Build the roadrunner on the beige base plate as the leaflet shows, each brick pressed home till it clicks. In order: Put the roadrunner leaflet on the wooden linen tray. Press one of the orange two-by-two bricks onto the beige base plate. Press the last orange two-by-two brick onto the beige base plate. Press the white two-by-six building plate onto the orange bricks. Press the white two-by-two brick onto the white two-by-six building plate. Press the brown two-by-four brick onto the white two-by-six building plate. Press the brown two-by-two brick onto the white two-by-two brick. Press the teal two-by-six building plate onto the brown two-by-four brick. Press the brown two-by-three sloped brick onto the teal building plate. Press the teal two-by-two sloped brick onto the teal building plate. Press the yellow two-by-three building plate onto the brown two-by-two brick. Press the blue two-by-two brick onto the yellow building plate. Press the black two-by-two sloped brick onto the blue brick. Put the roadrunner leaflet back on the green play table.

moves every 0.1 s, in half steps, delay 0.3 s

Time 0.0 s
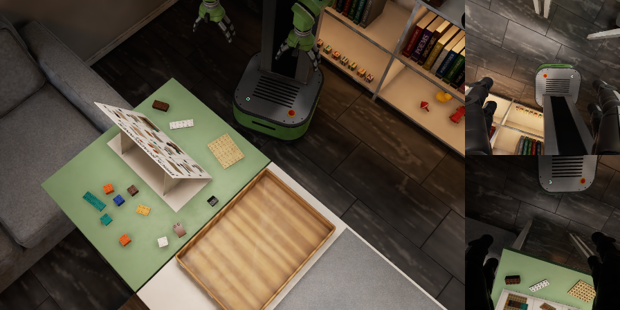C564 R466832545500600500593500463126t518426647i518574647m482574647r482426647e492797612 L545829506500600499408501539126t518574647i518426647m482426647r482574647e582792569

hold
B503497502
B510491506
R498500500 L498500500 B519481511
B529472516
B538464521
B544459525
B547455527
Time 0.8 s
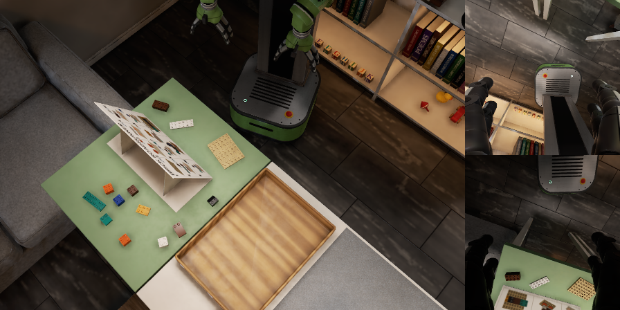C564 R462831541500600500594500465126t518426647i518574647m482574647r482426647e488797609 L542829504500600499407500537126t518574647i518426647m482426647r482574647e578792568

B548454527
B547456526
B543460525
B538465522
B530471517
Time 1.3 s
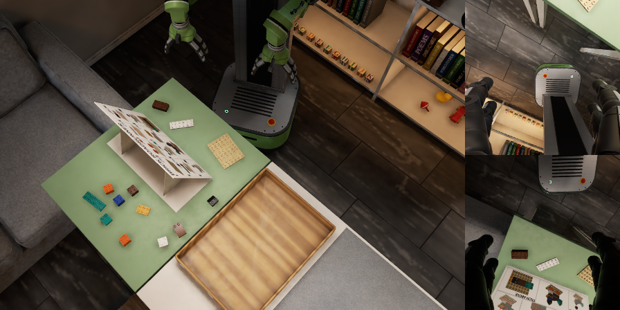C564 R437832520501600500596499473126t518426647i518574647m482574647r482426647e460797591 L520829490501600499404501529126t518574647i518426647m482426647r482574647e554792558

B521480511
B510490506
hold
hold
hold
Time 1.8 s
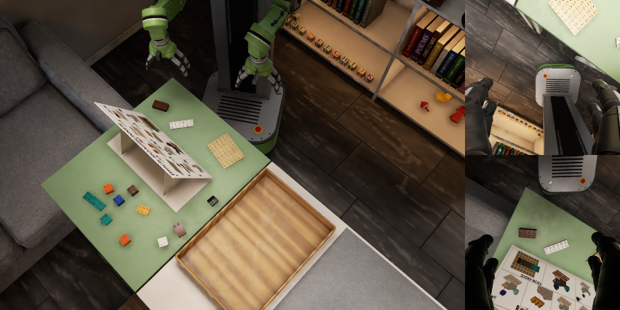C564 R423833503501600500598499479126t518426647i518574647m482574647r482426647e439796575 L507829479501600500403501523126t518574647i518426647m482426647r482574647e535792549

hold
hold
hold
hold
hold
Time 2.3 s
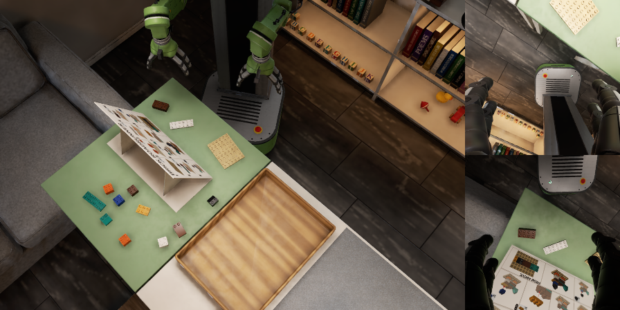C564 R424832504500600500598500480126t518426647i518574647m482574647r482426647e438797574 L509829480500600499403501523126t518574647i518426647m482426647r482574647e534792548

hold
R509488494497496505500t500504500i500496500m500496500r500504500
R516480483491490513500t500509500i500491500m500491500r500509500
R525488468488486520500t500511500i500489500m500489500r500511500
R531504457485482524500t500510500i500489500m500489500r500511500
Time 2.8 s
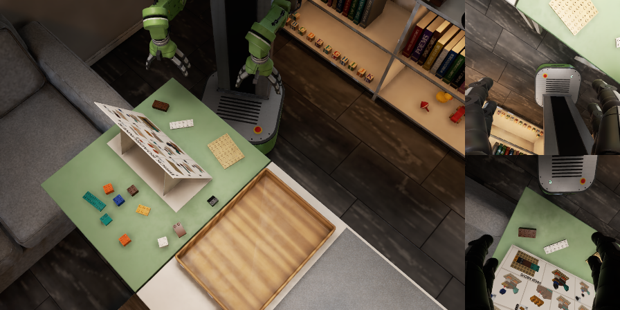C564 R424832504500600500598500480126t518426647i518573647m482573647r482427647e438797574 L508829480501600499403501523126t518574647i518426647m482426647r482574647e534792548

R530508441483478525500t500507500i500489500m500489500r500511500e494530476
R523498427482474521500t500506500i500489500m500489500r500511500
R508482416486474509500t500505500i500489500m500489500r500511500
R494468409490474500500t500506500i500489500m500489500r500511500
R477460408493474493500t500507500i500489500m500489500r500511500
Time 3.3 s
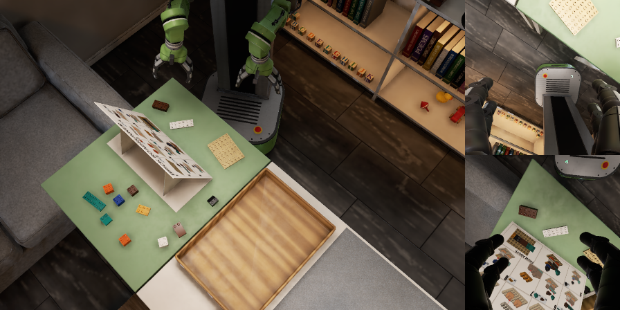C564 R429831492482598487598517494098t518442647i518556647m482556647r482444647e437801571 L508829479501600499403501523126t518574647i518426647m482426647r482574647e534792548

R465458409496474487500t500508500i500489500m500489500r500511500
R455458410497474485500t500509500i500489500m500489500r500511500
R450458411497474485500t500509500i500488500m500488500r500512500
R452462413498474489500t500509500i500495500m500495500r500505500
R452466413500474492500t500510500i500494500m500494500r500506500
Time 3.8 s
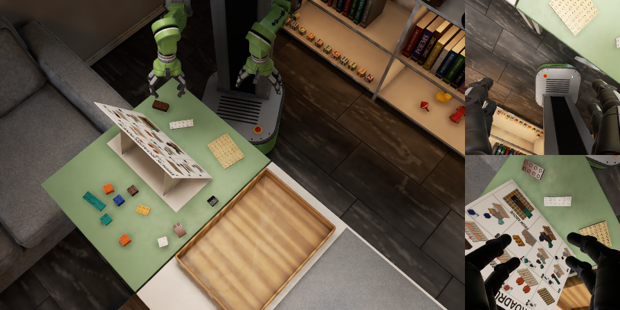C564 R425823468490597478598514516071t518453647i518539647m482539647r482461647e436800552 L508829479501600499403501523126t518574647i518426647m482426647r482574647e534792548

R450474411501472496500t500512499
R449478408500470498500t500507498i500487497m500487497r500513497
R447484408501470496500t500502500i500498500m500498500r500502500
R444486411504468493500t500503500i500497499m500497499r500503499
R444484424505468487500t500502501i500504501m500504501r500495501
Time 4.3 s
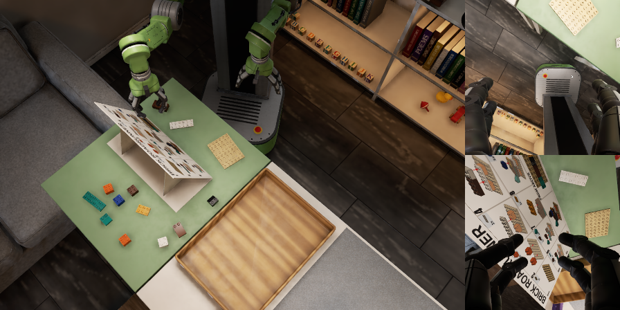C564 R414815445503598479592506539043t518469646i518529647m482529647r482471647e429789528 L508829479501600499403501523126t518574647i518426647m482426647r482574647e534793548

R449482439506470479500
R460488453505474474500
R470498464503478474500i500502500m500502500r500499500
R478514479500484478500
R484526491499488484500
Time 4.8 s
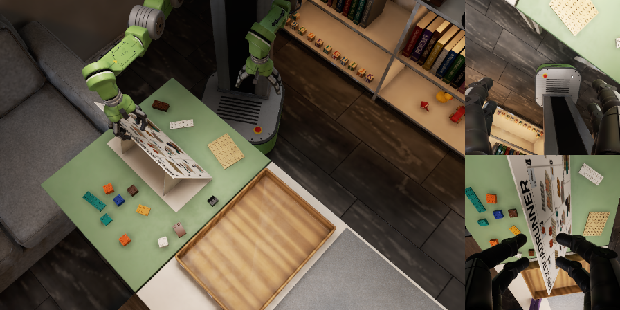C564 R402812425519597488578492562039t518472647i518527647m482527647r482473647e416773505 L508829479501600499403501523126t518574647i518426647m482426647r482574647e534793548

R492522498
R496508501
hold
hold
hold
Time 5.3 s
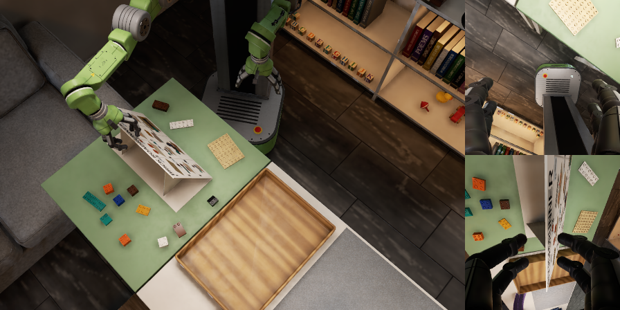C564 R398816420534594493568481571040t518472647i518528647m482528647r482472647e407763496 L508829479501600499403501523126t518574647i518426647m482426647r482574647e534792548

hold
hold
R501496504
hold
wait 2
R505510505
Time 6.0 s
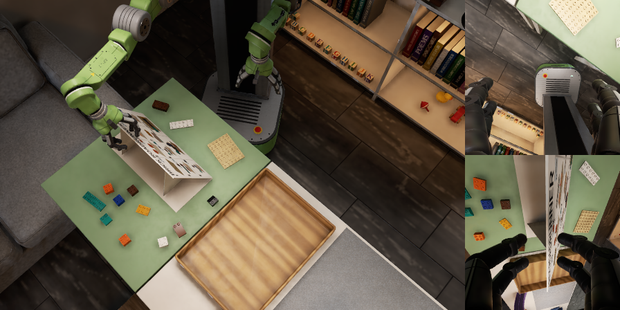C564 R398816420534594492568481570040t518472647i518528647m482528647r482472647e407764496 L508829479501600499403501523126t518574647i518426647m482426647r482574647e534792548

R506524509
R511536514
R515540517t500503500i500497500m500497500r500503500
R517538516t500505500i500495500m500495500r500505500
R513530515t500505500i500495500m500495500r500505500
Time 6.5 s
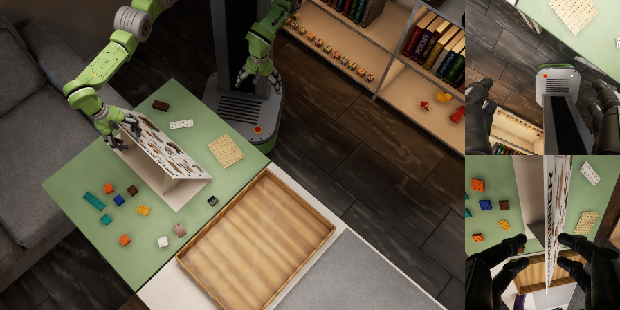C564 R399819421534594492568481570040t518472647i518528647m482528647r482472647e407766497 L508829479501600499403501523126t518574647i518426647m482426647r482574647e534792548

R508518510t500505500i500495500m500495500r500505500
R507510507t500505500i500495500m500495500r500505500
R505504505t500505500i500495500m500495500r500505500
R503502505t500505500i500495500m500495500r500505500
R501498504t500505500i500495500m500495500r500505500
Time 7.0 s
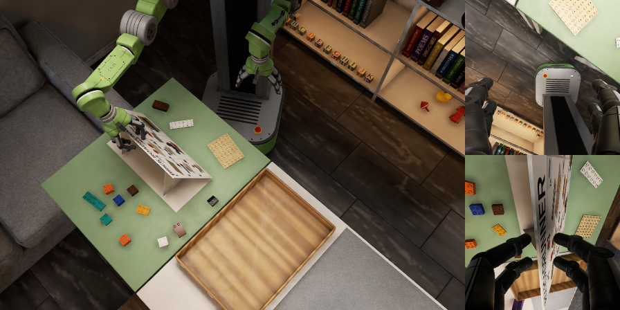C564 R402827424534594492568481570027t518479647i518522647m482522647r482478647e410774501 L508829479501600499403501523126t518574647i518426647m482426647r482574647e534792548

Rt500505500i500495500m500495500r500505500
Rt500505500i500495500m500495500r500505500
Rt500505500i500495500m500495500r500505500
Rt500505500i500495500m500495500r500505500
Rt500505500i500495500m500495500r500505500
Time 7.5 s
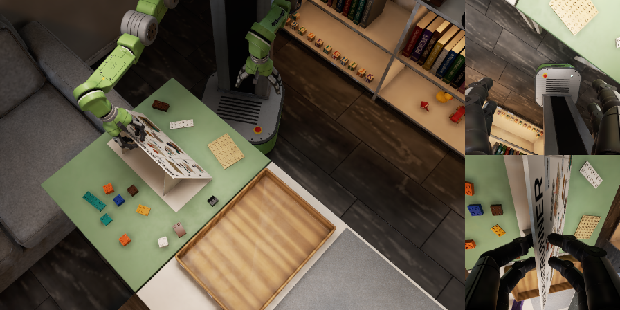C564 R402828424534594492568481570012t518487647i518515647m482515647r482486647e410775501 L508829479501600499403501523126t518574647i518426647m482426647r482574647e534792548

R501498504t500505500i500499500m500495500r500505500
R508492512m500495500r500501500
R516486522t500504498i500493497m500495498r500506497
R527480530502500498500t500508495i500484493m500488494r500514493
R532476535t500513492i500479489m500482489r500520489
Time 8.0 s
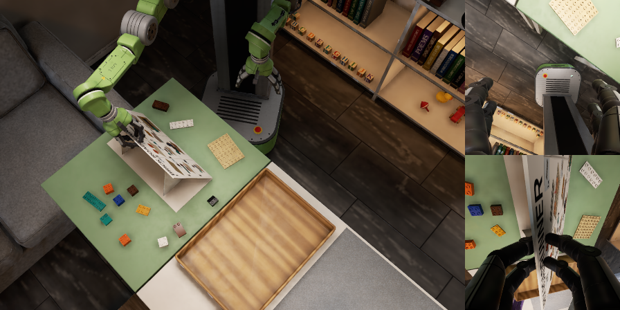C564 R402827424534594492568481570002t518494647i518511647m482508647r482490648e410775501 L508829479501600499403501523126t518574647i518426647m482426647r482574647e534792548

R539470540t500513493i500480490m500482490r500520490
R542464545502498498500i500481491m500483491
R541452543r500518491
R534440535
R524430523
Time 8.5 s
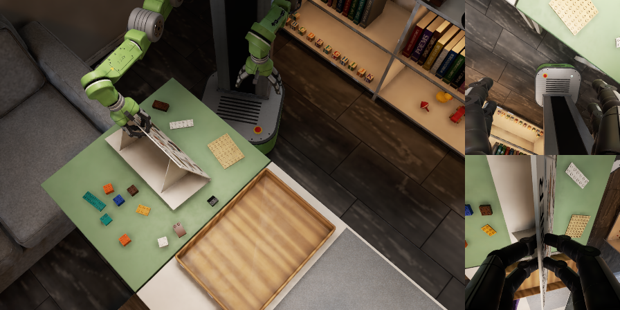C564 R409822433534594493569480570000t518495646i518508646m482506646r482493646e414779507 L508829479501600499403501523126t518574647i518426647m482426647r482574647e534792548

R516426513503500496500
R507428504
R502436500e499438494 Le498502498
R498448502
R497458504
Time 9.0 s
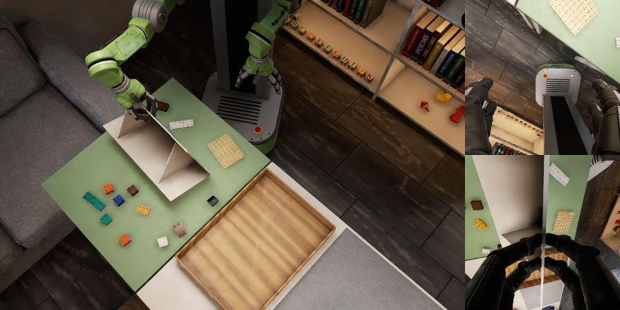C564 R416807439536593494568479570000t518495646i518509646m482507646r482493646e418773513 L508829479501600499403501523126t518574647i518426647m482426647r482574647e534792548

R499476504
hold
hold
hold
B503501503
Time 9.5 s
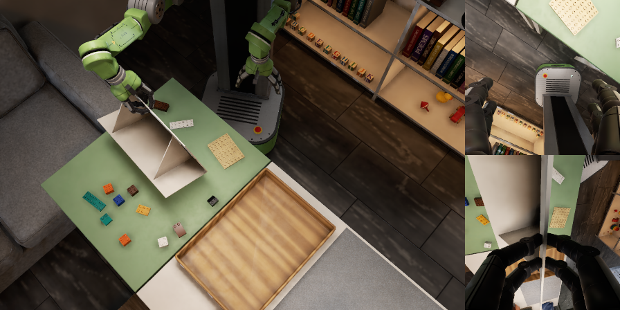C564 R415797439536593494568478570000t518495646i518509646m482507646r482493646e418762512 L508829479501600499403501523126t518574647i518426647m482426647r482574647e534793548

B512505511
B524510523
Rm500482490r500517492 B535515534
B543519542
B548522546
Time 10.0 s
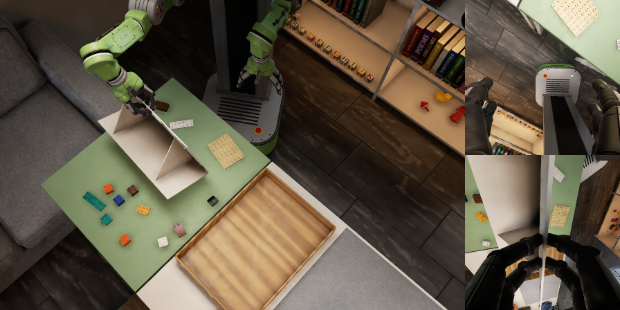C564 R418796436536593495567478571000t518495646i518509646m482507646r482493646e419762509 L510828478501600499402501521126t518574647i518426647m482426647r482574647e535793547

B548522547
B543519543
B535515535
B525511524
B513506512
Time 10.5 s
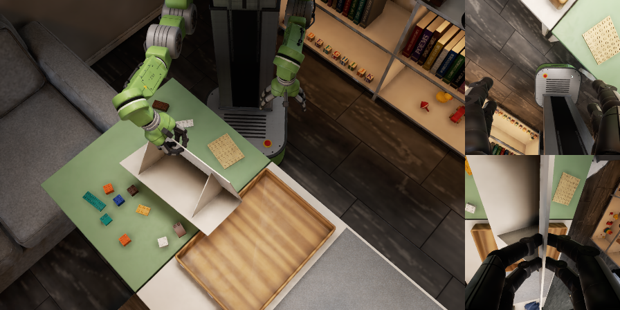C564 R447798400536593501555478581000t518495646i518509646m482507646r482493646e435762477 L531830456501600500400501506126t518574647i518426647m482426647r482574647e544793531

B508501507
B515499511
B528498519
B539499526
B544499529
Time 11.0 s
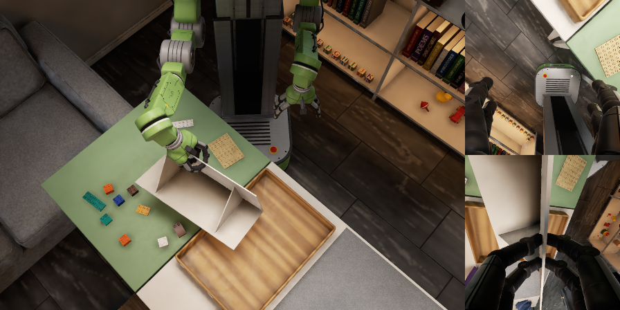C564 R461797389536593503549478584000t518495646i518509646m482507646r482493646e445762461 L541829450501600499400501499126t518574647i518426647m482426647r482574647e550793524

B545500530
B540499527
B530499521
B516499512
hold
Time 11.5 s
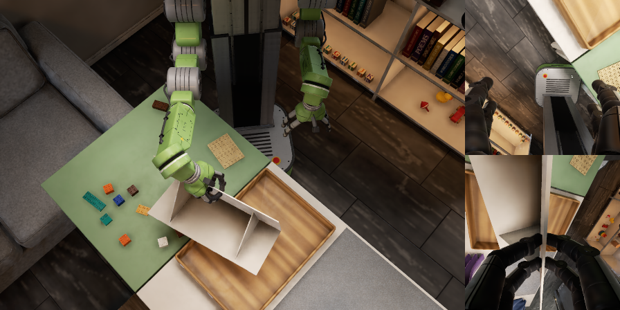C564 R475798363536593507541477588000t518495646i518508646m482507646r482493646e452762437 L549830432501600500401501490126t518574647i518426647m482426647r482574647e551793509

hold
hold
hold
hold
hold
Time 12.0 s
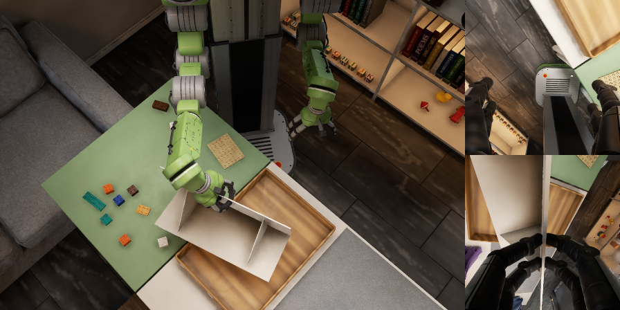C564 R480796360536593507539478590000t518495646i518509646m482507646r482493646e456762428 L552829430501600499401501487126t518574647i518426647m482426647r482574647e552793504

hold
hold
hold
R519494508
R540496506500498500500i500481490m500481489r500516492
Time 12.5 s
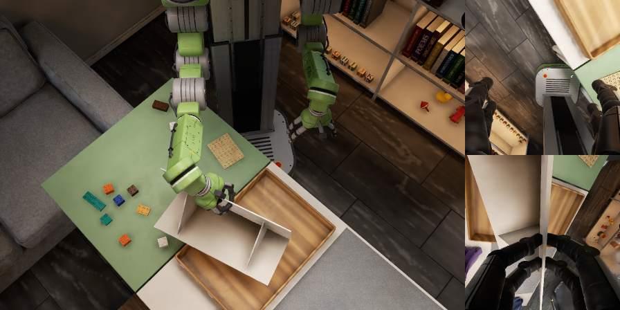C564 R480797358536593508539478590000t518495646i518509646m482507646r482493646e456762428 L552829429501600500401501487126t518574647i518426647m482426647r482574647e552793503

R553498509
R558500516
R565500523e528510512
R570498528500502500500e532508514
R576496529e534508515
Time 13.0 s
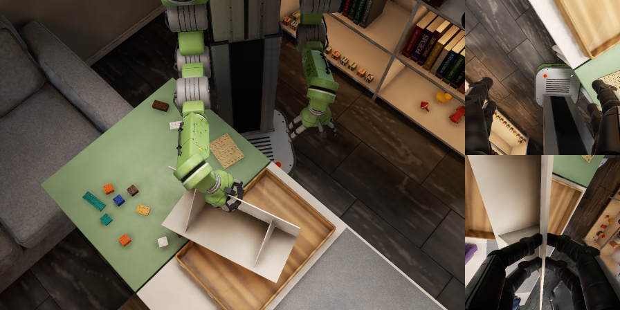C564 R488797359535593508538478590000t518495646i518509646m482506646r482493646e459763428 L552829429501600500401501487126t518574647i518426647m482426647r482574647e552793503

R582496528e537514509
R586494527
R588496530
R586498531
R585500533498502500500
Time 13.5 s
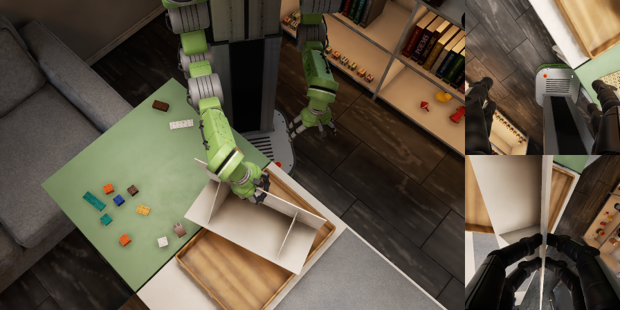C564 R508797366535593507539478590000t518495646i518508646m482506646r482493646e467766431 L552829429501600499401501487126t518574647i518426647m482426647r482574647e552793503

R584504531
R577514525
R543534500
R505550474
R480546455498500500500
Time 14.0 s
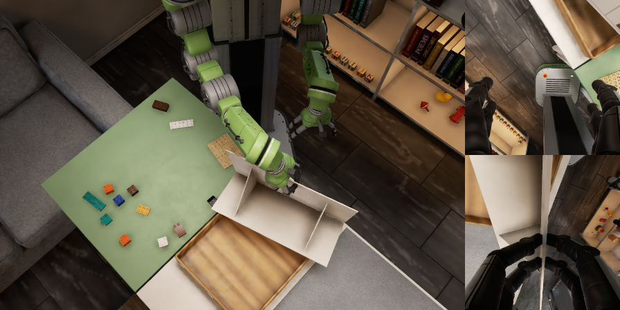C564 R530798373535593507540479589000t518495646i518508646m482506646r482493646e478771433 L552829429501600499401501487126t518574647i518426647m482426647r482574647e552793503

R473534450
R472524454
R477522463498502500500
R481522470m500483491
R484520478496500501500
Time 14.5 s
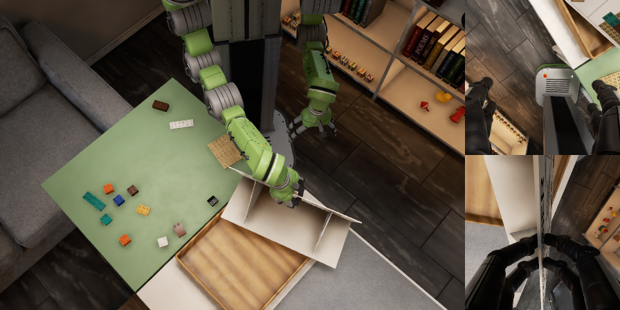C564 R531808364535594507539479590000t518495646i518508646m482506645r482493646e480775428 L552829429501600499401501487126t518574647i518426647m482426647r482574647e552793503

R490514490
hold
hold
hold
Rt500507497i500491496m500492496r500510496
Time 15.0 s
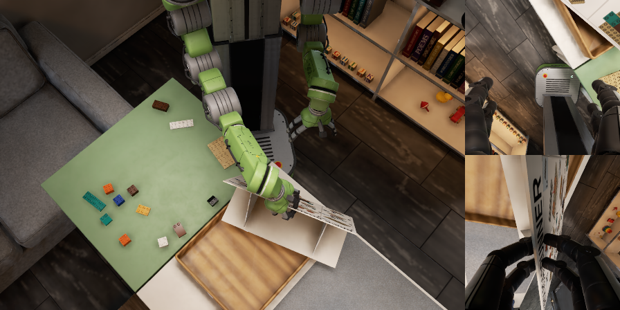C564 R528812358534594505540481590000t518494646i518508646m482505645r482491646e479775424 L552829429501600499401501487126t518574647i518426647m482426647r482574647e552793503

Rt500499500i500499500m500499500r500501500
R497502504500500500500i500501500m500501500r500499500
R497502504t500499500i500501500m500502500r500499500
Rt500499499i500502500m500502500r500499499
Rt500498499i500503500m500503500r500498499
Rt500490499i500510500m500509500r500492499
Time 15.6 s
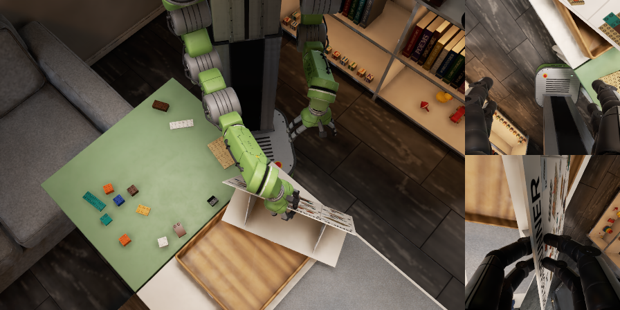C564 R527813358534594505540481590001t518492647i518509646m482506645r482489647e479775424 L552829429501600500401501487126t518574647i518426647m482426647r482574647e552793503

Rt500486500i500514500m500515501r500487500
Rt500484500i500516500m500518501r500485500
Ri500510501r500490500
Rt500495500
hold
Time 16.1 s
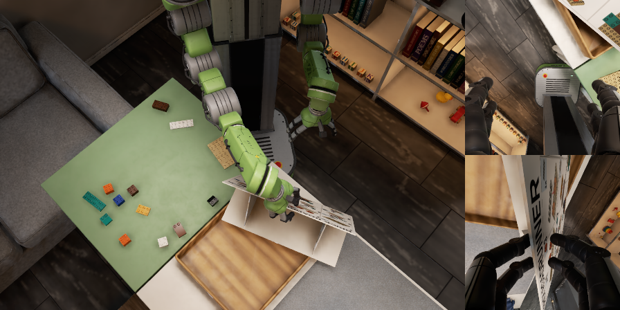C564 R527813358534594505540481590025t518480646i518521646m482518646r482479647e479775424 L552829429501600499401501487126t518574647i518426647m482426647r482574647e552793503

R498496502
R498496500
R498494498
R496492497
R495482495
R492470488
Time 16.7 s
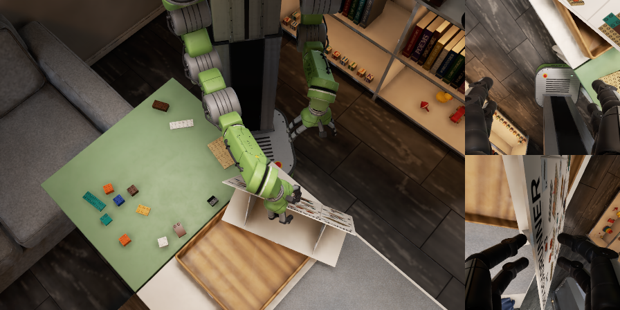C564 R527812358534594505540481590040t518472646i518528647m482528646r482472646e479775424 L552829429501600499401501487126t518574647i518426647m482426647r482574647e552793503

R490452480
R485440473
R487446475
R491470486
hold
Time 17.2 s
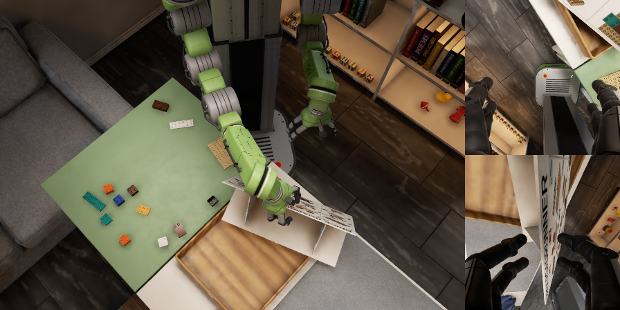C564 R526807355534594505540481590040t518472646i518528647m482528646r482472646e479770421 L552829429501600499401501487126t518574647i518426647m482426647r482574647e552793503

hold
hold
R482488498498496498500t500498500i500501499m500501500r500499500
R461478490497492495500
R436486483493490493500i500501500
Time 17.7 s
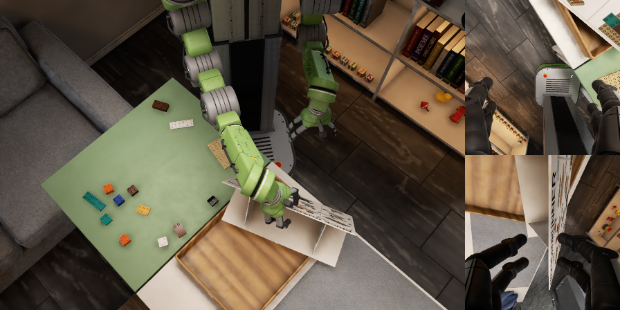C564 R524800351534594505540481590040t518472646i518528647m482528646r482472646e478764418 L552829429501600499401501487126t518574647i518426647m482426647r482574647e552793503

R418504482493488493500
R405520485494488491500
R400526490494488491500
R401534497493488493500
R404540503493488493500
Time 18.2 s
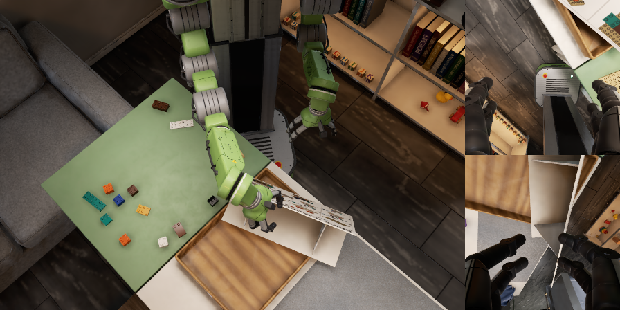C564 R511798347539592504532483593043t518470646i518529647m482529646r482471646e471764417 L552829429501600499401501487126t518574647i518426647m482426647r482574647e552793503

R405544508495490493500
R406542512495490493500
R409540519495490493500
R412540523495490493500
R409544525495492495500
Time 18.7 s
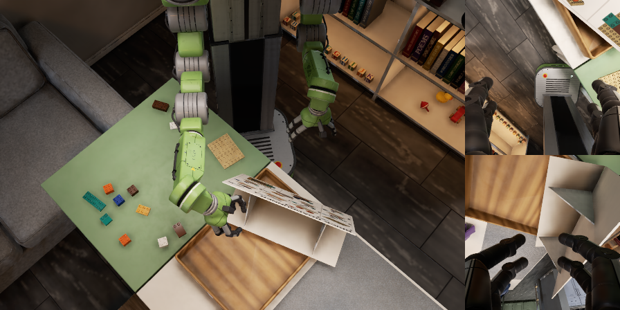C564 R486808347545589503521486597043t518470646i518529647m482529646r482471646e457771420 L552829429501600499401501487126t518574647i518426647m482426647r482574647e552793503

R408546523495492495500
R409548525497492495500
R411546527496492497500e460506517
R415546528495492497500
R417546528494490499500
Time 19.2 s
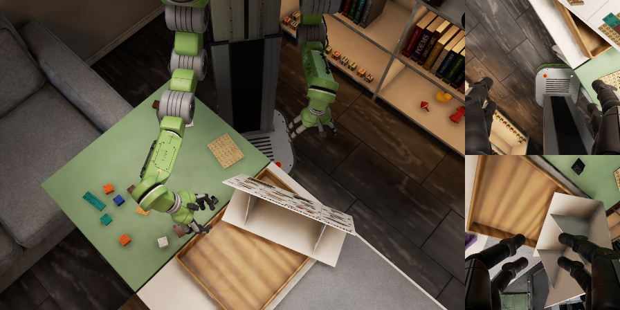C564 R462819352550586503512490599043t518470646i518529647m482529646r482471646e445778426 L552829429501600499401501487126t518574647i518426647m482426647r482574647e552793503

R417550530494490499500
R418546531494490501500
R418546531494492501500
R418542531493490503500
R416542534493490507500
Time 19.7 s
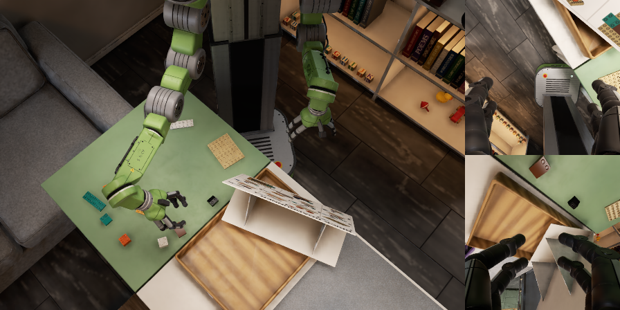C564 R440832359552585503504494600043t518470646i518529647m482529646r482471646e435780430 L552829429501600499401501487126t518574647i518426647m482426647r482574647e552793503

R413542536492488511500
R412544534491486513500
R413544530491484516500
R415544530490484520500
R418542533489482524500
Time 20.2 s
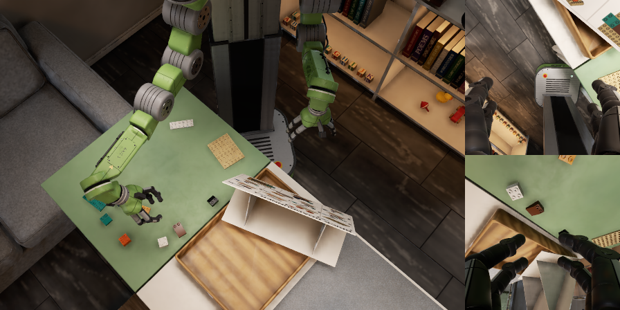C564 R418844367548587502494501600043t518470646i518529647m482529646r482471646e426783434 L552829429501600499401501487126t518574647i518426647m482426647r482574647e552793503

R422540542491480527500
R426536553493480527500
R432534564496480522500
R433532570498482518500
R435530573501484515500
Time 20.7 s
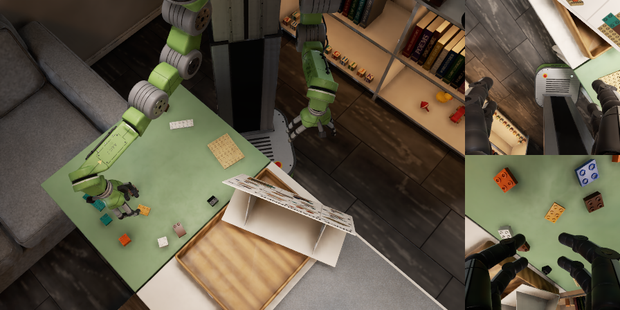C564 R396856376531595501478506597043t518470646i518529647m482529646r482471646e421786438 L552829429501600500401501487126t518574647i518426647m482426647r482574647e552793503

R437526573502484511500
R441528574502486509500
R447530571503486507500e487504526
R461528555503488505500
R474524540504492503500
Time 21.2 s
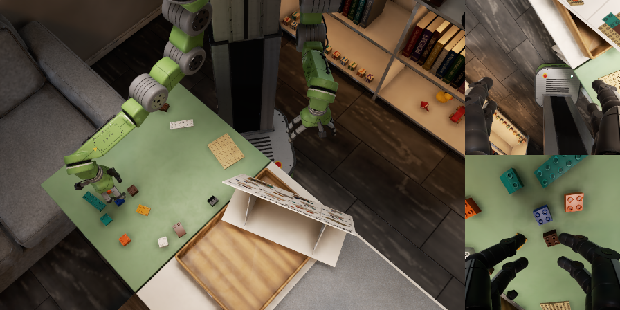C564 R378864394519598504462503593043t518470646i518529647m482529646r482471646e419790447 L552829429501600500401501487126t518574647i518426647m482426647r482574647e552793503

R488514522502496502500
hold
hold
R502498502500500500500
hold
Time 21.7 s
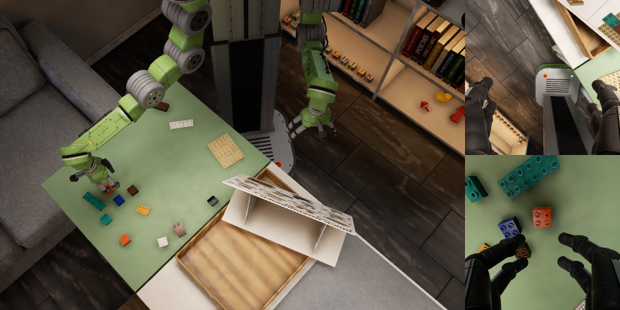C564 R370870405516598507455500589043t518470646i518529647m482529646r482471646e416791451 L552829429501600499401501487126t518574647i518426647m482426647r482574647e552793503

R502500502
R498510500
R495522497
R491530496500498500500
R493532496
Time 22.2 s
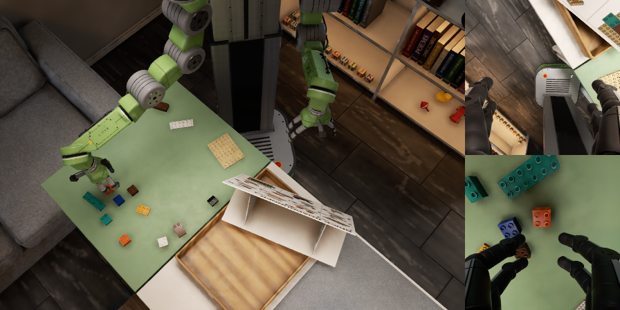C564 R370870405516598507455500589043t518470646i518529647m482529646r482471646e416792452 L552829429501600500401501487126t518574647i518426647m482426647r482574647e552793503

R496532499
R502532500
R502528502
R500522502t500502500i500497500m500498500r500503500
R502516502t500508500i500492500m500492500r500508500
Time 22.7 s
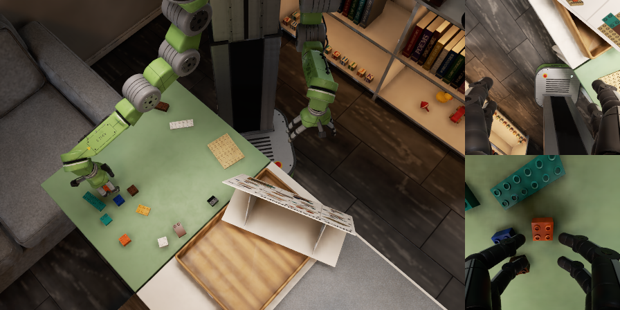C564 R368879404516598508454500589043t518470646i518529647m482529646r482471646e413793449 L552829429501600500401501487126t518574647i518426647m482426647r482574647e552793503

R500508502t500506500i500496500m500496500r500504500
R502502502500500500500t500508498i500488497m500488497r500512497
Rt500501500i500498500m500499500r500502500
Rt500499501i500501501m500497501r500503501
R502498502t500507498i500489497m500492498r500508498
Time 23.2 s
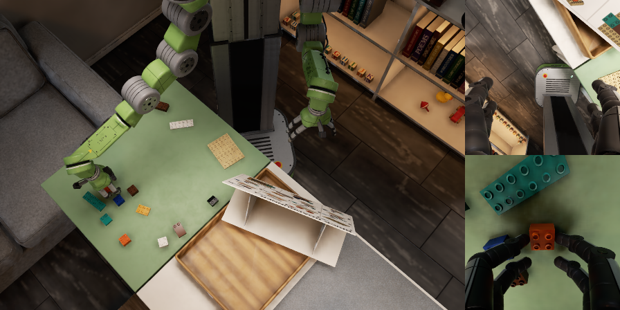C564 R368884404516598508455500589031t518477646i518524647m482524646r482476646e412794448 L552829429501600500401501487126t518574647i518426647m482426647r482574647e552793503

Rt500519493i500471488m500474489r500526489
Rt500529486i500459477m500463478r500537478
Ri500461478m500473483r500527483
Rt500528488i500463481m500479489r500521489
R502496502t500525490i500465483m500482491r500518491
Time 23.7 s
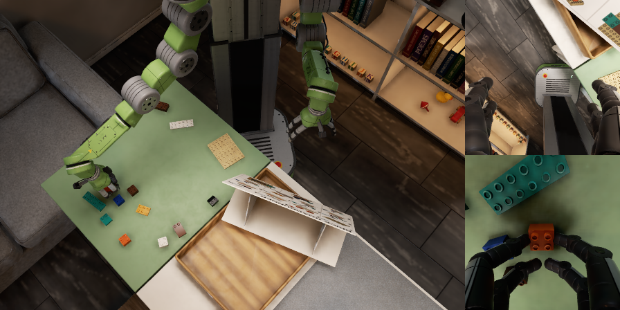C564 R368884404516598508455500589026t518478646i518520646m482506641r482495641e412794448 L552829429501600500401501487126t518574647i518426647m482426647r482574647e552793503

R502494502t500523491i500467485m500484493r500516492
R502484502t500521492i500469486m500486493r500514493
R502474502t500519493i500473489m500490495r500511495
R504462503t500516494i500476490m500493496r500508496
R505458503t500515495i500479492m500495498r500505497
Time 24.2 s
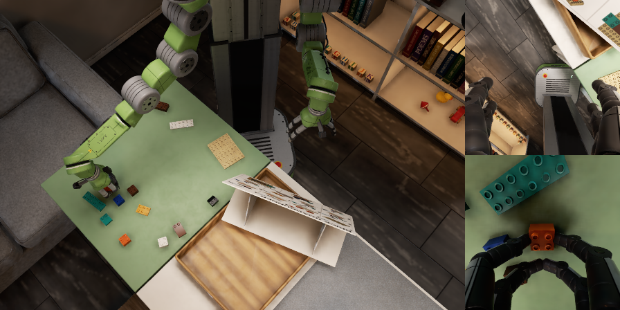C564 R368883404516598508454500589025t518479646i518520646m482505641r482495641e412794448 L552829429501600500401501487126t518574647i518426647m482426647r482574647e552793503

R506470501t500513496i500481493m500497499r500504498
R504486501i500482494m500497499r500503499
Rt500512496i500483494m500498499r500502499
Ri500484494m500499499r500501499
R504498503502500500500t500514495i500481493m500496498r500505498
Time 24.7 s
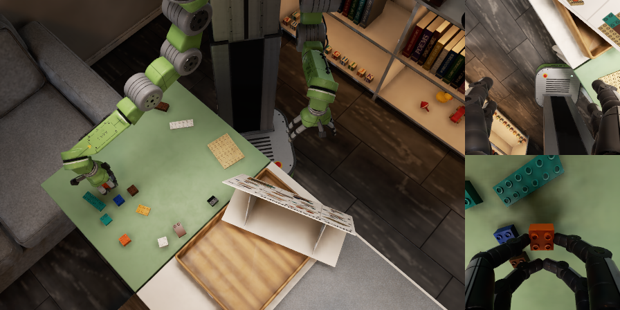C564 R369876404516598508455500589026t518478646i518520646m482506642r482494642e414793450 L552829429501600500401501487126t518574647i518426647m482426647r482574647e552793503

R518490510506500501500t500524490i500468485m500483491r500517491
R539482518510498500500t500532484i500458475m500473483r500527482
R566482527516496501500i500457475m500474483
R583490533520496500500t500532484i500455474m500473483r500527482
R596498531522496500500m500473482
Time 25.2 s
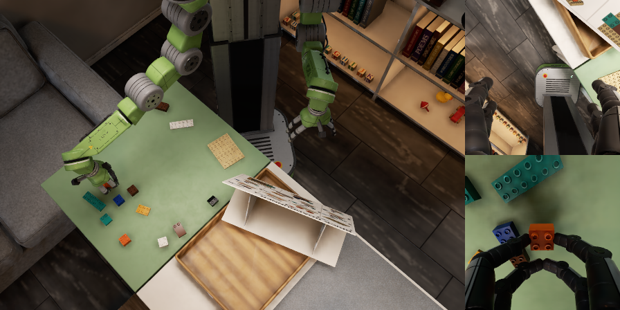C564 R371875405516598511454498589025t518479646i518521646m482506641r482495642e415793450 L552829429501600500401501487126t518574647i518426647m482426647r482574647e552793503

R597504527520496500500
R602506522518496500500
R608506521514498501500
R611502516508498500500
R612500510504498501500
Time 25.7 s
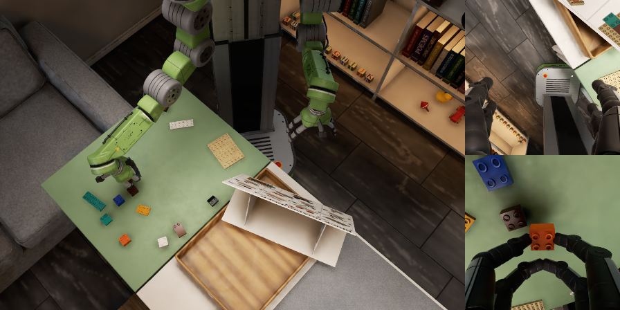C564 R393874413514595527451483586025t518480646i518521646m482505641r482495641e429795455 L552829429501600500401501487126t518574647i518426647m482426647r482574647e552793503

R607498503502496500500
R606498501500496500500
R602498498
R600500497498498498500
R599500503
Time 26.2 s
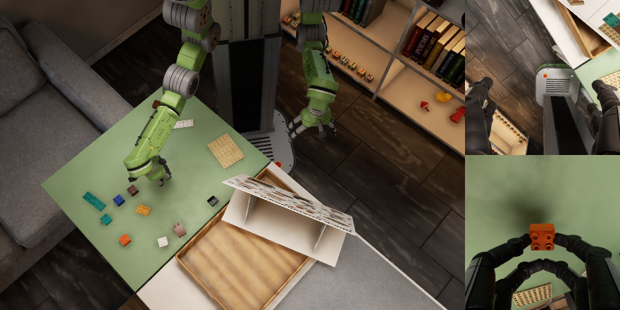C564 R420874415511594532449478583025t518480646i518521646m482505641r482495641e443798463 L552829429501600500401501487126t518574647i518426647m482426647r482574647e552793503

R599498513501498496500
R601496524505498497500
R600496532507498495500
R596496541509498496500
R590496550507498493500
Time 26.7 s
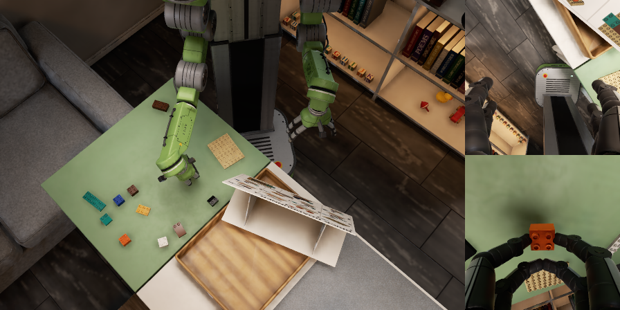C564 R446874416511594532447478582025t518480646i518521646m482505641r482495641e451800470 L552829429501600500401501487126t518574647i518426647m482426647r482574647e552793503

R581494563504498493500
R568492577497498493500
R548490587485498495500
R531492590474500495500
R516502587469500494500
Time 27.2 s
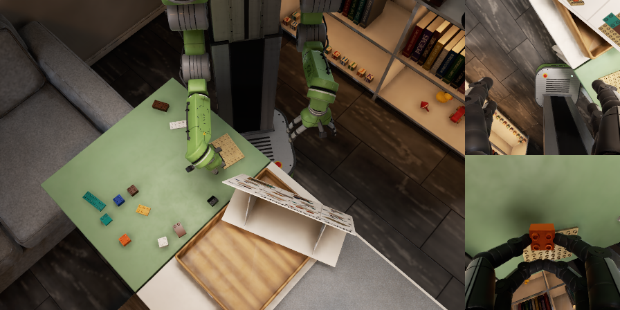C564 R469872428513592537445476580025t518480646i518521646m482505641r482495641e455801479 L552829429501600500401501487126t518574647i518426647m482426647r482574647e552793503

R505514578468500496500e463496633
R501530557474500497500
R502540533484500499500
R502530513492500498500
hold
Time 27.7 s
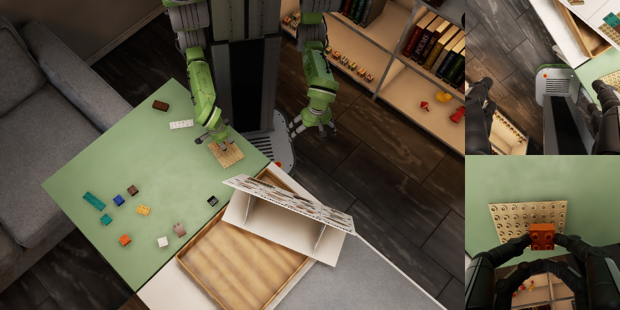C564 R475873448515598514444497583025t518480646i518521646m482505641r482495641e449800511 L552829430501600499401501487126t518574647i518426647m482426647r482574647e552793503

hold
hold
hold
hold
R500500500
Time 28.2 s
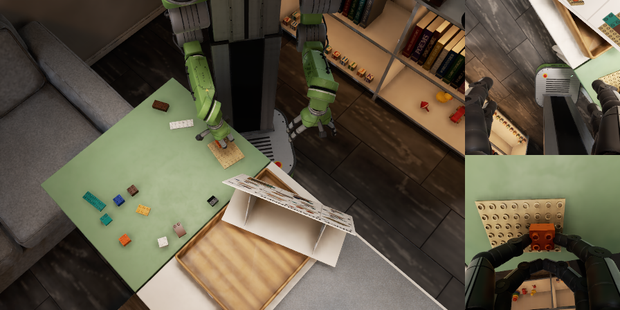C564 R475878451516598509444502583025t518480646i518521646m482505641r482495641e446801519 L552829429501600499401501487126t518574647i518426647m482426647r482574647e552793503

R500502498
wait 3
R501504504
R503508507
R503510507
R501508504
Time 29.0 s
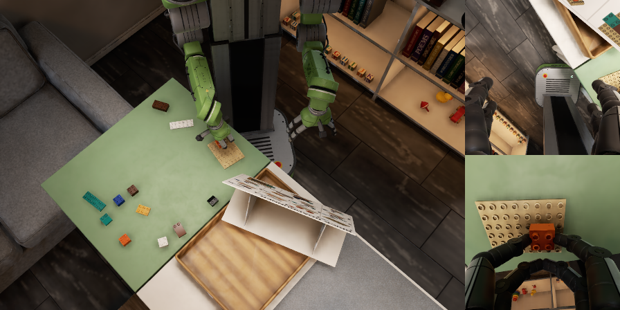C564 R475878450516598509444502583025t518480646i518521646m482505641r482495641e446801518 L552829429501600499401501487126t518574647i518426647m482426647r482574647e552793503

R499508504
R500508502
R500506500
R502504498
hold
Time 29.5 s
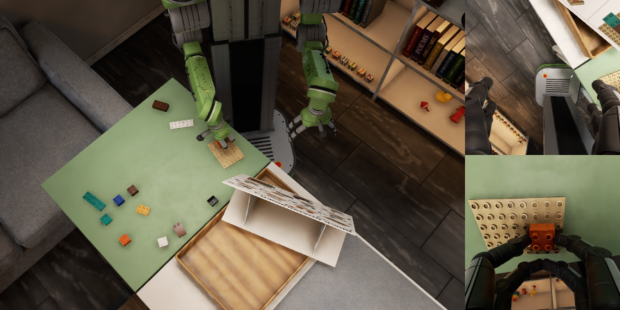C564 R476881452516598509444502583025t518480646i518521646m482505641r482495641e445801519 L552829429501600499401501487126t518574647i518426647m482426647r482574647e552793503

R504504501
R502504502
R499504504
hold
R498504502
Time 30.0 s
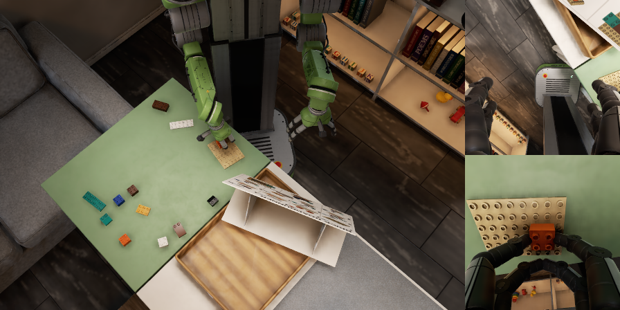C564 R476881451515598509444502583025t518480646i518521646m482505641r482495641e445802518 L552829430501600499401501487126t518574647i518426647m482426647r482574647e552793503

hold
hold
R498502502
R496500499
Re502508502
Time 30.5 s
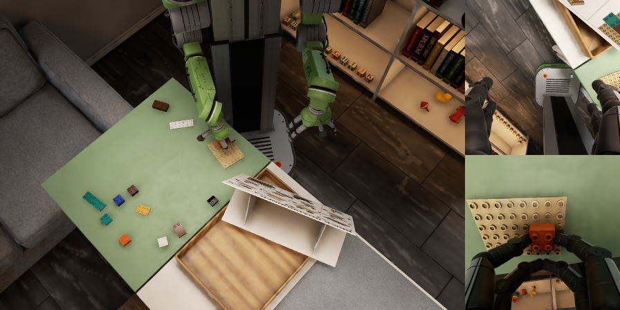C564 R476881452516598509444502583025t518480646i518520646m482505641r482495641e445802519 L552829430501600499401501487126t518574647i518426647m482426647r482574647e552793503

R498500500
R500502500 L500500500
R500504500
hold
hold
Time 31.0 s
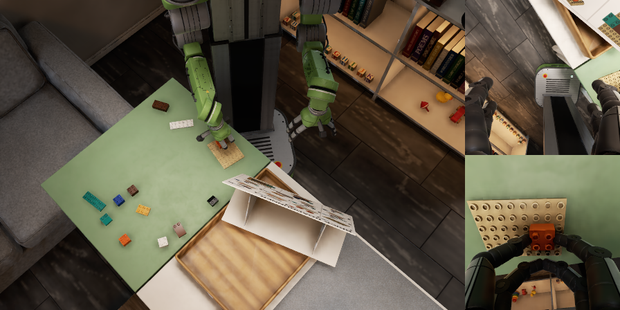C564 R475881451516598509444502583025t518480646i518521646m482505641r482495641e445803519 L552829429501600499401501487126t518574647i518426647m482426647r482574647e552793502

R500508500
R502514500
R502518502
R502518502500498500500
R502516502
hold
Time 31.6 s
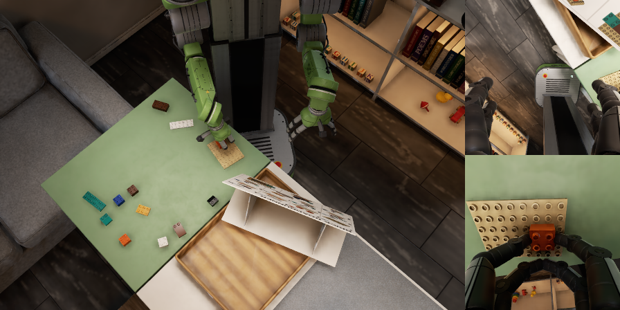C564 R476882451515598509444502583025t518480646i518521646m482505641r482495641e445803519 L552829430501600499401501487126t518574647i518426647m482426647r482574647e552793502

R501516504
R503514507
R501508506
R499500504
hold
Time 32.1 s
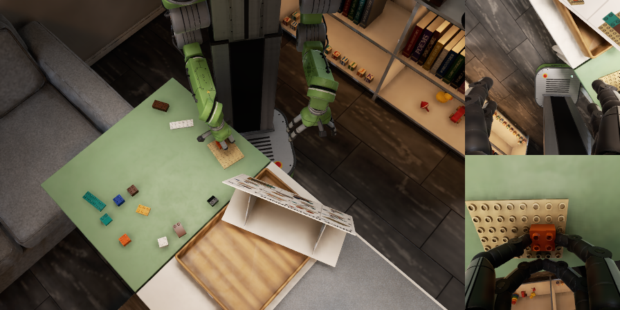C564 R476883451514599508443502582024t518481646i518521646m482505641r482495641e445803518 L552829430501600499401501487126t518574647i518426647m482426647r482574647e552793502

R500500502
hold
hold
Rt500525489i500464483m500479488r500521488
R500500500t500509497i500487496m500492496r500508496
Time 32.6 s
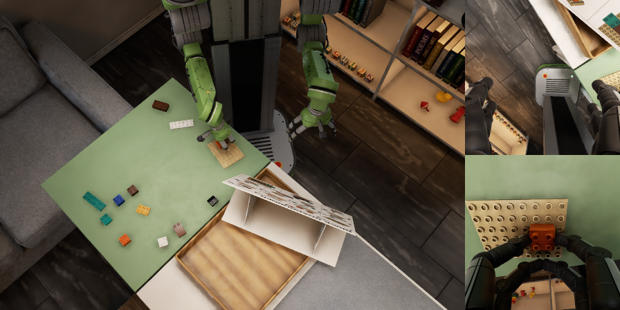C564 R476882452515599509443501582025t519480646i518521646m482505641r482495641e445803519 L552829429501600499401501487126t518574647i518426647m482426647r482574647e552793502

Rt500499500i500500501m500501500r500499500e502508502
R500498500t500499500i500501500
Rt500499500i500501500m500501500r500499500e499510504
R500496500t500498500i500501500m500501500r500499500
Rt500495499i500505499m500508501r500492501
Rt500491500i500508499m500517503r500483503
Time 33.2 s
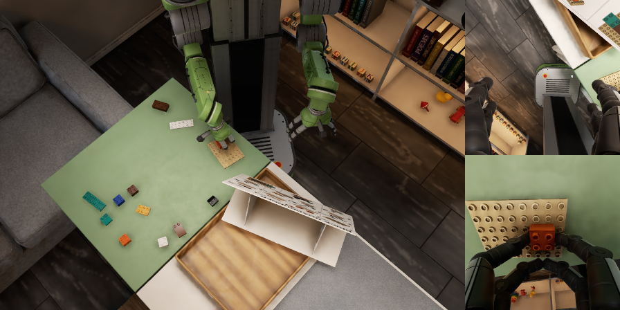C564 R475882452515598509443501582029t519478647i518523647m482507642r482493642e445804519 L552829429501600499401501487126t518574647i518426647m482426647r482574647e552793502

Rt500494500i500506499m500518503r500482503
Rt500498500i500502500m500513503r500487503
R500498498500502500500t500501500m500507502r500492502
R502480492500506502500m500504501e498510498 Le500498500
R502462480499510506500e496514489
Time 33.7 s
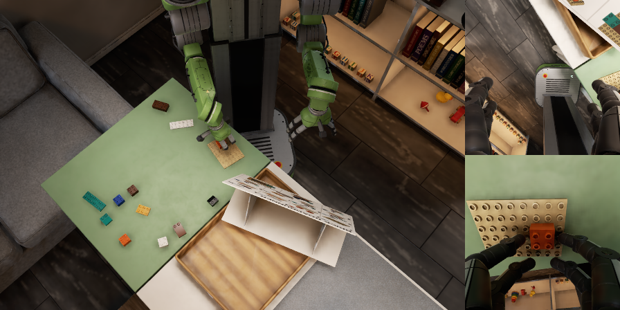C564 R475882452515598509443502582044t519470646i518530646m482521645r482479645e445805519 L552829429501600499401501487126t518574647i518426647m482426647r482574647e552793502

R506448458495518513500e494524468
R508446436495524517500e501536445 Le500502500
R501452421492530519500e514530431
R491462413492532519500e525518427
R477476410494532519500e531512427
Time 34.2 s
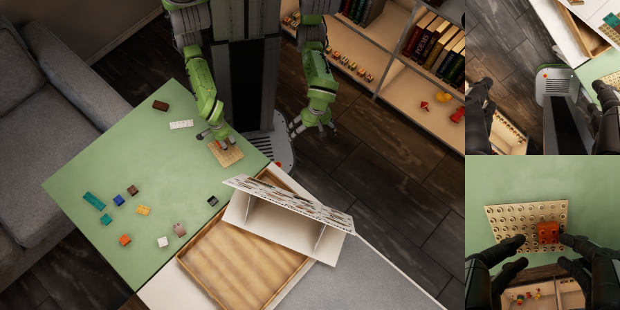C564 R476875447512599506449501586043t519471646i518529646m482529646r482471647e444807517 L552829430501600499401501487126t518574647i518426647m482426647r482574647e552793502

R467488410495532517500
R457500410495532513500
R452506413494532509500
R445510420495530505500
R437510424497530505500
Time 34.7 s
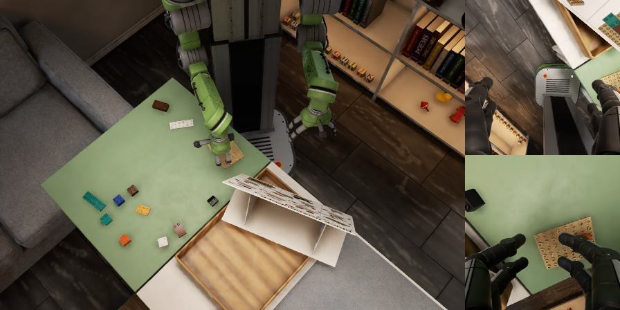C564 R471867425496600500475500597043t519471646i518529646m482529646r482471647e450813499 L552829429501600499401501487126t518574647i518426647m482426647r482574647e552793502

R433510428498530502500
R430506429498530500500
R426500432498530498500
R423492436499530496500
R422482442499528494500
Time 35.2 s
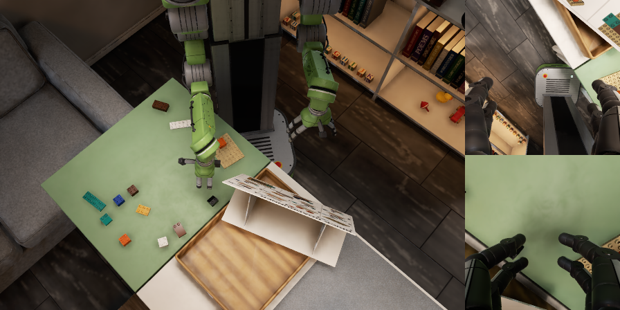C564 R456869404492600499503501600043t519471646i518529646m482529646r482471647e455815481 L552829429501600499401501487126t518574647i518426647m482426647r482574647e552793502

R423474446500528492500
R421468448500528492500
R419464447501526494500
R422458450501524494500
R426454451501524496500
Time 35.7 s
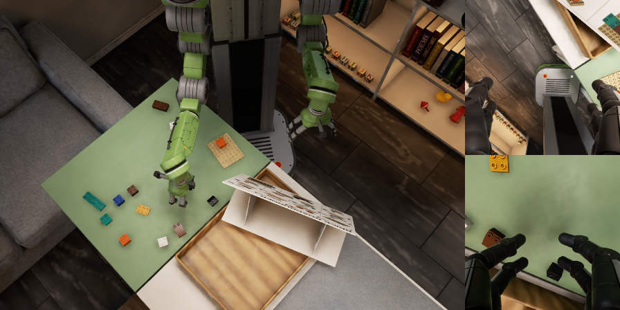C564 R437867388497600502528499596043t519471646i518529646m482529646r482471647e451812463 L552829429501600499401501487126t518574647i518426647m482426647r482574647e552793502

R428448451500524498500
R430444450500522498500
R431444448498522500500
R431448446498520502500
R432450444498520502500
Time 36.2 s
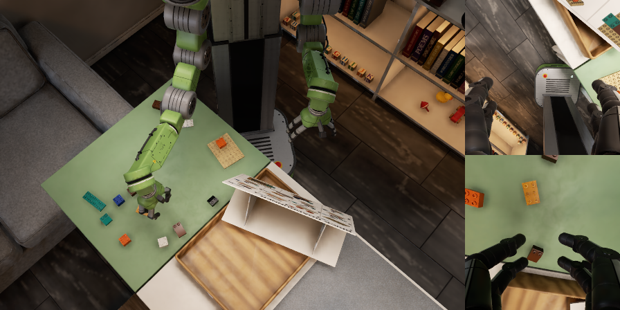C564 R417856374503600503549496587043t519471646i518529646m482529646r482471647e440804445 L552829429501600499401501487126t518574647i518426647m482426647r482574647e552793503

R434448442497520504500
R436448442497520505500
R443450446497518505500
R454462456497518505500
R468474467497514505500
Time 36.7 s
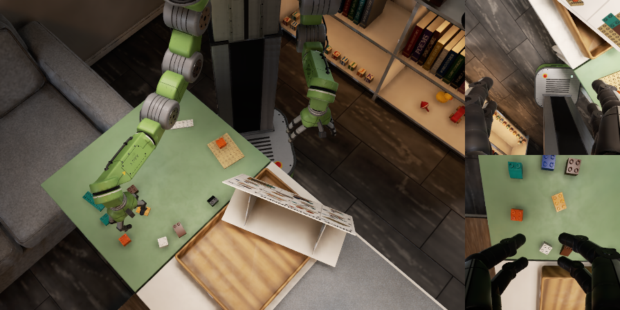C564 R399843360504600502564496576043t519471646i518529646m482529646r482471647e429789429 L552829429501600499401501487126t518574647i518426647m482426647r482574647e552793503

R485486483497508504500
hold
hold
hold
hold
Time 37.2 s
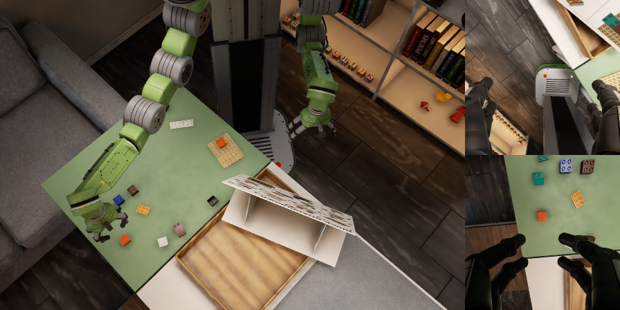C564 R388835349501600501574499567043t519471646i518529646m482529646r482471647e422776419 L552829429501600499401501487126t518574647i518426647m482426647r482574647e552793503

R504498503
hold
hold
hold
R503500505 L502502502
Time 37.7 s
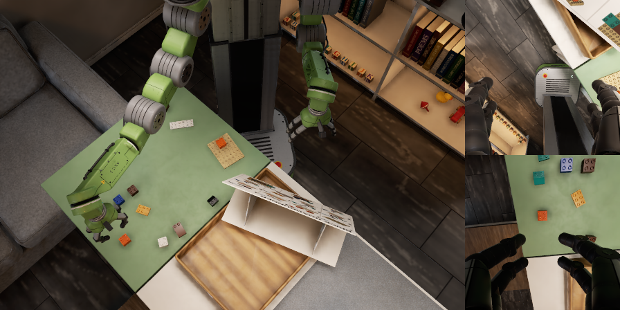C564 R388835349500600500574499567043t519471646i518529646m482529646r482471647e422776419 L552829429501600500401501487126t518574647i518426647m482426647r482574647e552793503

R503508505e500512500 L502510502e500510498
R504522503e500524500 L502522502e500524498
R502536502e500536498 L502536502e500538498
R502544502e500544498 L502546502e500546498
R502554502e500550500 L502556502e500554498
R502554502e500550500 L502558502e500556498
R502552502e500550500 L502554502e500554498
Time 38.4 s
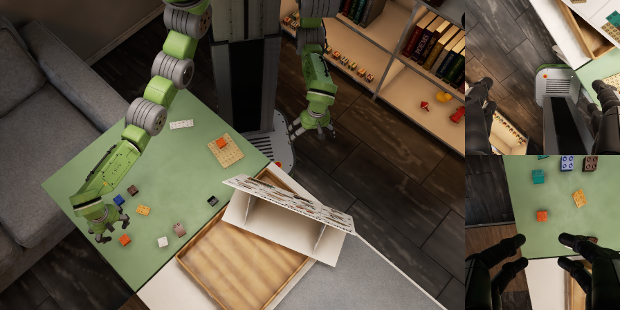C564 R388840349500600500574500567043t519471646i518529646m482529646r482471647e422781419 L552833429501600499401501487126t518574647i518426647m482426647r482574647e552798503

R502544502e500548500 L502548502e500548498
R502542502e500546500 L502544502e500546498
R502544502e500546500 L502546502e500548498
R502544502e500546500 L502546502e500548498
R502544502e500546500 L502546502e500546498
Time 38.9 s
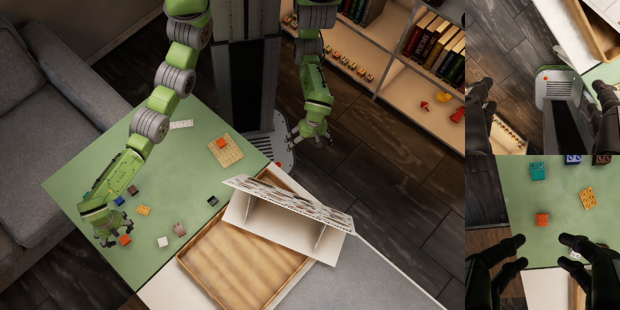C564 R388854349500600500574499567043t519471646i518529646m482529646r482471647e422794419 L552848429501600500401501487126t518574647i518426647m482426647r482574647e552811503

R502544502e500544500 L502544502e500546498
R502544502e500544500 L502544502e500546498
R502540502e500544500 L502542502e500544498
R502540502e500544500 L502544502e500544498
R502538502e500542500 L502540502e500540498
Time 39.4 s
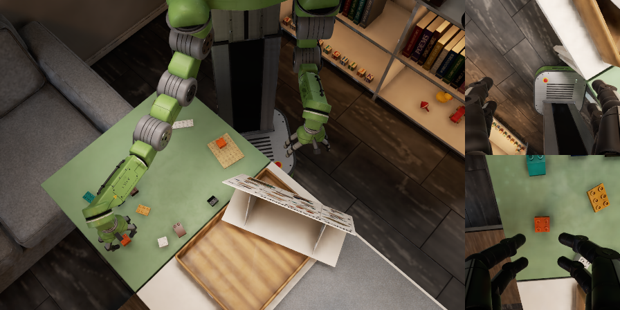C564 R388866349500600500574500567043t519471646i518529646m482529646r482471647e422806419 L552860429501600500401501487126t518574647i518426647m482426647r482574647e552823503

R502528502e500536500 L502530502e501532496
R502512502e500522500 L502516502e500518498
Re500510498
hold
hold
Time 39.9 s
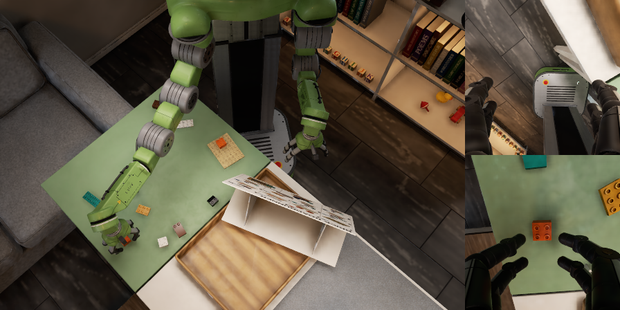C564 R388876349500600500574499567043t519471646i518529646m482529646r482471647e422817419 L552870429501600500401501487126t518574647i518426647m482426647r482574647e552834503

hold
hold
R502506502
R504514501
R504522501
R502526500
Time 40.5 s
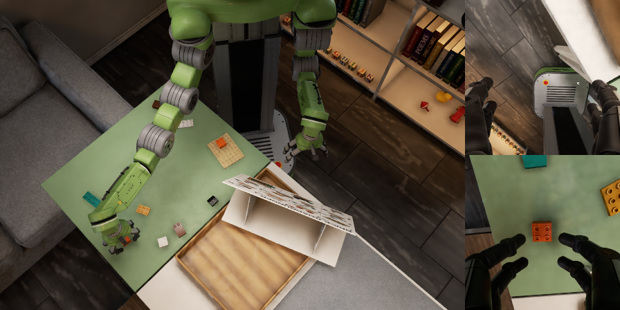C564 R388877349500600500574499567043t519471646i518529646m482529646r482471647e422819419 L552871429501600500401501487126t518574647i518426647m482426647r482574647e552835503

R502528502
R500524502t500502500i500498500m500498500r500503500
R502518502498500500500t500508500i500492500m500492500r500509500
R502510500t500503500i500499500m500499500r500502500
Rt500508498i500487497m500487497r500513496
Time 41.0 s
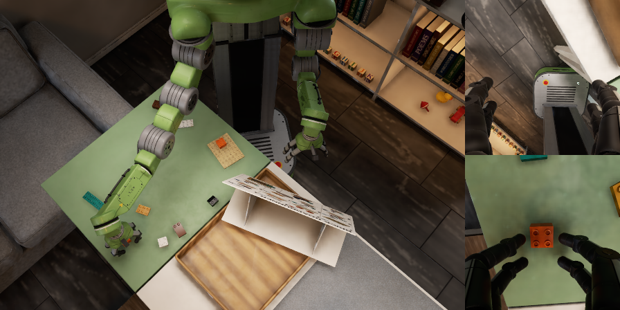C564 R388883349500600501574499567043t519471646i518529646m482529646r482471647e422820419 L552871429501600500401501487126t518574647i518426647m482426647r482574647e552835503

Rt500502500i500498500m500498500r500503500
Rt500503501i500497501m500497501r500503501
Rt500504499i500493498m500495499r500505499
Rt500516493i500475489m500477490r500523490
Rt500527487i500462479m500465480r500535480
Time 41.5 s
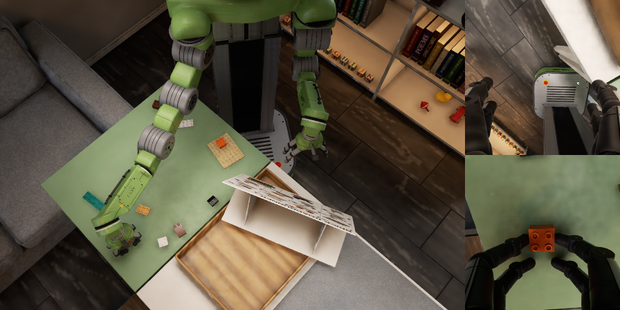C564 R388885349501600500574500567030t519477646i518523646m482520646r482481646e422821419 L552871429501600500401501487126t518574647i518426647m482426647r482574647e552835503

Rm500472484r500527484
Rt500527488i500463482m500479489r500520489
R502496502t500525489i500465483m500481491r500518490
R501492504t500524490i500466484m500483491r500517491
R501482504t500522491i500468486m500485492r500516492
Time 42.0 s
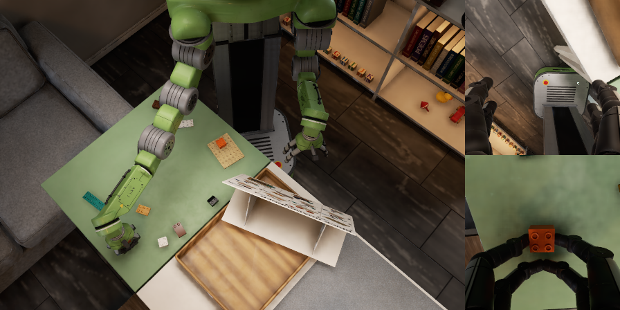C564 R388885349501600500574500567025t519479646i518520645m482506640r482495640e422821419 L552871429501600500401501487126t518574647i518426647m482426647r482574647e552835503

R501472506t500520492i500470487m500487493r500514493
R501464504i500472488m500488494r500512494
R504462503t500518493i500473489m500489495r500511495
R504472503i500474490m500490496r500510496
Rt500517494i500475491m500491496r500509496
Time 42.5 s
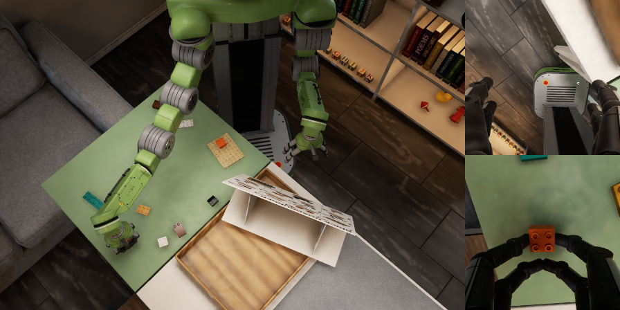C564 R388882349501600500574500567025t519479646i518521646m482505641r482495641e422821419 L552871429501600500401501487126t518574647i518426647m482426647r482574647e552835503

Rt500516494i500476491m500492496
Ri500477491m500493496r500508496
Rt500514495i500479492m500495497r500506497
Ri500480493m500495498r500505498 B496503500
Rt500513496m500495498 B488510500
B478517499
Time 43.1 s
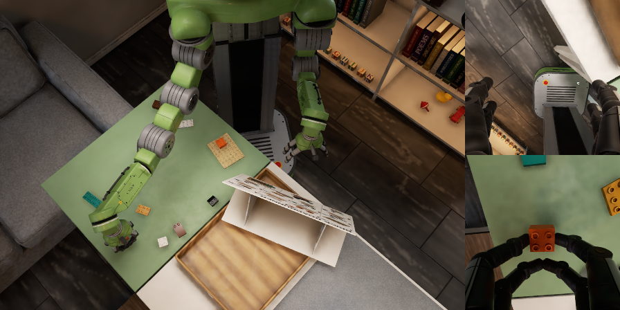C564 R388878349501600500574500567026t519479646i518521646m482506642r482494642e422820419 L552871429501600500401501487126t518574647i518426647m482426647r482574647e552835503

Rm500495498r500504498 B469524499
Ri500482493m500496498 B462530499
R503494507t500513496i500483494m500497499r500503499 B455535499
Rt500512496m500498499r500502499 B451539498
Ri500484494 L500500500 B447542498
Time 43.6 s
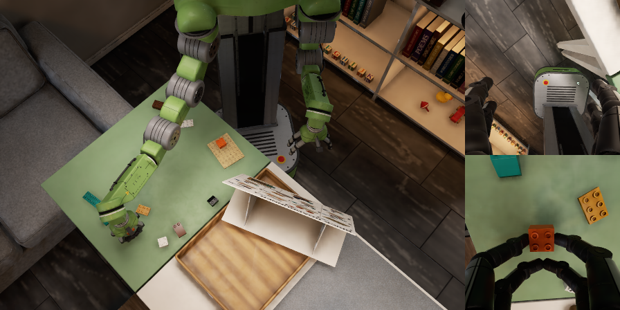C564 R394878360501600500574499567026t519478646i518520646m482507642r482494642e427820428 L558871440501600500401501487126t518574647i518426647m482426647r482574647e557835512

Rt500511496i500485495m500499499r500501499 B445543499
B445543499
Rm500499500 B446542499
Rm500498499 B449540498
Rt500512496i500483494m500497499r500503499 B454536499
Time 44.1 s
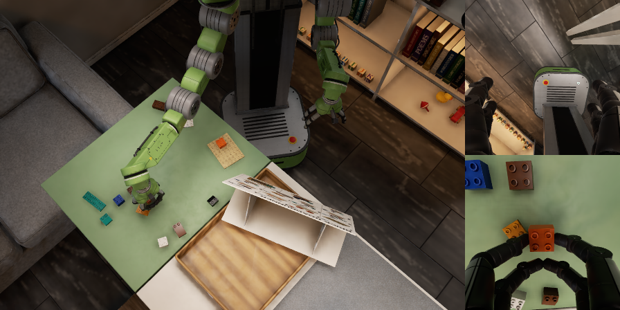C564 R410878390501600500575499567026t519478647i518521646m482507642r482494642e443820457 L574871469501600500401501487126t518574647i518426647m482426647r482574647e573835539

B460532499
B467526499
B475519499
Ri500484495m500498499r500502499 B485512499
B493505500
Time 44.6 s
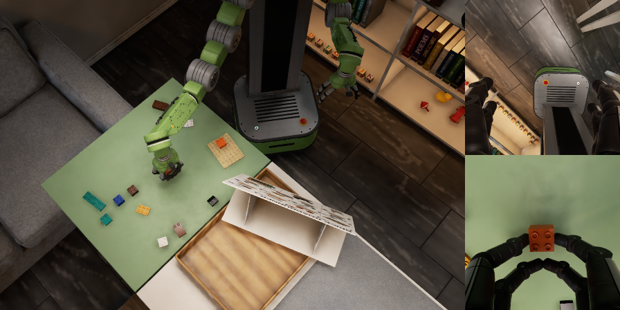C564 R425877417501600500575500566026t519478647i518521646m482507642r482494642e458819484 L590871495501600499401501488126t518574647i518426647m482426647r482574647e589835566

hold
hold
Rt500511497i500485495m500499500r500501500
hold
hold
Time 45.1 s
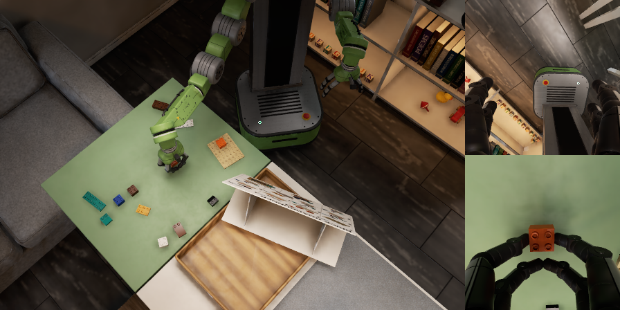C564 R428878423501600500575500566026t519478646i518521646m482507642r482494642e463819493 L593871501501600499401501488126t518574647i518426647m482426647r482574647e594835574

Rt500510497i500486496m500499500r500500499
Rt500509497i500488496m500501500r500499500
Rt500508497i500489497m500502501r500498501
Rm500503501r500498501
hold
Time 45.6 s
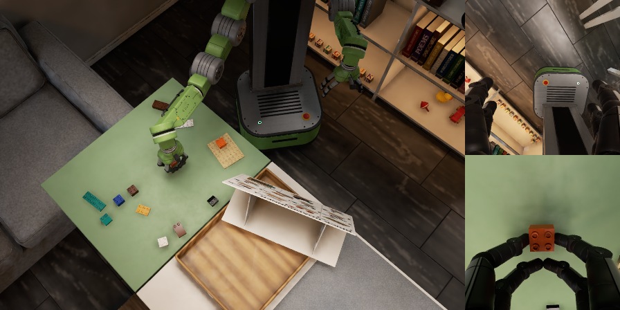C564 R428878423501600500575500566027t519478647i518521647m482508643r482493642e463820493 L593871501501600499401501488126t518574647i518426647m482426647r482574647e594835574

R507488504t500515494i500478491m500491495r500509495
R520472504500502500500t500525489i500464482m500477487r500523487
R541464508t500531484i500457474m500472481r500528481
R571470514500504500500m500474483r500525483
R592482518500506500500t500532484i500456474m500473483r500526483
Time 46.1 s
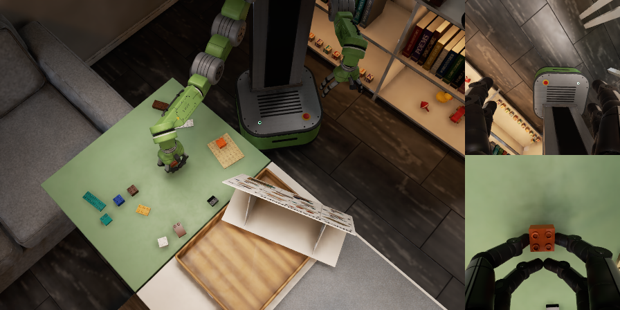C564 R429876423501600500575500566026t519479646i518521646m482507642r482495641e463820493 L593871501501600499401501488126t518574647i518426647m482426647r482574647e594835574

R603490516502506500500
R605496515502506498500
R605504517502506498500
R602508520502506498500
R600512522502506500500
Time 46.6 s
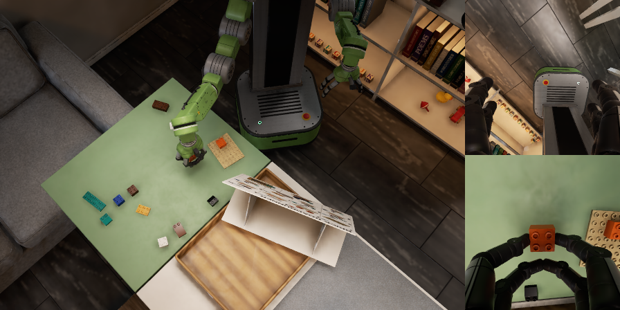C564 R449871426500600499578500563025t519480646i518520646m482505641r482496641e473826497 L593871501501600500401501488126t518574647i518426647m482426647r482574647e594835574

R598514519500506500500
R595518517500506498500
R575526515
R549536512502502498500
R525534509
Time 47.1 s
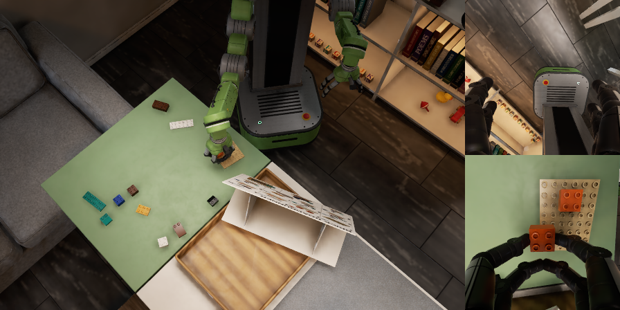C564 R474874430500600499581501558025t519480646i518520646m482505641r482496641e486833503 L593871501501600500401501488126t518574647i518426647m482426647r482574647e594835574

hold
hold
hold
hold
hold
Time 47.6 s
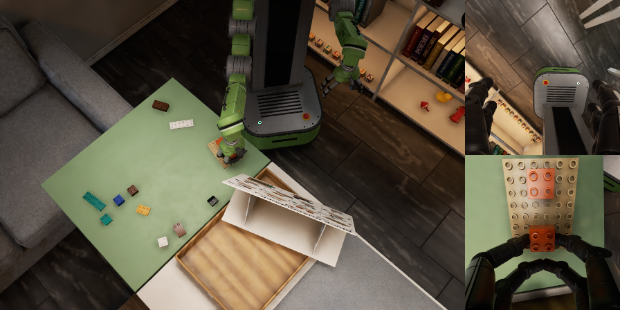C564 R483881432500600501582499557025t519480646i518520646m482505641r482496641e491838506 L593871501501600500401501488126t518574647i518426647m482426647r482574647e594835574

hold
R498498500
hold
R500498502
hold
R502500502
R499506504
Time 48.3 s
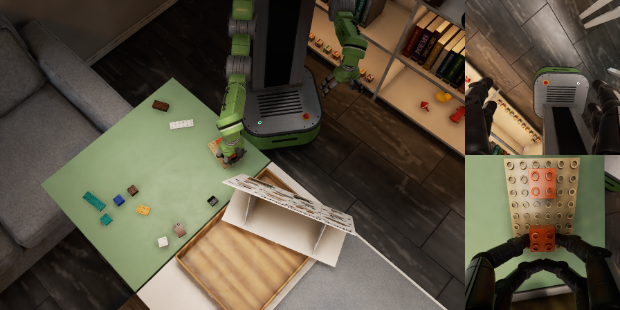C564 R483880432501600501582499557025t519480646i518520646m482505641r482496641e490838506 L593871501501600500401501488126t518574647i518426647m482426647r482574647e594835574

R499512506
R497512505
R498508502
R498504500
R502502500
R504502503
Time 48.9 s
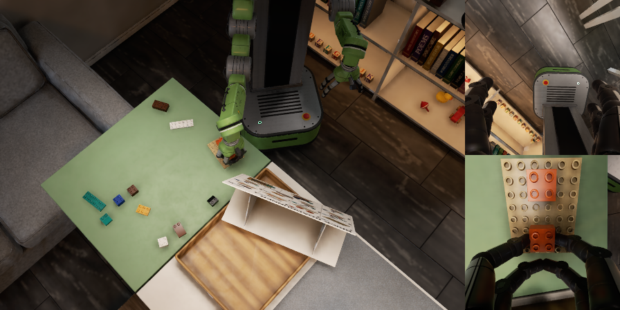C564 R482883432501600501582499557025t519480646i518520646m482505641r482496641e490839506 L593871501501600499401501488126t518574647i518426647m482426647r482574647e594835574

R505504503
R503504505
R501502506
hold
R500502502
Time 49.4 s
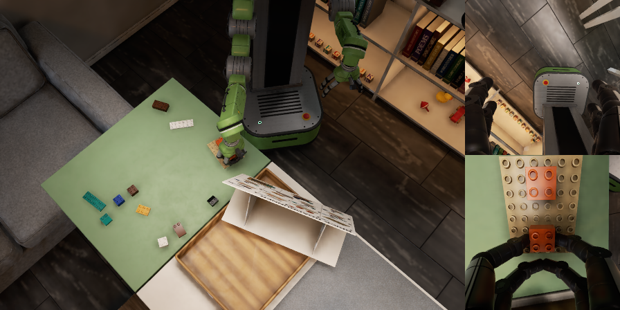C564 R483883432500600500582499557025t519480646i518520646m482505641r482496641e490840506 L593871501501600500401501488126t518574647i518426647m482426647r482574647e594835574

hold
hold
R500508502
R500512502
R500516502
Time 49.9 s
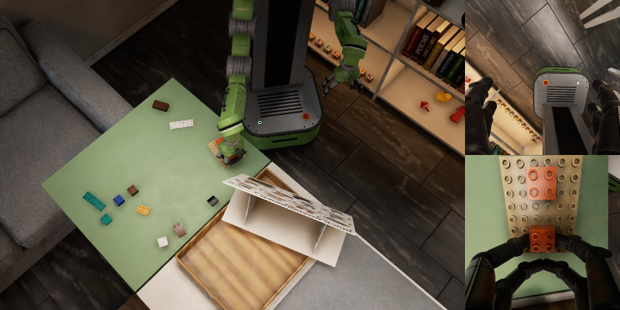C564 R483883432501600501582499557025t519480646i518521646m482505641r482496641e490840506 L593871501501600499401501488126t518574647i518426647m482426647r482574647e594835574

R500518500
R500520502
hold
R500520502500500498500
R502520500
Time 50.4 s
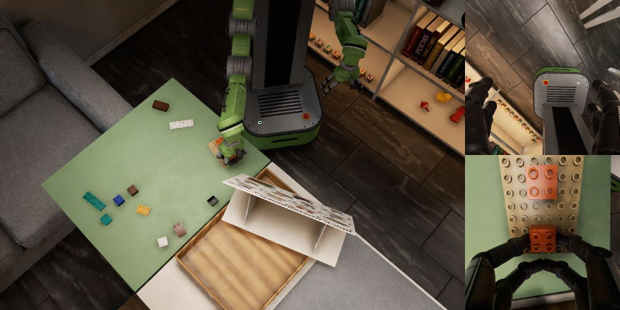C564 R483884432500600500582500557024t519481645i518521646m482505641r482496641e490840506 L593871501501600499401501488126t518574647i518426647m482426647r482574647e594835574

R500512502
R497504504
R497504504
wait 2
R499508504
R497512504
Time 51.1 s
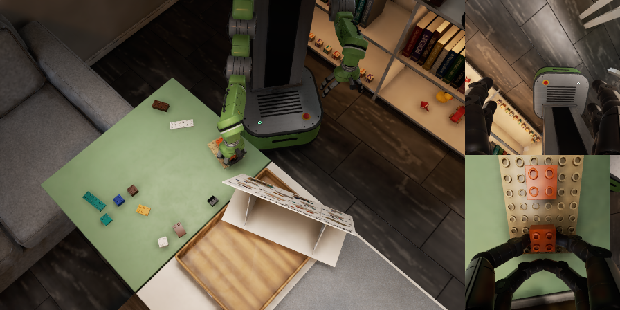C564 R483884432500600501582499557024t519481646i518521646m482505641r482496641e490840506 L593871501501600500401501488126t518574647i518426647m482426647r482574647e594835574

R497516504
R497522504
R497524505
R497528505
R496530507
hold
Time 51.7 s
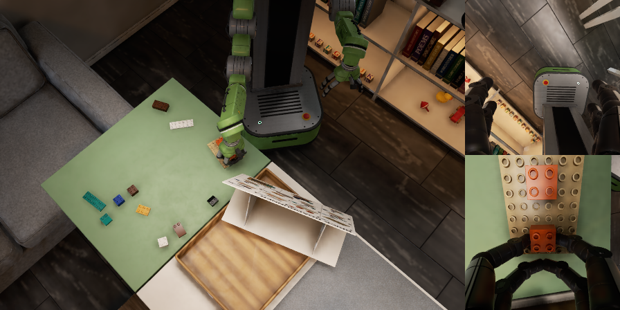C564 R483884432500600500582500557024t519481645i518521646m482505641r482496641e490840506 L593871501501600499401501488126t518574647i518426647m482426647r482574647e594835574

R499530506
R499528504503500496500
R499516504
R499506504
R499502504500500498500
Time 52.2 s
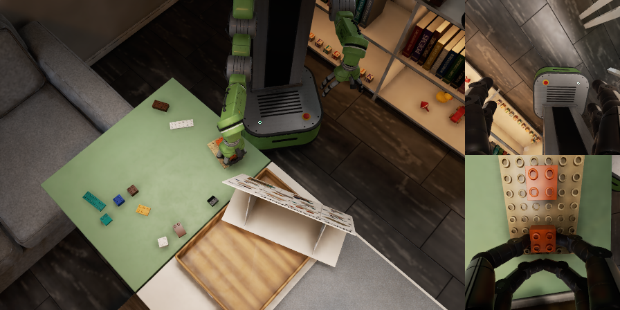C564 R483884432500600500582501557024t519481645i518521646m482505641r482496641e490841506 L593871501501600499401501488126t518574647i518426647m482426647r482574647e594835574

hold
hold
Rt500524490i500465483m500479488r500521488
Rt500509497i500487496m500492496r500508496
R499504504t500499500i500500501m500501500r500499500
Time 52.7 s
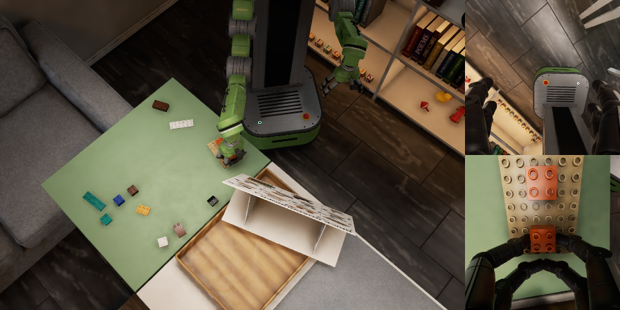C564 R483884432501600500582499557024t519481645i518521646m482505641r482496641e490840506 L593871501501600500401501488126t518574647i518426647m482426647r482574647e593835574

R499502504i500501500
R499498504t500499500i500502500m500501500r500499500
R500490502t500499500i500503500m500501500r500499500
R500478502t500495500i500506500m500508501r500492501
R501470504t500490500i500509500m500516503r500483503
R501478504t500493500i500505500m500517503r500482504
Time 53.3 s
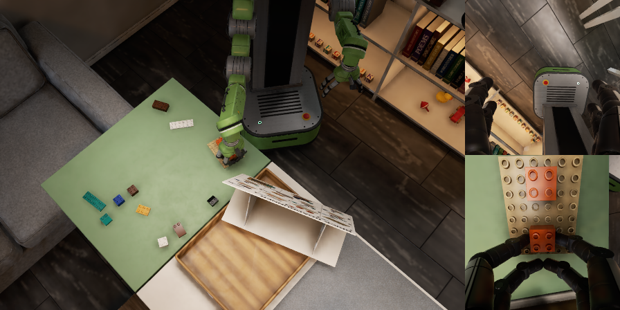C564 R483884433501600501582499557030t519478646i518523646m482508642r482493642e490840507 L593871501501600500401501488126t518574647i518426647m482426647r482574647e594835574

R501490504t500498500i500502500m500513503r500486503
Ri500499500m500508502r500492502
hold
hold
Rr500499500
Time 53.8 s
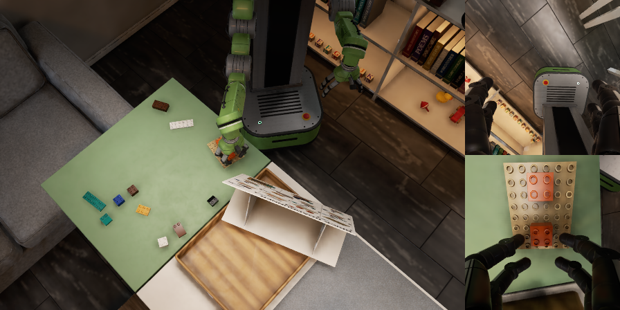C564 R483879433501600500582499557045t519470646i518530647m482526646r482474646e490838507 L593871501501600499401501488126t518574647i518426647m482426647r482574647e594835574

Rt500498501i500502501m500503501r500497501
Rt500487504i500513503m500513503r500486503
Rt500472504i500528503m500529503r500471503
Rt500466501i500536500m500537500r500463500
Rt500472497i500531497m500531497r500469497
Rt500484496
Rt500492498
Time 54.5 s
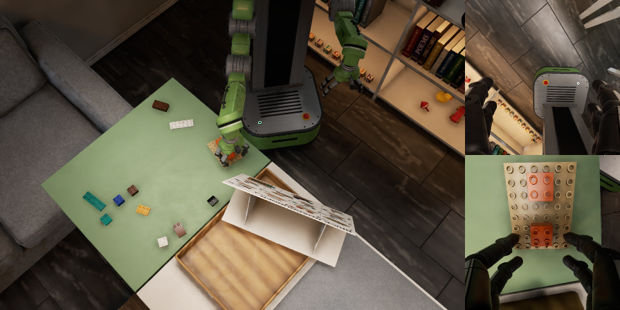C564 R483879433501600500582499557072t519455650i518543650m482543650r482457650e490838507 L593871501501600499401501488126t518574647i518426647m482426647r482574647e594835574

Rt500497499i500502499
hold
R497488505500496500500t500509500i500495500m500495500r500505500
R490470510500490500500t500512500i500489500m500489500r500511500
R471460521500482500500t500511499i500489499m500490499r500510499
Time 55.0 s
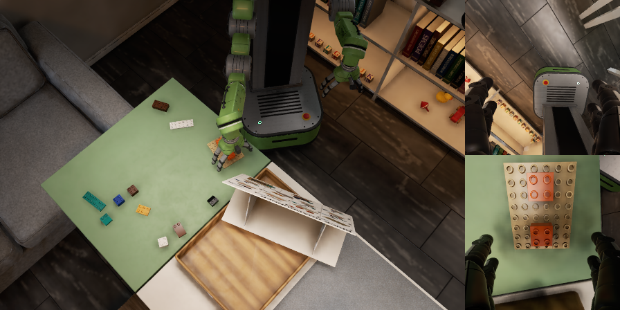C564 R483879433501600500582499557126t519426647i518574647m482573647r482426647e490838507 L593871501501600499401501488126t518574647i518426647m482426647r482574647e594835574

R449464539500470500500t500508499i500490499m500491499r500510499
R435476550500464500500t500505499i500489499m500490499r500510499
R430486554500460500500t500505500i500488500m500489500r500512500
R432494554500460500500t500505500i500487500m500488500r500512500
R435500550502460502500t500507500i500487495m500488497r500512496
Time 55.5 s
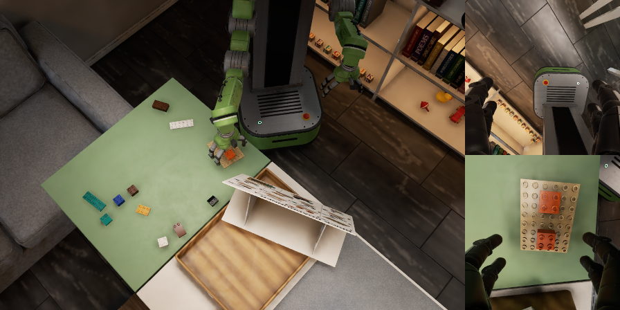C564 R477873437501600500574499567104t519440647i518560647m482561647r482439647e488834510 L593871501501600500401501488126t518574647i518426647m482426647r482574647e594835574

R435502548502460502500t500508500i500488490m500488493r500512492
R435502548502460502500t500508500i500487485m500487487r500513486
R437502553500460500500t500508497i500490489m500488487r500511488
R439502553500460500500t500509493i500496494m500496493r500504493
R437504553500460502500t500509489i500498498m500497496r500503497
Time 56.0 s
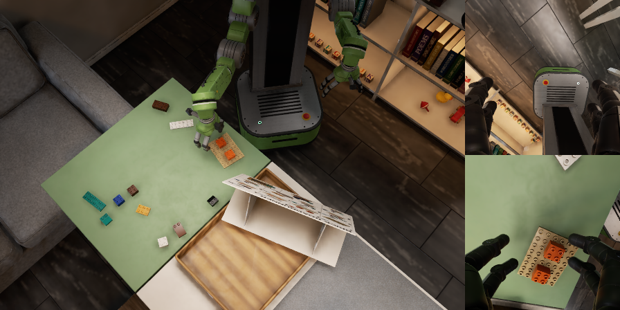C564 R460872450501600500546500589073t519450646i518539641m482542643r482459643e483833520 L593871501501600500401501488126t518574647i518426647m482426647r482574647e594835574

R433508550502460502500t500512488i500499500
R433514550502460500500t500511496i500492498m500493497r500507498
R437518551500460500500t500498502i500499500m500499500r500501500
R446522544500466502500t500498499
R461530531500474502500t500500495e497496518 Le500502500
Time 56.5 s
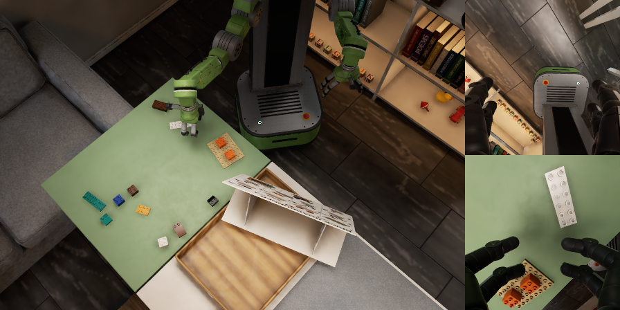C564 R443873463500600500512500599048t519466635i518530630m482530631r482470631e479831528 L593871501501600499401501488126t518574647i518426647m482426647r482574647e594835574

R478528518502484502500t500503497i500497499m500496499r500504499
R492514509t500508498i500487495m500486495r500514495
R499504504500498502500t500499500i500501500m500501500r500499500
Rt500499499i500506502m500506502r500494502
hold
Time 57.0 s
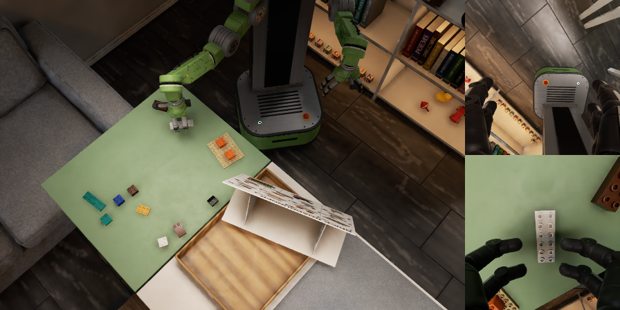C564 R431879472500600500485500599043t519469631i518528630m482528630r482472630e476831533 L593870501501600499401501488126t518574647i518426647m482426647r482574647e594835574

hold
R499506506
R496518509
R496534507500502498500
R499540504
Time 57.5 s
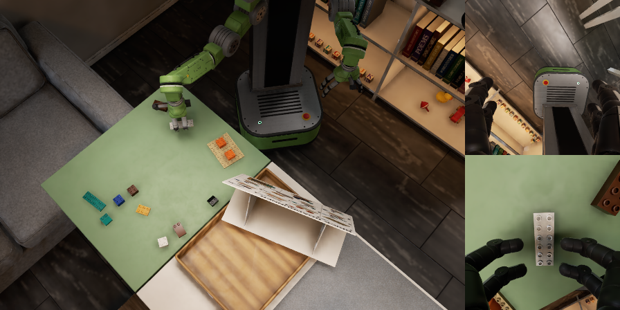C564 R431880472499600500484500599043t519470631i518529630m482529631r482471631e477831533 L593871501501600499401501488126t518574647i518426647m482426647r482574647e594835574

R500538502
R500528502t500505500i500497500m500497500r500503500
R502516502t500507500i500495500m500495500r500505500
R502508502i500495500m500495500r500505500
Ri500495500m500495500r500505500
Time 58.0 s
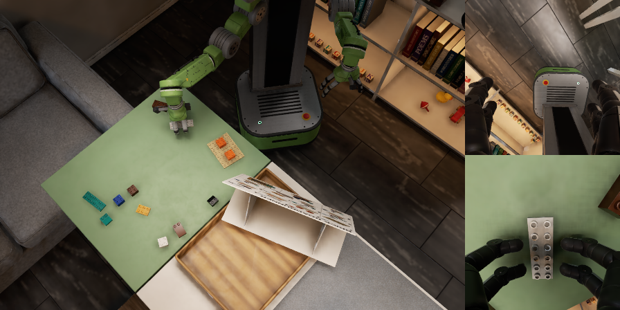C564 R430888473500600501485499599043t519470631i518529631m482529631r482471631e477835534 L593871501501600500401501488126t518574647i518426647m482426647r482574647e594835574

Ri500495500m500495500r500505500
Rt500501500i500495500m500495500r500505500
Rt500502500i500501500m500499500r500500501
Rt500504498i500491496m500490496r500510496
Rt500511493i500480489m500480489r500520489
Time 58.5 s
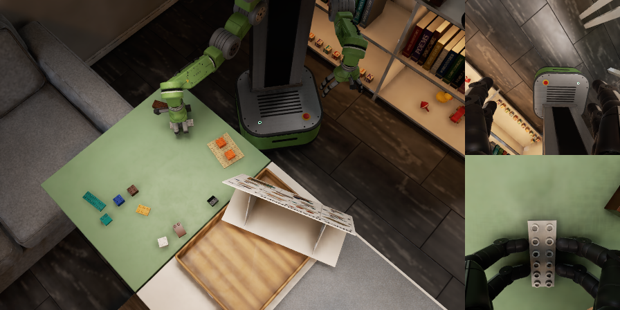C564 R430891473500600500485500599030t519477631i518523630m482523631r482477631e477836534 L593871501501600499401501488126t518574647i518426647m482426647r482574647e594835574

Rt500516490i500473483m500473482r500527482
Ri500475485m500474484r500526483
hold
R502498502
R502494502
R502488502
R502480502
R502472502
R502466502
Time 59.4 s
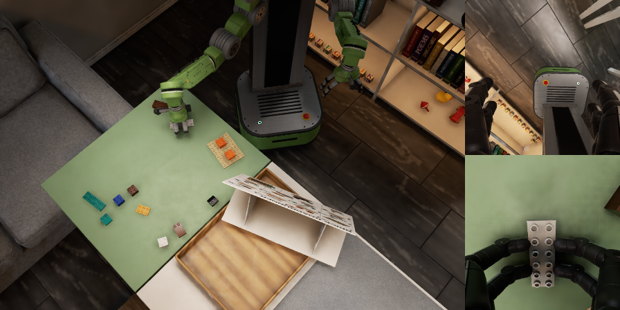C564 R430890473500600501485500599026t519479630i518521629m482520630r482479630e477836534 L593871501501600500401501488126t518574647i518426647m482426647r482574647e594835574

R502466500
R500476500
hold
hold
hold
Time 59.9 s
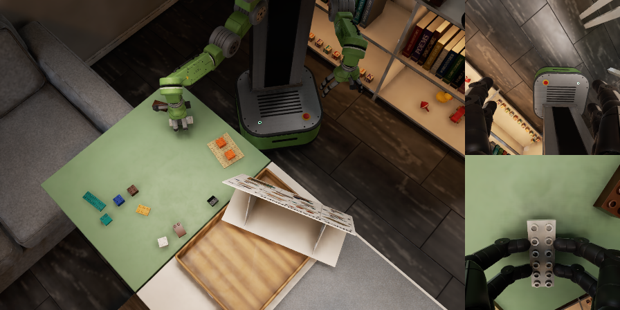C564 R430884473500600500485500599026t519479630i518521629m482520630r482479630e477833534 L593871501501600500401501488126t518574647i518426647m482426647r482574647e594835574

L504514503500496492500
L507532504499494484500
L510562500499492475500
L513586496496490469500e503550507
L514600493495488464500
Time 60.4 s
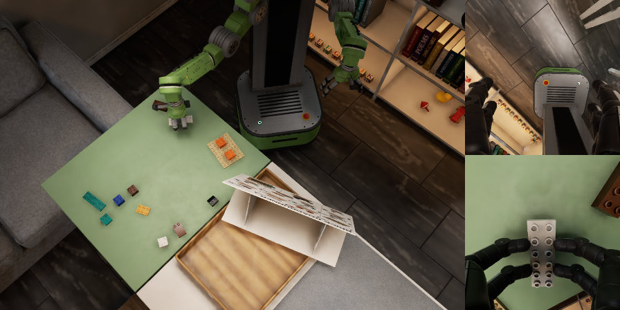C564 R430883473500600501485500599026t519479630i518521629m482520630r482479630e476833534 L593872501503600500401503487126t518574647i518426647m482426647r482574647e594836574

L516602489493488464500
L523594478491486464500
L531578467491484466500
L542534451487484471500
L550486441485484481500
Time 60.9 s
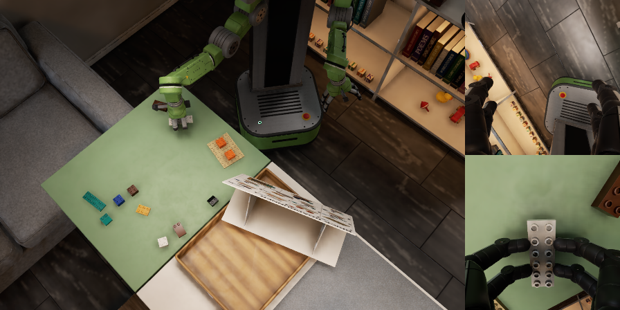C564 R430883473500600501485500599026t519479630i518521629m482520630r482479630e476833534 L597893499530595499407529478126t518574647i518426647m482426647r482574647e594848575

L550448441485484491500
L549430449488486498500
L550418455491488504500
L551412457490488508500
L554410462492486511500
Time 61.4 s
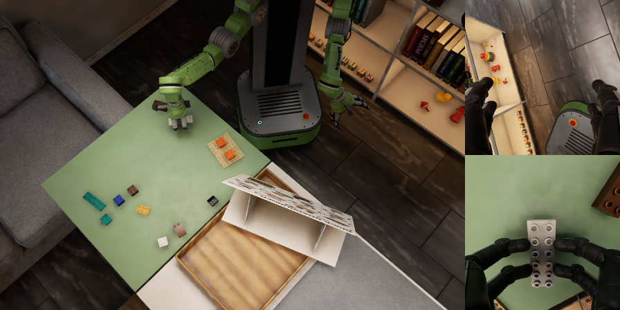C564 R430883473500600501485499599026t519479630i518521629m482520630r482479630e476833534 L608898486550587496419545461126t518574647i518426647m482426647r482574647e592853565

L558414467491486513500
L569424483493484515500
L580434499495482517500
L588458521496480520500
L592482541496480522500
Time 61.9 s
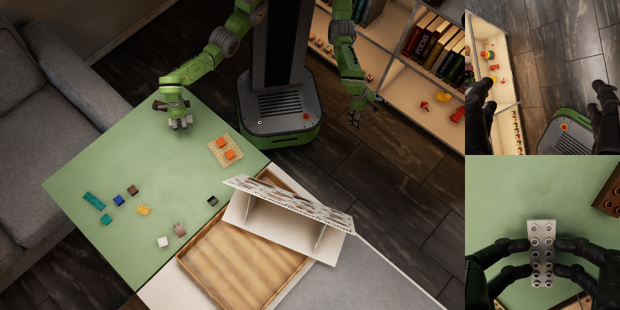C564 R430883473500600501485500599026t519479630i518521629m482520630r482479630e476833534 L621876476543590495422535449126t518574647i518426647m482426647r482574647e594844552

L589506554496478522500e530492514
L580522561498478520500e527500518
L566538568500478520500e520508524
L550548575500476520500e510508531
L523548572500474522500e501508535
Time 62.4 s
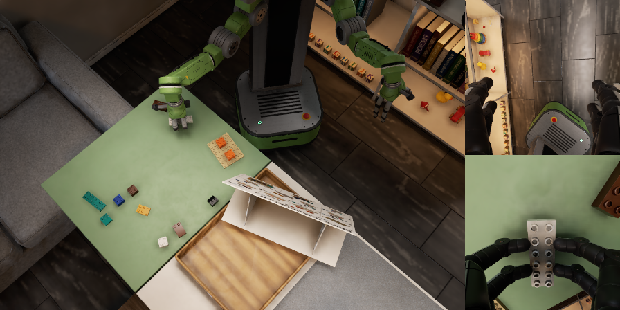C564 R430883473500600501485500599026t519479630i518521629m482520630r482479630e476833534 L643868481527596498427519434126t518574647i518426647m482426647r482574647e601838550

L495540564498472522500e493508533
L477526544498476518500e489508526
L471514525499482514500
L478506510500490508500
L491502504
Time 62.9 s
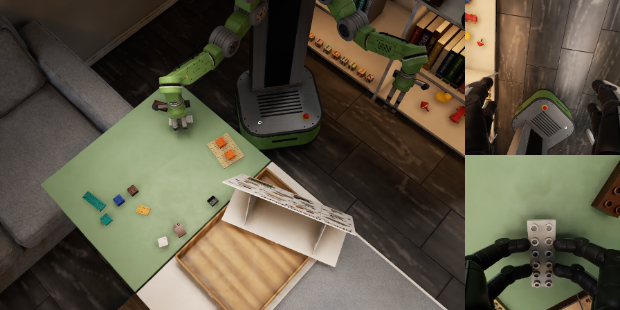C564 R430883473500600501485500599026t519479630i518521629m482520630r482479630e476833534 L652879499507600500441505420126t518574647i518426647m482426647r482574647e604840558

hold
hold
Le497492504
hold
hold
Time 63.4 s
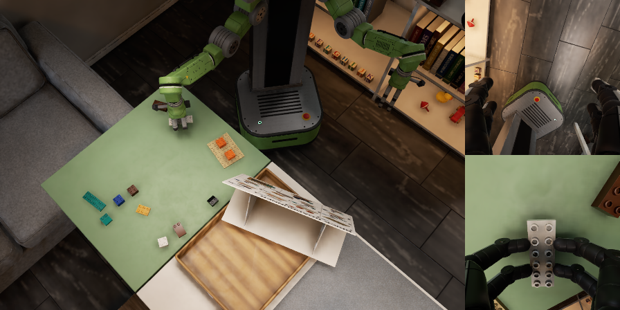C564 R430883473500600501485499599026t519479630i518521629m482520630r482479630e476833534 L648881502501600501448501415126t518574647i518426647m482426647r482574647e602841561

R511482496500506500500
R525466489500516500500
R546462472500532502500
R561468459500546502500
R573478449500552500500
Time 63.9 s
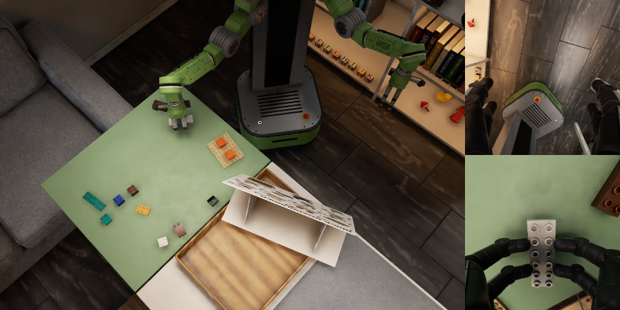C564 R431882473500600501486499599026t519479630i518521629m482520630r482479630e477832534 L648881502501600501448501415126t518574647i518426647m482426647r482574647e602840561

R578486448500556500500
R582492447498558500500
R584496447498558500500
R583500449498558500500
R583502451498556500500e523506468
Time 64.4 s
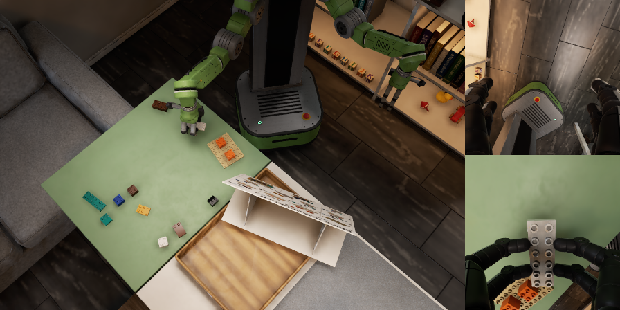C564 R446875462499600501525499597026t519479630i518521629m482520630r482479630e481832529 L648881502501600501448501415126t518574647i518426647m482426647r482574647e602840561

R582508455498554500500e524504470
R579514461498550498500
R556526472498538498500
R532530482498526500500
R513524494i501475486
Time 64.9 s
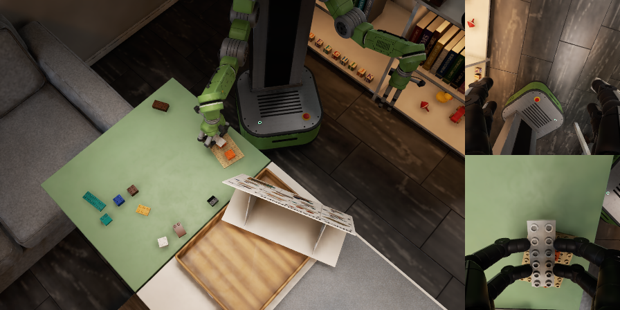C564 R467875449499600500569501573026t519479630i518521629m482520630r482479630e486834521 L648881502501600501448501415126t518574647i518426647m482426647r482574647e602840561

hold
hold
hold
R497502495500502500500
R496506491
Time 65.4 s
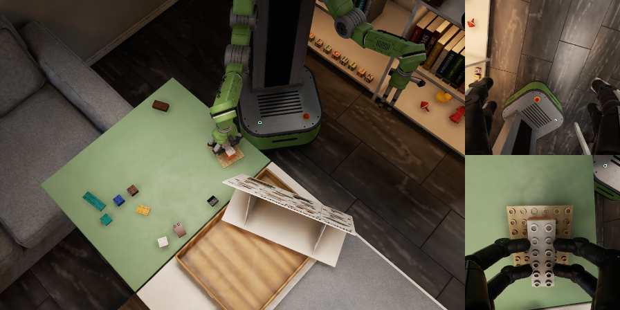C564 R476881444499600500582501557026t519479630i518521630m482520630r482479630e489838518 L648881502501600501448501415126t518574647i518426647m482426647r482574647e602840561

R497508493
hold
R500504502
R498506502
hold
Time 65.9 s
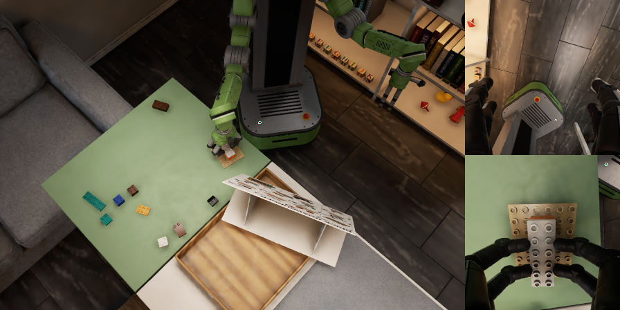C564 R475882443499600500582501557026t519479630i518521630m482520630r482479630e489838517 L648881502501600501448501415126t518574647i518426647m482426647r482574647e602840561

R498504500
R502506500
hold
R501504504
R501504506
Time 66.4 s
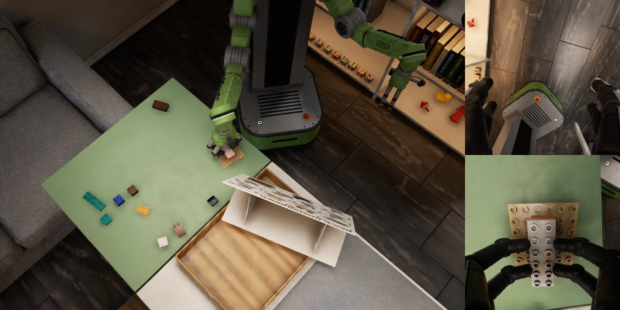C564 R475883443499600500582501557026t519479630i518521630m482520630r482479630e489839517 L648881502501600501448501415126t518574647i518426647m482426647r482574647e602840561

hold
R499504504
R500504502
hold
hold
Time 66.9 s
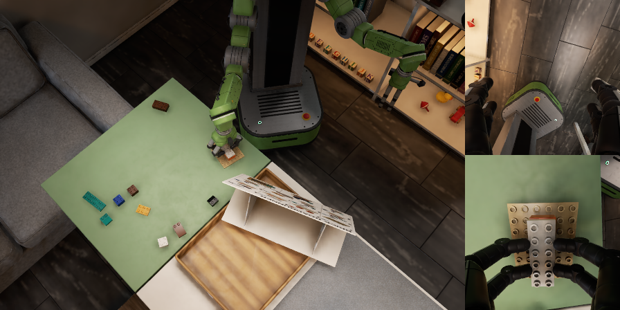C564 R475883443499600500582501557026t519479630i518521630m482520630r482479630e489839517 L648881502501600501448501415126t518574647i518426647m482426647r482574647e602840561

R500500502
R500498502
Rt499516490i501475486m501475484r501527483
hold
R500502502
R500506502
hold
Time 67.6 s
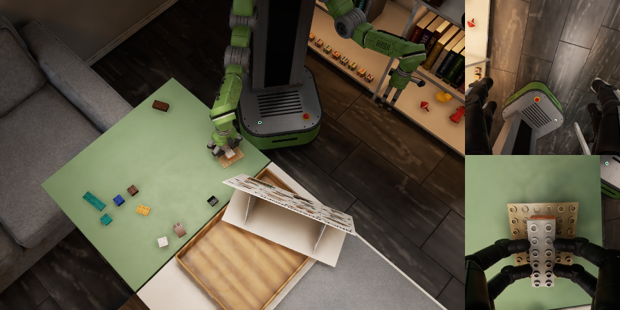C564 R475883443499600500582501557026t518479630i518520630m482521630r482479630e489839517 L648881502501600501448501415126t518574647i518426647m482426647r482574647e602840561

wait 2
R499504504
R501502504500502500500
hold
R499502504
R499504506
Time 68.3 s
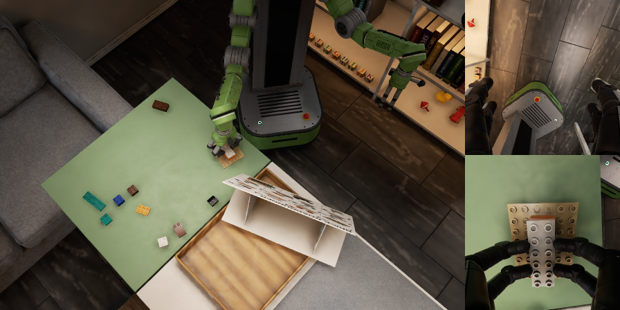C564 R475883443499600500582501557026t517478630i518520630m482521630r482479630e489839517 L648881502501600501448501415126t518574647i518426647m482426647r482574647e602840561

R497504505
R499506506
R501504504
R504504503
R504504501
R502504500
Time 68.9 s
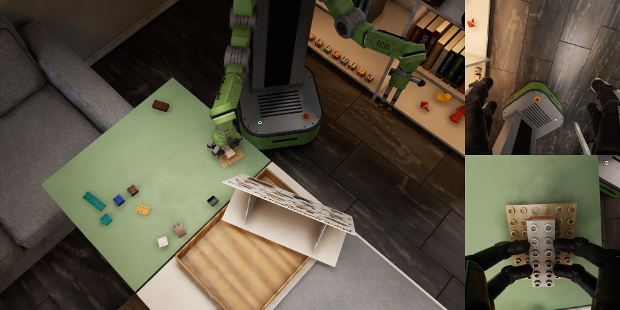C564 R475883444499600500583501556026t517478630i518520630m482521630r482479630e489839518 L648881502501600501448501415126t518574647i518426647m482426647r482574647e602840561

R500504500
hold
hold
R498510502
R498516502
R498520502
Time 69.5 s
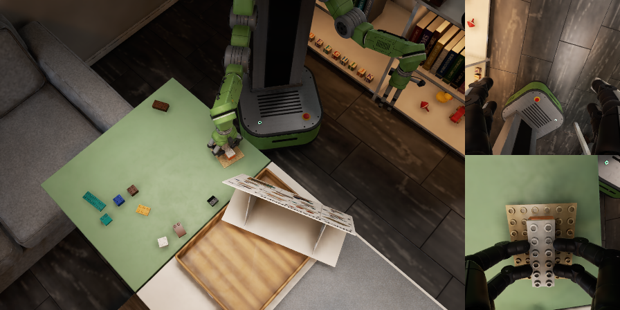C564 R476883444499600500583501556026t517478630i518520630m482521630r482479630e489839518 L648881502501600501448501415126t518574647i518426647m482426647r482574647e602840561

R500524502
R500528502t502516492i500474484m500474484r500526484
R500530502504500499500
R500528502
R498526502
R498514502
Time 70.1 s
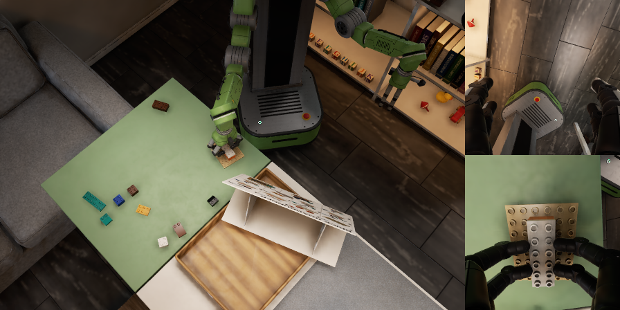C564 R475884443499600499583502556026t518478629i518521629m482521629r482479629e489840518 L648881502501600500448501415126t518574647i518426647m482426647r482574647e602840561

R497504504
R497502504
hold
R499502504
hold
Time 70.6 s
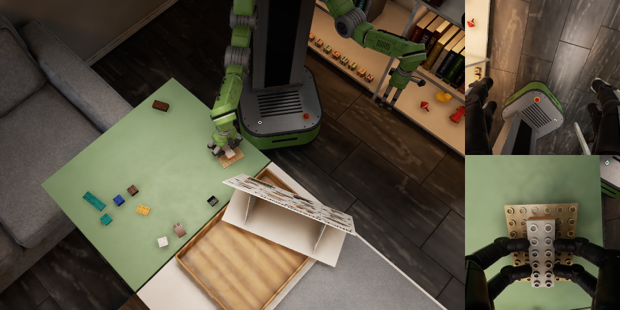C564 R476884443499600500583501556026t520478630i518520629m482520629r482479630e489840517 L648881502501600501448501415126t518574647i518426647m482426647r482574647e602840561

R500502502500500500500
Rt499513493i500480489m500480489r500521489
Rt500504498i500492497m500492497r500508497
R498500502t500499500i500500501m500500501r500500501
Rt500498500i500501500m500501500r500499500
Rt500498500i500502500m500502500r500498500
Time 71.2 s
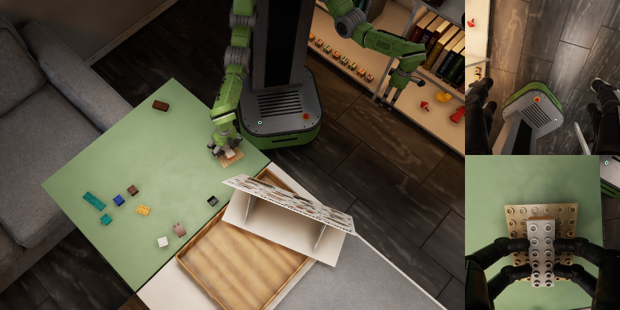C564 R475884444499600500583501556026t519478630i518520630m482520630r482479630e489840518 L648881502501600501448501415126t518574647i518426647m482426647r482574647e602840561

R500496502t500497501i500503500m500503500r500497500
R502488502t500494500i500507500m500507500r500494500
R502476502i500508500m500508500r500494500
R500470502m500505500
R500478502t499499500i500502500
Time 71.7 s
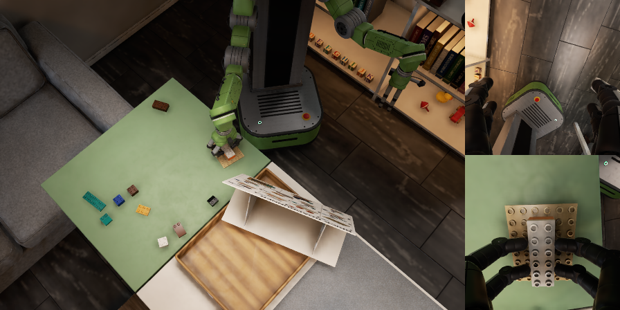C564 R475883444499600501583500556032t520475631i518523630m482523630r482476630e489839517 L648881502501600501448501415126t518574647i518426647m482426647r482574647e602840561

hold
R500498500
hold
Ri500501501m500501501r500500501
Rt500495506i500506506m500506506r500495506
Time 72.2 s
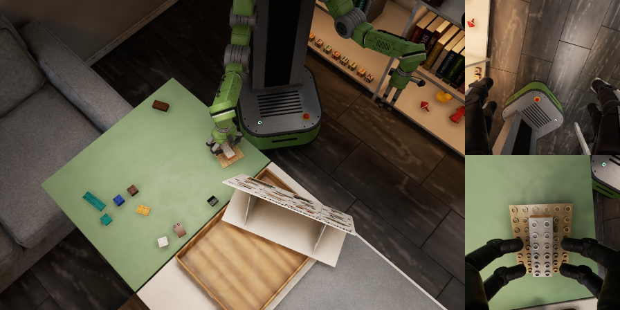C564 R475879444499600500583500556043t519470631i518529630m482529630r482471630e489837517 L648881502501600501448501415126t518574647i518426647m482426647r482574647e602840561

Rt500486513i500519514m500519514r500481514
Rt500471515i500533515m500534515r500466515
Rt500464509i500536509m500536509r500464509
Ri500523502
Rt500486499i500510499r500490499
Ri500503500
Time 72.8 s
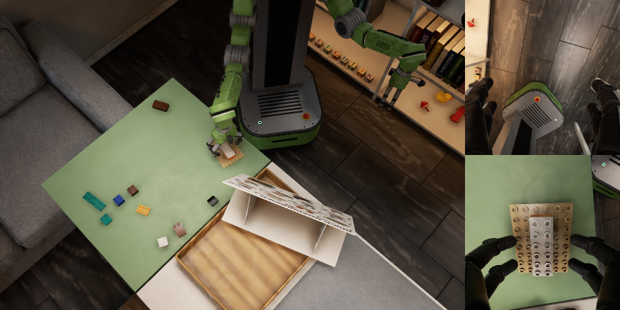C564 R475879444499600501583500556080t519454644i518550644m482550644r482450645e489837517 L648881502501600501448501415126t518574647i518426647m482426647r482574647e602840561

Rm500501500r500499500
R500494502
R500470502
R500448502
R500456502
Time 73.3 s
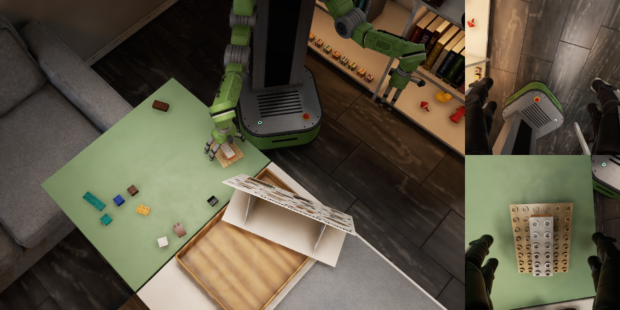C564 R475879444499600501583500556126t519426646i518575647m482574647r482426646e489837517 L648881502501600501448501415126t518574647i518426647m482426647r482574647e602840561

hold
R502498502
R500498502
hold
hold
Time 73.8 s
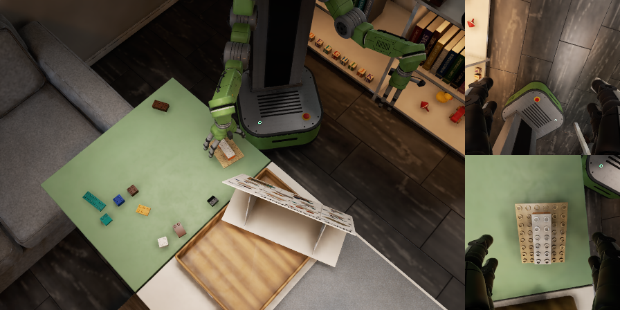C564 R475872444499600500583500556126t519426646i518574647m482574647r482426647e489832516 L648881502501600501448501415126t518574647i518426647m482426647r482574647e602840561

B505497499
B513491497
B523483496
B532477494
B540471492
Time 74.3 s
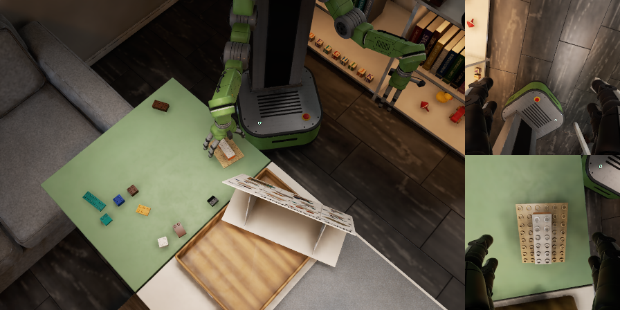C564 R475871443499600500583501556126t519426646i518574647m482574647r482426647e488832516 L647881501501600500448501415126t518574647i518426647m482426647r482574647e602840560

B547466490
B552462490
B555460490
B556459489
B557459489
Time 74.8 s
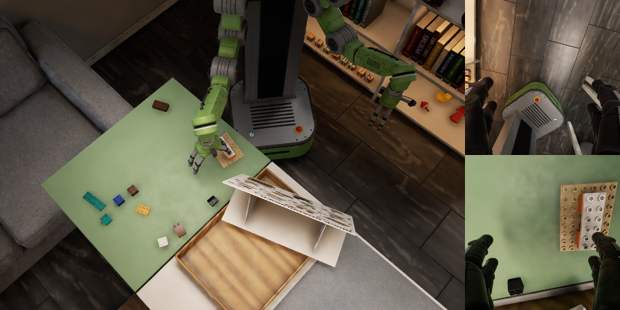C564 R460871424499600500585501553126t519426646i518574647m482574647r482426647e477832498 L634881477501600500445501416126t518574647i518426647m482426647r482574647e591840540

B555461489
B552463490
B546467491
B539471492
B531478493
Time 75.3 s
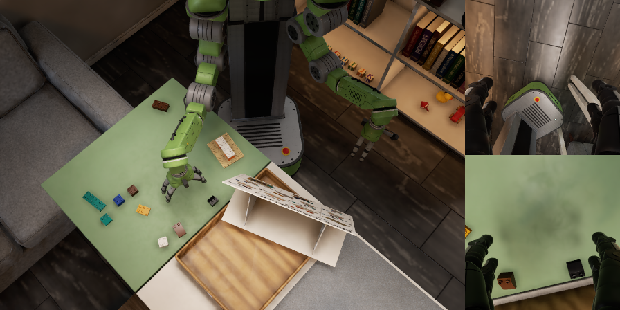C564 R436872396499600501587500550126t519426646i518574647m482574647r482426647e456832470 L612881442501600501442501418126t518574647i518426647m482426647r482574647e572840507

B522484495
B513491498
hold
hold
hold
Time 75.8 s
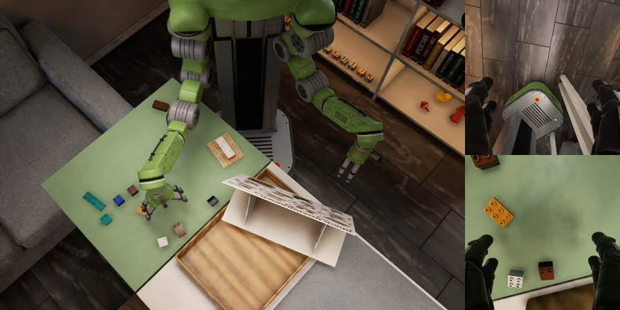C564 R422872380499600501588500548126t519426646i518574647m482574647r482426647e442832452 L599881422501600501440501420126t518574647i518426647m482426647r482574647e559840487

hold
hold
hold
hold
hold
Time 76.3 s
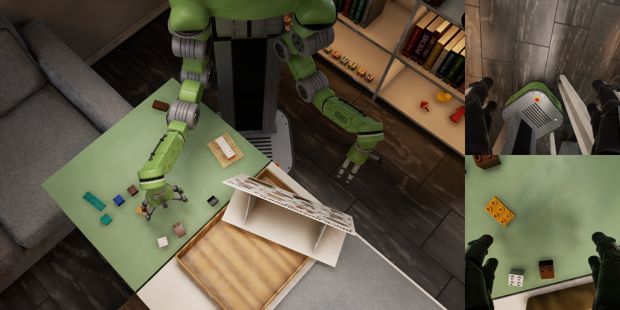C564 R422871380499600501588500548126t519426646i518574647m482574647r482426647e442832451 L599881423501600500440501420126t518574647i518426647m482426647r482574647e558840485

hold
hold
R500492500t500503500i500497500m500497500r500502500
R498486500t500509500i500492500m500492500r500508500
R498478500t500512500i500489500m500488500r500511500
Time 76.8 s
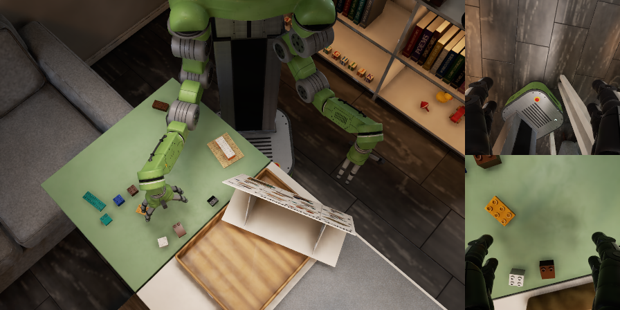C564 R422871380499600501588500548126t519426646i518574647m482574647r482426647e442832451 L599881422501600500440501420126t518574647i518426647m482426647r482574647e558840485

R500476498498502500500t500510500i500489500m500489500r500511500e498474498 Le500502498
R500474490t500507500i500490500m500489500r500511500
R500476482498502498500t500505500i500490500m500489500r500511500
R499482473496504497500t500505500i500490500m500489500r500510500
R500486467494506499500t500506500i500490500m500489500r500511500
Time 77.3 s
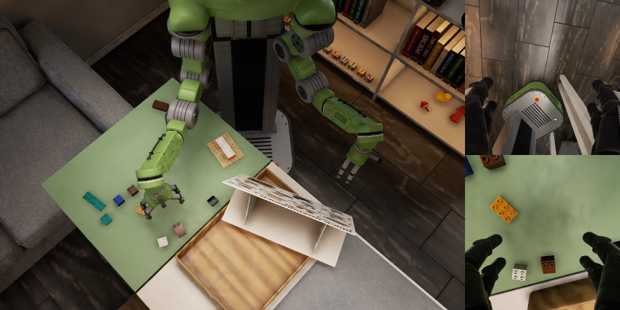C564 R422867379499600500588501547105t519440647i518561647m482560647r482439647e441829450 L599881422501600501440501420126t518574647i518426647m482426647r482574647e558840485

R501492465494506499500t500507500i500490500m500489500r500511500e496492477 Le500502498
R500498467493506496500t500508500i500489500m500489500r500511500
R500502467493506496500t500508500i500489500m500488500r500511500
R501504465492506498500t500508500i500489500m500488500r500512500
R499504463492506498500t500508500i500489500m500495500r500505500
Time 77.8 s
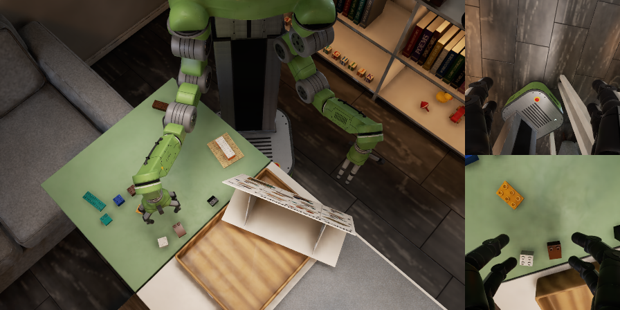C564 R422864371501600497590501544080t519450647i518545647m482543647r482456647e440825445 L599881422501600501440501420126t518574647i518426647m482426647r482574647e558841485

R501506464493506496500t500509500i500495500m500495500r500506500
R501506464495506497500t500512500i500496500
R501508465495506497500t500507499i500488497m500487497r500513497
R499510465493506496500t500501500i500498500m500499500r500501500
R499512465492506498500t500503500i500498500m500499500r500502500
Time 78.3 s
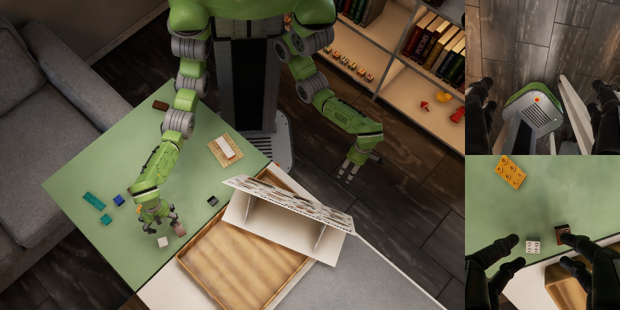C564 R422866361503600491592500539052t519463647i518532647m482531647r482468647e439826439 L599881422501600501440501420126t518574647i518426647m482426647r482574647e559841485

R499510465492506498500t500502500i500504501m500505501r500496501
R500510467493504496500i500503500
R499514473495504497500
R500518478496504499500
R499518484496502499500r500499500
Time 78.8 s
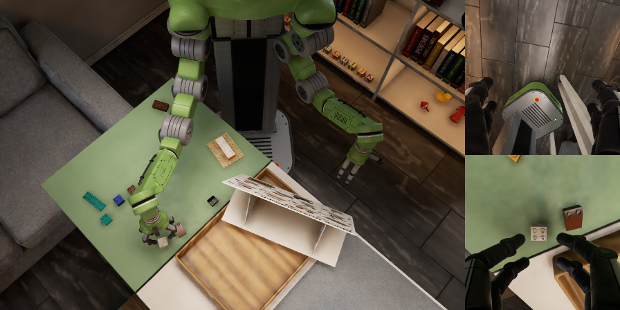C564 R421869351505599487594500534041t519470647i518528647m482528647r482472647e437826433 L599881422501600500440501420126t518574647i518426647m482426647r482574647e558841485

R500516490496502499500
R498516498
R498514502
hold
hold
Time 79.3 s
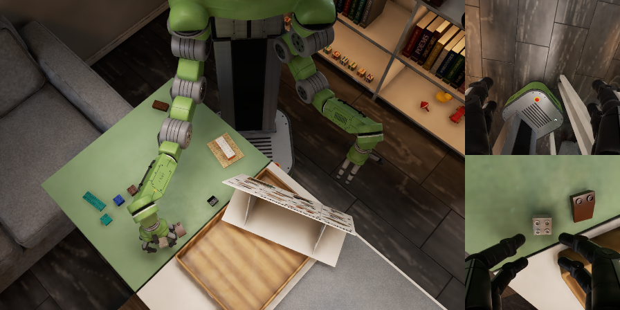C564 R421873346506599484595499532043t519470646i518530647m482529647r482471647e437826430 L599881422501600501440501420126t518574647i518426647m482426647r482574647e558841485

hold
R504506501
R506516499
R504526501
R502532502
R502532502
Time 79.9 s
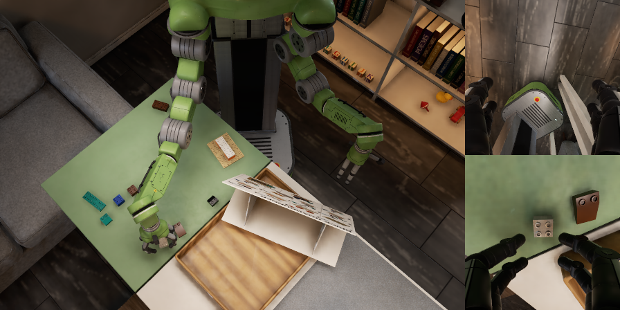C564 R421875346506598484595500531043t519470646i518530647m482529647r482471647e437828430 L599881422501600501440501420126t518574647i518426647m482426647r482574647e558841485

R502526502t500502500i500497500m500497500r500503500
R500516502t500508500i500491500m500491500r500509500
R502510502t500503500i500498500m500498500r500502500
Rt500509498i500487496m500487496r500513496
Rt500502500i500498500m500497500r500503500
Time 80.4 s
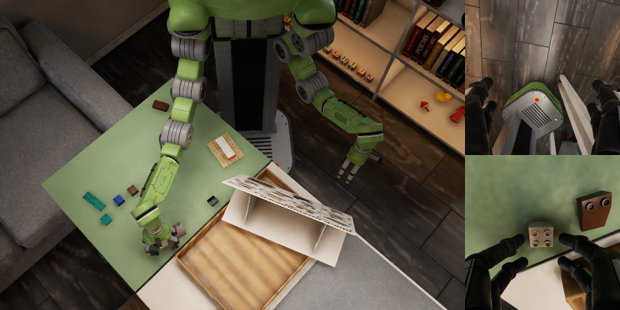C564 R422883346506599484595500532042t519471646i518529647m482529647r482471647e437830431 L599881422501600501440501420126t518574647i518426647m482426647r482574647e558841485

Ri500500501m500497501r500503501
Rt500506499i500491498m500494499r500506499
Rt500518493i500473488m500476489r500524489
Rt500528487i500460478m500464479r500536479
Ri500463480m500474484r500527484
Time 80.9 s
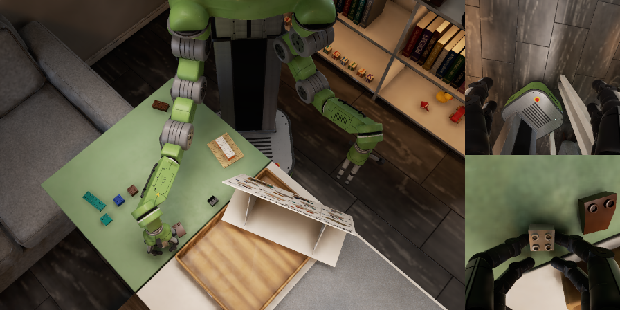C564 R422884346506598484595500531030t519477646i518523647m482520646r482480646e437831431 L599881422501600501440501420126t518574647i518426647m482426647r482574647e558841485

Rt500527488i500464482m500480490r500520490
R500496502t500525489i500467484m500483491r500517491
R500494502t500523491i500468486m500485493r500515493
R500484500t500521492i500471488m500487494r500513494
R500474500t500519493i500472489m500489495r500511495
R500462500t500517494i500474490m500491496r500509496
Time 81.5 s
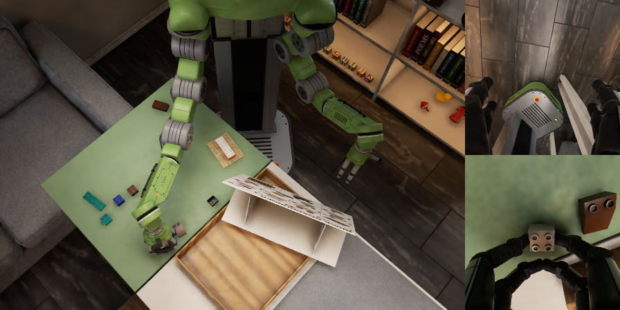C564 R422884346506598484595500532025t519479646i518520645m482505641r482495641e437831431 L599881422501600501440501420126t518574647i518426647m482426647r482574647e558841485

R500460502t500515495i500477491m500493497r500507497
R500470502t500514495i500479492m500495498r500505498
Rt500513496i500482494m500497499r500503499
Rt500512496i500483494m500498499r500502499
Rt500511497i500485495m500499500r500501500
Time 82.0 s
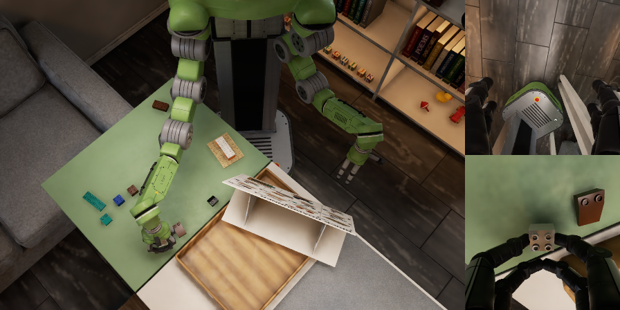C564 R422878346506598483595500531026t519479646i518520646m482506642r482494642e437828430 L599881422501600501440501420126t518574647i518426647m482426647r482574647e558841485

Rt500510497i500486496m500501500r500499500e500504498 Le500496500
R500492502i500487496 L500492502
R500480502t500509497i500488496m500502500r500498500e500484500 L500480502e500480498
R502464502e500466500 L500466502e500466498
R502452502e500454500 L502454502e500454498
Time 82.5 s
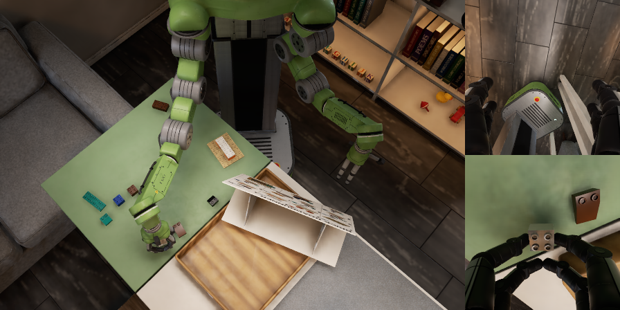C564 R422876346506598484595500531027t519478647i518521646m482507643r482493643e437828430 L599881422501600501440501420126t518574647i518426647m482426647r482574647e558841485

R501444504t500510496i500486495m500498499r500502499e500448498 L502446502e500448498
R500440502t500512496i500484495m500496499r500504499e500444498 L500440502e503444496
R500444502i500483494m500496499e500446498 L500444502e500446498
R500446502t500513496i500482494m500496499r500504499e500450498 L500448502e500450498
R500452502t500512496m500497499e500452500 L500452502e503454496
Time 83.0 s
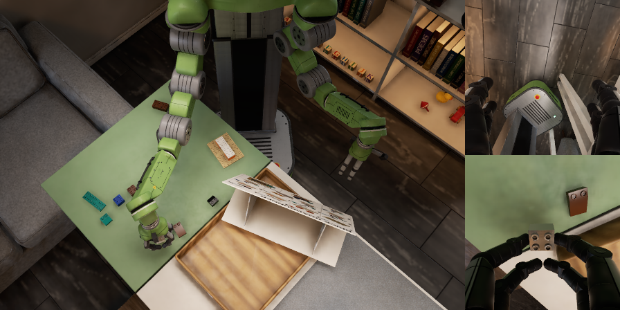C564 R422865346506598484595500531027t519478647i518521646m482508642r482492642e437820430 L599870422501600500440501420126t518574647i518426647m482426647r482574647e558831485

R500454502i500483494m500498499r500502499e500454500 L500454502e500456498
R500456502t500511497i500485495m500499500r500501500e500456500 L500456502e500456498
R502456502t500510497m500499500r500500499e500456500 L500458502e500458498
R502456502i500486495m500501500e500456500 L502456502e503458496
R502454502t500509497i500488496m500501500r500499500e500456500 L502454500e503456496
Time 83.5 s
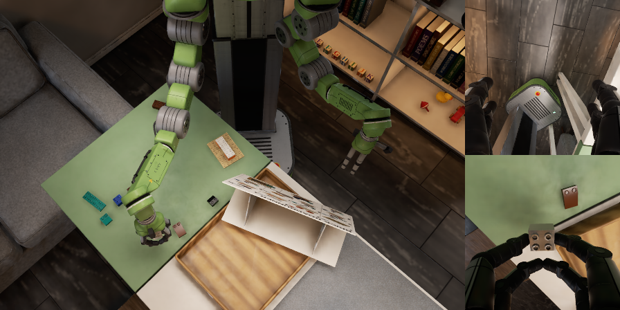C564 R422853346506598484595500532026t519479647i518521646m482507642r482493642e437807430 L599857422501600501440501420126t518574647i518426647m482426647r482574647e558818485

R500456502m500502500r500498501e500456500 L500456502e500456498
R500458502e500456500 L500460502e500458498
R500466502i500487496m500500501r500500501e500460500 L500468502e500464500
R500478502t500510497i500486496m500499500r500501500e500472500 L502478502e500476498
Ri500485495m500498499r500502499
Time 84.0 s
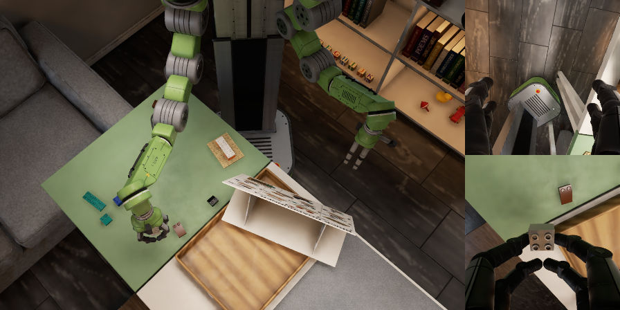C564 R422842346506598484595500532027t519478647i518521646m482509643r482492643e437796430 L599846422501600501440501420126t518574647i518426647m482426647r482574647e559807485

Ri500486495m500499499r500501499 L500498502
Rt500509497i500487496m500501500r500499500
hold
hold
R513500519498498500500t500512496i500483494m500496499r500504499
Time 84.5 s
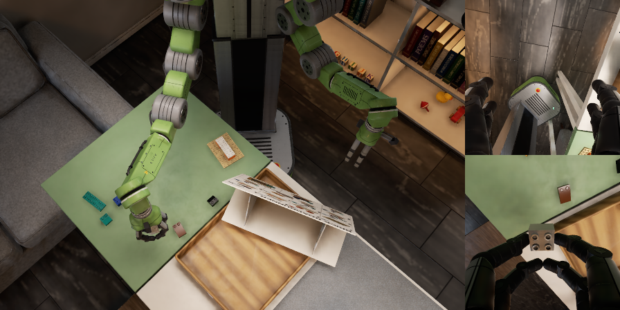C564 R422838346506598484595500531027t519478647i518521646m482508642r482492643e437791430 L599843422501600501440501420126t518574647i518426647m482426647r482574647e558802485

R526508536498496500500t500521491i500470486m500484491r500516491
R537528550498494502500t500531484i500458475m500472482r500528482
R542544557500492502500t500531484i500457474r500527482
R546554564502492502500t500532484i500456474m500473483
R548550569502492502500
R544546576502494502500
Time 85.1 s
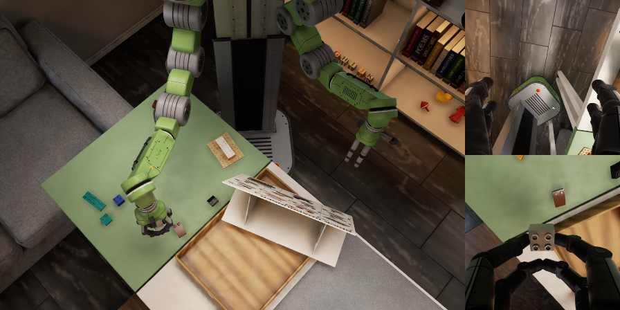C564 R426841351506598482594500534025t519479646i518520646m482505641r482495641e440796436 L599843422501600501440501420126t518574647i518426647m482426647r482574647e558802485

R543542582502494502500
R544536586502494502500
R544530586502494502500
R544526586502494502500
R546526587502494502500
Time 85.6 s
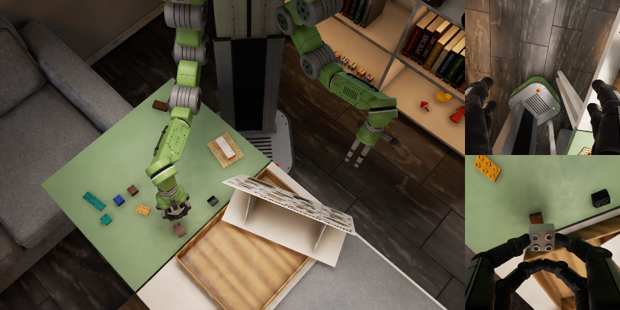C564 R438853369504598483592503540025t519480646i518521646m482505641r482495641e447810454 L599843422501600501440501420126t518574647i518426647m482426647r482574647e558802485

R546526585502494502500
R546524585500494502500
R544518586498494500500
R539514589498496500500
R539514591498496500500
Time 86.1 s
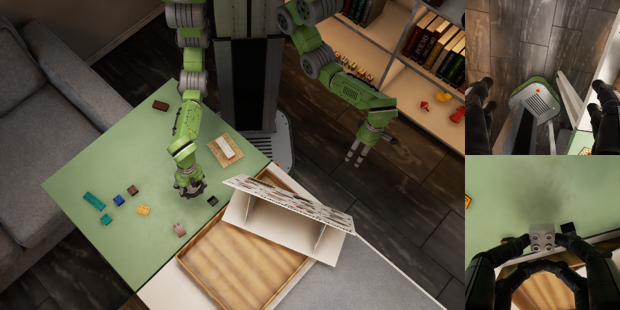C564 R450861391503599483589505544025t519480646i518521646m482505641r482495641e452817477 L599843422501600501440501420126t518574647i518426647m482426647r482574647e558802485

R539514589500494500500
R542514588500494500500
R542512586500494498500
R541512590500494498500
R541514592501494496500
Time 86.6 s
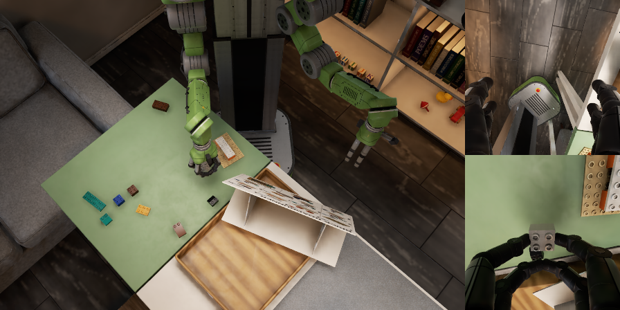C564 R461865413502598481587507548025t519480646i518521646m482505641r482495641e451819500 L599843422501600501440501420126t518574647i518426647m482426647r482574647e558802485

R535518592503494495500
R528520587505494493500
R519526567507494495500
R510530545505494497500
R504522521
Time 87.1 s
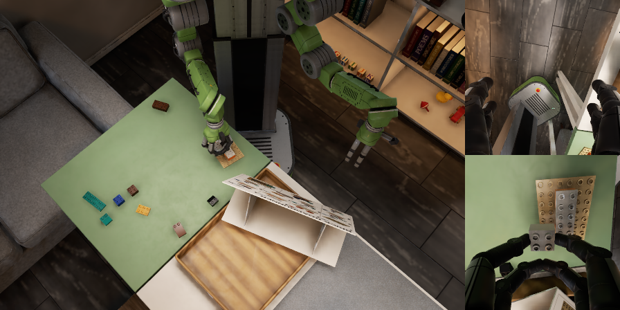C564 R471868436505598481585506553025t519480646i518521646m482505641r482495641e442817520 L599843422501600501440501420126t518574647i518426647m482426647r482574647e559802485

R500508508502498498500
hold
hold
R500500500
hold
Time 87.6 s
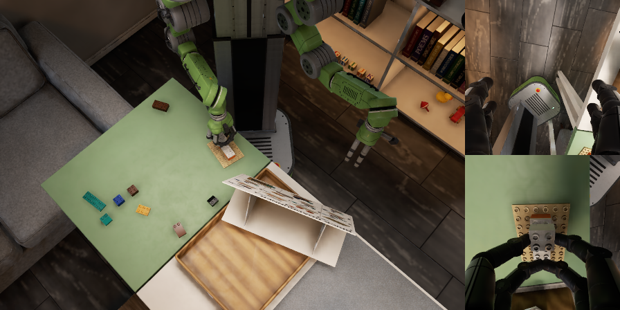C564 R474873446508599485583502556025t519480646i518521646m482505641r482495641e436815525 L599843422501600500440501420126t518574647i518426647m482426647r482574647e558802485

R498502500
R496508501
R494510501
R492508500
R494506499
R498506500
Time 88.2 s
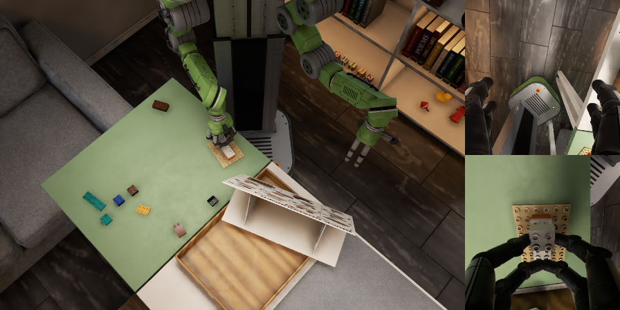C564 R474874446508599485583502556025t519480646i518521646m482505641r482495641e437815525 L599843422501600500440501420126t518574647i518426647m482426647r482574647e558802485

R502504500
R504504501
R504504503
R501504504
hold
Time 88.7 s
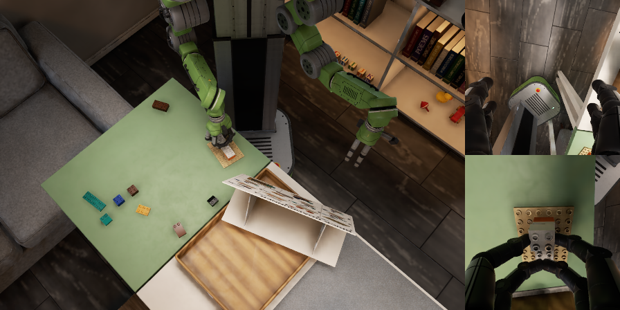C564 R473876446508599485583502556025t519480646i518520646m482505641r482495641e438815526 L599843423501600500440501420126t518574647i518426647m482426647r482574647e558802485

R498504502
R498504500
hold
hold
hold
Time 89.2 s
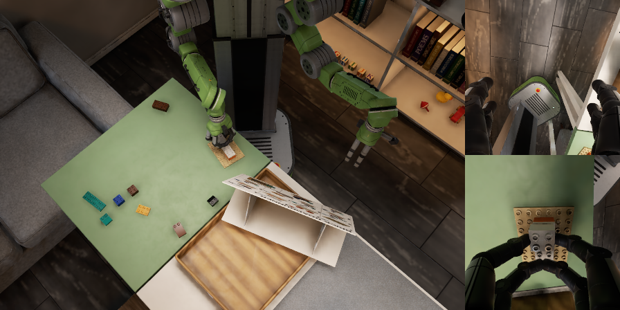C564 R473876446508599485583502556025t519480646i518521646m482505641r482495641e437815526 L599843422501600500440501420126t518574647i518426647m482426647r482574647e558802485

R500500500
R500498500
R502498500
hold
R502502502
R500504502
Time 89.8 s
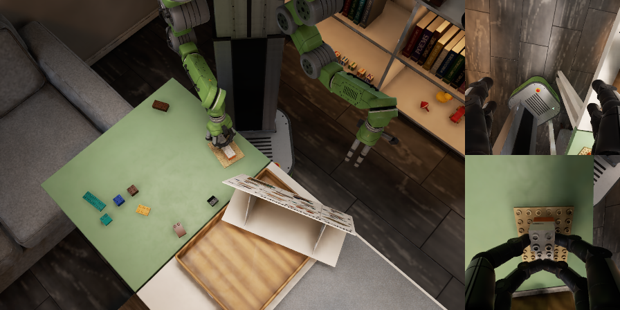C564 R473876446508599485583502556025t519480646i518520646m482505641r482495641e437815526 L599843422501600500440501420126t518574647i518426647m482426647r482574647e559802485

R500504502
hold
hold
R500502502
R500500502
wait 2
R498502502
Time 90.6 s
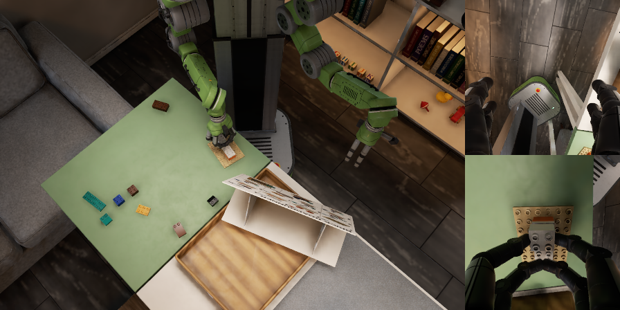C564 R474876446508599485583502556025t519480646i518520646m482505641r482495641e437815525 L599843422501600500440501420126t518574647i518426647m482426647r482574647e558802485

R497504504
R501504504
R503504507
R502504502
R502504500
R500502500
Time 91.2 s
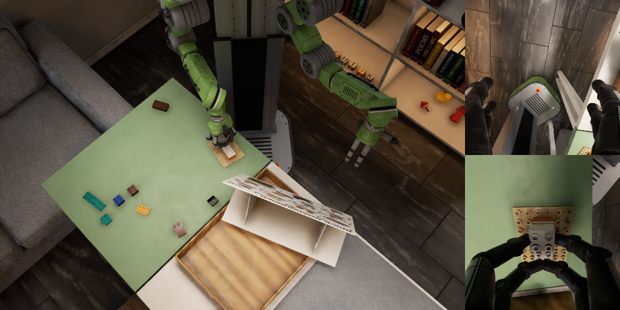C564 R474876446508599485583502556025t519480646i518520646m482505641r482495641e437815526 L599843422501600500440501420126t518574647i518426647m482426647r482574647e558802485

hold
R498504500
hold
hold
R498498500
R498496500
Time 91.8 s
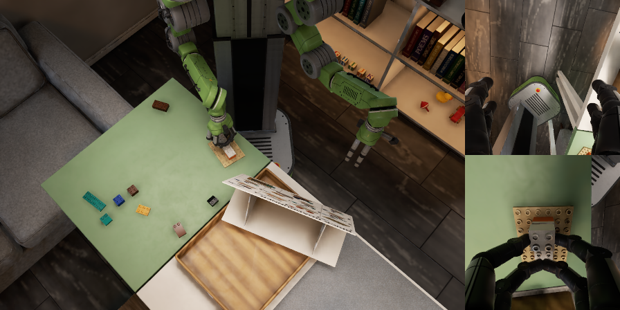C564 R474876447508599486583502556025t519480646i518520646m482505641r482495641e437815525 L599843422501600500440501420126t518574647i518426647m482426647r482574647e558802485

R500494498498502500500
hold
hold
hold
hold
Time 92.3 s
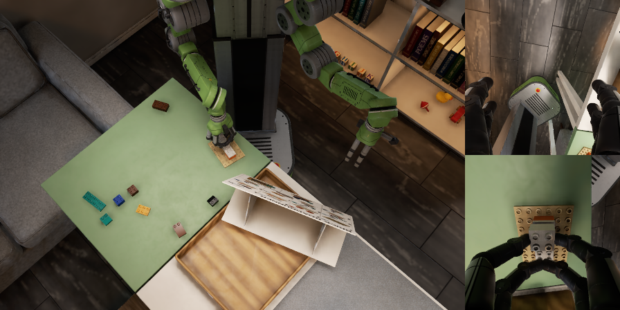C564 R474875446508599485583502555025t519480646i518520646m482505641r482495641e437815526 L599843422501600500440501420126t518574647i518426647m482426647r482574647e558802485

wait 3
R500500502
R501502504
R499504504
R497504504
R498504500
R502504498
R504504499
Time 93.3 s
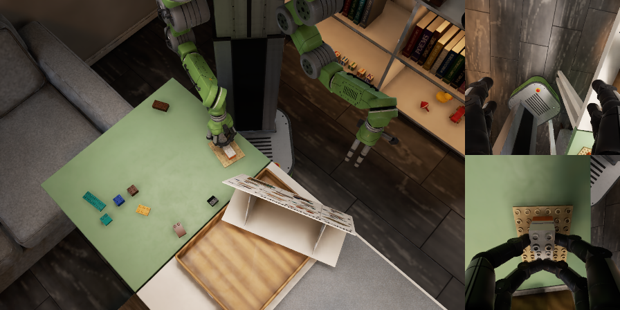C564 R474875447508599485583502555025t519480646i518520646m482505641r482495641e436815526 L599843422501600500440501420126t518574647i518426647m482426647r482574647e558802485

R504504501
R502504502
R499504504
hold
R500504502
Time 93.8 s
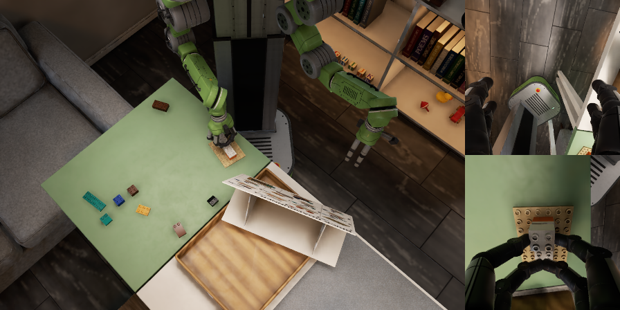C564 R475876446508599485583502555025t519480646i518520646m482505641r482495641e436815525 L599843422501600500440501420126t518574647i518426647m482426647r482574647e558802485

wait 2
R500500502t500531485i500456473
R500498502
R500500498500500500500
hold
R498502500
hold
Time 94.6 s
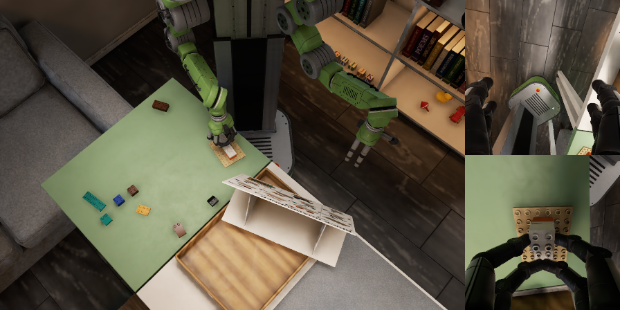C564 R475875447508599485583502555025t519480646i518520646m482505641r482495641e436815525 L599843422501600500440501420126t518574647i518426647m482426647r482574647e558802485

R497504504
R499504506
R501504504
R502504500
hold
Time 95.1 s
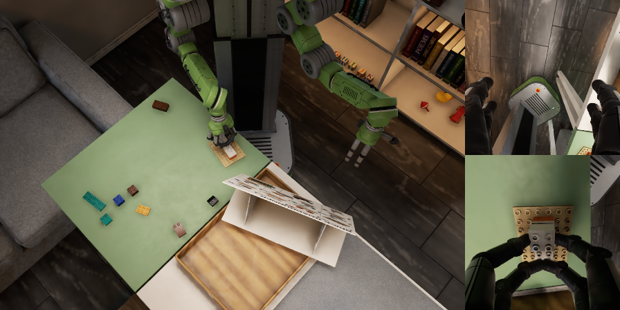C564 R475876446508599485583502555025t519480646i518520646m482505641r482495641e436815525 L599843422501600500440501420126t518574647i518426647m482426647r482574647e558802485

R500504500
hold
R498504500
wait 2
R500500500
R502498500
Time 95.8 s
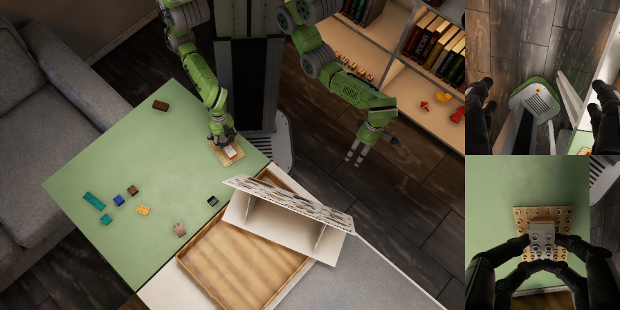C564 R475876447508599485583502555025t519480646i518520646m482505641r482495641e436815525 L599843422501600500440501420126t518574647i518426647m482426647r482574647e558802485

R502498500
R500498502
R500500502
R500504502
hold
hold
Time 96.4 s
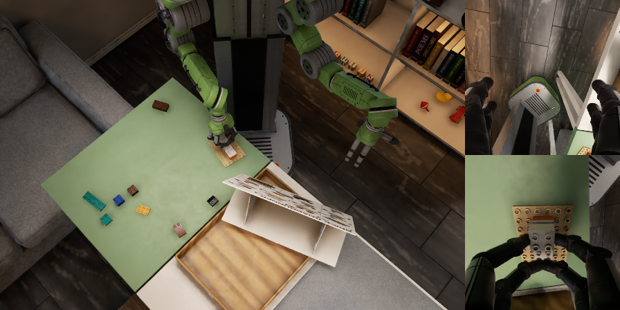C564 R475875447508599485583502555025t519480646i518520646m482505641r482495641e436815525 L599843422501600501440501420126t518574647i518426647m482426647r482574647e558802485

hold
R500506502
R500512500
R502516500
R500518502
R500516502
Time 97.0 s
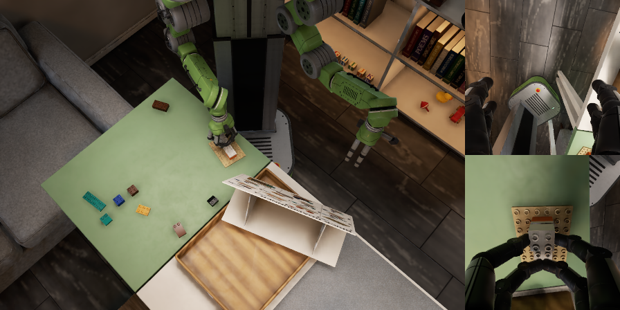C564 R475876447508599485583502555025t519480646i518520646m482505641r482495641e436815525 L599843422501600500440501420126t518574647i518426647m482426647r482574647e558802485

hold
Rt500532484i500457476
R500514500
R498506502
R497500504
R497500504
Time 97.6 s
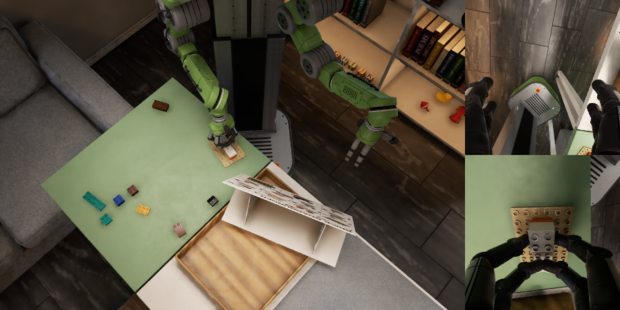C564 R475877447507599485583502555024t519480646i518520645m482505641r482495641e436815525 L599843423501600500440501420126t518574647i518426647m482426647r482574647e558802485

hold
hold
R500500502t500525489i500465483m500479488r500521488
Rt500509497i500487496m500492496r500508496
R500500500t500499500i500500501m500501500r500499500
R500498500t500499500i500501500
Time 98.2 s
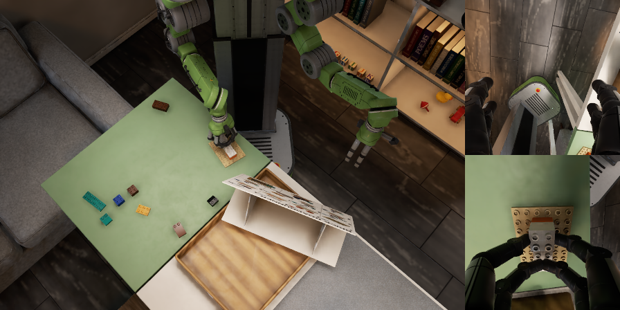C564 R475877447508599485583502555025t519480646i518520646m482505641r482495641e435815525 L599843422501600501440501420126t518574647i518426647m482426647r482574647e559802485

Rt500499500i500501500m500501500r500499500
Rt500499500i500501500m500501500r500499500
Rt500495500i500505500m500508501r500492501
Rt500491500i500509500m500517503r500483503
Rt500494500i500507500m500518504r500483504
Rt500499500i500502500m500513503r500487503
R498494500m500507502r500493502
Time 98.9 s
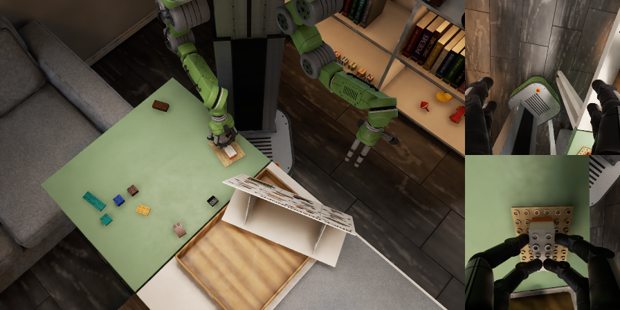C564 R475876447508599485583502555033t519475647i518524647m482509642r482491642e435815525 L599843422501600500440501420126t518574647i518426647m482426647r482574647e558802485

R498474498502498500500m500504501r500496501
R498456487504496499500
R494452460513494498500r500498500
R485462430523492496500m500501500
R475490409527490495500
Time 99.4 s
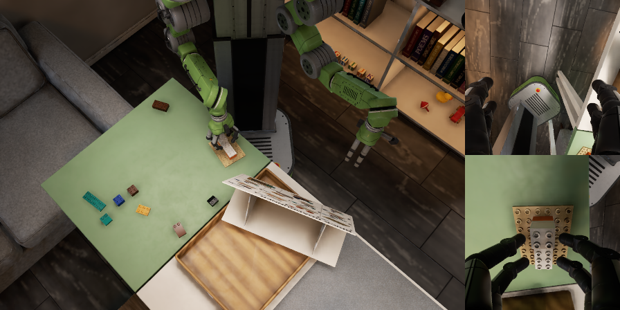C564 R475874447508599485583502556043t519471647i518530647m482528647r482472647e436815525 L599843422501600500440501420126t518574647i518426647m482426647r482574647e558802485

R466520406528490493500
R453538407526490493500
R442538413520488494500
R427526424511488496500
R414512440504490499500
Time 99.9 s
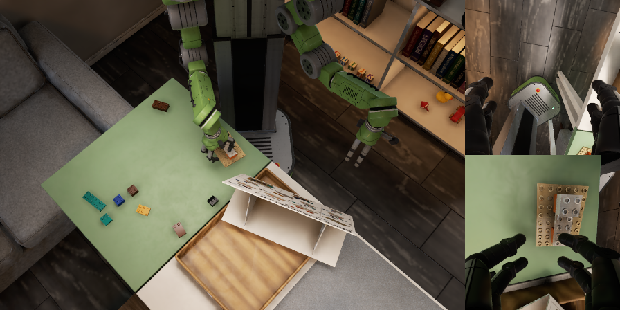C564 R471869430513599504578487561043t519471647i518529647m482529647r482470647e451818503 L599843422501600500440501420126t518574647i518426647m482426647r482574647e558802485

R404494459498490500500
R399482474494490501500
R398472490489490502500
R398470502485492503500
R400464513483492503500
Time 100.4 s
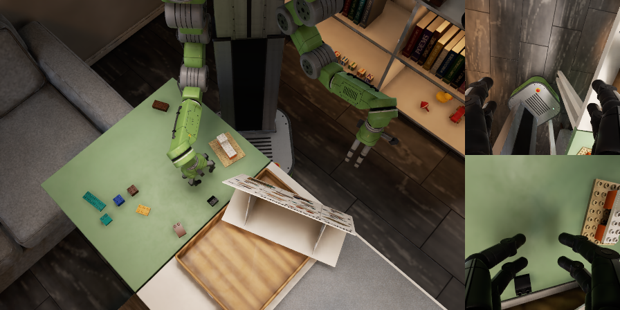C564 R451875413516597516571477566043t519471647i518529647m482529647r482470647e451817479 L599843422501600500440501420126t518574647i518426647m482426647r482574647e558802485

R402456519481492502500
R404452530479492502500
R407454539480492500500
R414460552478490500500
R422466562476490497500
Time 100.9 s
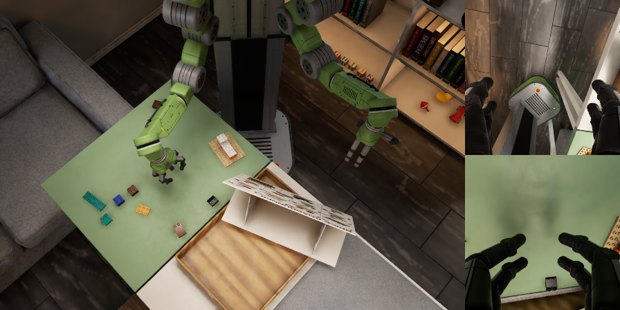C564 R425866412516599505566486574043t519471647i518529647m482529647r482470647e447813480 L599843422501600500440501420126t518574647i518426647m482426647r482574647e558802485

R434480577477488493500
R446492587480488490500
R464506599482488488500
R481518604486488489500
R496528605490488490500
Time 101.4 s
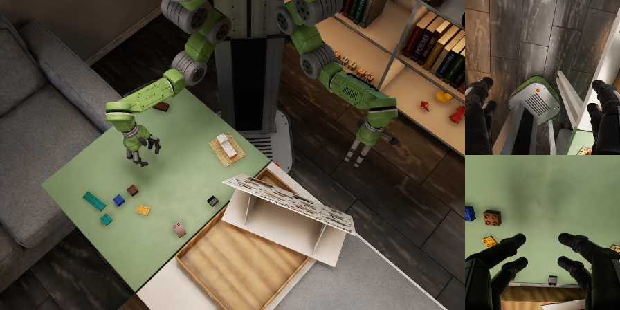C564 R404857426519597486559500580043t519471647i518529647m482529647r482470647e447811487 L599843422501600501440501420126t518574647i518426647m482426647r482574647e558802485

R504530603495488493500
R512532602499488496500
R517534601502488500500
R519534602507488507500
R519532600509488514500
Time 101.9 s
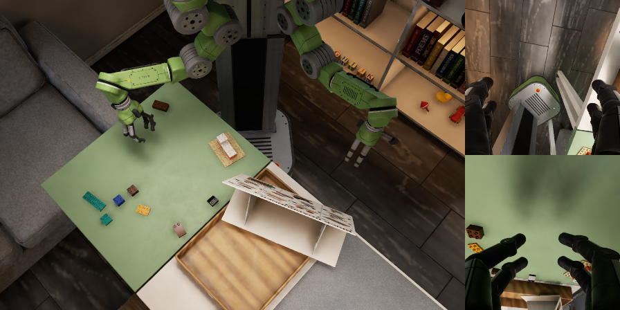C564 R400861451530592476551506586043t519471647i518529647m482529647r482470647e454808493 L599843422501600500440501420126t518574647i518426647m482426647r482574647e558802485

R521528600514486521500
R519524598519486526500
R519520587522488531500
R519520571522490531500
R514520552519492526500
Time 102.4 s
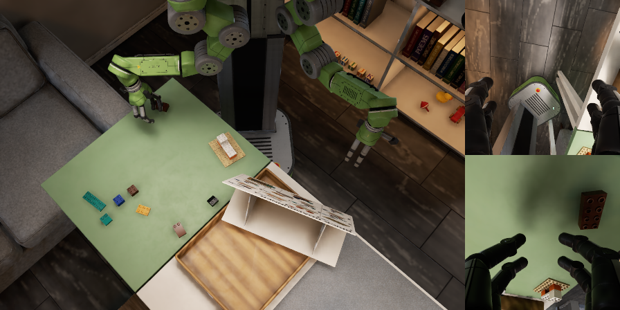C564 R404869477524595483542506591043t519471647i518529647m482529647r482470647e466806493 L599843422501600500440501420126t518574647i518426647m482426647r482574647e558802485

R507518536514492521500
R502512519
R500506508
R500502502502500500500
hold
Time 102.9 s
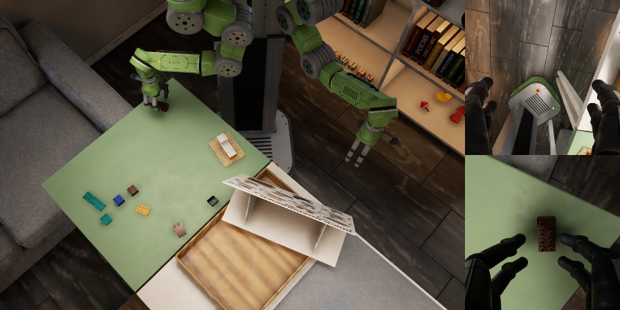C564 R408874493502600499533500594043t519471647i518529647m482529647r482470647e483805490 L599843422501600500440501420126t518574647i518426647m482426647r482574647e558802485

hold
R497508504
R493520505500502500500e496518499 Le500498500
R493534505
R495540503
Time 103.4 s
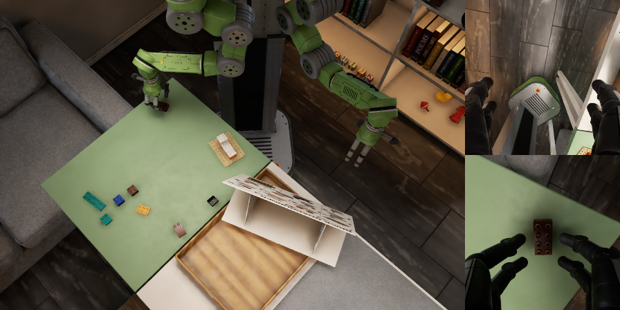C564 R408875494500600501532499595043t519471647i518529647m482529647r482470647e484805491 L599843422501600500440501420126t518574647i518426647m482426647r482574647e558802485

R500536502
R502530500t500503500i500497500m500497500r500503500
R500518500t500505500i500495500m500495500r500505500
R500510500t500505500i500495500m500495500r500505500
Rt500505500i500495500m500495500r500505500
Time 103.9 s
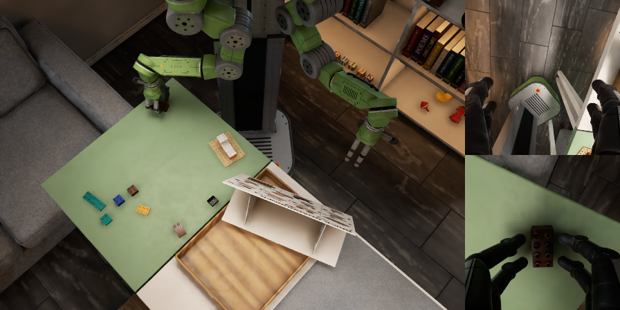C564 R407883495501600501533499594043t519471647i518529647m482529647r482470647e483809490 L599843422501600501440501420126t518574647i518426647m482426647r482574647e558802485

Rt500505500i500495500m500495500r500505500e508524500
Rt500505500i500495500m500495500r500505500
Rt500501500i500499500m500499500r500501500
R500500500500500500500t500512496i500482494m500483494r500517494
Rt500524489i500466484m500467484r500533484
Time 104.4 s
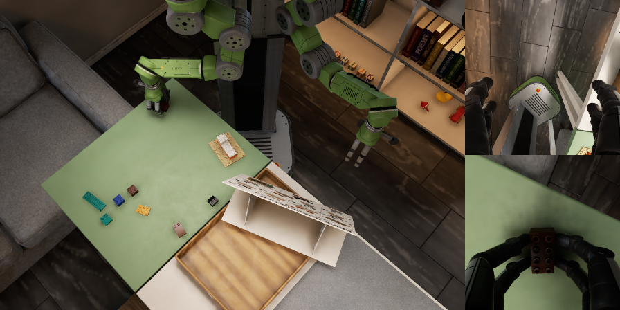C564 R407886495500600501533499594030t519478647i518523647m482523647r482477647e483811490 L599843422501600500440501420126t518574647i518426647m482426647r482574647e558802485

R500498502t500531483i500457474m500457474r500543474
R500492502r500541476
R498482502m500458476
R498474502t500529485
R499468504
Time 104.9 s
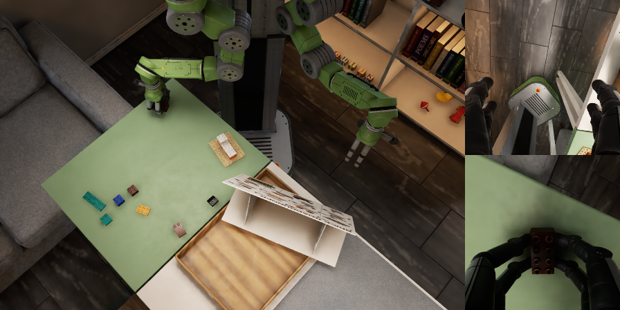C564 R407885495500600501533499594025t519480646i518521646m482521646r482480646e483811490 L599843422501600500440501420126t518574647i518426647m482426647r482574647e558802485

R502466502
R500476502
hold
hold
hold
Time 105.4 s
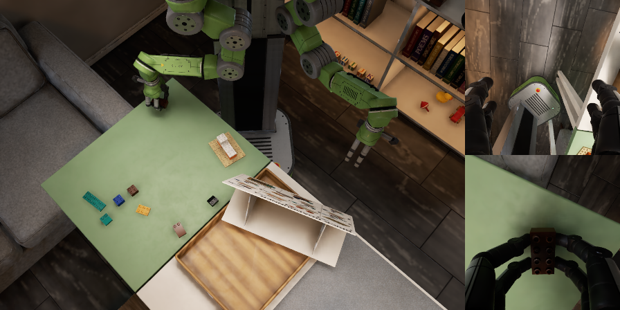C564 R407879495500600501533499594025t519481646i518521646m482521646r482480646e484809490 L599843422501600501440501420126t518574647i518426647m482426647r482574647e558802485

R495486485499502496500
R493474464500504490500e473508523
R488474438500504482500
R485486420499506475500
R486498404498508471500
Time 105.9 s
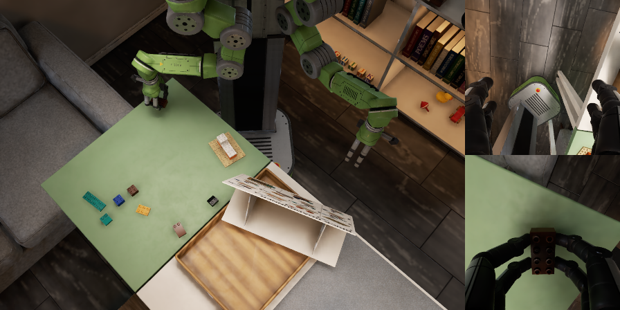C564 R407876493502600500534499594025t519481646i518521646m482521646r482480646e483809491 L599843422501600501440501420126t518574647i518426647m482426647r482574647e558802485

R492506396498508471500
R500508396499508475500
R510506398500508478500
R518506400503508482500
R523506405505508487500
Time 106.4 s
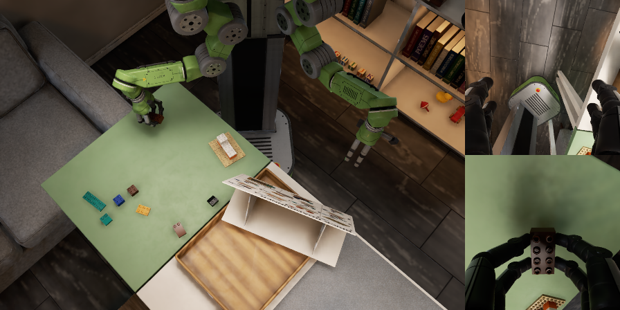C564 R405874471523597500538491592025t519481646i518521646m482521646r482480646e465812496 L599843422501600500440501420126t518574647i518426647m482426647r482574647e558802485

R533508407505508493500
R542506410506508499500
R555500417509508508500
R566494423511508514500
R579490432513510519500
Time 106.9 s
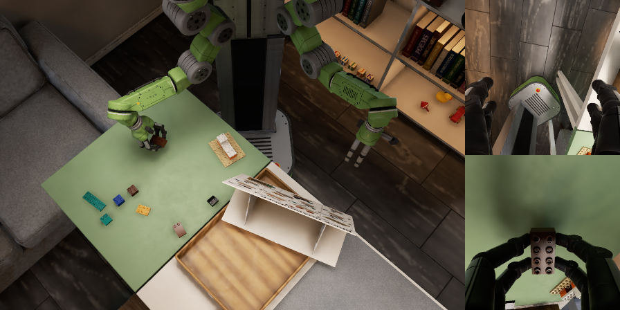C564 R411876446534594503543481589025t519481646i518521646m482521646r482480646e451815491 L599843422501600501440501420126t518574647i518426647m482426647r482574647e558802485

R586488437510510522500
R590486444509510524500
R593484451509510526500
R594486457505512525500
R593488461500514520500
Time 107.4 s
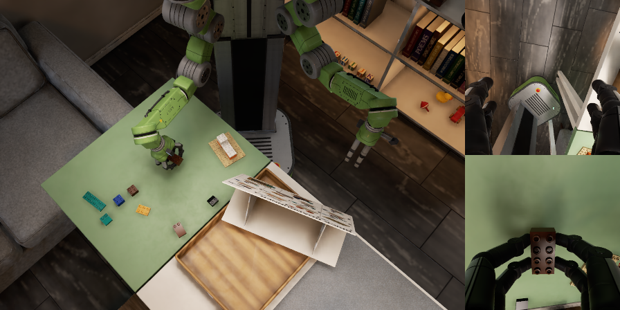C564 R429874427519597512552480583025t519481646i518521646m482521646r482480646e451819489 L599843422501600501440501420126t518574647i518426647m482426647r482574647e558802485

R594482470492518511500
R593474482483522503500
R586472509478524496500
R577476536479524492500
R572486561485522493500
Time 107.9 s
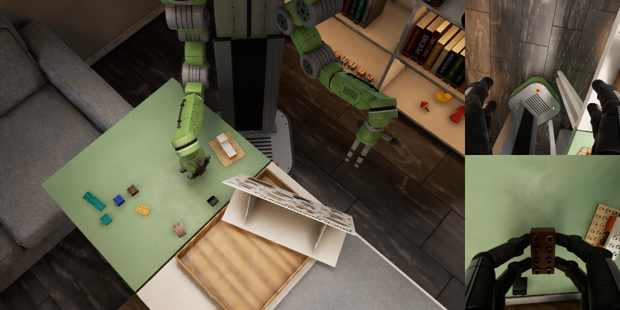C564 R452870417503599511565489575025t519481646i518521646m482521646r482480646e452820486 L599843422501600501440501420126t518574647i518426647m482426647r482574647e558802485

R567498574494518499500
R560508579501514504500
R548514575505512507500
R535520562507510507500
R521524547505508505500
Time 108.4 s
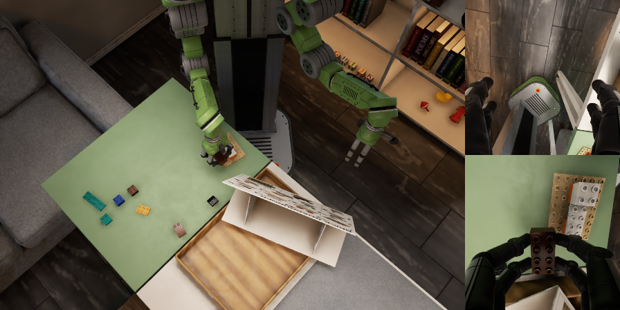C564 R472866428505600498578497563025t519481646i518521646m482521646r482480646e451824500 L599843423501600501440501420126t518574647i518426647m482426647r482574647e558802485

R509516526504504501500
R502506511
hold
hold
R504502501
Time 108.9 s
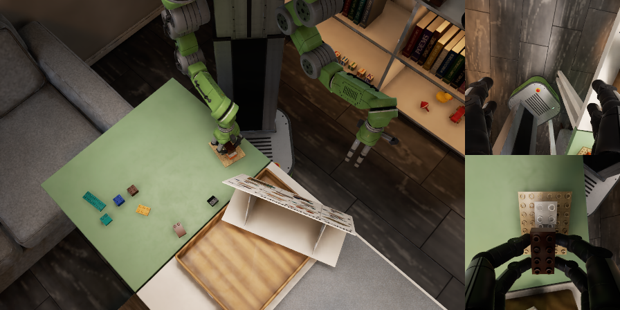C564 R478871440500600501582499557025t519481646i518521646m482521646r482480646e445824507 L599843422501600501440501420126t518574647i518426647m482426647r482574647e558802485

R510508502
R507514504
R504518503
R500520502
R500518502
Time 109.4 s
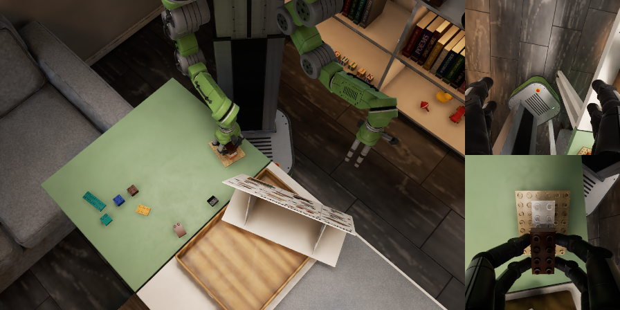C564 R479872440500600501582499557025t519481646i518521646m482521646r482480646e445824506 L599843422501600501440501420126t518574647i518426647m482426647r482574647e558802485

Ri500457474r501540478
R500502502
hold
hold
R495498503500502500500
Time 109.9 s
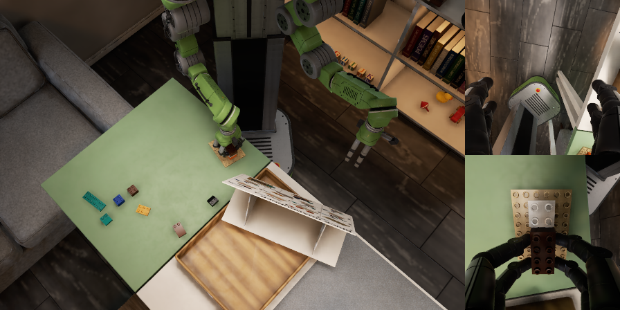C564 R480876440500600502582499557025t519481646i518521646m482521646r482480646e445825507 L599843422501600501440501420126t518574647i518426647m482426647r482574647e558802485

R495498505
hold
R498500502
R498504502
R498506502
R500506500
hold
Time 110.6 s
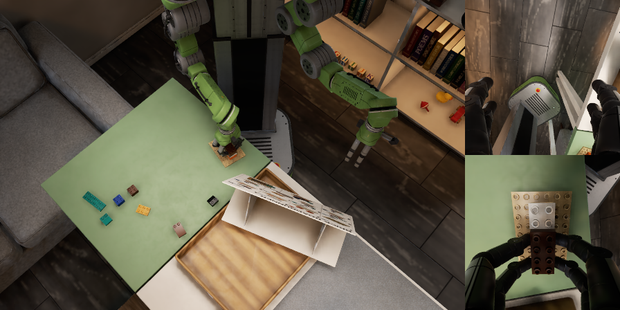C564 R479876441500600502583499556025t519481646i518521646m482521646r482480646e445825508 L599843422501600501440501420126t518574647i518426647m482426647r482574647e558802485

R502502500
R504502503
hold
R499502504
R497502504
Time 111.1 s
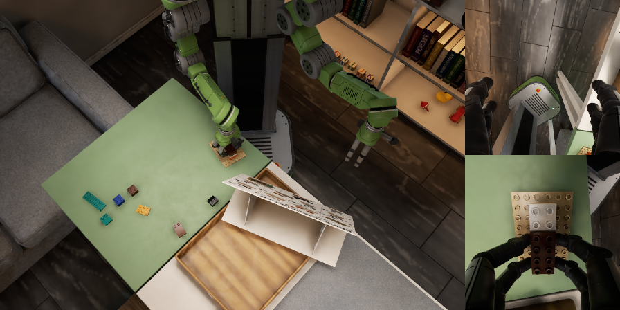C564 R479877440500600502583499556025t519481646i518521646m482521646r482480646e445825507 L599843422501600500440501420126t518574647i518426647m482426647r482574647e558802485

R498502502
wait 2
R498506502
R498512502
R498516502
R498520500
R498522500i500458476m500459476r500541477
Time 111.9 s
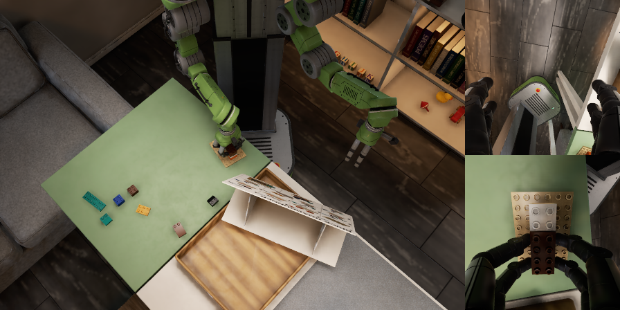C564 R480877440501600501583499556025t519481646i518521646m482521646r482480646e445825507 L599843422501600500440501420126t518574647i518426647m482426647r482574647e558802485

R498524500
R498522500502500500500
R498522502
R498512502
R498502502
R498500502
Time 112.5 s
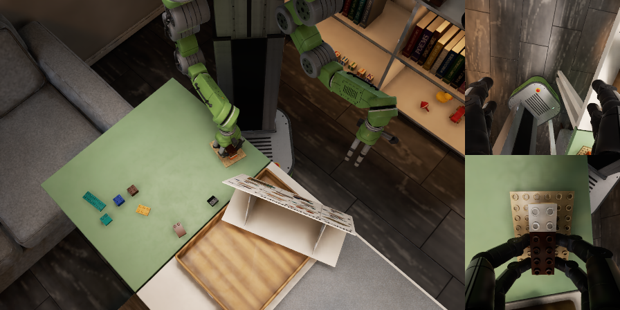C564 R480878440501600501583499556024t519481645i518521646m482520645r482480645e445825507 L599843423501600500440501420126t518574647i518426647m482426647r482574647e558802485

hold
hold
hold
R500500502t500516494i500477491m500477491r500523491
Rt500501500i500499500m500499500r500501500
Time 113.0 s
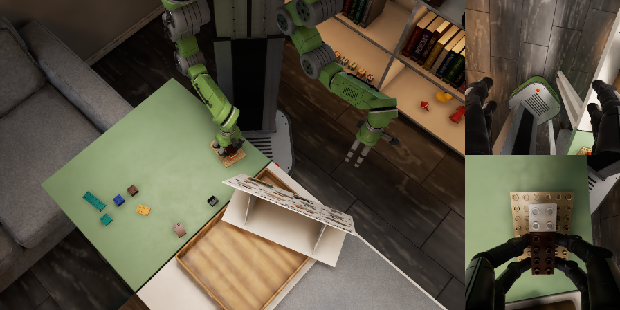C564 R480878440501600502583498556025t519481646i518521646m482520646r482480645e445826507 L599843422501600501440501420126t518574647i518426647m482426647r482574647e558802485

R498498500t500499500i500501500m500501500r500499500
R498498502t500499500i500501500m500501500r500499500
Rt500499500i500501500m500501500r500499500
Rt500498500i500501500m500501500r500498500
R500498502t500493500i500506500m500506500r500494500
Ri500505500
hold
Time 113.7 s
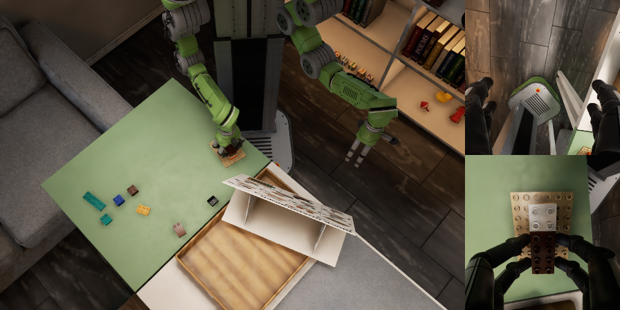C564 R479878440501600502583498556030t519478646i518524647m482523646r482477646e445825507 L599843422501600501440501420126t518574647i518426647m482426647r482574647e558802485

R500500502
R500496502
R500478500500496500500
R497456493500492498500
R483446472501480496500
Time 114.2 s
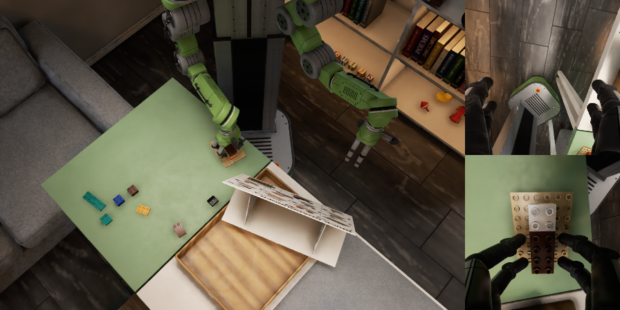C564 R479877441500600502583498556042t519471646i518529647m482529646r482471646e445825507 L599843422501600501440501420126t518574647i518426647m482426647r482574647e558802485

R467450451499470494500
R452474431499462494500
R444498422501458496500
R436512422500456502500
R431516425498458510500
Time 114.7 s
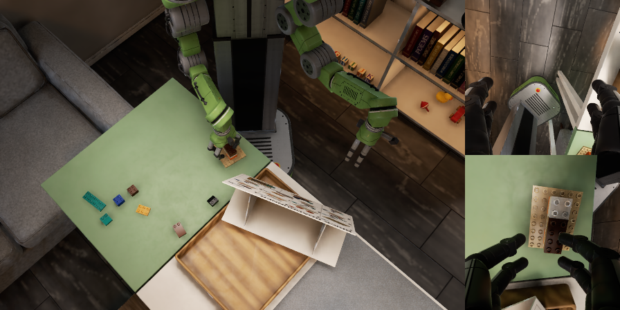C564 R475867433504600502572496569043t519471646i518529647m482529646r482471646e448823504 L599843422501600500440501420126t518574647i518426647m482426647r482574647e558802485

R428514431497458514500
R425510434497458516500
R420508439498458518500
R417506447500458520500
R412504458500456518500
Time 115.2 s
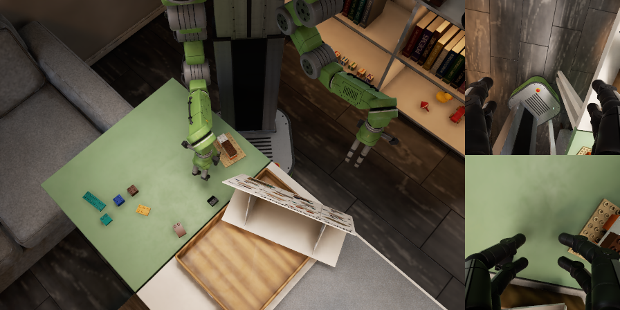C564 R458870414498600504542497591043t519471646i518529647m482529646r482471646e453822489 L599843422501600501440501420126t518574647i518426647m482426647r482574647e558802485

R407500467501456516500
R400494480502454513500
R396488492504454509500
R396486502505454503500
R396488508506454499500
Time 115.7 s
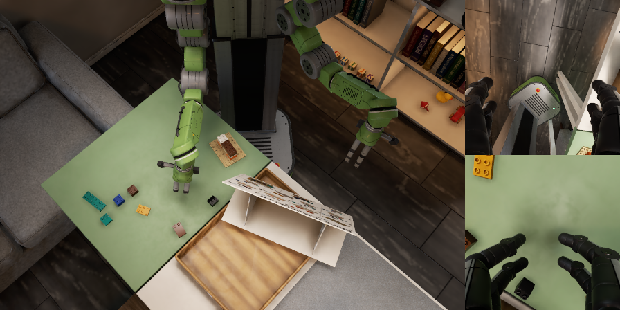C564 R435871402484599502505499600043t519471646i518529647m482529646r482471646e452820479 L599843422501600501440501420126t518574647i518426647m482426647r482574647e558802485

R394494510505452493500
R392500509506450489500
R397512504505450485500
R408522500503450482500
R433530497503458484500
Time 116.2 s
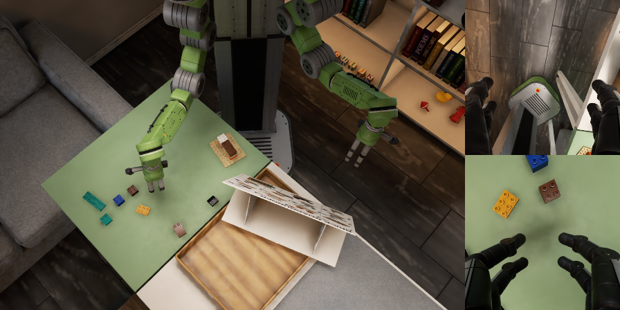C564 R408869403486599500464495593043t519471646i518529647m482529646r482471646e446817475 L599843422501600500440501420126t518574647i518426647m482426647r482574647e558802485

R460530496502468488500
R484520499499482494500
R496506499498494498500
hold
hold
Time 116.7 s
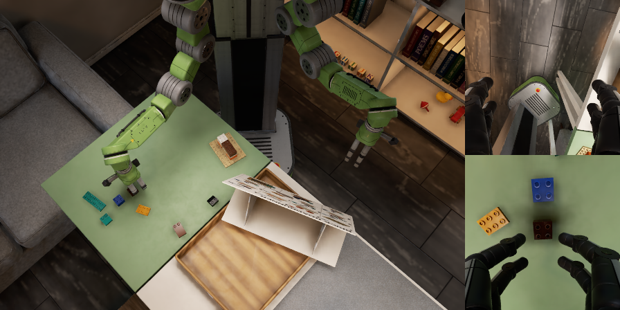C564 R391875403500600501433499574043t519471646i518529647m482529646r482471646e435814467 L598843422501600501440501420126t518574647i518426647m482426647r482574647e558802485

hold
hold
R503508505500500502500
R504516509
R504528509
R501534504
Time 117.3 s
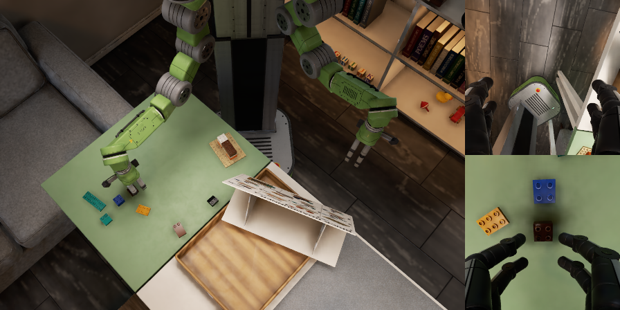C564 R391876403500600500432500574043t519471646i518529647m482529646r482471646e434814466 L599843422501600501440501420126t518574647i518426647m482426647r482574647e558802485

R502534502
R502526502t499502500i500497500m500498500r500502500
R502518502t499508500i500491500m500492500r500508500
R500512502t500503500i500498500m500499500r500501500
Rt500508498i500487496m500487497r500512497
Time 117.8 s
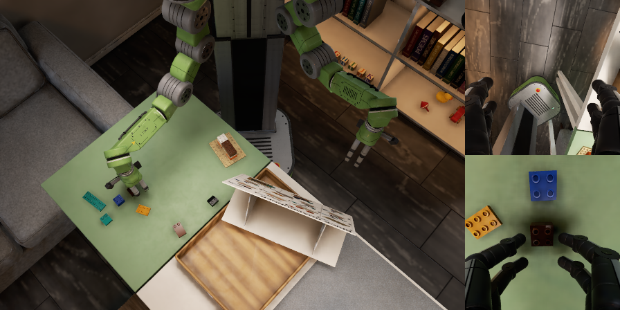C564 R392883404500600501432499574043t519471646i518529647m482529646r482471646e435816467 L599843422501600500440501420126t518574647i518426647m482426647r482574647e558802485

Rt500501500i500497500m500498500r500501500
Rt500499501i500501501m500497501r500503501
Rm500499502r500501502
Rt500507498i500489497m500491497r500508498
Rt500520493i500471488m500474488r500526489
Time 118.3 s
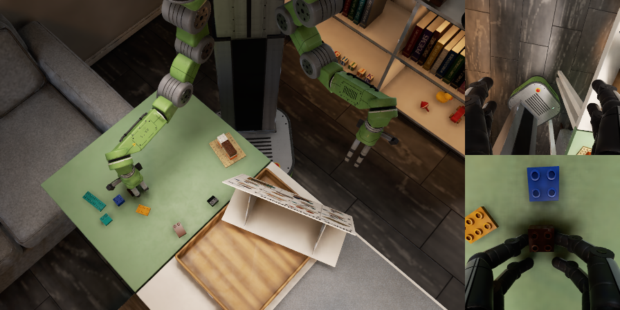C564 R392886404499600500432499574029t518477646i518521646m482520645r482480645e435817467 L599843422501600501440501420126t518574647i518426647m482426647r482574647e558802485

Rt500530486i500459477m500463478r500537478
Rt500530486m500472483r500529483
R500496502t500527488i500463481m500480490r500520489
R500492502t500524490i500466484m500484493r500516492
R500484502t500522491i500469486m500487494r500514493
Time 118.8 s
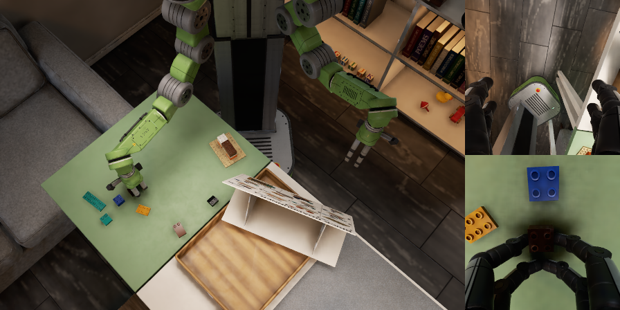C564 R392886404499600500432499574025t518478646i518520646m482505640r482494641e435817468 L599843422501600501440501420126t518574647i518426647m482426647r482574647e558802485

R500474500t500519493i500472488m500490495r500512495
R500464500t500517494i500475490m500492496r500509496
R502460500t500516494i500477491m500494497r500508496
R502472500t500515495i500478492m500495498r500506497
Ri500480493m500496499r500505498
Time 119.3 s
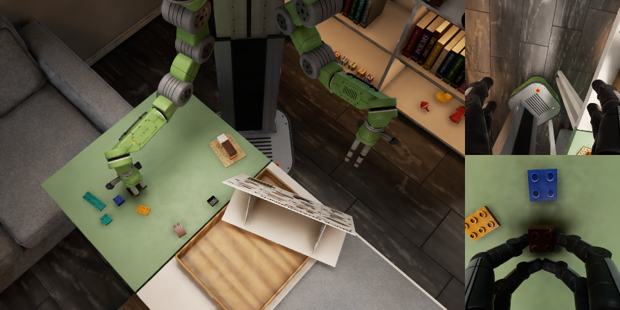C564 R392883404499600500433499574025t518479646i518520646m482504641r482494642e435816468 L599843422501600501440501420126t518574647i518426647m482426647r482574647e558802485

Rt500514496m500496499r500504498
Rt500513496i500481494m500497499
R504498503t500515495i500478492m500494497r500507497
R520490512504494501500t500525489i500465482m500482489r500519489
R540482524505488503500t500532484i500457474m500474482r500527482
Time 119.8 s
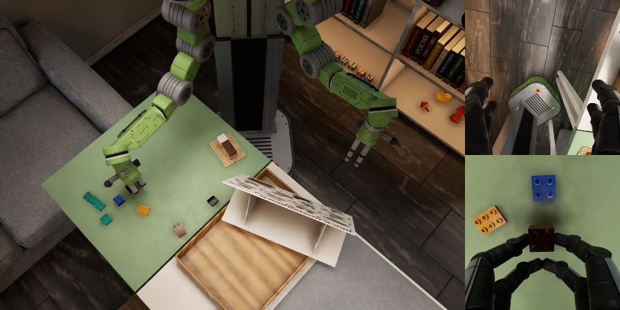C564 R392877404499600500432499574026t518478646i518520647m482506642r482493642e435815468 L599843422501600501440501420126t518574647i518426647m482426647r482574647e558802485

R565484533509480506500i500457474r500527482
R584492539511476506500t500533483i500455473m500473482r500527482
R599496534513472507500
R607498527511470508500
R608496513507466507500
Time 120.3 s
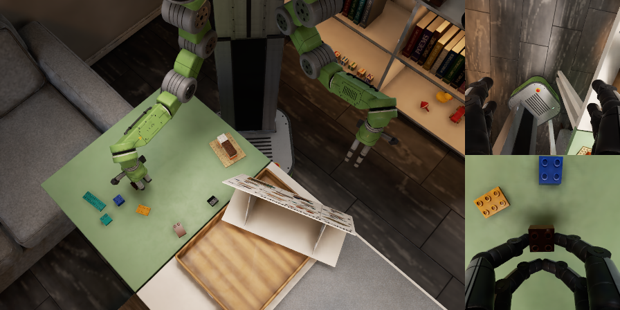C564 R399875407497600504427495568025t518479646i518520646m482504641r482495641e440815472 L599843422501600501440501420126t518574647i518426647m482426647r482574647e558802485

R602492498501462506500
R593486484497460505500
R584482476495460503500
R575482480494460501500
R567484489494460499500
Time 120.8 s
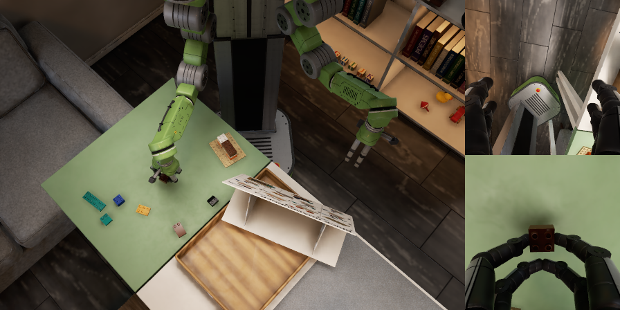C564 R425874412487599508412485545025t518479646i518520646m482504641r482494641e450816483 L599843422501600501440501420126t518574647i518426647m482426647r482574647e558802485

R563488512496460497500
R558490536499460494500
R555494562502460490500
R554494578504462489500
R552498590506464489500
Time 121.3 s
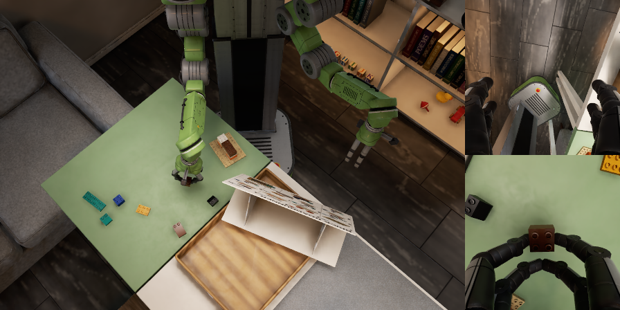C564 R444870409484599499402484511025t518479646i518520646m482504641r482494641e452815487 L599843422501600501440501420126t518574647i518426647m482426647r482574647e558802485

R548498595506464489500
R546494597506466489500
R542490596506466489500
R543492594504466491500
R543496590504468493500
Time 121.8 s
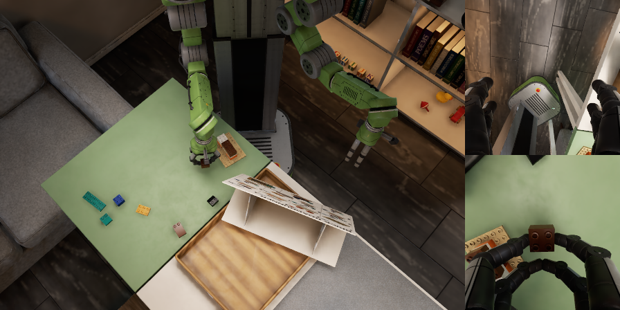C564 R459869429493600497403492477025t518479646i518520646m482504641r482494641e450813506 L599843422501600501440501420126t518574647i518426647m482426647r482574647e558802485

R536508574501472494500
R522520553501478496500
R509518528
R504508511502496498500
hold
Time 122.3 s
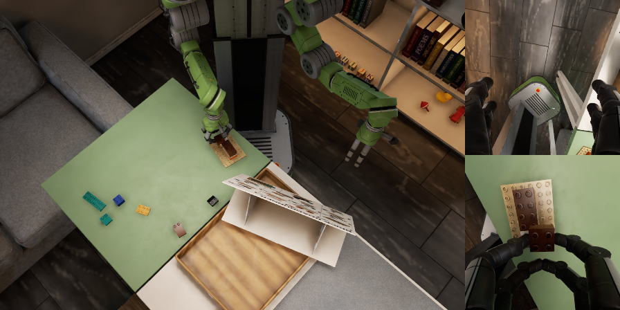C564 R470867451500600498413499450025t518479646i518520646m482504641r482494641e440808523 L599843422501600501440501420126t518574647i518426647m482426647r482574647e558802485

hold
R500506502
R501510504500498500500
R501510504e496512501
R499508504
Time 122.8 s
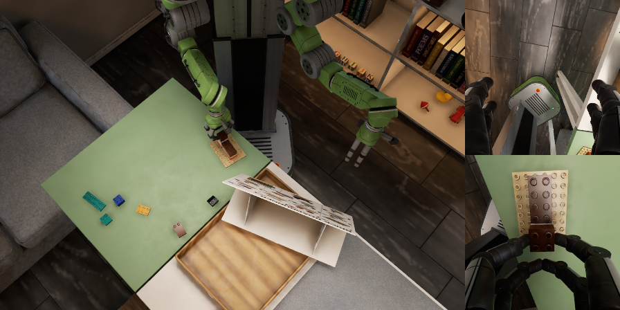C564 R471870455501600499416500446025t518479646i518520646m482504641r482494641e437807524 L599843422501600501440501420126t518574647i518426647m482426647r482574647e558802485

hold
R498502502
R500504502
R502504500
R504504501
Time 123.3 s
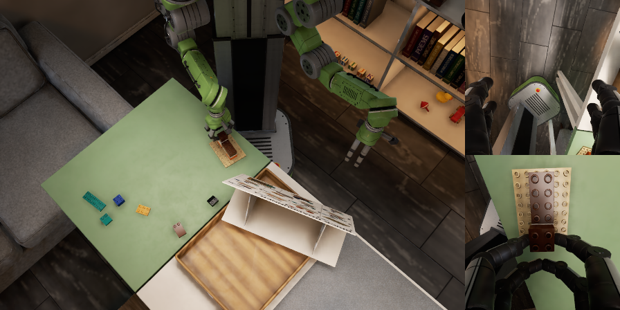C564 R471872455501600499417500445025t518479646i518520646m482504641r482494641e437809525 L599843422501600500440501420126t518574647i518426647m482426647r482574647e559802485

hold
R501504504
hold
hold
R500504502
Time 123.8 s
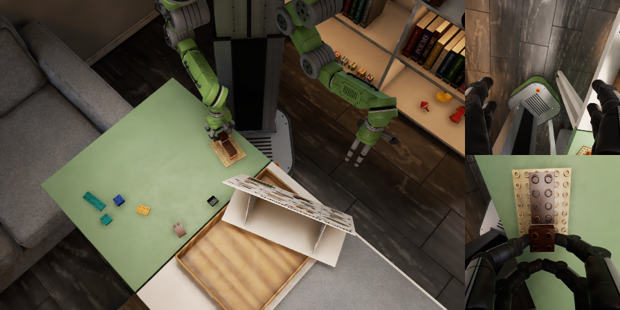C564 R472872455501600499416500445025t518480646i518520646m482504641r482494641e436809524 L599843422501600500440501420126t518574647i518426647m482426647r482574647e559802485

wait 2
R498500502
R498496502
Re502508500
R498498500
R496504499
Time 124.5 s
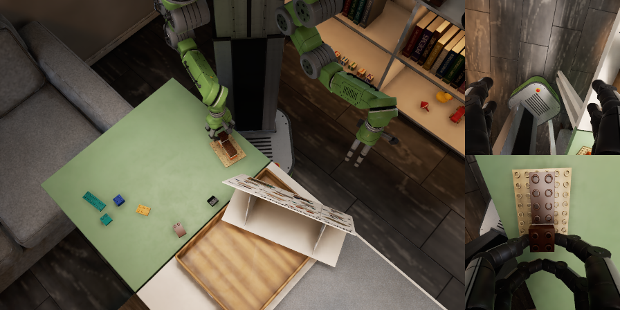C564 R472872455501600499416500445025t518480646i518520646m482504641r482494641e436809525 L599843422501600500440501420126t518574647i518426647m482426647r482574647e559802485

R498506500
hold
hold
R500508502
R500514502
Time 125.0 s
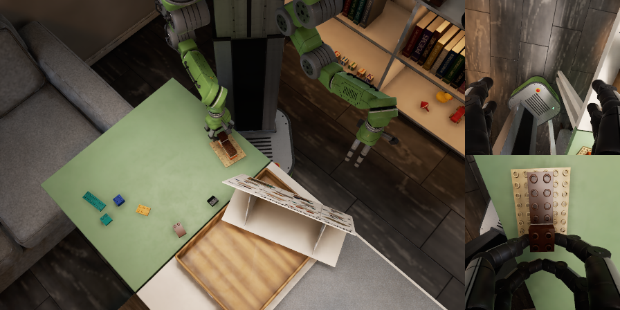C564 R471872455501600499416500445025t518480646i518520646m482504641r482494641e437810525 L599843422501600500440501420126t518574647i518426647m482426647r482574647e559803485

R500518502
R500518502
R500516502
hold
R500516502
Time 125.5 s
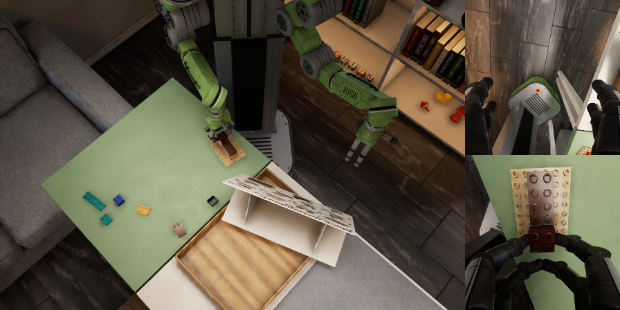C564 R471873455501600499416500445024t518480646i518520646m482504641r482494641e437811525 L599843423501600500440501420126t518574647i518426647m482426647r482574647e559803485

R499514504
R499508504
R500502502
R500500502
hold
hold
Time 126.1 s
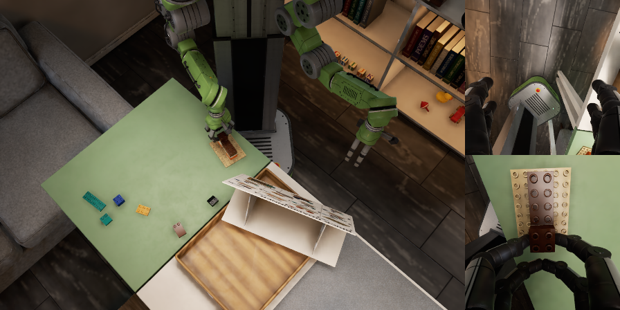C564 R471873455501600498416500445024t518480646i518520646m482504641r482494641e436811525 L599843423501600500440501420126t518574647i518426647m482426647r482574647e559803485

Rt500527487i500460479m500477486r500524485
Rt500517494i500471488m500484493r500517492
Rt500497504i500495502m500511507r500491505
Rt500465505i500532505m500544511r500453510
Rt500451501i500542503m500560506r500436505
Rt500461497i500545497m500554498r500448498
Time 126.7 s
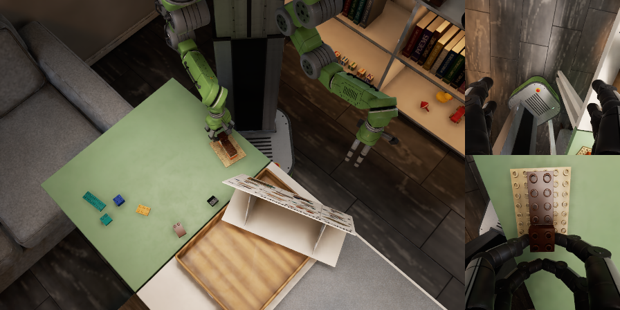C564 R471873455501600499416500445026t518479646i518520647m482505642r482494642e437811525 L599843422501600500440501420126t518574647i518426647m482426647r482574647e559803485

Rt500480495i500529494m500532494r500471494
Rt500492497
hold
Rt500497499m500502499
hold
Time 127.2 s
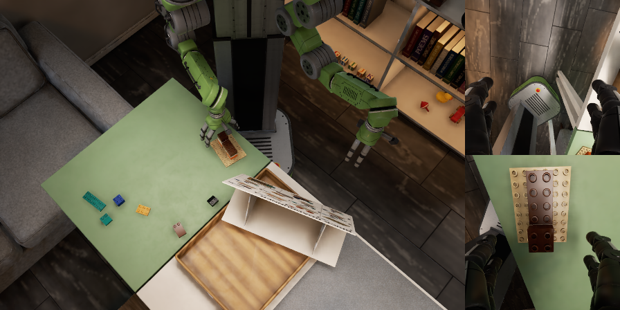C564 R471873455501600499416500445125t518429648i518570648m482571648r482429648e437811525 L599843422501600500440501420126t518574647i518426647m482426647r482574647e559803485

R500496500t500506500i500497500m500498500r500503500
R501476496498504500500t500514501i500492500m500492500r500508500e502504498
R503454486498508498500t500512500i500488500m500489500r500511499e510514490 Le500500500
R505442462497518495500t500509499i500489499m500490499r500510499
R508442436495528495500t500505499i500489499m500490499r500510499
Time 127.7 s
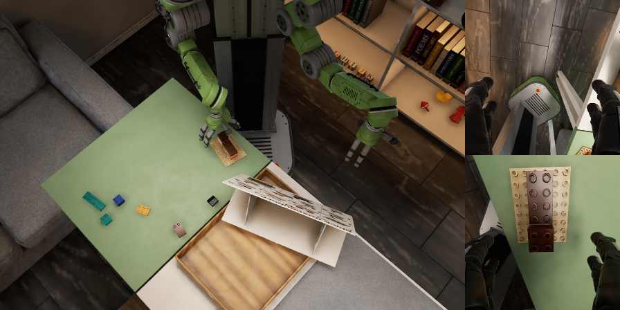C564 R471873455501600499416500445126t518430647i518571647m482572647r482428647e437811525 L599843422501600500440501420126t518574647i518426647m482426647r482574647e559803485

R509460414493536493500t500505500i500489500m500489500r500511500
R506482399493538493500t500505500i500487500m500488500r500512500
R495498393493540493500t500506500i500487497m500488499r500512499
R482504393493542493500t500507500i500488492m500488494r500512494
R467508400495544495500t500508500i500487486m500487489r500513489
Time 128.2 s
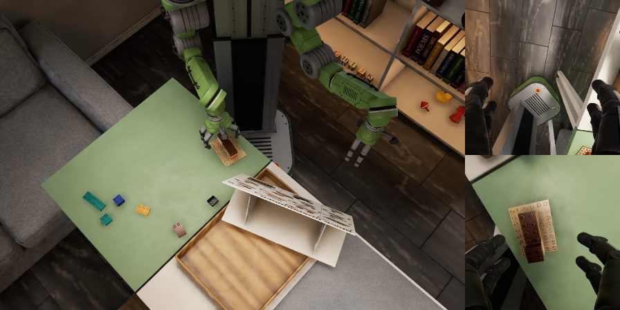C564 R473861441505600494406503465093t518444646i518553646m482554647r482446647e443814517 L599843422501600500440501420126t518574647i518426647m482426647r482574647e559803485

R455508406495544497500t500509499i500489488m500487486r500513486
R443508415494544499500t500509494i500496493m500494492r500506492
R431506427496546501500t500509491i500497497m500497495r500503495
R419504435497546504500t500510487m500498498r500502498
R414502442497544504500t500510493i500497498m500497498r500503498
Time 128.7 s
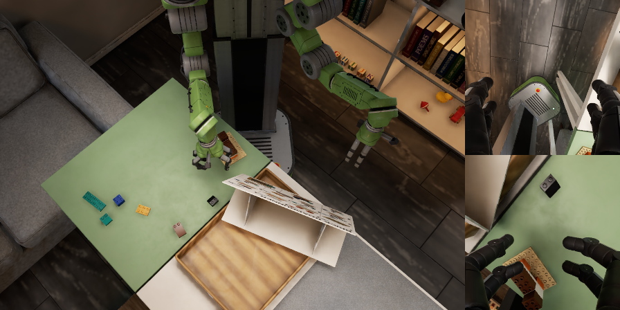C564 R466862414507599489400507502059t518456646i518531632m482532634r482468634e452819497 L599843422501600500440501420126t518574647i518426647m482426647r482574647e559803485

R408500449497542505500t500509499i500487495m500487495r500513495
R405500457497544505500t500498501i500500501m500499500r500501500
R401502462497544505500t500499496i500503502m500503501r500497501
R400506468497544505500t500500497i500503501m500503501r500497501
R401504474496546507500t500502498i500503501m500503501r500497501
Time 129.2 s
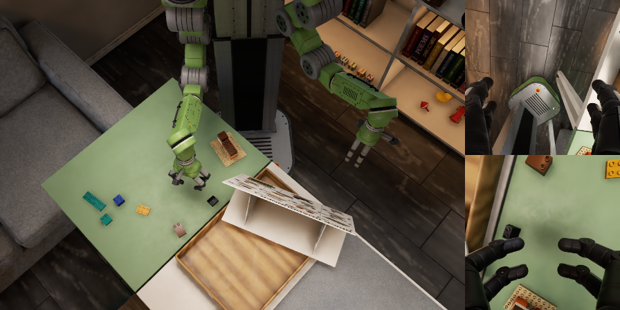C564 R444863398499599486408505540036t518471635i518523628m482524629r482476628e452820482 L599843422501600500440501420126t518574647i518426647m482426647r482574647e559803485

R400504480497550505500t500501499i500502500
R396504481495554503500
R391508485496556501500i500501500
R389512492494560499500
R389514503495562497500
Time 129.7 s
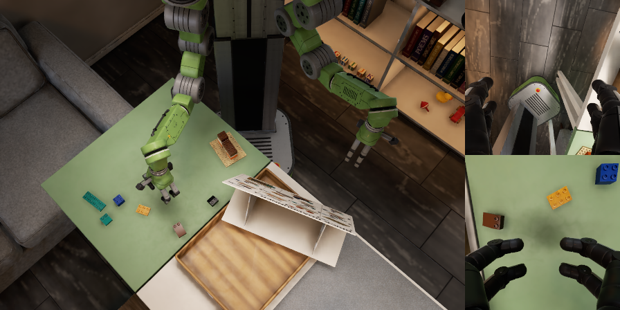C564 R418864390490599486433504574042t518471631i518529631m482529631r482471631e447820472 L599843422501600500440501420126t518574647i518426647m482426647r482574647e559803485

R392514509495564495500
R393512514495566493500
R395510514498564491500
R397506514500560490500
R396496510502556488500
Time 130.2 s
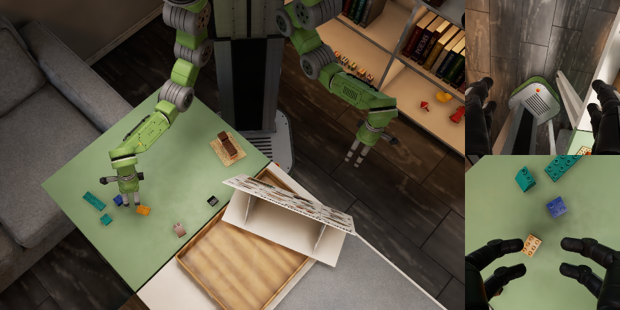C564 R390867389487599489481508598043t518471631i518529630m482529631r482471631e437819463 L599843422501600500440501420126t518574647i518426647m482426647r482574647e559803485

R396486508503554486500
R397478506504550489500
R403482507506548489500
R420488505506542491500
R440494504503534495500
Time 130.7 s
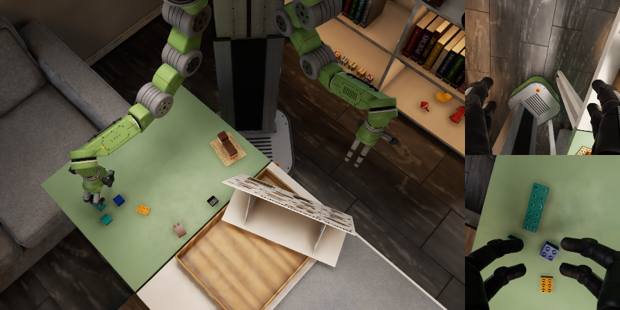C564 R363867392495600496533506594043t518471631i518529630m482529631r482471631e419811454 L599843422501600500440501420126t518574647i518426647m482426647r482574647e559803485

R469498502500518498500
R491498502
hold
hold
hold
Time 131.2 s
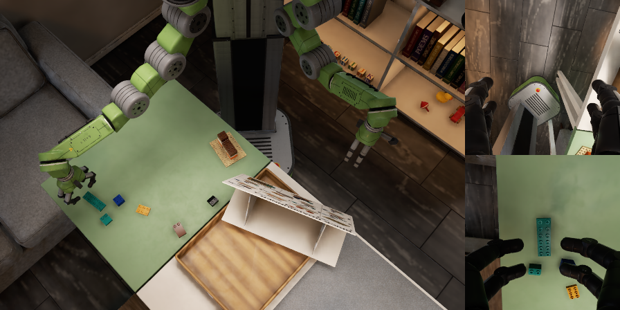C564 R347865392501600500558499581043t518471631i518529630m482529631r482471631e403797446 L598843422501600500440501420126t518574647i518426647m482426647r482574647e558803485

hold
hold
R502496502
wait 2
R504496501
hold
R502502502 L502504502
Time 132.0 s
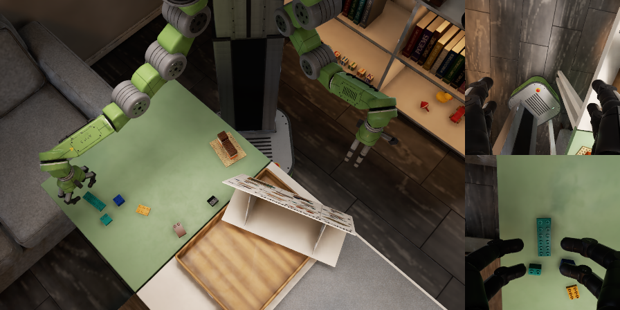C564 R347865393500600500558500581043t518471631i518529630m482529631r482471631e403797446 L598843422501600501440501420126t518574647i518426647m482426647r482574647e558803485

R502516502e500518500 L502518502e500516500
R502532502e498540498 L502534502e500536498
R502546502e500554498 L502548502e500550498
R502548500e498552498 L502550500e500552498
R502546502e500548498 L502548500e500548498
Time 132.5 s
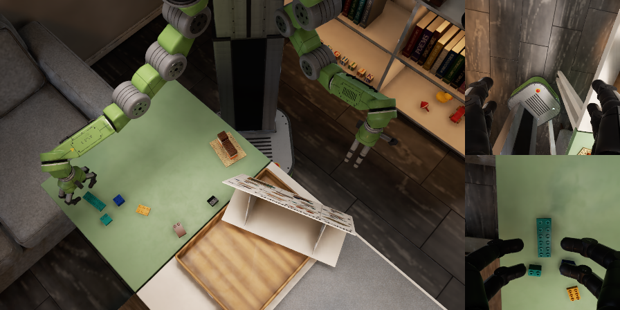C564 R347868393500600500558500581043t518471631i518529630m482529631r482471631e403798446 L598845422501600501440501420126t518574647i518426647m482426647r482574647e558804485

R502536502e500538498 L502536502e500538498
R502516502e502518498 L502518502
Re502502498
hold
hold
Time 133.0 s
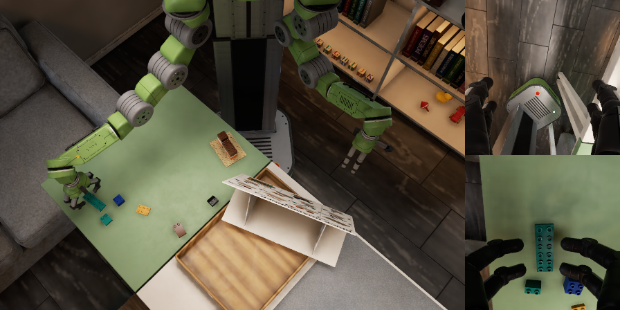C564 R347879392500600500558500581043t518471631i518529630m482529631r482471631e403811446 L599856422501600501440501420126t518574647i518426647m482426647r482574647e559816485

hold
R503516505500502500500
R502534509502502500500
R502540509
R501534504
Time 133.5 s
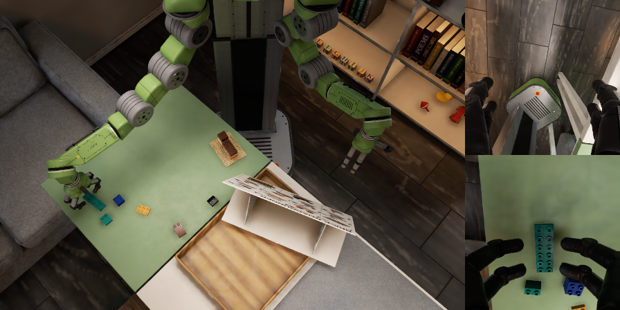C564 R347879392500600500558500581043t518471631i518529630m482529631r482471631e403812446 L598857422501600501440501420126t518574647i518426647m482426647r482574647e559817485

R502530502
R502524500t500503500i500497500m500497500r500503500
R502516500t500506500i500495500m500495500r500505500
R502510502t500505500i500495500m500495500r500505500
Ri500495500m500495500r500505500
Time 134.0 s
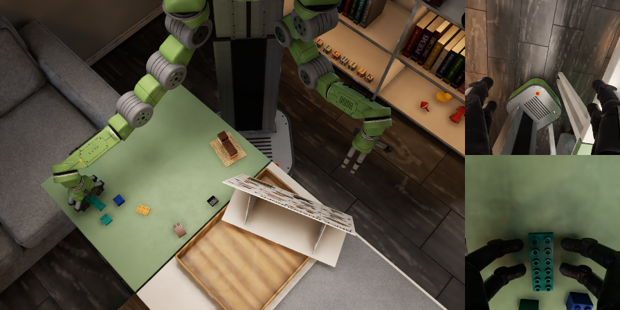C564 R347889394501600501559499581043t518471631i518529630m482529631r482471631e403812446 L598857422501600501440501420126t518574647i518426647m482426647r482574647e559817485

Rt500502500i500495500m500495500r500505500 L502500502
Ri500495500m500495500r500505500
Rt500502500i500498500m500500501r500500501
Rt500501499i500495498m500494498r500505498
Rt500508495i500484492m500484492r500516492
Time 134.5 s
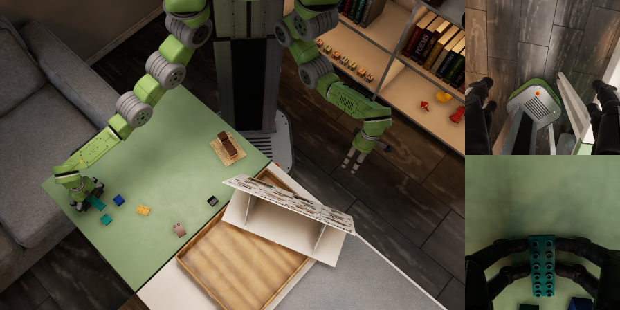C564 R347891393500600501559499581029t518477631i518522631m482522630r482478630e402812445 L599857422501600500440501420126t518574647i518426647m482426647r482574647e559817485

Rt500515491i500475484m500475484r500525484
Rt500516491i500475484m500474484r500526484
hold
R504496503
R504492503
R502486500
R502480502
R502474502
R502468500
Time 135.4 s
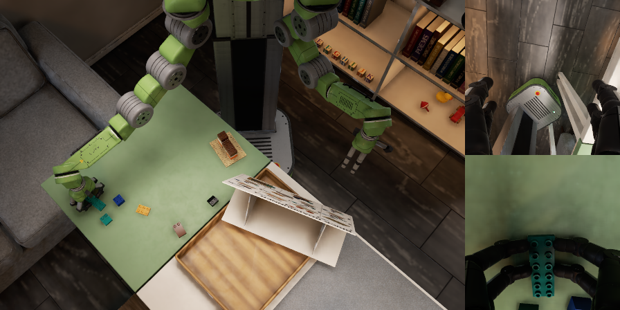C564 R347890393500600501559499581026t518478630i518520630m482520630r482479630e403813446 L598857422501600501440501420126t518574647i518426647m482426647r482574647e559817485

R502466500
R502478500
R502490502
hold
hold
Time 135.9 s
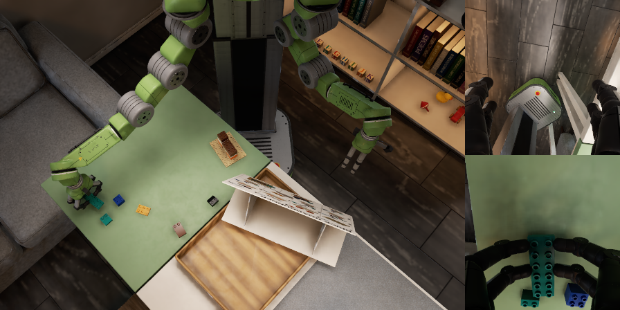C564 R347883393500600501559499581026t518478630i518520630m482520630r482479630e404813446 L599857422501600501440501420126t518574647i518426647m482426647r482574647e559817485

R502496500 L502498502
R502486500e500492500 L502490502e500490498
R502472502e500480500 L502474502e500476498
R502458502e500468500 L502460502e500464498
R502456502e500462500 L502458502e500460498
R504466503e500464498 L502470502e500468498
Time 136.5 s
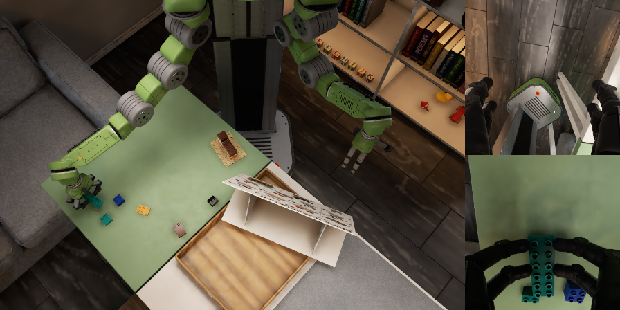C564 R347882393500600501559499581026t518478630i518520630m482520630r482479630e404812446 L598855422501600501440501420126t518574647i518426647m482426647r482574647e559816485

Re498474498 Le500482498
L502496500
hold
hold
hold
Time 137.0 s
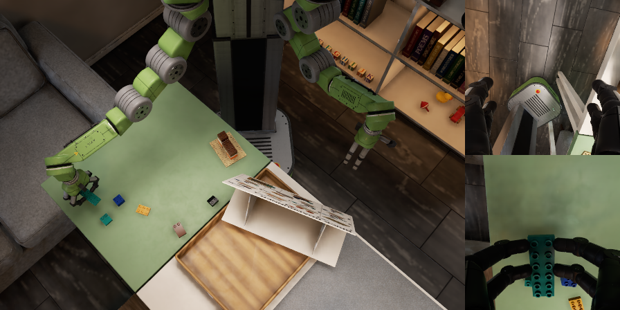C564 R348874393501600501559499581026t518478630i518520630m482520630r482479630e404804446 L598848422501600501440501420126t518574647i518426647m482426647r482574647e559808485

R522488504502502502500
R546482507503502505500
R575490511505504507500
R591500516507506507500
R601510516508506510500
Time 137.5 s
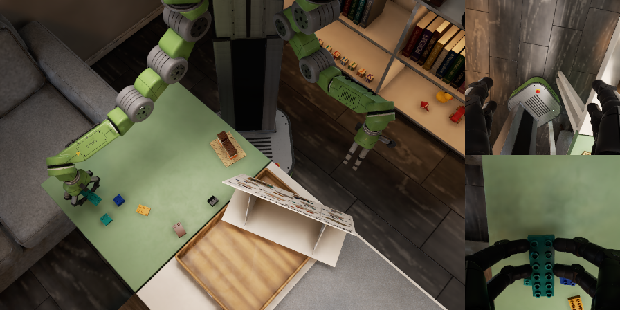C564 R350873393499600502559499580026t518478630i518520630m482520630r482479630e405805447 L598848422501600501440501420126t518574647i518426647m482426647r482574647e559808485

R601514514508506512500
R605518515507506514500
R603516516505508515500
R604510521502510519500
R605502527498512520500
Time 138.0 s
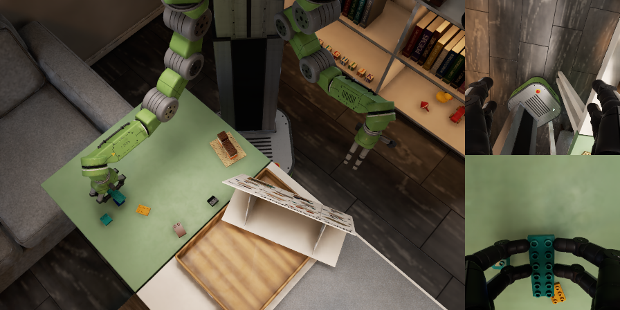C564 R373874397490599507563501578026t518478630i518520630m482520630r482479630e423819454 L599848422501600501440501420126t518574647i518426647m482426647r482574647e559808485

R603496526493512517500
R601494524489512512500
R599496526489510504500
R599496528490508500500
R599500528491508496500
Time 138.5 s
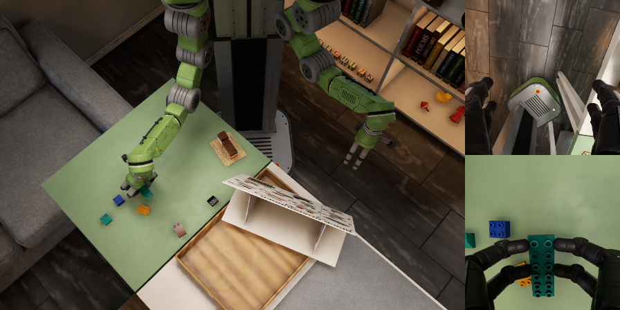C564 R398875402475597506569514571026t518478630i518520629m482520630r482479630e442828467 L599848422501600501440501420126t518574647i518426647m482426647r482574647e559808485

R599502528493506493500
R599500528494506491500
R597496525494506491500
R596494529496506489500
R595492537496504487500
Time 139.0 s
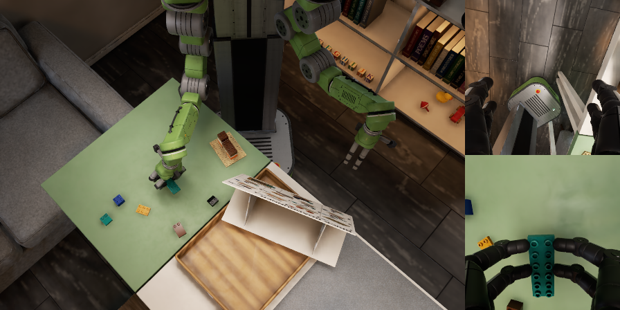C564 R423875408475597499573519565026t518478630i518520629m482520630r482479630e450832482 L599848422501600501440501420126t518574647i518426647m482426647r482574647e559808485

R593490547496504487500
R589488554498506487500
R587486556500506488500
R584486557503504486500
R580486559503504486500i499475485m499475485r499527483
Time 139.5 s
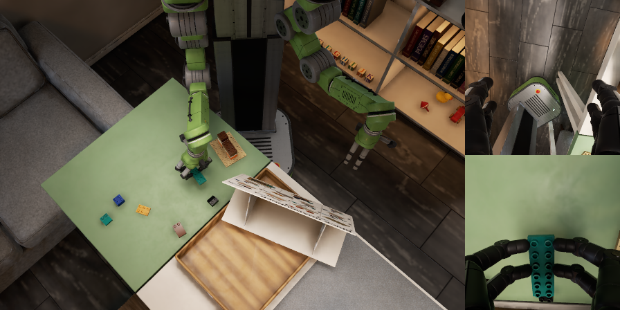C564 R448873417483598496578516561026t518478630i518520629m482520630r482479630e452832492 L599848422501600501440501420126t518574647i518426647m482426647r482574647e559808485

R575488562505506487500
R573490565505506487500e478480530
R568492567507504487500
R556500556506504489500
R542510543504504493500
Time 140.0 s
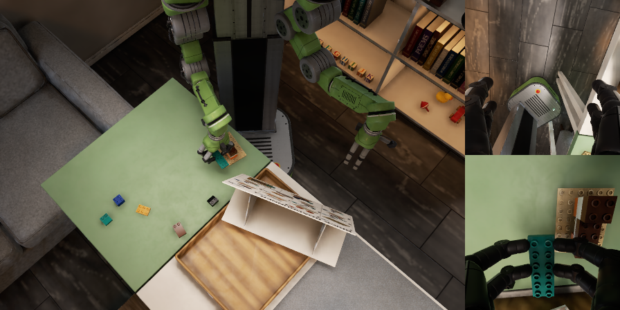C564 R469870431493600498582507557026t518478630i518520630m482520630r482479630e449831501 L599848422501600501440501420126t518574647i518426647m482426647r482574647e559808485

R524508523503502495500
R508504510
hold
hold
hold
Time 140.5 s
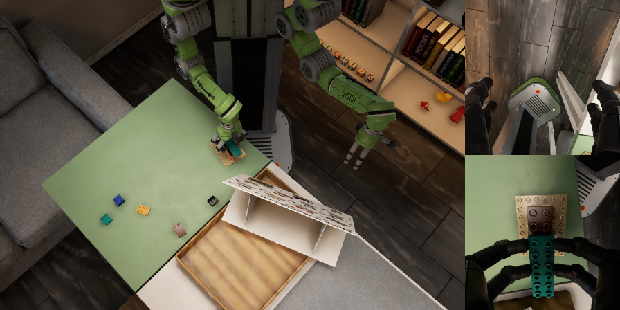C564 R480870442499600501583501555026t518478630i518520630m482520630r482479630e445829506 L599848422501600501440501420126t518574647i518426647m482426647r482574647e559807485

hold
hold
R498500502
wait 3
R498504498498502500500
R497508493498502502500
R497516493
R499522496
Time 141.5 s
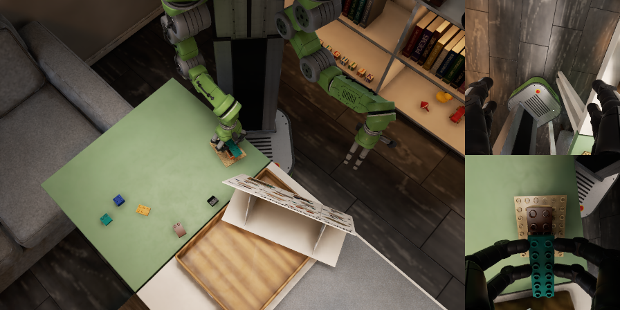C564 R480870442499600501583500555026t518478630i518520630m482520630r482479630e445829506 L599848422501600501440501420126t518574647i518426647m482426647r482574647e559807485

R498522500
R498516502
R498508502
hold
hold
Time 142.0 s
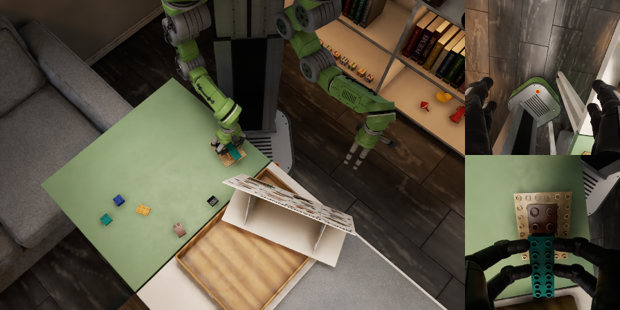C564 R480875441498600501584501554026t518478630i518520630m482520630r482479630e445831506 L599848422501600501440501420126t518574647i518426647m482426647r482574647e559807485

R501498506
R500498508500502500500
hold
hold
R500500502
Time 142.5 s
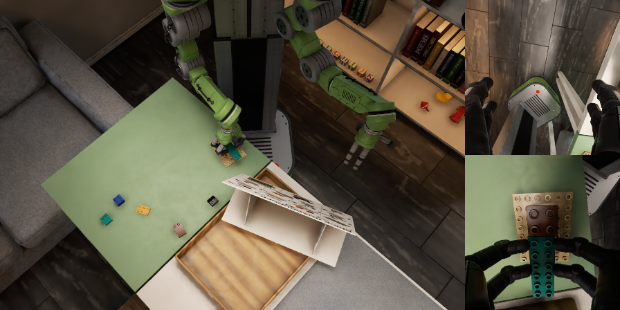C564 R480876441498600500584501554026t518478630i518520630m482520630r482479630e445831506 L599848422501600501440501420126t518574647i518426647m482426647r482574647e559807485

R498504502
hold
R496502501
R498502500t501516490i499475486m499475486r499527483
R500502498i499475486m499475486r499527483
R502502498i499475485m499475485r499527482
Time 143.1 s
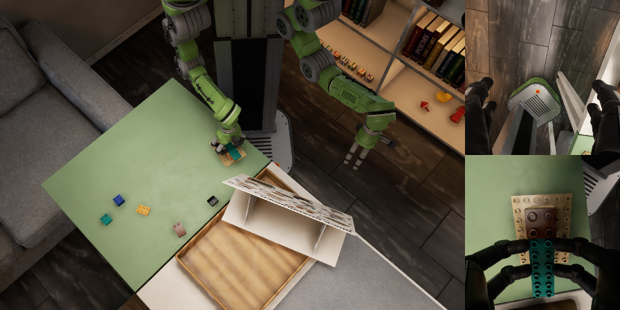C564 R479876442498600501584501554026t518478630i518520630m482520630r482479630e444831507 L599848422501600501440501420126t518574647i518426647m482426647r482574647e559807485

R504502503
R501504504
R499504506
R497504504
R496504501
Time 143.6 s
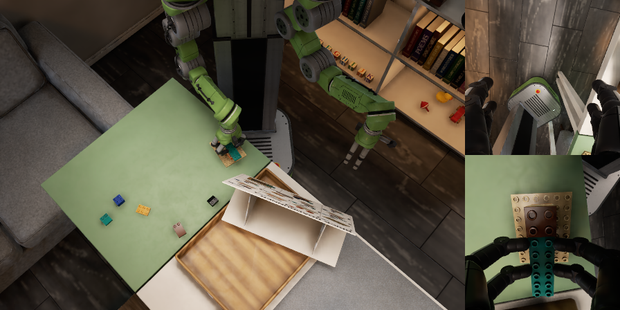C564 R480876441499600500584501554026t520478629i518520630m482520630r482479630e444831506 L599848422501600500440501420126t518574647i518426647m482426647r482574647e559807485

hold
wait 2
R498500502500498500500
R498498502
R497498504500498500500
R497498504500496500500
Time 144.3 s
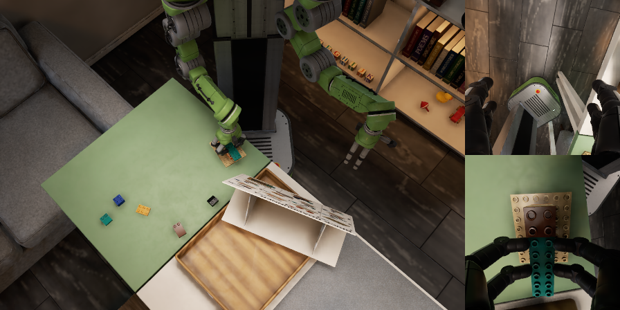C564 R480877441499600500584501554026t520478629i518520630m482520630r482479630e444831507 L599848422501600500440501420126t518574647i518426647m482426647r482574647e559807485

R497502504
R499506504
hold
hold
R500502502
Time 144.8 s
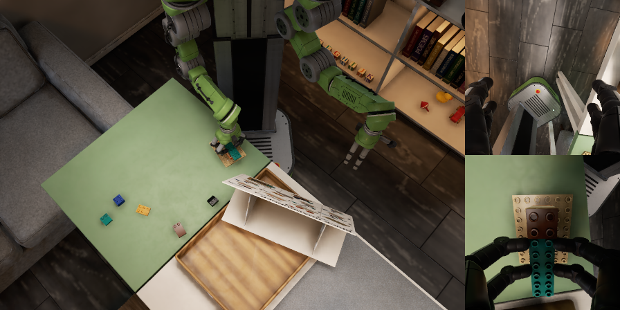C564 R479876442499600501583501556026t520478629i518520630m482520630r482479630e444831507 L599848422501600501440501420126t518574647i518426647m482426647r482574647e559807485

R500496502
R500496502500502500500
R502496502
R502500502
R500502500
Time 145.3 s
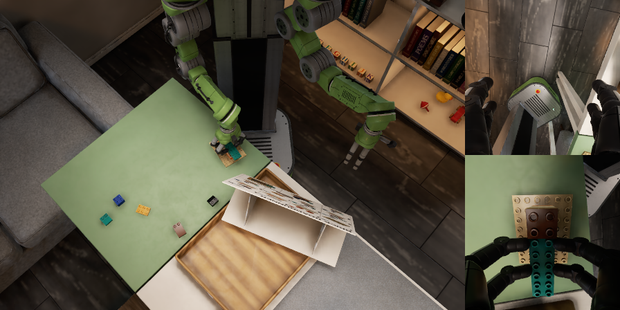C564 R479876442499600501583501556026t520478629i518520630m482520630r482479630e444831507 L599848422501600501440501420126t518574647i518426647m482426647r482574647e559807485

R498504498
hold
hold
R499502504
Rt499516492r500527483
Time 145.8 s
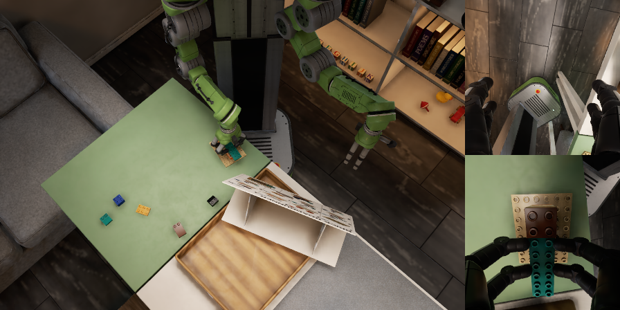C564 R479877442499600501583501555026t520478629i518520630m482520630r482479630e444831507 L599848422501600501440501420126t518574647i518426647m482426647r482574647e559807485

R501502506
R503502505
R504502501
R500502500
R498502502
R495502503
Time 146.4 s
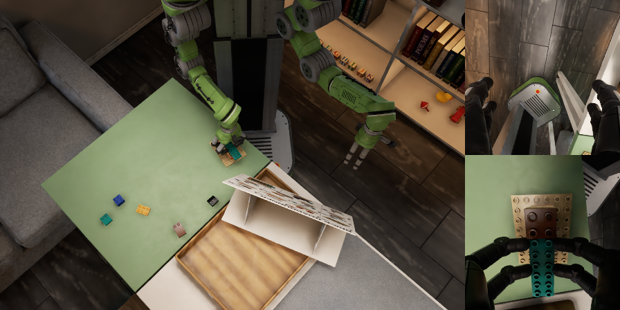C564 R480877442499600500583501555026t520478630i518520630m482520630r482479630e444831507 L599848422501600501440501420126t518574647i518426647m482426647r482574647e559807485

hold
hold
hold
R498506502
R498512500502500502500
R498516500
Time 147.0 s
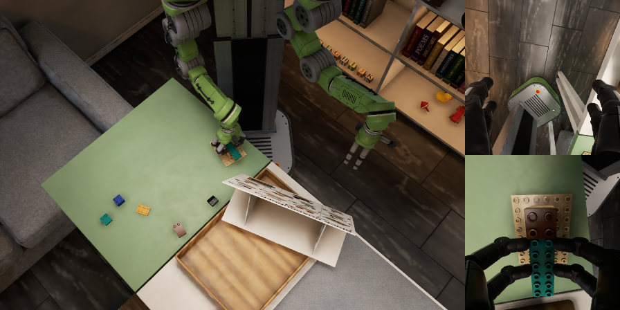C564 R480877442499600500583501555026t520478630i518520630m482520630r482479630e444831507 L599848422501600500440501420126t518574647i518426647m482426647r482574647e559807485

R498520500
R498524500504500501500i500474483m500474484r500526484
R498526500
hold
hold
R496510499
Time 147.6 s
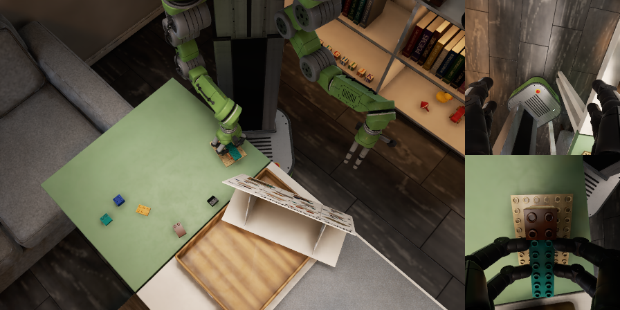C564 R480878442498600501583501555026t520478630i518520630m482520629r482478629e444832506 L599848423501600500440501420126t518574647i518426647m482426647r482574647e558807485

R496502499500500500500
R496500499
R498500502
hold
hold
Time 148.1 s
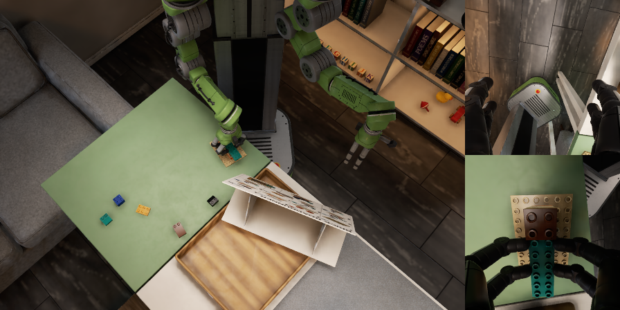C564 R480878442498600501583501555026t520478630i518520630m482520629r482478630e444832506 L599848422501600500440501420126t518574647i518426647m482426647r482574647e559807485

Rt499511495i500477489m500477489r500525489
Rt500502506i500489504m500490504r500511504
Rt501478518i500519519m500519519r500482519
Rt500458517i500546517m500546517r500456517
Rt499456508i500551508m500551508r500452508
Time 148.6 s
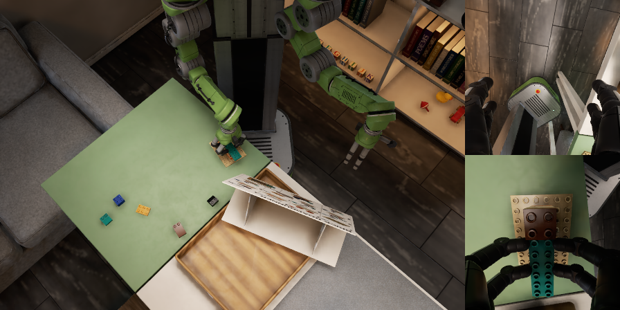C564 R479877442498600501583501555026t519478631i518520631m482520630r482478631e444832507 L599848422501600500440501420126t518574647i518426647m482426647r482574647e559807485

Ri500531499m500531499r500470499
Rt499487498i500515497m500515497r500486497
Ri500506498
Rt500497499
hold
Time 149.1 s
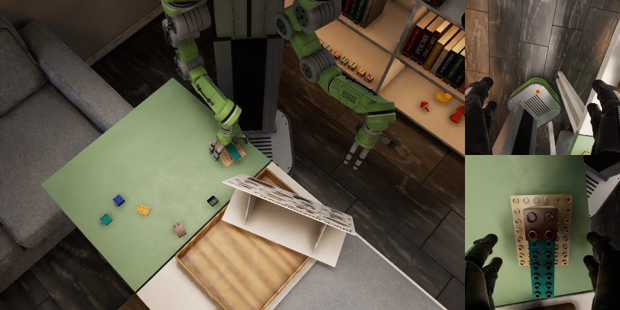C564 R479878442498600501583501555123t519430648i518569648m482569648r482431648e444832507 L599848422501600501440501420126t518574647i518426647m482426647r482574647e559807485

R500486500t500506500i500495500m500495500r500505500
R500460500t500512500i500489500m500489500r500510500
R499434496t500511500i500489500m500489500r500511500
R494416489t500509499i500490499m500490499r500510499
R485416471496500499500t500506499i500490499m500490499r500510499
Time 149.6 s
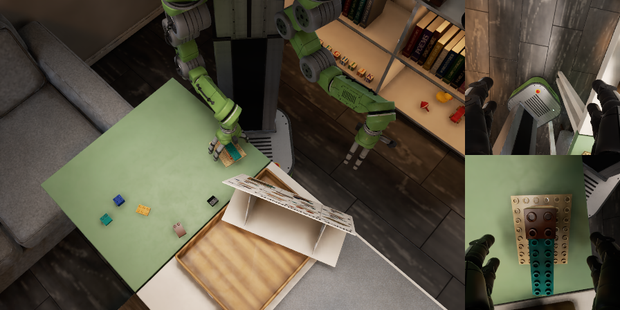C564 R479876442498600501583501555123t519430647i518570647m482570647r482430647e444831507 L599848422501600501440501420126t518574647i518426647m482426647r482574647e559807485

R476430444494500499500t500505500i500489500m500489500r500510500
R464458424495500497500t500505500i500488500m500488500r500512500
R454488413493500496500t500507500i500488500m500488500r500512500
R450510411490500498500t500508500i500488500m500488500r500511500
R451522409490500498500t500508500i500488500m500488500r500512500
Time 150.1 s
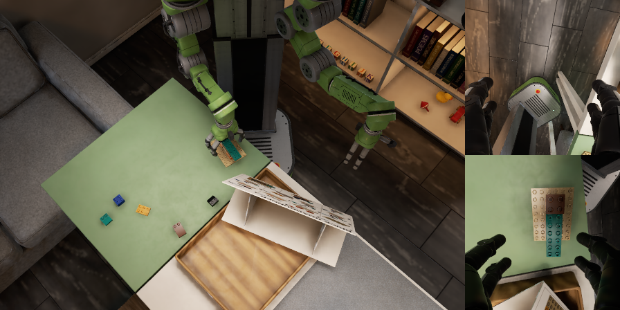C564 R476857433499600498583502555092t519444647i518552647m482552647r482448647e448823502 L599848422501600500440501420126t518574647i518426647m482426647r482574647e559807485

R448516410491500496500t500508500i500488500m500488500r500512500
R442500411491500494500t500509500i500495500m500494500r500510500
R441478419492500490500t500509500i500495500m500495500r500505500
R443458428493500486500t500512500i500496500m500496500r500503500
R451462427495500483500t500503500i500493499m500493499r500507499
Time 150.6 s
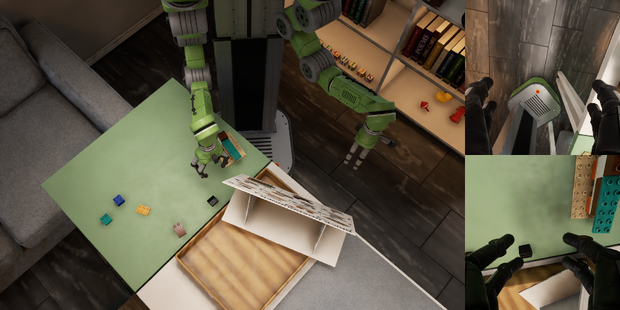C564 R463859410503600493583502555061t519457647i518534647m482534647r482466647e453826487 L599848422501600500440501420126t518574647i518426647m482426647r482574647e559807485

R459488417495500483500t500513497i500478494m500478494r500522494
R465518408494500487500t500504500i500501500m500501500r500499500
R466534406i500506502m500506502
R463544409496500499500
R460550415495500503500r500496501
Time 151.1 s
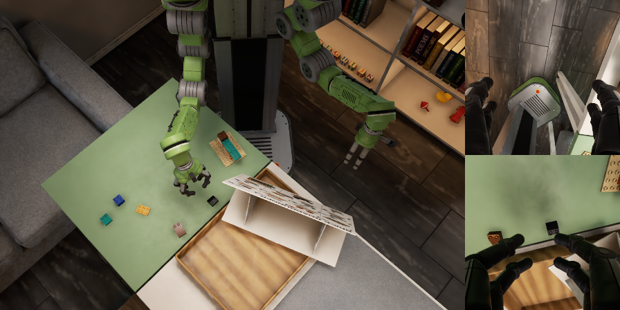C564 R451854389516598489583493555031t519472645i518519644m482519644r482482644e450823469 L599848422501600500440501420126t518574647i518426647m482426647r482574647e558807485

R461556421495502507500
R463558429496502511500
R469556441496502511500
R476548457496502509500
R485536475
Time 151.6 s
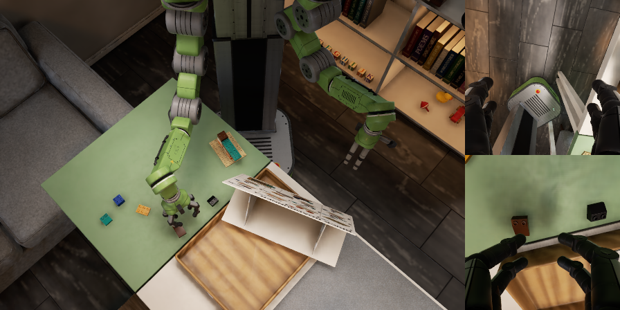C564 R441866367515598488583494556042t519471647i518529647m482529647r482471647e445822450 L599848422501600500440501420126t518574647i518426647m482426647r482574647e558807485

hold
R500504500
R502500502498500502500
hold
hold
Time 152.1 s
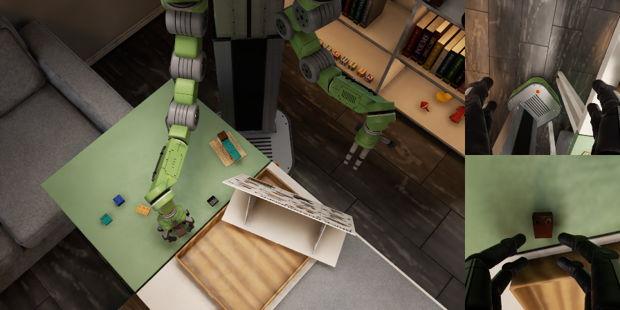C564 R436875358510599487583499555042t519471647i518529647m482529647r482471647e443819443 L599848422501600501440501420126t518574647i518426647m482426647r482574647e558807485

R504508503
R505516503498498502500
R505526503
R502530502
R500528502
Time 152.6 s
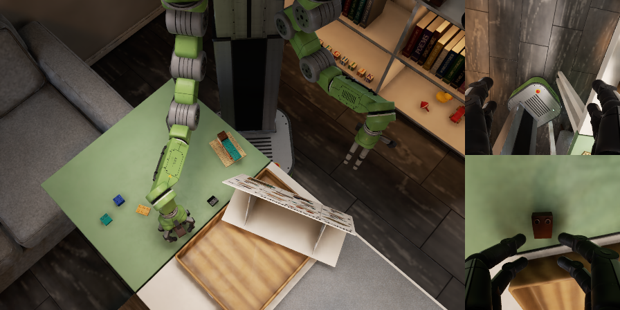C564 R436877358510599486583500555042t519471647i518529647m482529647r482471647e444819444 L599848422501600501440501420126t518574647i518426647m482426647r482574647e558807485

R499524504t500503500i500496500m500496500r500503500
R501516504t500508500i500494500m500494500r500509500
R499510504t500505500i500494500m500494500r500506500
R500504502t500505500i500494500m500494500r500506500
Rt500501499i500498499m500498499r500502499
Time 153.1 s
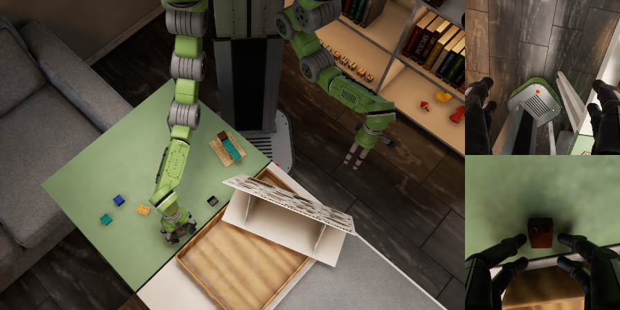C564 R437884359509598485583500556038t519473647i518527647m482527647r482472647e444821444 L599848422501600501440501420126t518574647i518426647m482426647r482574647e558807485

R500500502t500513495i500482493m500482493r500518493
Rt500523490i500467484m500469484r500532484
Rt500530485i500459476m500463478r500537478
Rt500528487i500461479m500478487r500522487
Rt500527488i500462481m500480490r500520490
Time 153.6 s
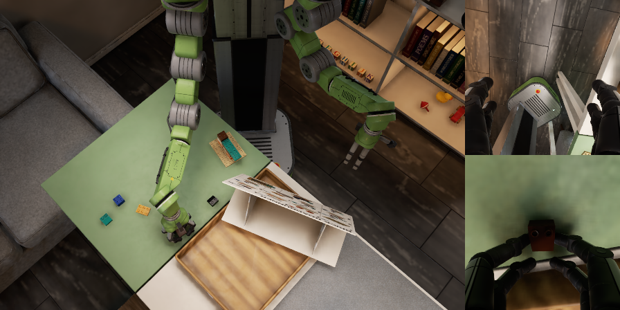C564 R437885359509598485583501556026t519479646i518521646m482512643r482488643e444821445 L599848422501600501440501420126t518574647i518426647m482426647r482574647e558807485

Rt500525489i500465482m500483491r500517491
R500496502t500523490i500467484m500484492r500516492
R500494502t500520492i500469486m500487493r500513493
R500484502t500519493i500471488m500489495r500511495
R500474502t500518493i500473489m500490495r500510495
R500464502t500517494i500475490m500491496r500508496
R500460500t500516494i500476491m500493497r500507497
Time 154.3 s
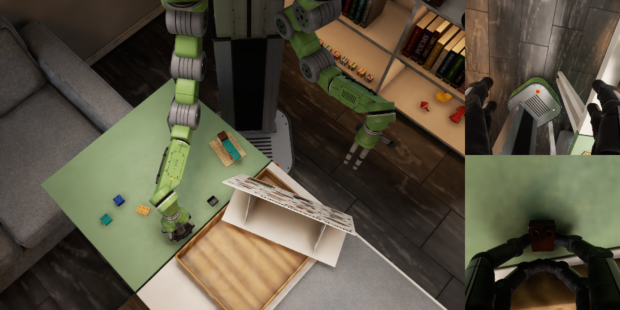C564 R437884359509598485583501556025t519480646i518521646m482506641r482495641e444821445 L599848422501600501440501420126t518574647i518426647m482426647r482574647e558807485

R500472500t500515495i500477492m500494498r500506498
Ri500478492m500495498r500505498
Rt500514495i500479493
Ri500481493m500496498r500504498
R499496504t500516495i500477492m500493497r500506497
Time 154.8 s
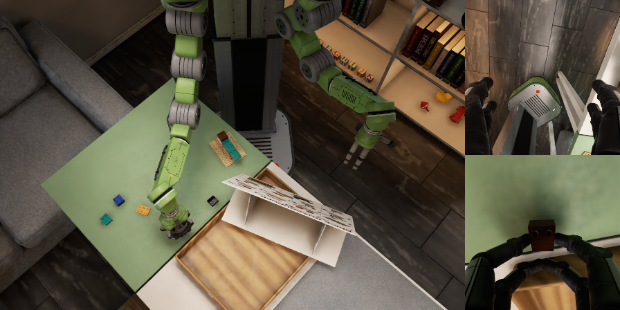C564 R437877359509598485583501556026t519479646i518521646m482506642r482494642e444820445 L599848422501600501440501420126t518574647i518426647m482426647r482574647e558807485

R505482515t500525489i500465482m500481489r500519489
R515466529t500531484i500457475m500474483r500526483
R530462553
R541464573t500532484i500455474m500473483r500527482
R546472587
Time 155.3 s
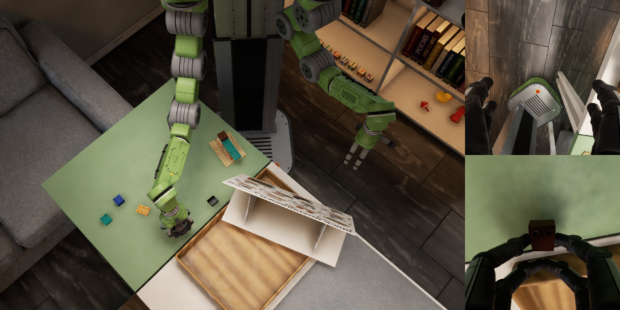C564 R437875360509598485583501556025t519480646i518521646m482505641r482495641e444821445 L599848422501600501440501420126t518574647i518426647m482426647r482574647e558807485

R545476590
R547482591
R552482590504500499500
R554484588
R556484589
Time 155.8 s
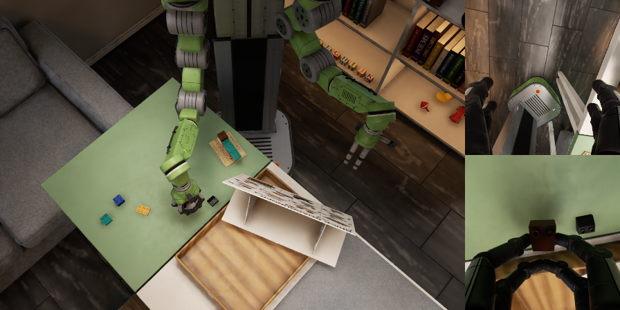C564 R448867379509598484583502556025t519481646i518521646m482505641r482495641e449827461 L599848422501600501440501420126t518574647i518426647m482426647r482574647e558807485

R556486590502502500500
R555484594
R554486596
R554488598
R552494598
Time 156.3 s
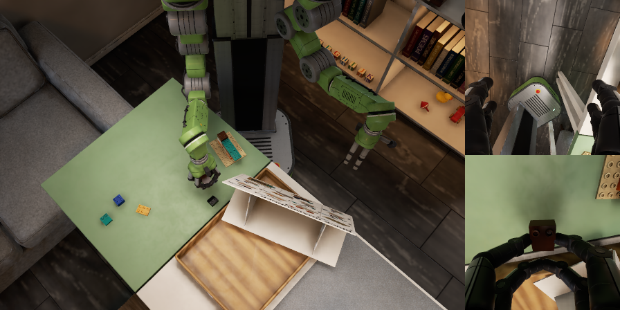C564 R462863402508598485584501555025t519481646i518521646m482505641r482495641e453830481 L599848422501600501440501420126t518574647i518426647m482426647r482574647e558807485

R550496598
R550500596
R549508591
R535520570502500498500
R520528545
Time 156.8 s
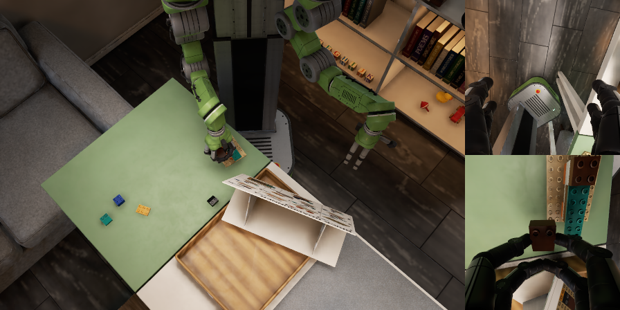C564 R475860426508599485584501555025t519481646i518521646m482505641r482495641e450830501 L599848422501600501440501420126t518574647i518426647m482426647r482574647e559807485

R508522522
hold
R502502502
hold
hold
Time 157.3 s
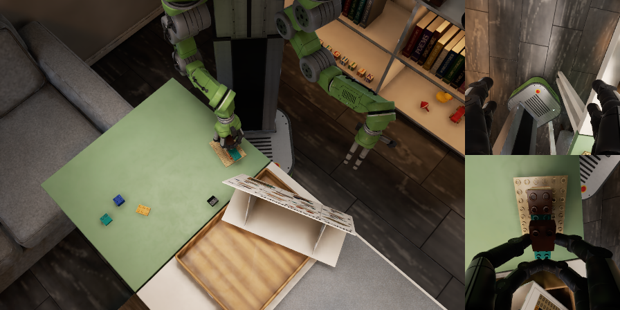C564 R482865439508599486584501554025t519481646i518521646m482505641r482495641e442830511 L599848422501600501440501420126t518574647i518426647m482426647r482574647e559807485

R496502499
R492508498
R492514498
R496518499
R498512502
R500504502
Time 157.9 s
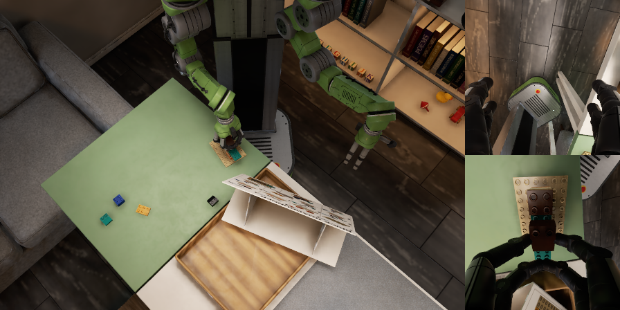C564 R481866438509599486584500555025t519481646i518521646m482505641r482495641e442831511 L599848422501600500440501420126t518574647i518426647m482426647r482574647e559807485

hold
hold
R497502504
R496504507
hold
R499500504
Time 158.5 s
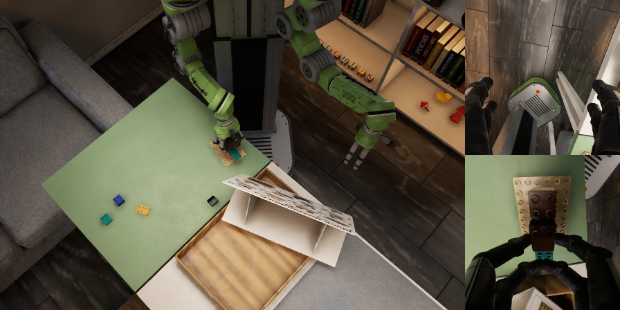C564 R481868438509599486584500555025t519481646i518521646m482505641r482495641e442831512 L599848422501600501440501420126t518574647i518426647m482426647r482574647e559807485

R500502502
R498504502
R498504500
R498502500
R498502500
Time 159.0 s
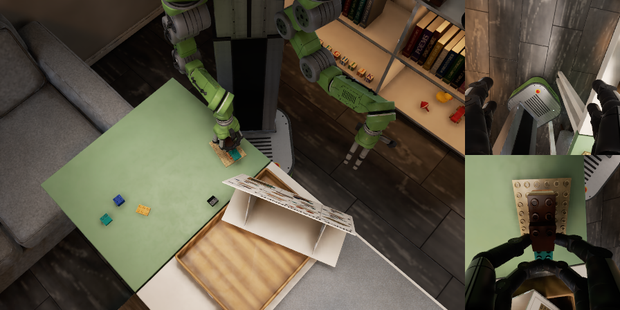C564 R481869439509599486584500555025t519481646i518521646m482505641r482495641e441831513 L599848422501600501440501420126t518574647i518426647m482426647r482574647e559807485

R500502498
R502502498
R504502501
R501502504
hold
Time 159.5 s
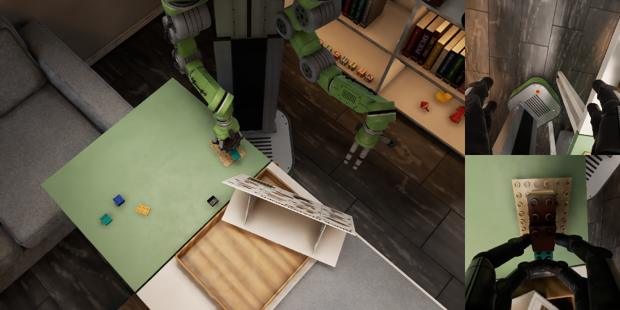C564 R480870439509599486584500555025t519481646i518521646m482505641r482495641e442831513 L599848422501600500440501420126t518574647i518426647m482426647r482574647e559807485

hold
R498500502
hold
hold
hold
R500506500
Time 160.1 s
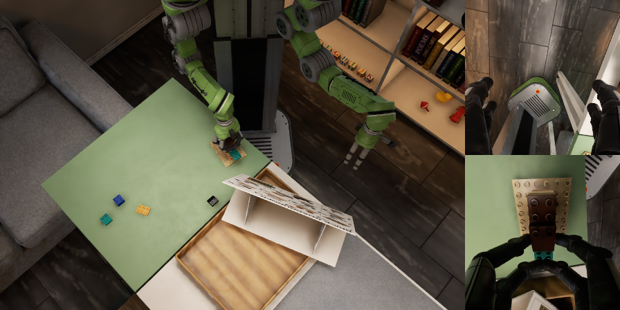C564 R481870439509599486584500555025t519481646i518521646m482505641r482495641e441831513 L599848422501600501440501420126t518574647i518426647m482426647r482574647e559807485

R500510500
R500514500
R498518498
R498522498
R498522498
R498522500
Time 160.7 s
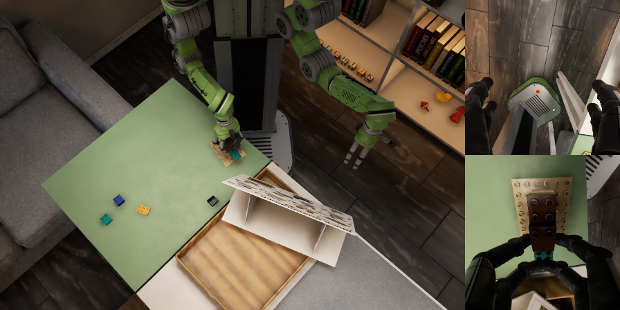C564 R481870439509599486584500555025t519481646i518521646m482505641r482495641e442831513 L599848423501600500440501420126t518574647i518426647m482426647r482574647e558807485

hold
hold
R498520498
R498510500
R498502500
R498502500
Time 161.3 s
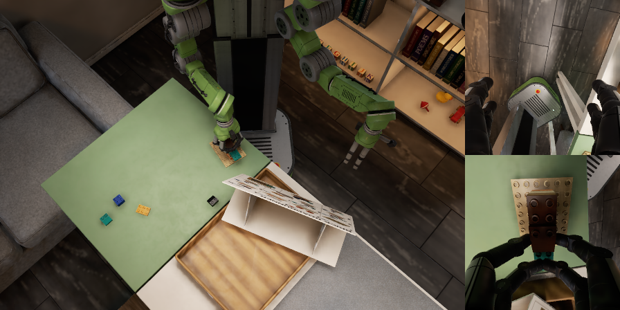C564 R481871439509599486584500555024t519481646i518521646m482505641r482495641e442831513 L599848423501600500440501420126t518574647i518426647m482426647r482574647e558807485

hold
R498502502
hold
Rt500524489i500464483m500479488r500521488
R498500502t500509497i500487496m500492496r500508496
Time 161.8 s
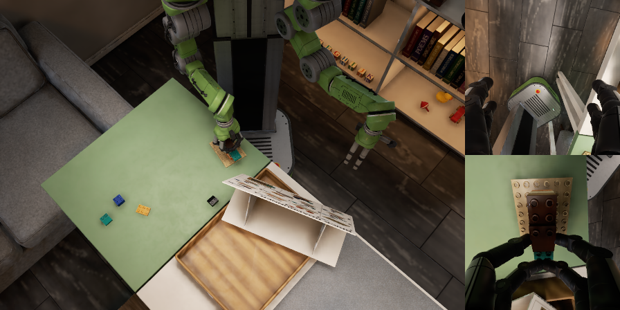C564 R481871439509599486584500555024t519481646i518521646m482505641r482495641e442831513 L599848422501600500440501420126t518574647i518426647m482426647r482574647e559807485

Rt500499500i500500501m500501500r500499500
R498498500t500499500i500501500
Rt500499500i500501500m500501500r500499500
Rt500498500i500501500m500501500r500499500
R500498502t500495500i500504500m500508501r500492501
Rt500491500i500509499m500517503r500483503
R500498502t500494500i500507499m500518503r500482503
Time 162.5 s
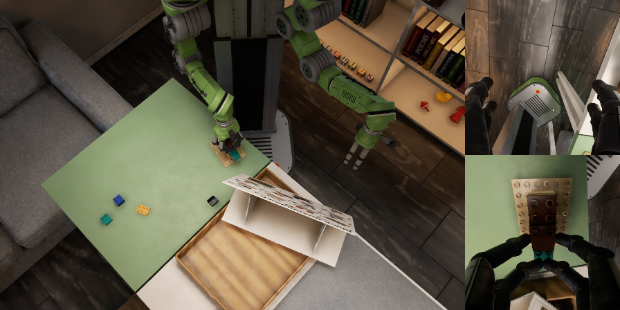C564 R480870439509599486584500555030t519478646i518524647m482507642r482493642e442831513 L599848422501600501440501420126t518574647i518426647m482426647r482574647e559807485

Rt500498500i500502500m500513503r500486503
Rm500507501
R500496502i500498500m500504501r500496501
R498476500500502500500
R497454495500506500500
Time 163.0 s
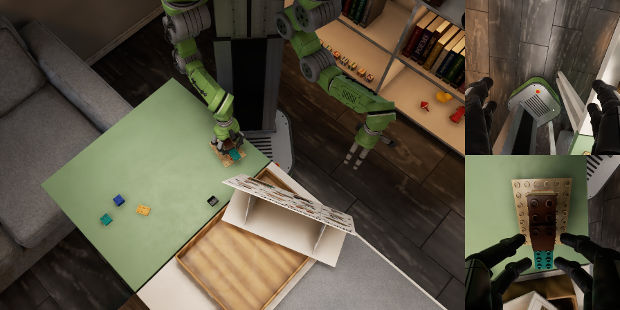C564 R480870439509599486584500555045t519470646i518531646m482525646r482475646e442831513 L599848422501600501440501420126t518574647i518426647m482426647r482574647e559807485

R487436481502516502500
R474434464501526506500
R456454442500536508500
R441480425498542510500
R434502420496546509500
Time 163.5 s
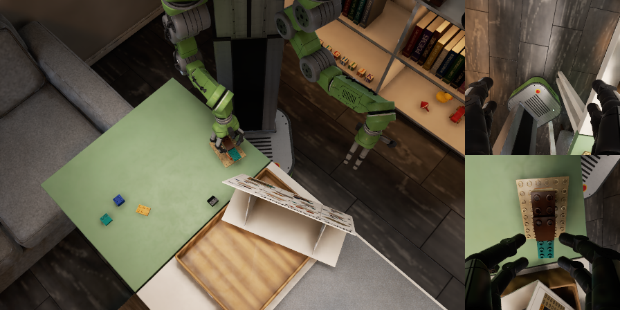C564 R479862437508599486586501550043t519471646i518530646m482529647r482471646e444830510 L599848422501600500440501420126t518574647i518426647m482426647r482574647e559807485

R432514421496546509500
R429520427495548507500
R426520432495552505500
R420516439494556501500
R417512447495558497500
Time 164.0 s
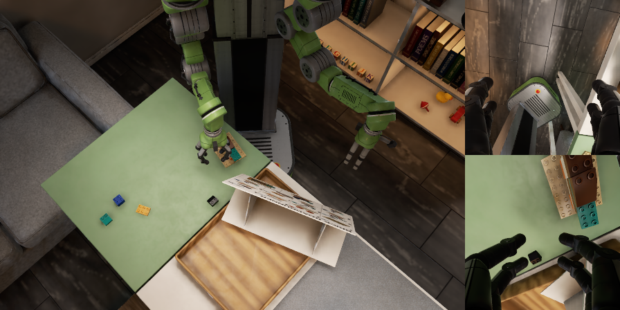C564 R465857419495599484598507517043t519471646i518530646m482529647r482471646e451829496 L599848422501600500440501420126t518574647i518426647m482426647r482574647e559807485

R411506454496562491500
R407502457496566489500
R402498458496566487500
R400498458499568485500
R402502458499568484500
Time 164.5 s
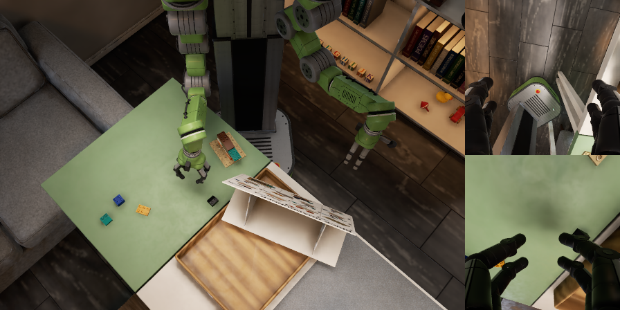C564 R444861404490598486594505467043t519471646i518530646m482529647r482471646e452832483 L599848422501600500440501420126t518574647i518426647m482426647r482574647e558807485

R405506455501566486500
R410510452501564486500
R413512446500564488500
R411510444502564490500
R410504441502564492500
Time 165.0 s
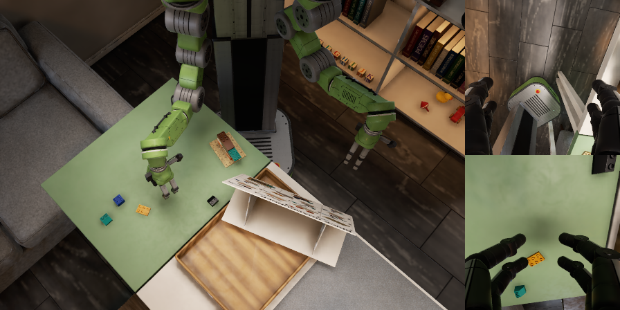C564 R420862394496599490560494420043t519471646i518530646m482529647r482471646e444830467 L599848422501600500440501420126t518574647i518426647m482426647r482574647e558807485

R408496447502564492500
R409488455503564495500
R409474468503564496500
R411460478502562498500
R416448490504558499500
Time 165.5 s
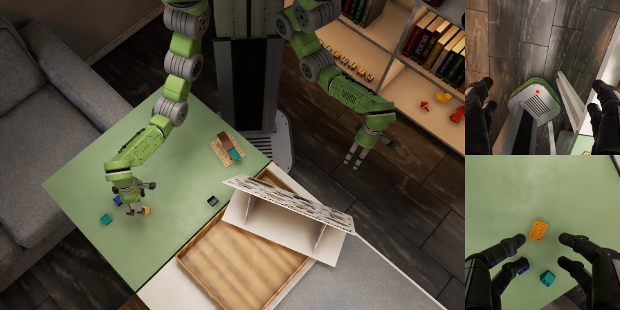C564 R397864380502600494507494400043t519471646i518530646m482529647r482471646e430821449 L599848422501600500440501420126t518574647i518426647m482426647r482574647e558807485

R421444499506554501500
R421454507505554503500
R424474514503552505500 L502500502
R444506513502540502500
R472528509502524502500
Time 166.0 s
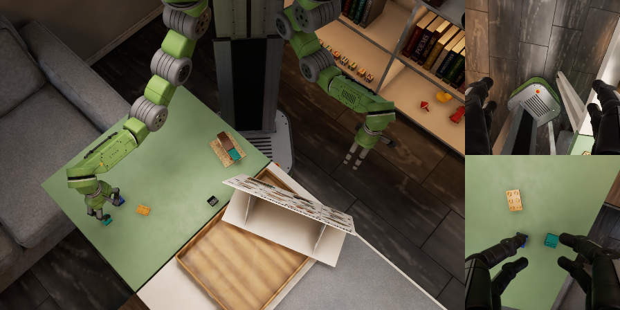C564 R374854374502600498455499411043t519471646i518530646m482529647r482471646e415806438 L599848422501600500440501420126t518574647i518426647m482426647r482574647e558807485

R493526505
hold
hold
hold
R502498502
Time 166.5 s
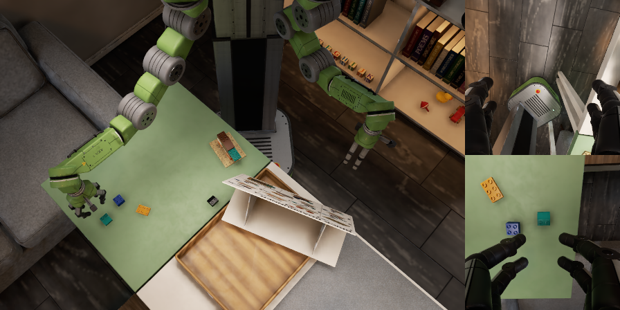C564 R362856377500600501430501428043t519471646i518530646m482529647r482471646e409800436 L598848422501600501440501420126t518574647i518426647m482426647r482574647e558807485

hold
R502502502 L502504502
R502514502e500512500 L502516502e500516498
R504530503e500526500 L502532502e500532498
R502544502e500534500 L502544502e500542498
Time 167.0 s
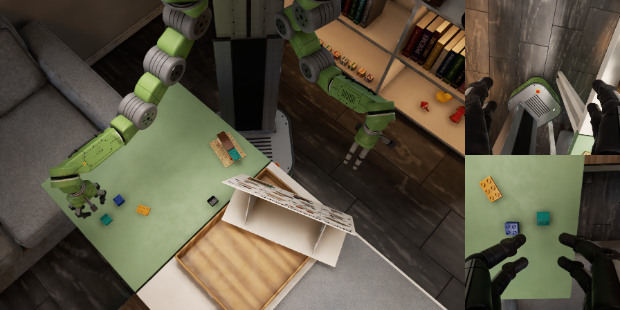C564 R362856377500600500431500428043t519471646i518530646m482529647r482471646e409800437 L599848422501600501440501420126t518574647i518426647m482426647r482574647e558807485

R502540500e500534500 L502542500e500540498
R502534500e500534500 L502538500e500536498
R502532502e500534500 L502534502e500534498
R502530502e500534500 L502532502e500534500
R502532502e500534500 L502534502e500536498
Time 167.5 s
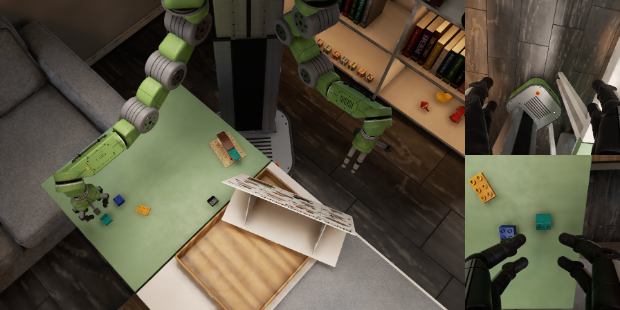C564 R363865377500600501431500428043t519471646i518530646m482529647r482471646e409806437 L599857422501600501440501420126t518574647i518426647m482426647r482574647e558815485

R502530502e500534500 L502534502e500536498
R502532502e500534500 L502534502e500536498
R502528502e500532500 L502528502e500532498
R502516502e498526498 L502516502e501522496
hold
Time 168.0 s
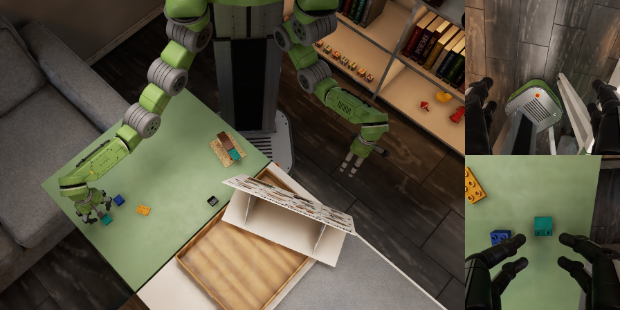C564 R362874377500600500431500428043t519471646i518530646m482529647r482471646e409816437 L599866422501600501440501420126t518574647i518426647m482426647r482574647e558824485

hold
hold
hold
R502508498498502500500
R501516496
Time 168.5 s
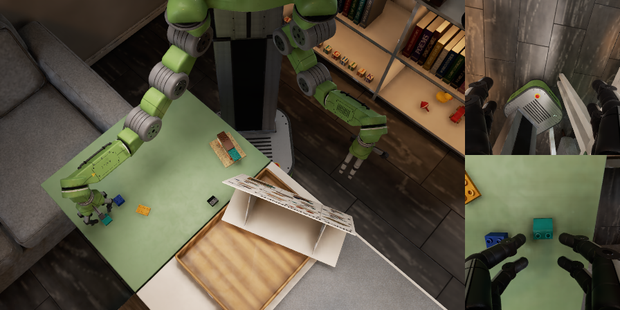C564 R362877377500600500431500428043t519471646i518530646m482529647r482471646e409821437 L599869422501600501440501420126t518574647i518426647m482426647r482574647e558828485

R500524500
R498524500
R502528502
R502524502t500502500i500498500m500497500r500503500
R502518502t500508500i500492500m500492500r500508500
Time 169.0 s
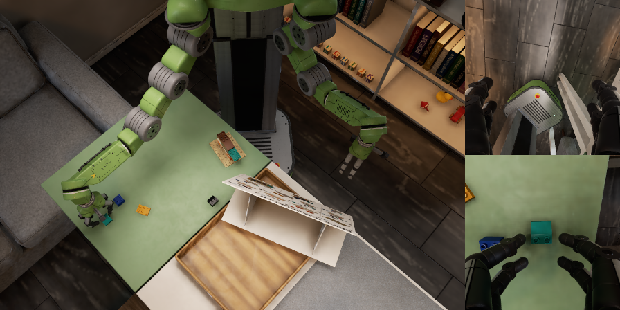C564 R362881376500600500430500429043t519471646i518530646m482529647r482471646e409821437 L599869422501600501440501420126t518574647i518426647m482426647r482574647e558828485

R500510502t500503500i500498500m500499500r500501500
Rt500509498i500487497m500487497r500513497
Rt500502500i500498500m500498500r500502500
Ri500500501m500496501r500504501
Rt500507498i500490497m500492498r500508498
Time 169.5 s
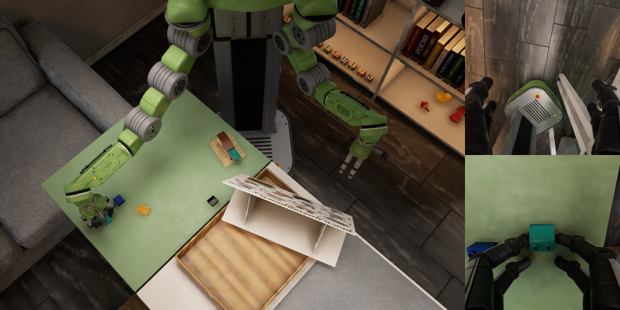C564 R362886376500600500430500429033t519476646i518525646m482525646r482476646e409821437 L599869422501600501440501420126t518574647i518426647m482426647r482574647e558828485

Rt500519492i500472488m500474488r500526488
Rt500529486i500459478m500463478r500537478
Rt500527487i500462480m500475485r500525485
Rt500527488i500463481m500480489r500520489
R502494502t500524489i500466484m500483491r500517491
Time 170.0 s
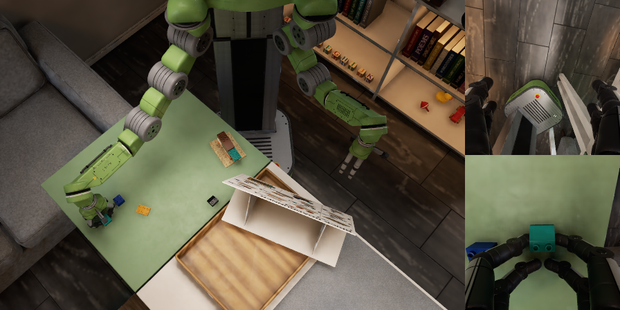C564 R362886376500600500430500429026t519479646i518521645m482506641r482494641e409821437 L599869422501600501440501420126t518574647i518426647m482426647r482574647e558828485

R502492502t500523491i500468486m500485493r500515493
R502482502t500521492i500470487m500486494r500513494
R504472503t500520492i500471488m500488494r500512494
R504460503t500518493i500473489m500490495r500510495
R504458503t500516494i500476491m500492496r500508496
R502472502t500515495i500478492m500494497r500506497
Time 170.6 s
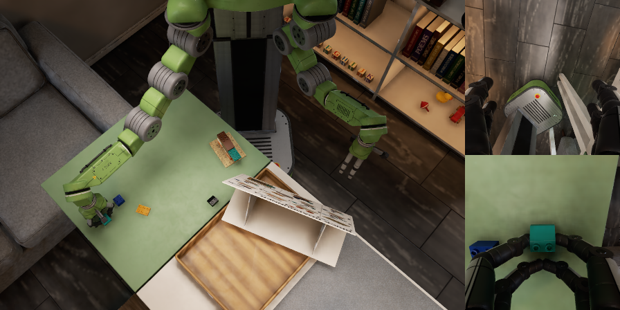C564 R362884376500600499430500429025t519480646i518521646m482505641r482495641e409821437 L599869422501600501440501420126t518574647i518426647m482426647r482574647e558828485

R502488502t500514495i500479493m500495498r500505498
Ri500480493m500496498r500504498
Rt500513496r500504499
Ri500482494m500497499r500503499
Rt500512496
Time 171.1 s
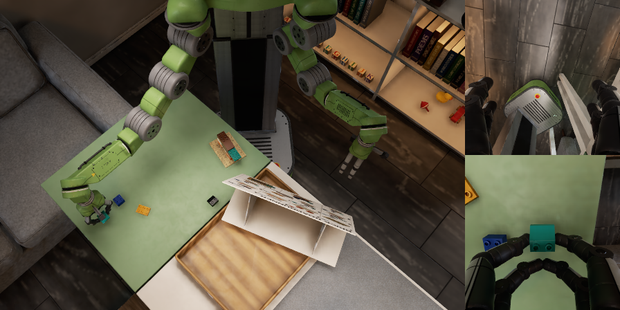C564 R362878376500600499430500429026t519479646i518521646m482506642r482494642e409821437 L599869422501600501440501420126t518574647i518426647m482426647r482574647e558828485

R504496503t500511496i500483494m500499499r500502499
R504494503t500510497i500485496m500499500r500501500
Ri500486496m500501500r500499500
Rt500509497
Ri500487496m500501500r500499500
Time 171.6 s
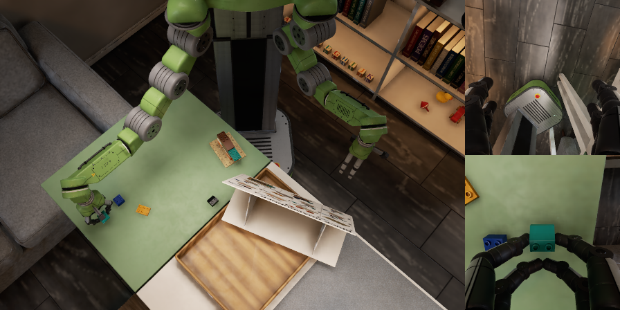C564 R363878376500600500430500429026t519479647i518521646m482507642r482493642e409821437 L599869422501600501440501420126t518574647i518426647m482426647r482574647e558828485

Rt499508497i500488496m500501501r500499501
R502494502 L502496500
R502484502t500509497i500487496e502488500 L502486500e500486498
R502468502i500486496m500499500r500501500e502472500 L502472502e500470498
R502454502t500510497m500499499r500501499e502456500 L502456502e500456500
R502444502e500448498 L502446502e500448498
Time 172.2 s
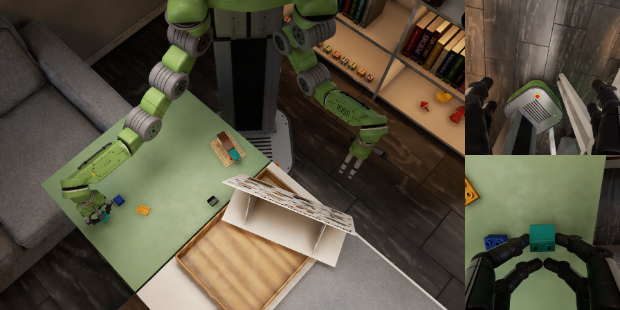C564 R363877376500600500430500429027t518479647i518522646m482509643r482491643e409821437 L599869422501600501440501420126t518574647i518426647m482426647r482574647e558828485

R502438502t500509497i500487496e500446498 L502440502e500444498
R502440502e500448498 L502444502e500446498
R502448502e502450500 L502450502e500450498
R502452502e502450500 L500454502e500454498
R502450502e502450500 L500452502e500454498
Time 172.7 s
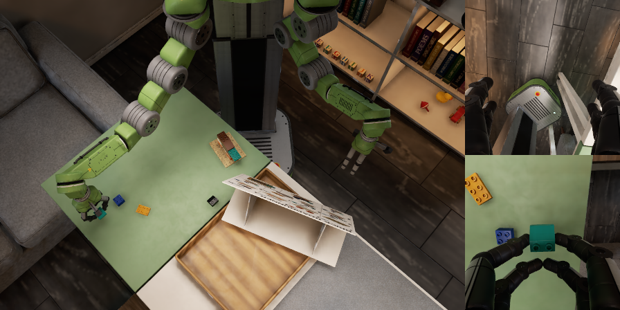C564 R362866376500600499430500429027t518479647i518522647m482508642r482492642e409811437 L599857422501600500440501420126t518574647i518426647m482426647r482574647e559817485

R502450502e502452500 L502452502e500452498
R502452502e502454500 L502454502e500454498
R502460502e502454500 L502464502e500460498
R502476502e502464500 L502478502e500474500
hold
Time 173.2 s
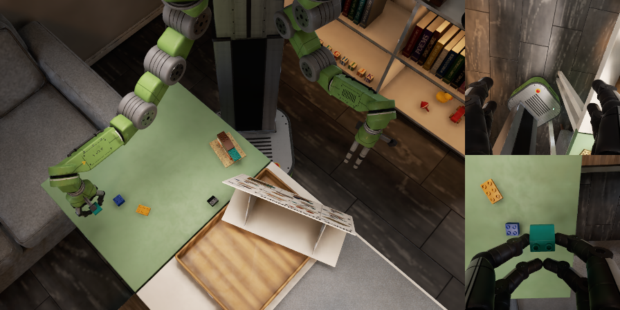C564 R363853376500600500430500429027t518479647i518522647m482508642r482492642e409798437 L599845422501600501440501420126t518574647i518426647m482426647r482574647e558805485

hold
hold
hold
hold
R519482508500486502500t500512495i500481493m500496498r500504498
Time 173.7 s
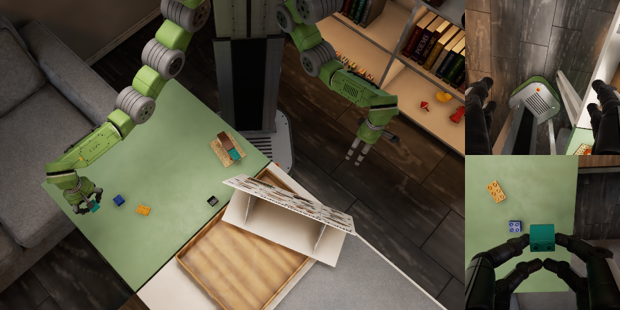C564 R363848376500600500430500429027t518479647i518522647m482508642r482492642e409792437 L599840422501600501440501420126t518574647i518426647m482426647r482574647e558799485

R540472516500468502500t500522491i500468485m500483491r500517491
R566478527500452500500t500531484i500457474m500473482r500527482
R586490537500444500500m500474483
R599500544502438500500t500532484i500456474m500473483r500526483
R603506545502436500500
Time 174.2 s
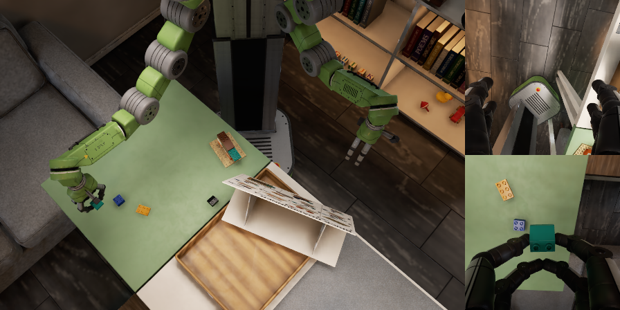C564 R367845378499600499441499419025t518480646i518521646m482505641r482495641e412795438 L598840422501600501440501420126t518574647i518426647m482426647r482574647e558799485

R600510542502436498500
R598514540502436498500
R600514540502436498500
R604514543504436501500
R602514543504436501500
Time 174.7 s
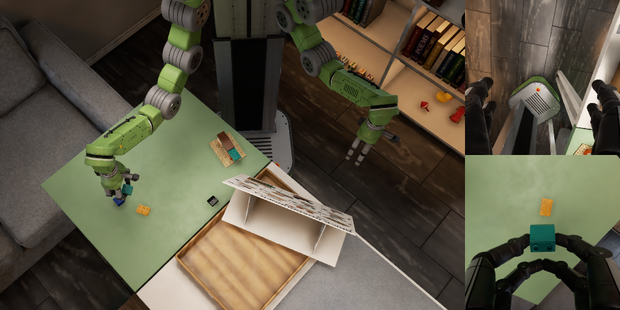C564 R391846388499600498491498400025t518480646i518521646m482505641r482495641e427809450 L599840422501600501440501420126t518574647i518426647m482426647r482574647e558799485

R600514542502434498500
R600516542502434498500
R600516542502434498500
R599516544502434498500
R597514544502434498500
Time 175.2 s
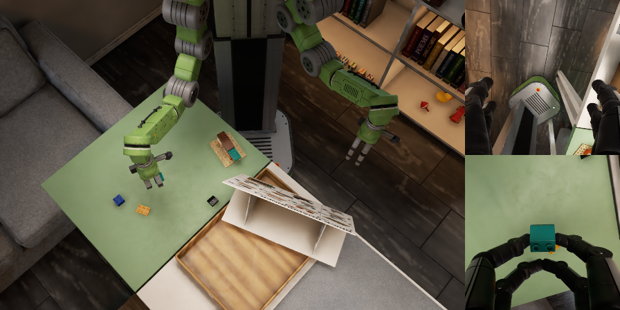C564 R417849398499600499546499411025t518480646i518521646m482505641r482495641e441814464 L599840422501600501440501420126t518574647i518426647m482426647r482574647e558799485

R598516542502434500500
R597520537502434500500
R596522539502436498500
R598520542502436498500
R599520544502438498500
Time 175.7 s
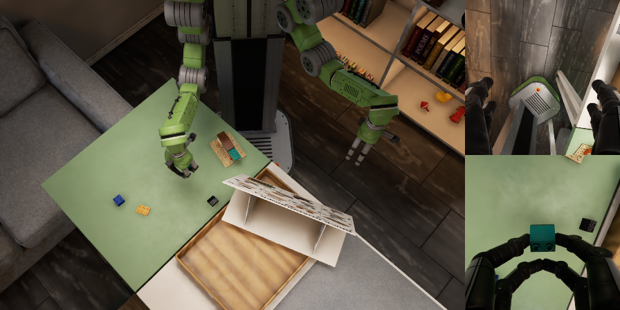C564 R442854408498600499587501452025t518480646i518521646m482505641r482495641e451817479 L599840422501600501440501420126t518574647i518426647m482426647r482574647e558799485

R597522544502438498500
R596524541502438498500
R592524539500438498500
R590528538500440498500
R585532535500442498500
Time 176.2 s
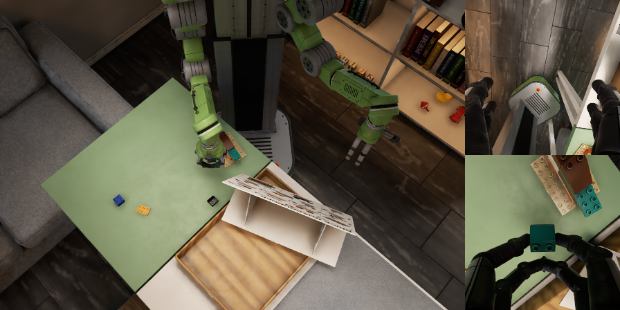C564 R467859418498600500600502505025t518480646i518521646m482505641r482495641e453819489 L599840422501600501440501420126t518574647i518426647m482426647r482574647e558799485

R566534527502452498500
R543534519502466498500
R520522510500482498500
hold
hold
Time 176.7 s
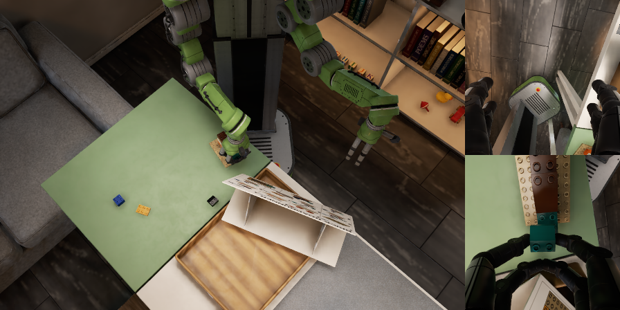C564 R487867426497600500586502551025t518480646i518521646m482505641r482495641e453821492 L599840422501600501440501420126t518574647i518426647m482426647r482574647e558799485

hold
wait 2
R498500502
hold
R498500502
hold
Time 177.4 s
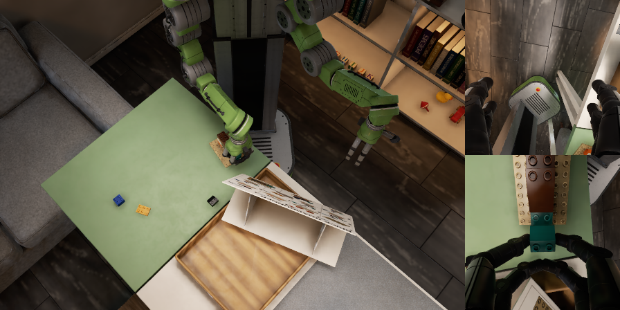C564 R489869426498600500583501556025t518480646i518521646m482505641r482495641e453822492 L599840422501600501440501420126t518574647i518426647m482426647r482574647e558799485

hold
R498500500
R500502498500502500500
R498506500
R498506502
R496504501
hold
R500500500
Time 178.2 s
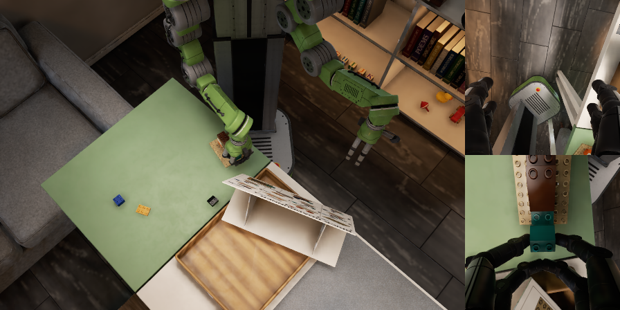C564 R489870426498600500584501555025t518480646i518521646m482505641r482495641e453822492 L599840422501600501440501420126t518574647i518426647m482426647r482574647e558799485

hold
R504500501
hold
R501500504
hold
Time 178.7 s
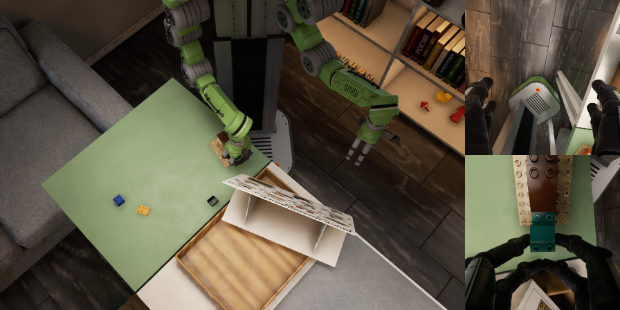C564 R488871426498600500584501555025t518480646i518521646m482505641r482495641e453822492 L599840422501600501440501420126t518574647i518426647m482426647r482574647e558799485

R497500504
R496500501
hold
hold
hold
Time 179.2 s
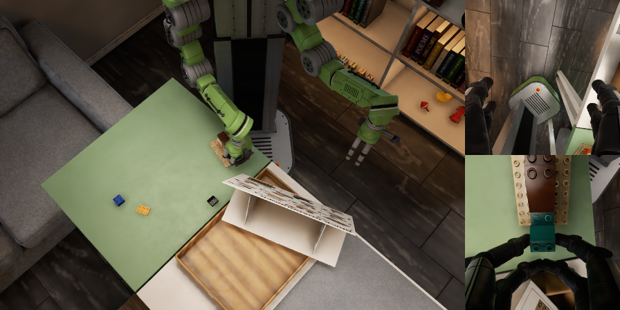C564 R489871426498600500584501555025t518480646i518521646m482505641r482495641e453822492 L599840422501600501440501420126t518574647i518426647m482426647r482574647e558799485

R500504502
R500510500
R500514500
R500516502
R499516504
R497514505
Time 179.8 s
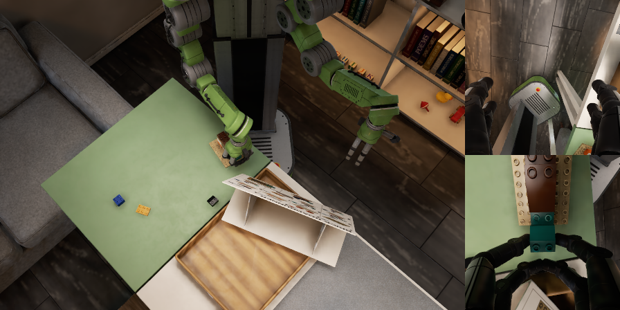C564 R489871426498600500584502555025t518480646i518521646m482505641r482495641e453822492 L599840422501600501440501420126t518574647i518426647m482426647r482574647e558799485

R497512505
R497510504
R497504504
R497496505
hold
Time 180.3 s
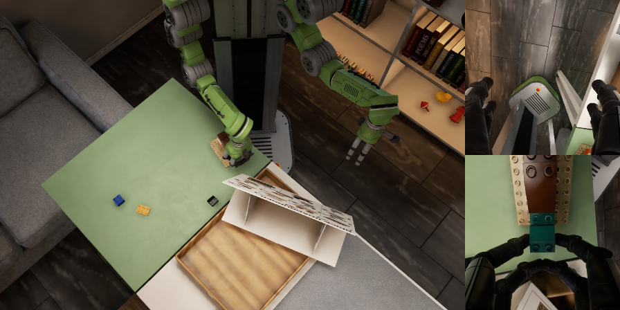C564 R489872425498600500584501555024t519480646i518521645m482505641r482495641e453823491 L599840422501600500440501420126t518574647i518426647m482426647r482574647e558799485

R499496504
hold
hold
Ri499456475
Ri499456475
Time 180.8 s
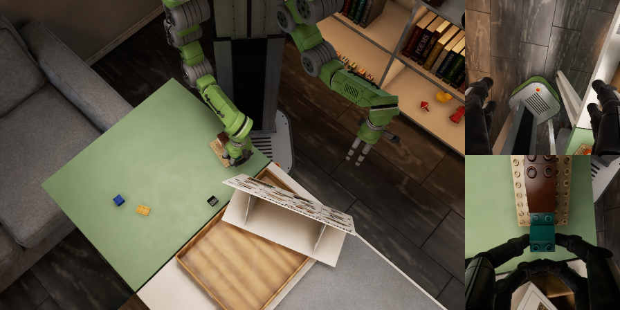C564 R489872426498600500584501555025t518480646i518521646m482505641r482495641e453823492 L599840422501600501440501420126t518574647i518426647m482426647r482574647e558799485

Rt500527487i499462480m500478486r500523486
Rt500516494i499472488m500484493r500516493
Rt500496504i499495502m500510505r500489507
Rt500465506i500526506m500548510r500463511
Rt500454501i500544503m500565504r500442506
Rt500461497i500542499
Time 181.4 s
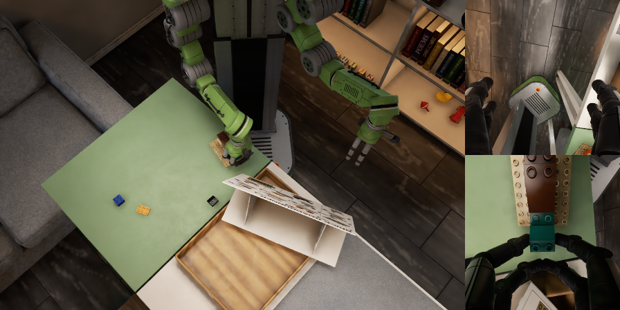C564 R489872426498600500584501555026t518479647i518521646m482505642r482494642e453823492 L599840422501600501440501420126t518574647i518426647m482426647r482574647e558799485

Rt500479494i500531494m500529494r500466494
Rt500491497r500482495
hold
hold
Rt500499500
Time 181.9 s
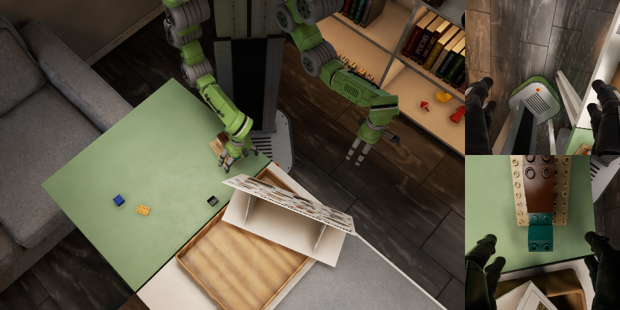C564 R489871426498600500584501555124t518429647i518569648m482571647r482433649e453823492 L599840422501600501440501420126t518574647i518426647m482426647r482574647e558799485

R498496502t500505500i500497500m500497500r500502500
R498478500t500513500i500491500m500491500r500508500
R493456495500498500500i500488500m500488500r500512500
R478432486500494500500t500509500i500489500m500489500r500511500
R460424478500490500500t500505500i500489500m500489500r500511500
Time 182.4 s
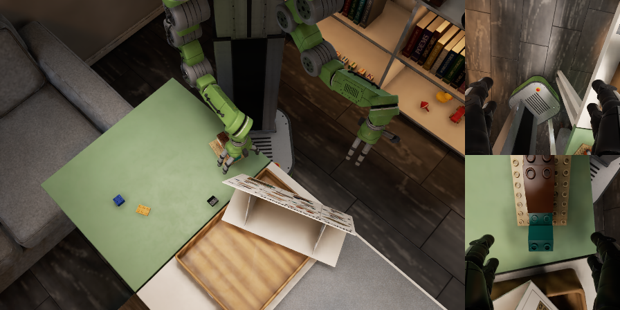C564 R489871426498600500584501555125t518430647i518571647m482571647r482428647e453822492 L599840422501600501440501420126t518574647i518426647m482426647r482574647e558799485

R439432468500486500500t500504500i500489500m500489500r500511500
R422448460500484500500t500504500i500489500m500489500r500511500
R410466458502482500500t500506499i500489498m500489498r500511499
R407480457502482500500t500508500i500488494m500488494r500511495
R405488455500482502500t500508499i500487488m500487488r500512489
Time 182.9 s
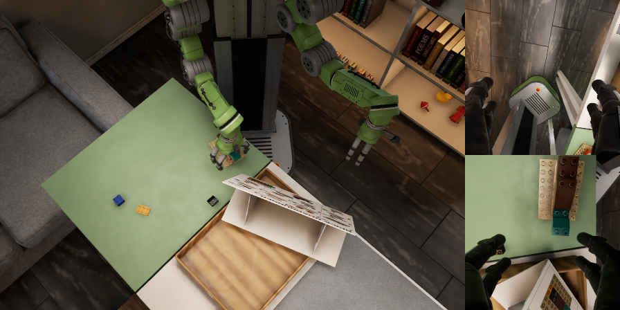C564 R479855420499600500579501561093t518443647i518552647m482553647r482447647e454816489 L599840422501600501440501420126t518574647i518426647m482426647r482574647e558799485

R405490455498482502500t500509498i500488486m500487486r500512485
R403492456500480502500t500509494i500495492m500495492r500509489
R403496456500480502500t500509491i500497496m500497496r500503495
R403498456500480502500t500510487i500498498m500498498r500502498
R405502457498480502500t500510493i500497498m500497498r500502498
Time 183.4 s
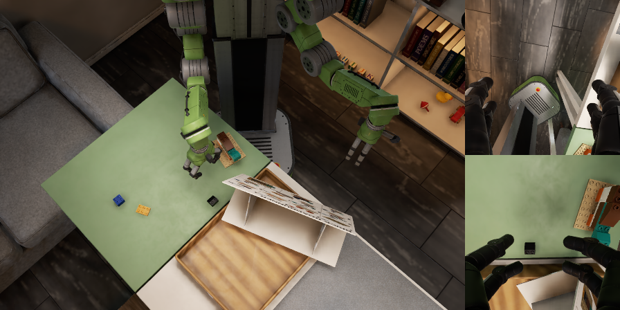C564 R456850409500600500568500573060t518457645i518532633m482532633r482467634e453811483 L599840422501600501440501420126t518574647i518426647m482426647r482574647e558799485

R404504459498480500500t500508500i500487495m500487495r500514495
R404506461498480500500t500497501i500499500m500499500r500500501
R404508459500480502500t500499496i500503501m500503501r500497502
R405512455500482502500t500500495
R409524454498482502500
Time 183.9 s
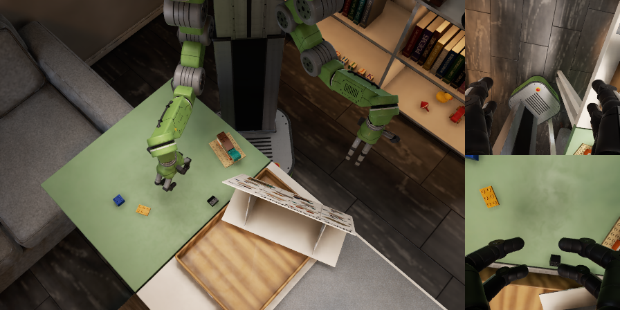C564 R431851398501600501554499584037t518471635i518524628m482524628r482477628e448808472 L599840422501600500440501420126t518574647i518426647m482426647r482574647e558799485

R415538455498482502500e462482454 Le500502498
R426558461498484502500
R437574469498488502500
R453588480496490501500
R465588489496492501500
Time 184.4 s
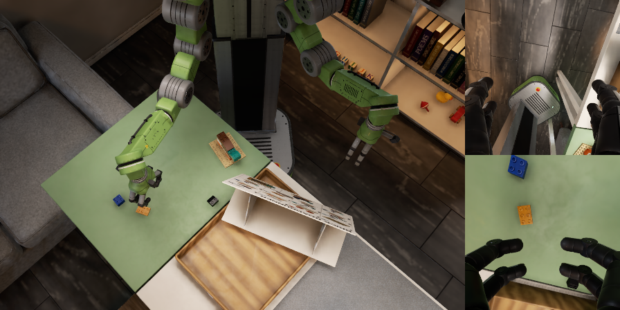C564 R408857386501600502539498592043t518470630i518529630m482529630r482471631e438804458 L599840422501600500440501420126t518574647i518426647m482426647r482574647e558799485

R481578494
R493558496
R500532498
hold
hold
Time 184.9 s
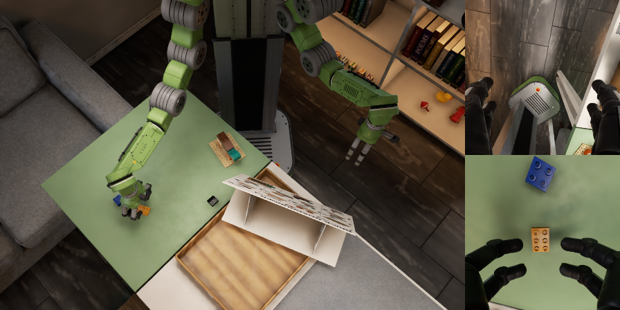C564 R398878382501600501533498594043t518470630i518529630m482529630r482471631e432806451 L599840422501600500440501420126t518574647i518426647m482426647r482574647e558799485

hold
hold
R504510499500498502500
R509520498
R509532498
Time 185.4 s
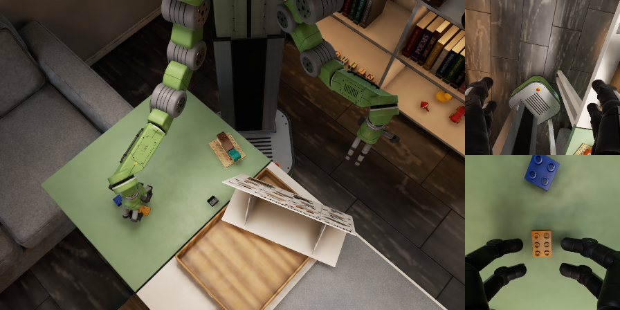C564 R399880382501600500533500594043t518470630i518529630m482529630r482471631e432807451 L599840422501600501440501420126t518574647i518426647m482426647r482574647e558799485

R504538499
R502536502
R502526502t500504500i500498500m500498500r500503500
R500516502t500507500i500495500m500495500r500505500
R500510502r500505500
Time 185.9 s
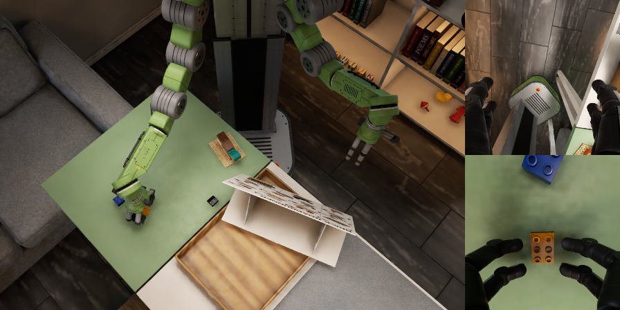C564 R400888381500600501532499595043t518470630i518529630m482529630r482471631e432808450 L599840422501600501440501420126t518574647i518426647m482426647r482574647e558799485

Ri500495500m500495500r500505500
Ri500495500m500496500r500505500
Rt500501500m500496500r500505500
Rt500502501i500496501m500496501r500501501
Rt500501499i500496499m500496499r500504499
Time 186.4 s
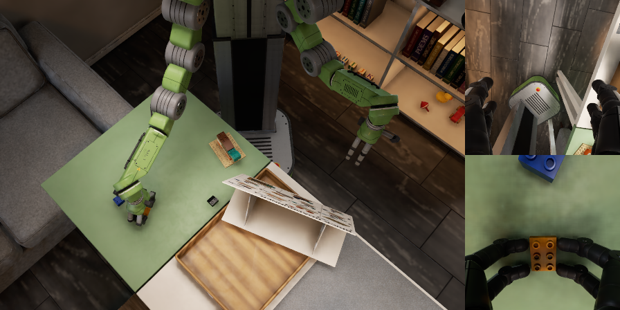C564 R400891381500600500532500595031t518477630i518524630m482524630r482477630e432808449 L599840422501600500440501420126t518574647i518426647m482426647r482574647e558799485

Rt500508496i500485493m500485493r500515493
Rt500515491i500476486m500476486r500525485
Rt500516491i500475485m500475485r500526484
hold
R502500502
R502496502
R502490502
R500480502
R500472502
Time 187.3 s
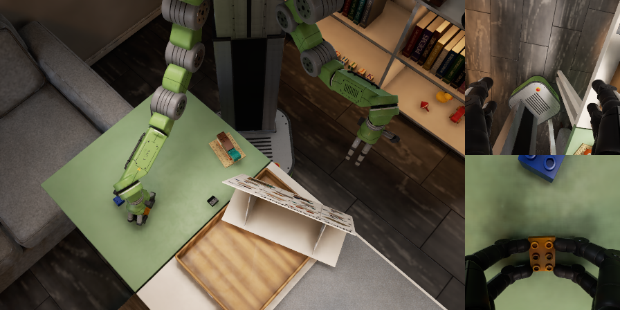C564 R400891381499600500532500595026t518479630i518521630m482521629r482479630e432808449 L599840422501600501440501420126t518574647i518426647m482426647r482574647e558799485

R500468502
R500468502
R502480502
hold
hold
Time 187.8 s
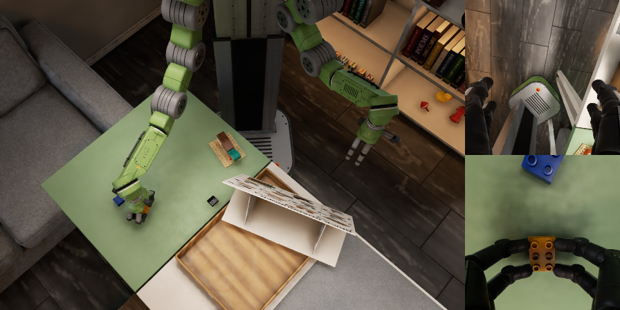C564 R400886381500600500532500595026t518479630i518521630m482521629r482479630e432808450 L599840422501600501440501420126t518574647i518426647m482426647r482574647e558799485

hold
R516488509500504500500
R537480518500508500500
R564484529502512502500
R579496536503514505500
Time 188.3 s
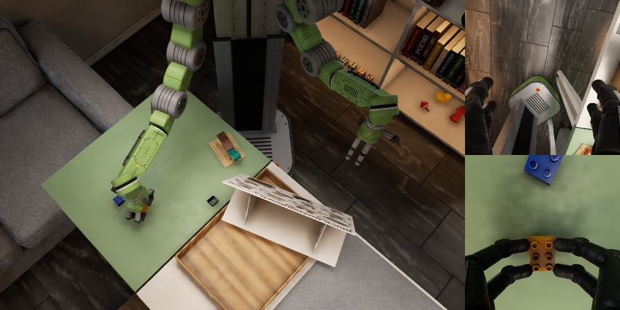C564 R400884381500600500532500595026t518479630i518521630m482521629r482479630e433808450 L599840422501600501440501420126t518574647i518426647m482426647r482574647e558799485

R590506538502518509500
R593512535502522513500
R586508529498524518500
R577498525493526523500
R568478538486526520500
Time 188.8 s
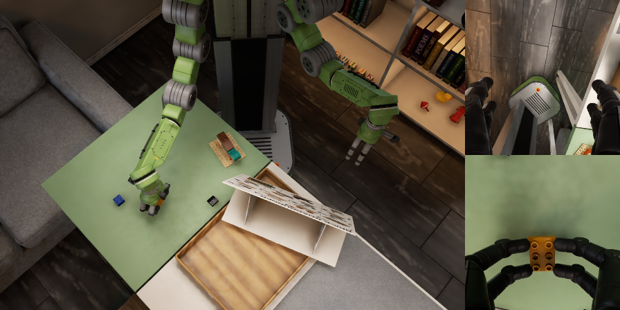C564 R415881387496600501542501591026t518479630i518521630m482521629r482479630e442813461 L599840422501600501440501420126t518574647i518426647m482426647r482574647e558799485

R565462554481524513500
R560454569478520506500
R556452576480518500500
R552454580485514495500
R550460579487512491500
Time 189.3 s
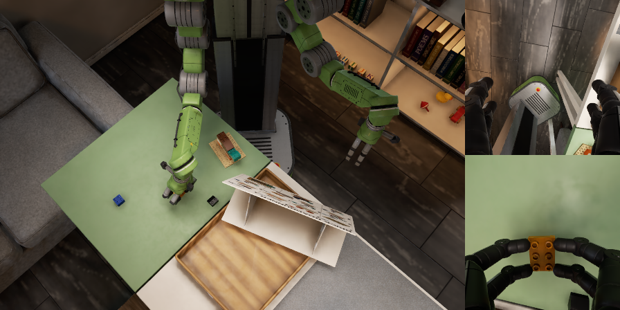C564 R435878396480598495560516578026t518479630i518520630m482521629r482479630e452817477 L599840422501600501440501420126t518574647i518426647m482426647r482574647e558799485

R554466580492512488500
R557472581496512487500
R557478583501512486500
R552484586505510487500
R552492588509510485500
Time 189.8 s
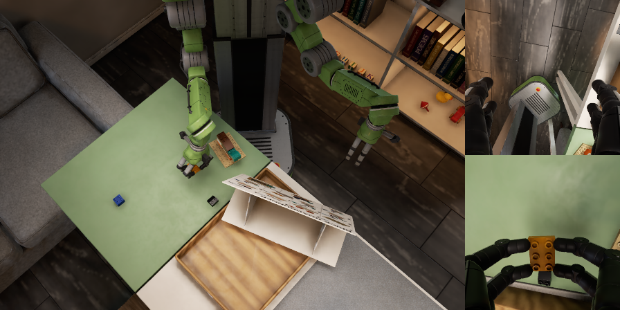C564 R449867416481597483571525566026t518479630i518520630m482521629r482479630e451817502 L599840422501600501440501420126t518574647i518426647m482426647r482574647e559799485

R552500588513510484500
R554510586517510485500
R551516581519510487500
R540522565518508489500
R526526544514506493500
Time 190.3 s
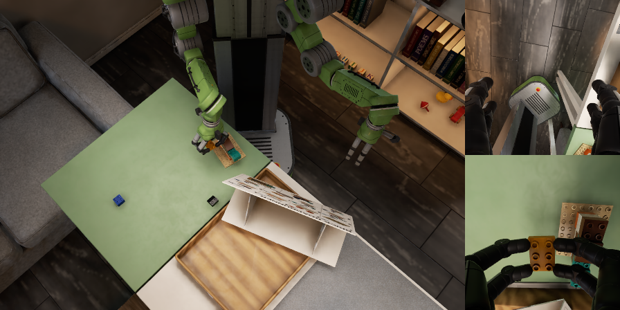C564 R463863437491599488579514559026t518479630i518520630m482521629r482479630e444813517 L599840422501600501440501420126t518574647i518426647m482426647r482574647e559799485

R514520523509504496500
hold
hold
hold
R498504502500500498500
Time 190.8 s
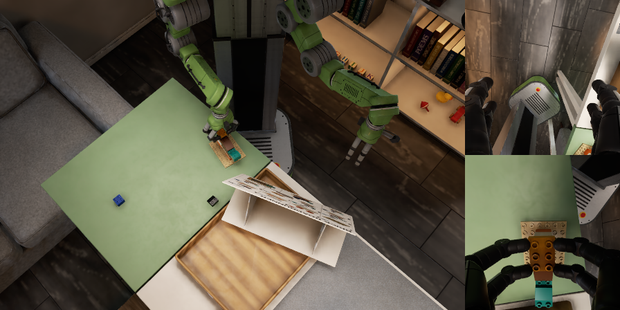C564 R472868452497600500584502554026t518479630i518521630m482521629r482479630e438812519 L599840422501600501440501420126t518574647i518426647m482426647r482574647e559799485

R496508501
R495512503
R497512504
hold
hold
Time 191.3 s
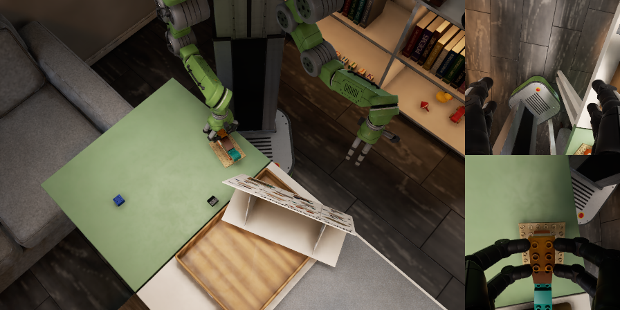C564 R472869452498600501584501554026t518479630i518521630m482521629r482479630e438813520 L599840422501600500440501420126t518574647i518426647m482426647r482574647e559799485

hold
R498500498
R499500496500502500500
R498500498
hold
R500504502
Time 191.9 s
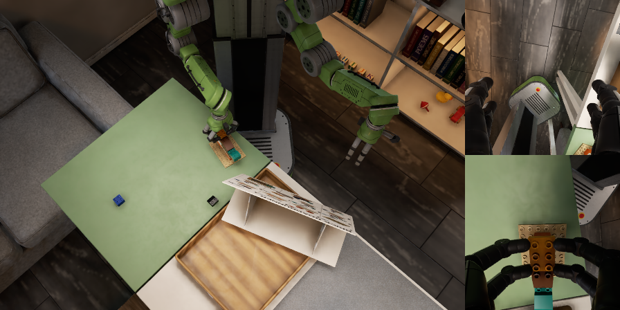C564 R472871452498600501584501554026t518479630i518521630m482521629r482479630e438813520 L599840422501600500440501420126t518574647i518426647m482426647r482574647e559799485

R498506500
hold
R496502501
R496504499
hold
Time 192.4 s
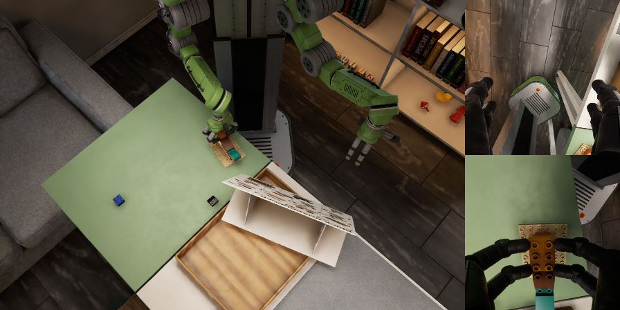C564 R472872452498600501584501554026t518479630i518521630m482521629r482479630e438813520 L599840422501600500440501420126t518574647i518426647m482426647r482574647e559799485

R502504500
R504504501
R502504502
R499506504
hold
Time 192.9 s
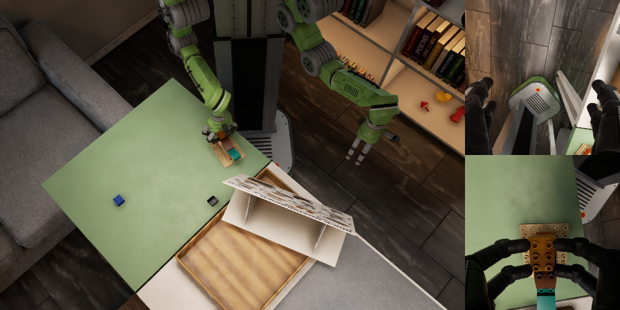C564 R471872451498600501584501554026t518479630i518521630m482521629r482479630e439813520 L599840423501600500440501420126t518574647i518426647m482426647r482574647e559799485

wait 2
R497504504
R499502504t500512494i500480489m500481491r500521489
Rt500504498i500492497m500493497r500508497
R499502504t500499500i500500501m500500501r500500501
Rt500498500i500501500m500501500r500499500
Rt500498500i500502500m500502500r500498500
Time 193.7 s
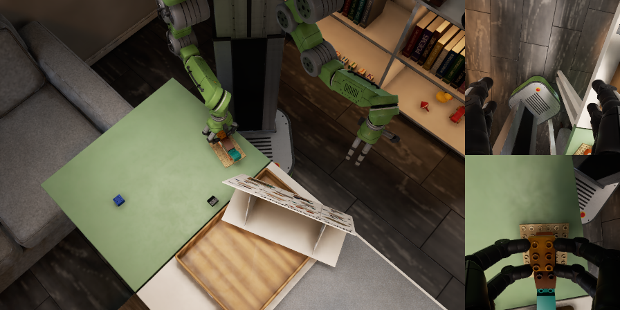C564 R472872451499600501584501554026t518479630i518520630m482521629r482479630e438813520 L599840422501600500440501420126t518574647i518426647m482426647r482574647e559799485

Rt500497500i500503500m500502500r500498500
Rt500494501i500506500m500506500r500495500
Rr500494500
Rt500498500m500504500r500496500
Rm500501501r500499500
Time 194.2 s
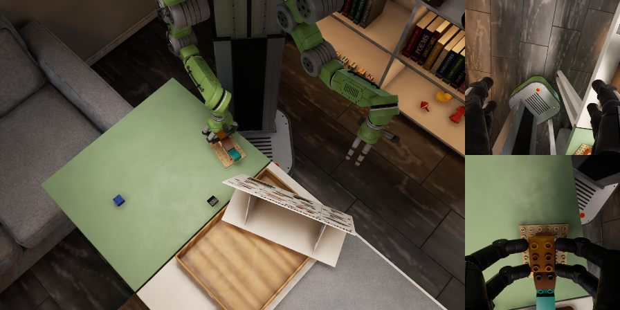C564 R472872452498600501584501554030t518476630i518522630m482523630r482477630e438813520 L599840422501600500440501420126t518574647i518426647m482426647r482574647e559799485

R500500502
R499500504
R497500505
hold
R497500505
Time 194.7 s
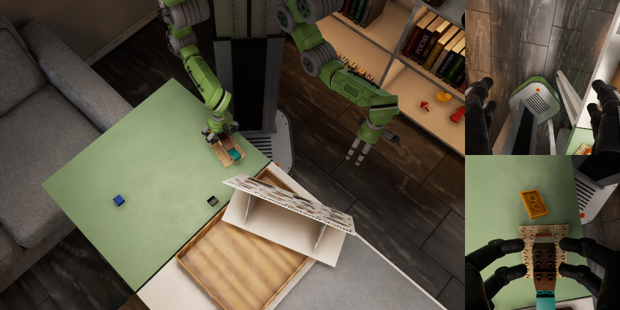C564 R471872452498600501584501554039t518472630i518527630m482528630r482472630e438813520 L599840422501600500440501420126t518574647i518426647m482426647r482574647e559799485

R497500504
Rt500506500i500495500m500495500r500505500
hold
Rm500495500r500505500
Ri500496500m500495500r500505500
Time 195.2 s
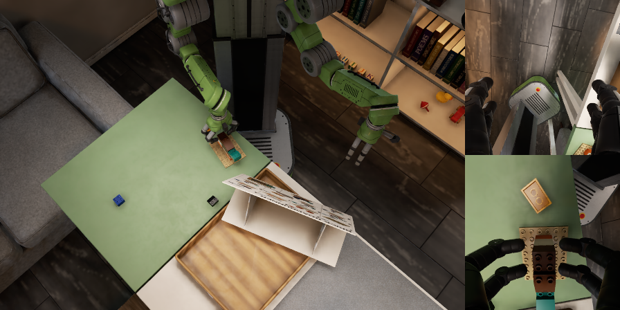C564 R471872453499600501584501554039t518472630i518528630m482528631r482472630e438813521 L599840422501600500440501420126t518574647i518426647m482426647r482574647e559799485

Ri500496500m500495500r500504500
Rt500502500i500496500m500495500r500505500
Rt500503500i500496500m500498500r500504500
Rt500504501i500496501m500501500r500504501
Rt500504501i500496501r500504501
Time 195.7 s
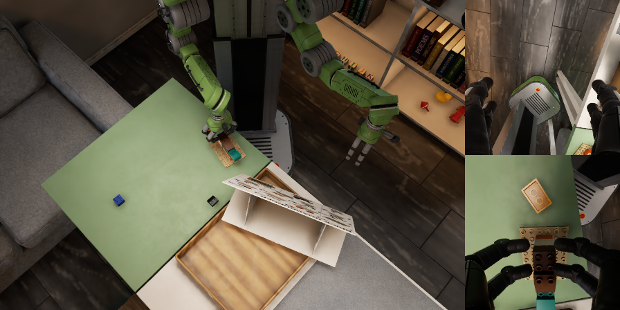C564 R471872453498600501584501554027t518478630i518521630m482520631r482479630e438813521 L599840422501600500440501420126t518574647i518426647m482426647r482574647e559799485

Rt500504500i500495500r500499500
Rt500504500i500495500
Rt500504500i500495500
Rt500504500i500495500
Rt500504500i500495500
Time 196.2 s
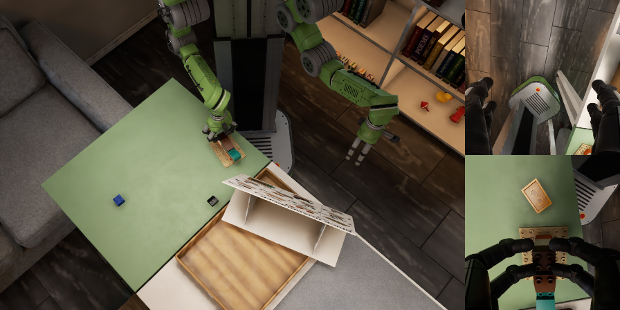C564 R471872453498600501584501554015t518484631i518515631m482520631r482484631e438813521 L599840422501600500440501420126t518574647i518426647m482426647r482574647e559799485

Rt500503500i500495500
Rt500503500i500495500
Rt500503500
Rt500503500
Rt500503500
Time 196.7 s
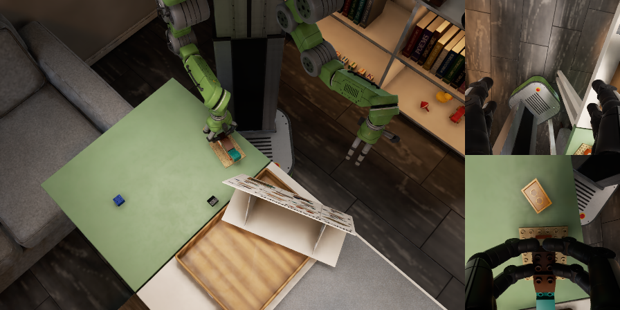C564 R471872453498600501584501554002t518490631i518507631m482520631r482482631e438813521 L599840422501600500440501420126t518574647i518426647m482426647r482574647e559799485

Rt500504499
Rt500501498i500495497m500496498r500504498
Rt500507494i500486491m500486494r500513494
Rt500503499i500498499m500495500r500504500
Rt500504497i500492495m500492497r500508497
Rt500511492i500483487m500482490r500518490
Rt500516486i500474477m500474481r500526481
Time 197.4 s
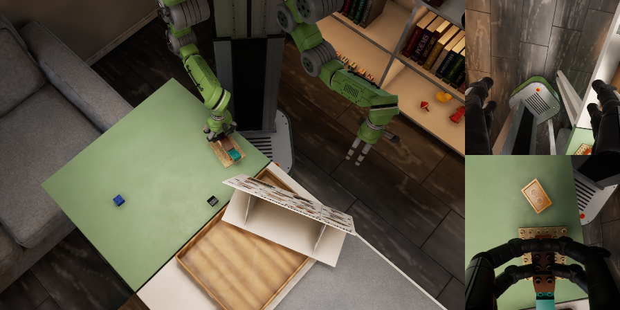C564 R471872453498600501584501554000t518493630i518504631m482519630r482483630e438813521 L599840422501600500440501420126t518574647i518426647m482426647r482574647e559799485

Rt500516487m500473481
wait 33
Rt500513489i500478482m500476484r500524484
Rt500500497i500495492m500488492r500511492
Rt500485500i500516499m500503498r500495498
Rt500479502i500524501m500510500r500489500
R500498500t500482503m500511501r500487501
Rr500492502
Rm500503501
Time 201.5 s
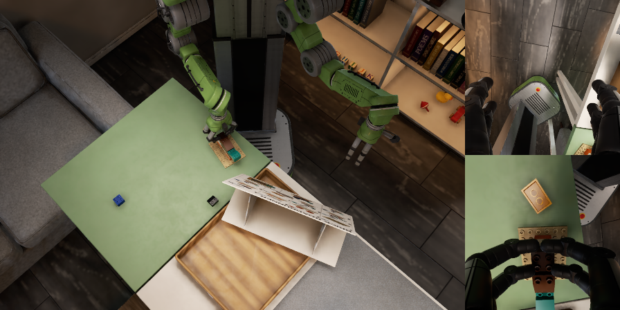C564 R471872453498600501584501554010t518485630i518511628m482519629r482482629e438813521 L599840422501600500440501420126t518574647i518426647m482426647r482574647e559799485

hold
Rt500501499
Rt500501499m500499500r500501500
hold
R500498500
R500494500
R498490500
R498480502
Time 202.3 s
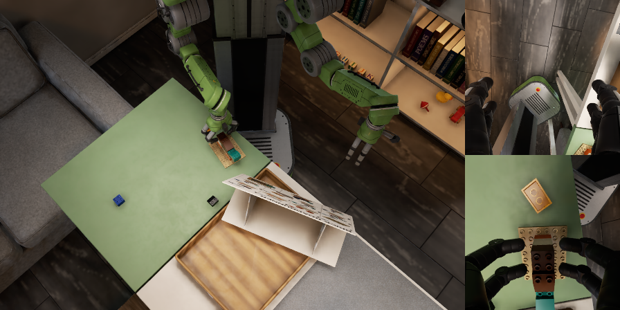C564 R471872453498600501584501554040t518472631i518528631m482528631r482472631e438813521 L599840422501600500440501420126t518574647i518426647m482426647r482574647e559799485

R498468502
R500460502
R502456500
R504466501
R502482500500500500500
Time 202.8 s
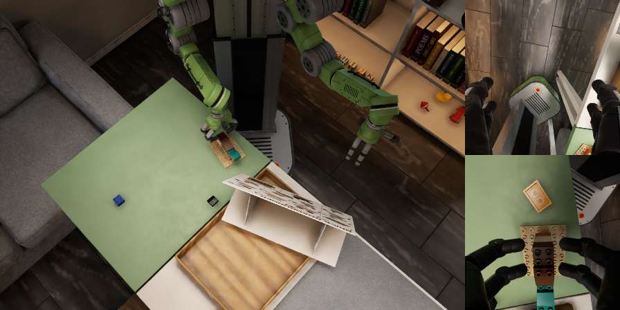C564 R471868453499600501584501554040t518472631i518528631m482528631r482472631e438812521 L599840422501600501440501420126t518574647i518426647m482426647r482574647e559799485

hold
hold
hold
Rt500498502i500502502m500502502r500498502
Rt500490509i500512510m500511510r500488510
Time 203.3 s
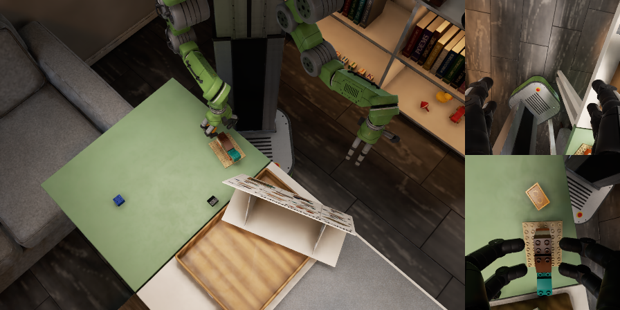C564 R471861453499600501584501554040t518472631i518528631m482528631r482472631e438810520 L599840422501600500440501420126t518574647i518426647m482426647r482574647e559799485

Rt500477515i500528516m500528516r500472516
Rt500462513i500534513m500534513r500466513
Ri500528505m500528505r500472505
Rt500481500i500519500m500519500r500481500
Rt500492499
Rm500504499
hold
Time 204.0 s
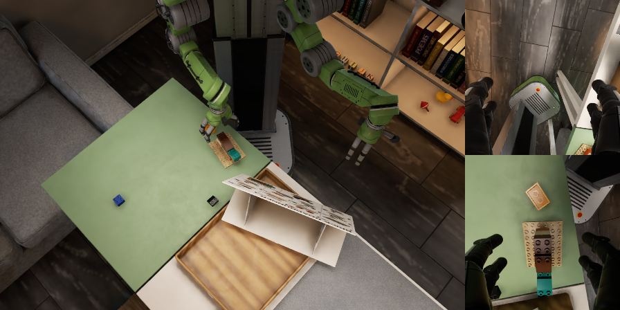C564 R471861453499600501584501554114t518434648i518564647m482565648r482435648e438810520 L599840422501600500440501420126t518574647i518426647m482426647r482574647e559799485

R500496492501504496500t500510500i500494500m500494500r500506500
R499486473504512493500t500512500i500488500m500489500r500512500
R496484448506520489500t500510500i500489500m500489500r500511500
R495486424507524483500t500507499i500489499m500490499r500510499
R492494407510528480500t500505500i500489500m500489500r500510500
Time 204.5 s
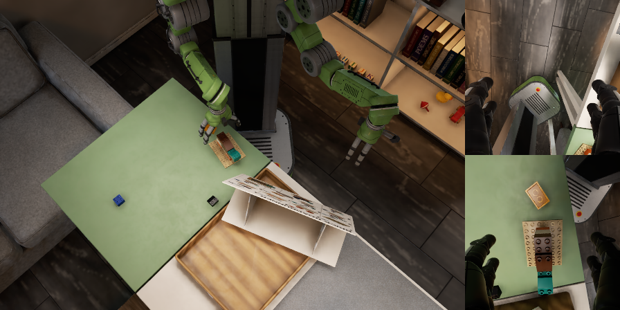C564 R471861451500600502585499552121t518433647i518570647m482570647r482430647e439810520 L599840422501600500440501420126t518574647i518426647m482426647r482574647e559799485

R485498399512530478500t500505500i500489500m500489500r500510500
R475500397515534476500t500505500i500488500m500488500r500511500
R467502398517536477500t500507500i500488500m500489500r500511500
R455504406519540475500t500507500i500488500m500488500r500511500
R441508417525548476500t500508500i500488500m500488500r500511500
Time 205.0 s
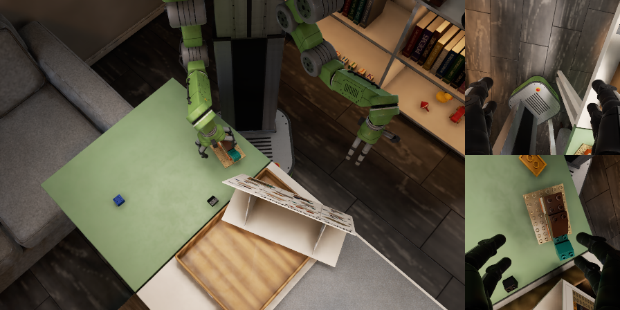C564 R469859430518598509593480529091t518444647i518551647m482552647r482447647e451813502 L599840422501600500440501420126t518574647i518426647m482426647r482574647e558799485

R428508441529554479500t500508500i500489500m500488500r500511500
R416508471532558482500t500509500i500495500m500495500r500506500
R406508500531558486500t500509500i500496500m500496500r500505500
R402510519531558490500t500511500r500504500
R399512527531556490500t500507499i500487498m500487498r500513498
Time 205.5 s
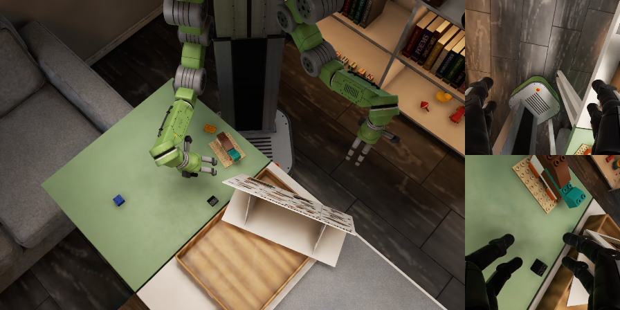C564 R456861410544588517590459483061t518456647i518534647m482534647r482464647e449812475 L599840422501600500440501420126t518574647i518426647m482426647r482574647e558799485

R398512523533556490500t500501500i500499500m500499500r500502500
R404512514533558488500t500504499i500497499m500497499r500504499
R411512507531560486500t500502500i500505501m500505501r500496501
R427514508530560481500r500497500
R450516515529560479500e458504504 Le500502500
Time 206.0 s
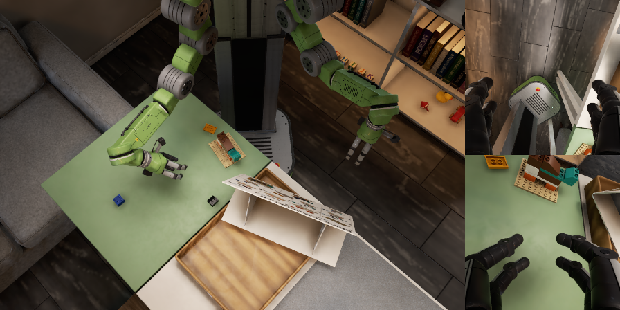C564 R431863414562577513562462431044t518467647i518527646m482527646r482472646e437806469 L599840423501600500440501420126t518574647i518426647m482426647r482574647e558799485

R485518534525558476500m500501500
R521518559521554478500
R548516579516544479500
R558510587512534482500
R560508587509526485500
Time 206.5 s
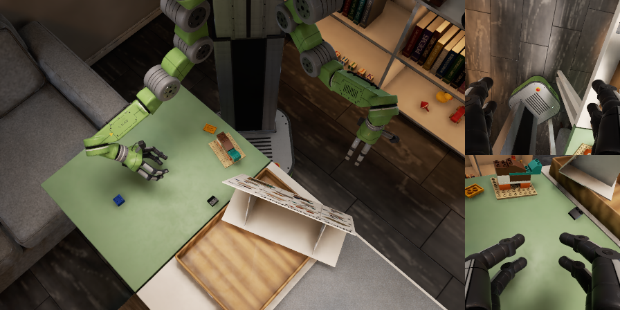C564 R419867418579562494510477403045t518469646i518531647m482531647r482469646e426807468 L598840422501600501440501420126t518574647i518426647m482426647r482574647e558799485

R558508587507522487500
R556510587506518489500
R559510585504516489500
R561510583504514489500
R561512583504514489500
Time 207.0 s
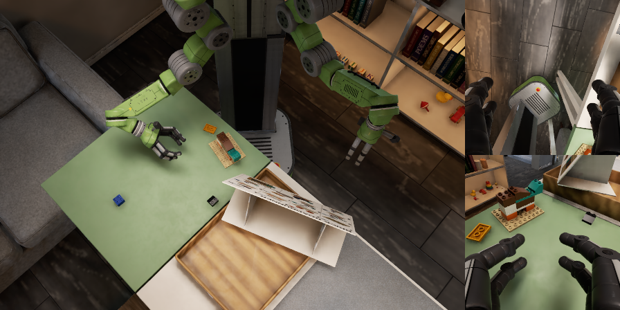C564 R434869439582552475479487403045t518469647i518531647m482531647r482469646e443811487 L599840422501600501440501420126t518574647i518426647m482426647r482574647e559799485

R561512583504514489500
R561514581506512489500
R555516572506510491500
R542522555505506493500
R526518534505502495500
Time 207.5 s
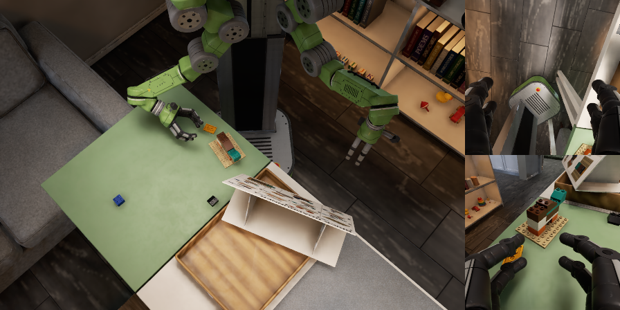C564 R449872460582545464463493407045t518469647i518531647m482531647r482469646e459803494 L599840422501600500440501420126t518574647i518426647m482426647r482574647e559799485

R509510516
R501502506502498498500
hold
R500500502
R500508502
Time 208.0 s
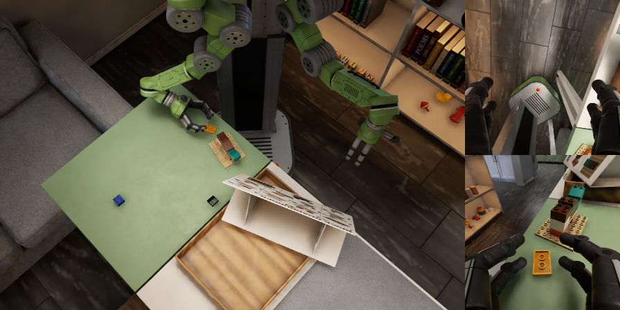C564 R457875469582542461458498409045t518469647i518531647m482531647r482469646e464799492 L599840422501600501440501420126t518574647i518426647m482426647r482574647e559799485

R502520502
R504528503
R502530500
R500524500t500505500i500494500m500494500r500505500
R500516502t500511500i500488500m500488500r500511500
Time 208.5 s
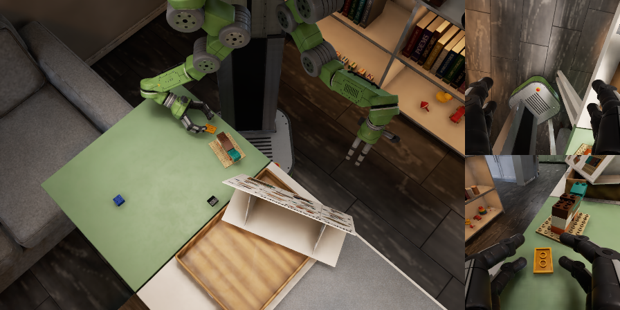C564 R457878469582542462459499409045t518469647i518531647m482531647r482469646e463801492 L599840422501600500440501420126t518574647i518426647m482426647r482574647e559799485

R502508502t500508500i500492500m500492500r500508500
Rt500508498i500487496m500488496r500512497
Rt500518493i500474489m500474489r500526489
Rt500526487i500464479m500461479r500539479
Rt500520490i500473485
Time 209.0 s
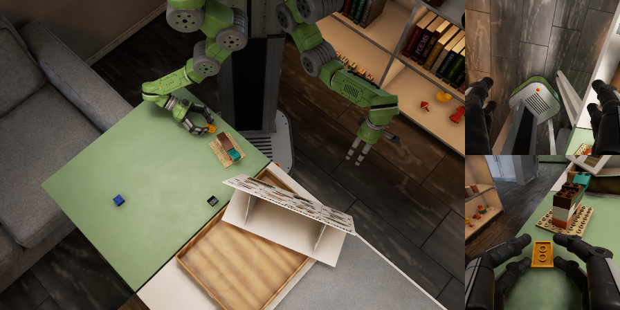C564 R458883469582542462458499409027t518479646i518521647m482522647r482477647e463805492 L599840422501600500440501420126t518574647i518426647m482426647r482574647e559799485

Rt500508496i500488494m500468484r500532485
Rt500504498i500494498m500473488r500527489
Rt500502499i500497499m500477491r500523491
Rt500501500i500499500m500480493r500520493
Rt500499501i500501501m500482494r500518494
Ri500502501m500483494r500517494
R500496502t500492504i500515507m500498501r500503501
R500490502t500492504m500497501r500504501
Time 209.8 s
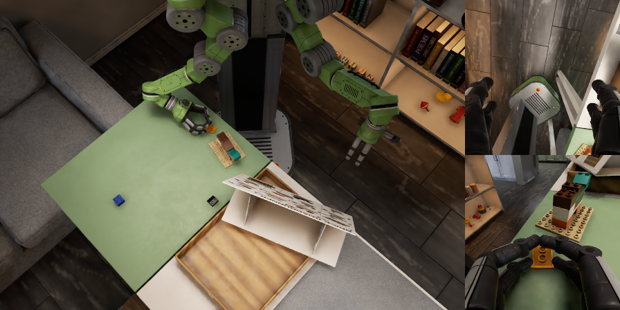C564 R458883469582542462458499409000t518490643i518503640m482521646r482479646e463805492 L599840422501600501440501420126t518574647i518426647m482426647r482574647e559799485

R500482500i500511504r500505501
R500476500m500494499r500506500
R500470500r500507499
R500474500m500493498
R500486500m500492498r500508498
Rr500508497
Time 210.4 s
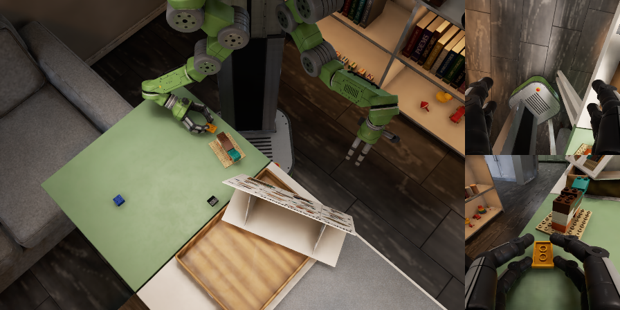C564 R458879469582543462458499409020t518482647i518518647m482522648r482478648e464803492 L599840422501600501440501420126t518574647i518426647m482426647r482574647e559799485

Rm500491497r500509497
Rm500490497r500509497
Rr500510497
R489498496498498502500m500489496r500510496
R471494484494494501500r500511496
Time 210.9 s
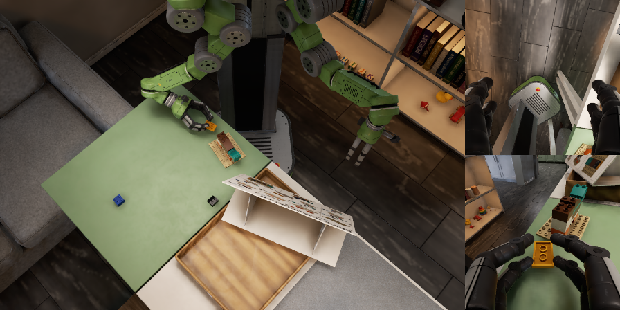C564 R458876469582542462458499409021t518482647i518518646m482522648r482479648e465800492 L599840422501600501440501420126t518574647i518426647m482426647r482574647e559799485

R452494466492488500500m500488496
R437500447490486500500m500488496r500512496e431518499
R429500435491484504500m500487496r500513496e421512488
R425494426493484507500e423508479
R430484421495484513500m500486495r500514495 Le500492500
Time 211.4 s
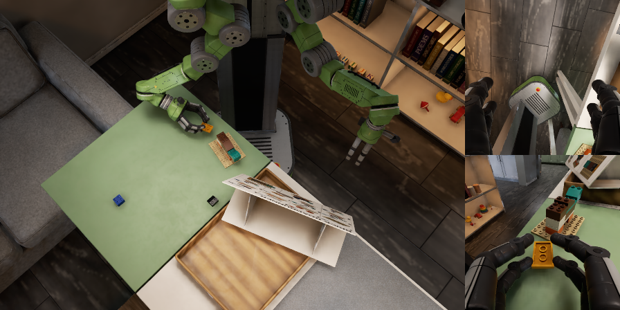C564 R453875466584541464463496407021t518482647i518518646m482521647r482479647e459802493 L599840422501600500440501420126t518574647i518426647m482426647r482574647e559799485

R439474417497482518500
R452462413499482524500m500485495
R463450409500480529500r500515495
R475442407501480535500m500484495
R488440408502478539500r500516494
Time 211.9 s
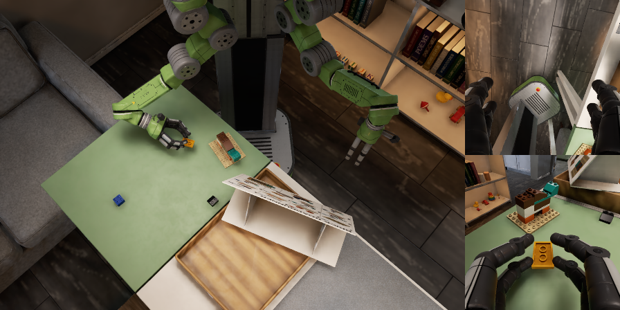C564 R435873447585546476479489403021t518482647i518518646m482521647r482479647e442805488 L599839422501600501440501420126t518574647i518426647m482426647r482574647e558799485

R497442410503476545500m500483494
R506442409504474552500r500517494
R517446414502472560500
R530452420500472563500m500482494r500518494
R541462435495472566500e536484485
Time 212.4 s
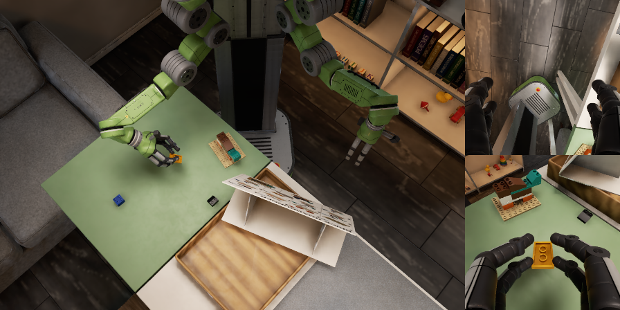C564 R429861424569572495503489401021t518482647i518518646m482521647r482479647e440803480 L599840422501600501440501420126t518574647i518426647m482426647r482574647e558799485

R551476447491472567500m500481493
R559490459489474567500r500519493
R562504467487474567500m500480493
R560516477485474566500r500520493
R556526487483472566500m500479492
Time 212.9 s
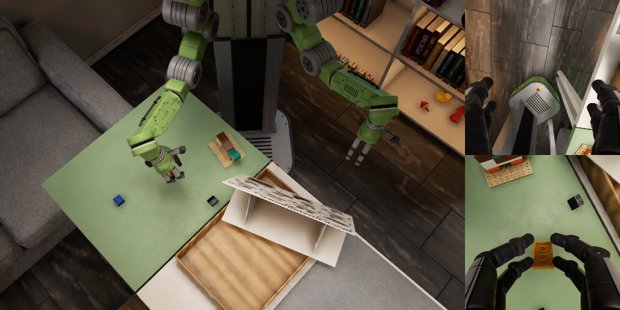C564 R435851405519598506532500405021t518482647i518518646m482521647r482479647e446799473 L599840422501600501440501420126t518574647i518426647m482426647r482574647e558798485

R540538502477470563500
R519550518470466557500m500478492r500521493
R487560534464464546500r500521492
R454566546463462531500r500522492
R437568553466464518500m500477491
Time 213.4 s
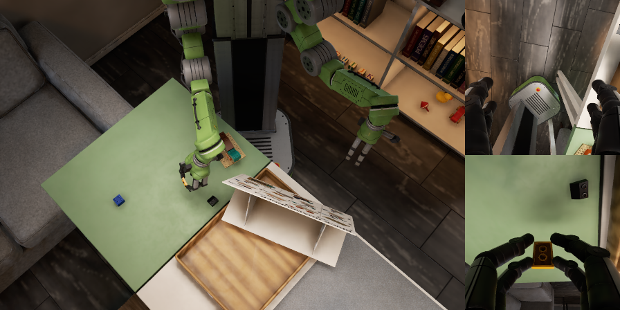C564 R447856399461591490550512414021t518482647i518518646m482521647r482479647e455806479 L599840422501600501440501420126t518574647i518426647m482426647r482574647e558798485

R432564554470466506500r500523492
R444558544475474501500m500476491
R464554530486482499500r500523491
R480540517492490500500r500524491
R490520508m500475491
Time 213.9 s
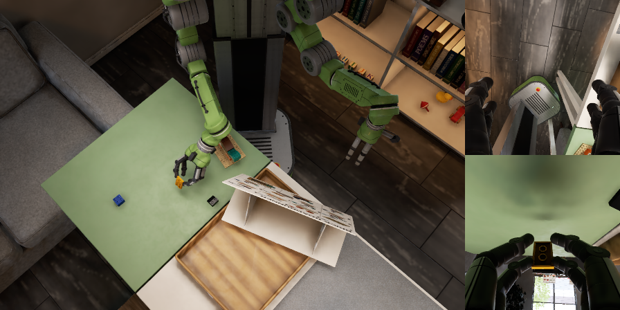C564 R437871407449571451572505431021t518482647i518519646m482521647r482479647e447814510 L599840423501600500440501420126t518574647i518426647m482426647r482574647e558798485

R495506503m500475490r500525490
hold
Rm500474490
R500500502r500526490
R500502502m500474489r500526489
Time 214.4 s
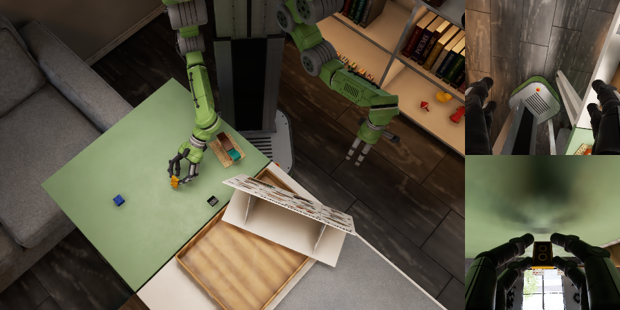C564 R432879411453566442578500437021t518482647i518519646m482521647r482479647e446814519 L599840422501600501440501420126t518574647i518426647m482426647r482574647e558798485

R500512502r500527489
R500520502m500473489
R500520502
R498514502t500497500i500503500m500475489r500525489
Rt500492500i500508500m500481490r500519490
Rt500487500i500513500m500488492r500512492
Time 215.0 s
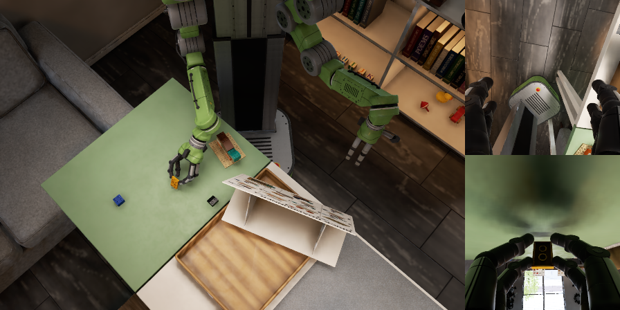C564 R432881411453566442578500437021t518482647i518519646m482521647r482479647e447814519 L599840422501600500440501420126t518574647i518426647m482426647r482574647e558798485

Rt500487499i500513500m500492493r500508493
Rt500492500i500508500m500494495r500506495
Rt500497500i500504500m500496497r500504497
Rm500498499r500502499
Rm500501500r500500501
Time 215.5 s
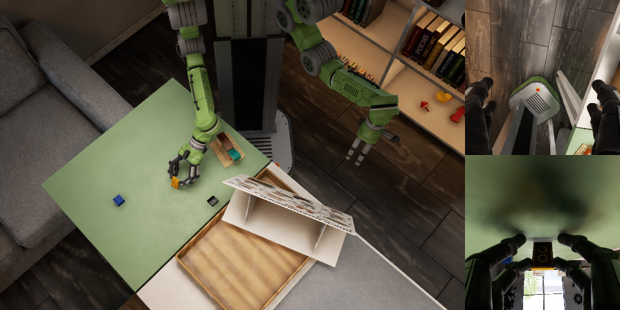C564 R432883411453566442578500437045t518469647i518530647m482521644r482478644e447815518 L599840422501600500440501420126t518574647i518426647m482426647r482574647e558798485

Rm500503501r500498502
R500498502m500504502r500496502
R498496502m500506503r500494502
R498488502m500508503r500492502
R498476500m500507502r500493502
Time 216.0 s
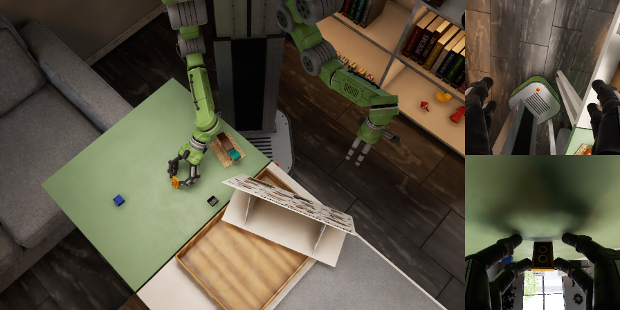C564 R432883411453566442578500437052t518466647i518534647m482523643r482477644e447815518 L599840422501600500440501420126t518574647i518426647m482426647r482574647e558798485

R498464500r500495501
R498460502
R500472502
Rm500501500
hold
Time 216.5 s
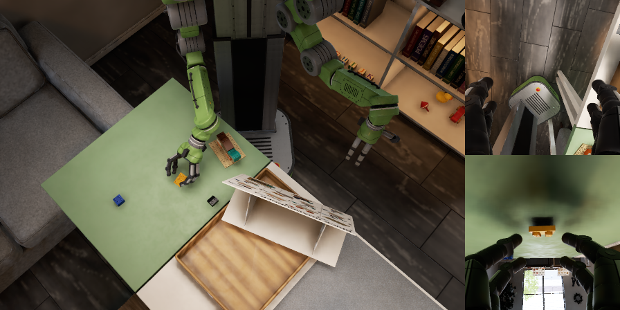C564 R431878411453566442578500437052t518466647i518534647m482533647r482467647e447814519 L599840422501600501440501420126t518574647i518426647m482426647r482574647e558798485

hold
Rt500498501i500502501m500503501r500498501
Rt500488503i500512503m500512503r500488503
Rt500475503i500526503m500526503r500474503
Rt500470500i500533499m500533499r500467499
Rt500475497i500527497m500527497r500473497
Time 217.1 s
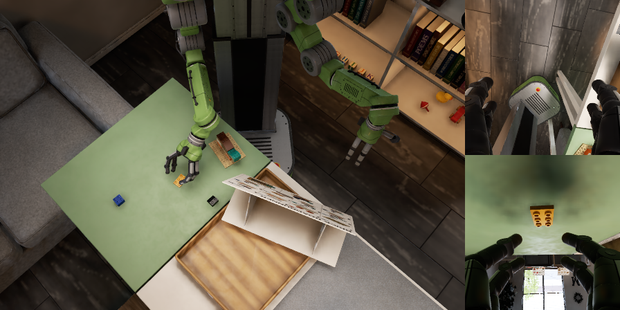C564 R431875411453566442578500437053t518465647i518534647m482534647r482466647e447813520 L599840422501600501440501420126t518574647i518426647m482426647r482574647e558798485

Rt500485497
Rt500493498m500506498
Rr500498499
hold
R497492495506502499500t500511500i500495500m500495500r500505500
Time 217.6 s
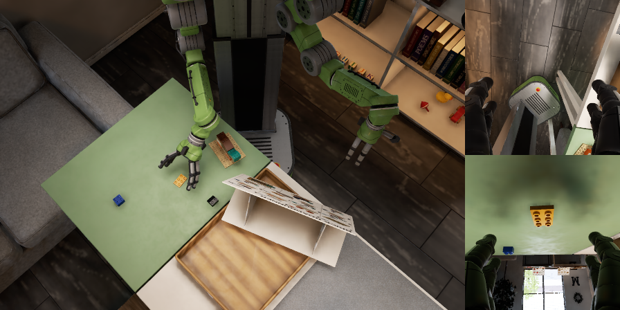C564 R431875411453566442578500437126t518428647i518572647m482572648r482428648e447813520 L599840422501600500440501420126t518574647i518426647m482426647r482574647e558798485

R494480487516504501500t500513500i500489500m500489500r500511500
R485480473530510504500t500511500i500490500m500489500r500511500
R471496462545514509500t500507499i500490499m500490499r500510499
R465512459552514504500t500505499i500490499m500489499r500510499
R471524462550510494500t500505500i500490500m500489500r500511500
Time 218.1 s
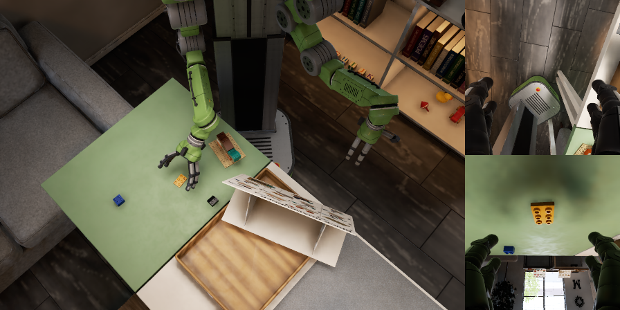C564 R431873410452569446577503436116t518436647i518567648m482567647r482433647e448813518 L599840422501600500440501420126t518574647i518426647m482426647r482574647e558798485

R485526471543506476500t500505500i500489500m500488500r500512500
R508520481537502456500t500507501i500488498m500487496r500512497e501482413
R522512504530500443500t500508500i500489494m500488492r500512492
R526502534524500440500t500508500i500488488m500488486r500513486
R522504551517500446500t500508496i500488486m500489488r500511487
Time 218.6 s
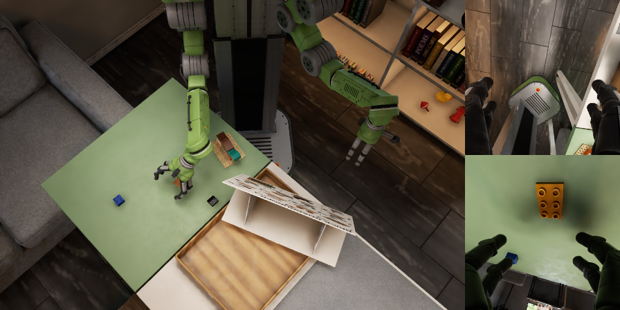C564 R424877402452585481572527437089t518446647i518551647m482550647r482450647e452814490 L599840422501600501440501420126t518574647i518426647m482426647r482574647e558799485

R517508548510500459500t500508492i500495492m500496493r500503493
R509512534505500474500t500509489i500497495m500497497r500503497
R503506517502500488500t500511488i500498498m500499499
Rt500511496i500493497m500491497r500507497
Rt500497503i500499500m500499500r500501500
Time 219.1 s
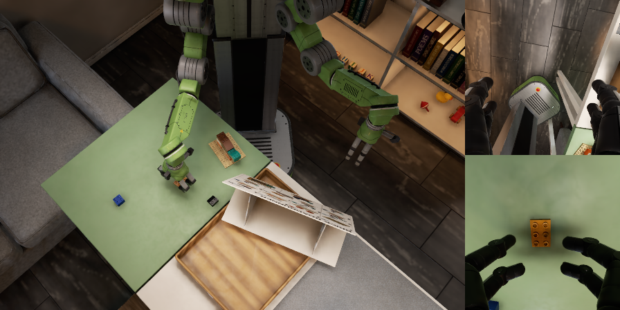C564 R431880409495600498580503440056t518459643i518532632m482531631r482469631e451810485 L599840422501600500440501420126t518574647i518426647m482426647r482574647e558798485

Rt500498500
R500504502t500501495m500504501
R500510502t500504496i500494498m500496498r500505498
R500522502502500500500t500509497i500485494m500486494r500515494
R502530500t500498500i500501500m500501500r500499500
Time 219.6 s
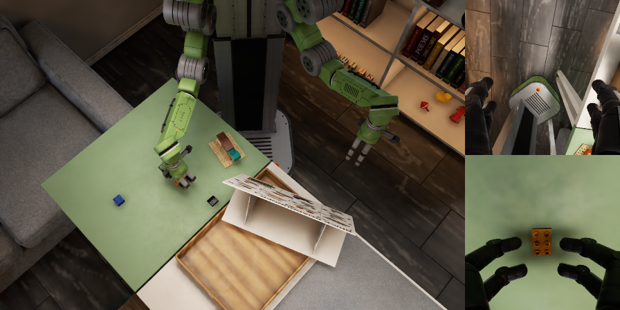C564 R432881411500600499580499440046t518467636i518529630m482527630r482472630e451811485 L599840422501600501440501420126t518574647i518426647m482426647r482574647e558798485

R502532500t500498500m500506503r500493503
R502528502i500509503r500491503
R500522502t500507499i500496501m500496501r500504501
R500512502t500502499i500496500m500495500r500505500
R499506504t500501499i500495500m500495500r500505500
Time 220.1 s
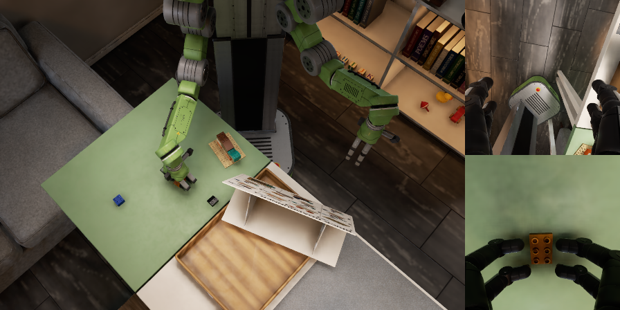C564 R432887411500600501580500440039t518470631i518525629m482526629r482475630e450812484 L599840422501600501440501420126t518574647i518426647m482426647r482574647e558798485

R500502502t500505500i500495500m500495500r500505500
Rt500504500m500495500r500505500
Rt500504500i500495500m500501500r500499500
Rt500501499i500496498m500495498r500505498
Rt500509495i500485492m500484491r500517491
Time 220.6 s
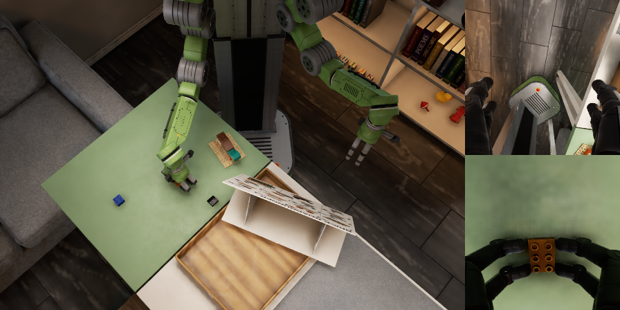C564 R432890411500600500580500440032t518475630i518522630m482522631r482478631e450813484 L599840422501600500440501420126t518574647i518426647m482426647r482574647e558798485

Rt500515492i500477486m500475485r500526485
Rt500516491i500476485m500475485r500526484
Ri500475485m500475485r500527484
R498500502t500516491i500475484m500474484r500527483
R499496504i500474484
R499492504r500527483
R500484502
R498478502
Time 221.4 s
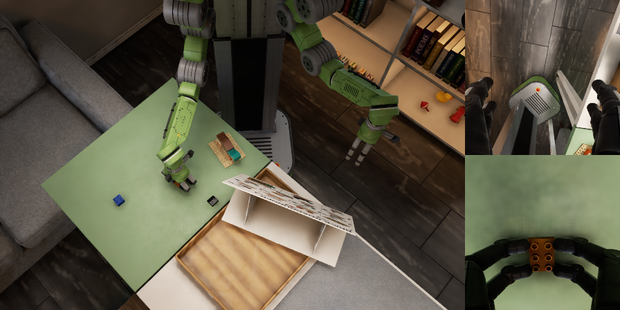C564 R432890411500600500580500440026t518478630i518520630m482520630r482479630e450813484 L599840422501600501440501420126t518574647i518426647m482426647r482574647e558798485

R498472500
R498468498
R500474500
R500486502
hold
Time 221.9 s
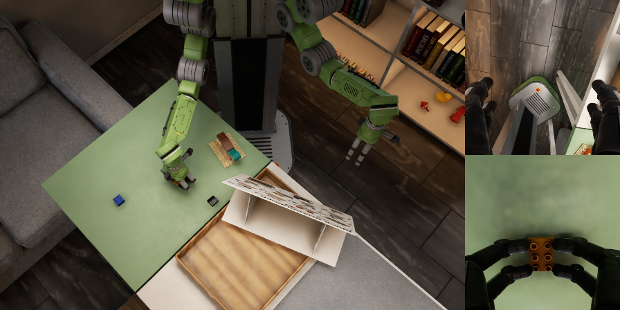C564 R432886411500600500580500440025t518478630i518519630m482520630r482479630e451812485 L599840422501600501440501420126t518574647i518426647m482426647r482574647e558798485

hold
hold
R512490513509490504500
R528480526519478508500
R550476538525466507500
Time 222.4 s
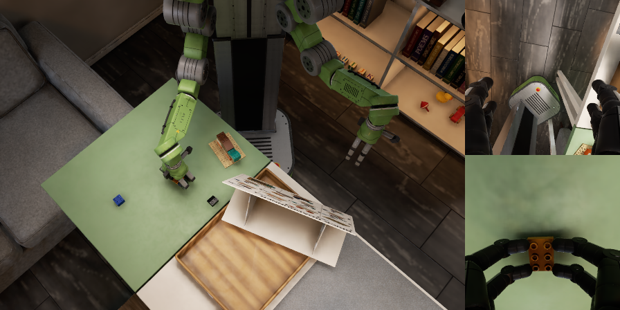C564 R432883411500600500580500440025t518478630i518519630m482520630r482479630e451811485 L599840422501600501440501420126t518574647i518426647m482426647r482574647e558798485

R571474545526456505500
R581464543513454498500
R581452534496454491500
R579444534482456486500
R576444537478456488500
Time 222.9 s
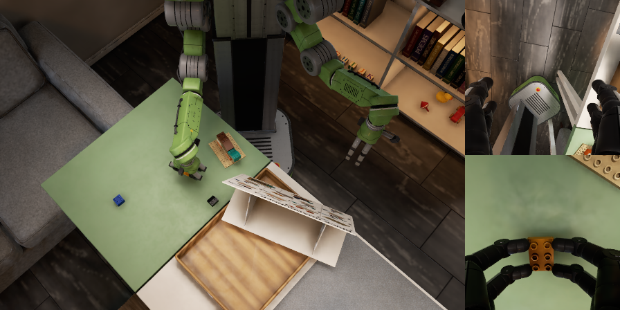C564 R443877419493599516593512464025t518478630i518519630m482519630r482479630e452808485 L599840422501600501440501420126t518574647i518426647m482426647r482574647e558798485

R572450551483458493500
R567460564489456496500t500517489i500476484m500475485r500528482e474502570 Le500498500
R558474579496456499500
R548488589502456502500
R534500594504450503500
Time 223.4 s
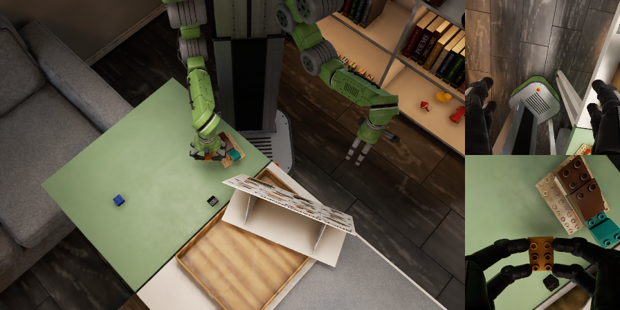C564 R463864428497600500600503501025t518478630i518519630m482519630r482479630e451804502 L599840422501600501440501420126t518574647i518426647m482426647r482574647e558798485

R522514594504446499500
R507528569505454497500
R495536538503468496500
R495528515501482496500
hold
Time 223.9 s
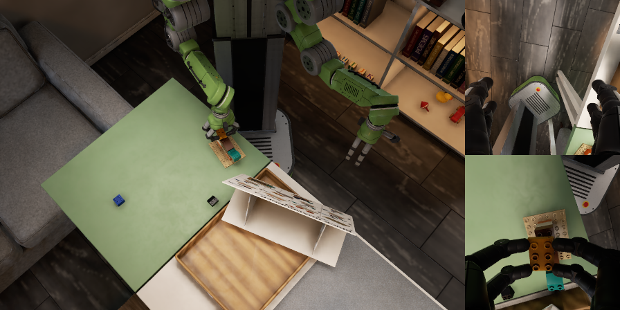C564 R473864450496600498590504543025t518478630i518519630m482520630r482479630e439803517 L599840422501600501440501420126t518574647i518426647m482426647r482574647e558798485

hold
hold
R496504499502500498500e506510501
R493508496502498498500
R495510497502498498500
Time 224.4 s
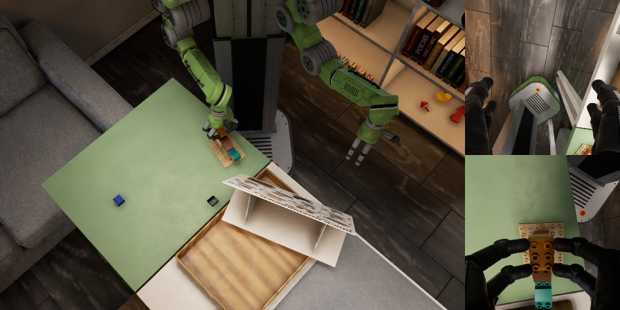C564 R472868453498600498585503553025t518478630i518519630m482520630r482479630e436804521 L599840422501600501440501420126t518574647i518426647m482426647r482574647e558798485

R498508498
R500506500
hold
hold
R500500500
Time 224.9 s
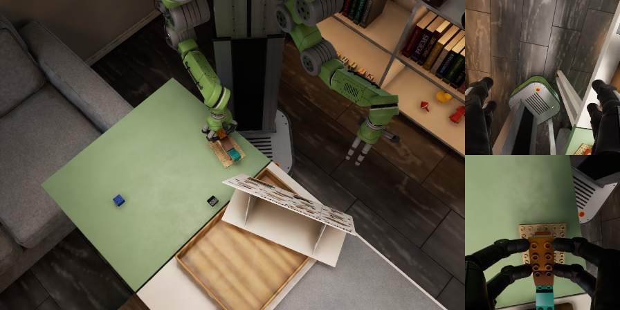C564 R471870452499600500584501554025t518478630i518519630m482520630r482479630e438806521 L599840422501600500440501420126t518574647i518426647m482426647r482574647e558798485

R502502500
R502504498
R500504498
R498504502
R495504503
hold
R498504500
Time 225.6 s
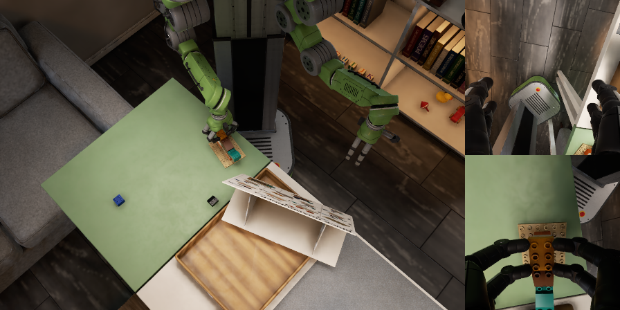C564 R472871452499600500585501553025t518478630i518519630m482520630r482479630e438806521 L599840422501600500440501420126t518574647i518426647m482426647r482574647e558798485

R500504500
R502502500
R501502504
hold
R497502504
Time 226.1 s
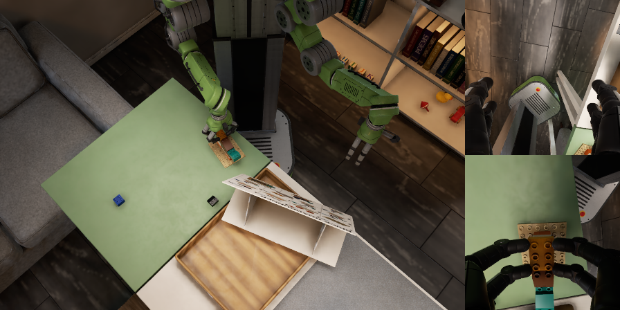C564 R472871452499600500584501553025t518478630i518519630m482520630r482479630e438806521 L599840423501600500440501420126t518574647i518426647m482426647r482574647e558798485

R498502502
hold
hold
R498506502
R500512502504500503500
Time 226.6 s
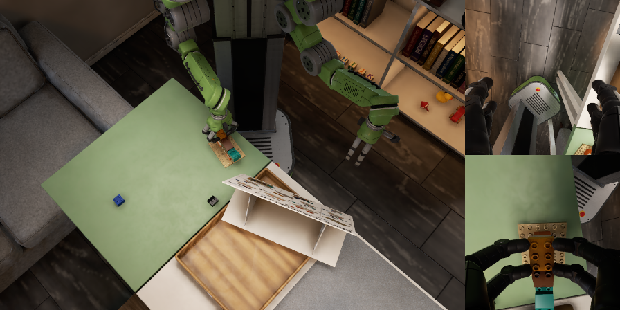C564 R472871452499600500585501553025t518478630i518519630m482520630r482479630e438806521 L599840422501600500440501420126t518574647i518426647m482426647r482574647e558798485

R500518502e504516489 Le500498500
R498520502505500503500e504520491 Le500496500
R498518502t500516490i500474483m500474483r500528483
R498518500
R496510499502500500500
R496504499500500500500
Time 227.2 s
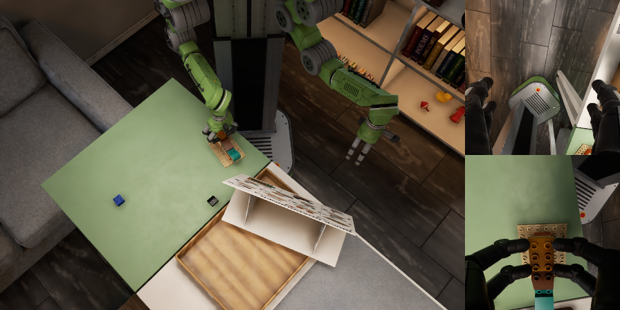C564 R472872452498600501584501554025t518478630i518520630m482520630r482478630e438808520 L599840423501600500440501420126t518574647i518426647m482426647r482574647e558798485

R498502500
R498502502
hold
hold
Rt500514492i500478487m500477487r500524487
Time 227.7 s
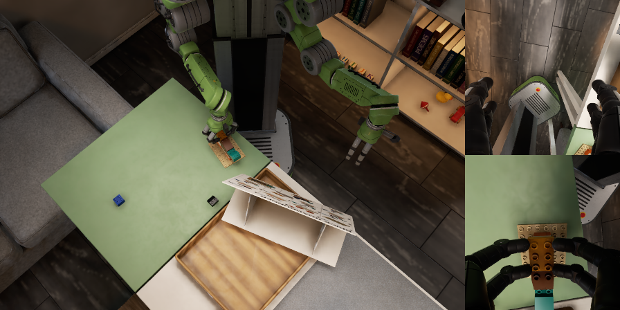C564 R472872452498600501584501554025t518478630i518519630m482520630r482478630e438809520 L599840422501600500440501420126t518574647i518426647m482426647r482574647e558798485

Rt500510499i500482494m500481495r500521494
Rt500491513i500503513m500502513r500499513
Rt500464518i500536520m500535520r500467520
Rt500453513i500550514m500549514r500453514
Ri500546502m500546502r500456502
Rt500482497i500524496
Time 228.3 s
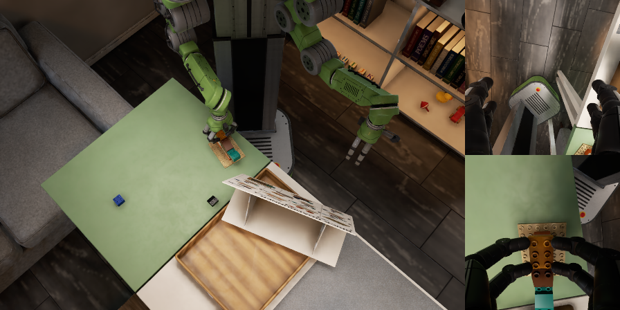C564 R472871452498600500584501554031t518473640i518521639m482521638r482477638e438808520 L599839423501600500440501420126t518574647i518426647m482426647r482574647e558798485

Rt500492497
Rt500495499m500503499
Rt500498500
hold
R500496500t500504500i500497500m500497500r500503500
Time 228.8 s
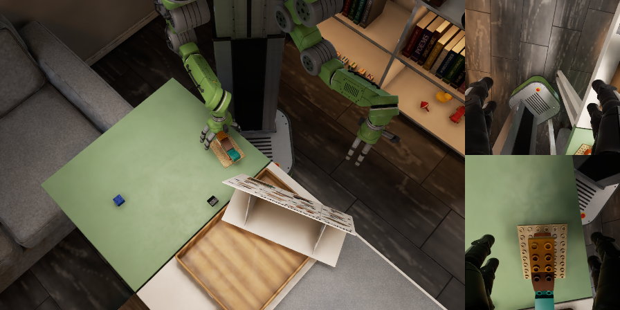C564 R471873452498600501584501554126t519427646i518573647m482574647r482427647e438809520 L599840422501600501440501420126t518574647i518426647m482426647r482574647e558798485

R502476498t500510500i500492500m500492500r500509500
R503452495498500500500t500512500i500488500m500488500r500512500
R505428483494498501500t500510500i500489500m500489500r500511500
R509418467489498502500t500507500i500489500m500489500r500511500
R513430445483498503500t500505500i500489500m500489500r500511500
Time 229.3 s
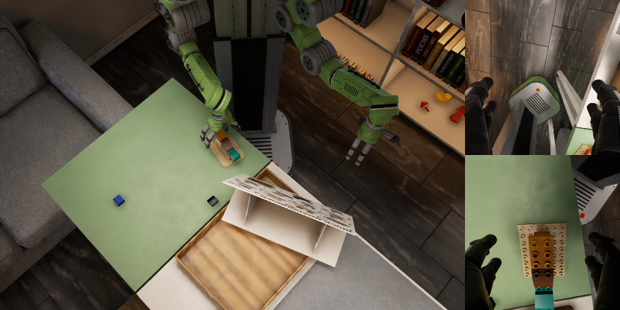C564 R472869452498600501584501554118t519433647i518567647m482567647r482433647e438808520 L599840422501600501440501420126t518574647i518426647m482426647r482574647e558798485

R513452425479498504500t500505500i500489500m500489500r500511500
R505480411476496506500t500506500i500489500m500489500r500511500
R494498405476496506500t500507500i500489500m500489500r500512500
R480512406480496506500t500508500i500489500m500489500r500512500
R466518412484498507500t500509500i500488500m500488500r500512500
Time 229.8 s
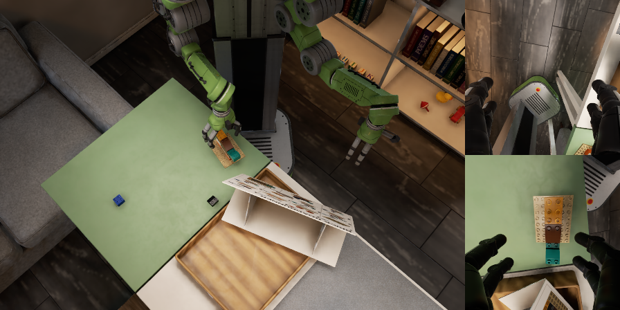C564 R474853438496599488583510554088t519445647i518549647m482550647r482451647e441806514 L599840422501600500440501420126t518574647i518426647m482426647r482574647e558798485

R451520419490498508500t500509500i500488500m500488500r500510500
R437518426496498509500t500509500i500495500m500495500r500505500
R426514432500498510500t500510500i500496500m500495500r500504500
R418512439502498511500t500501499i500497499m500497499
R413512446506498511500t500508498i500485496m500485496r500515496
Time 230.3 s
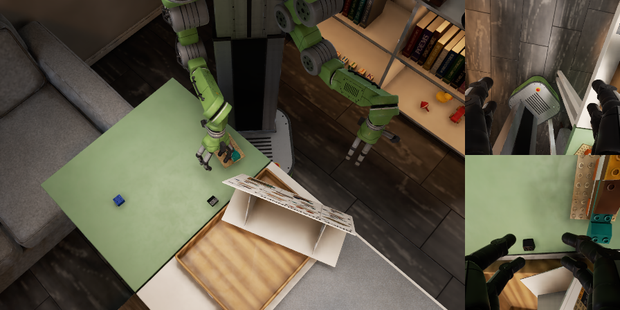C564 R466857415490597476581522555058t519459647i518532647m482533647r482468647e448811503 L599840422501600500440501420126t518574647i518426647m482426647r482574647e558798485

R407514453508498510500t500503500i500499500m500499500r500501500
R406514459508496510500t500504501
R405516465508496510500t500502501
R404518471507496507500
R400522478503494505500
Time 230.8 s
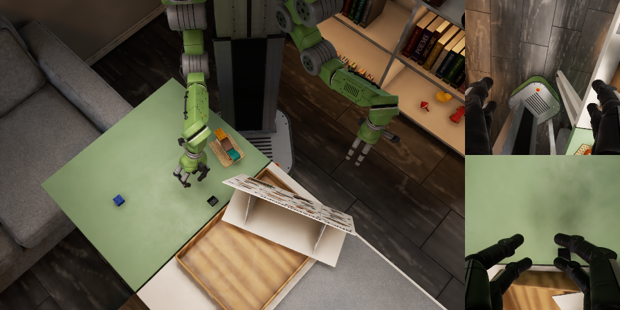C564 R444860400483597481578525558041t519468646i518525646m482525646r482475646e453812490 L599840422501600500440501420126t518574647i518426647m482426647r482574647e558798485

R397522484502494500500
R395520485505494495500
R397520484508496489500
R400518482509496487500
R400516482511496488500
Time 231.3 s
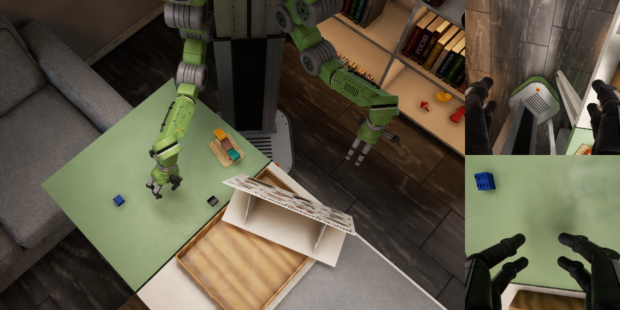C564 R419865394481597485574524563043t519470647i518529647m482529647r482471647e450813479 L599840422501600500440501420126t518574647i518426647m482426647r482574647e558798485

R399516486511496488500
R400518488511498488500
R408522490511498488500
R424522491510498490500
R446520493505498493500
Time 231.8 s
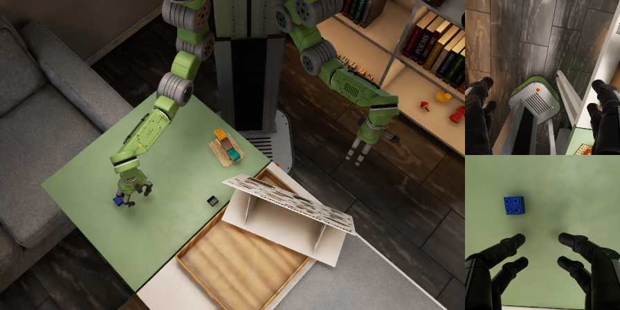C564 R393870389493600494573509567043t519470647i518529647m482529647r482471647e437809463 L599840422501600500440501420126t518574647i518426647m482426647r482574647e558798485

R472512497503500496500
R492504500
hold
hold
hold
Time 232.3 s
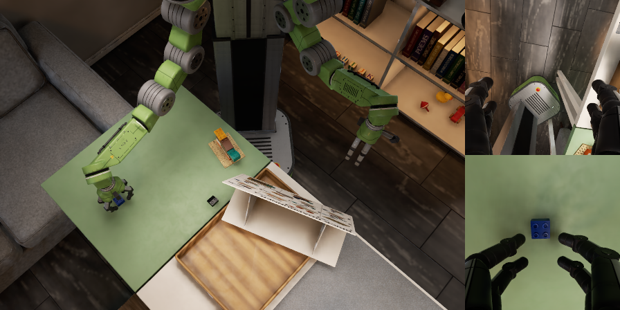C564 R379875387501600501573499568043t519470647i518529647m482529647r482471647e423802450 L598840422501600501440501420126t518574647i518426647m482426647r482574647e558798485

hold
hold
hold
hold
R500506502
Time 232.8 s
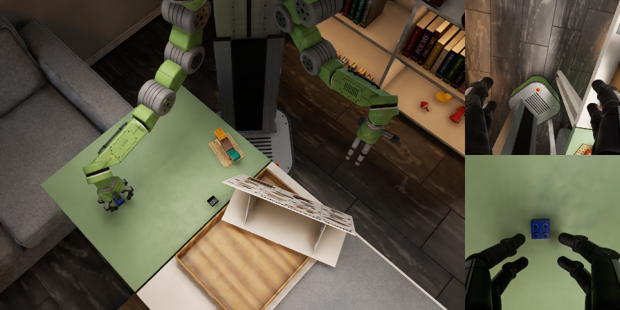C564 R379875387501600500573499568043t519470647i518529647m482529647r482471647e423802450 L599840422501600501440501420126t518574647i518426647m482426647r482574647e558798485

R497516504500500502500
R497530504
R498534502
R500532502
R500524502t500504500i500497500m500497500r500503500
R502514502t500509500i500491500m500491500r500505500
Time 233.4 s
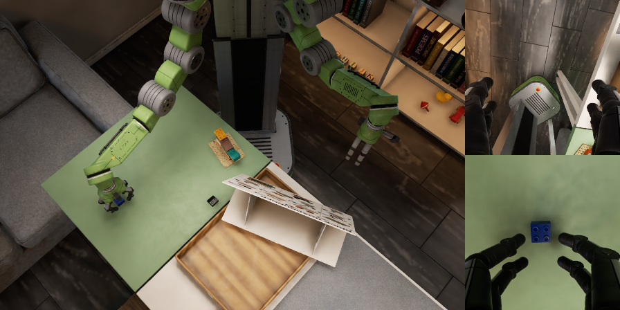C564 R378879388500600500573500568043t519470647i518529647m482529647r482471647e423803450 L599840422501600501440501420126t518574647i518426647m482426647r482574647e558798485

R502508502t500506500i500493500m500495500r500505500
Rt500506500i500495500m500495500r500505500
R502500502t500501500i500499500m500495500r500505500
Rt500502499i500498499m500499499r500501499
Rt500513495i500482493m500485494r500516494
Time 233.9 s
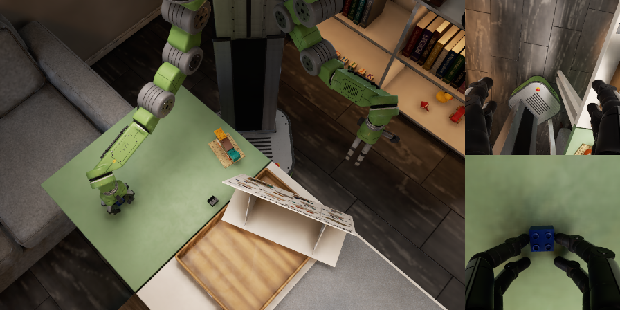C564 R378885388500600500573500568030t519477647i518523647m482523647r482475647e422805450 L599840422501600501440501420126t518574647i518426647m482426647r482574647e558798485

Rt500523491i500468486m500472487r500529487
Rt500527487i500462481m500468483r500532483
Rt500525489i500465483m500482491r500518491
Rt500523490i500468486m500487494r500513494
R500496502t500520492i500472488m500490496r500510496
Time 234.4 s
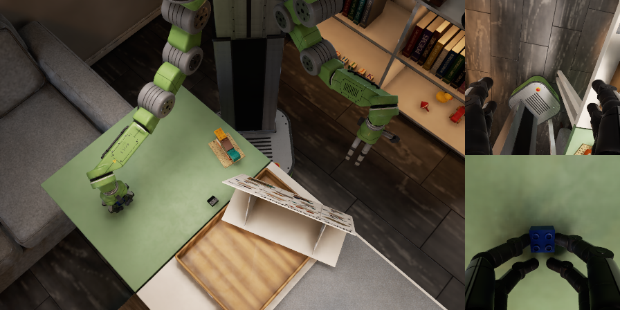C564 R378885388500600500573500568026t519479646i518521646m482507641r482493641e422805450 L599840422501600501440501420126t518574647i518426647m482426647r482574647e558798485

R499492504t500518493i500475490m500493497r500507497
R499484504t500516495i500477492m500495498r500505498
R502474502t500515495i500479493m500497499r500503499
R500462500t500514496i500481494m500498500r500502500
R500458502t500512496i500483494m500500501r500500501
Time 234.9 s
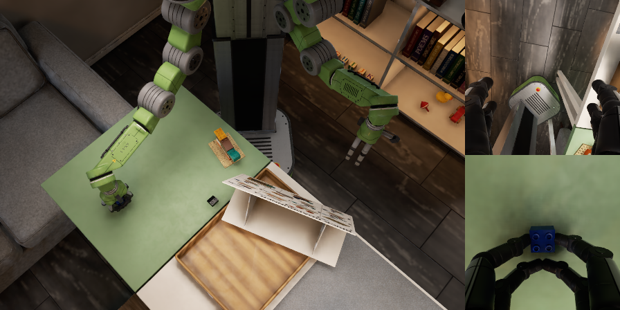C564 R378884388500600500573500568026t519480646i518521646m482505641r482494641e422805450 L599840422501600501440501420126t518574647i518426647m482426647r482574647e558798485

R500472502t500510497i500485496m500502501r500498501
Rt500508498i500488497m500505502r500495502
Rt500506498i500491498m500506502r500494502
R500498502t500505498i500492498m500507502r500493502
Rt500504498i500493498m500506501r500494501
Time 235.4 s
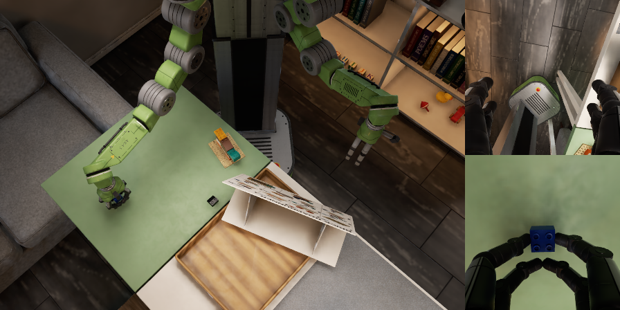C564 R378877388500600500573500568027t519480647i518522647m482507643r482492643e423803451 L599840422501600501440501420126t518574647i518426647m482426647r482574647e558798485

hold
R502496502t500508498i500488497m500497499r500503499
R500496502t500512496i500482494m500490496r500510496
Rt500518494i500475490m500483493r500517493
hold
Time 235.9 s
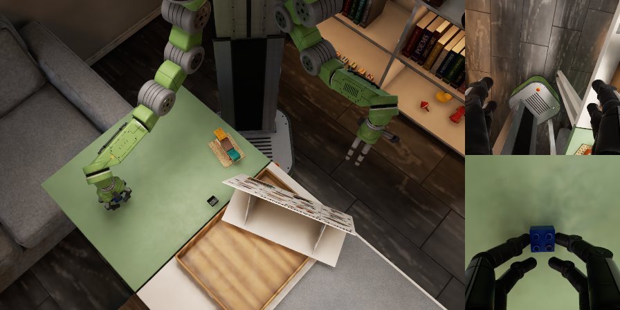C564 R378877388500600500573500568028t519479647i518522647m482516645r482484645e423803451 L599840422501600501440501420126t518574647i518426647m482426647r482574647e558798485

Rt500515495i500479492m500496499r500504499
Rt500511496i500483494m500500501r500500501
R502494502t500508497i500488496m500505502r500495502 L502496502
R502482502t500506498i500490497m500507502r500493502e500482500 L502484502e500484498
R502466502t500505498i500492497m500507502r500493502e500464500 L502466502e500468498
R502450502t500506498i500491497e500452500 L502450502e500454498
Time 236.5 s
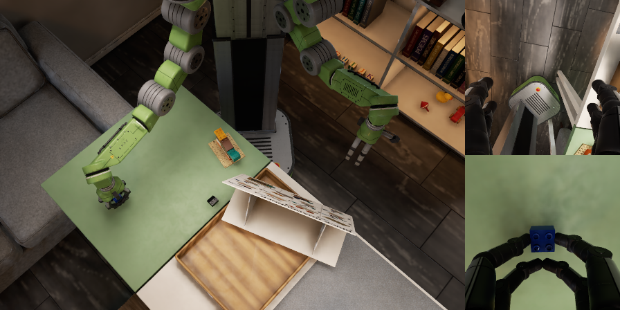C564 R378877388500600500573500568026t519479647i518522647m482507642r482493643e423803451 L599840422501600501440501420126t518574647i518426647m482426647r482574647e558798485

R502442502t500510497i500486496m500497499r500503499e500452500 L502444502e500446498
R502442502t500514495i500481493m500491496r500510496e500450500 L502444502e500446498
R502446502t500516494i500479492m500489495r500511495e498450500 L500448502e500448498
R502452502t500515495m500493497r500507497e498452498 L500452502e500454498
R500454500t500513496i500481494m500498500r500502500e498454498 L502456502e500456498
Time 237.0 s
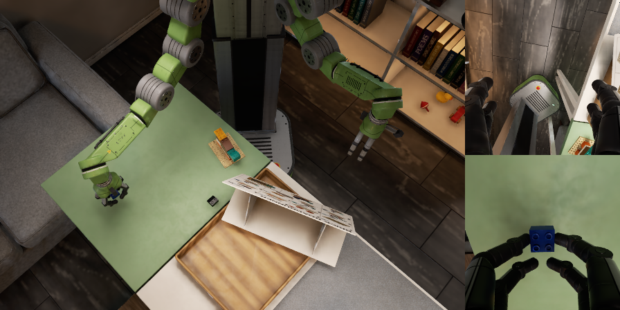C564 R378866388500600500573500568027t519479647i518522647m482511644r482488644e423795451 L599829422501600500440501420126t518574647i518426647m482426647r482574647e558789485

R502462502t500512496i500483494m500500501r500500501e498456498 L502462500e500460498
R502474502t500510497i500484495m500501501r500499501e498464498 L502474502e500470500
R502488502t500509497i500487496m500503501r500497501
Rt500508498i500488497m500504502r500496502
Rt500507498i500490497m500505502r500495502
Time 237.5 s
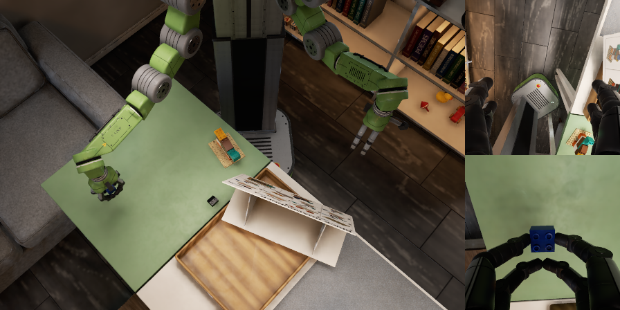C564 R378855388500600500573500568026t519479647i518522647m482507642r482492642e423783451 L599818422501600501440501420126t518574647i518426647m482426647r482574647e558777485

Rr500496501
Rt500506498i500491498m500503501r500496501
R509494504t500512496i500483494m500495497r500505497
R529490508t500522491i500469486m500480490r500520490
R552490514504502501500t500531484i500456474m500469480r500532480
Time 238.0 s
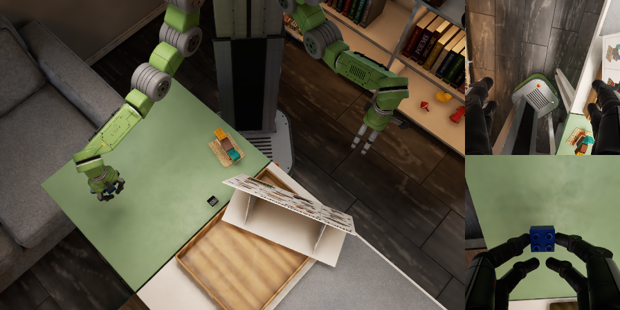C564 R378854388500600500573500568027t519479647i518522647m482512644r482487644e423780451 L599817422501600501440501420126t518574647i518426647m482426647r482574647e558775485

R577494521506502501500t500532483i500455473m500474483r500526483
R592502528506502501500t500533483i500455473m500474484r500526484
R596510531506504499500
R596516531505506497500i500454473
R599518536504506493500
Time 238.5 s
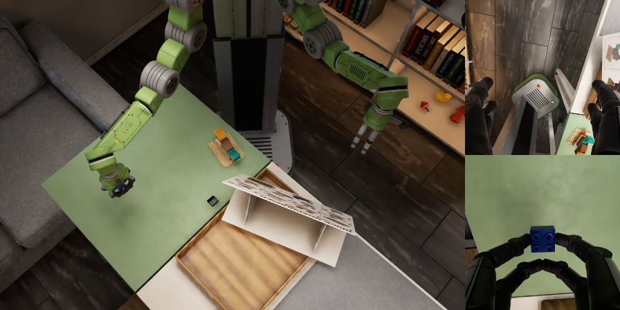C564 R390853391499600503574499568025t519481646i518521646m482504641r482495641e429783455 L599817422501600501440501420126t518574647i518426647m482426647r482574647e558775486

R602516541502506490500
R600508540502506488500
R599506538502506490500
R601508536504506493500
R601512538505506495500
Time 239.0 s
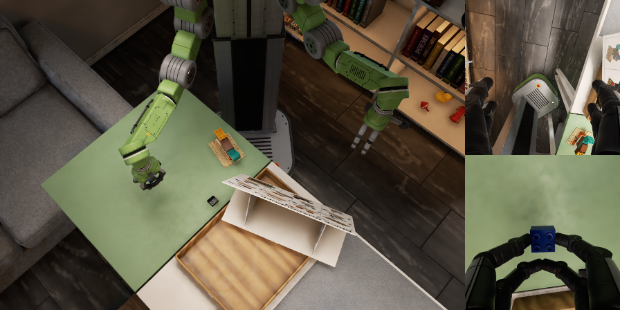C564 R415857400503600505577494564025t519481646i518521646m482504641r482495641e442789467 L599817422501600501440501420126t518574647i518426647m482426647r482574647e558775485

R595512543505506497500
R590514550504504499500
R588512558504504501500
R587506566502504502500
R579498575499504504500 L500498502
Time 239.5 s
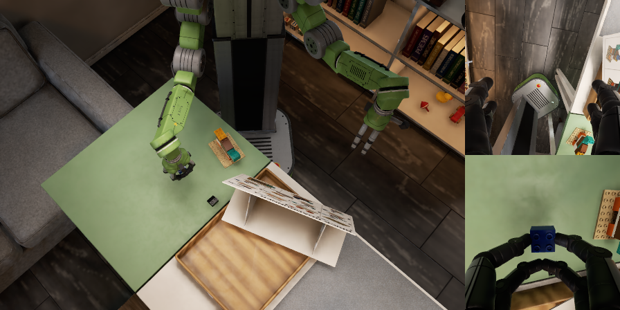C564 R441859410507599508580490559025t519481646i518521646m482504641r482495641e450792479 L599817422501600501440501420126t518574647i518426647m482426647r482574647e558775485

R570494581497502504500
R565492584493502503500e485488585
R563492586493502503500
R559496585494502501500
R548504579494502501500e455502561 Le500498500
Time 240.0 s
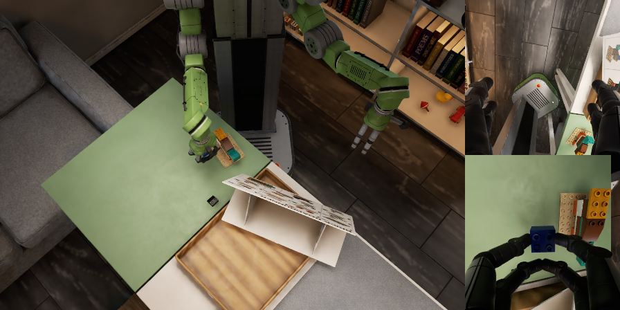C564 R461860427503600507582493557025t519481646i518521646m482504641r482495641e452794498 L599817422501600501440501420126t518574647i518426647m482426647r482574647e558775485

R535514560494502501500
R523518539496502499500
R511512518
hold
hold
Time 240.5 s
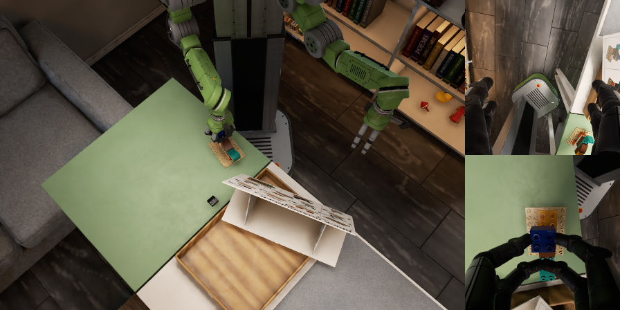C564 R474860446500600500583500556025t519481646i518521646m482504641r482495641e442792515 L599817422501600501440501420126t518574647i518426647m482426647r482574647e558775485

R500500500
hold
hold
R500502500
hold
hold
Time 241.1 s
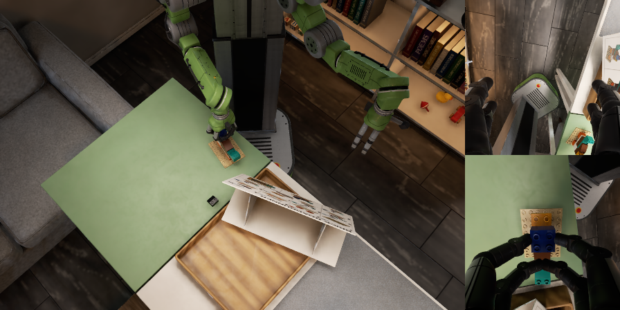C564 R475862447501600500583499556025t519481646i518521646m482504641r482495641e441792516 L599817422501600500440501420126t518574647i518426647m482426647r482574647e558775485

hold
R498504500
R496508499500502500500
R496510501
R497510504
R500510502
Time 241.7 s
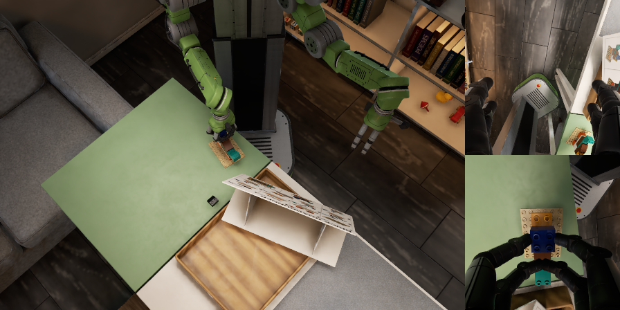C564 R474863446501600500583499556025t519481646i518521646m482504641r482495641e441792516 L599817422501600500440501420126t518574647i518426647m482426647r482574647e558775485

R500508500
R498504500
R496504501
hold
R498504500
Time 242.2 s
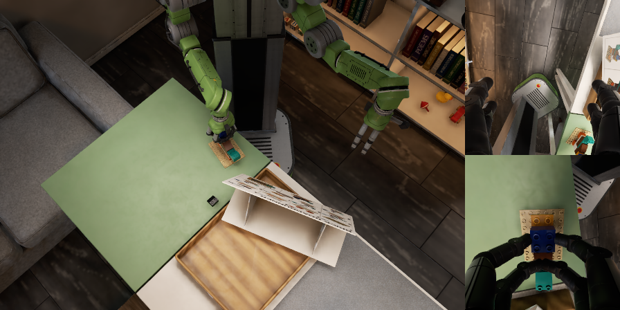C564 R474865447501600501584499555025t519481646i518521646m482504641r482495641e441793516 L599817422501600500440501420126t518574647i518426647m482426647r482574647e558775485

R500506500
hold
R499504504
R497504505
R495504503
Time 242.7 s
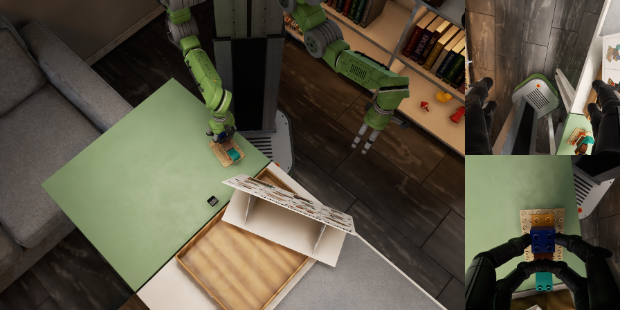C564 R474865446501600501584499555025t519481646i518521646m482504641r482495641e441793516 L599817422501600500440501420126t518574647i518426647m482426647r482574647e558775485

hold
hold
hold
hold
R498508502
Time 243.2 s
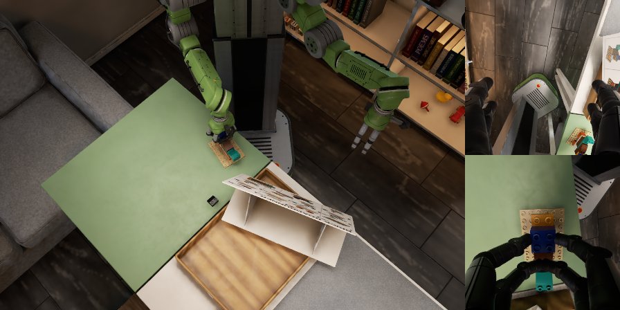C564 R474865447501600500584499555025t519481646i518521646m482504641r482495641e441793516 L599817422501600500440501420126t518574647i518426647m482426647r482574647e558775485

R498514500
R498520502
R498522502
hold
R497520504
R498520502
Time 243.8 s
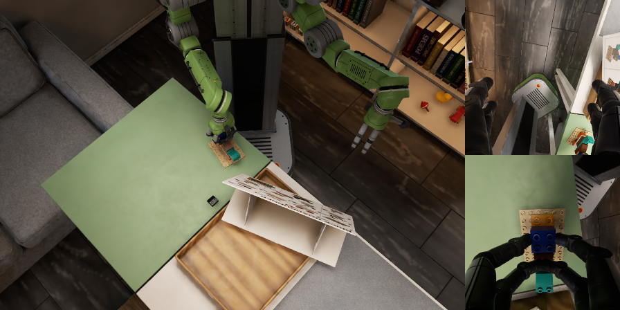C564 R474866446501600500584499555024t519481646i518522646m482504641r482495641e442794515 L599817423501600500440501420126t518574647i518426647m482426647r482574647e558775485

R500516500
R498508500
R498502502498500500500
R498502502
R498502502
hold
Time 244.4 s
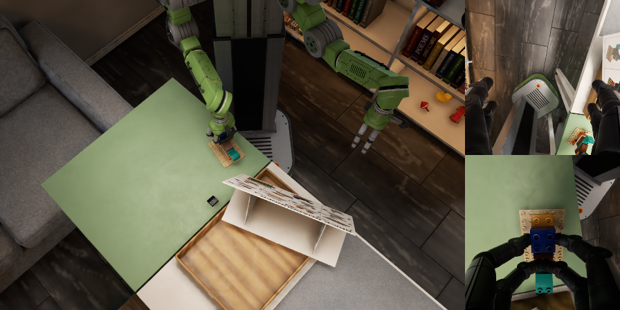C564 R474866446501600501584499555024t519481646i518521646m482504641r482495641e442794515 L599817423501600500440501420126t518574647i518426647m482426647r482574647e558775485

hold
R498502502t500517493i500474490m500486492r500514492
R498500502t500501500i500499500m500499500r500501500
Rt500499500i500501500m500501500r500499500
R498500502t500499500i500501500m500501500r500499500
Rt500498500i500501500m500501500r500499500
R498500502t500498500i500501500m500502500r500498500
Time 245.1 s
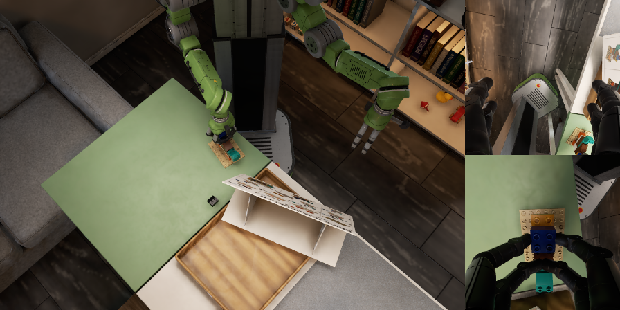C564 R474866446501600500584499555026t519480646i518523647m482505642r482494642e441793516 L599817422501600500440501420126t518574647i518426647m482426647r482574647e558775485

Rt500492499i500507499m500515502r500486502
Rt500493500i500508500m500519504r500483504
Ri500505500m500517503r500484503
Ri500501500m500510502r500490502
R500496502i500498500m500505501
R500478500500496500500m500503501r500497501
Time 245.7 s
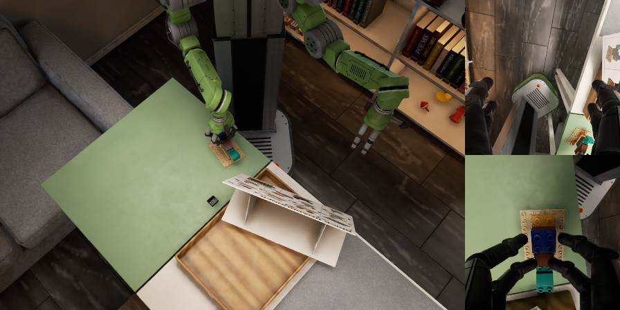C564 R474866446501600500584499555042t519472646i518530647m482518644r482481644e441793516 L599817422501600500440501420126t518574647i518426647m482426647r482574647e558775485

R505456495500490498500
R519442475502474492500
R533442456502460488500
R543462437501446486500
R545488429497436483500
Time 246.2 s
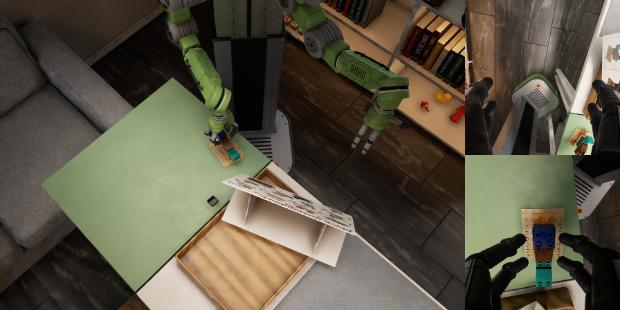C564 R474861446501600500582499558043t519471647i518530647m482529647r482471647e441792516 L599817422501600501440501420126t518574647i518426647m482426647r482574647e558775485

R534506431493430484500
R518512438488430487500
R496510446483430493500
R476506455480432496500
R461502462477432502500
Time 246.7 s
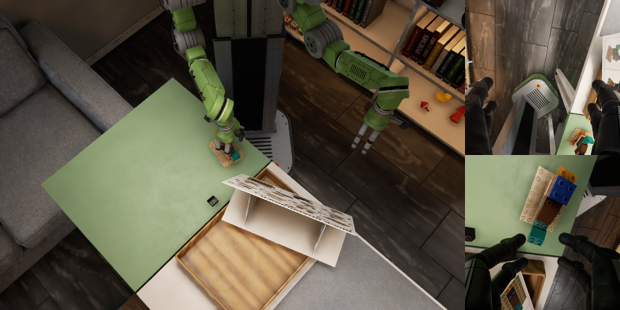C564 R484854431513599503545492589043t519471647i518530647m482529647r482471647e449793502 L599817422501600500440501420126t518574647i518426647m482426647r482574647e558775485

R452500466476432506500
R445498471475432511500
R442498472477432514500
R445496471481432515500
R447492467483430515500
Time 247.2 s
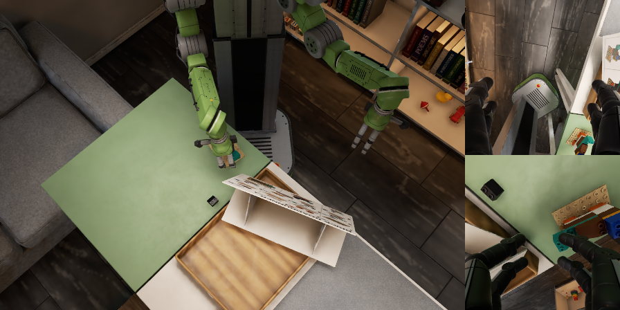C564 R479856419515599496485507599043t519471647i518530647m482529647r482471647e451794497 L599817422501600500440501420126t518574647i518426647m482426647r482574647e558775485

R455490460483430515500
R461490458485430515500
R472492454489430516500
R481494451493430515500
R487500453495430513500
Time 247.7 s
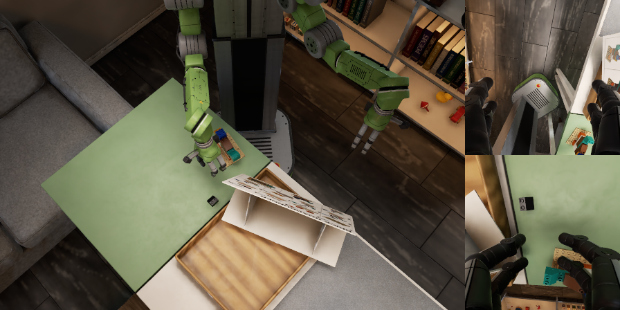C564 R465855410509599486430516569043t519471647i518530647m482529647r482471647e452793496 L599817422501600501440501420126t518574647i518426647m482426647r482574647e558775485

R491506453497428514500
R496518458500428512500
R501528465502430513500
R503540476506430511500
R505548485508430512500
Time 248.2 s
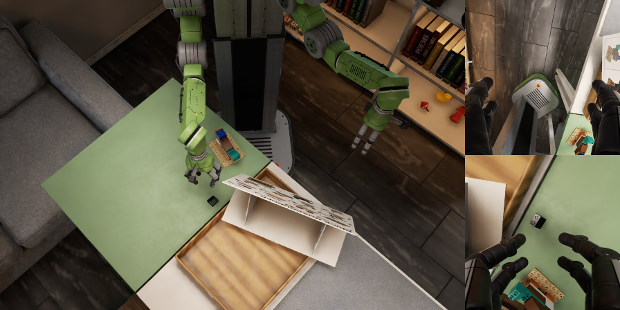C564 R460854397506599485401508513043t519471647i518530647m482529647r482471647e453792484 L599817422501600500440501420126t518574647i518426647m482426647r482574647e558775485

R507560495510430512500
R512566502510436510500
R509560506509446506500
R507546505505460503500
R501526506502478502500
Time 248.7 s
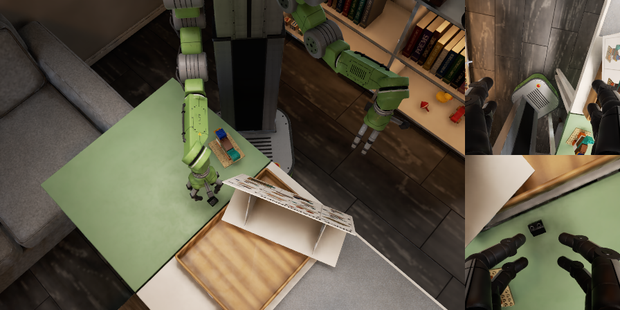C564 R461866392502600495412500452043t519471647i518530647m482529647r482471647e454791471 L599817422501600500440501420126t518574647i518426647m482426647r482574647e558775485

R499508504
hold
hold
hold
hold
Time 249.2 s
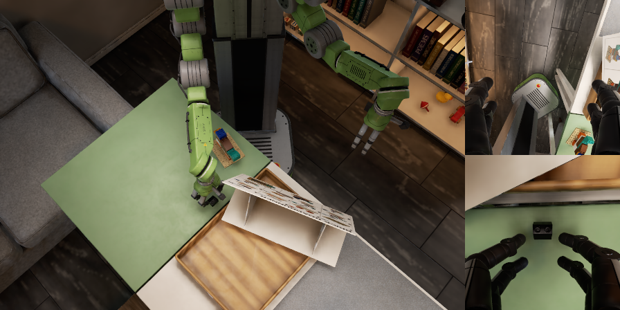C564 R462876393499600500430500428043t519471647i518530647m482529647r482471647e455792467 L599817422501600501440501420126t518574647i518426647m482426647r482574647e558775486

R498508502500502498500
R496518501500504498500
R497526504
R499532504
R499532504
R498526502t500503500i500497500m500497500r500503500
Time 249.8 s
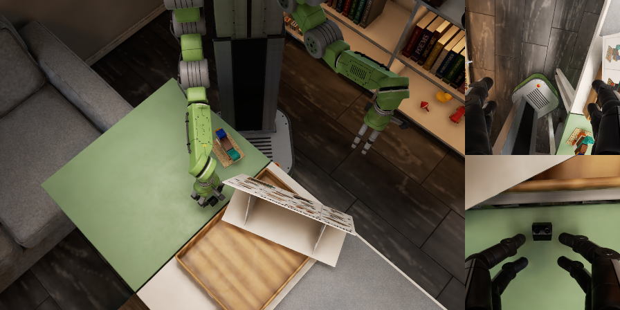C564 R462878393500600500429500429043t519471647i518530647m482529647r482471647e455793466 L599817422501600501440501420126t518574647i518426647m482426647r482574647e558775485

R498518502t500508500i500491500m500491500r500509500
R498510502t500503499i500495499m500495499r500505499
Rt500513496i500481494m500481494r500519494
Rt500504500i500496500m500497500r500503500
Rt500501500i500498500m500499500r500501500
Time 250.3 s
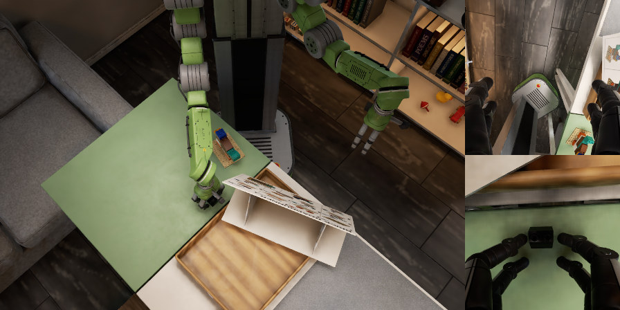C564 R462885393500600500429500430036t519474647i518526647m482526647r482474647e455794464 L599817422501600501440501420126t518574647i518426647m482426647r482574647e558775485

Rt500513496i500480493m500487495r500513495
Rt500524489i500464482m500470484r500530484
Rt500528486i500460478m500468481r500532481
Rt500529487i500461479m500477487r500523487
Rt500526489i500464482m500481490r500519490
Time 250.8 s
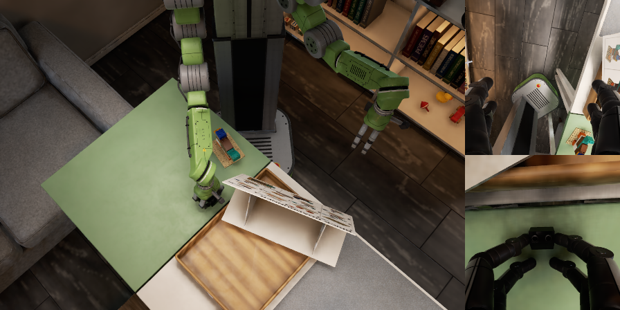C564 R462886393500600500429500430027t519478646i518521646m482514644r482486644e455794464 L599817422501600501440501420126t518574647i518426647m482426647r482574647e558775485

R500498500t500524490i500465483m500482491r500518491
R502494500t500522491i500468485m500484492r500516492
R502484502t500521492i500470486m500486493r500514493
R500474502t500519493i500472488m500488494r500512494
R498466502t500518493i500474489m500490495r500510495
R498462500t500517494i500475490m500491496r500509496
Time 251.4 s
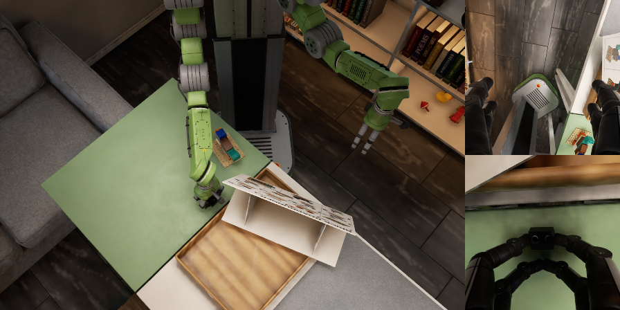C564 R462885393500600500429500430025t519479646i518520646m482505641r482495641e455794464 L599817422501600501440501420126t518574647i518426647m482426647r482574647e558775485

R497474504i500476491m500492497r500508497
Rt500516495i500477492m500493497r500507497
Rt500515495i500478492m500494497r500506497
Rt500514496i500480493m500495498r500505498
R499498504500500502500t500516494i500477491m500493496r500507496
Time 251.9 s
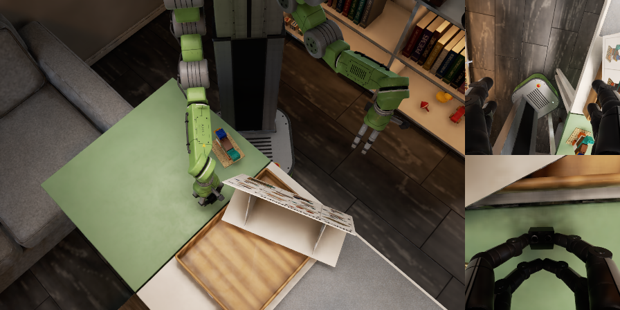C564 R462878393500600500429500430026t519479646i518520646m482506642r482494642e455793467 L599817422501600501440501420126t518574647i518426647m482426647r482574647e558775485

R491490516498502508500t500525489i500465482m500481489r500519489
R481480535497504514500t500531484i500457475m500474482r500526482
R471478566496504522500
R468474588491506525500t500532484i500456474m500473482r500527482
R478458591488506522500
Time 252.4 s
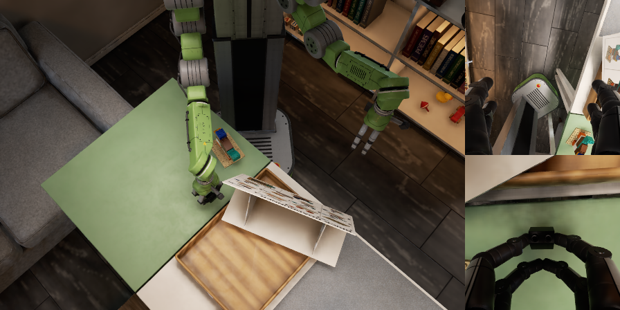C564 R460877395497600499428497430025t519479646i518520646m482505641r482495641e455793468 L599817422501600501440501420126t518574647i518426647m482426647r482574647e558775485

R492436584485506513500
R506424573487508506500
R517424567490510500500
R520446573501512496500
R518472585514514493500
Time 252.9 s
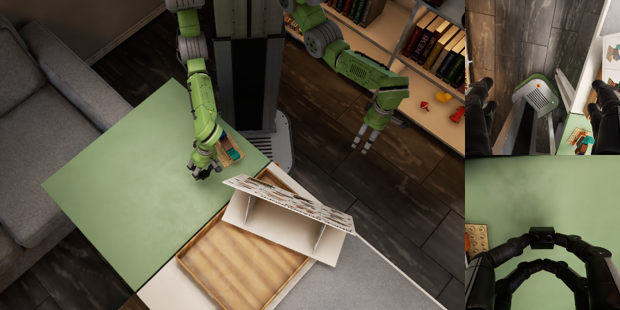C564 R455865415481598490427479435025t519480646i518520646m482505641r482495641e452792493 L599817422501600501440501420126t518574647i518426647m482426647r482574647e558775485

R526488595517512485500
R537488599514508482500
R541494600508506479500
R541502594506504479500
R532518574505504483500
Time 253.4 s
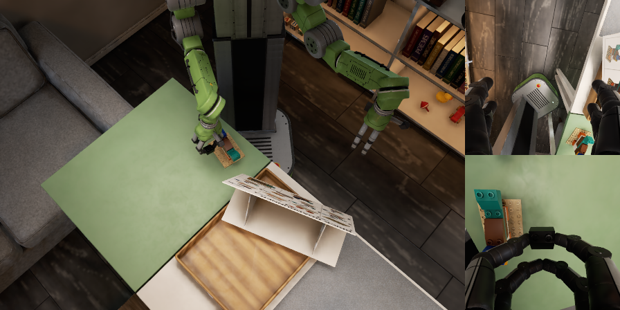C564 R461855436487599495419487442025t519480646i518520646m482505641r482495641e447785510 L599817422501600501440501420126t518574647i518426647m482426647r482574647e558775485

R523528547504502489500
R512524523
hold
hold
hold
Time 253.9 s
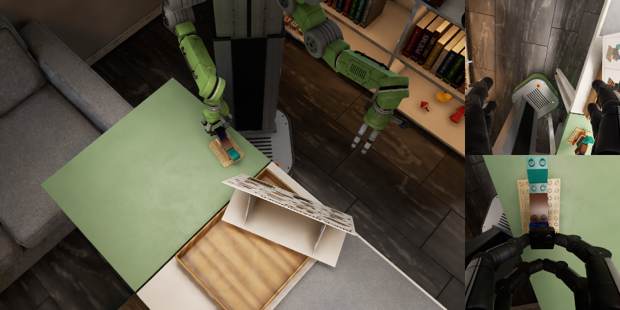C564 R470858454500600499417500445025t519480646i518520646m482505641r482495641e439784523 L599817423501600500440501420126t518574647i518426647m482426647r482574647e558775485

R502506500e500512498 Le500498500
R504510501500498500500e498518498 Le500496500
R502512500e498516498 Le500496500
R502508500e498510500 Le500496500
R500506502e500506502
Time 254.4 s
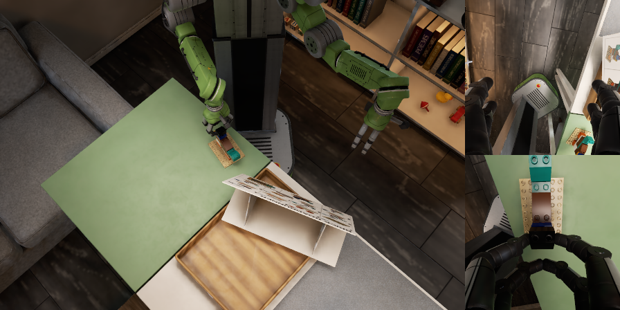C564 R471859454501600500417500445025t519480646i518520646m482505641r482495641e439785523 L599817422501600500440501420126t518574647i518426647m482426647r482574647e558774485

R498502502e500508502 Le500498500
R498502502e502508500
R500504498e502510498
Re500512498 Le500502500
R502502500
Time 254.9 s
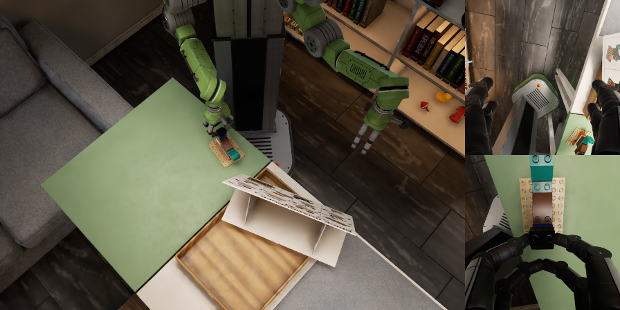C564 R471861454501600500417500444025t519480646i518520646m482505641r482495641e438788523 L599817422501600501440501420126t518574647i518426647m482426647r482574647e558774486

hold
R499502504e498510502 Le500498500
R498502502e500510502
Re500508500
Ri501455473
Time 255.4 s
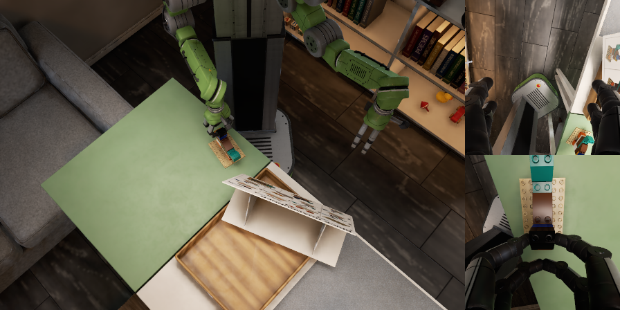C564 R471861454501600500417500444025t519480646i518520646m482505641r482495641e438790523 L599817422501600500440501420126t518574647i518426647m482426647r482574647e558774486

hold
Rt499531484i501456473
Ri501456473
Ri501455473
R500500502i501455473
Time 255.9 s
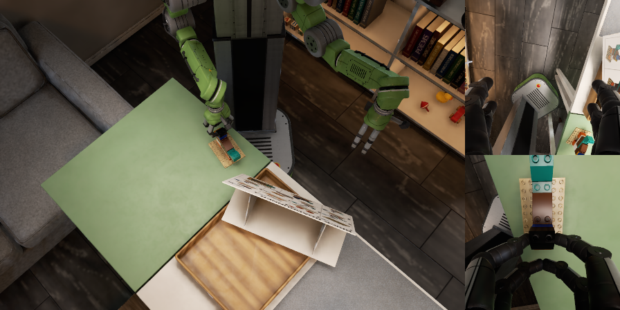C564 R471861454501600500417500444025t519480646i518520646m482505641r482495641e438791523 L599817422501600500440501420126t518574647i518426647m482426647r482574647e558774486

R500496502i501456473e500508500 Le500498500
R498496502i501456473e500508502 Le500504498
R498496502i501455473
R500502502e500508500 Le500502500
R502506500e500512498 Le500496500
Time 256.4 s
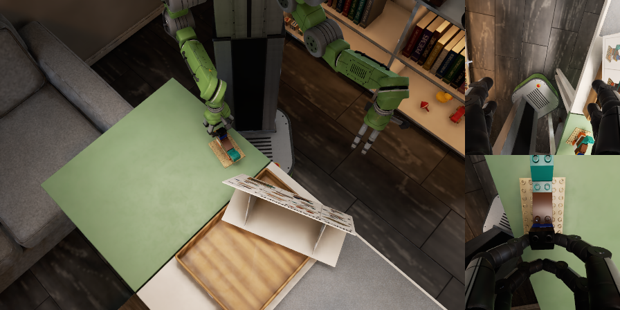C564 R471860454501600500417500444025t518480646i518520646m482505641r482495641e438792523 L599817422501600501440501420126t518574647i518426647m482426647r482574647e558774486

R500506500
hold
hold
hold
R498506502
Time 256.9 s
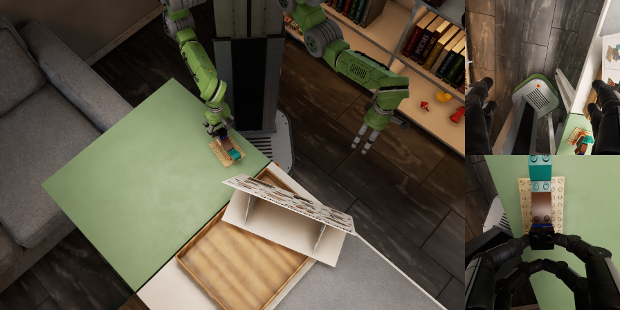C564 R471861454501600500417500444025t518480646i518520646m482505641r482495641e438794524 L599817422501600500440501420126t518574647i518426647m482426647r482574647e558774485

R497512504
R497516504
R497520504
R498518502
Ri500456474
R497516504
R495514505
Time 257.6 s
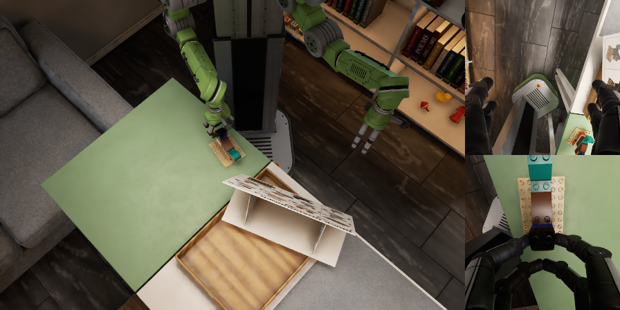C564 R471862454501600499417500444024t518480646i518520646m482505641r482495641e438794524 L599817423501600500440501420126t518574647i518426647m482426647r482574647e558774485

R495506505
R497500504
R499500504
hold
hold
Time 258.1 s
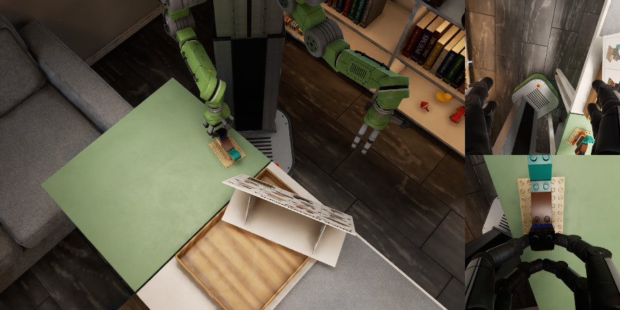C564 R471862454501600498417500444024t518480646i518520646m482505641r482495641e438794525 L599817422501600500440501420126t518574647i518426647m482426647r482574647e558774486

hold
hold
R498500502t500524490i500465483m500479488r500521488
R498498502t500509497i500487496m500492496r500508496
Rt500499500i500500501m500501500r500499500
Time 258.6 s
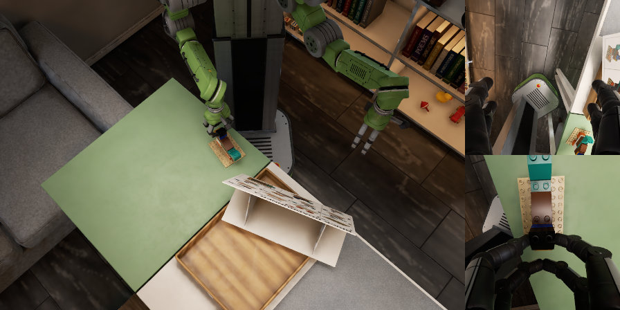C564 R471862454501600500417500444024t518480646i518520646m482505641r482495641e438794524 L599817422501600500440501420126t518574647i518426647m482426647r482574647e558774485

R500498500i500501500
Rt500499500i500501500m500501500r500499500
Rt500499500i500501500m500501500r500499500
Rt500495499i500505499m500508501r500492501
R498498500t500491500i500509499m500517503r500483503
Rt500493501i500506500m500518504r500483504
Rt500498500m500513503r500487503
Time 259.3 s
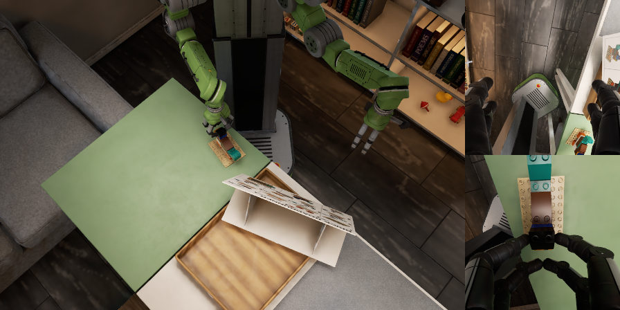C564 R471862454501600500417500444031t518477646i518523647m482507642r482492642e438794524 L599817422501600500440501420126t518574647i518426647m482426647r482574647e558774485

R502498500t500503500i500498500
R507482497498504500500
R514462493496512497500i500498500e495508493 Le500498500
R534444480493524493500
R554438466488534489500
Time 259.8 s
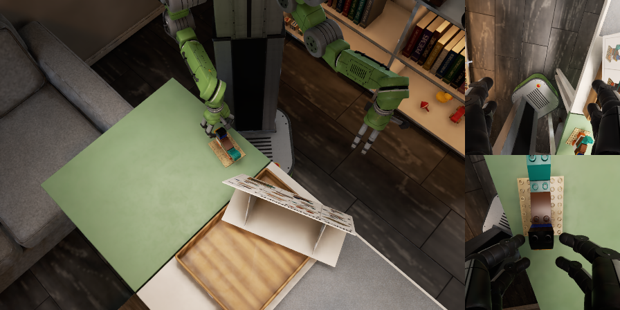C564 R471861454501600500417500444044t518470646i518530647m482527646r482473646e438794524 L599817422501600500440501420126t518574647i518426647m482426647r482574647e558774485

R566442456484542487500
R569450452485548483500
R566454444486550479500
R559454436486552477500
R554450431488556477500
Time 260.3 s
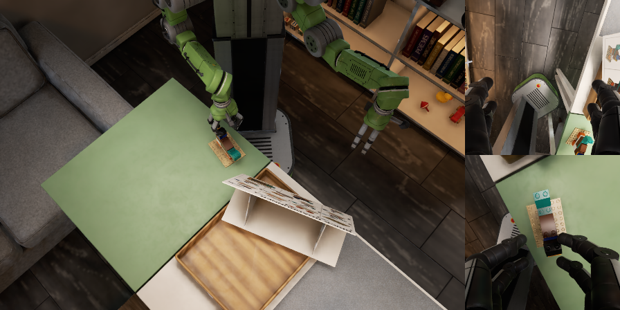C564 R481848447506599491407502464040t518472646i518528647m482527646r482473646e437796518 L599817422501600500440501420126t518574647i518426647m482426647r482574647e558774486

R550446430492558476500
R540442430495558475500
R530440431497558473500
R528438430500558469500
R530436429500558467500
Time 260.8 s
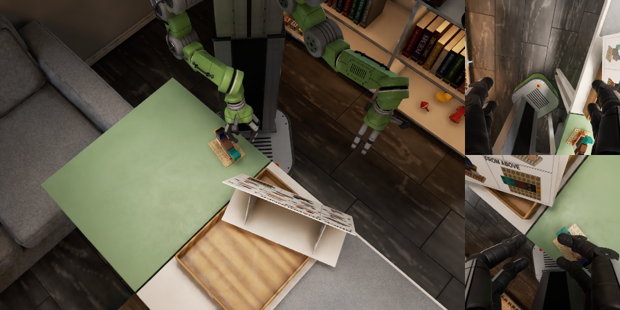C564 R497836430516595475402519510040t518472646i518528647m482527646r482473646e443801505 L599817422501600500440501420126t518574647i518426647m482426647r482574647e558774486

R532438429503558464500
R534440431507558463500
R536442432512556462500
R538442432514554460500
R539444426518550461500
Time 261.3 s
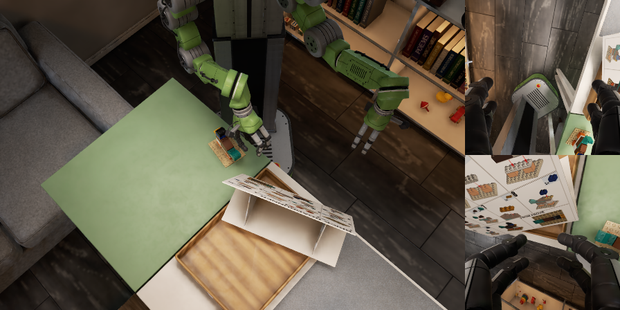C564 R505820411525590464429542556040t518472646i518528647m482527646r482473646e453802491 L599817422501600500440501420126t518574647i518426647m482426647r482574647e558774486

R538448422526546462500
R532450419533544468500
R529454416538542473500
R525456413545538480500
R520458408550534485500
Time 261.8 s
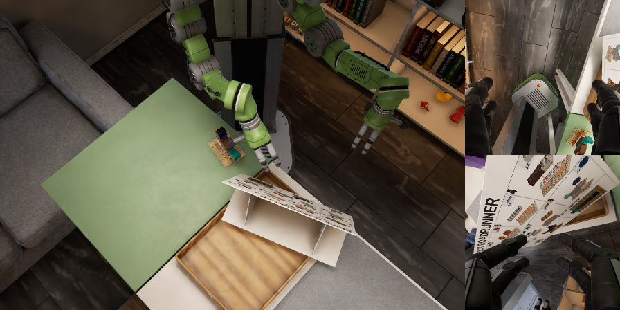C564 R515806391538585463479547586040t518472646i518528647m482527646r482473646e464798470 L599817422501600500440501420126t518574647i518426647m482426647r482574647e558774486

R515464403555532492500
R513476405556530497500
R509492414551528502500
R506506426546524505500
R503518442538520505500
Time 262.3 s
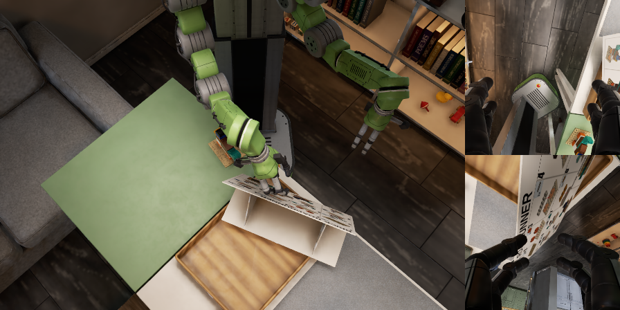C564 R522796368543589486516507598040t518472646i518528647m482527646r482473646e472779439 L599817422501600500440501420126t518574647i518426647m482426647r482574647e558774486

R501530462526516505500
R498536481513512505500
hold
R498508502500502500500
hold
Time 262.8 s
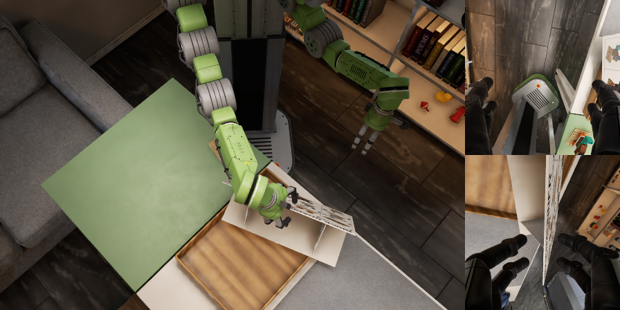C564 R524798351540591514535471589040t518472646i518528647m482527646r482472646e476751416 L599817422501600501440501420126t518574647i518426647m482426647r482574647e558774486

hold
hold
hold
hold
R495496507
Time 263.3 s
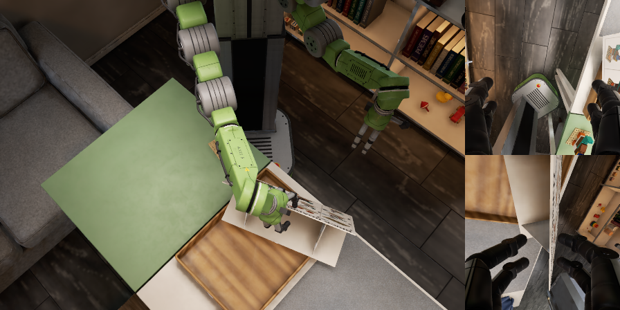C564 R524801350539591516538469587040t518472646i518528647m482527646r482472646e476747415 L599817422501600500440501420126t518574647i518426647m482426647r482574647e558774486

hold
hold
hold
R506510520
R513524535
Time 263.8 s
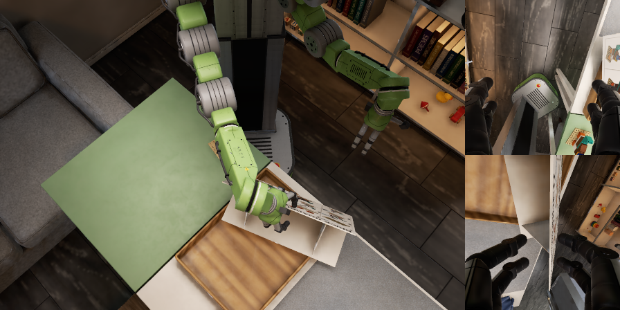C564 R523801350539591515538469587040t518472646i518528647m482527646r482472646e476749415 L599817422501600501440501420126t518574647i518426647m482426647r482574647e558774486

R515536540
R508534532t500502500i500497500m500498500r500502500
R505534525t500505500i500495500m500496500r500504500
R502530519i500495500
R502522513t500504500i500495500m500496500r500504500
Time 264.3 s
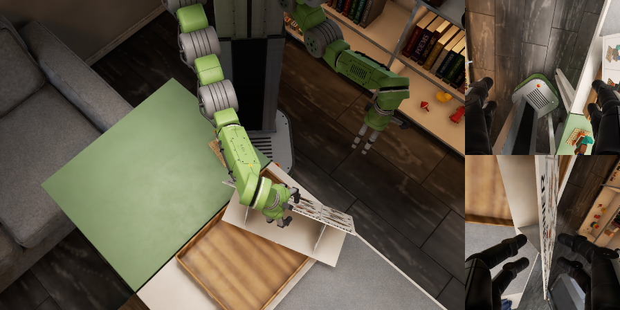C564 R526806355539591515538469587040t518472646i518528647m482527646r482473646e477757419 L599817422501600501440501420126t518574647i518426647m482426647r482574647e558774486

R500514508t500504500i500495500m500496500r500504500
R499508506t500504500i500495500m500496500r500504500
Rt500504500i500495500m500496500r500504500
Rt500504500i500495500m500496500r500504500
Rt500504500i500495500m500496500r500504500
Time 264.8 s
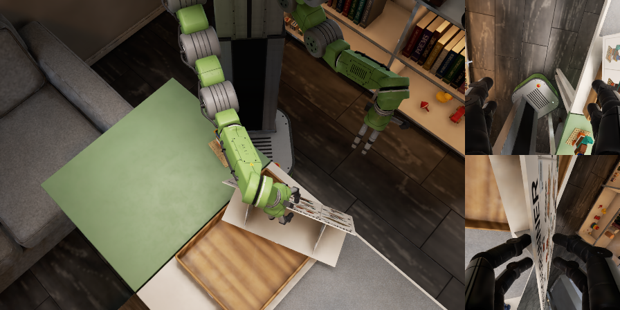C564 R527813358539591515538469587025t518479646i518520647m482521646r482478646e477763422 L599817422501600501440501420126t518574647i518426647m482426647r482574647e558774486

Rt500504500i500495500m500496500r500504500
R498498502t500504500i500495500m500496500r500504500
Rt500504500i500495500m500496500r500504500
Rt500504500i500495500m500496500r500504500
Rt500504500i500495500m500496500r500504500
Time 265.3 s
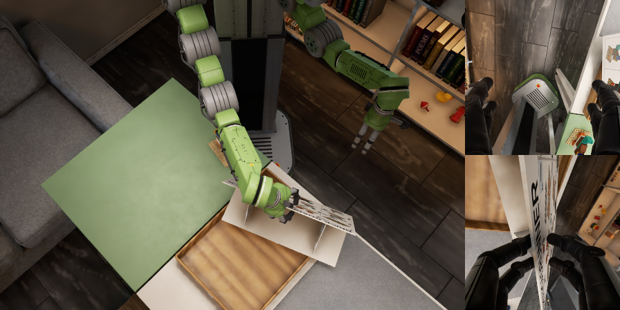C564 R527813359539591515538469587011t518486646i518513647m482516646r482484646e477764422 L599817422501600501440501420126t518574647i518426647m482426647r482574647e558774486

Rt500504500i500495500m500496500r500504500
R497496504t501500500i500499500m500496500r500504500
R502494513498500500500m500496500r500499500
R508488524496500501500m500496500
R515482538496500501500t500501500i500497499m500500499r500502499
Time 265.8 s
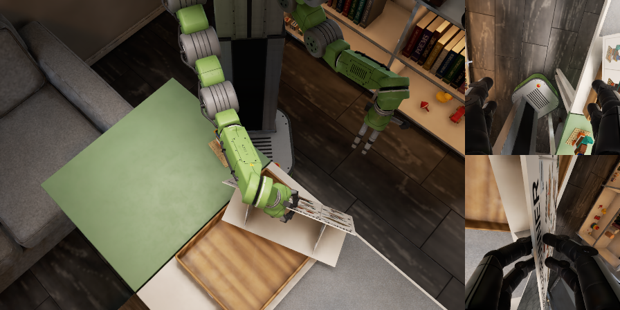C564 R527813358539591515538469587001t518491647i518508647m482510646r482489647e477763422 L599817422501600501440501420126t518574647i518426647m482426647r482574647e558774486

R517476546495500503500t500507498i500490496m500494497r500511497
R521470551493500503500t500512495i500483492m500487494r500518493
R522464553493500503500t500514493i500480489m500483491r500520490
R522450551493500503500i500480489r500518491
R518440544495498503500r500517492
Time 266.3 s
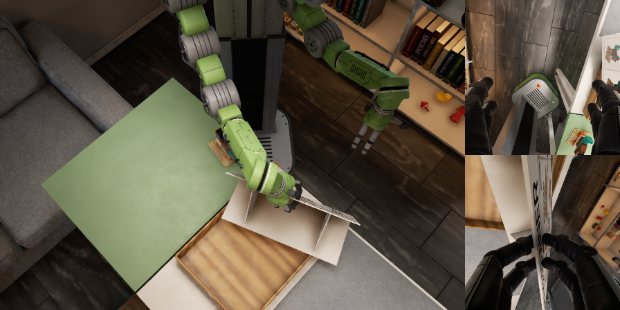C564 R530809366538592512539473588000t519491647i518506647m482506645r482490646e478769427 L599817422501600501440501420126t518574647i518426647m482426647r482574647e558774486

R512430531498498502500m500483491
R506426520
R502428509500500500500
R498438502
R496450501e501456494 Le500502498
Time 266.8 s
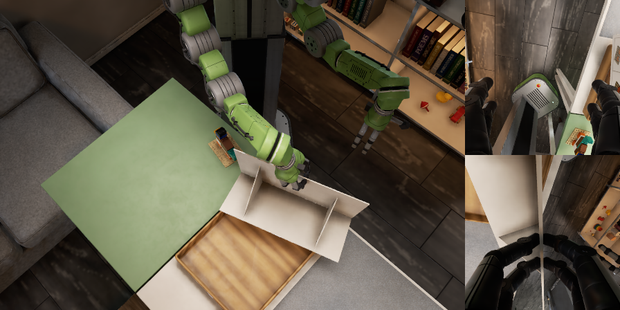C564 R535796376536593507539478589000t519492646i518505646m482505645r482492646e481771434 L599817422501600501440501420126t518574647i518426647m482426647r482574647e558774486

R496460501
R497476504
R497490504
hold
hold
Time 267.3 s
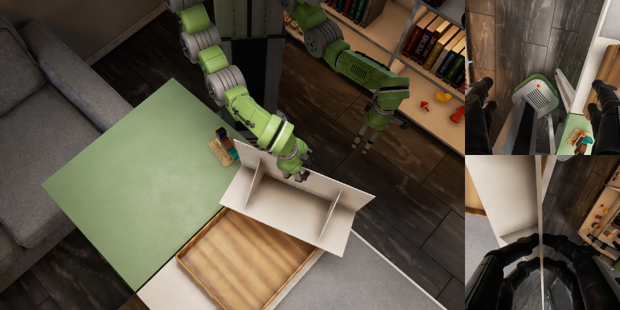C564 R535783376536593507539478589000t519492646i518505646m482505645r482492646e482761433 L599817422501600501440501420126t518574647i518426647m482426647r482574647e558774486

hold
B493500498
B480501495
B465502491
B453503488
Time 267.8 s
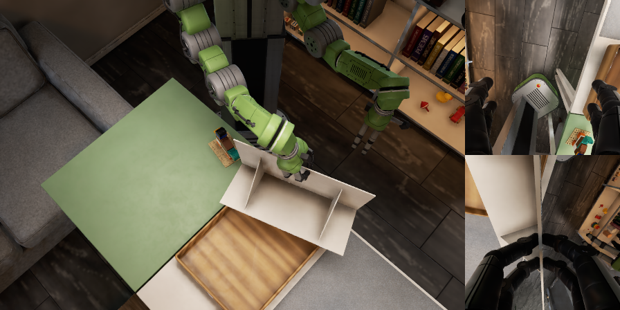C564 R536783376536593507539478589000t519492646i518505646m482505645r482492646e482760433 L599817422501600501440501420126t518574647i518426647m482426647r482574647e558774486

B444504485
B438504484
B435504483
B437504484
B442504485
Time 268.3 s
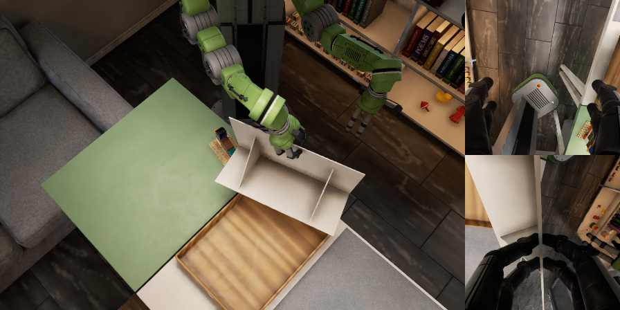C564 R531783397536593506543478588000t519492646i518505646m482505645r482492646e480760453 L596817440501600500437501422126t518574647i518426647m482426647r482574647e557774503

B451503487
B463502490
B476501494
hold
hold
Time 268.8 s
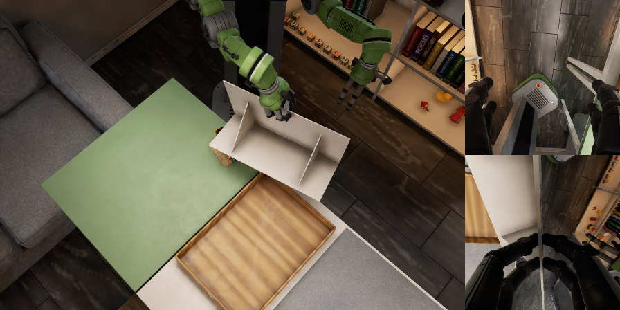C564 R525783425536593504547478585000t519492646i518505646m482505645r482492646e478760484 L593817465501600500433501426126t518574647i518426647m482426647r482574647e558774529

hold
hold
hold
hold
hold
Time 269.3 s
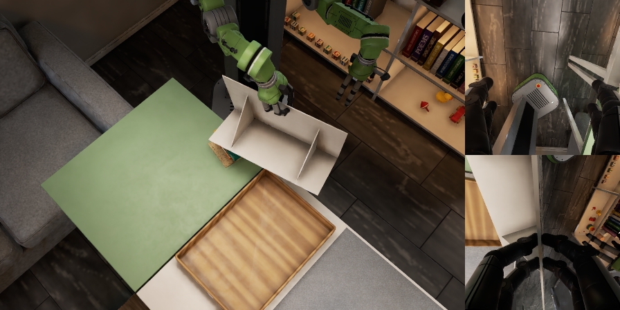C564 R524783427536593504548478585000t519492646i518505646m482505645r482492646e477760490 L592817467501600501433501426126t518574647i518426647m482426647r482574647e558774535

hold
hold
hold
R494498499
R477494502500502500500
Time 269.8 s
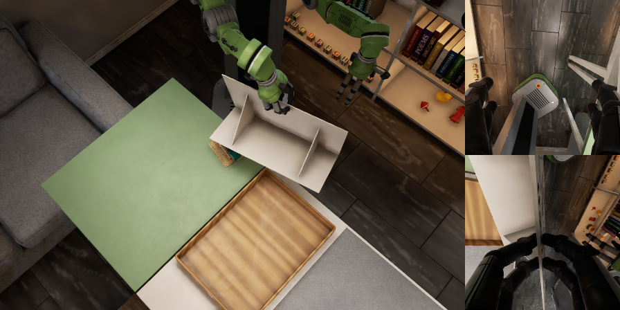C564 R525783429536593503548478585000t519492646i518505646m482505645r482492646e477760490 L592817468501600500433501426126t518574647i518426647m482426647r482574647e558774535

R457490502500504500500e476490506 Le500502498
R443490501500504500500
R435492499500504500500
R427496496500504500500
R422496491500504500500
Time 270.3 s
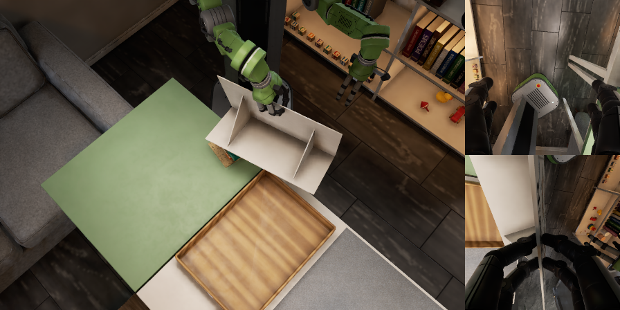C564 R519782428536593503549478584000t519492646i518505646m482505645r482492646e475760491 L592817468501600501433501426126t518574647i518426647m482426647r482574647e558774535

R418496492500504500500t499512494m500482490r500516492
R412496493500506500500
R409498498500506500500
R408498502502506500500
R407498504502506500500
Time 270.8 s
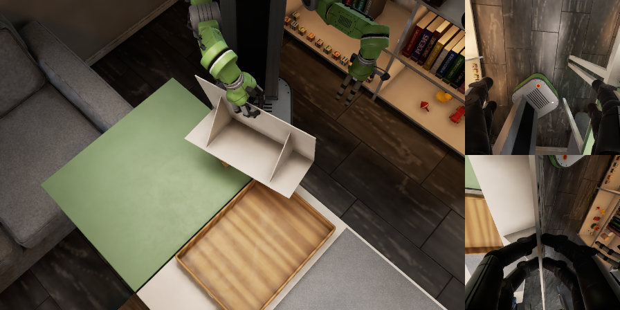C564 R500782426537593501552478582000t518492646i518505646m482505645r482492646e466758493 L592817468501600501433501426126t518574647i518426647m482426647r482574647e558774535

R407498504500506502500
R407500506500506502500
R407498508500506500500
R404498512500506500500
R404498512500506502500
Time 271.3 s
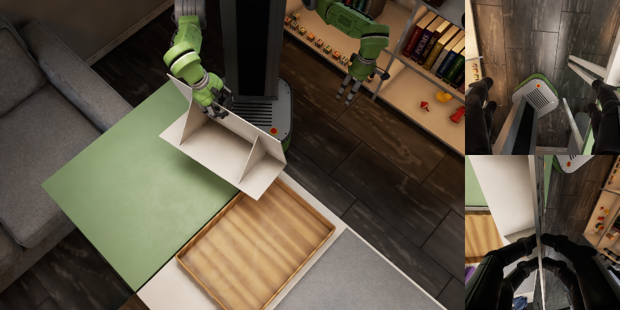C564 R477782426537593499557478579000t518492646i518505646m482505645r482492646e454755497 L592817468501600500433501426126t518574647i518426647m482426647r482574647e558774535

R404498514502506502500
R406498514502506500500
R406498514500506500500
R407500516500506502500
R409498519500506502500
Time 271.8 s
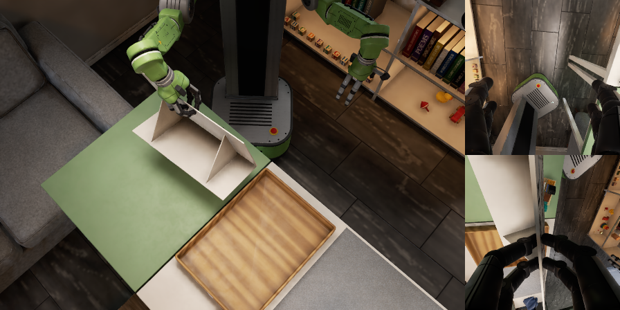C564 R452782428537593498561478576000t518492646i518505646m482505645r482492646e444751501 L592817468501600500433501426126t518574647i518426647m482426647r482574647e558774535

R410500523500506500500
R412506523500506500500
R416516522500506502500
R435540520e476516508
R460564519e486534511
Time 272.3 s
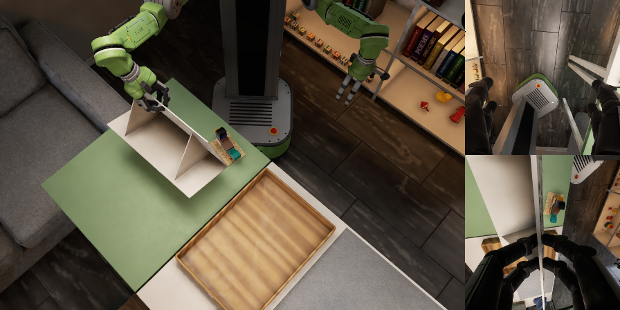C564 R428783432537593496565477572000t518492646i518505646m482505645r482492646e434747504 L592817468501600500433501426126t518574647i518426647m482426647r482574647e558774535

R481582515500502500500e496548511 Le500502498
R492588509
R495590505
R494588501502500500500
R487584493502500498500
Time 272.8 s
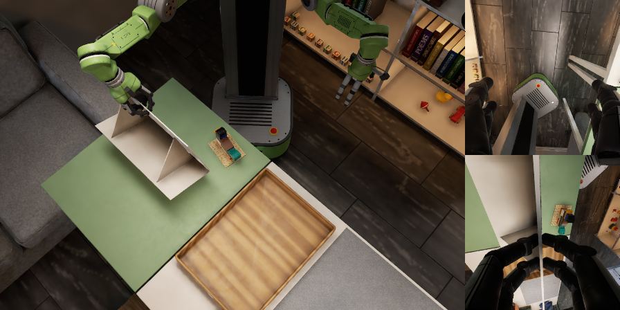C564 R415798436537593495567477570000t518492646i518505646m482505645r482492646e429753506 L592817468501600500433501426126t518574647i518426647m482426647r482574647e558775535

R481574482502500498500
R472558474503502496500
R465542469503502496500
R464528466503500496500
R469528469505500497500
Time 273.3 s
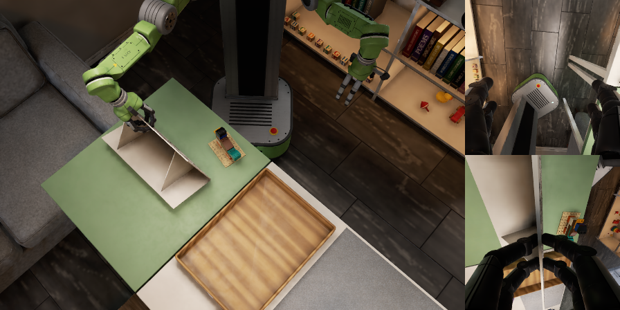C564 R412820434538592497567474570000t518492646i518505646m482505645r482492646e427765504 L592817468501600500433501426126t518574647i518426647m482426647r482574647e558774535

R476526477t501513494i500482491m500484491
R482524486502500498500
R493518496
hold
hold
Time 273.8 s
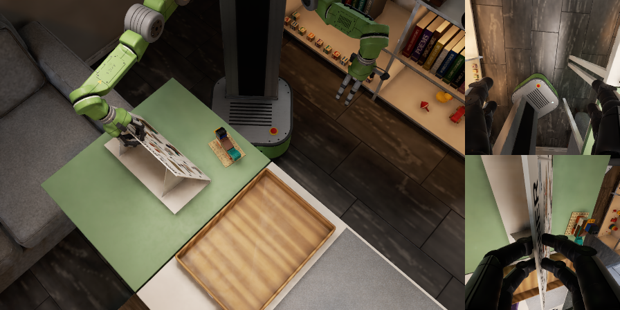C564 R404827425542591500566470569000t518492646i518505646m482504644r482490646e418760492 L592817468501600500433501426126t518574647i518426647m482426647r482574647e558774535

Rt500510495i500486493m500488494r500514494
R502502502t500503498i500495498m500496498r500505498
Rt500499500i500501500m500501500r500499500
Rt500499500i500501500m500501500r500499500
Rt500498500i500501500m500501500r500498500
Rt500498500i500502500m500502500r500498500
Rt500495500i500507500m500506500r500495500
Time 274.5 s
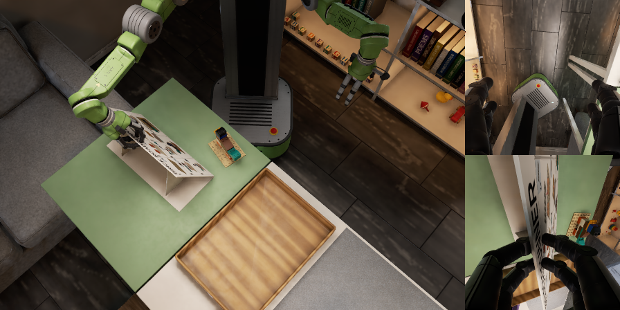C564 R403828425542591501566469569000t519490646i518506646m482505644r482489647e417759491 L592817468501600500433501426126t518574647i518426647m482426647r482574647e558774535

Rt500490500i500516500m500515501r500490500
Rt500485500i500519500m500519502r500485500
Ri500514500
Ri500507500m500509501r500493500
hold
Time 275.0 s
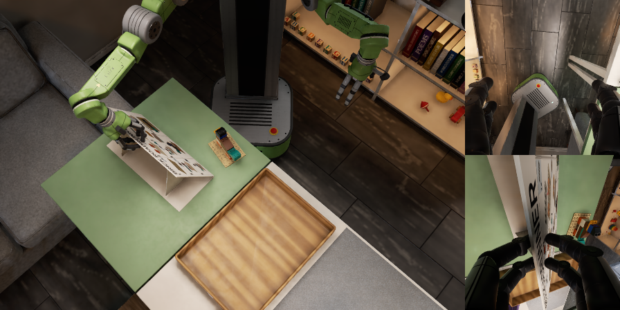C564 R403829425542591501566469569015t519484646i518514646m482512645r482484647e417760491 L592817468501600500433501426126t518574647i518426647m482426647r482574647e558774535

hold
hold
R500496502
R500492500
R498486500
R493474495
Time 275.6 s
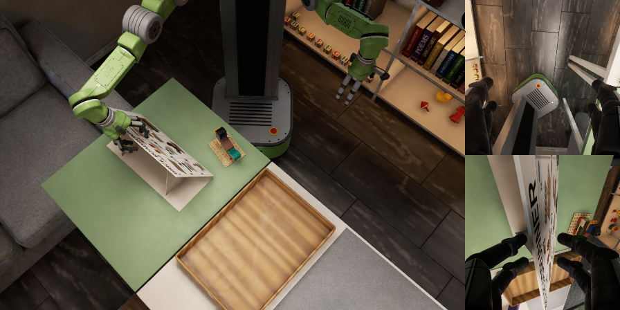C564 R403829425542591500566469569040t519472646i518528646m482528647r482472647e417760491 L592817468501600500433501426126t518574647i518426647m482426647r482574647e558774535

R486460487
R481448482
R479448484
R485464491
hold
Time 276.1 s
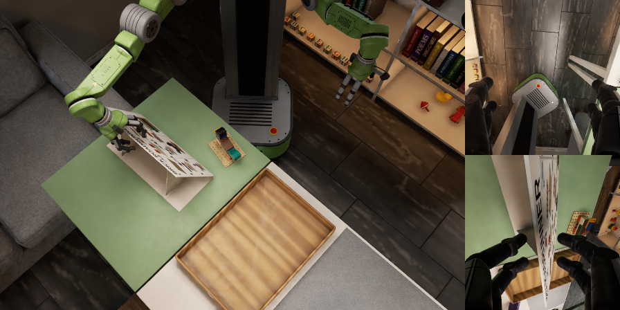C564 R402824423542591500566469569040t519472646i518528646m482528647r482472647e415756489 L592817468501600500433501426126t518574647i518426647m482426647r482574647e558774535

hold
R504498503
hold
hold
hold
hold
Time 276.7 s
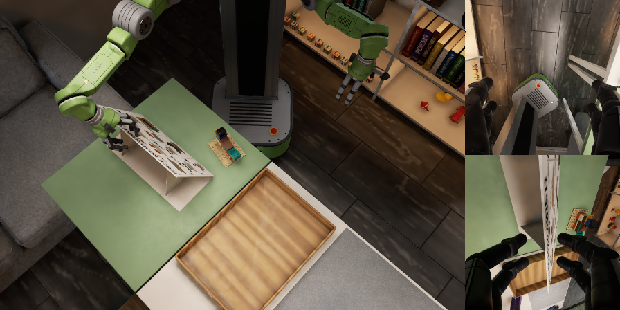C564 R398817420542591501566469569040t519472646i518528646m482528647r482472647e413749486 L592817468501600500433501426126t518574647i518426647m482426647r482574647e558774535

R503498505
R505498503
hold
R504496503
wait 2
R501478506e502510502 Le500498498
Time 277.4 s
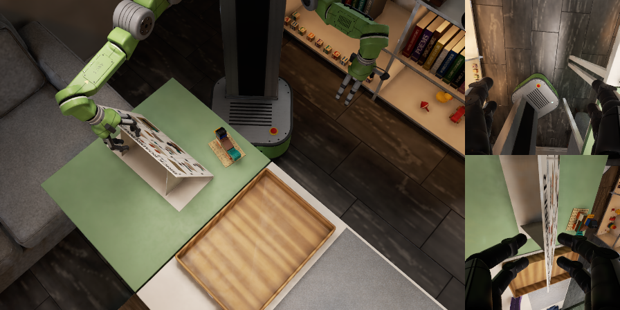C564 R399817420542591501566469569040t519472646i518528646m482528647r482472647e413749486 L592817468501600500433501426126t518574647i518426647m482426647r482574647e558774535

R504456511
R511444525
R522446545
R530460567
R535474580
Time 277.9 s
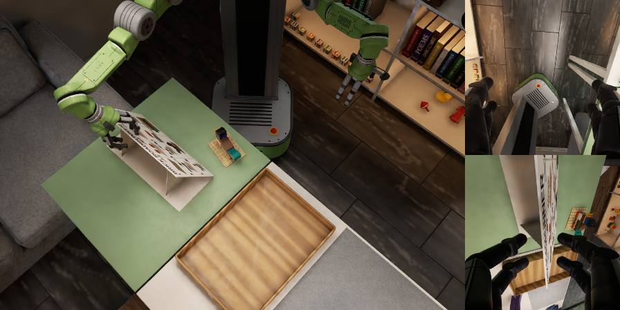C564 R399813421542591500566470569040t519472646i518528646m482528647r482472647e414751487 L592817468501600500433501426126t518574647i518426647m482426647r482574647e558774535

R538490587
R536502587
R535512582
R532520574
R524530552
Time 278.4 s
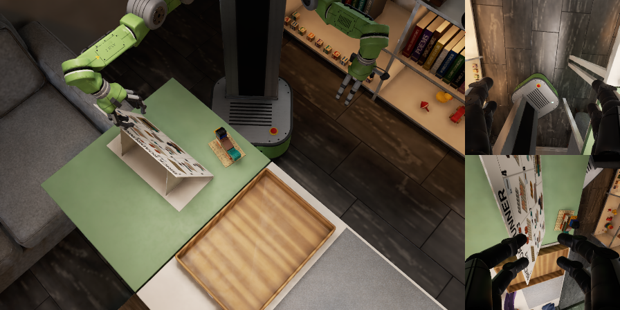C564 R406804436541591499567471569040t519472646i518528646m482528647r482472647e422755502 L592817468501600500433501426126t518574647i518426647m482426647r482574647e558774535

R512536531
R504526513
hold
hold
hold
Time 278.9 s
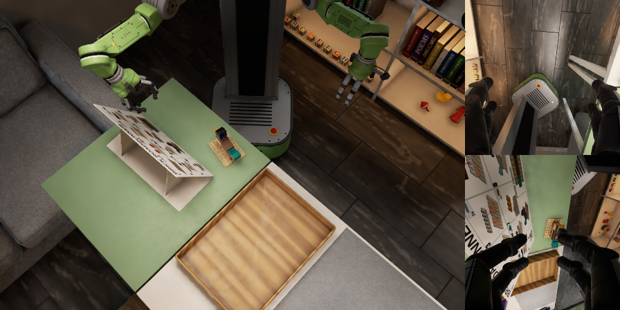C564 R412810452541591500566470569040t519472646i518528646m482528647r482472647e429761516 L592817468501600500433501426126t518574647i518426647m482426647r482574647e558774535

hold
hold
hold
hold
hold
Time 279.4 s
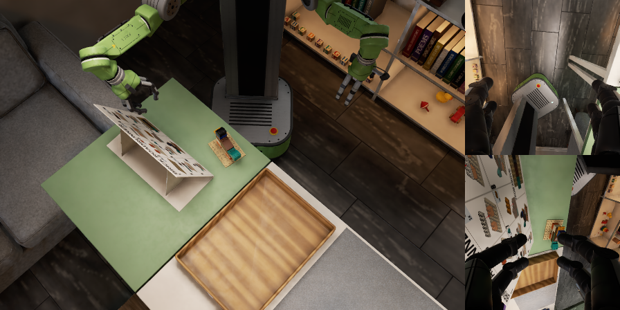C564 R412811452542591500566469569040t519472646i518528646m482528647r482472647e429761516 L592817468501600500433501426126t518574647i518426647m482426647r482574647e558774535

hold
R502498502
hold
hold
hold
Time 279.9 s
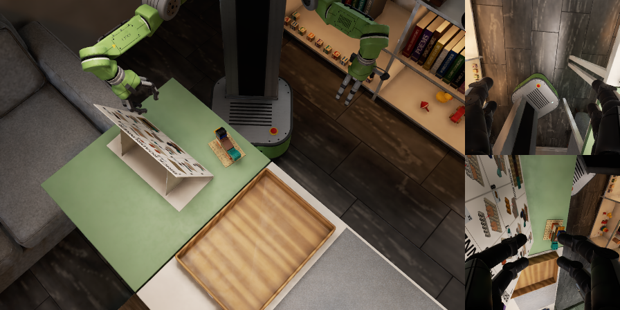C564 R412811452542591501566469569040t519472646i518528646m482528647r482472647e429761516 L592817468501600500433501426126t518574647i518426647m482426647r482574647e558774535

hold
hold
hold
hold
hold
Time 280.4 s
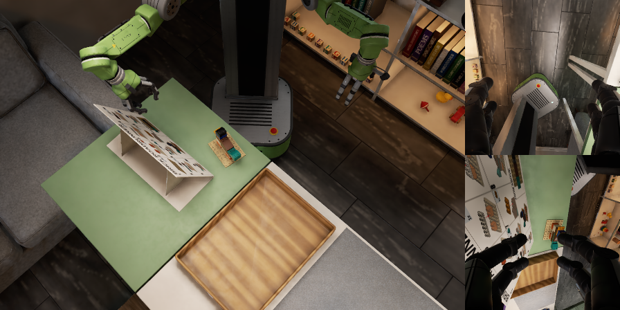C564 R412811452542591500566469569040t519472646i518528646m482528647r482472647e429761516 L592817468501600500433501426126t518574647i518426647m482426647r482574647e558774535

done
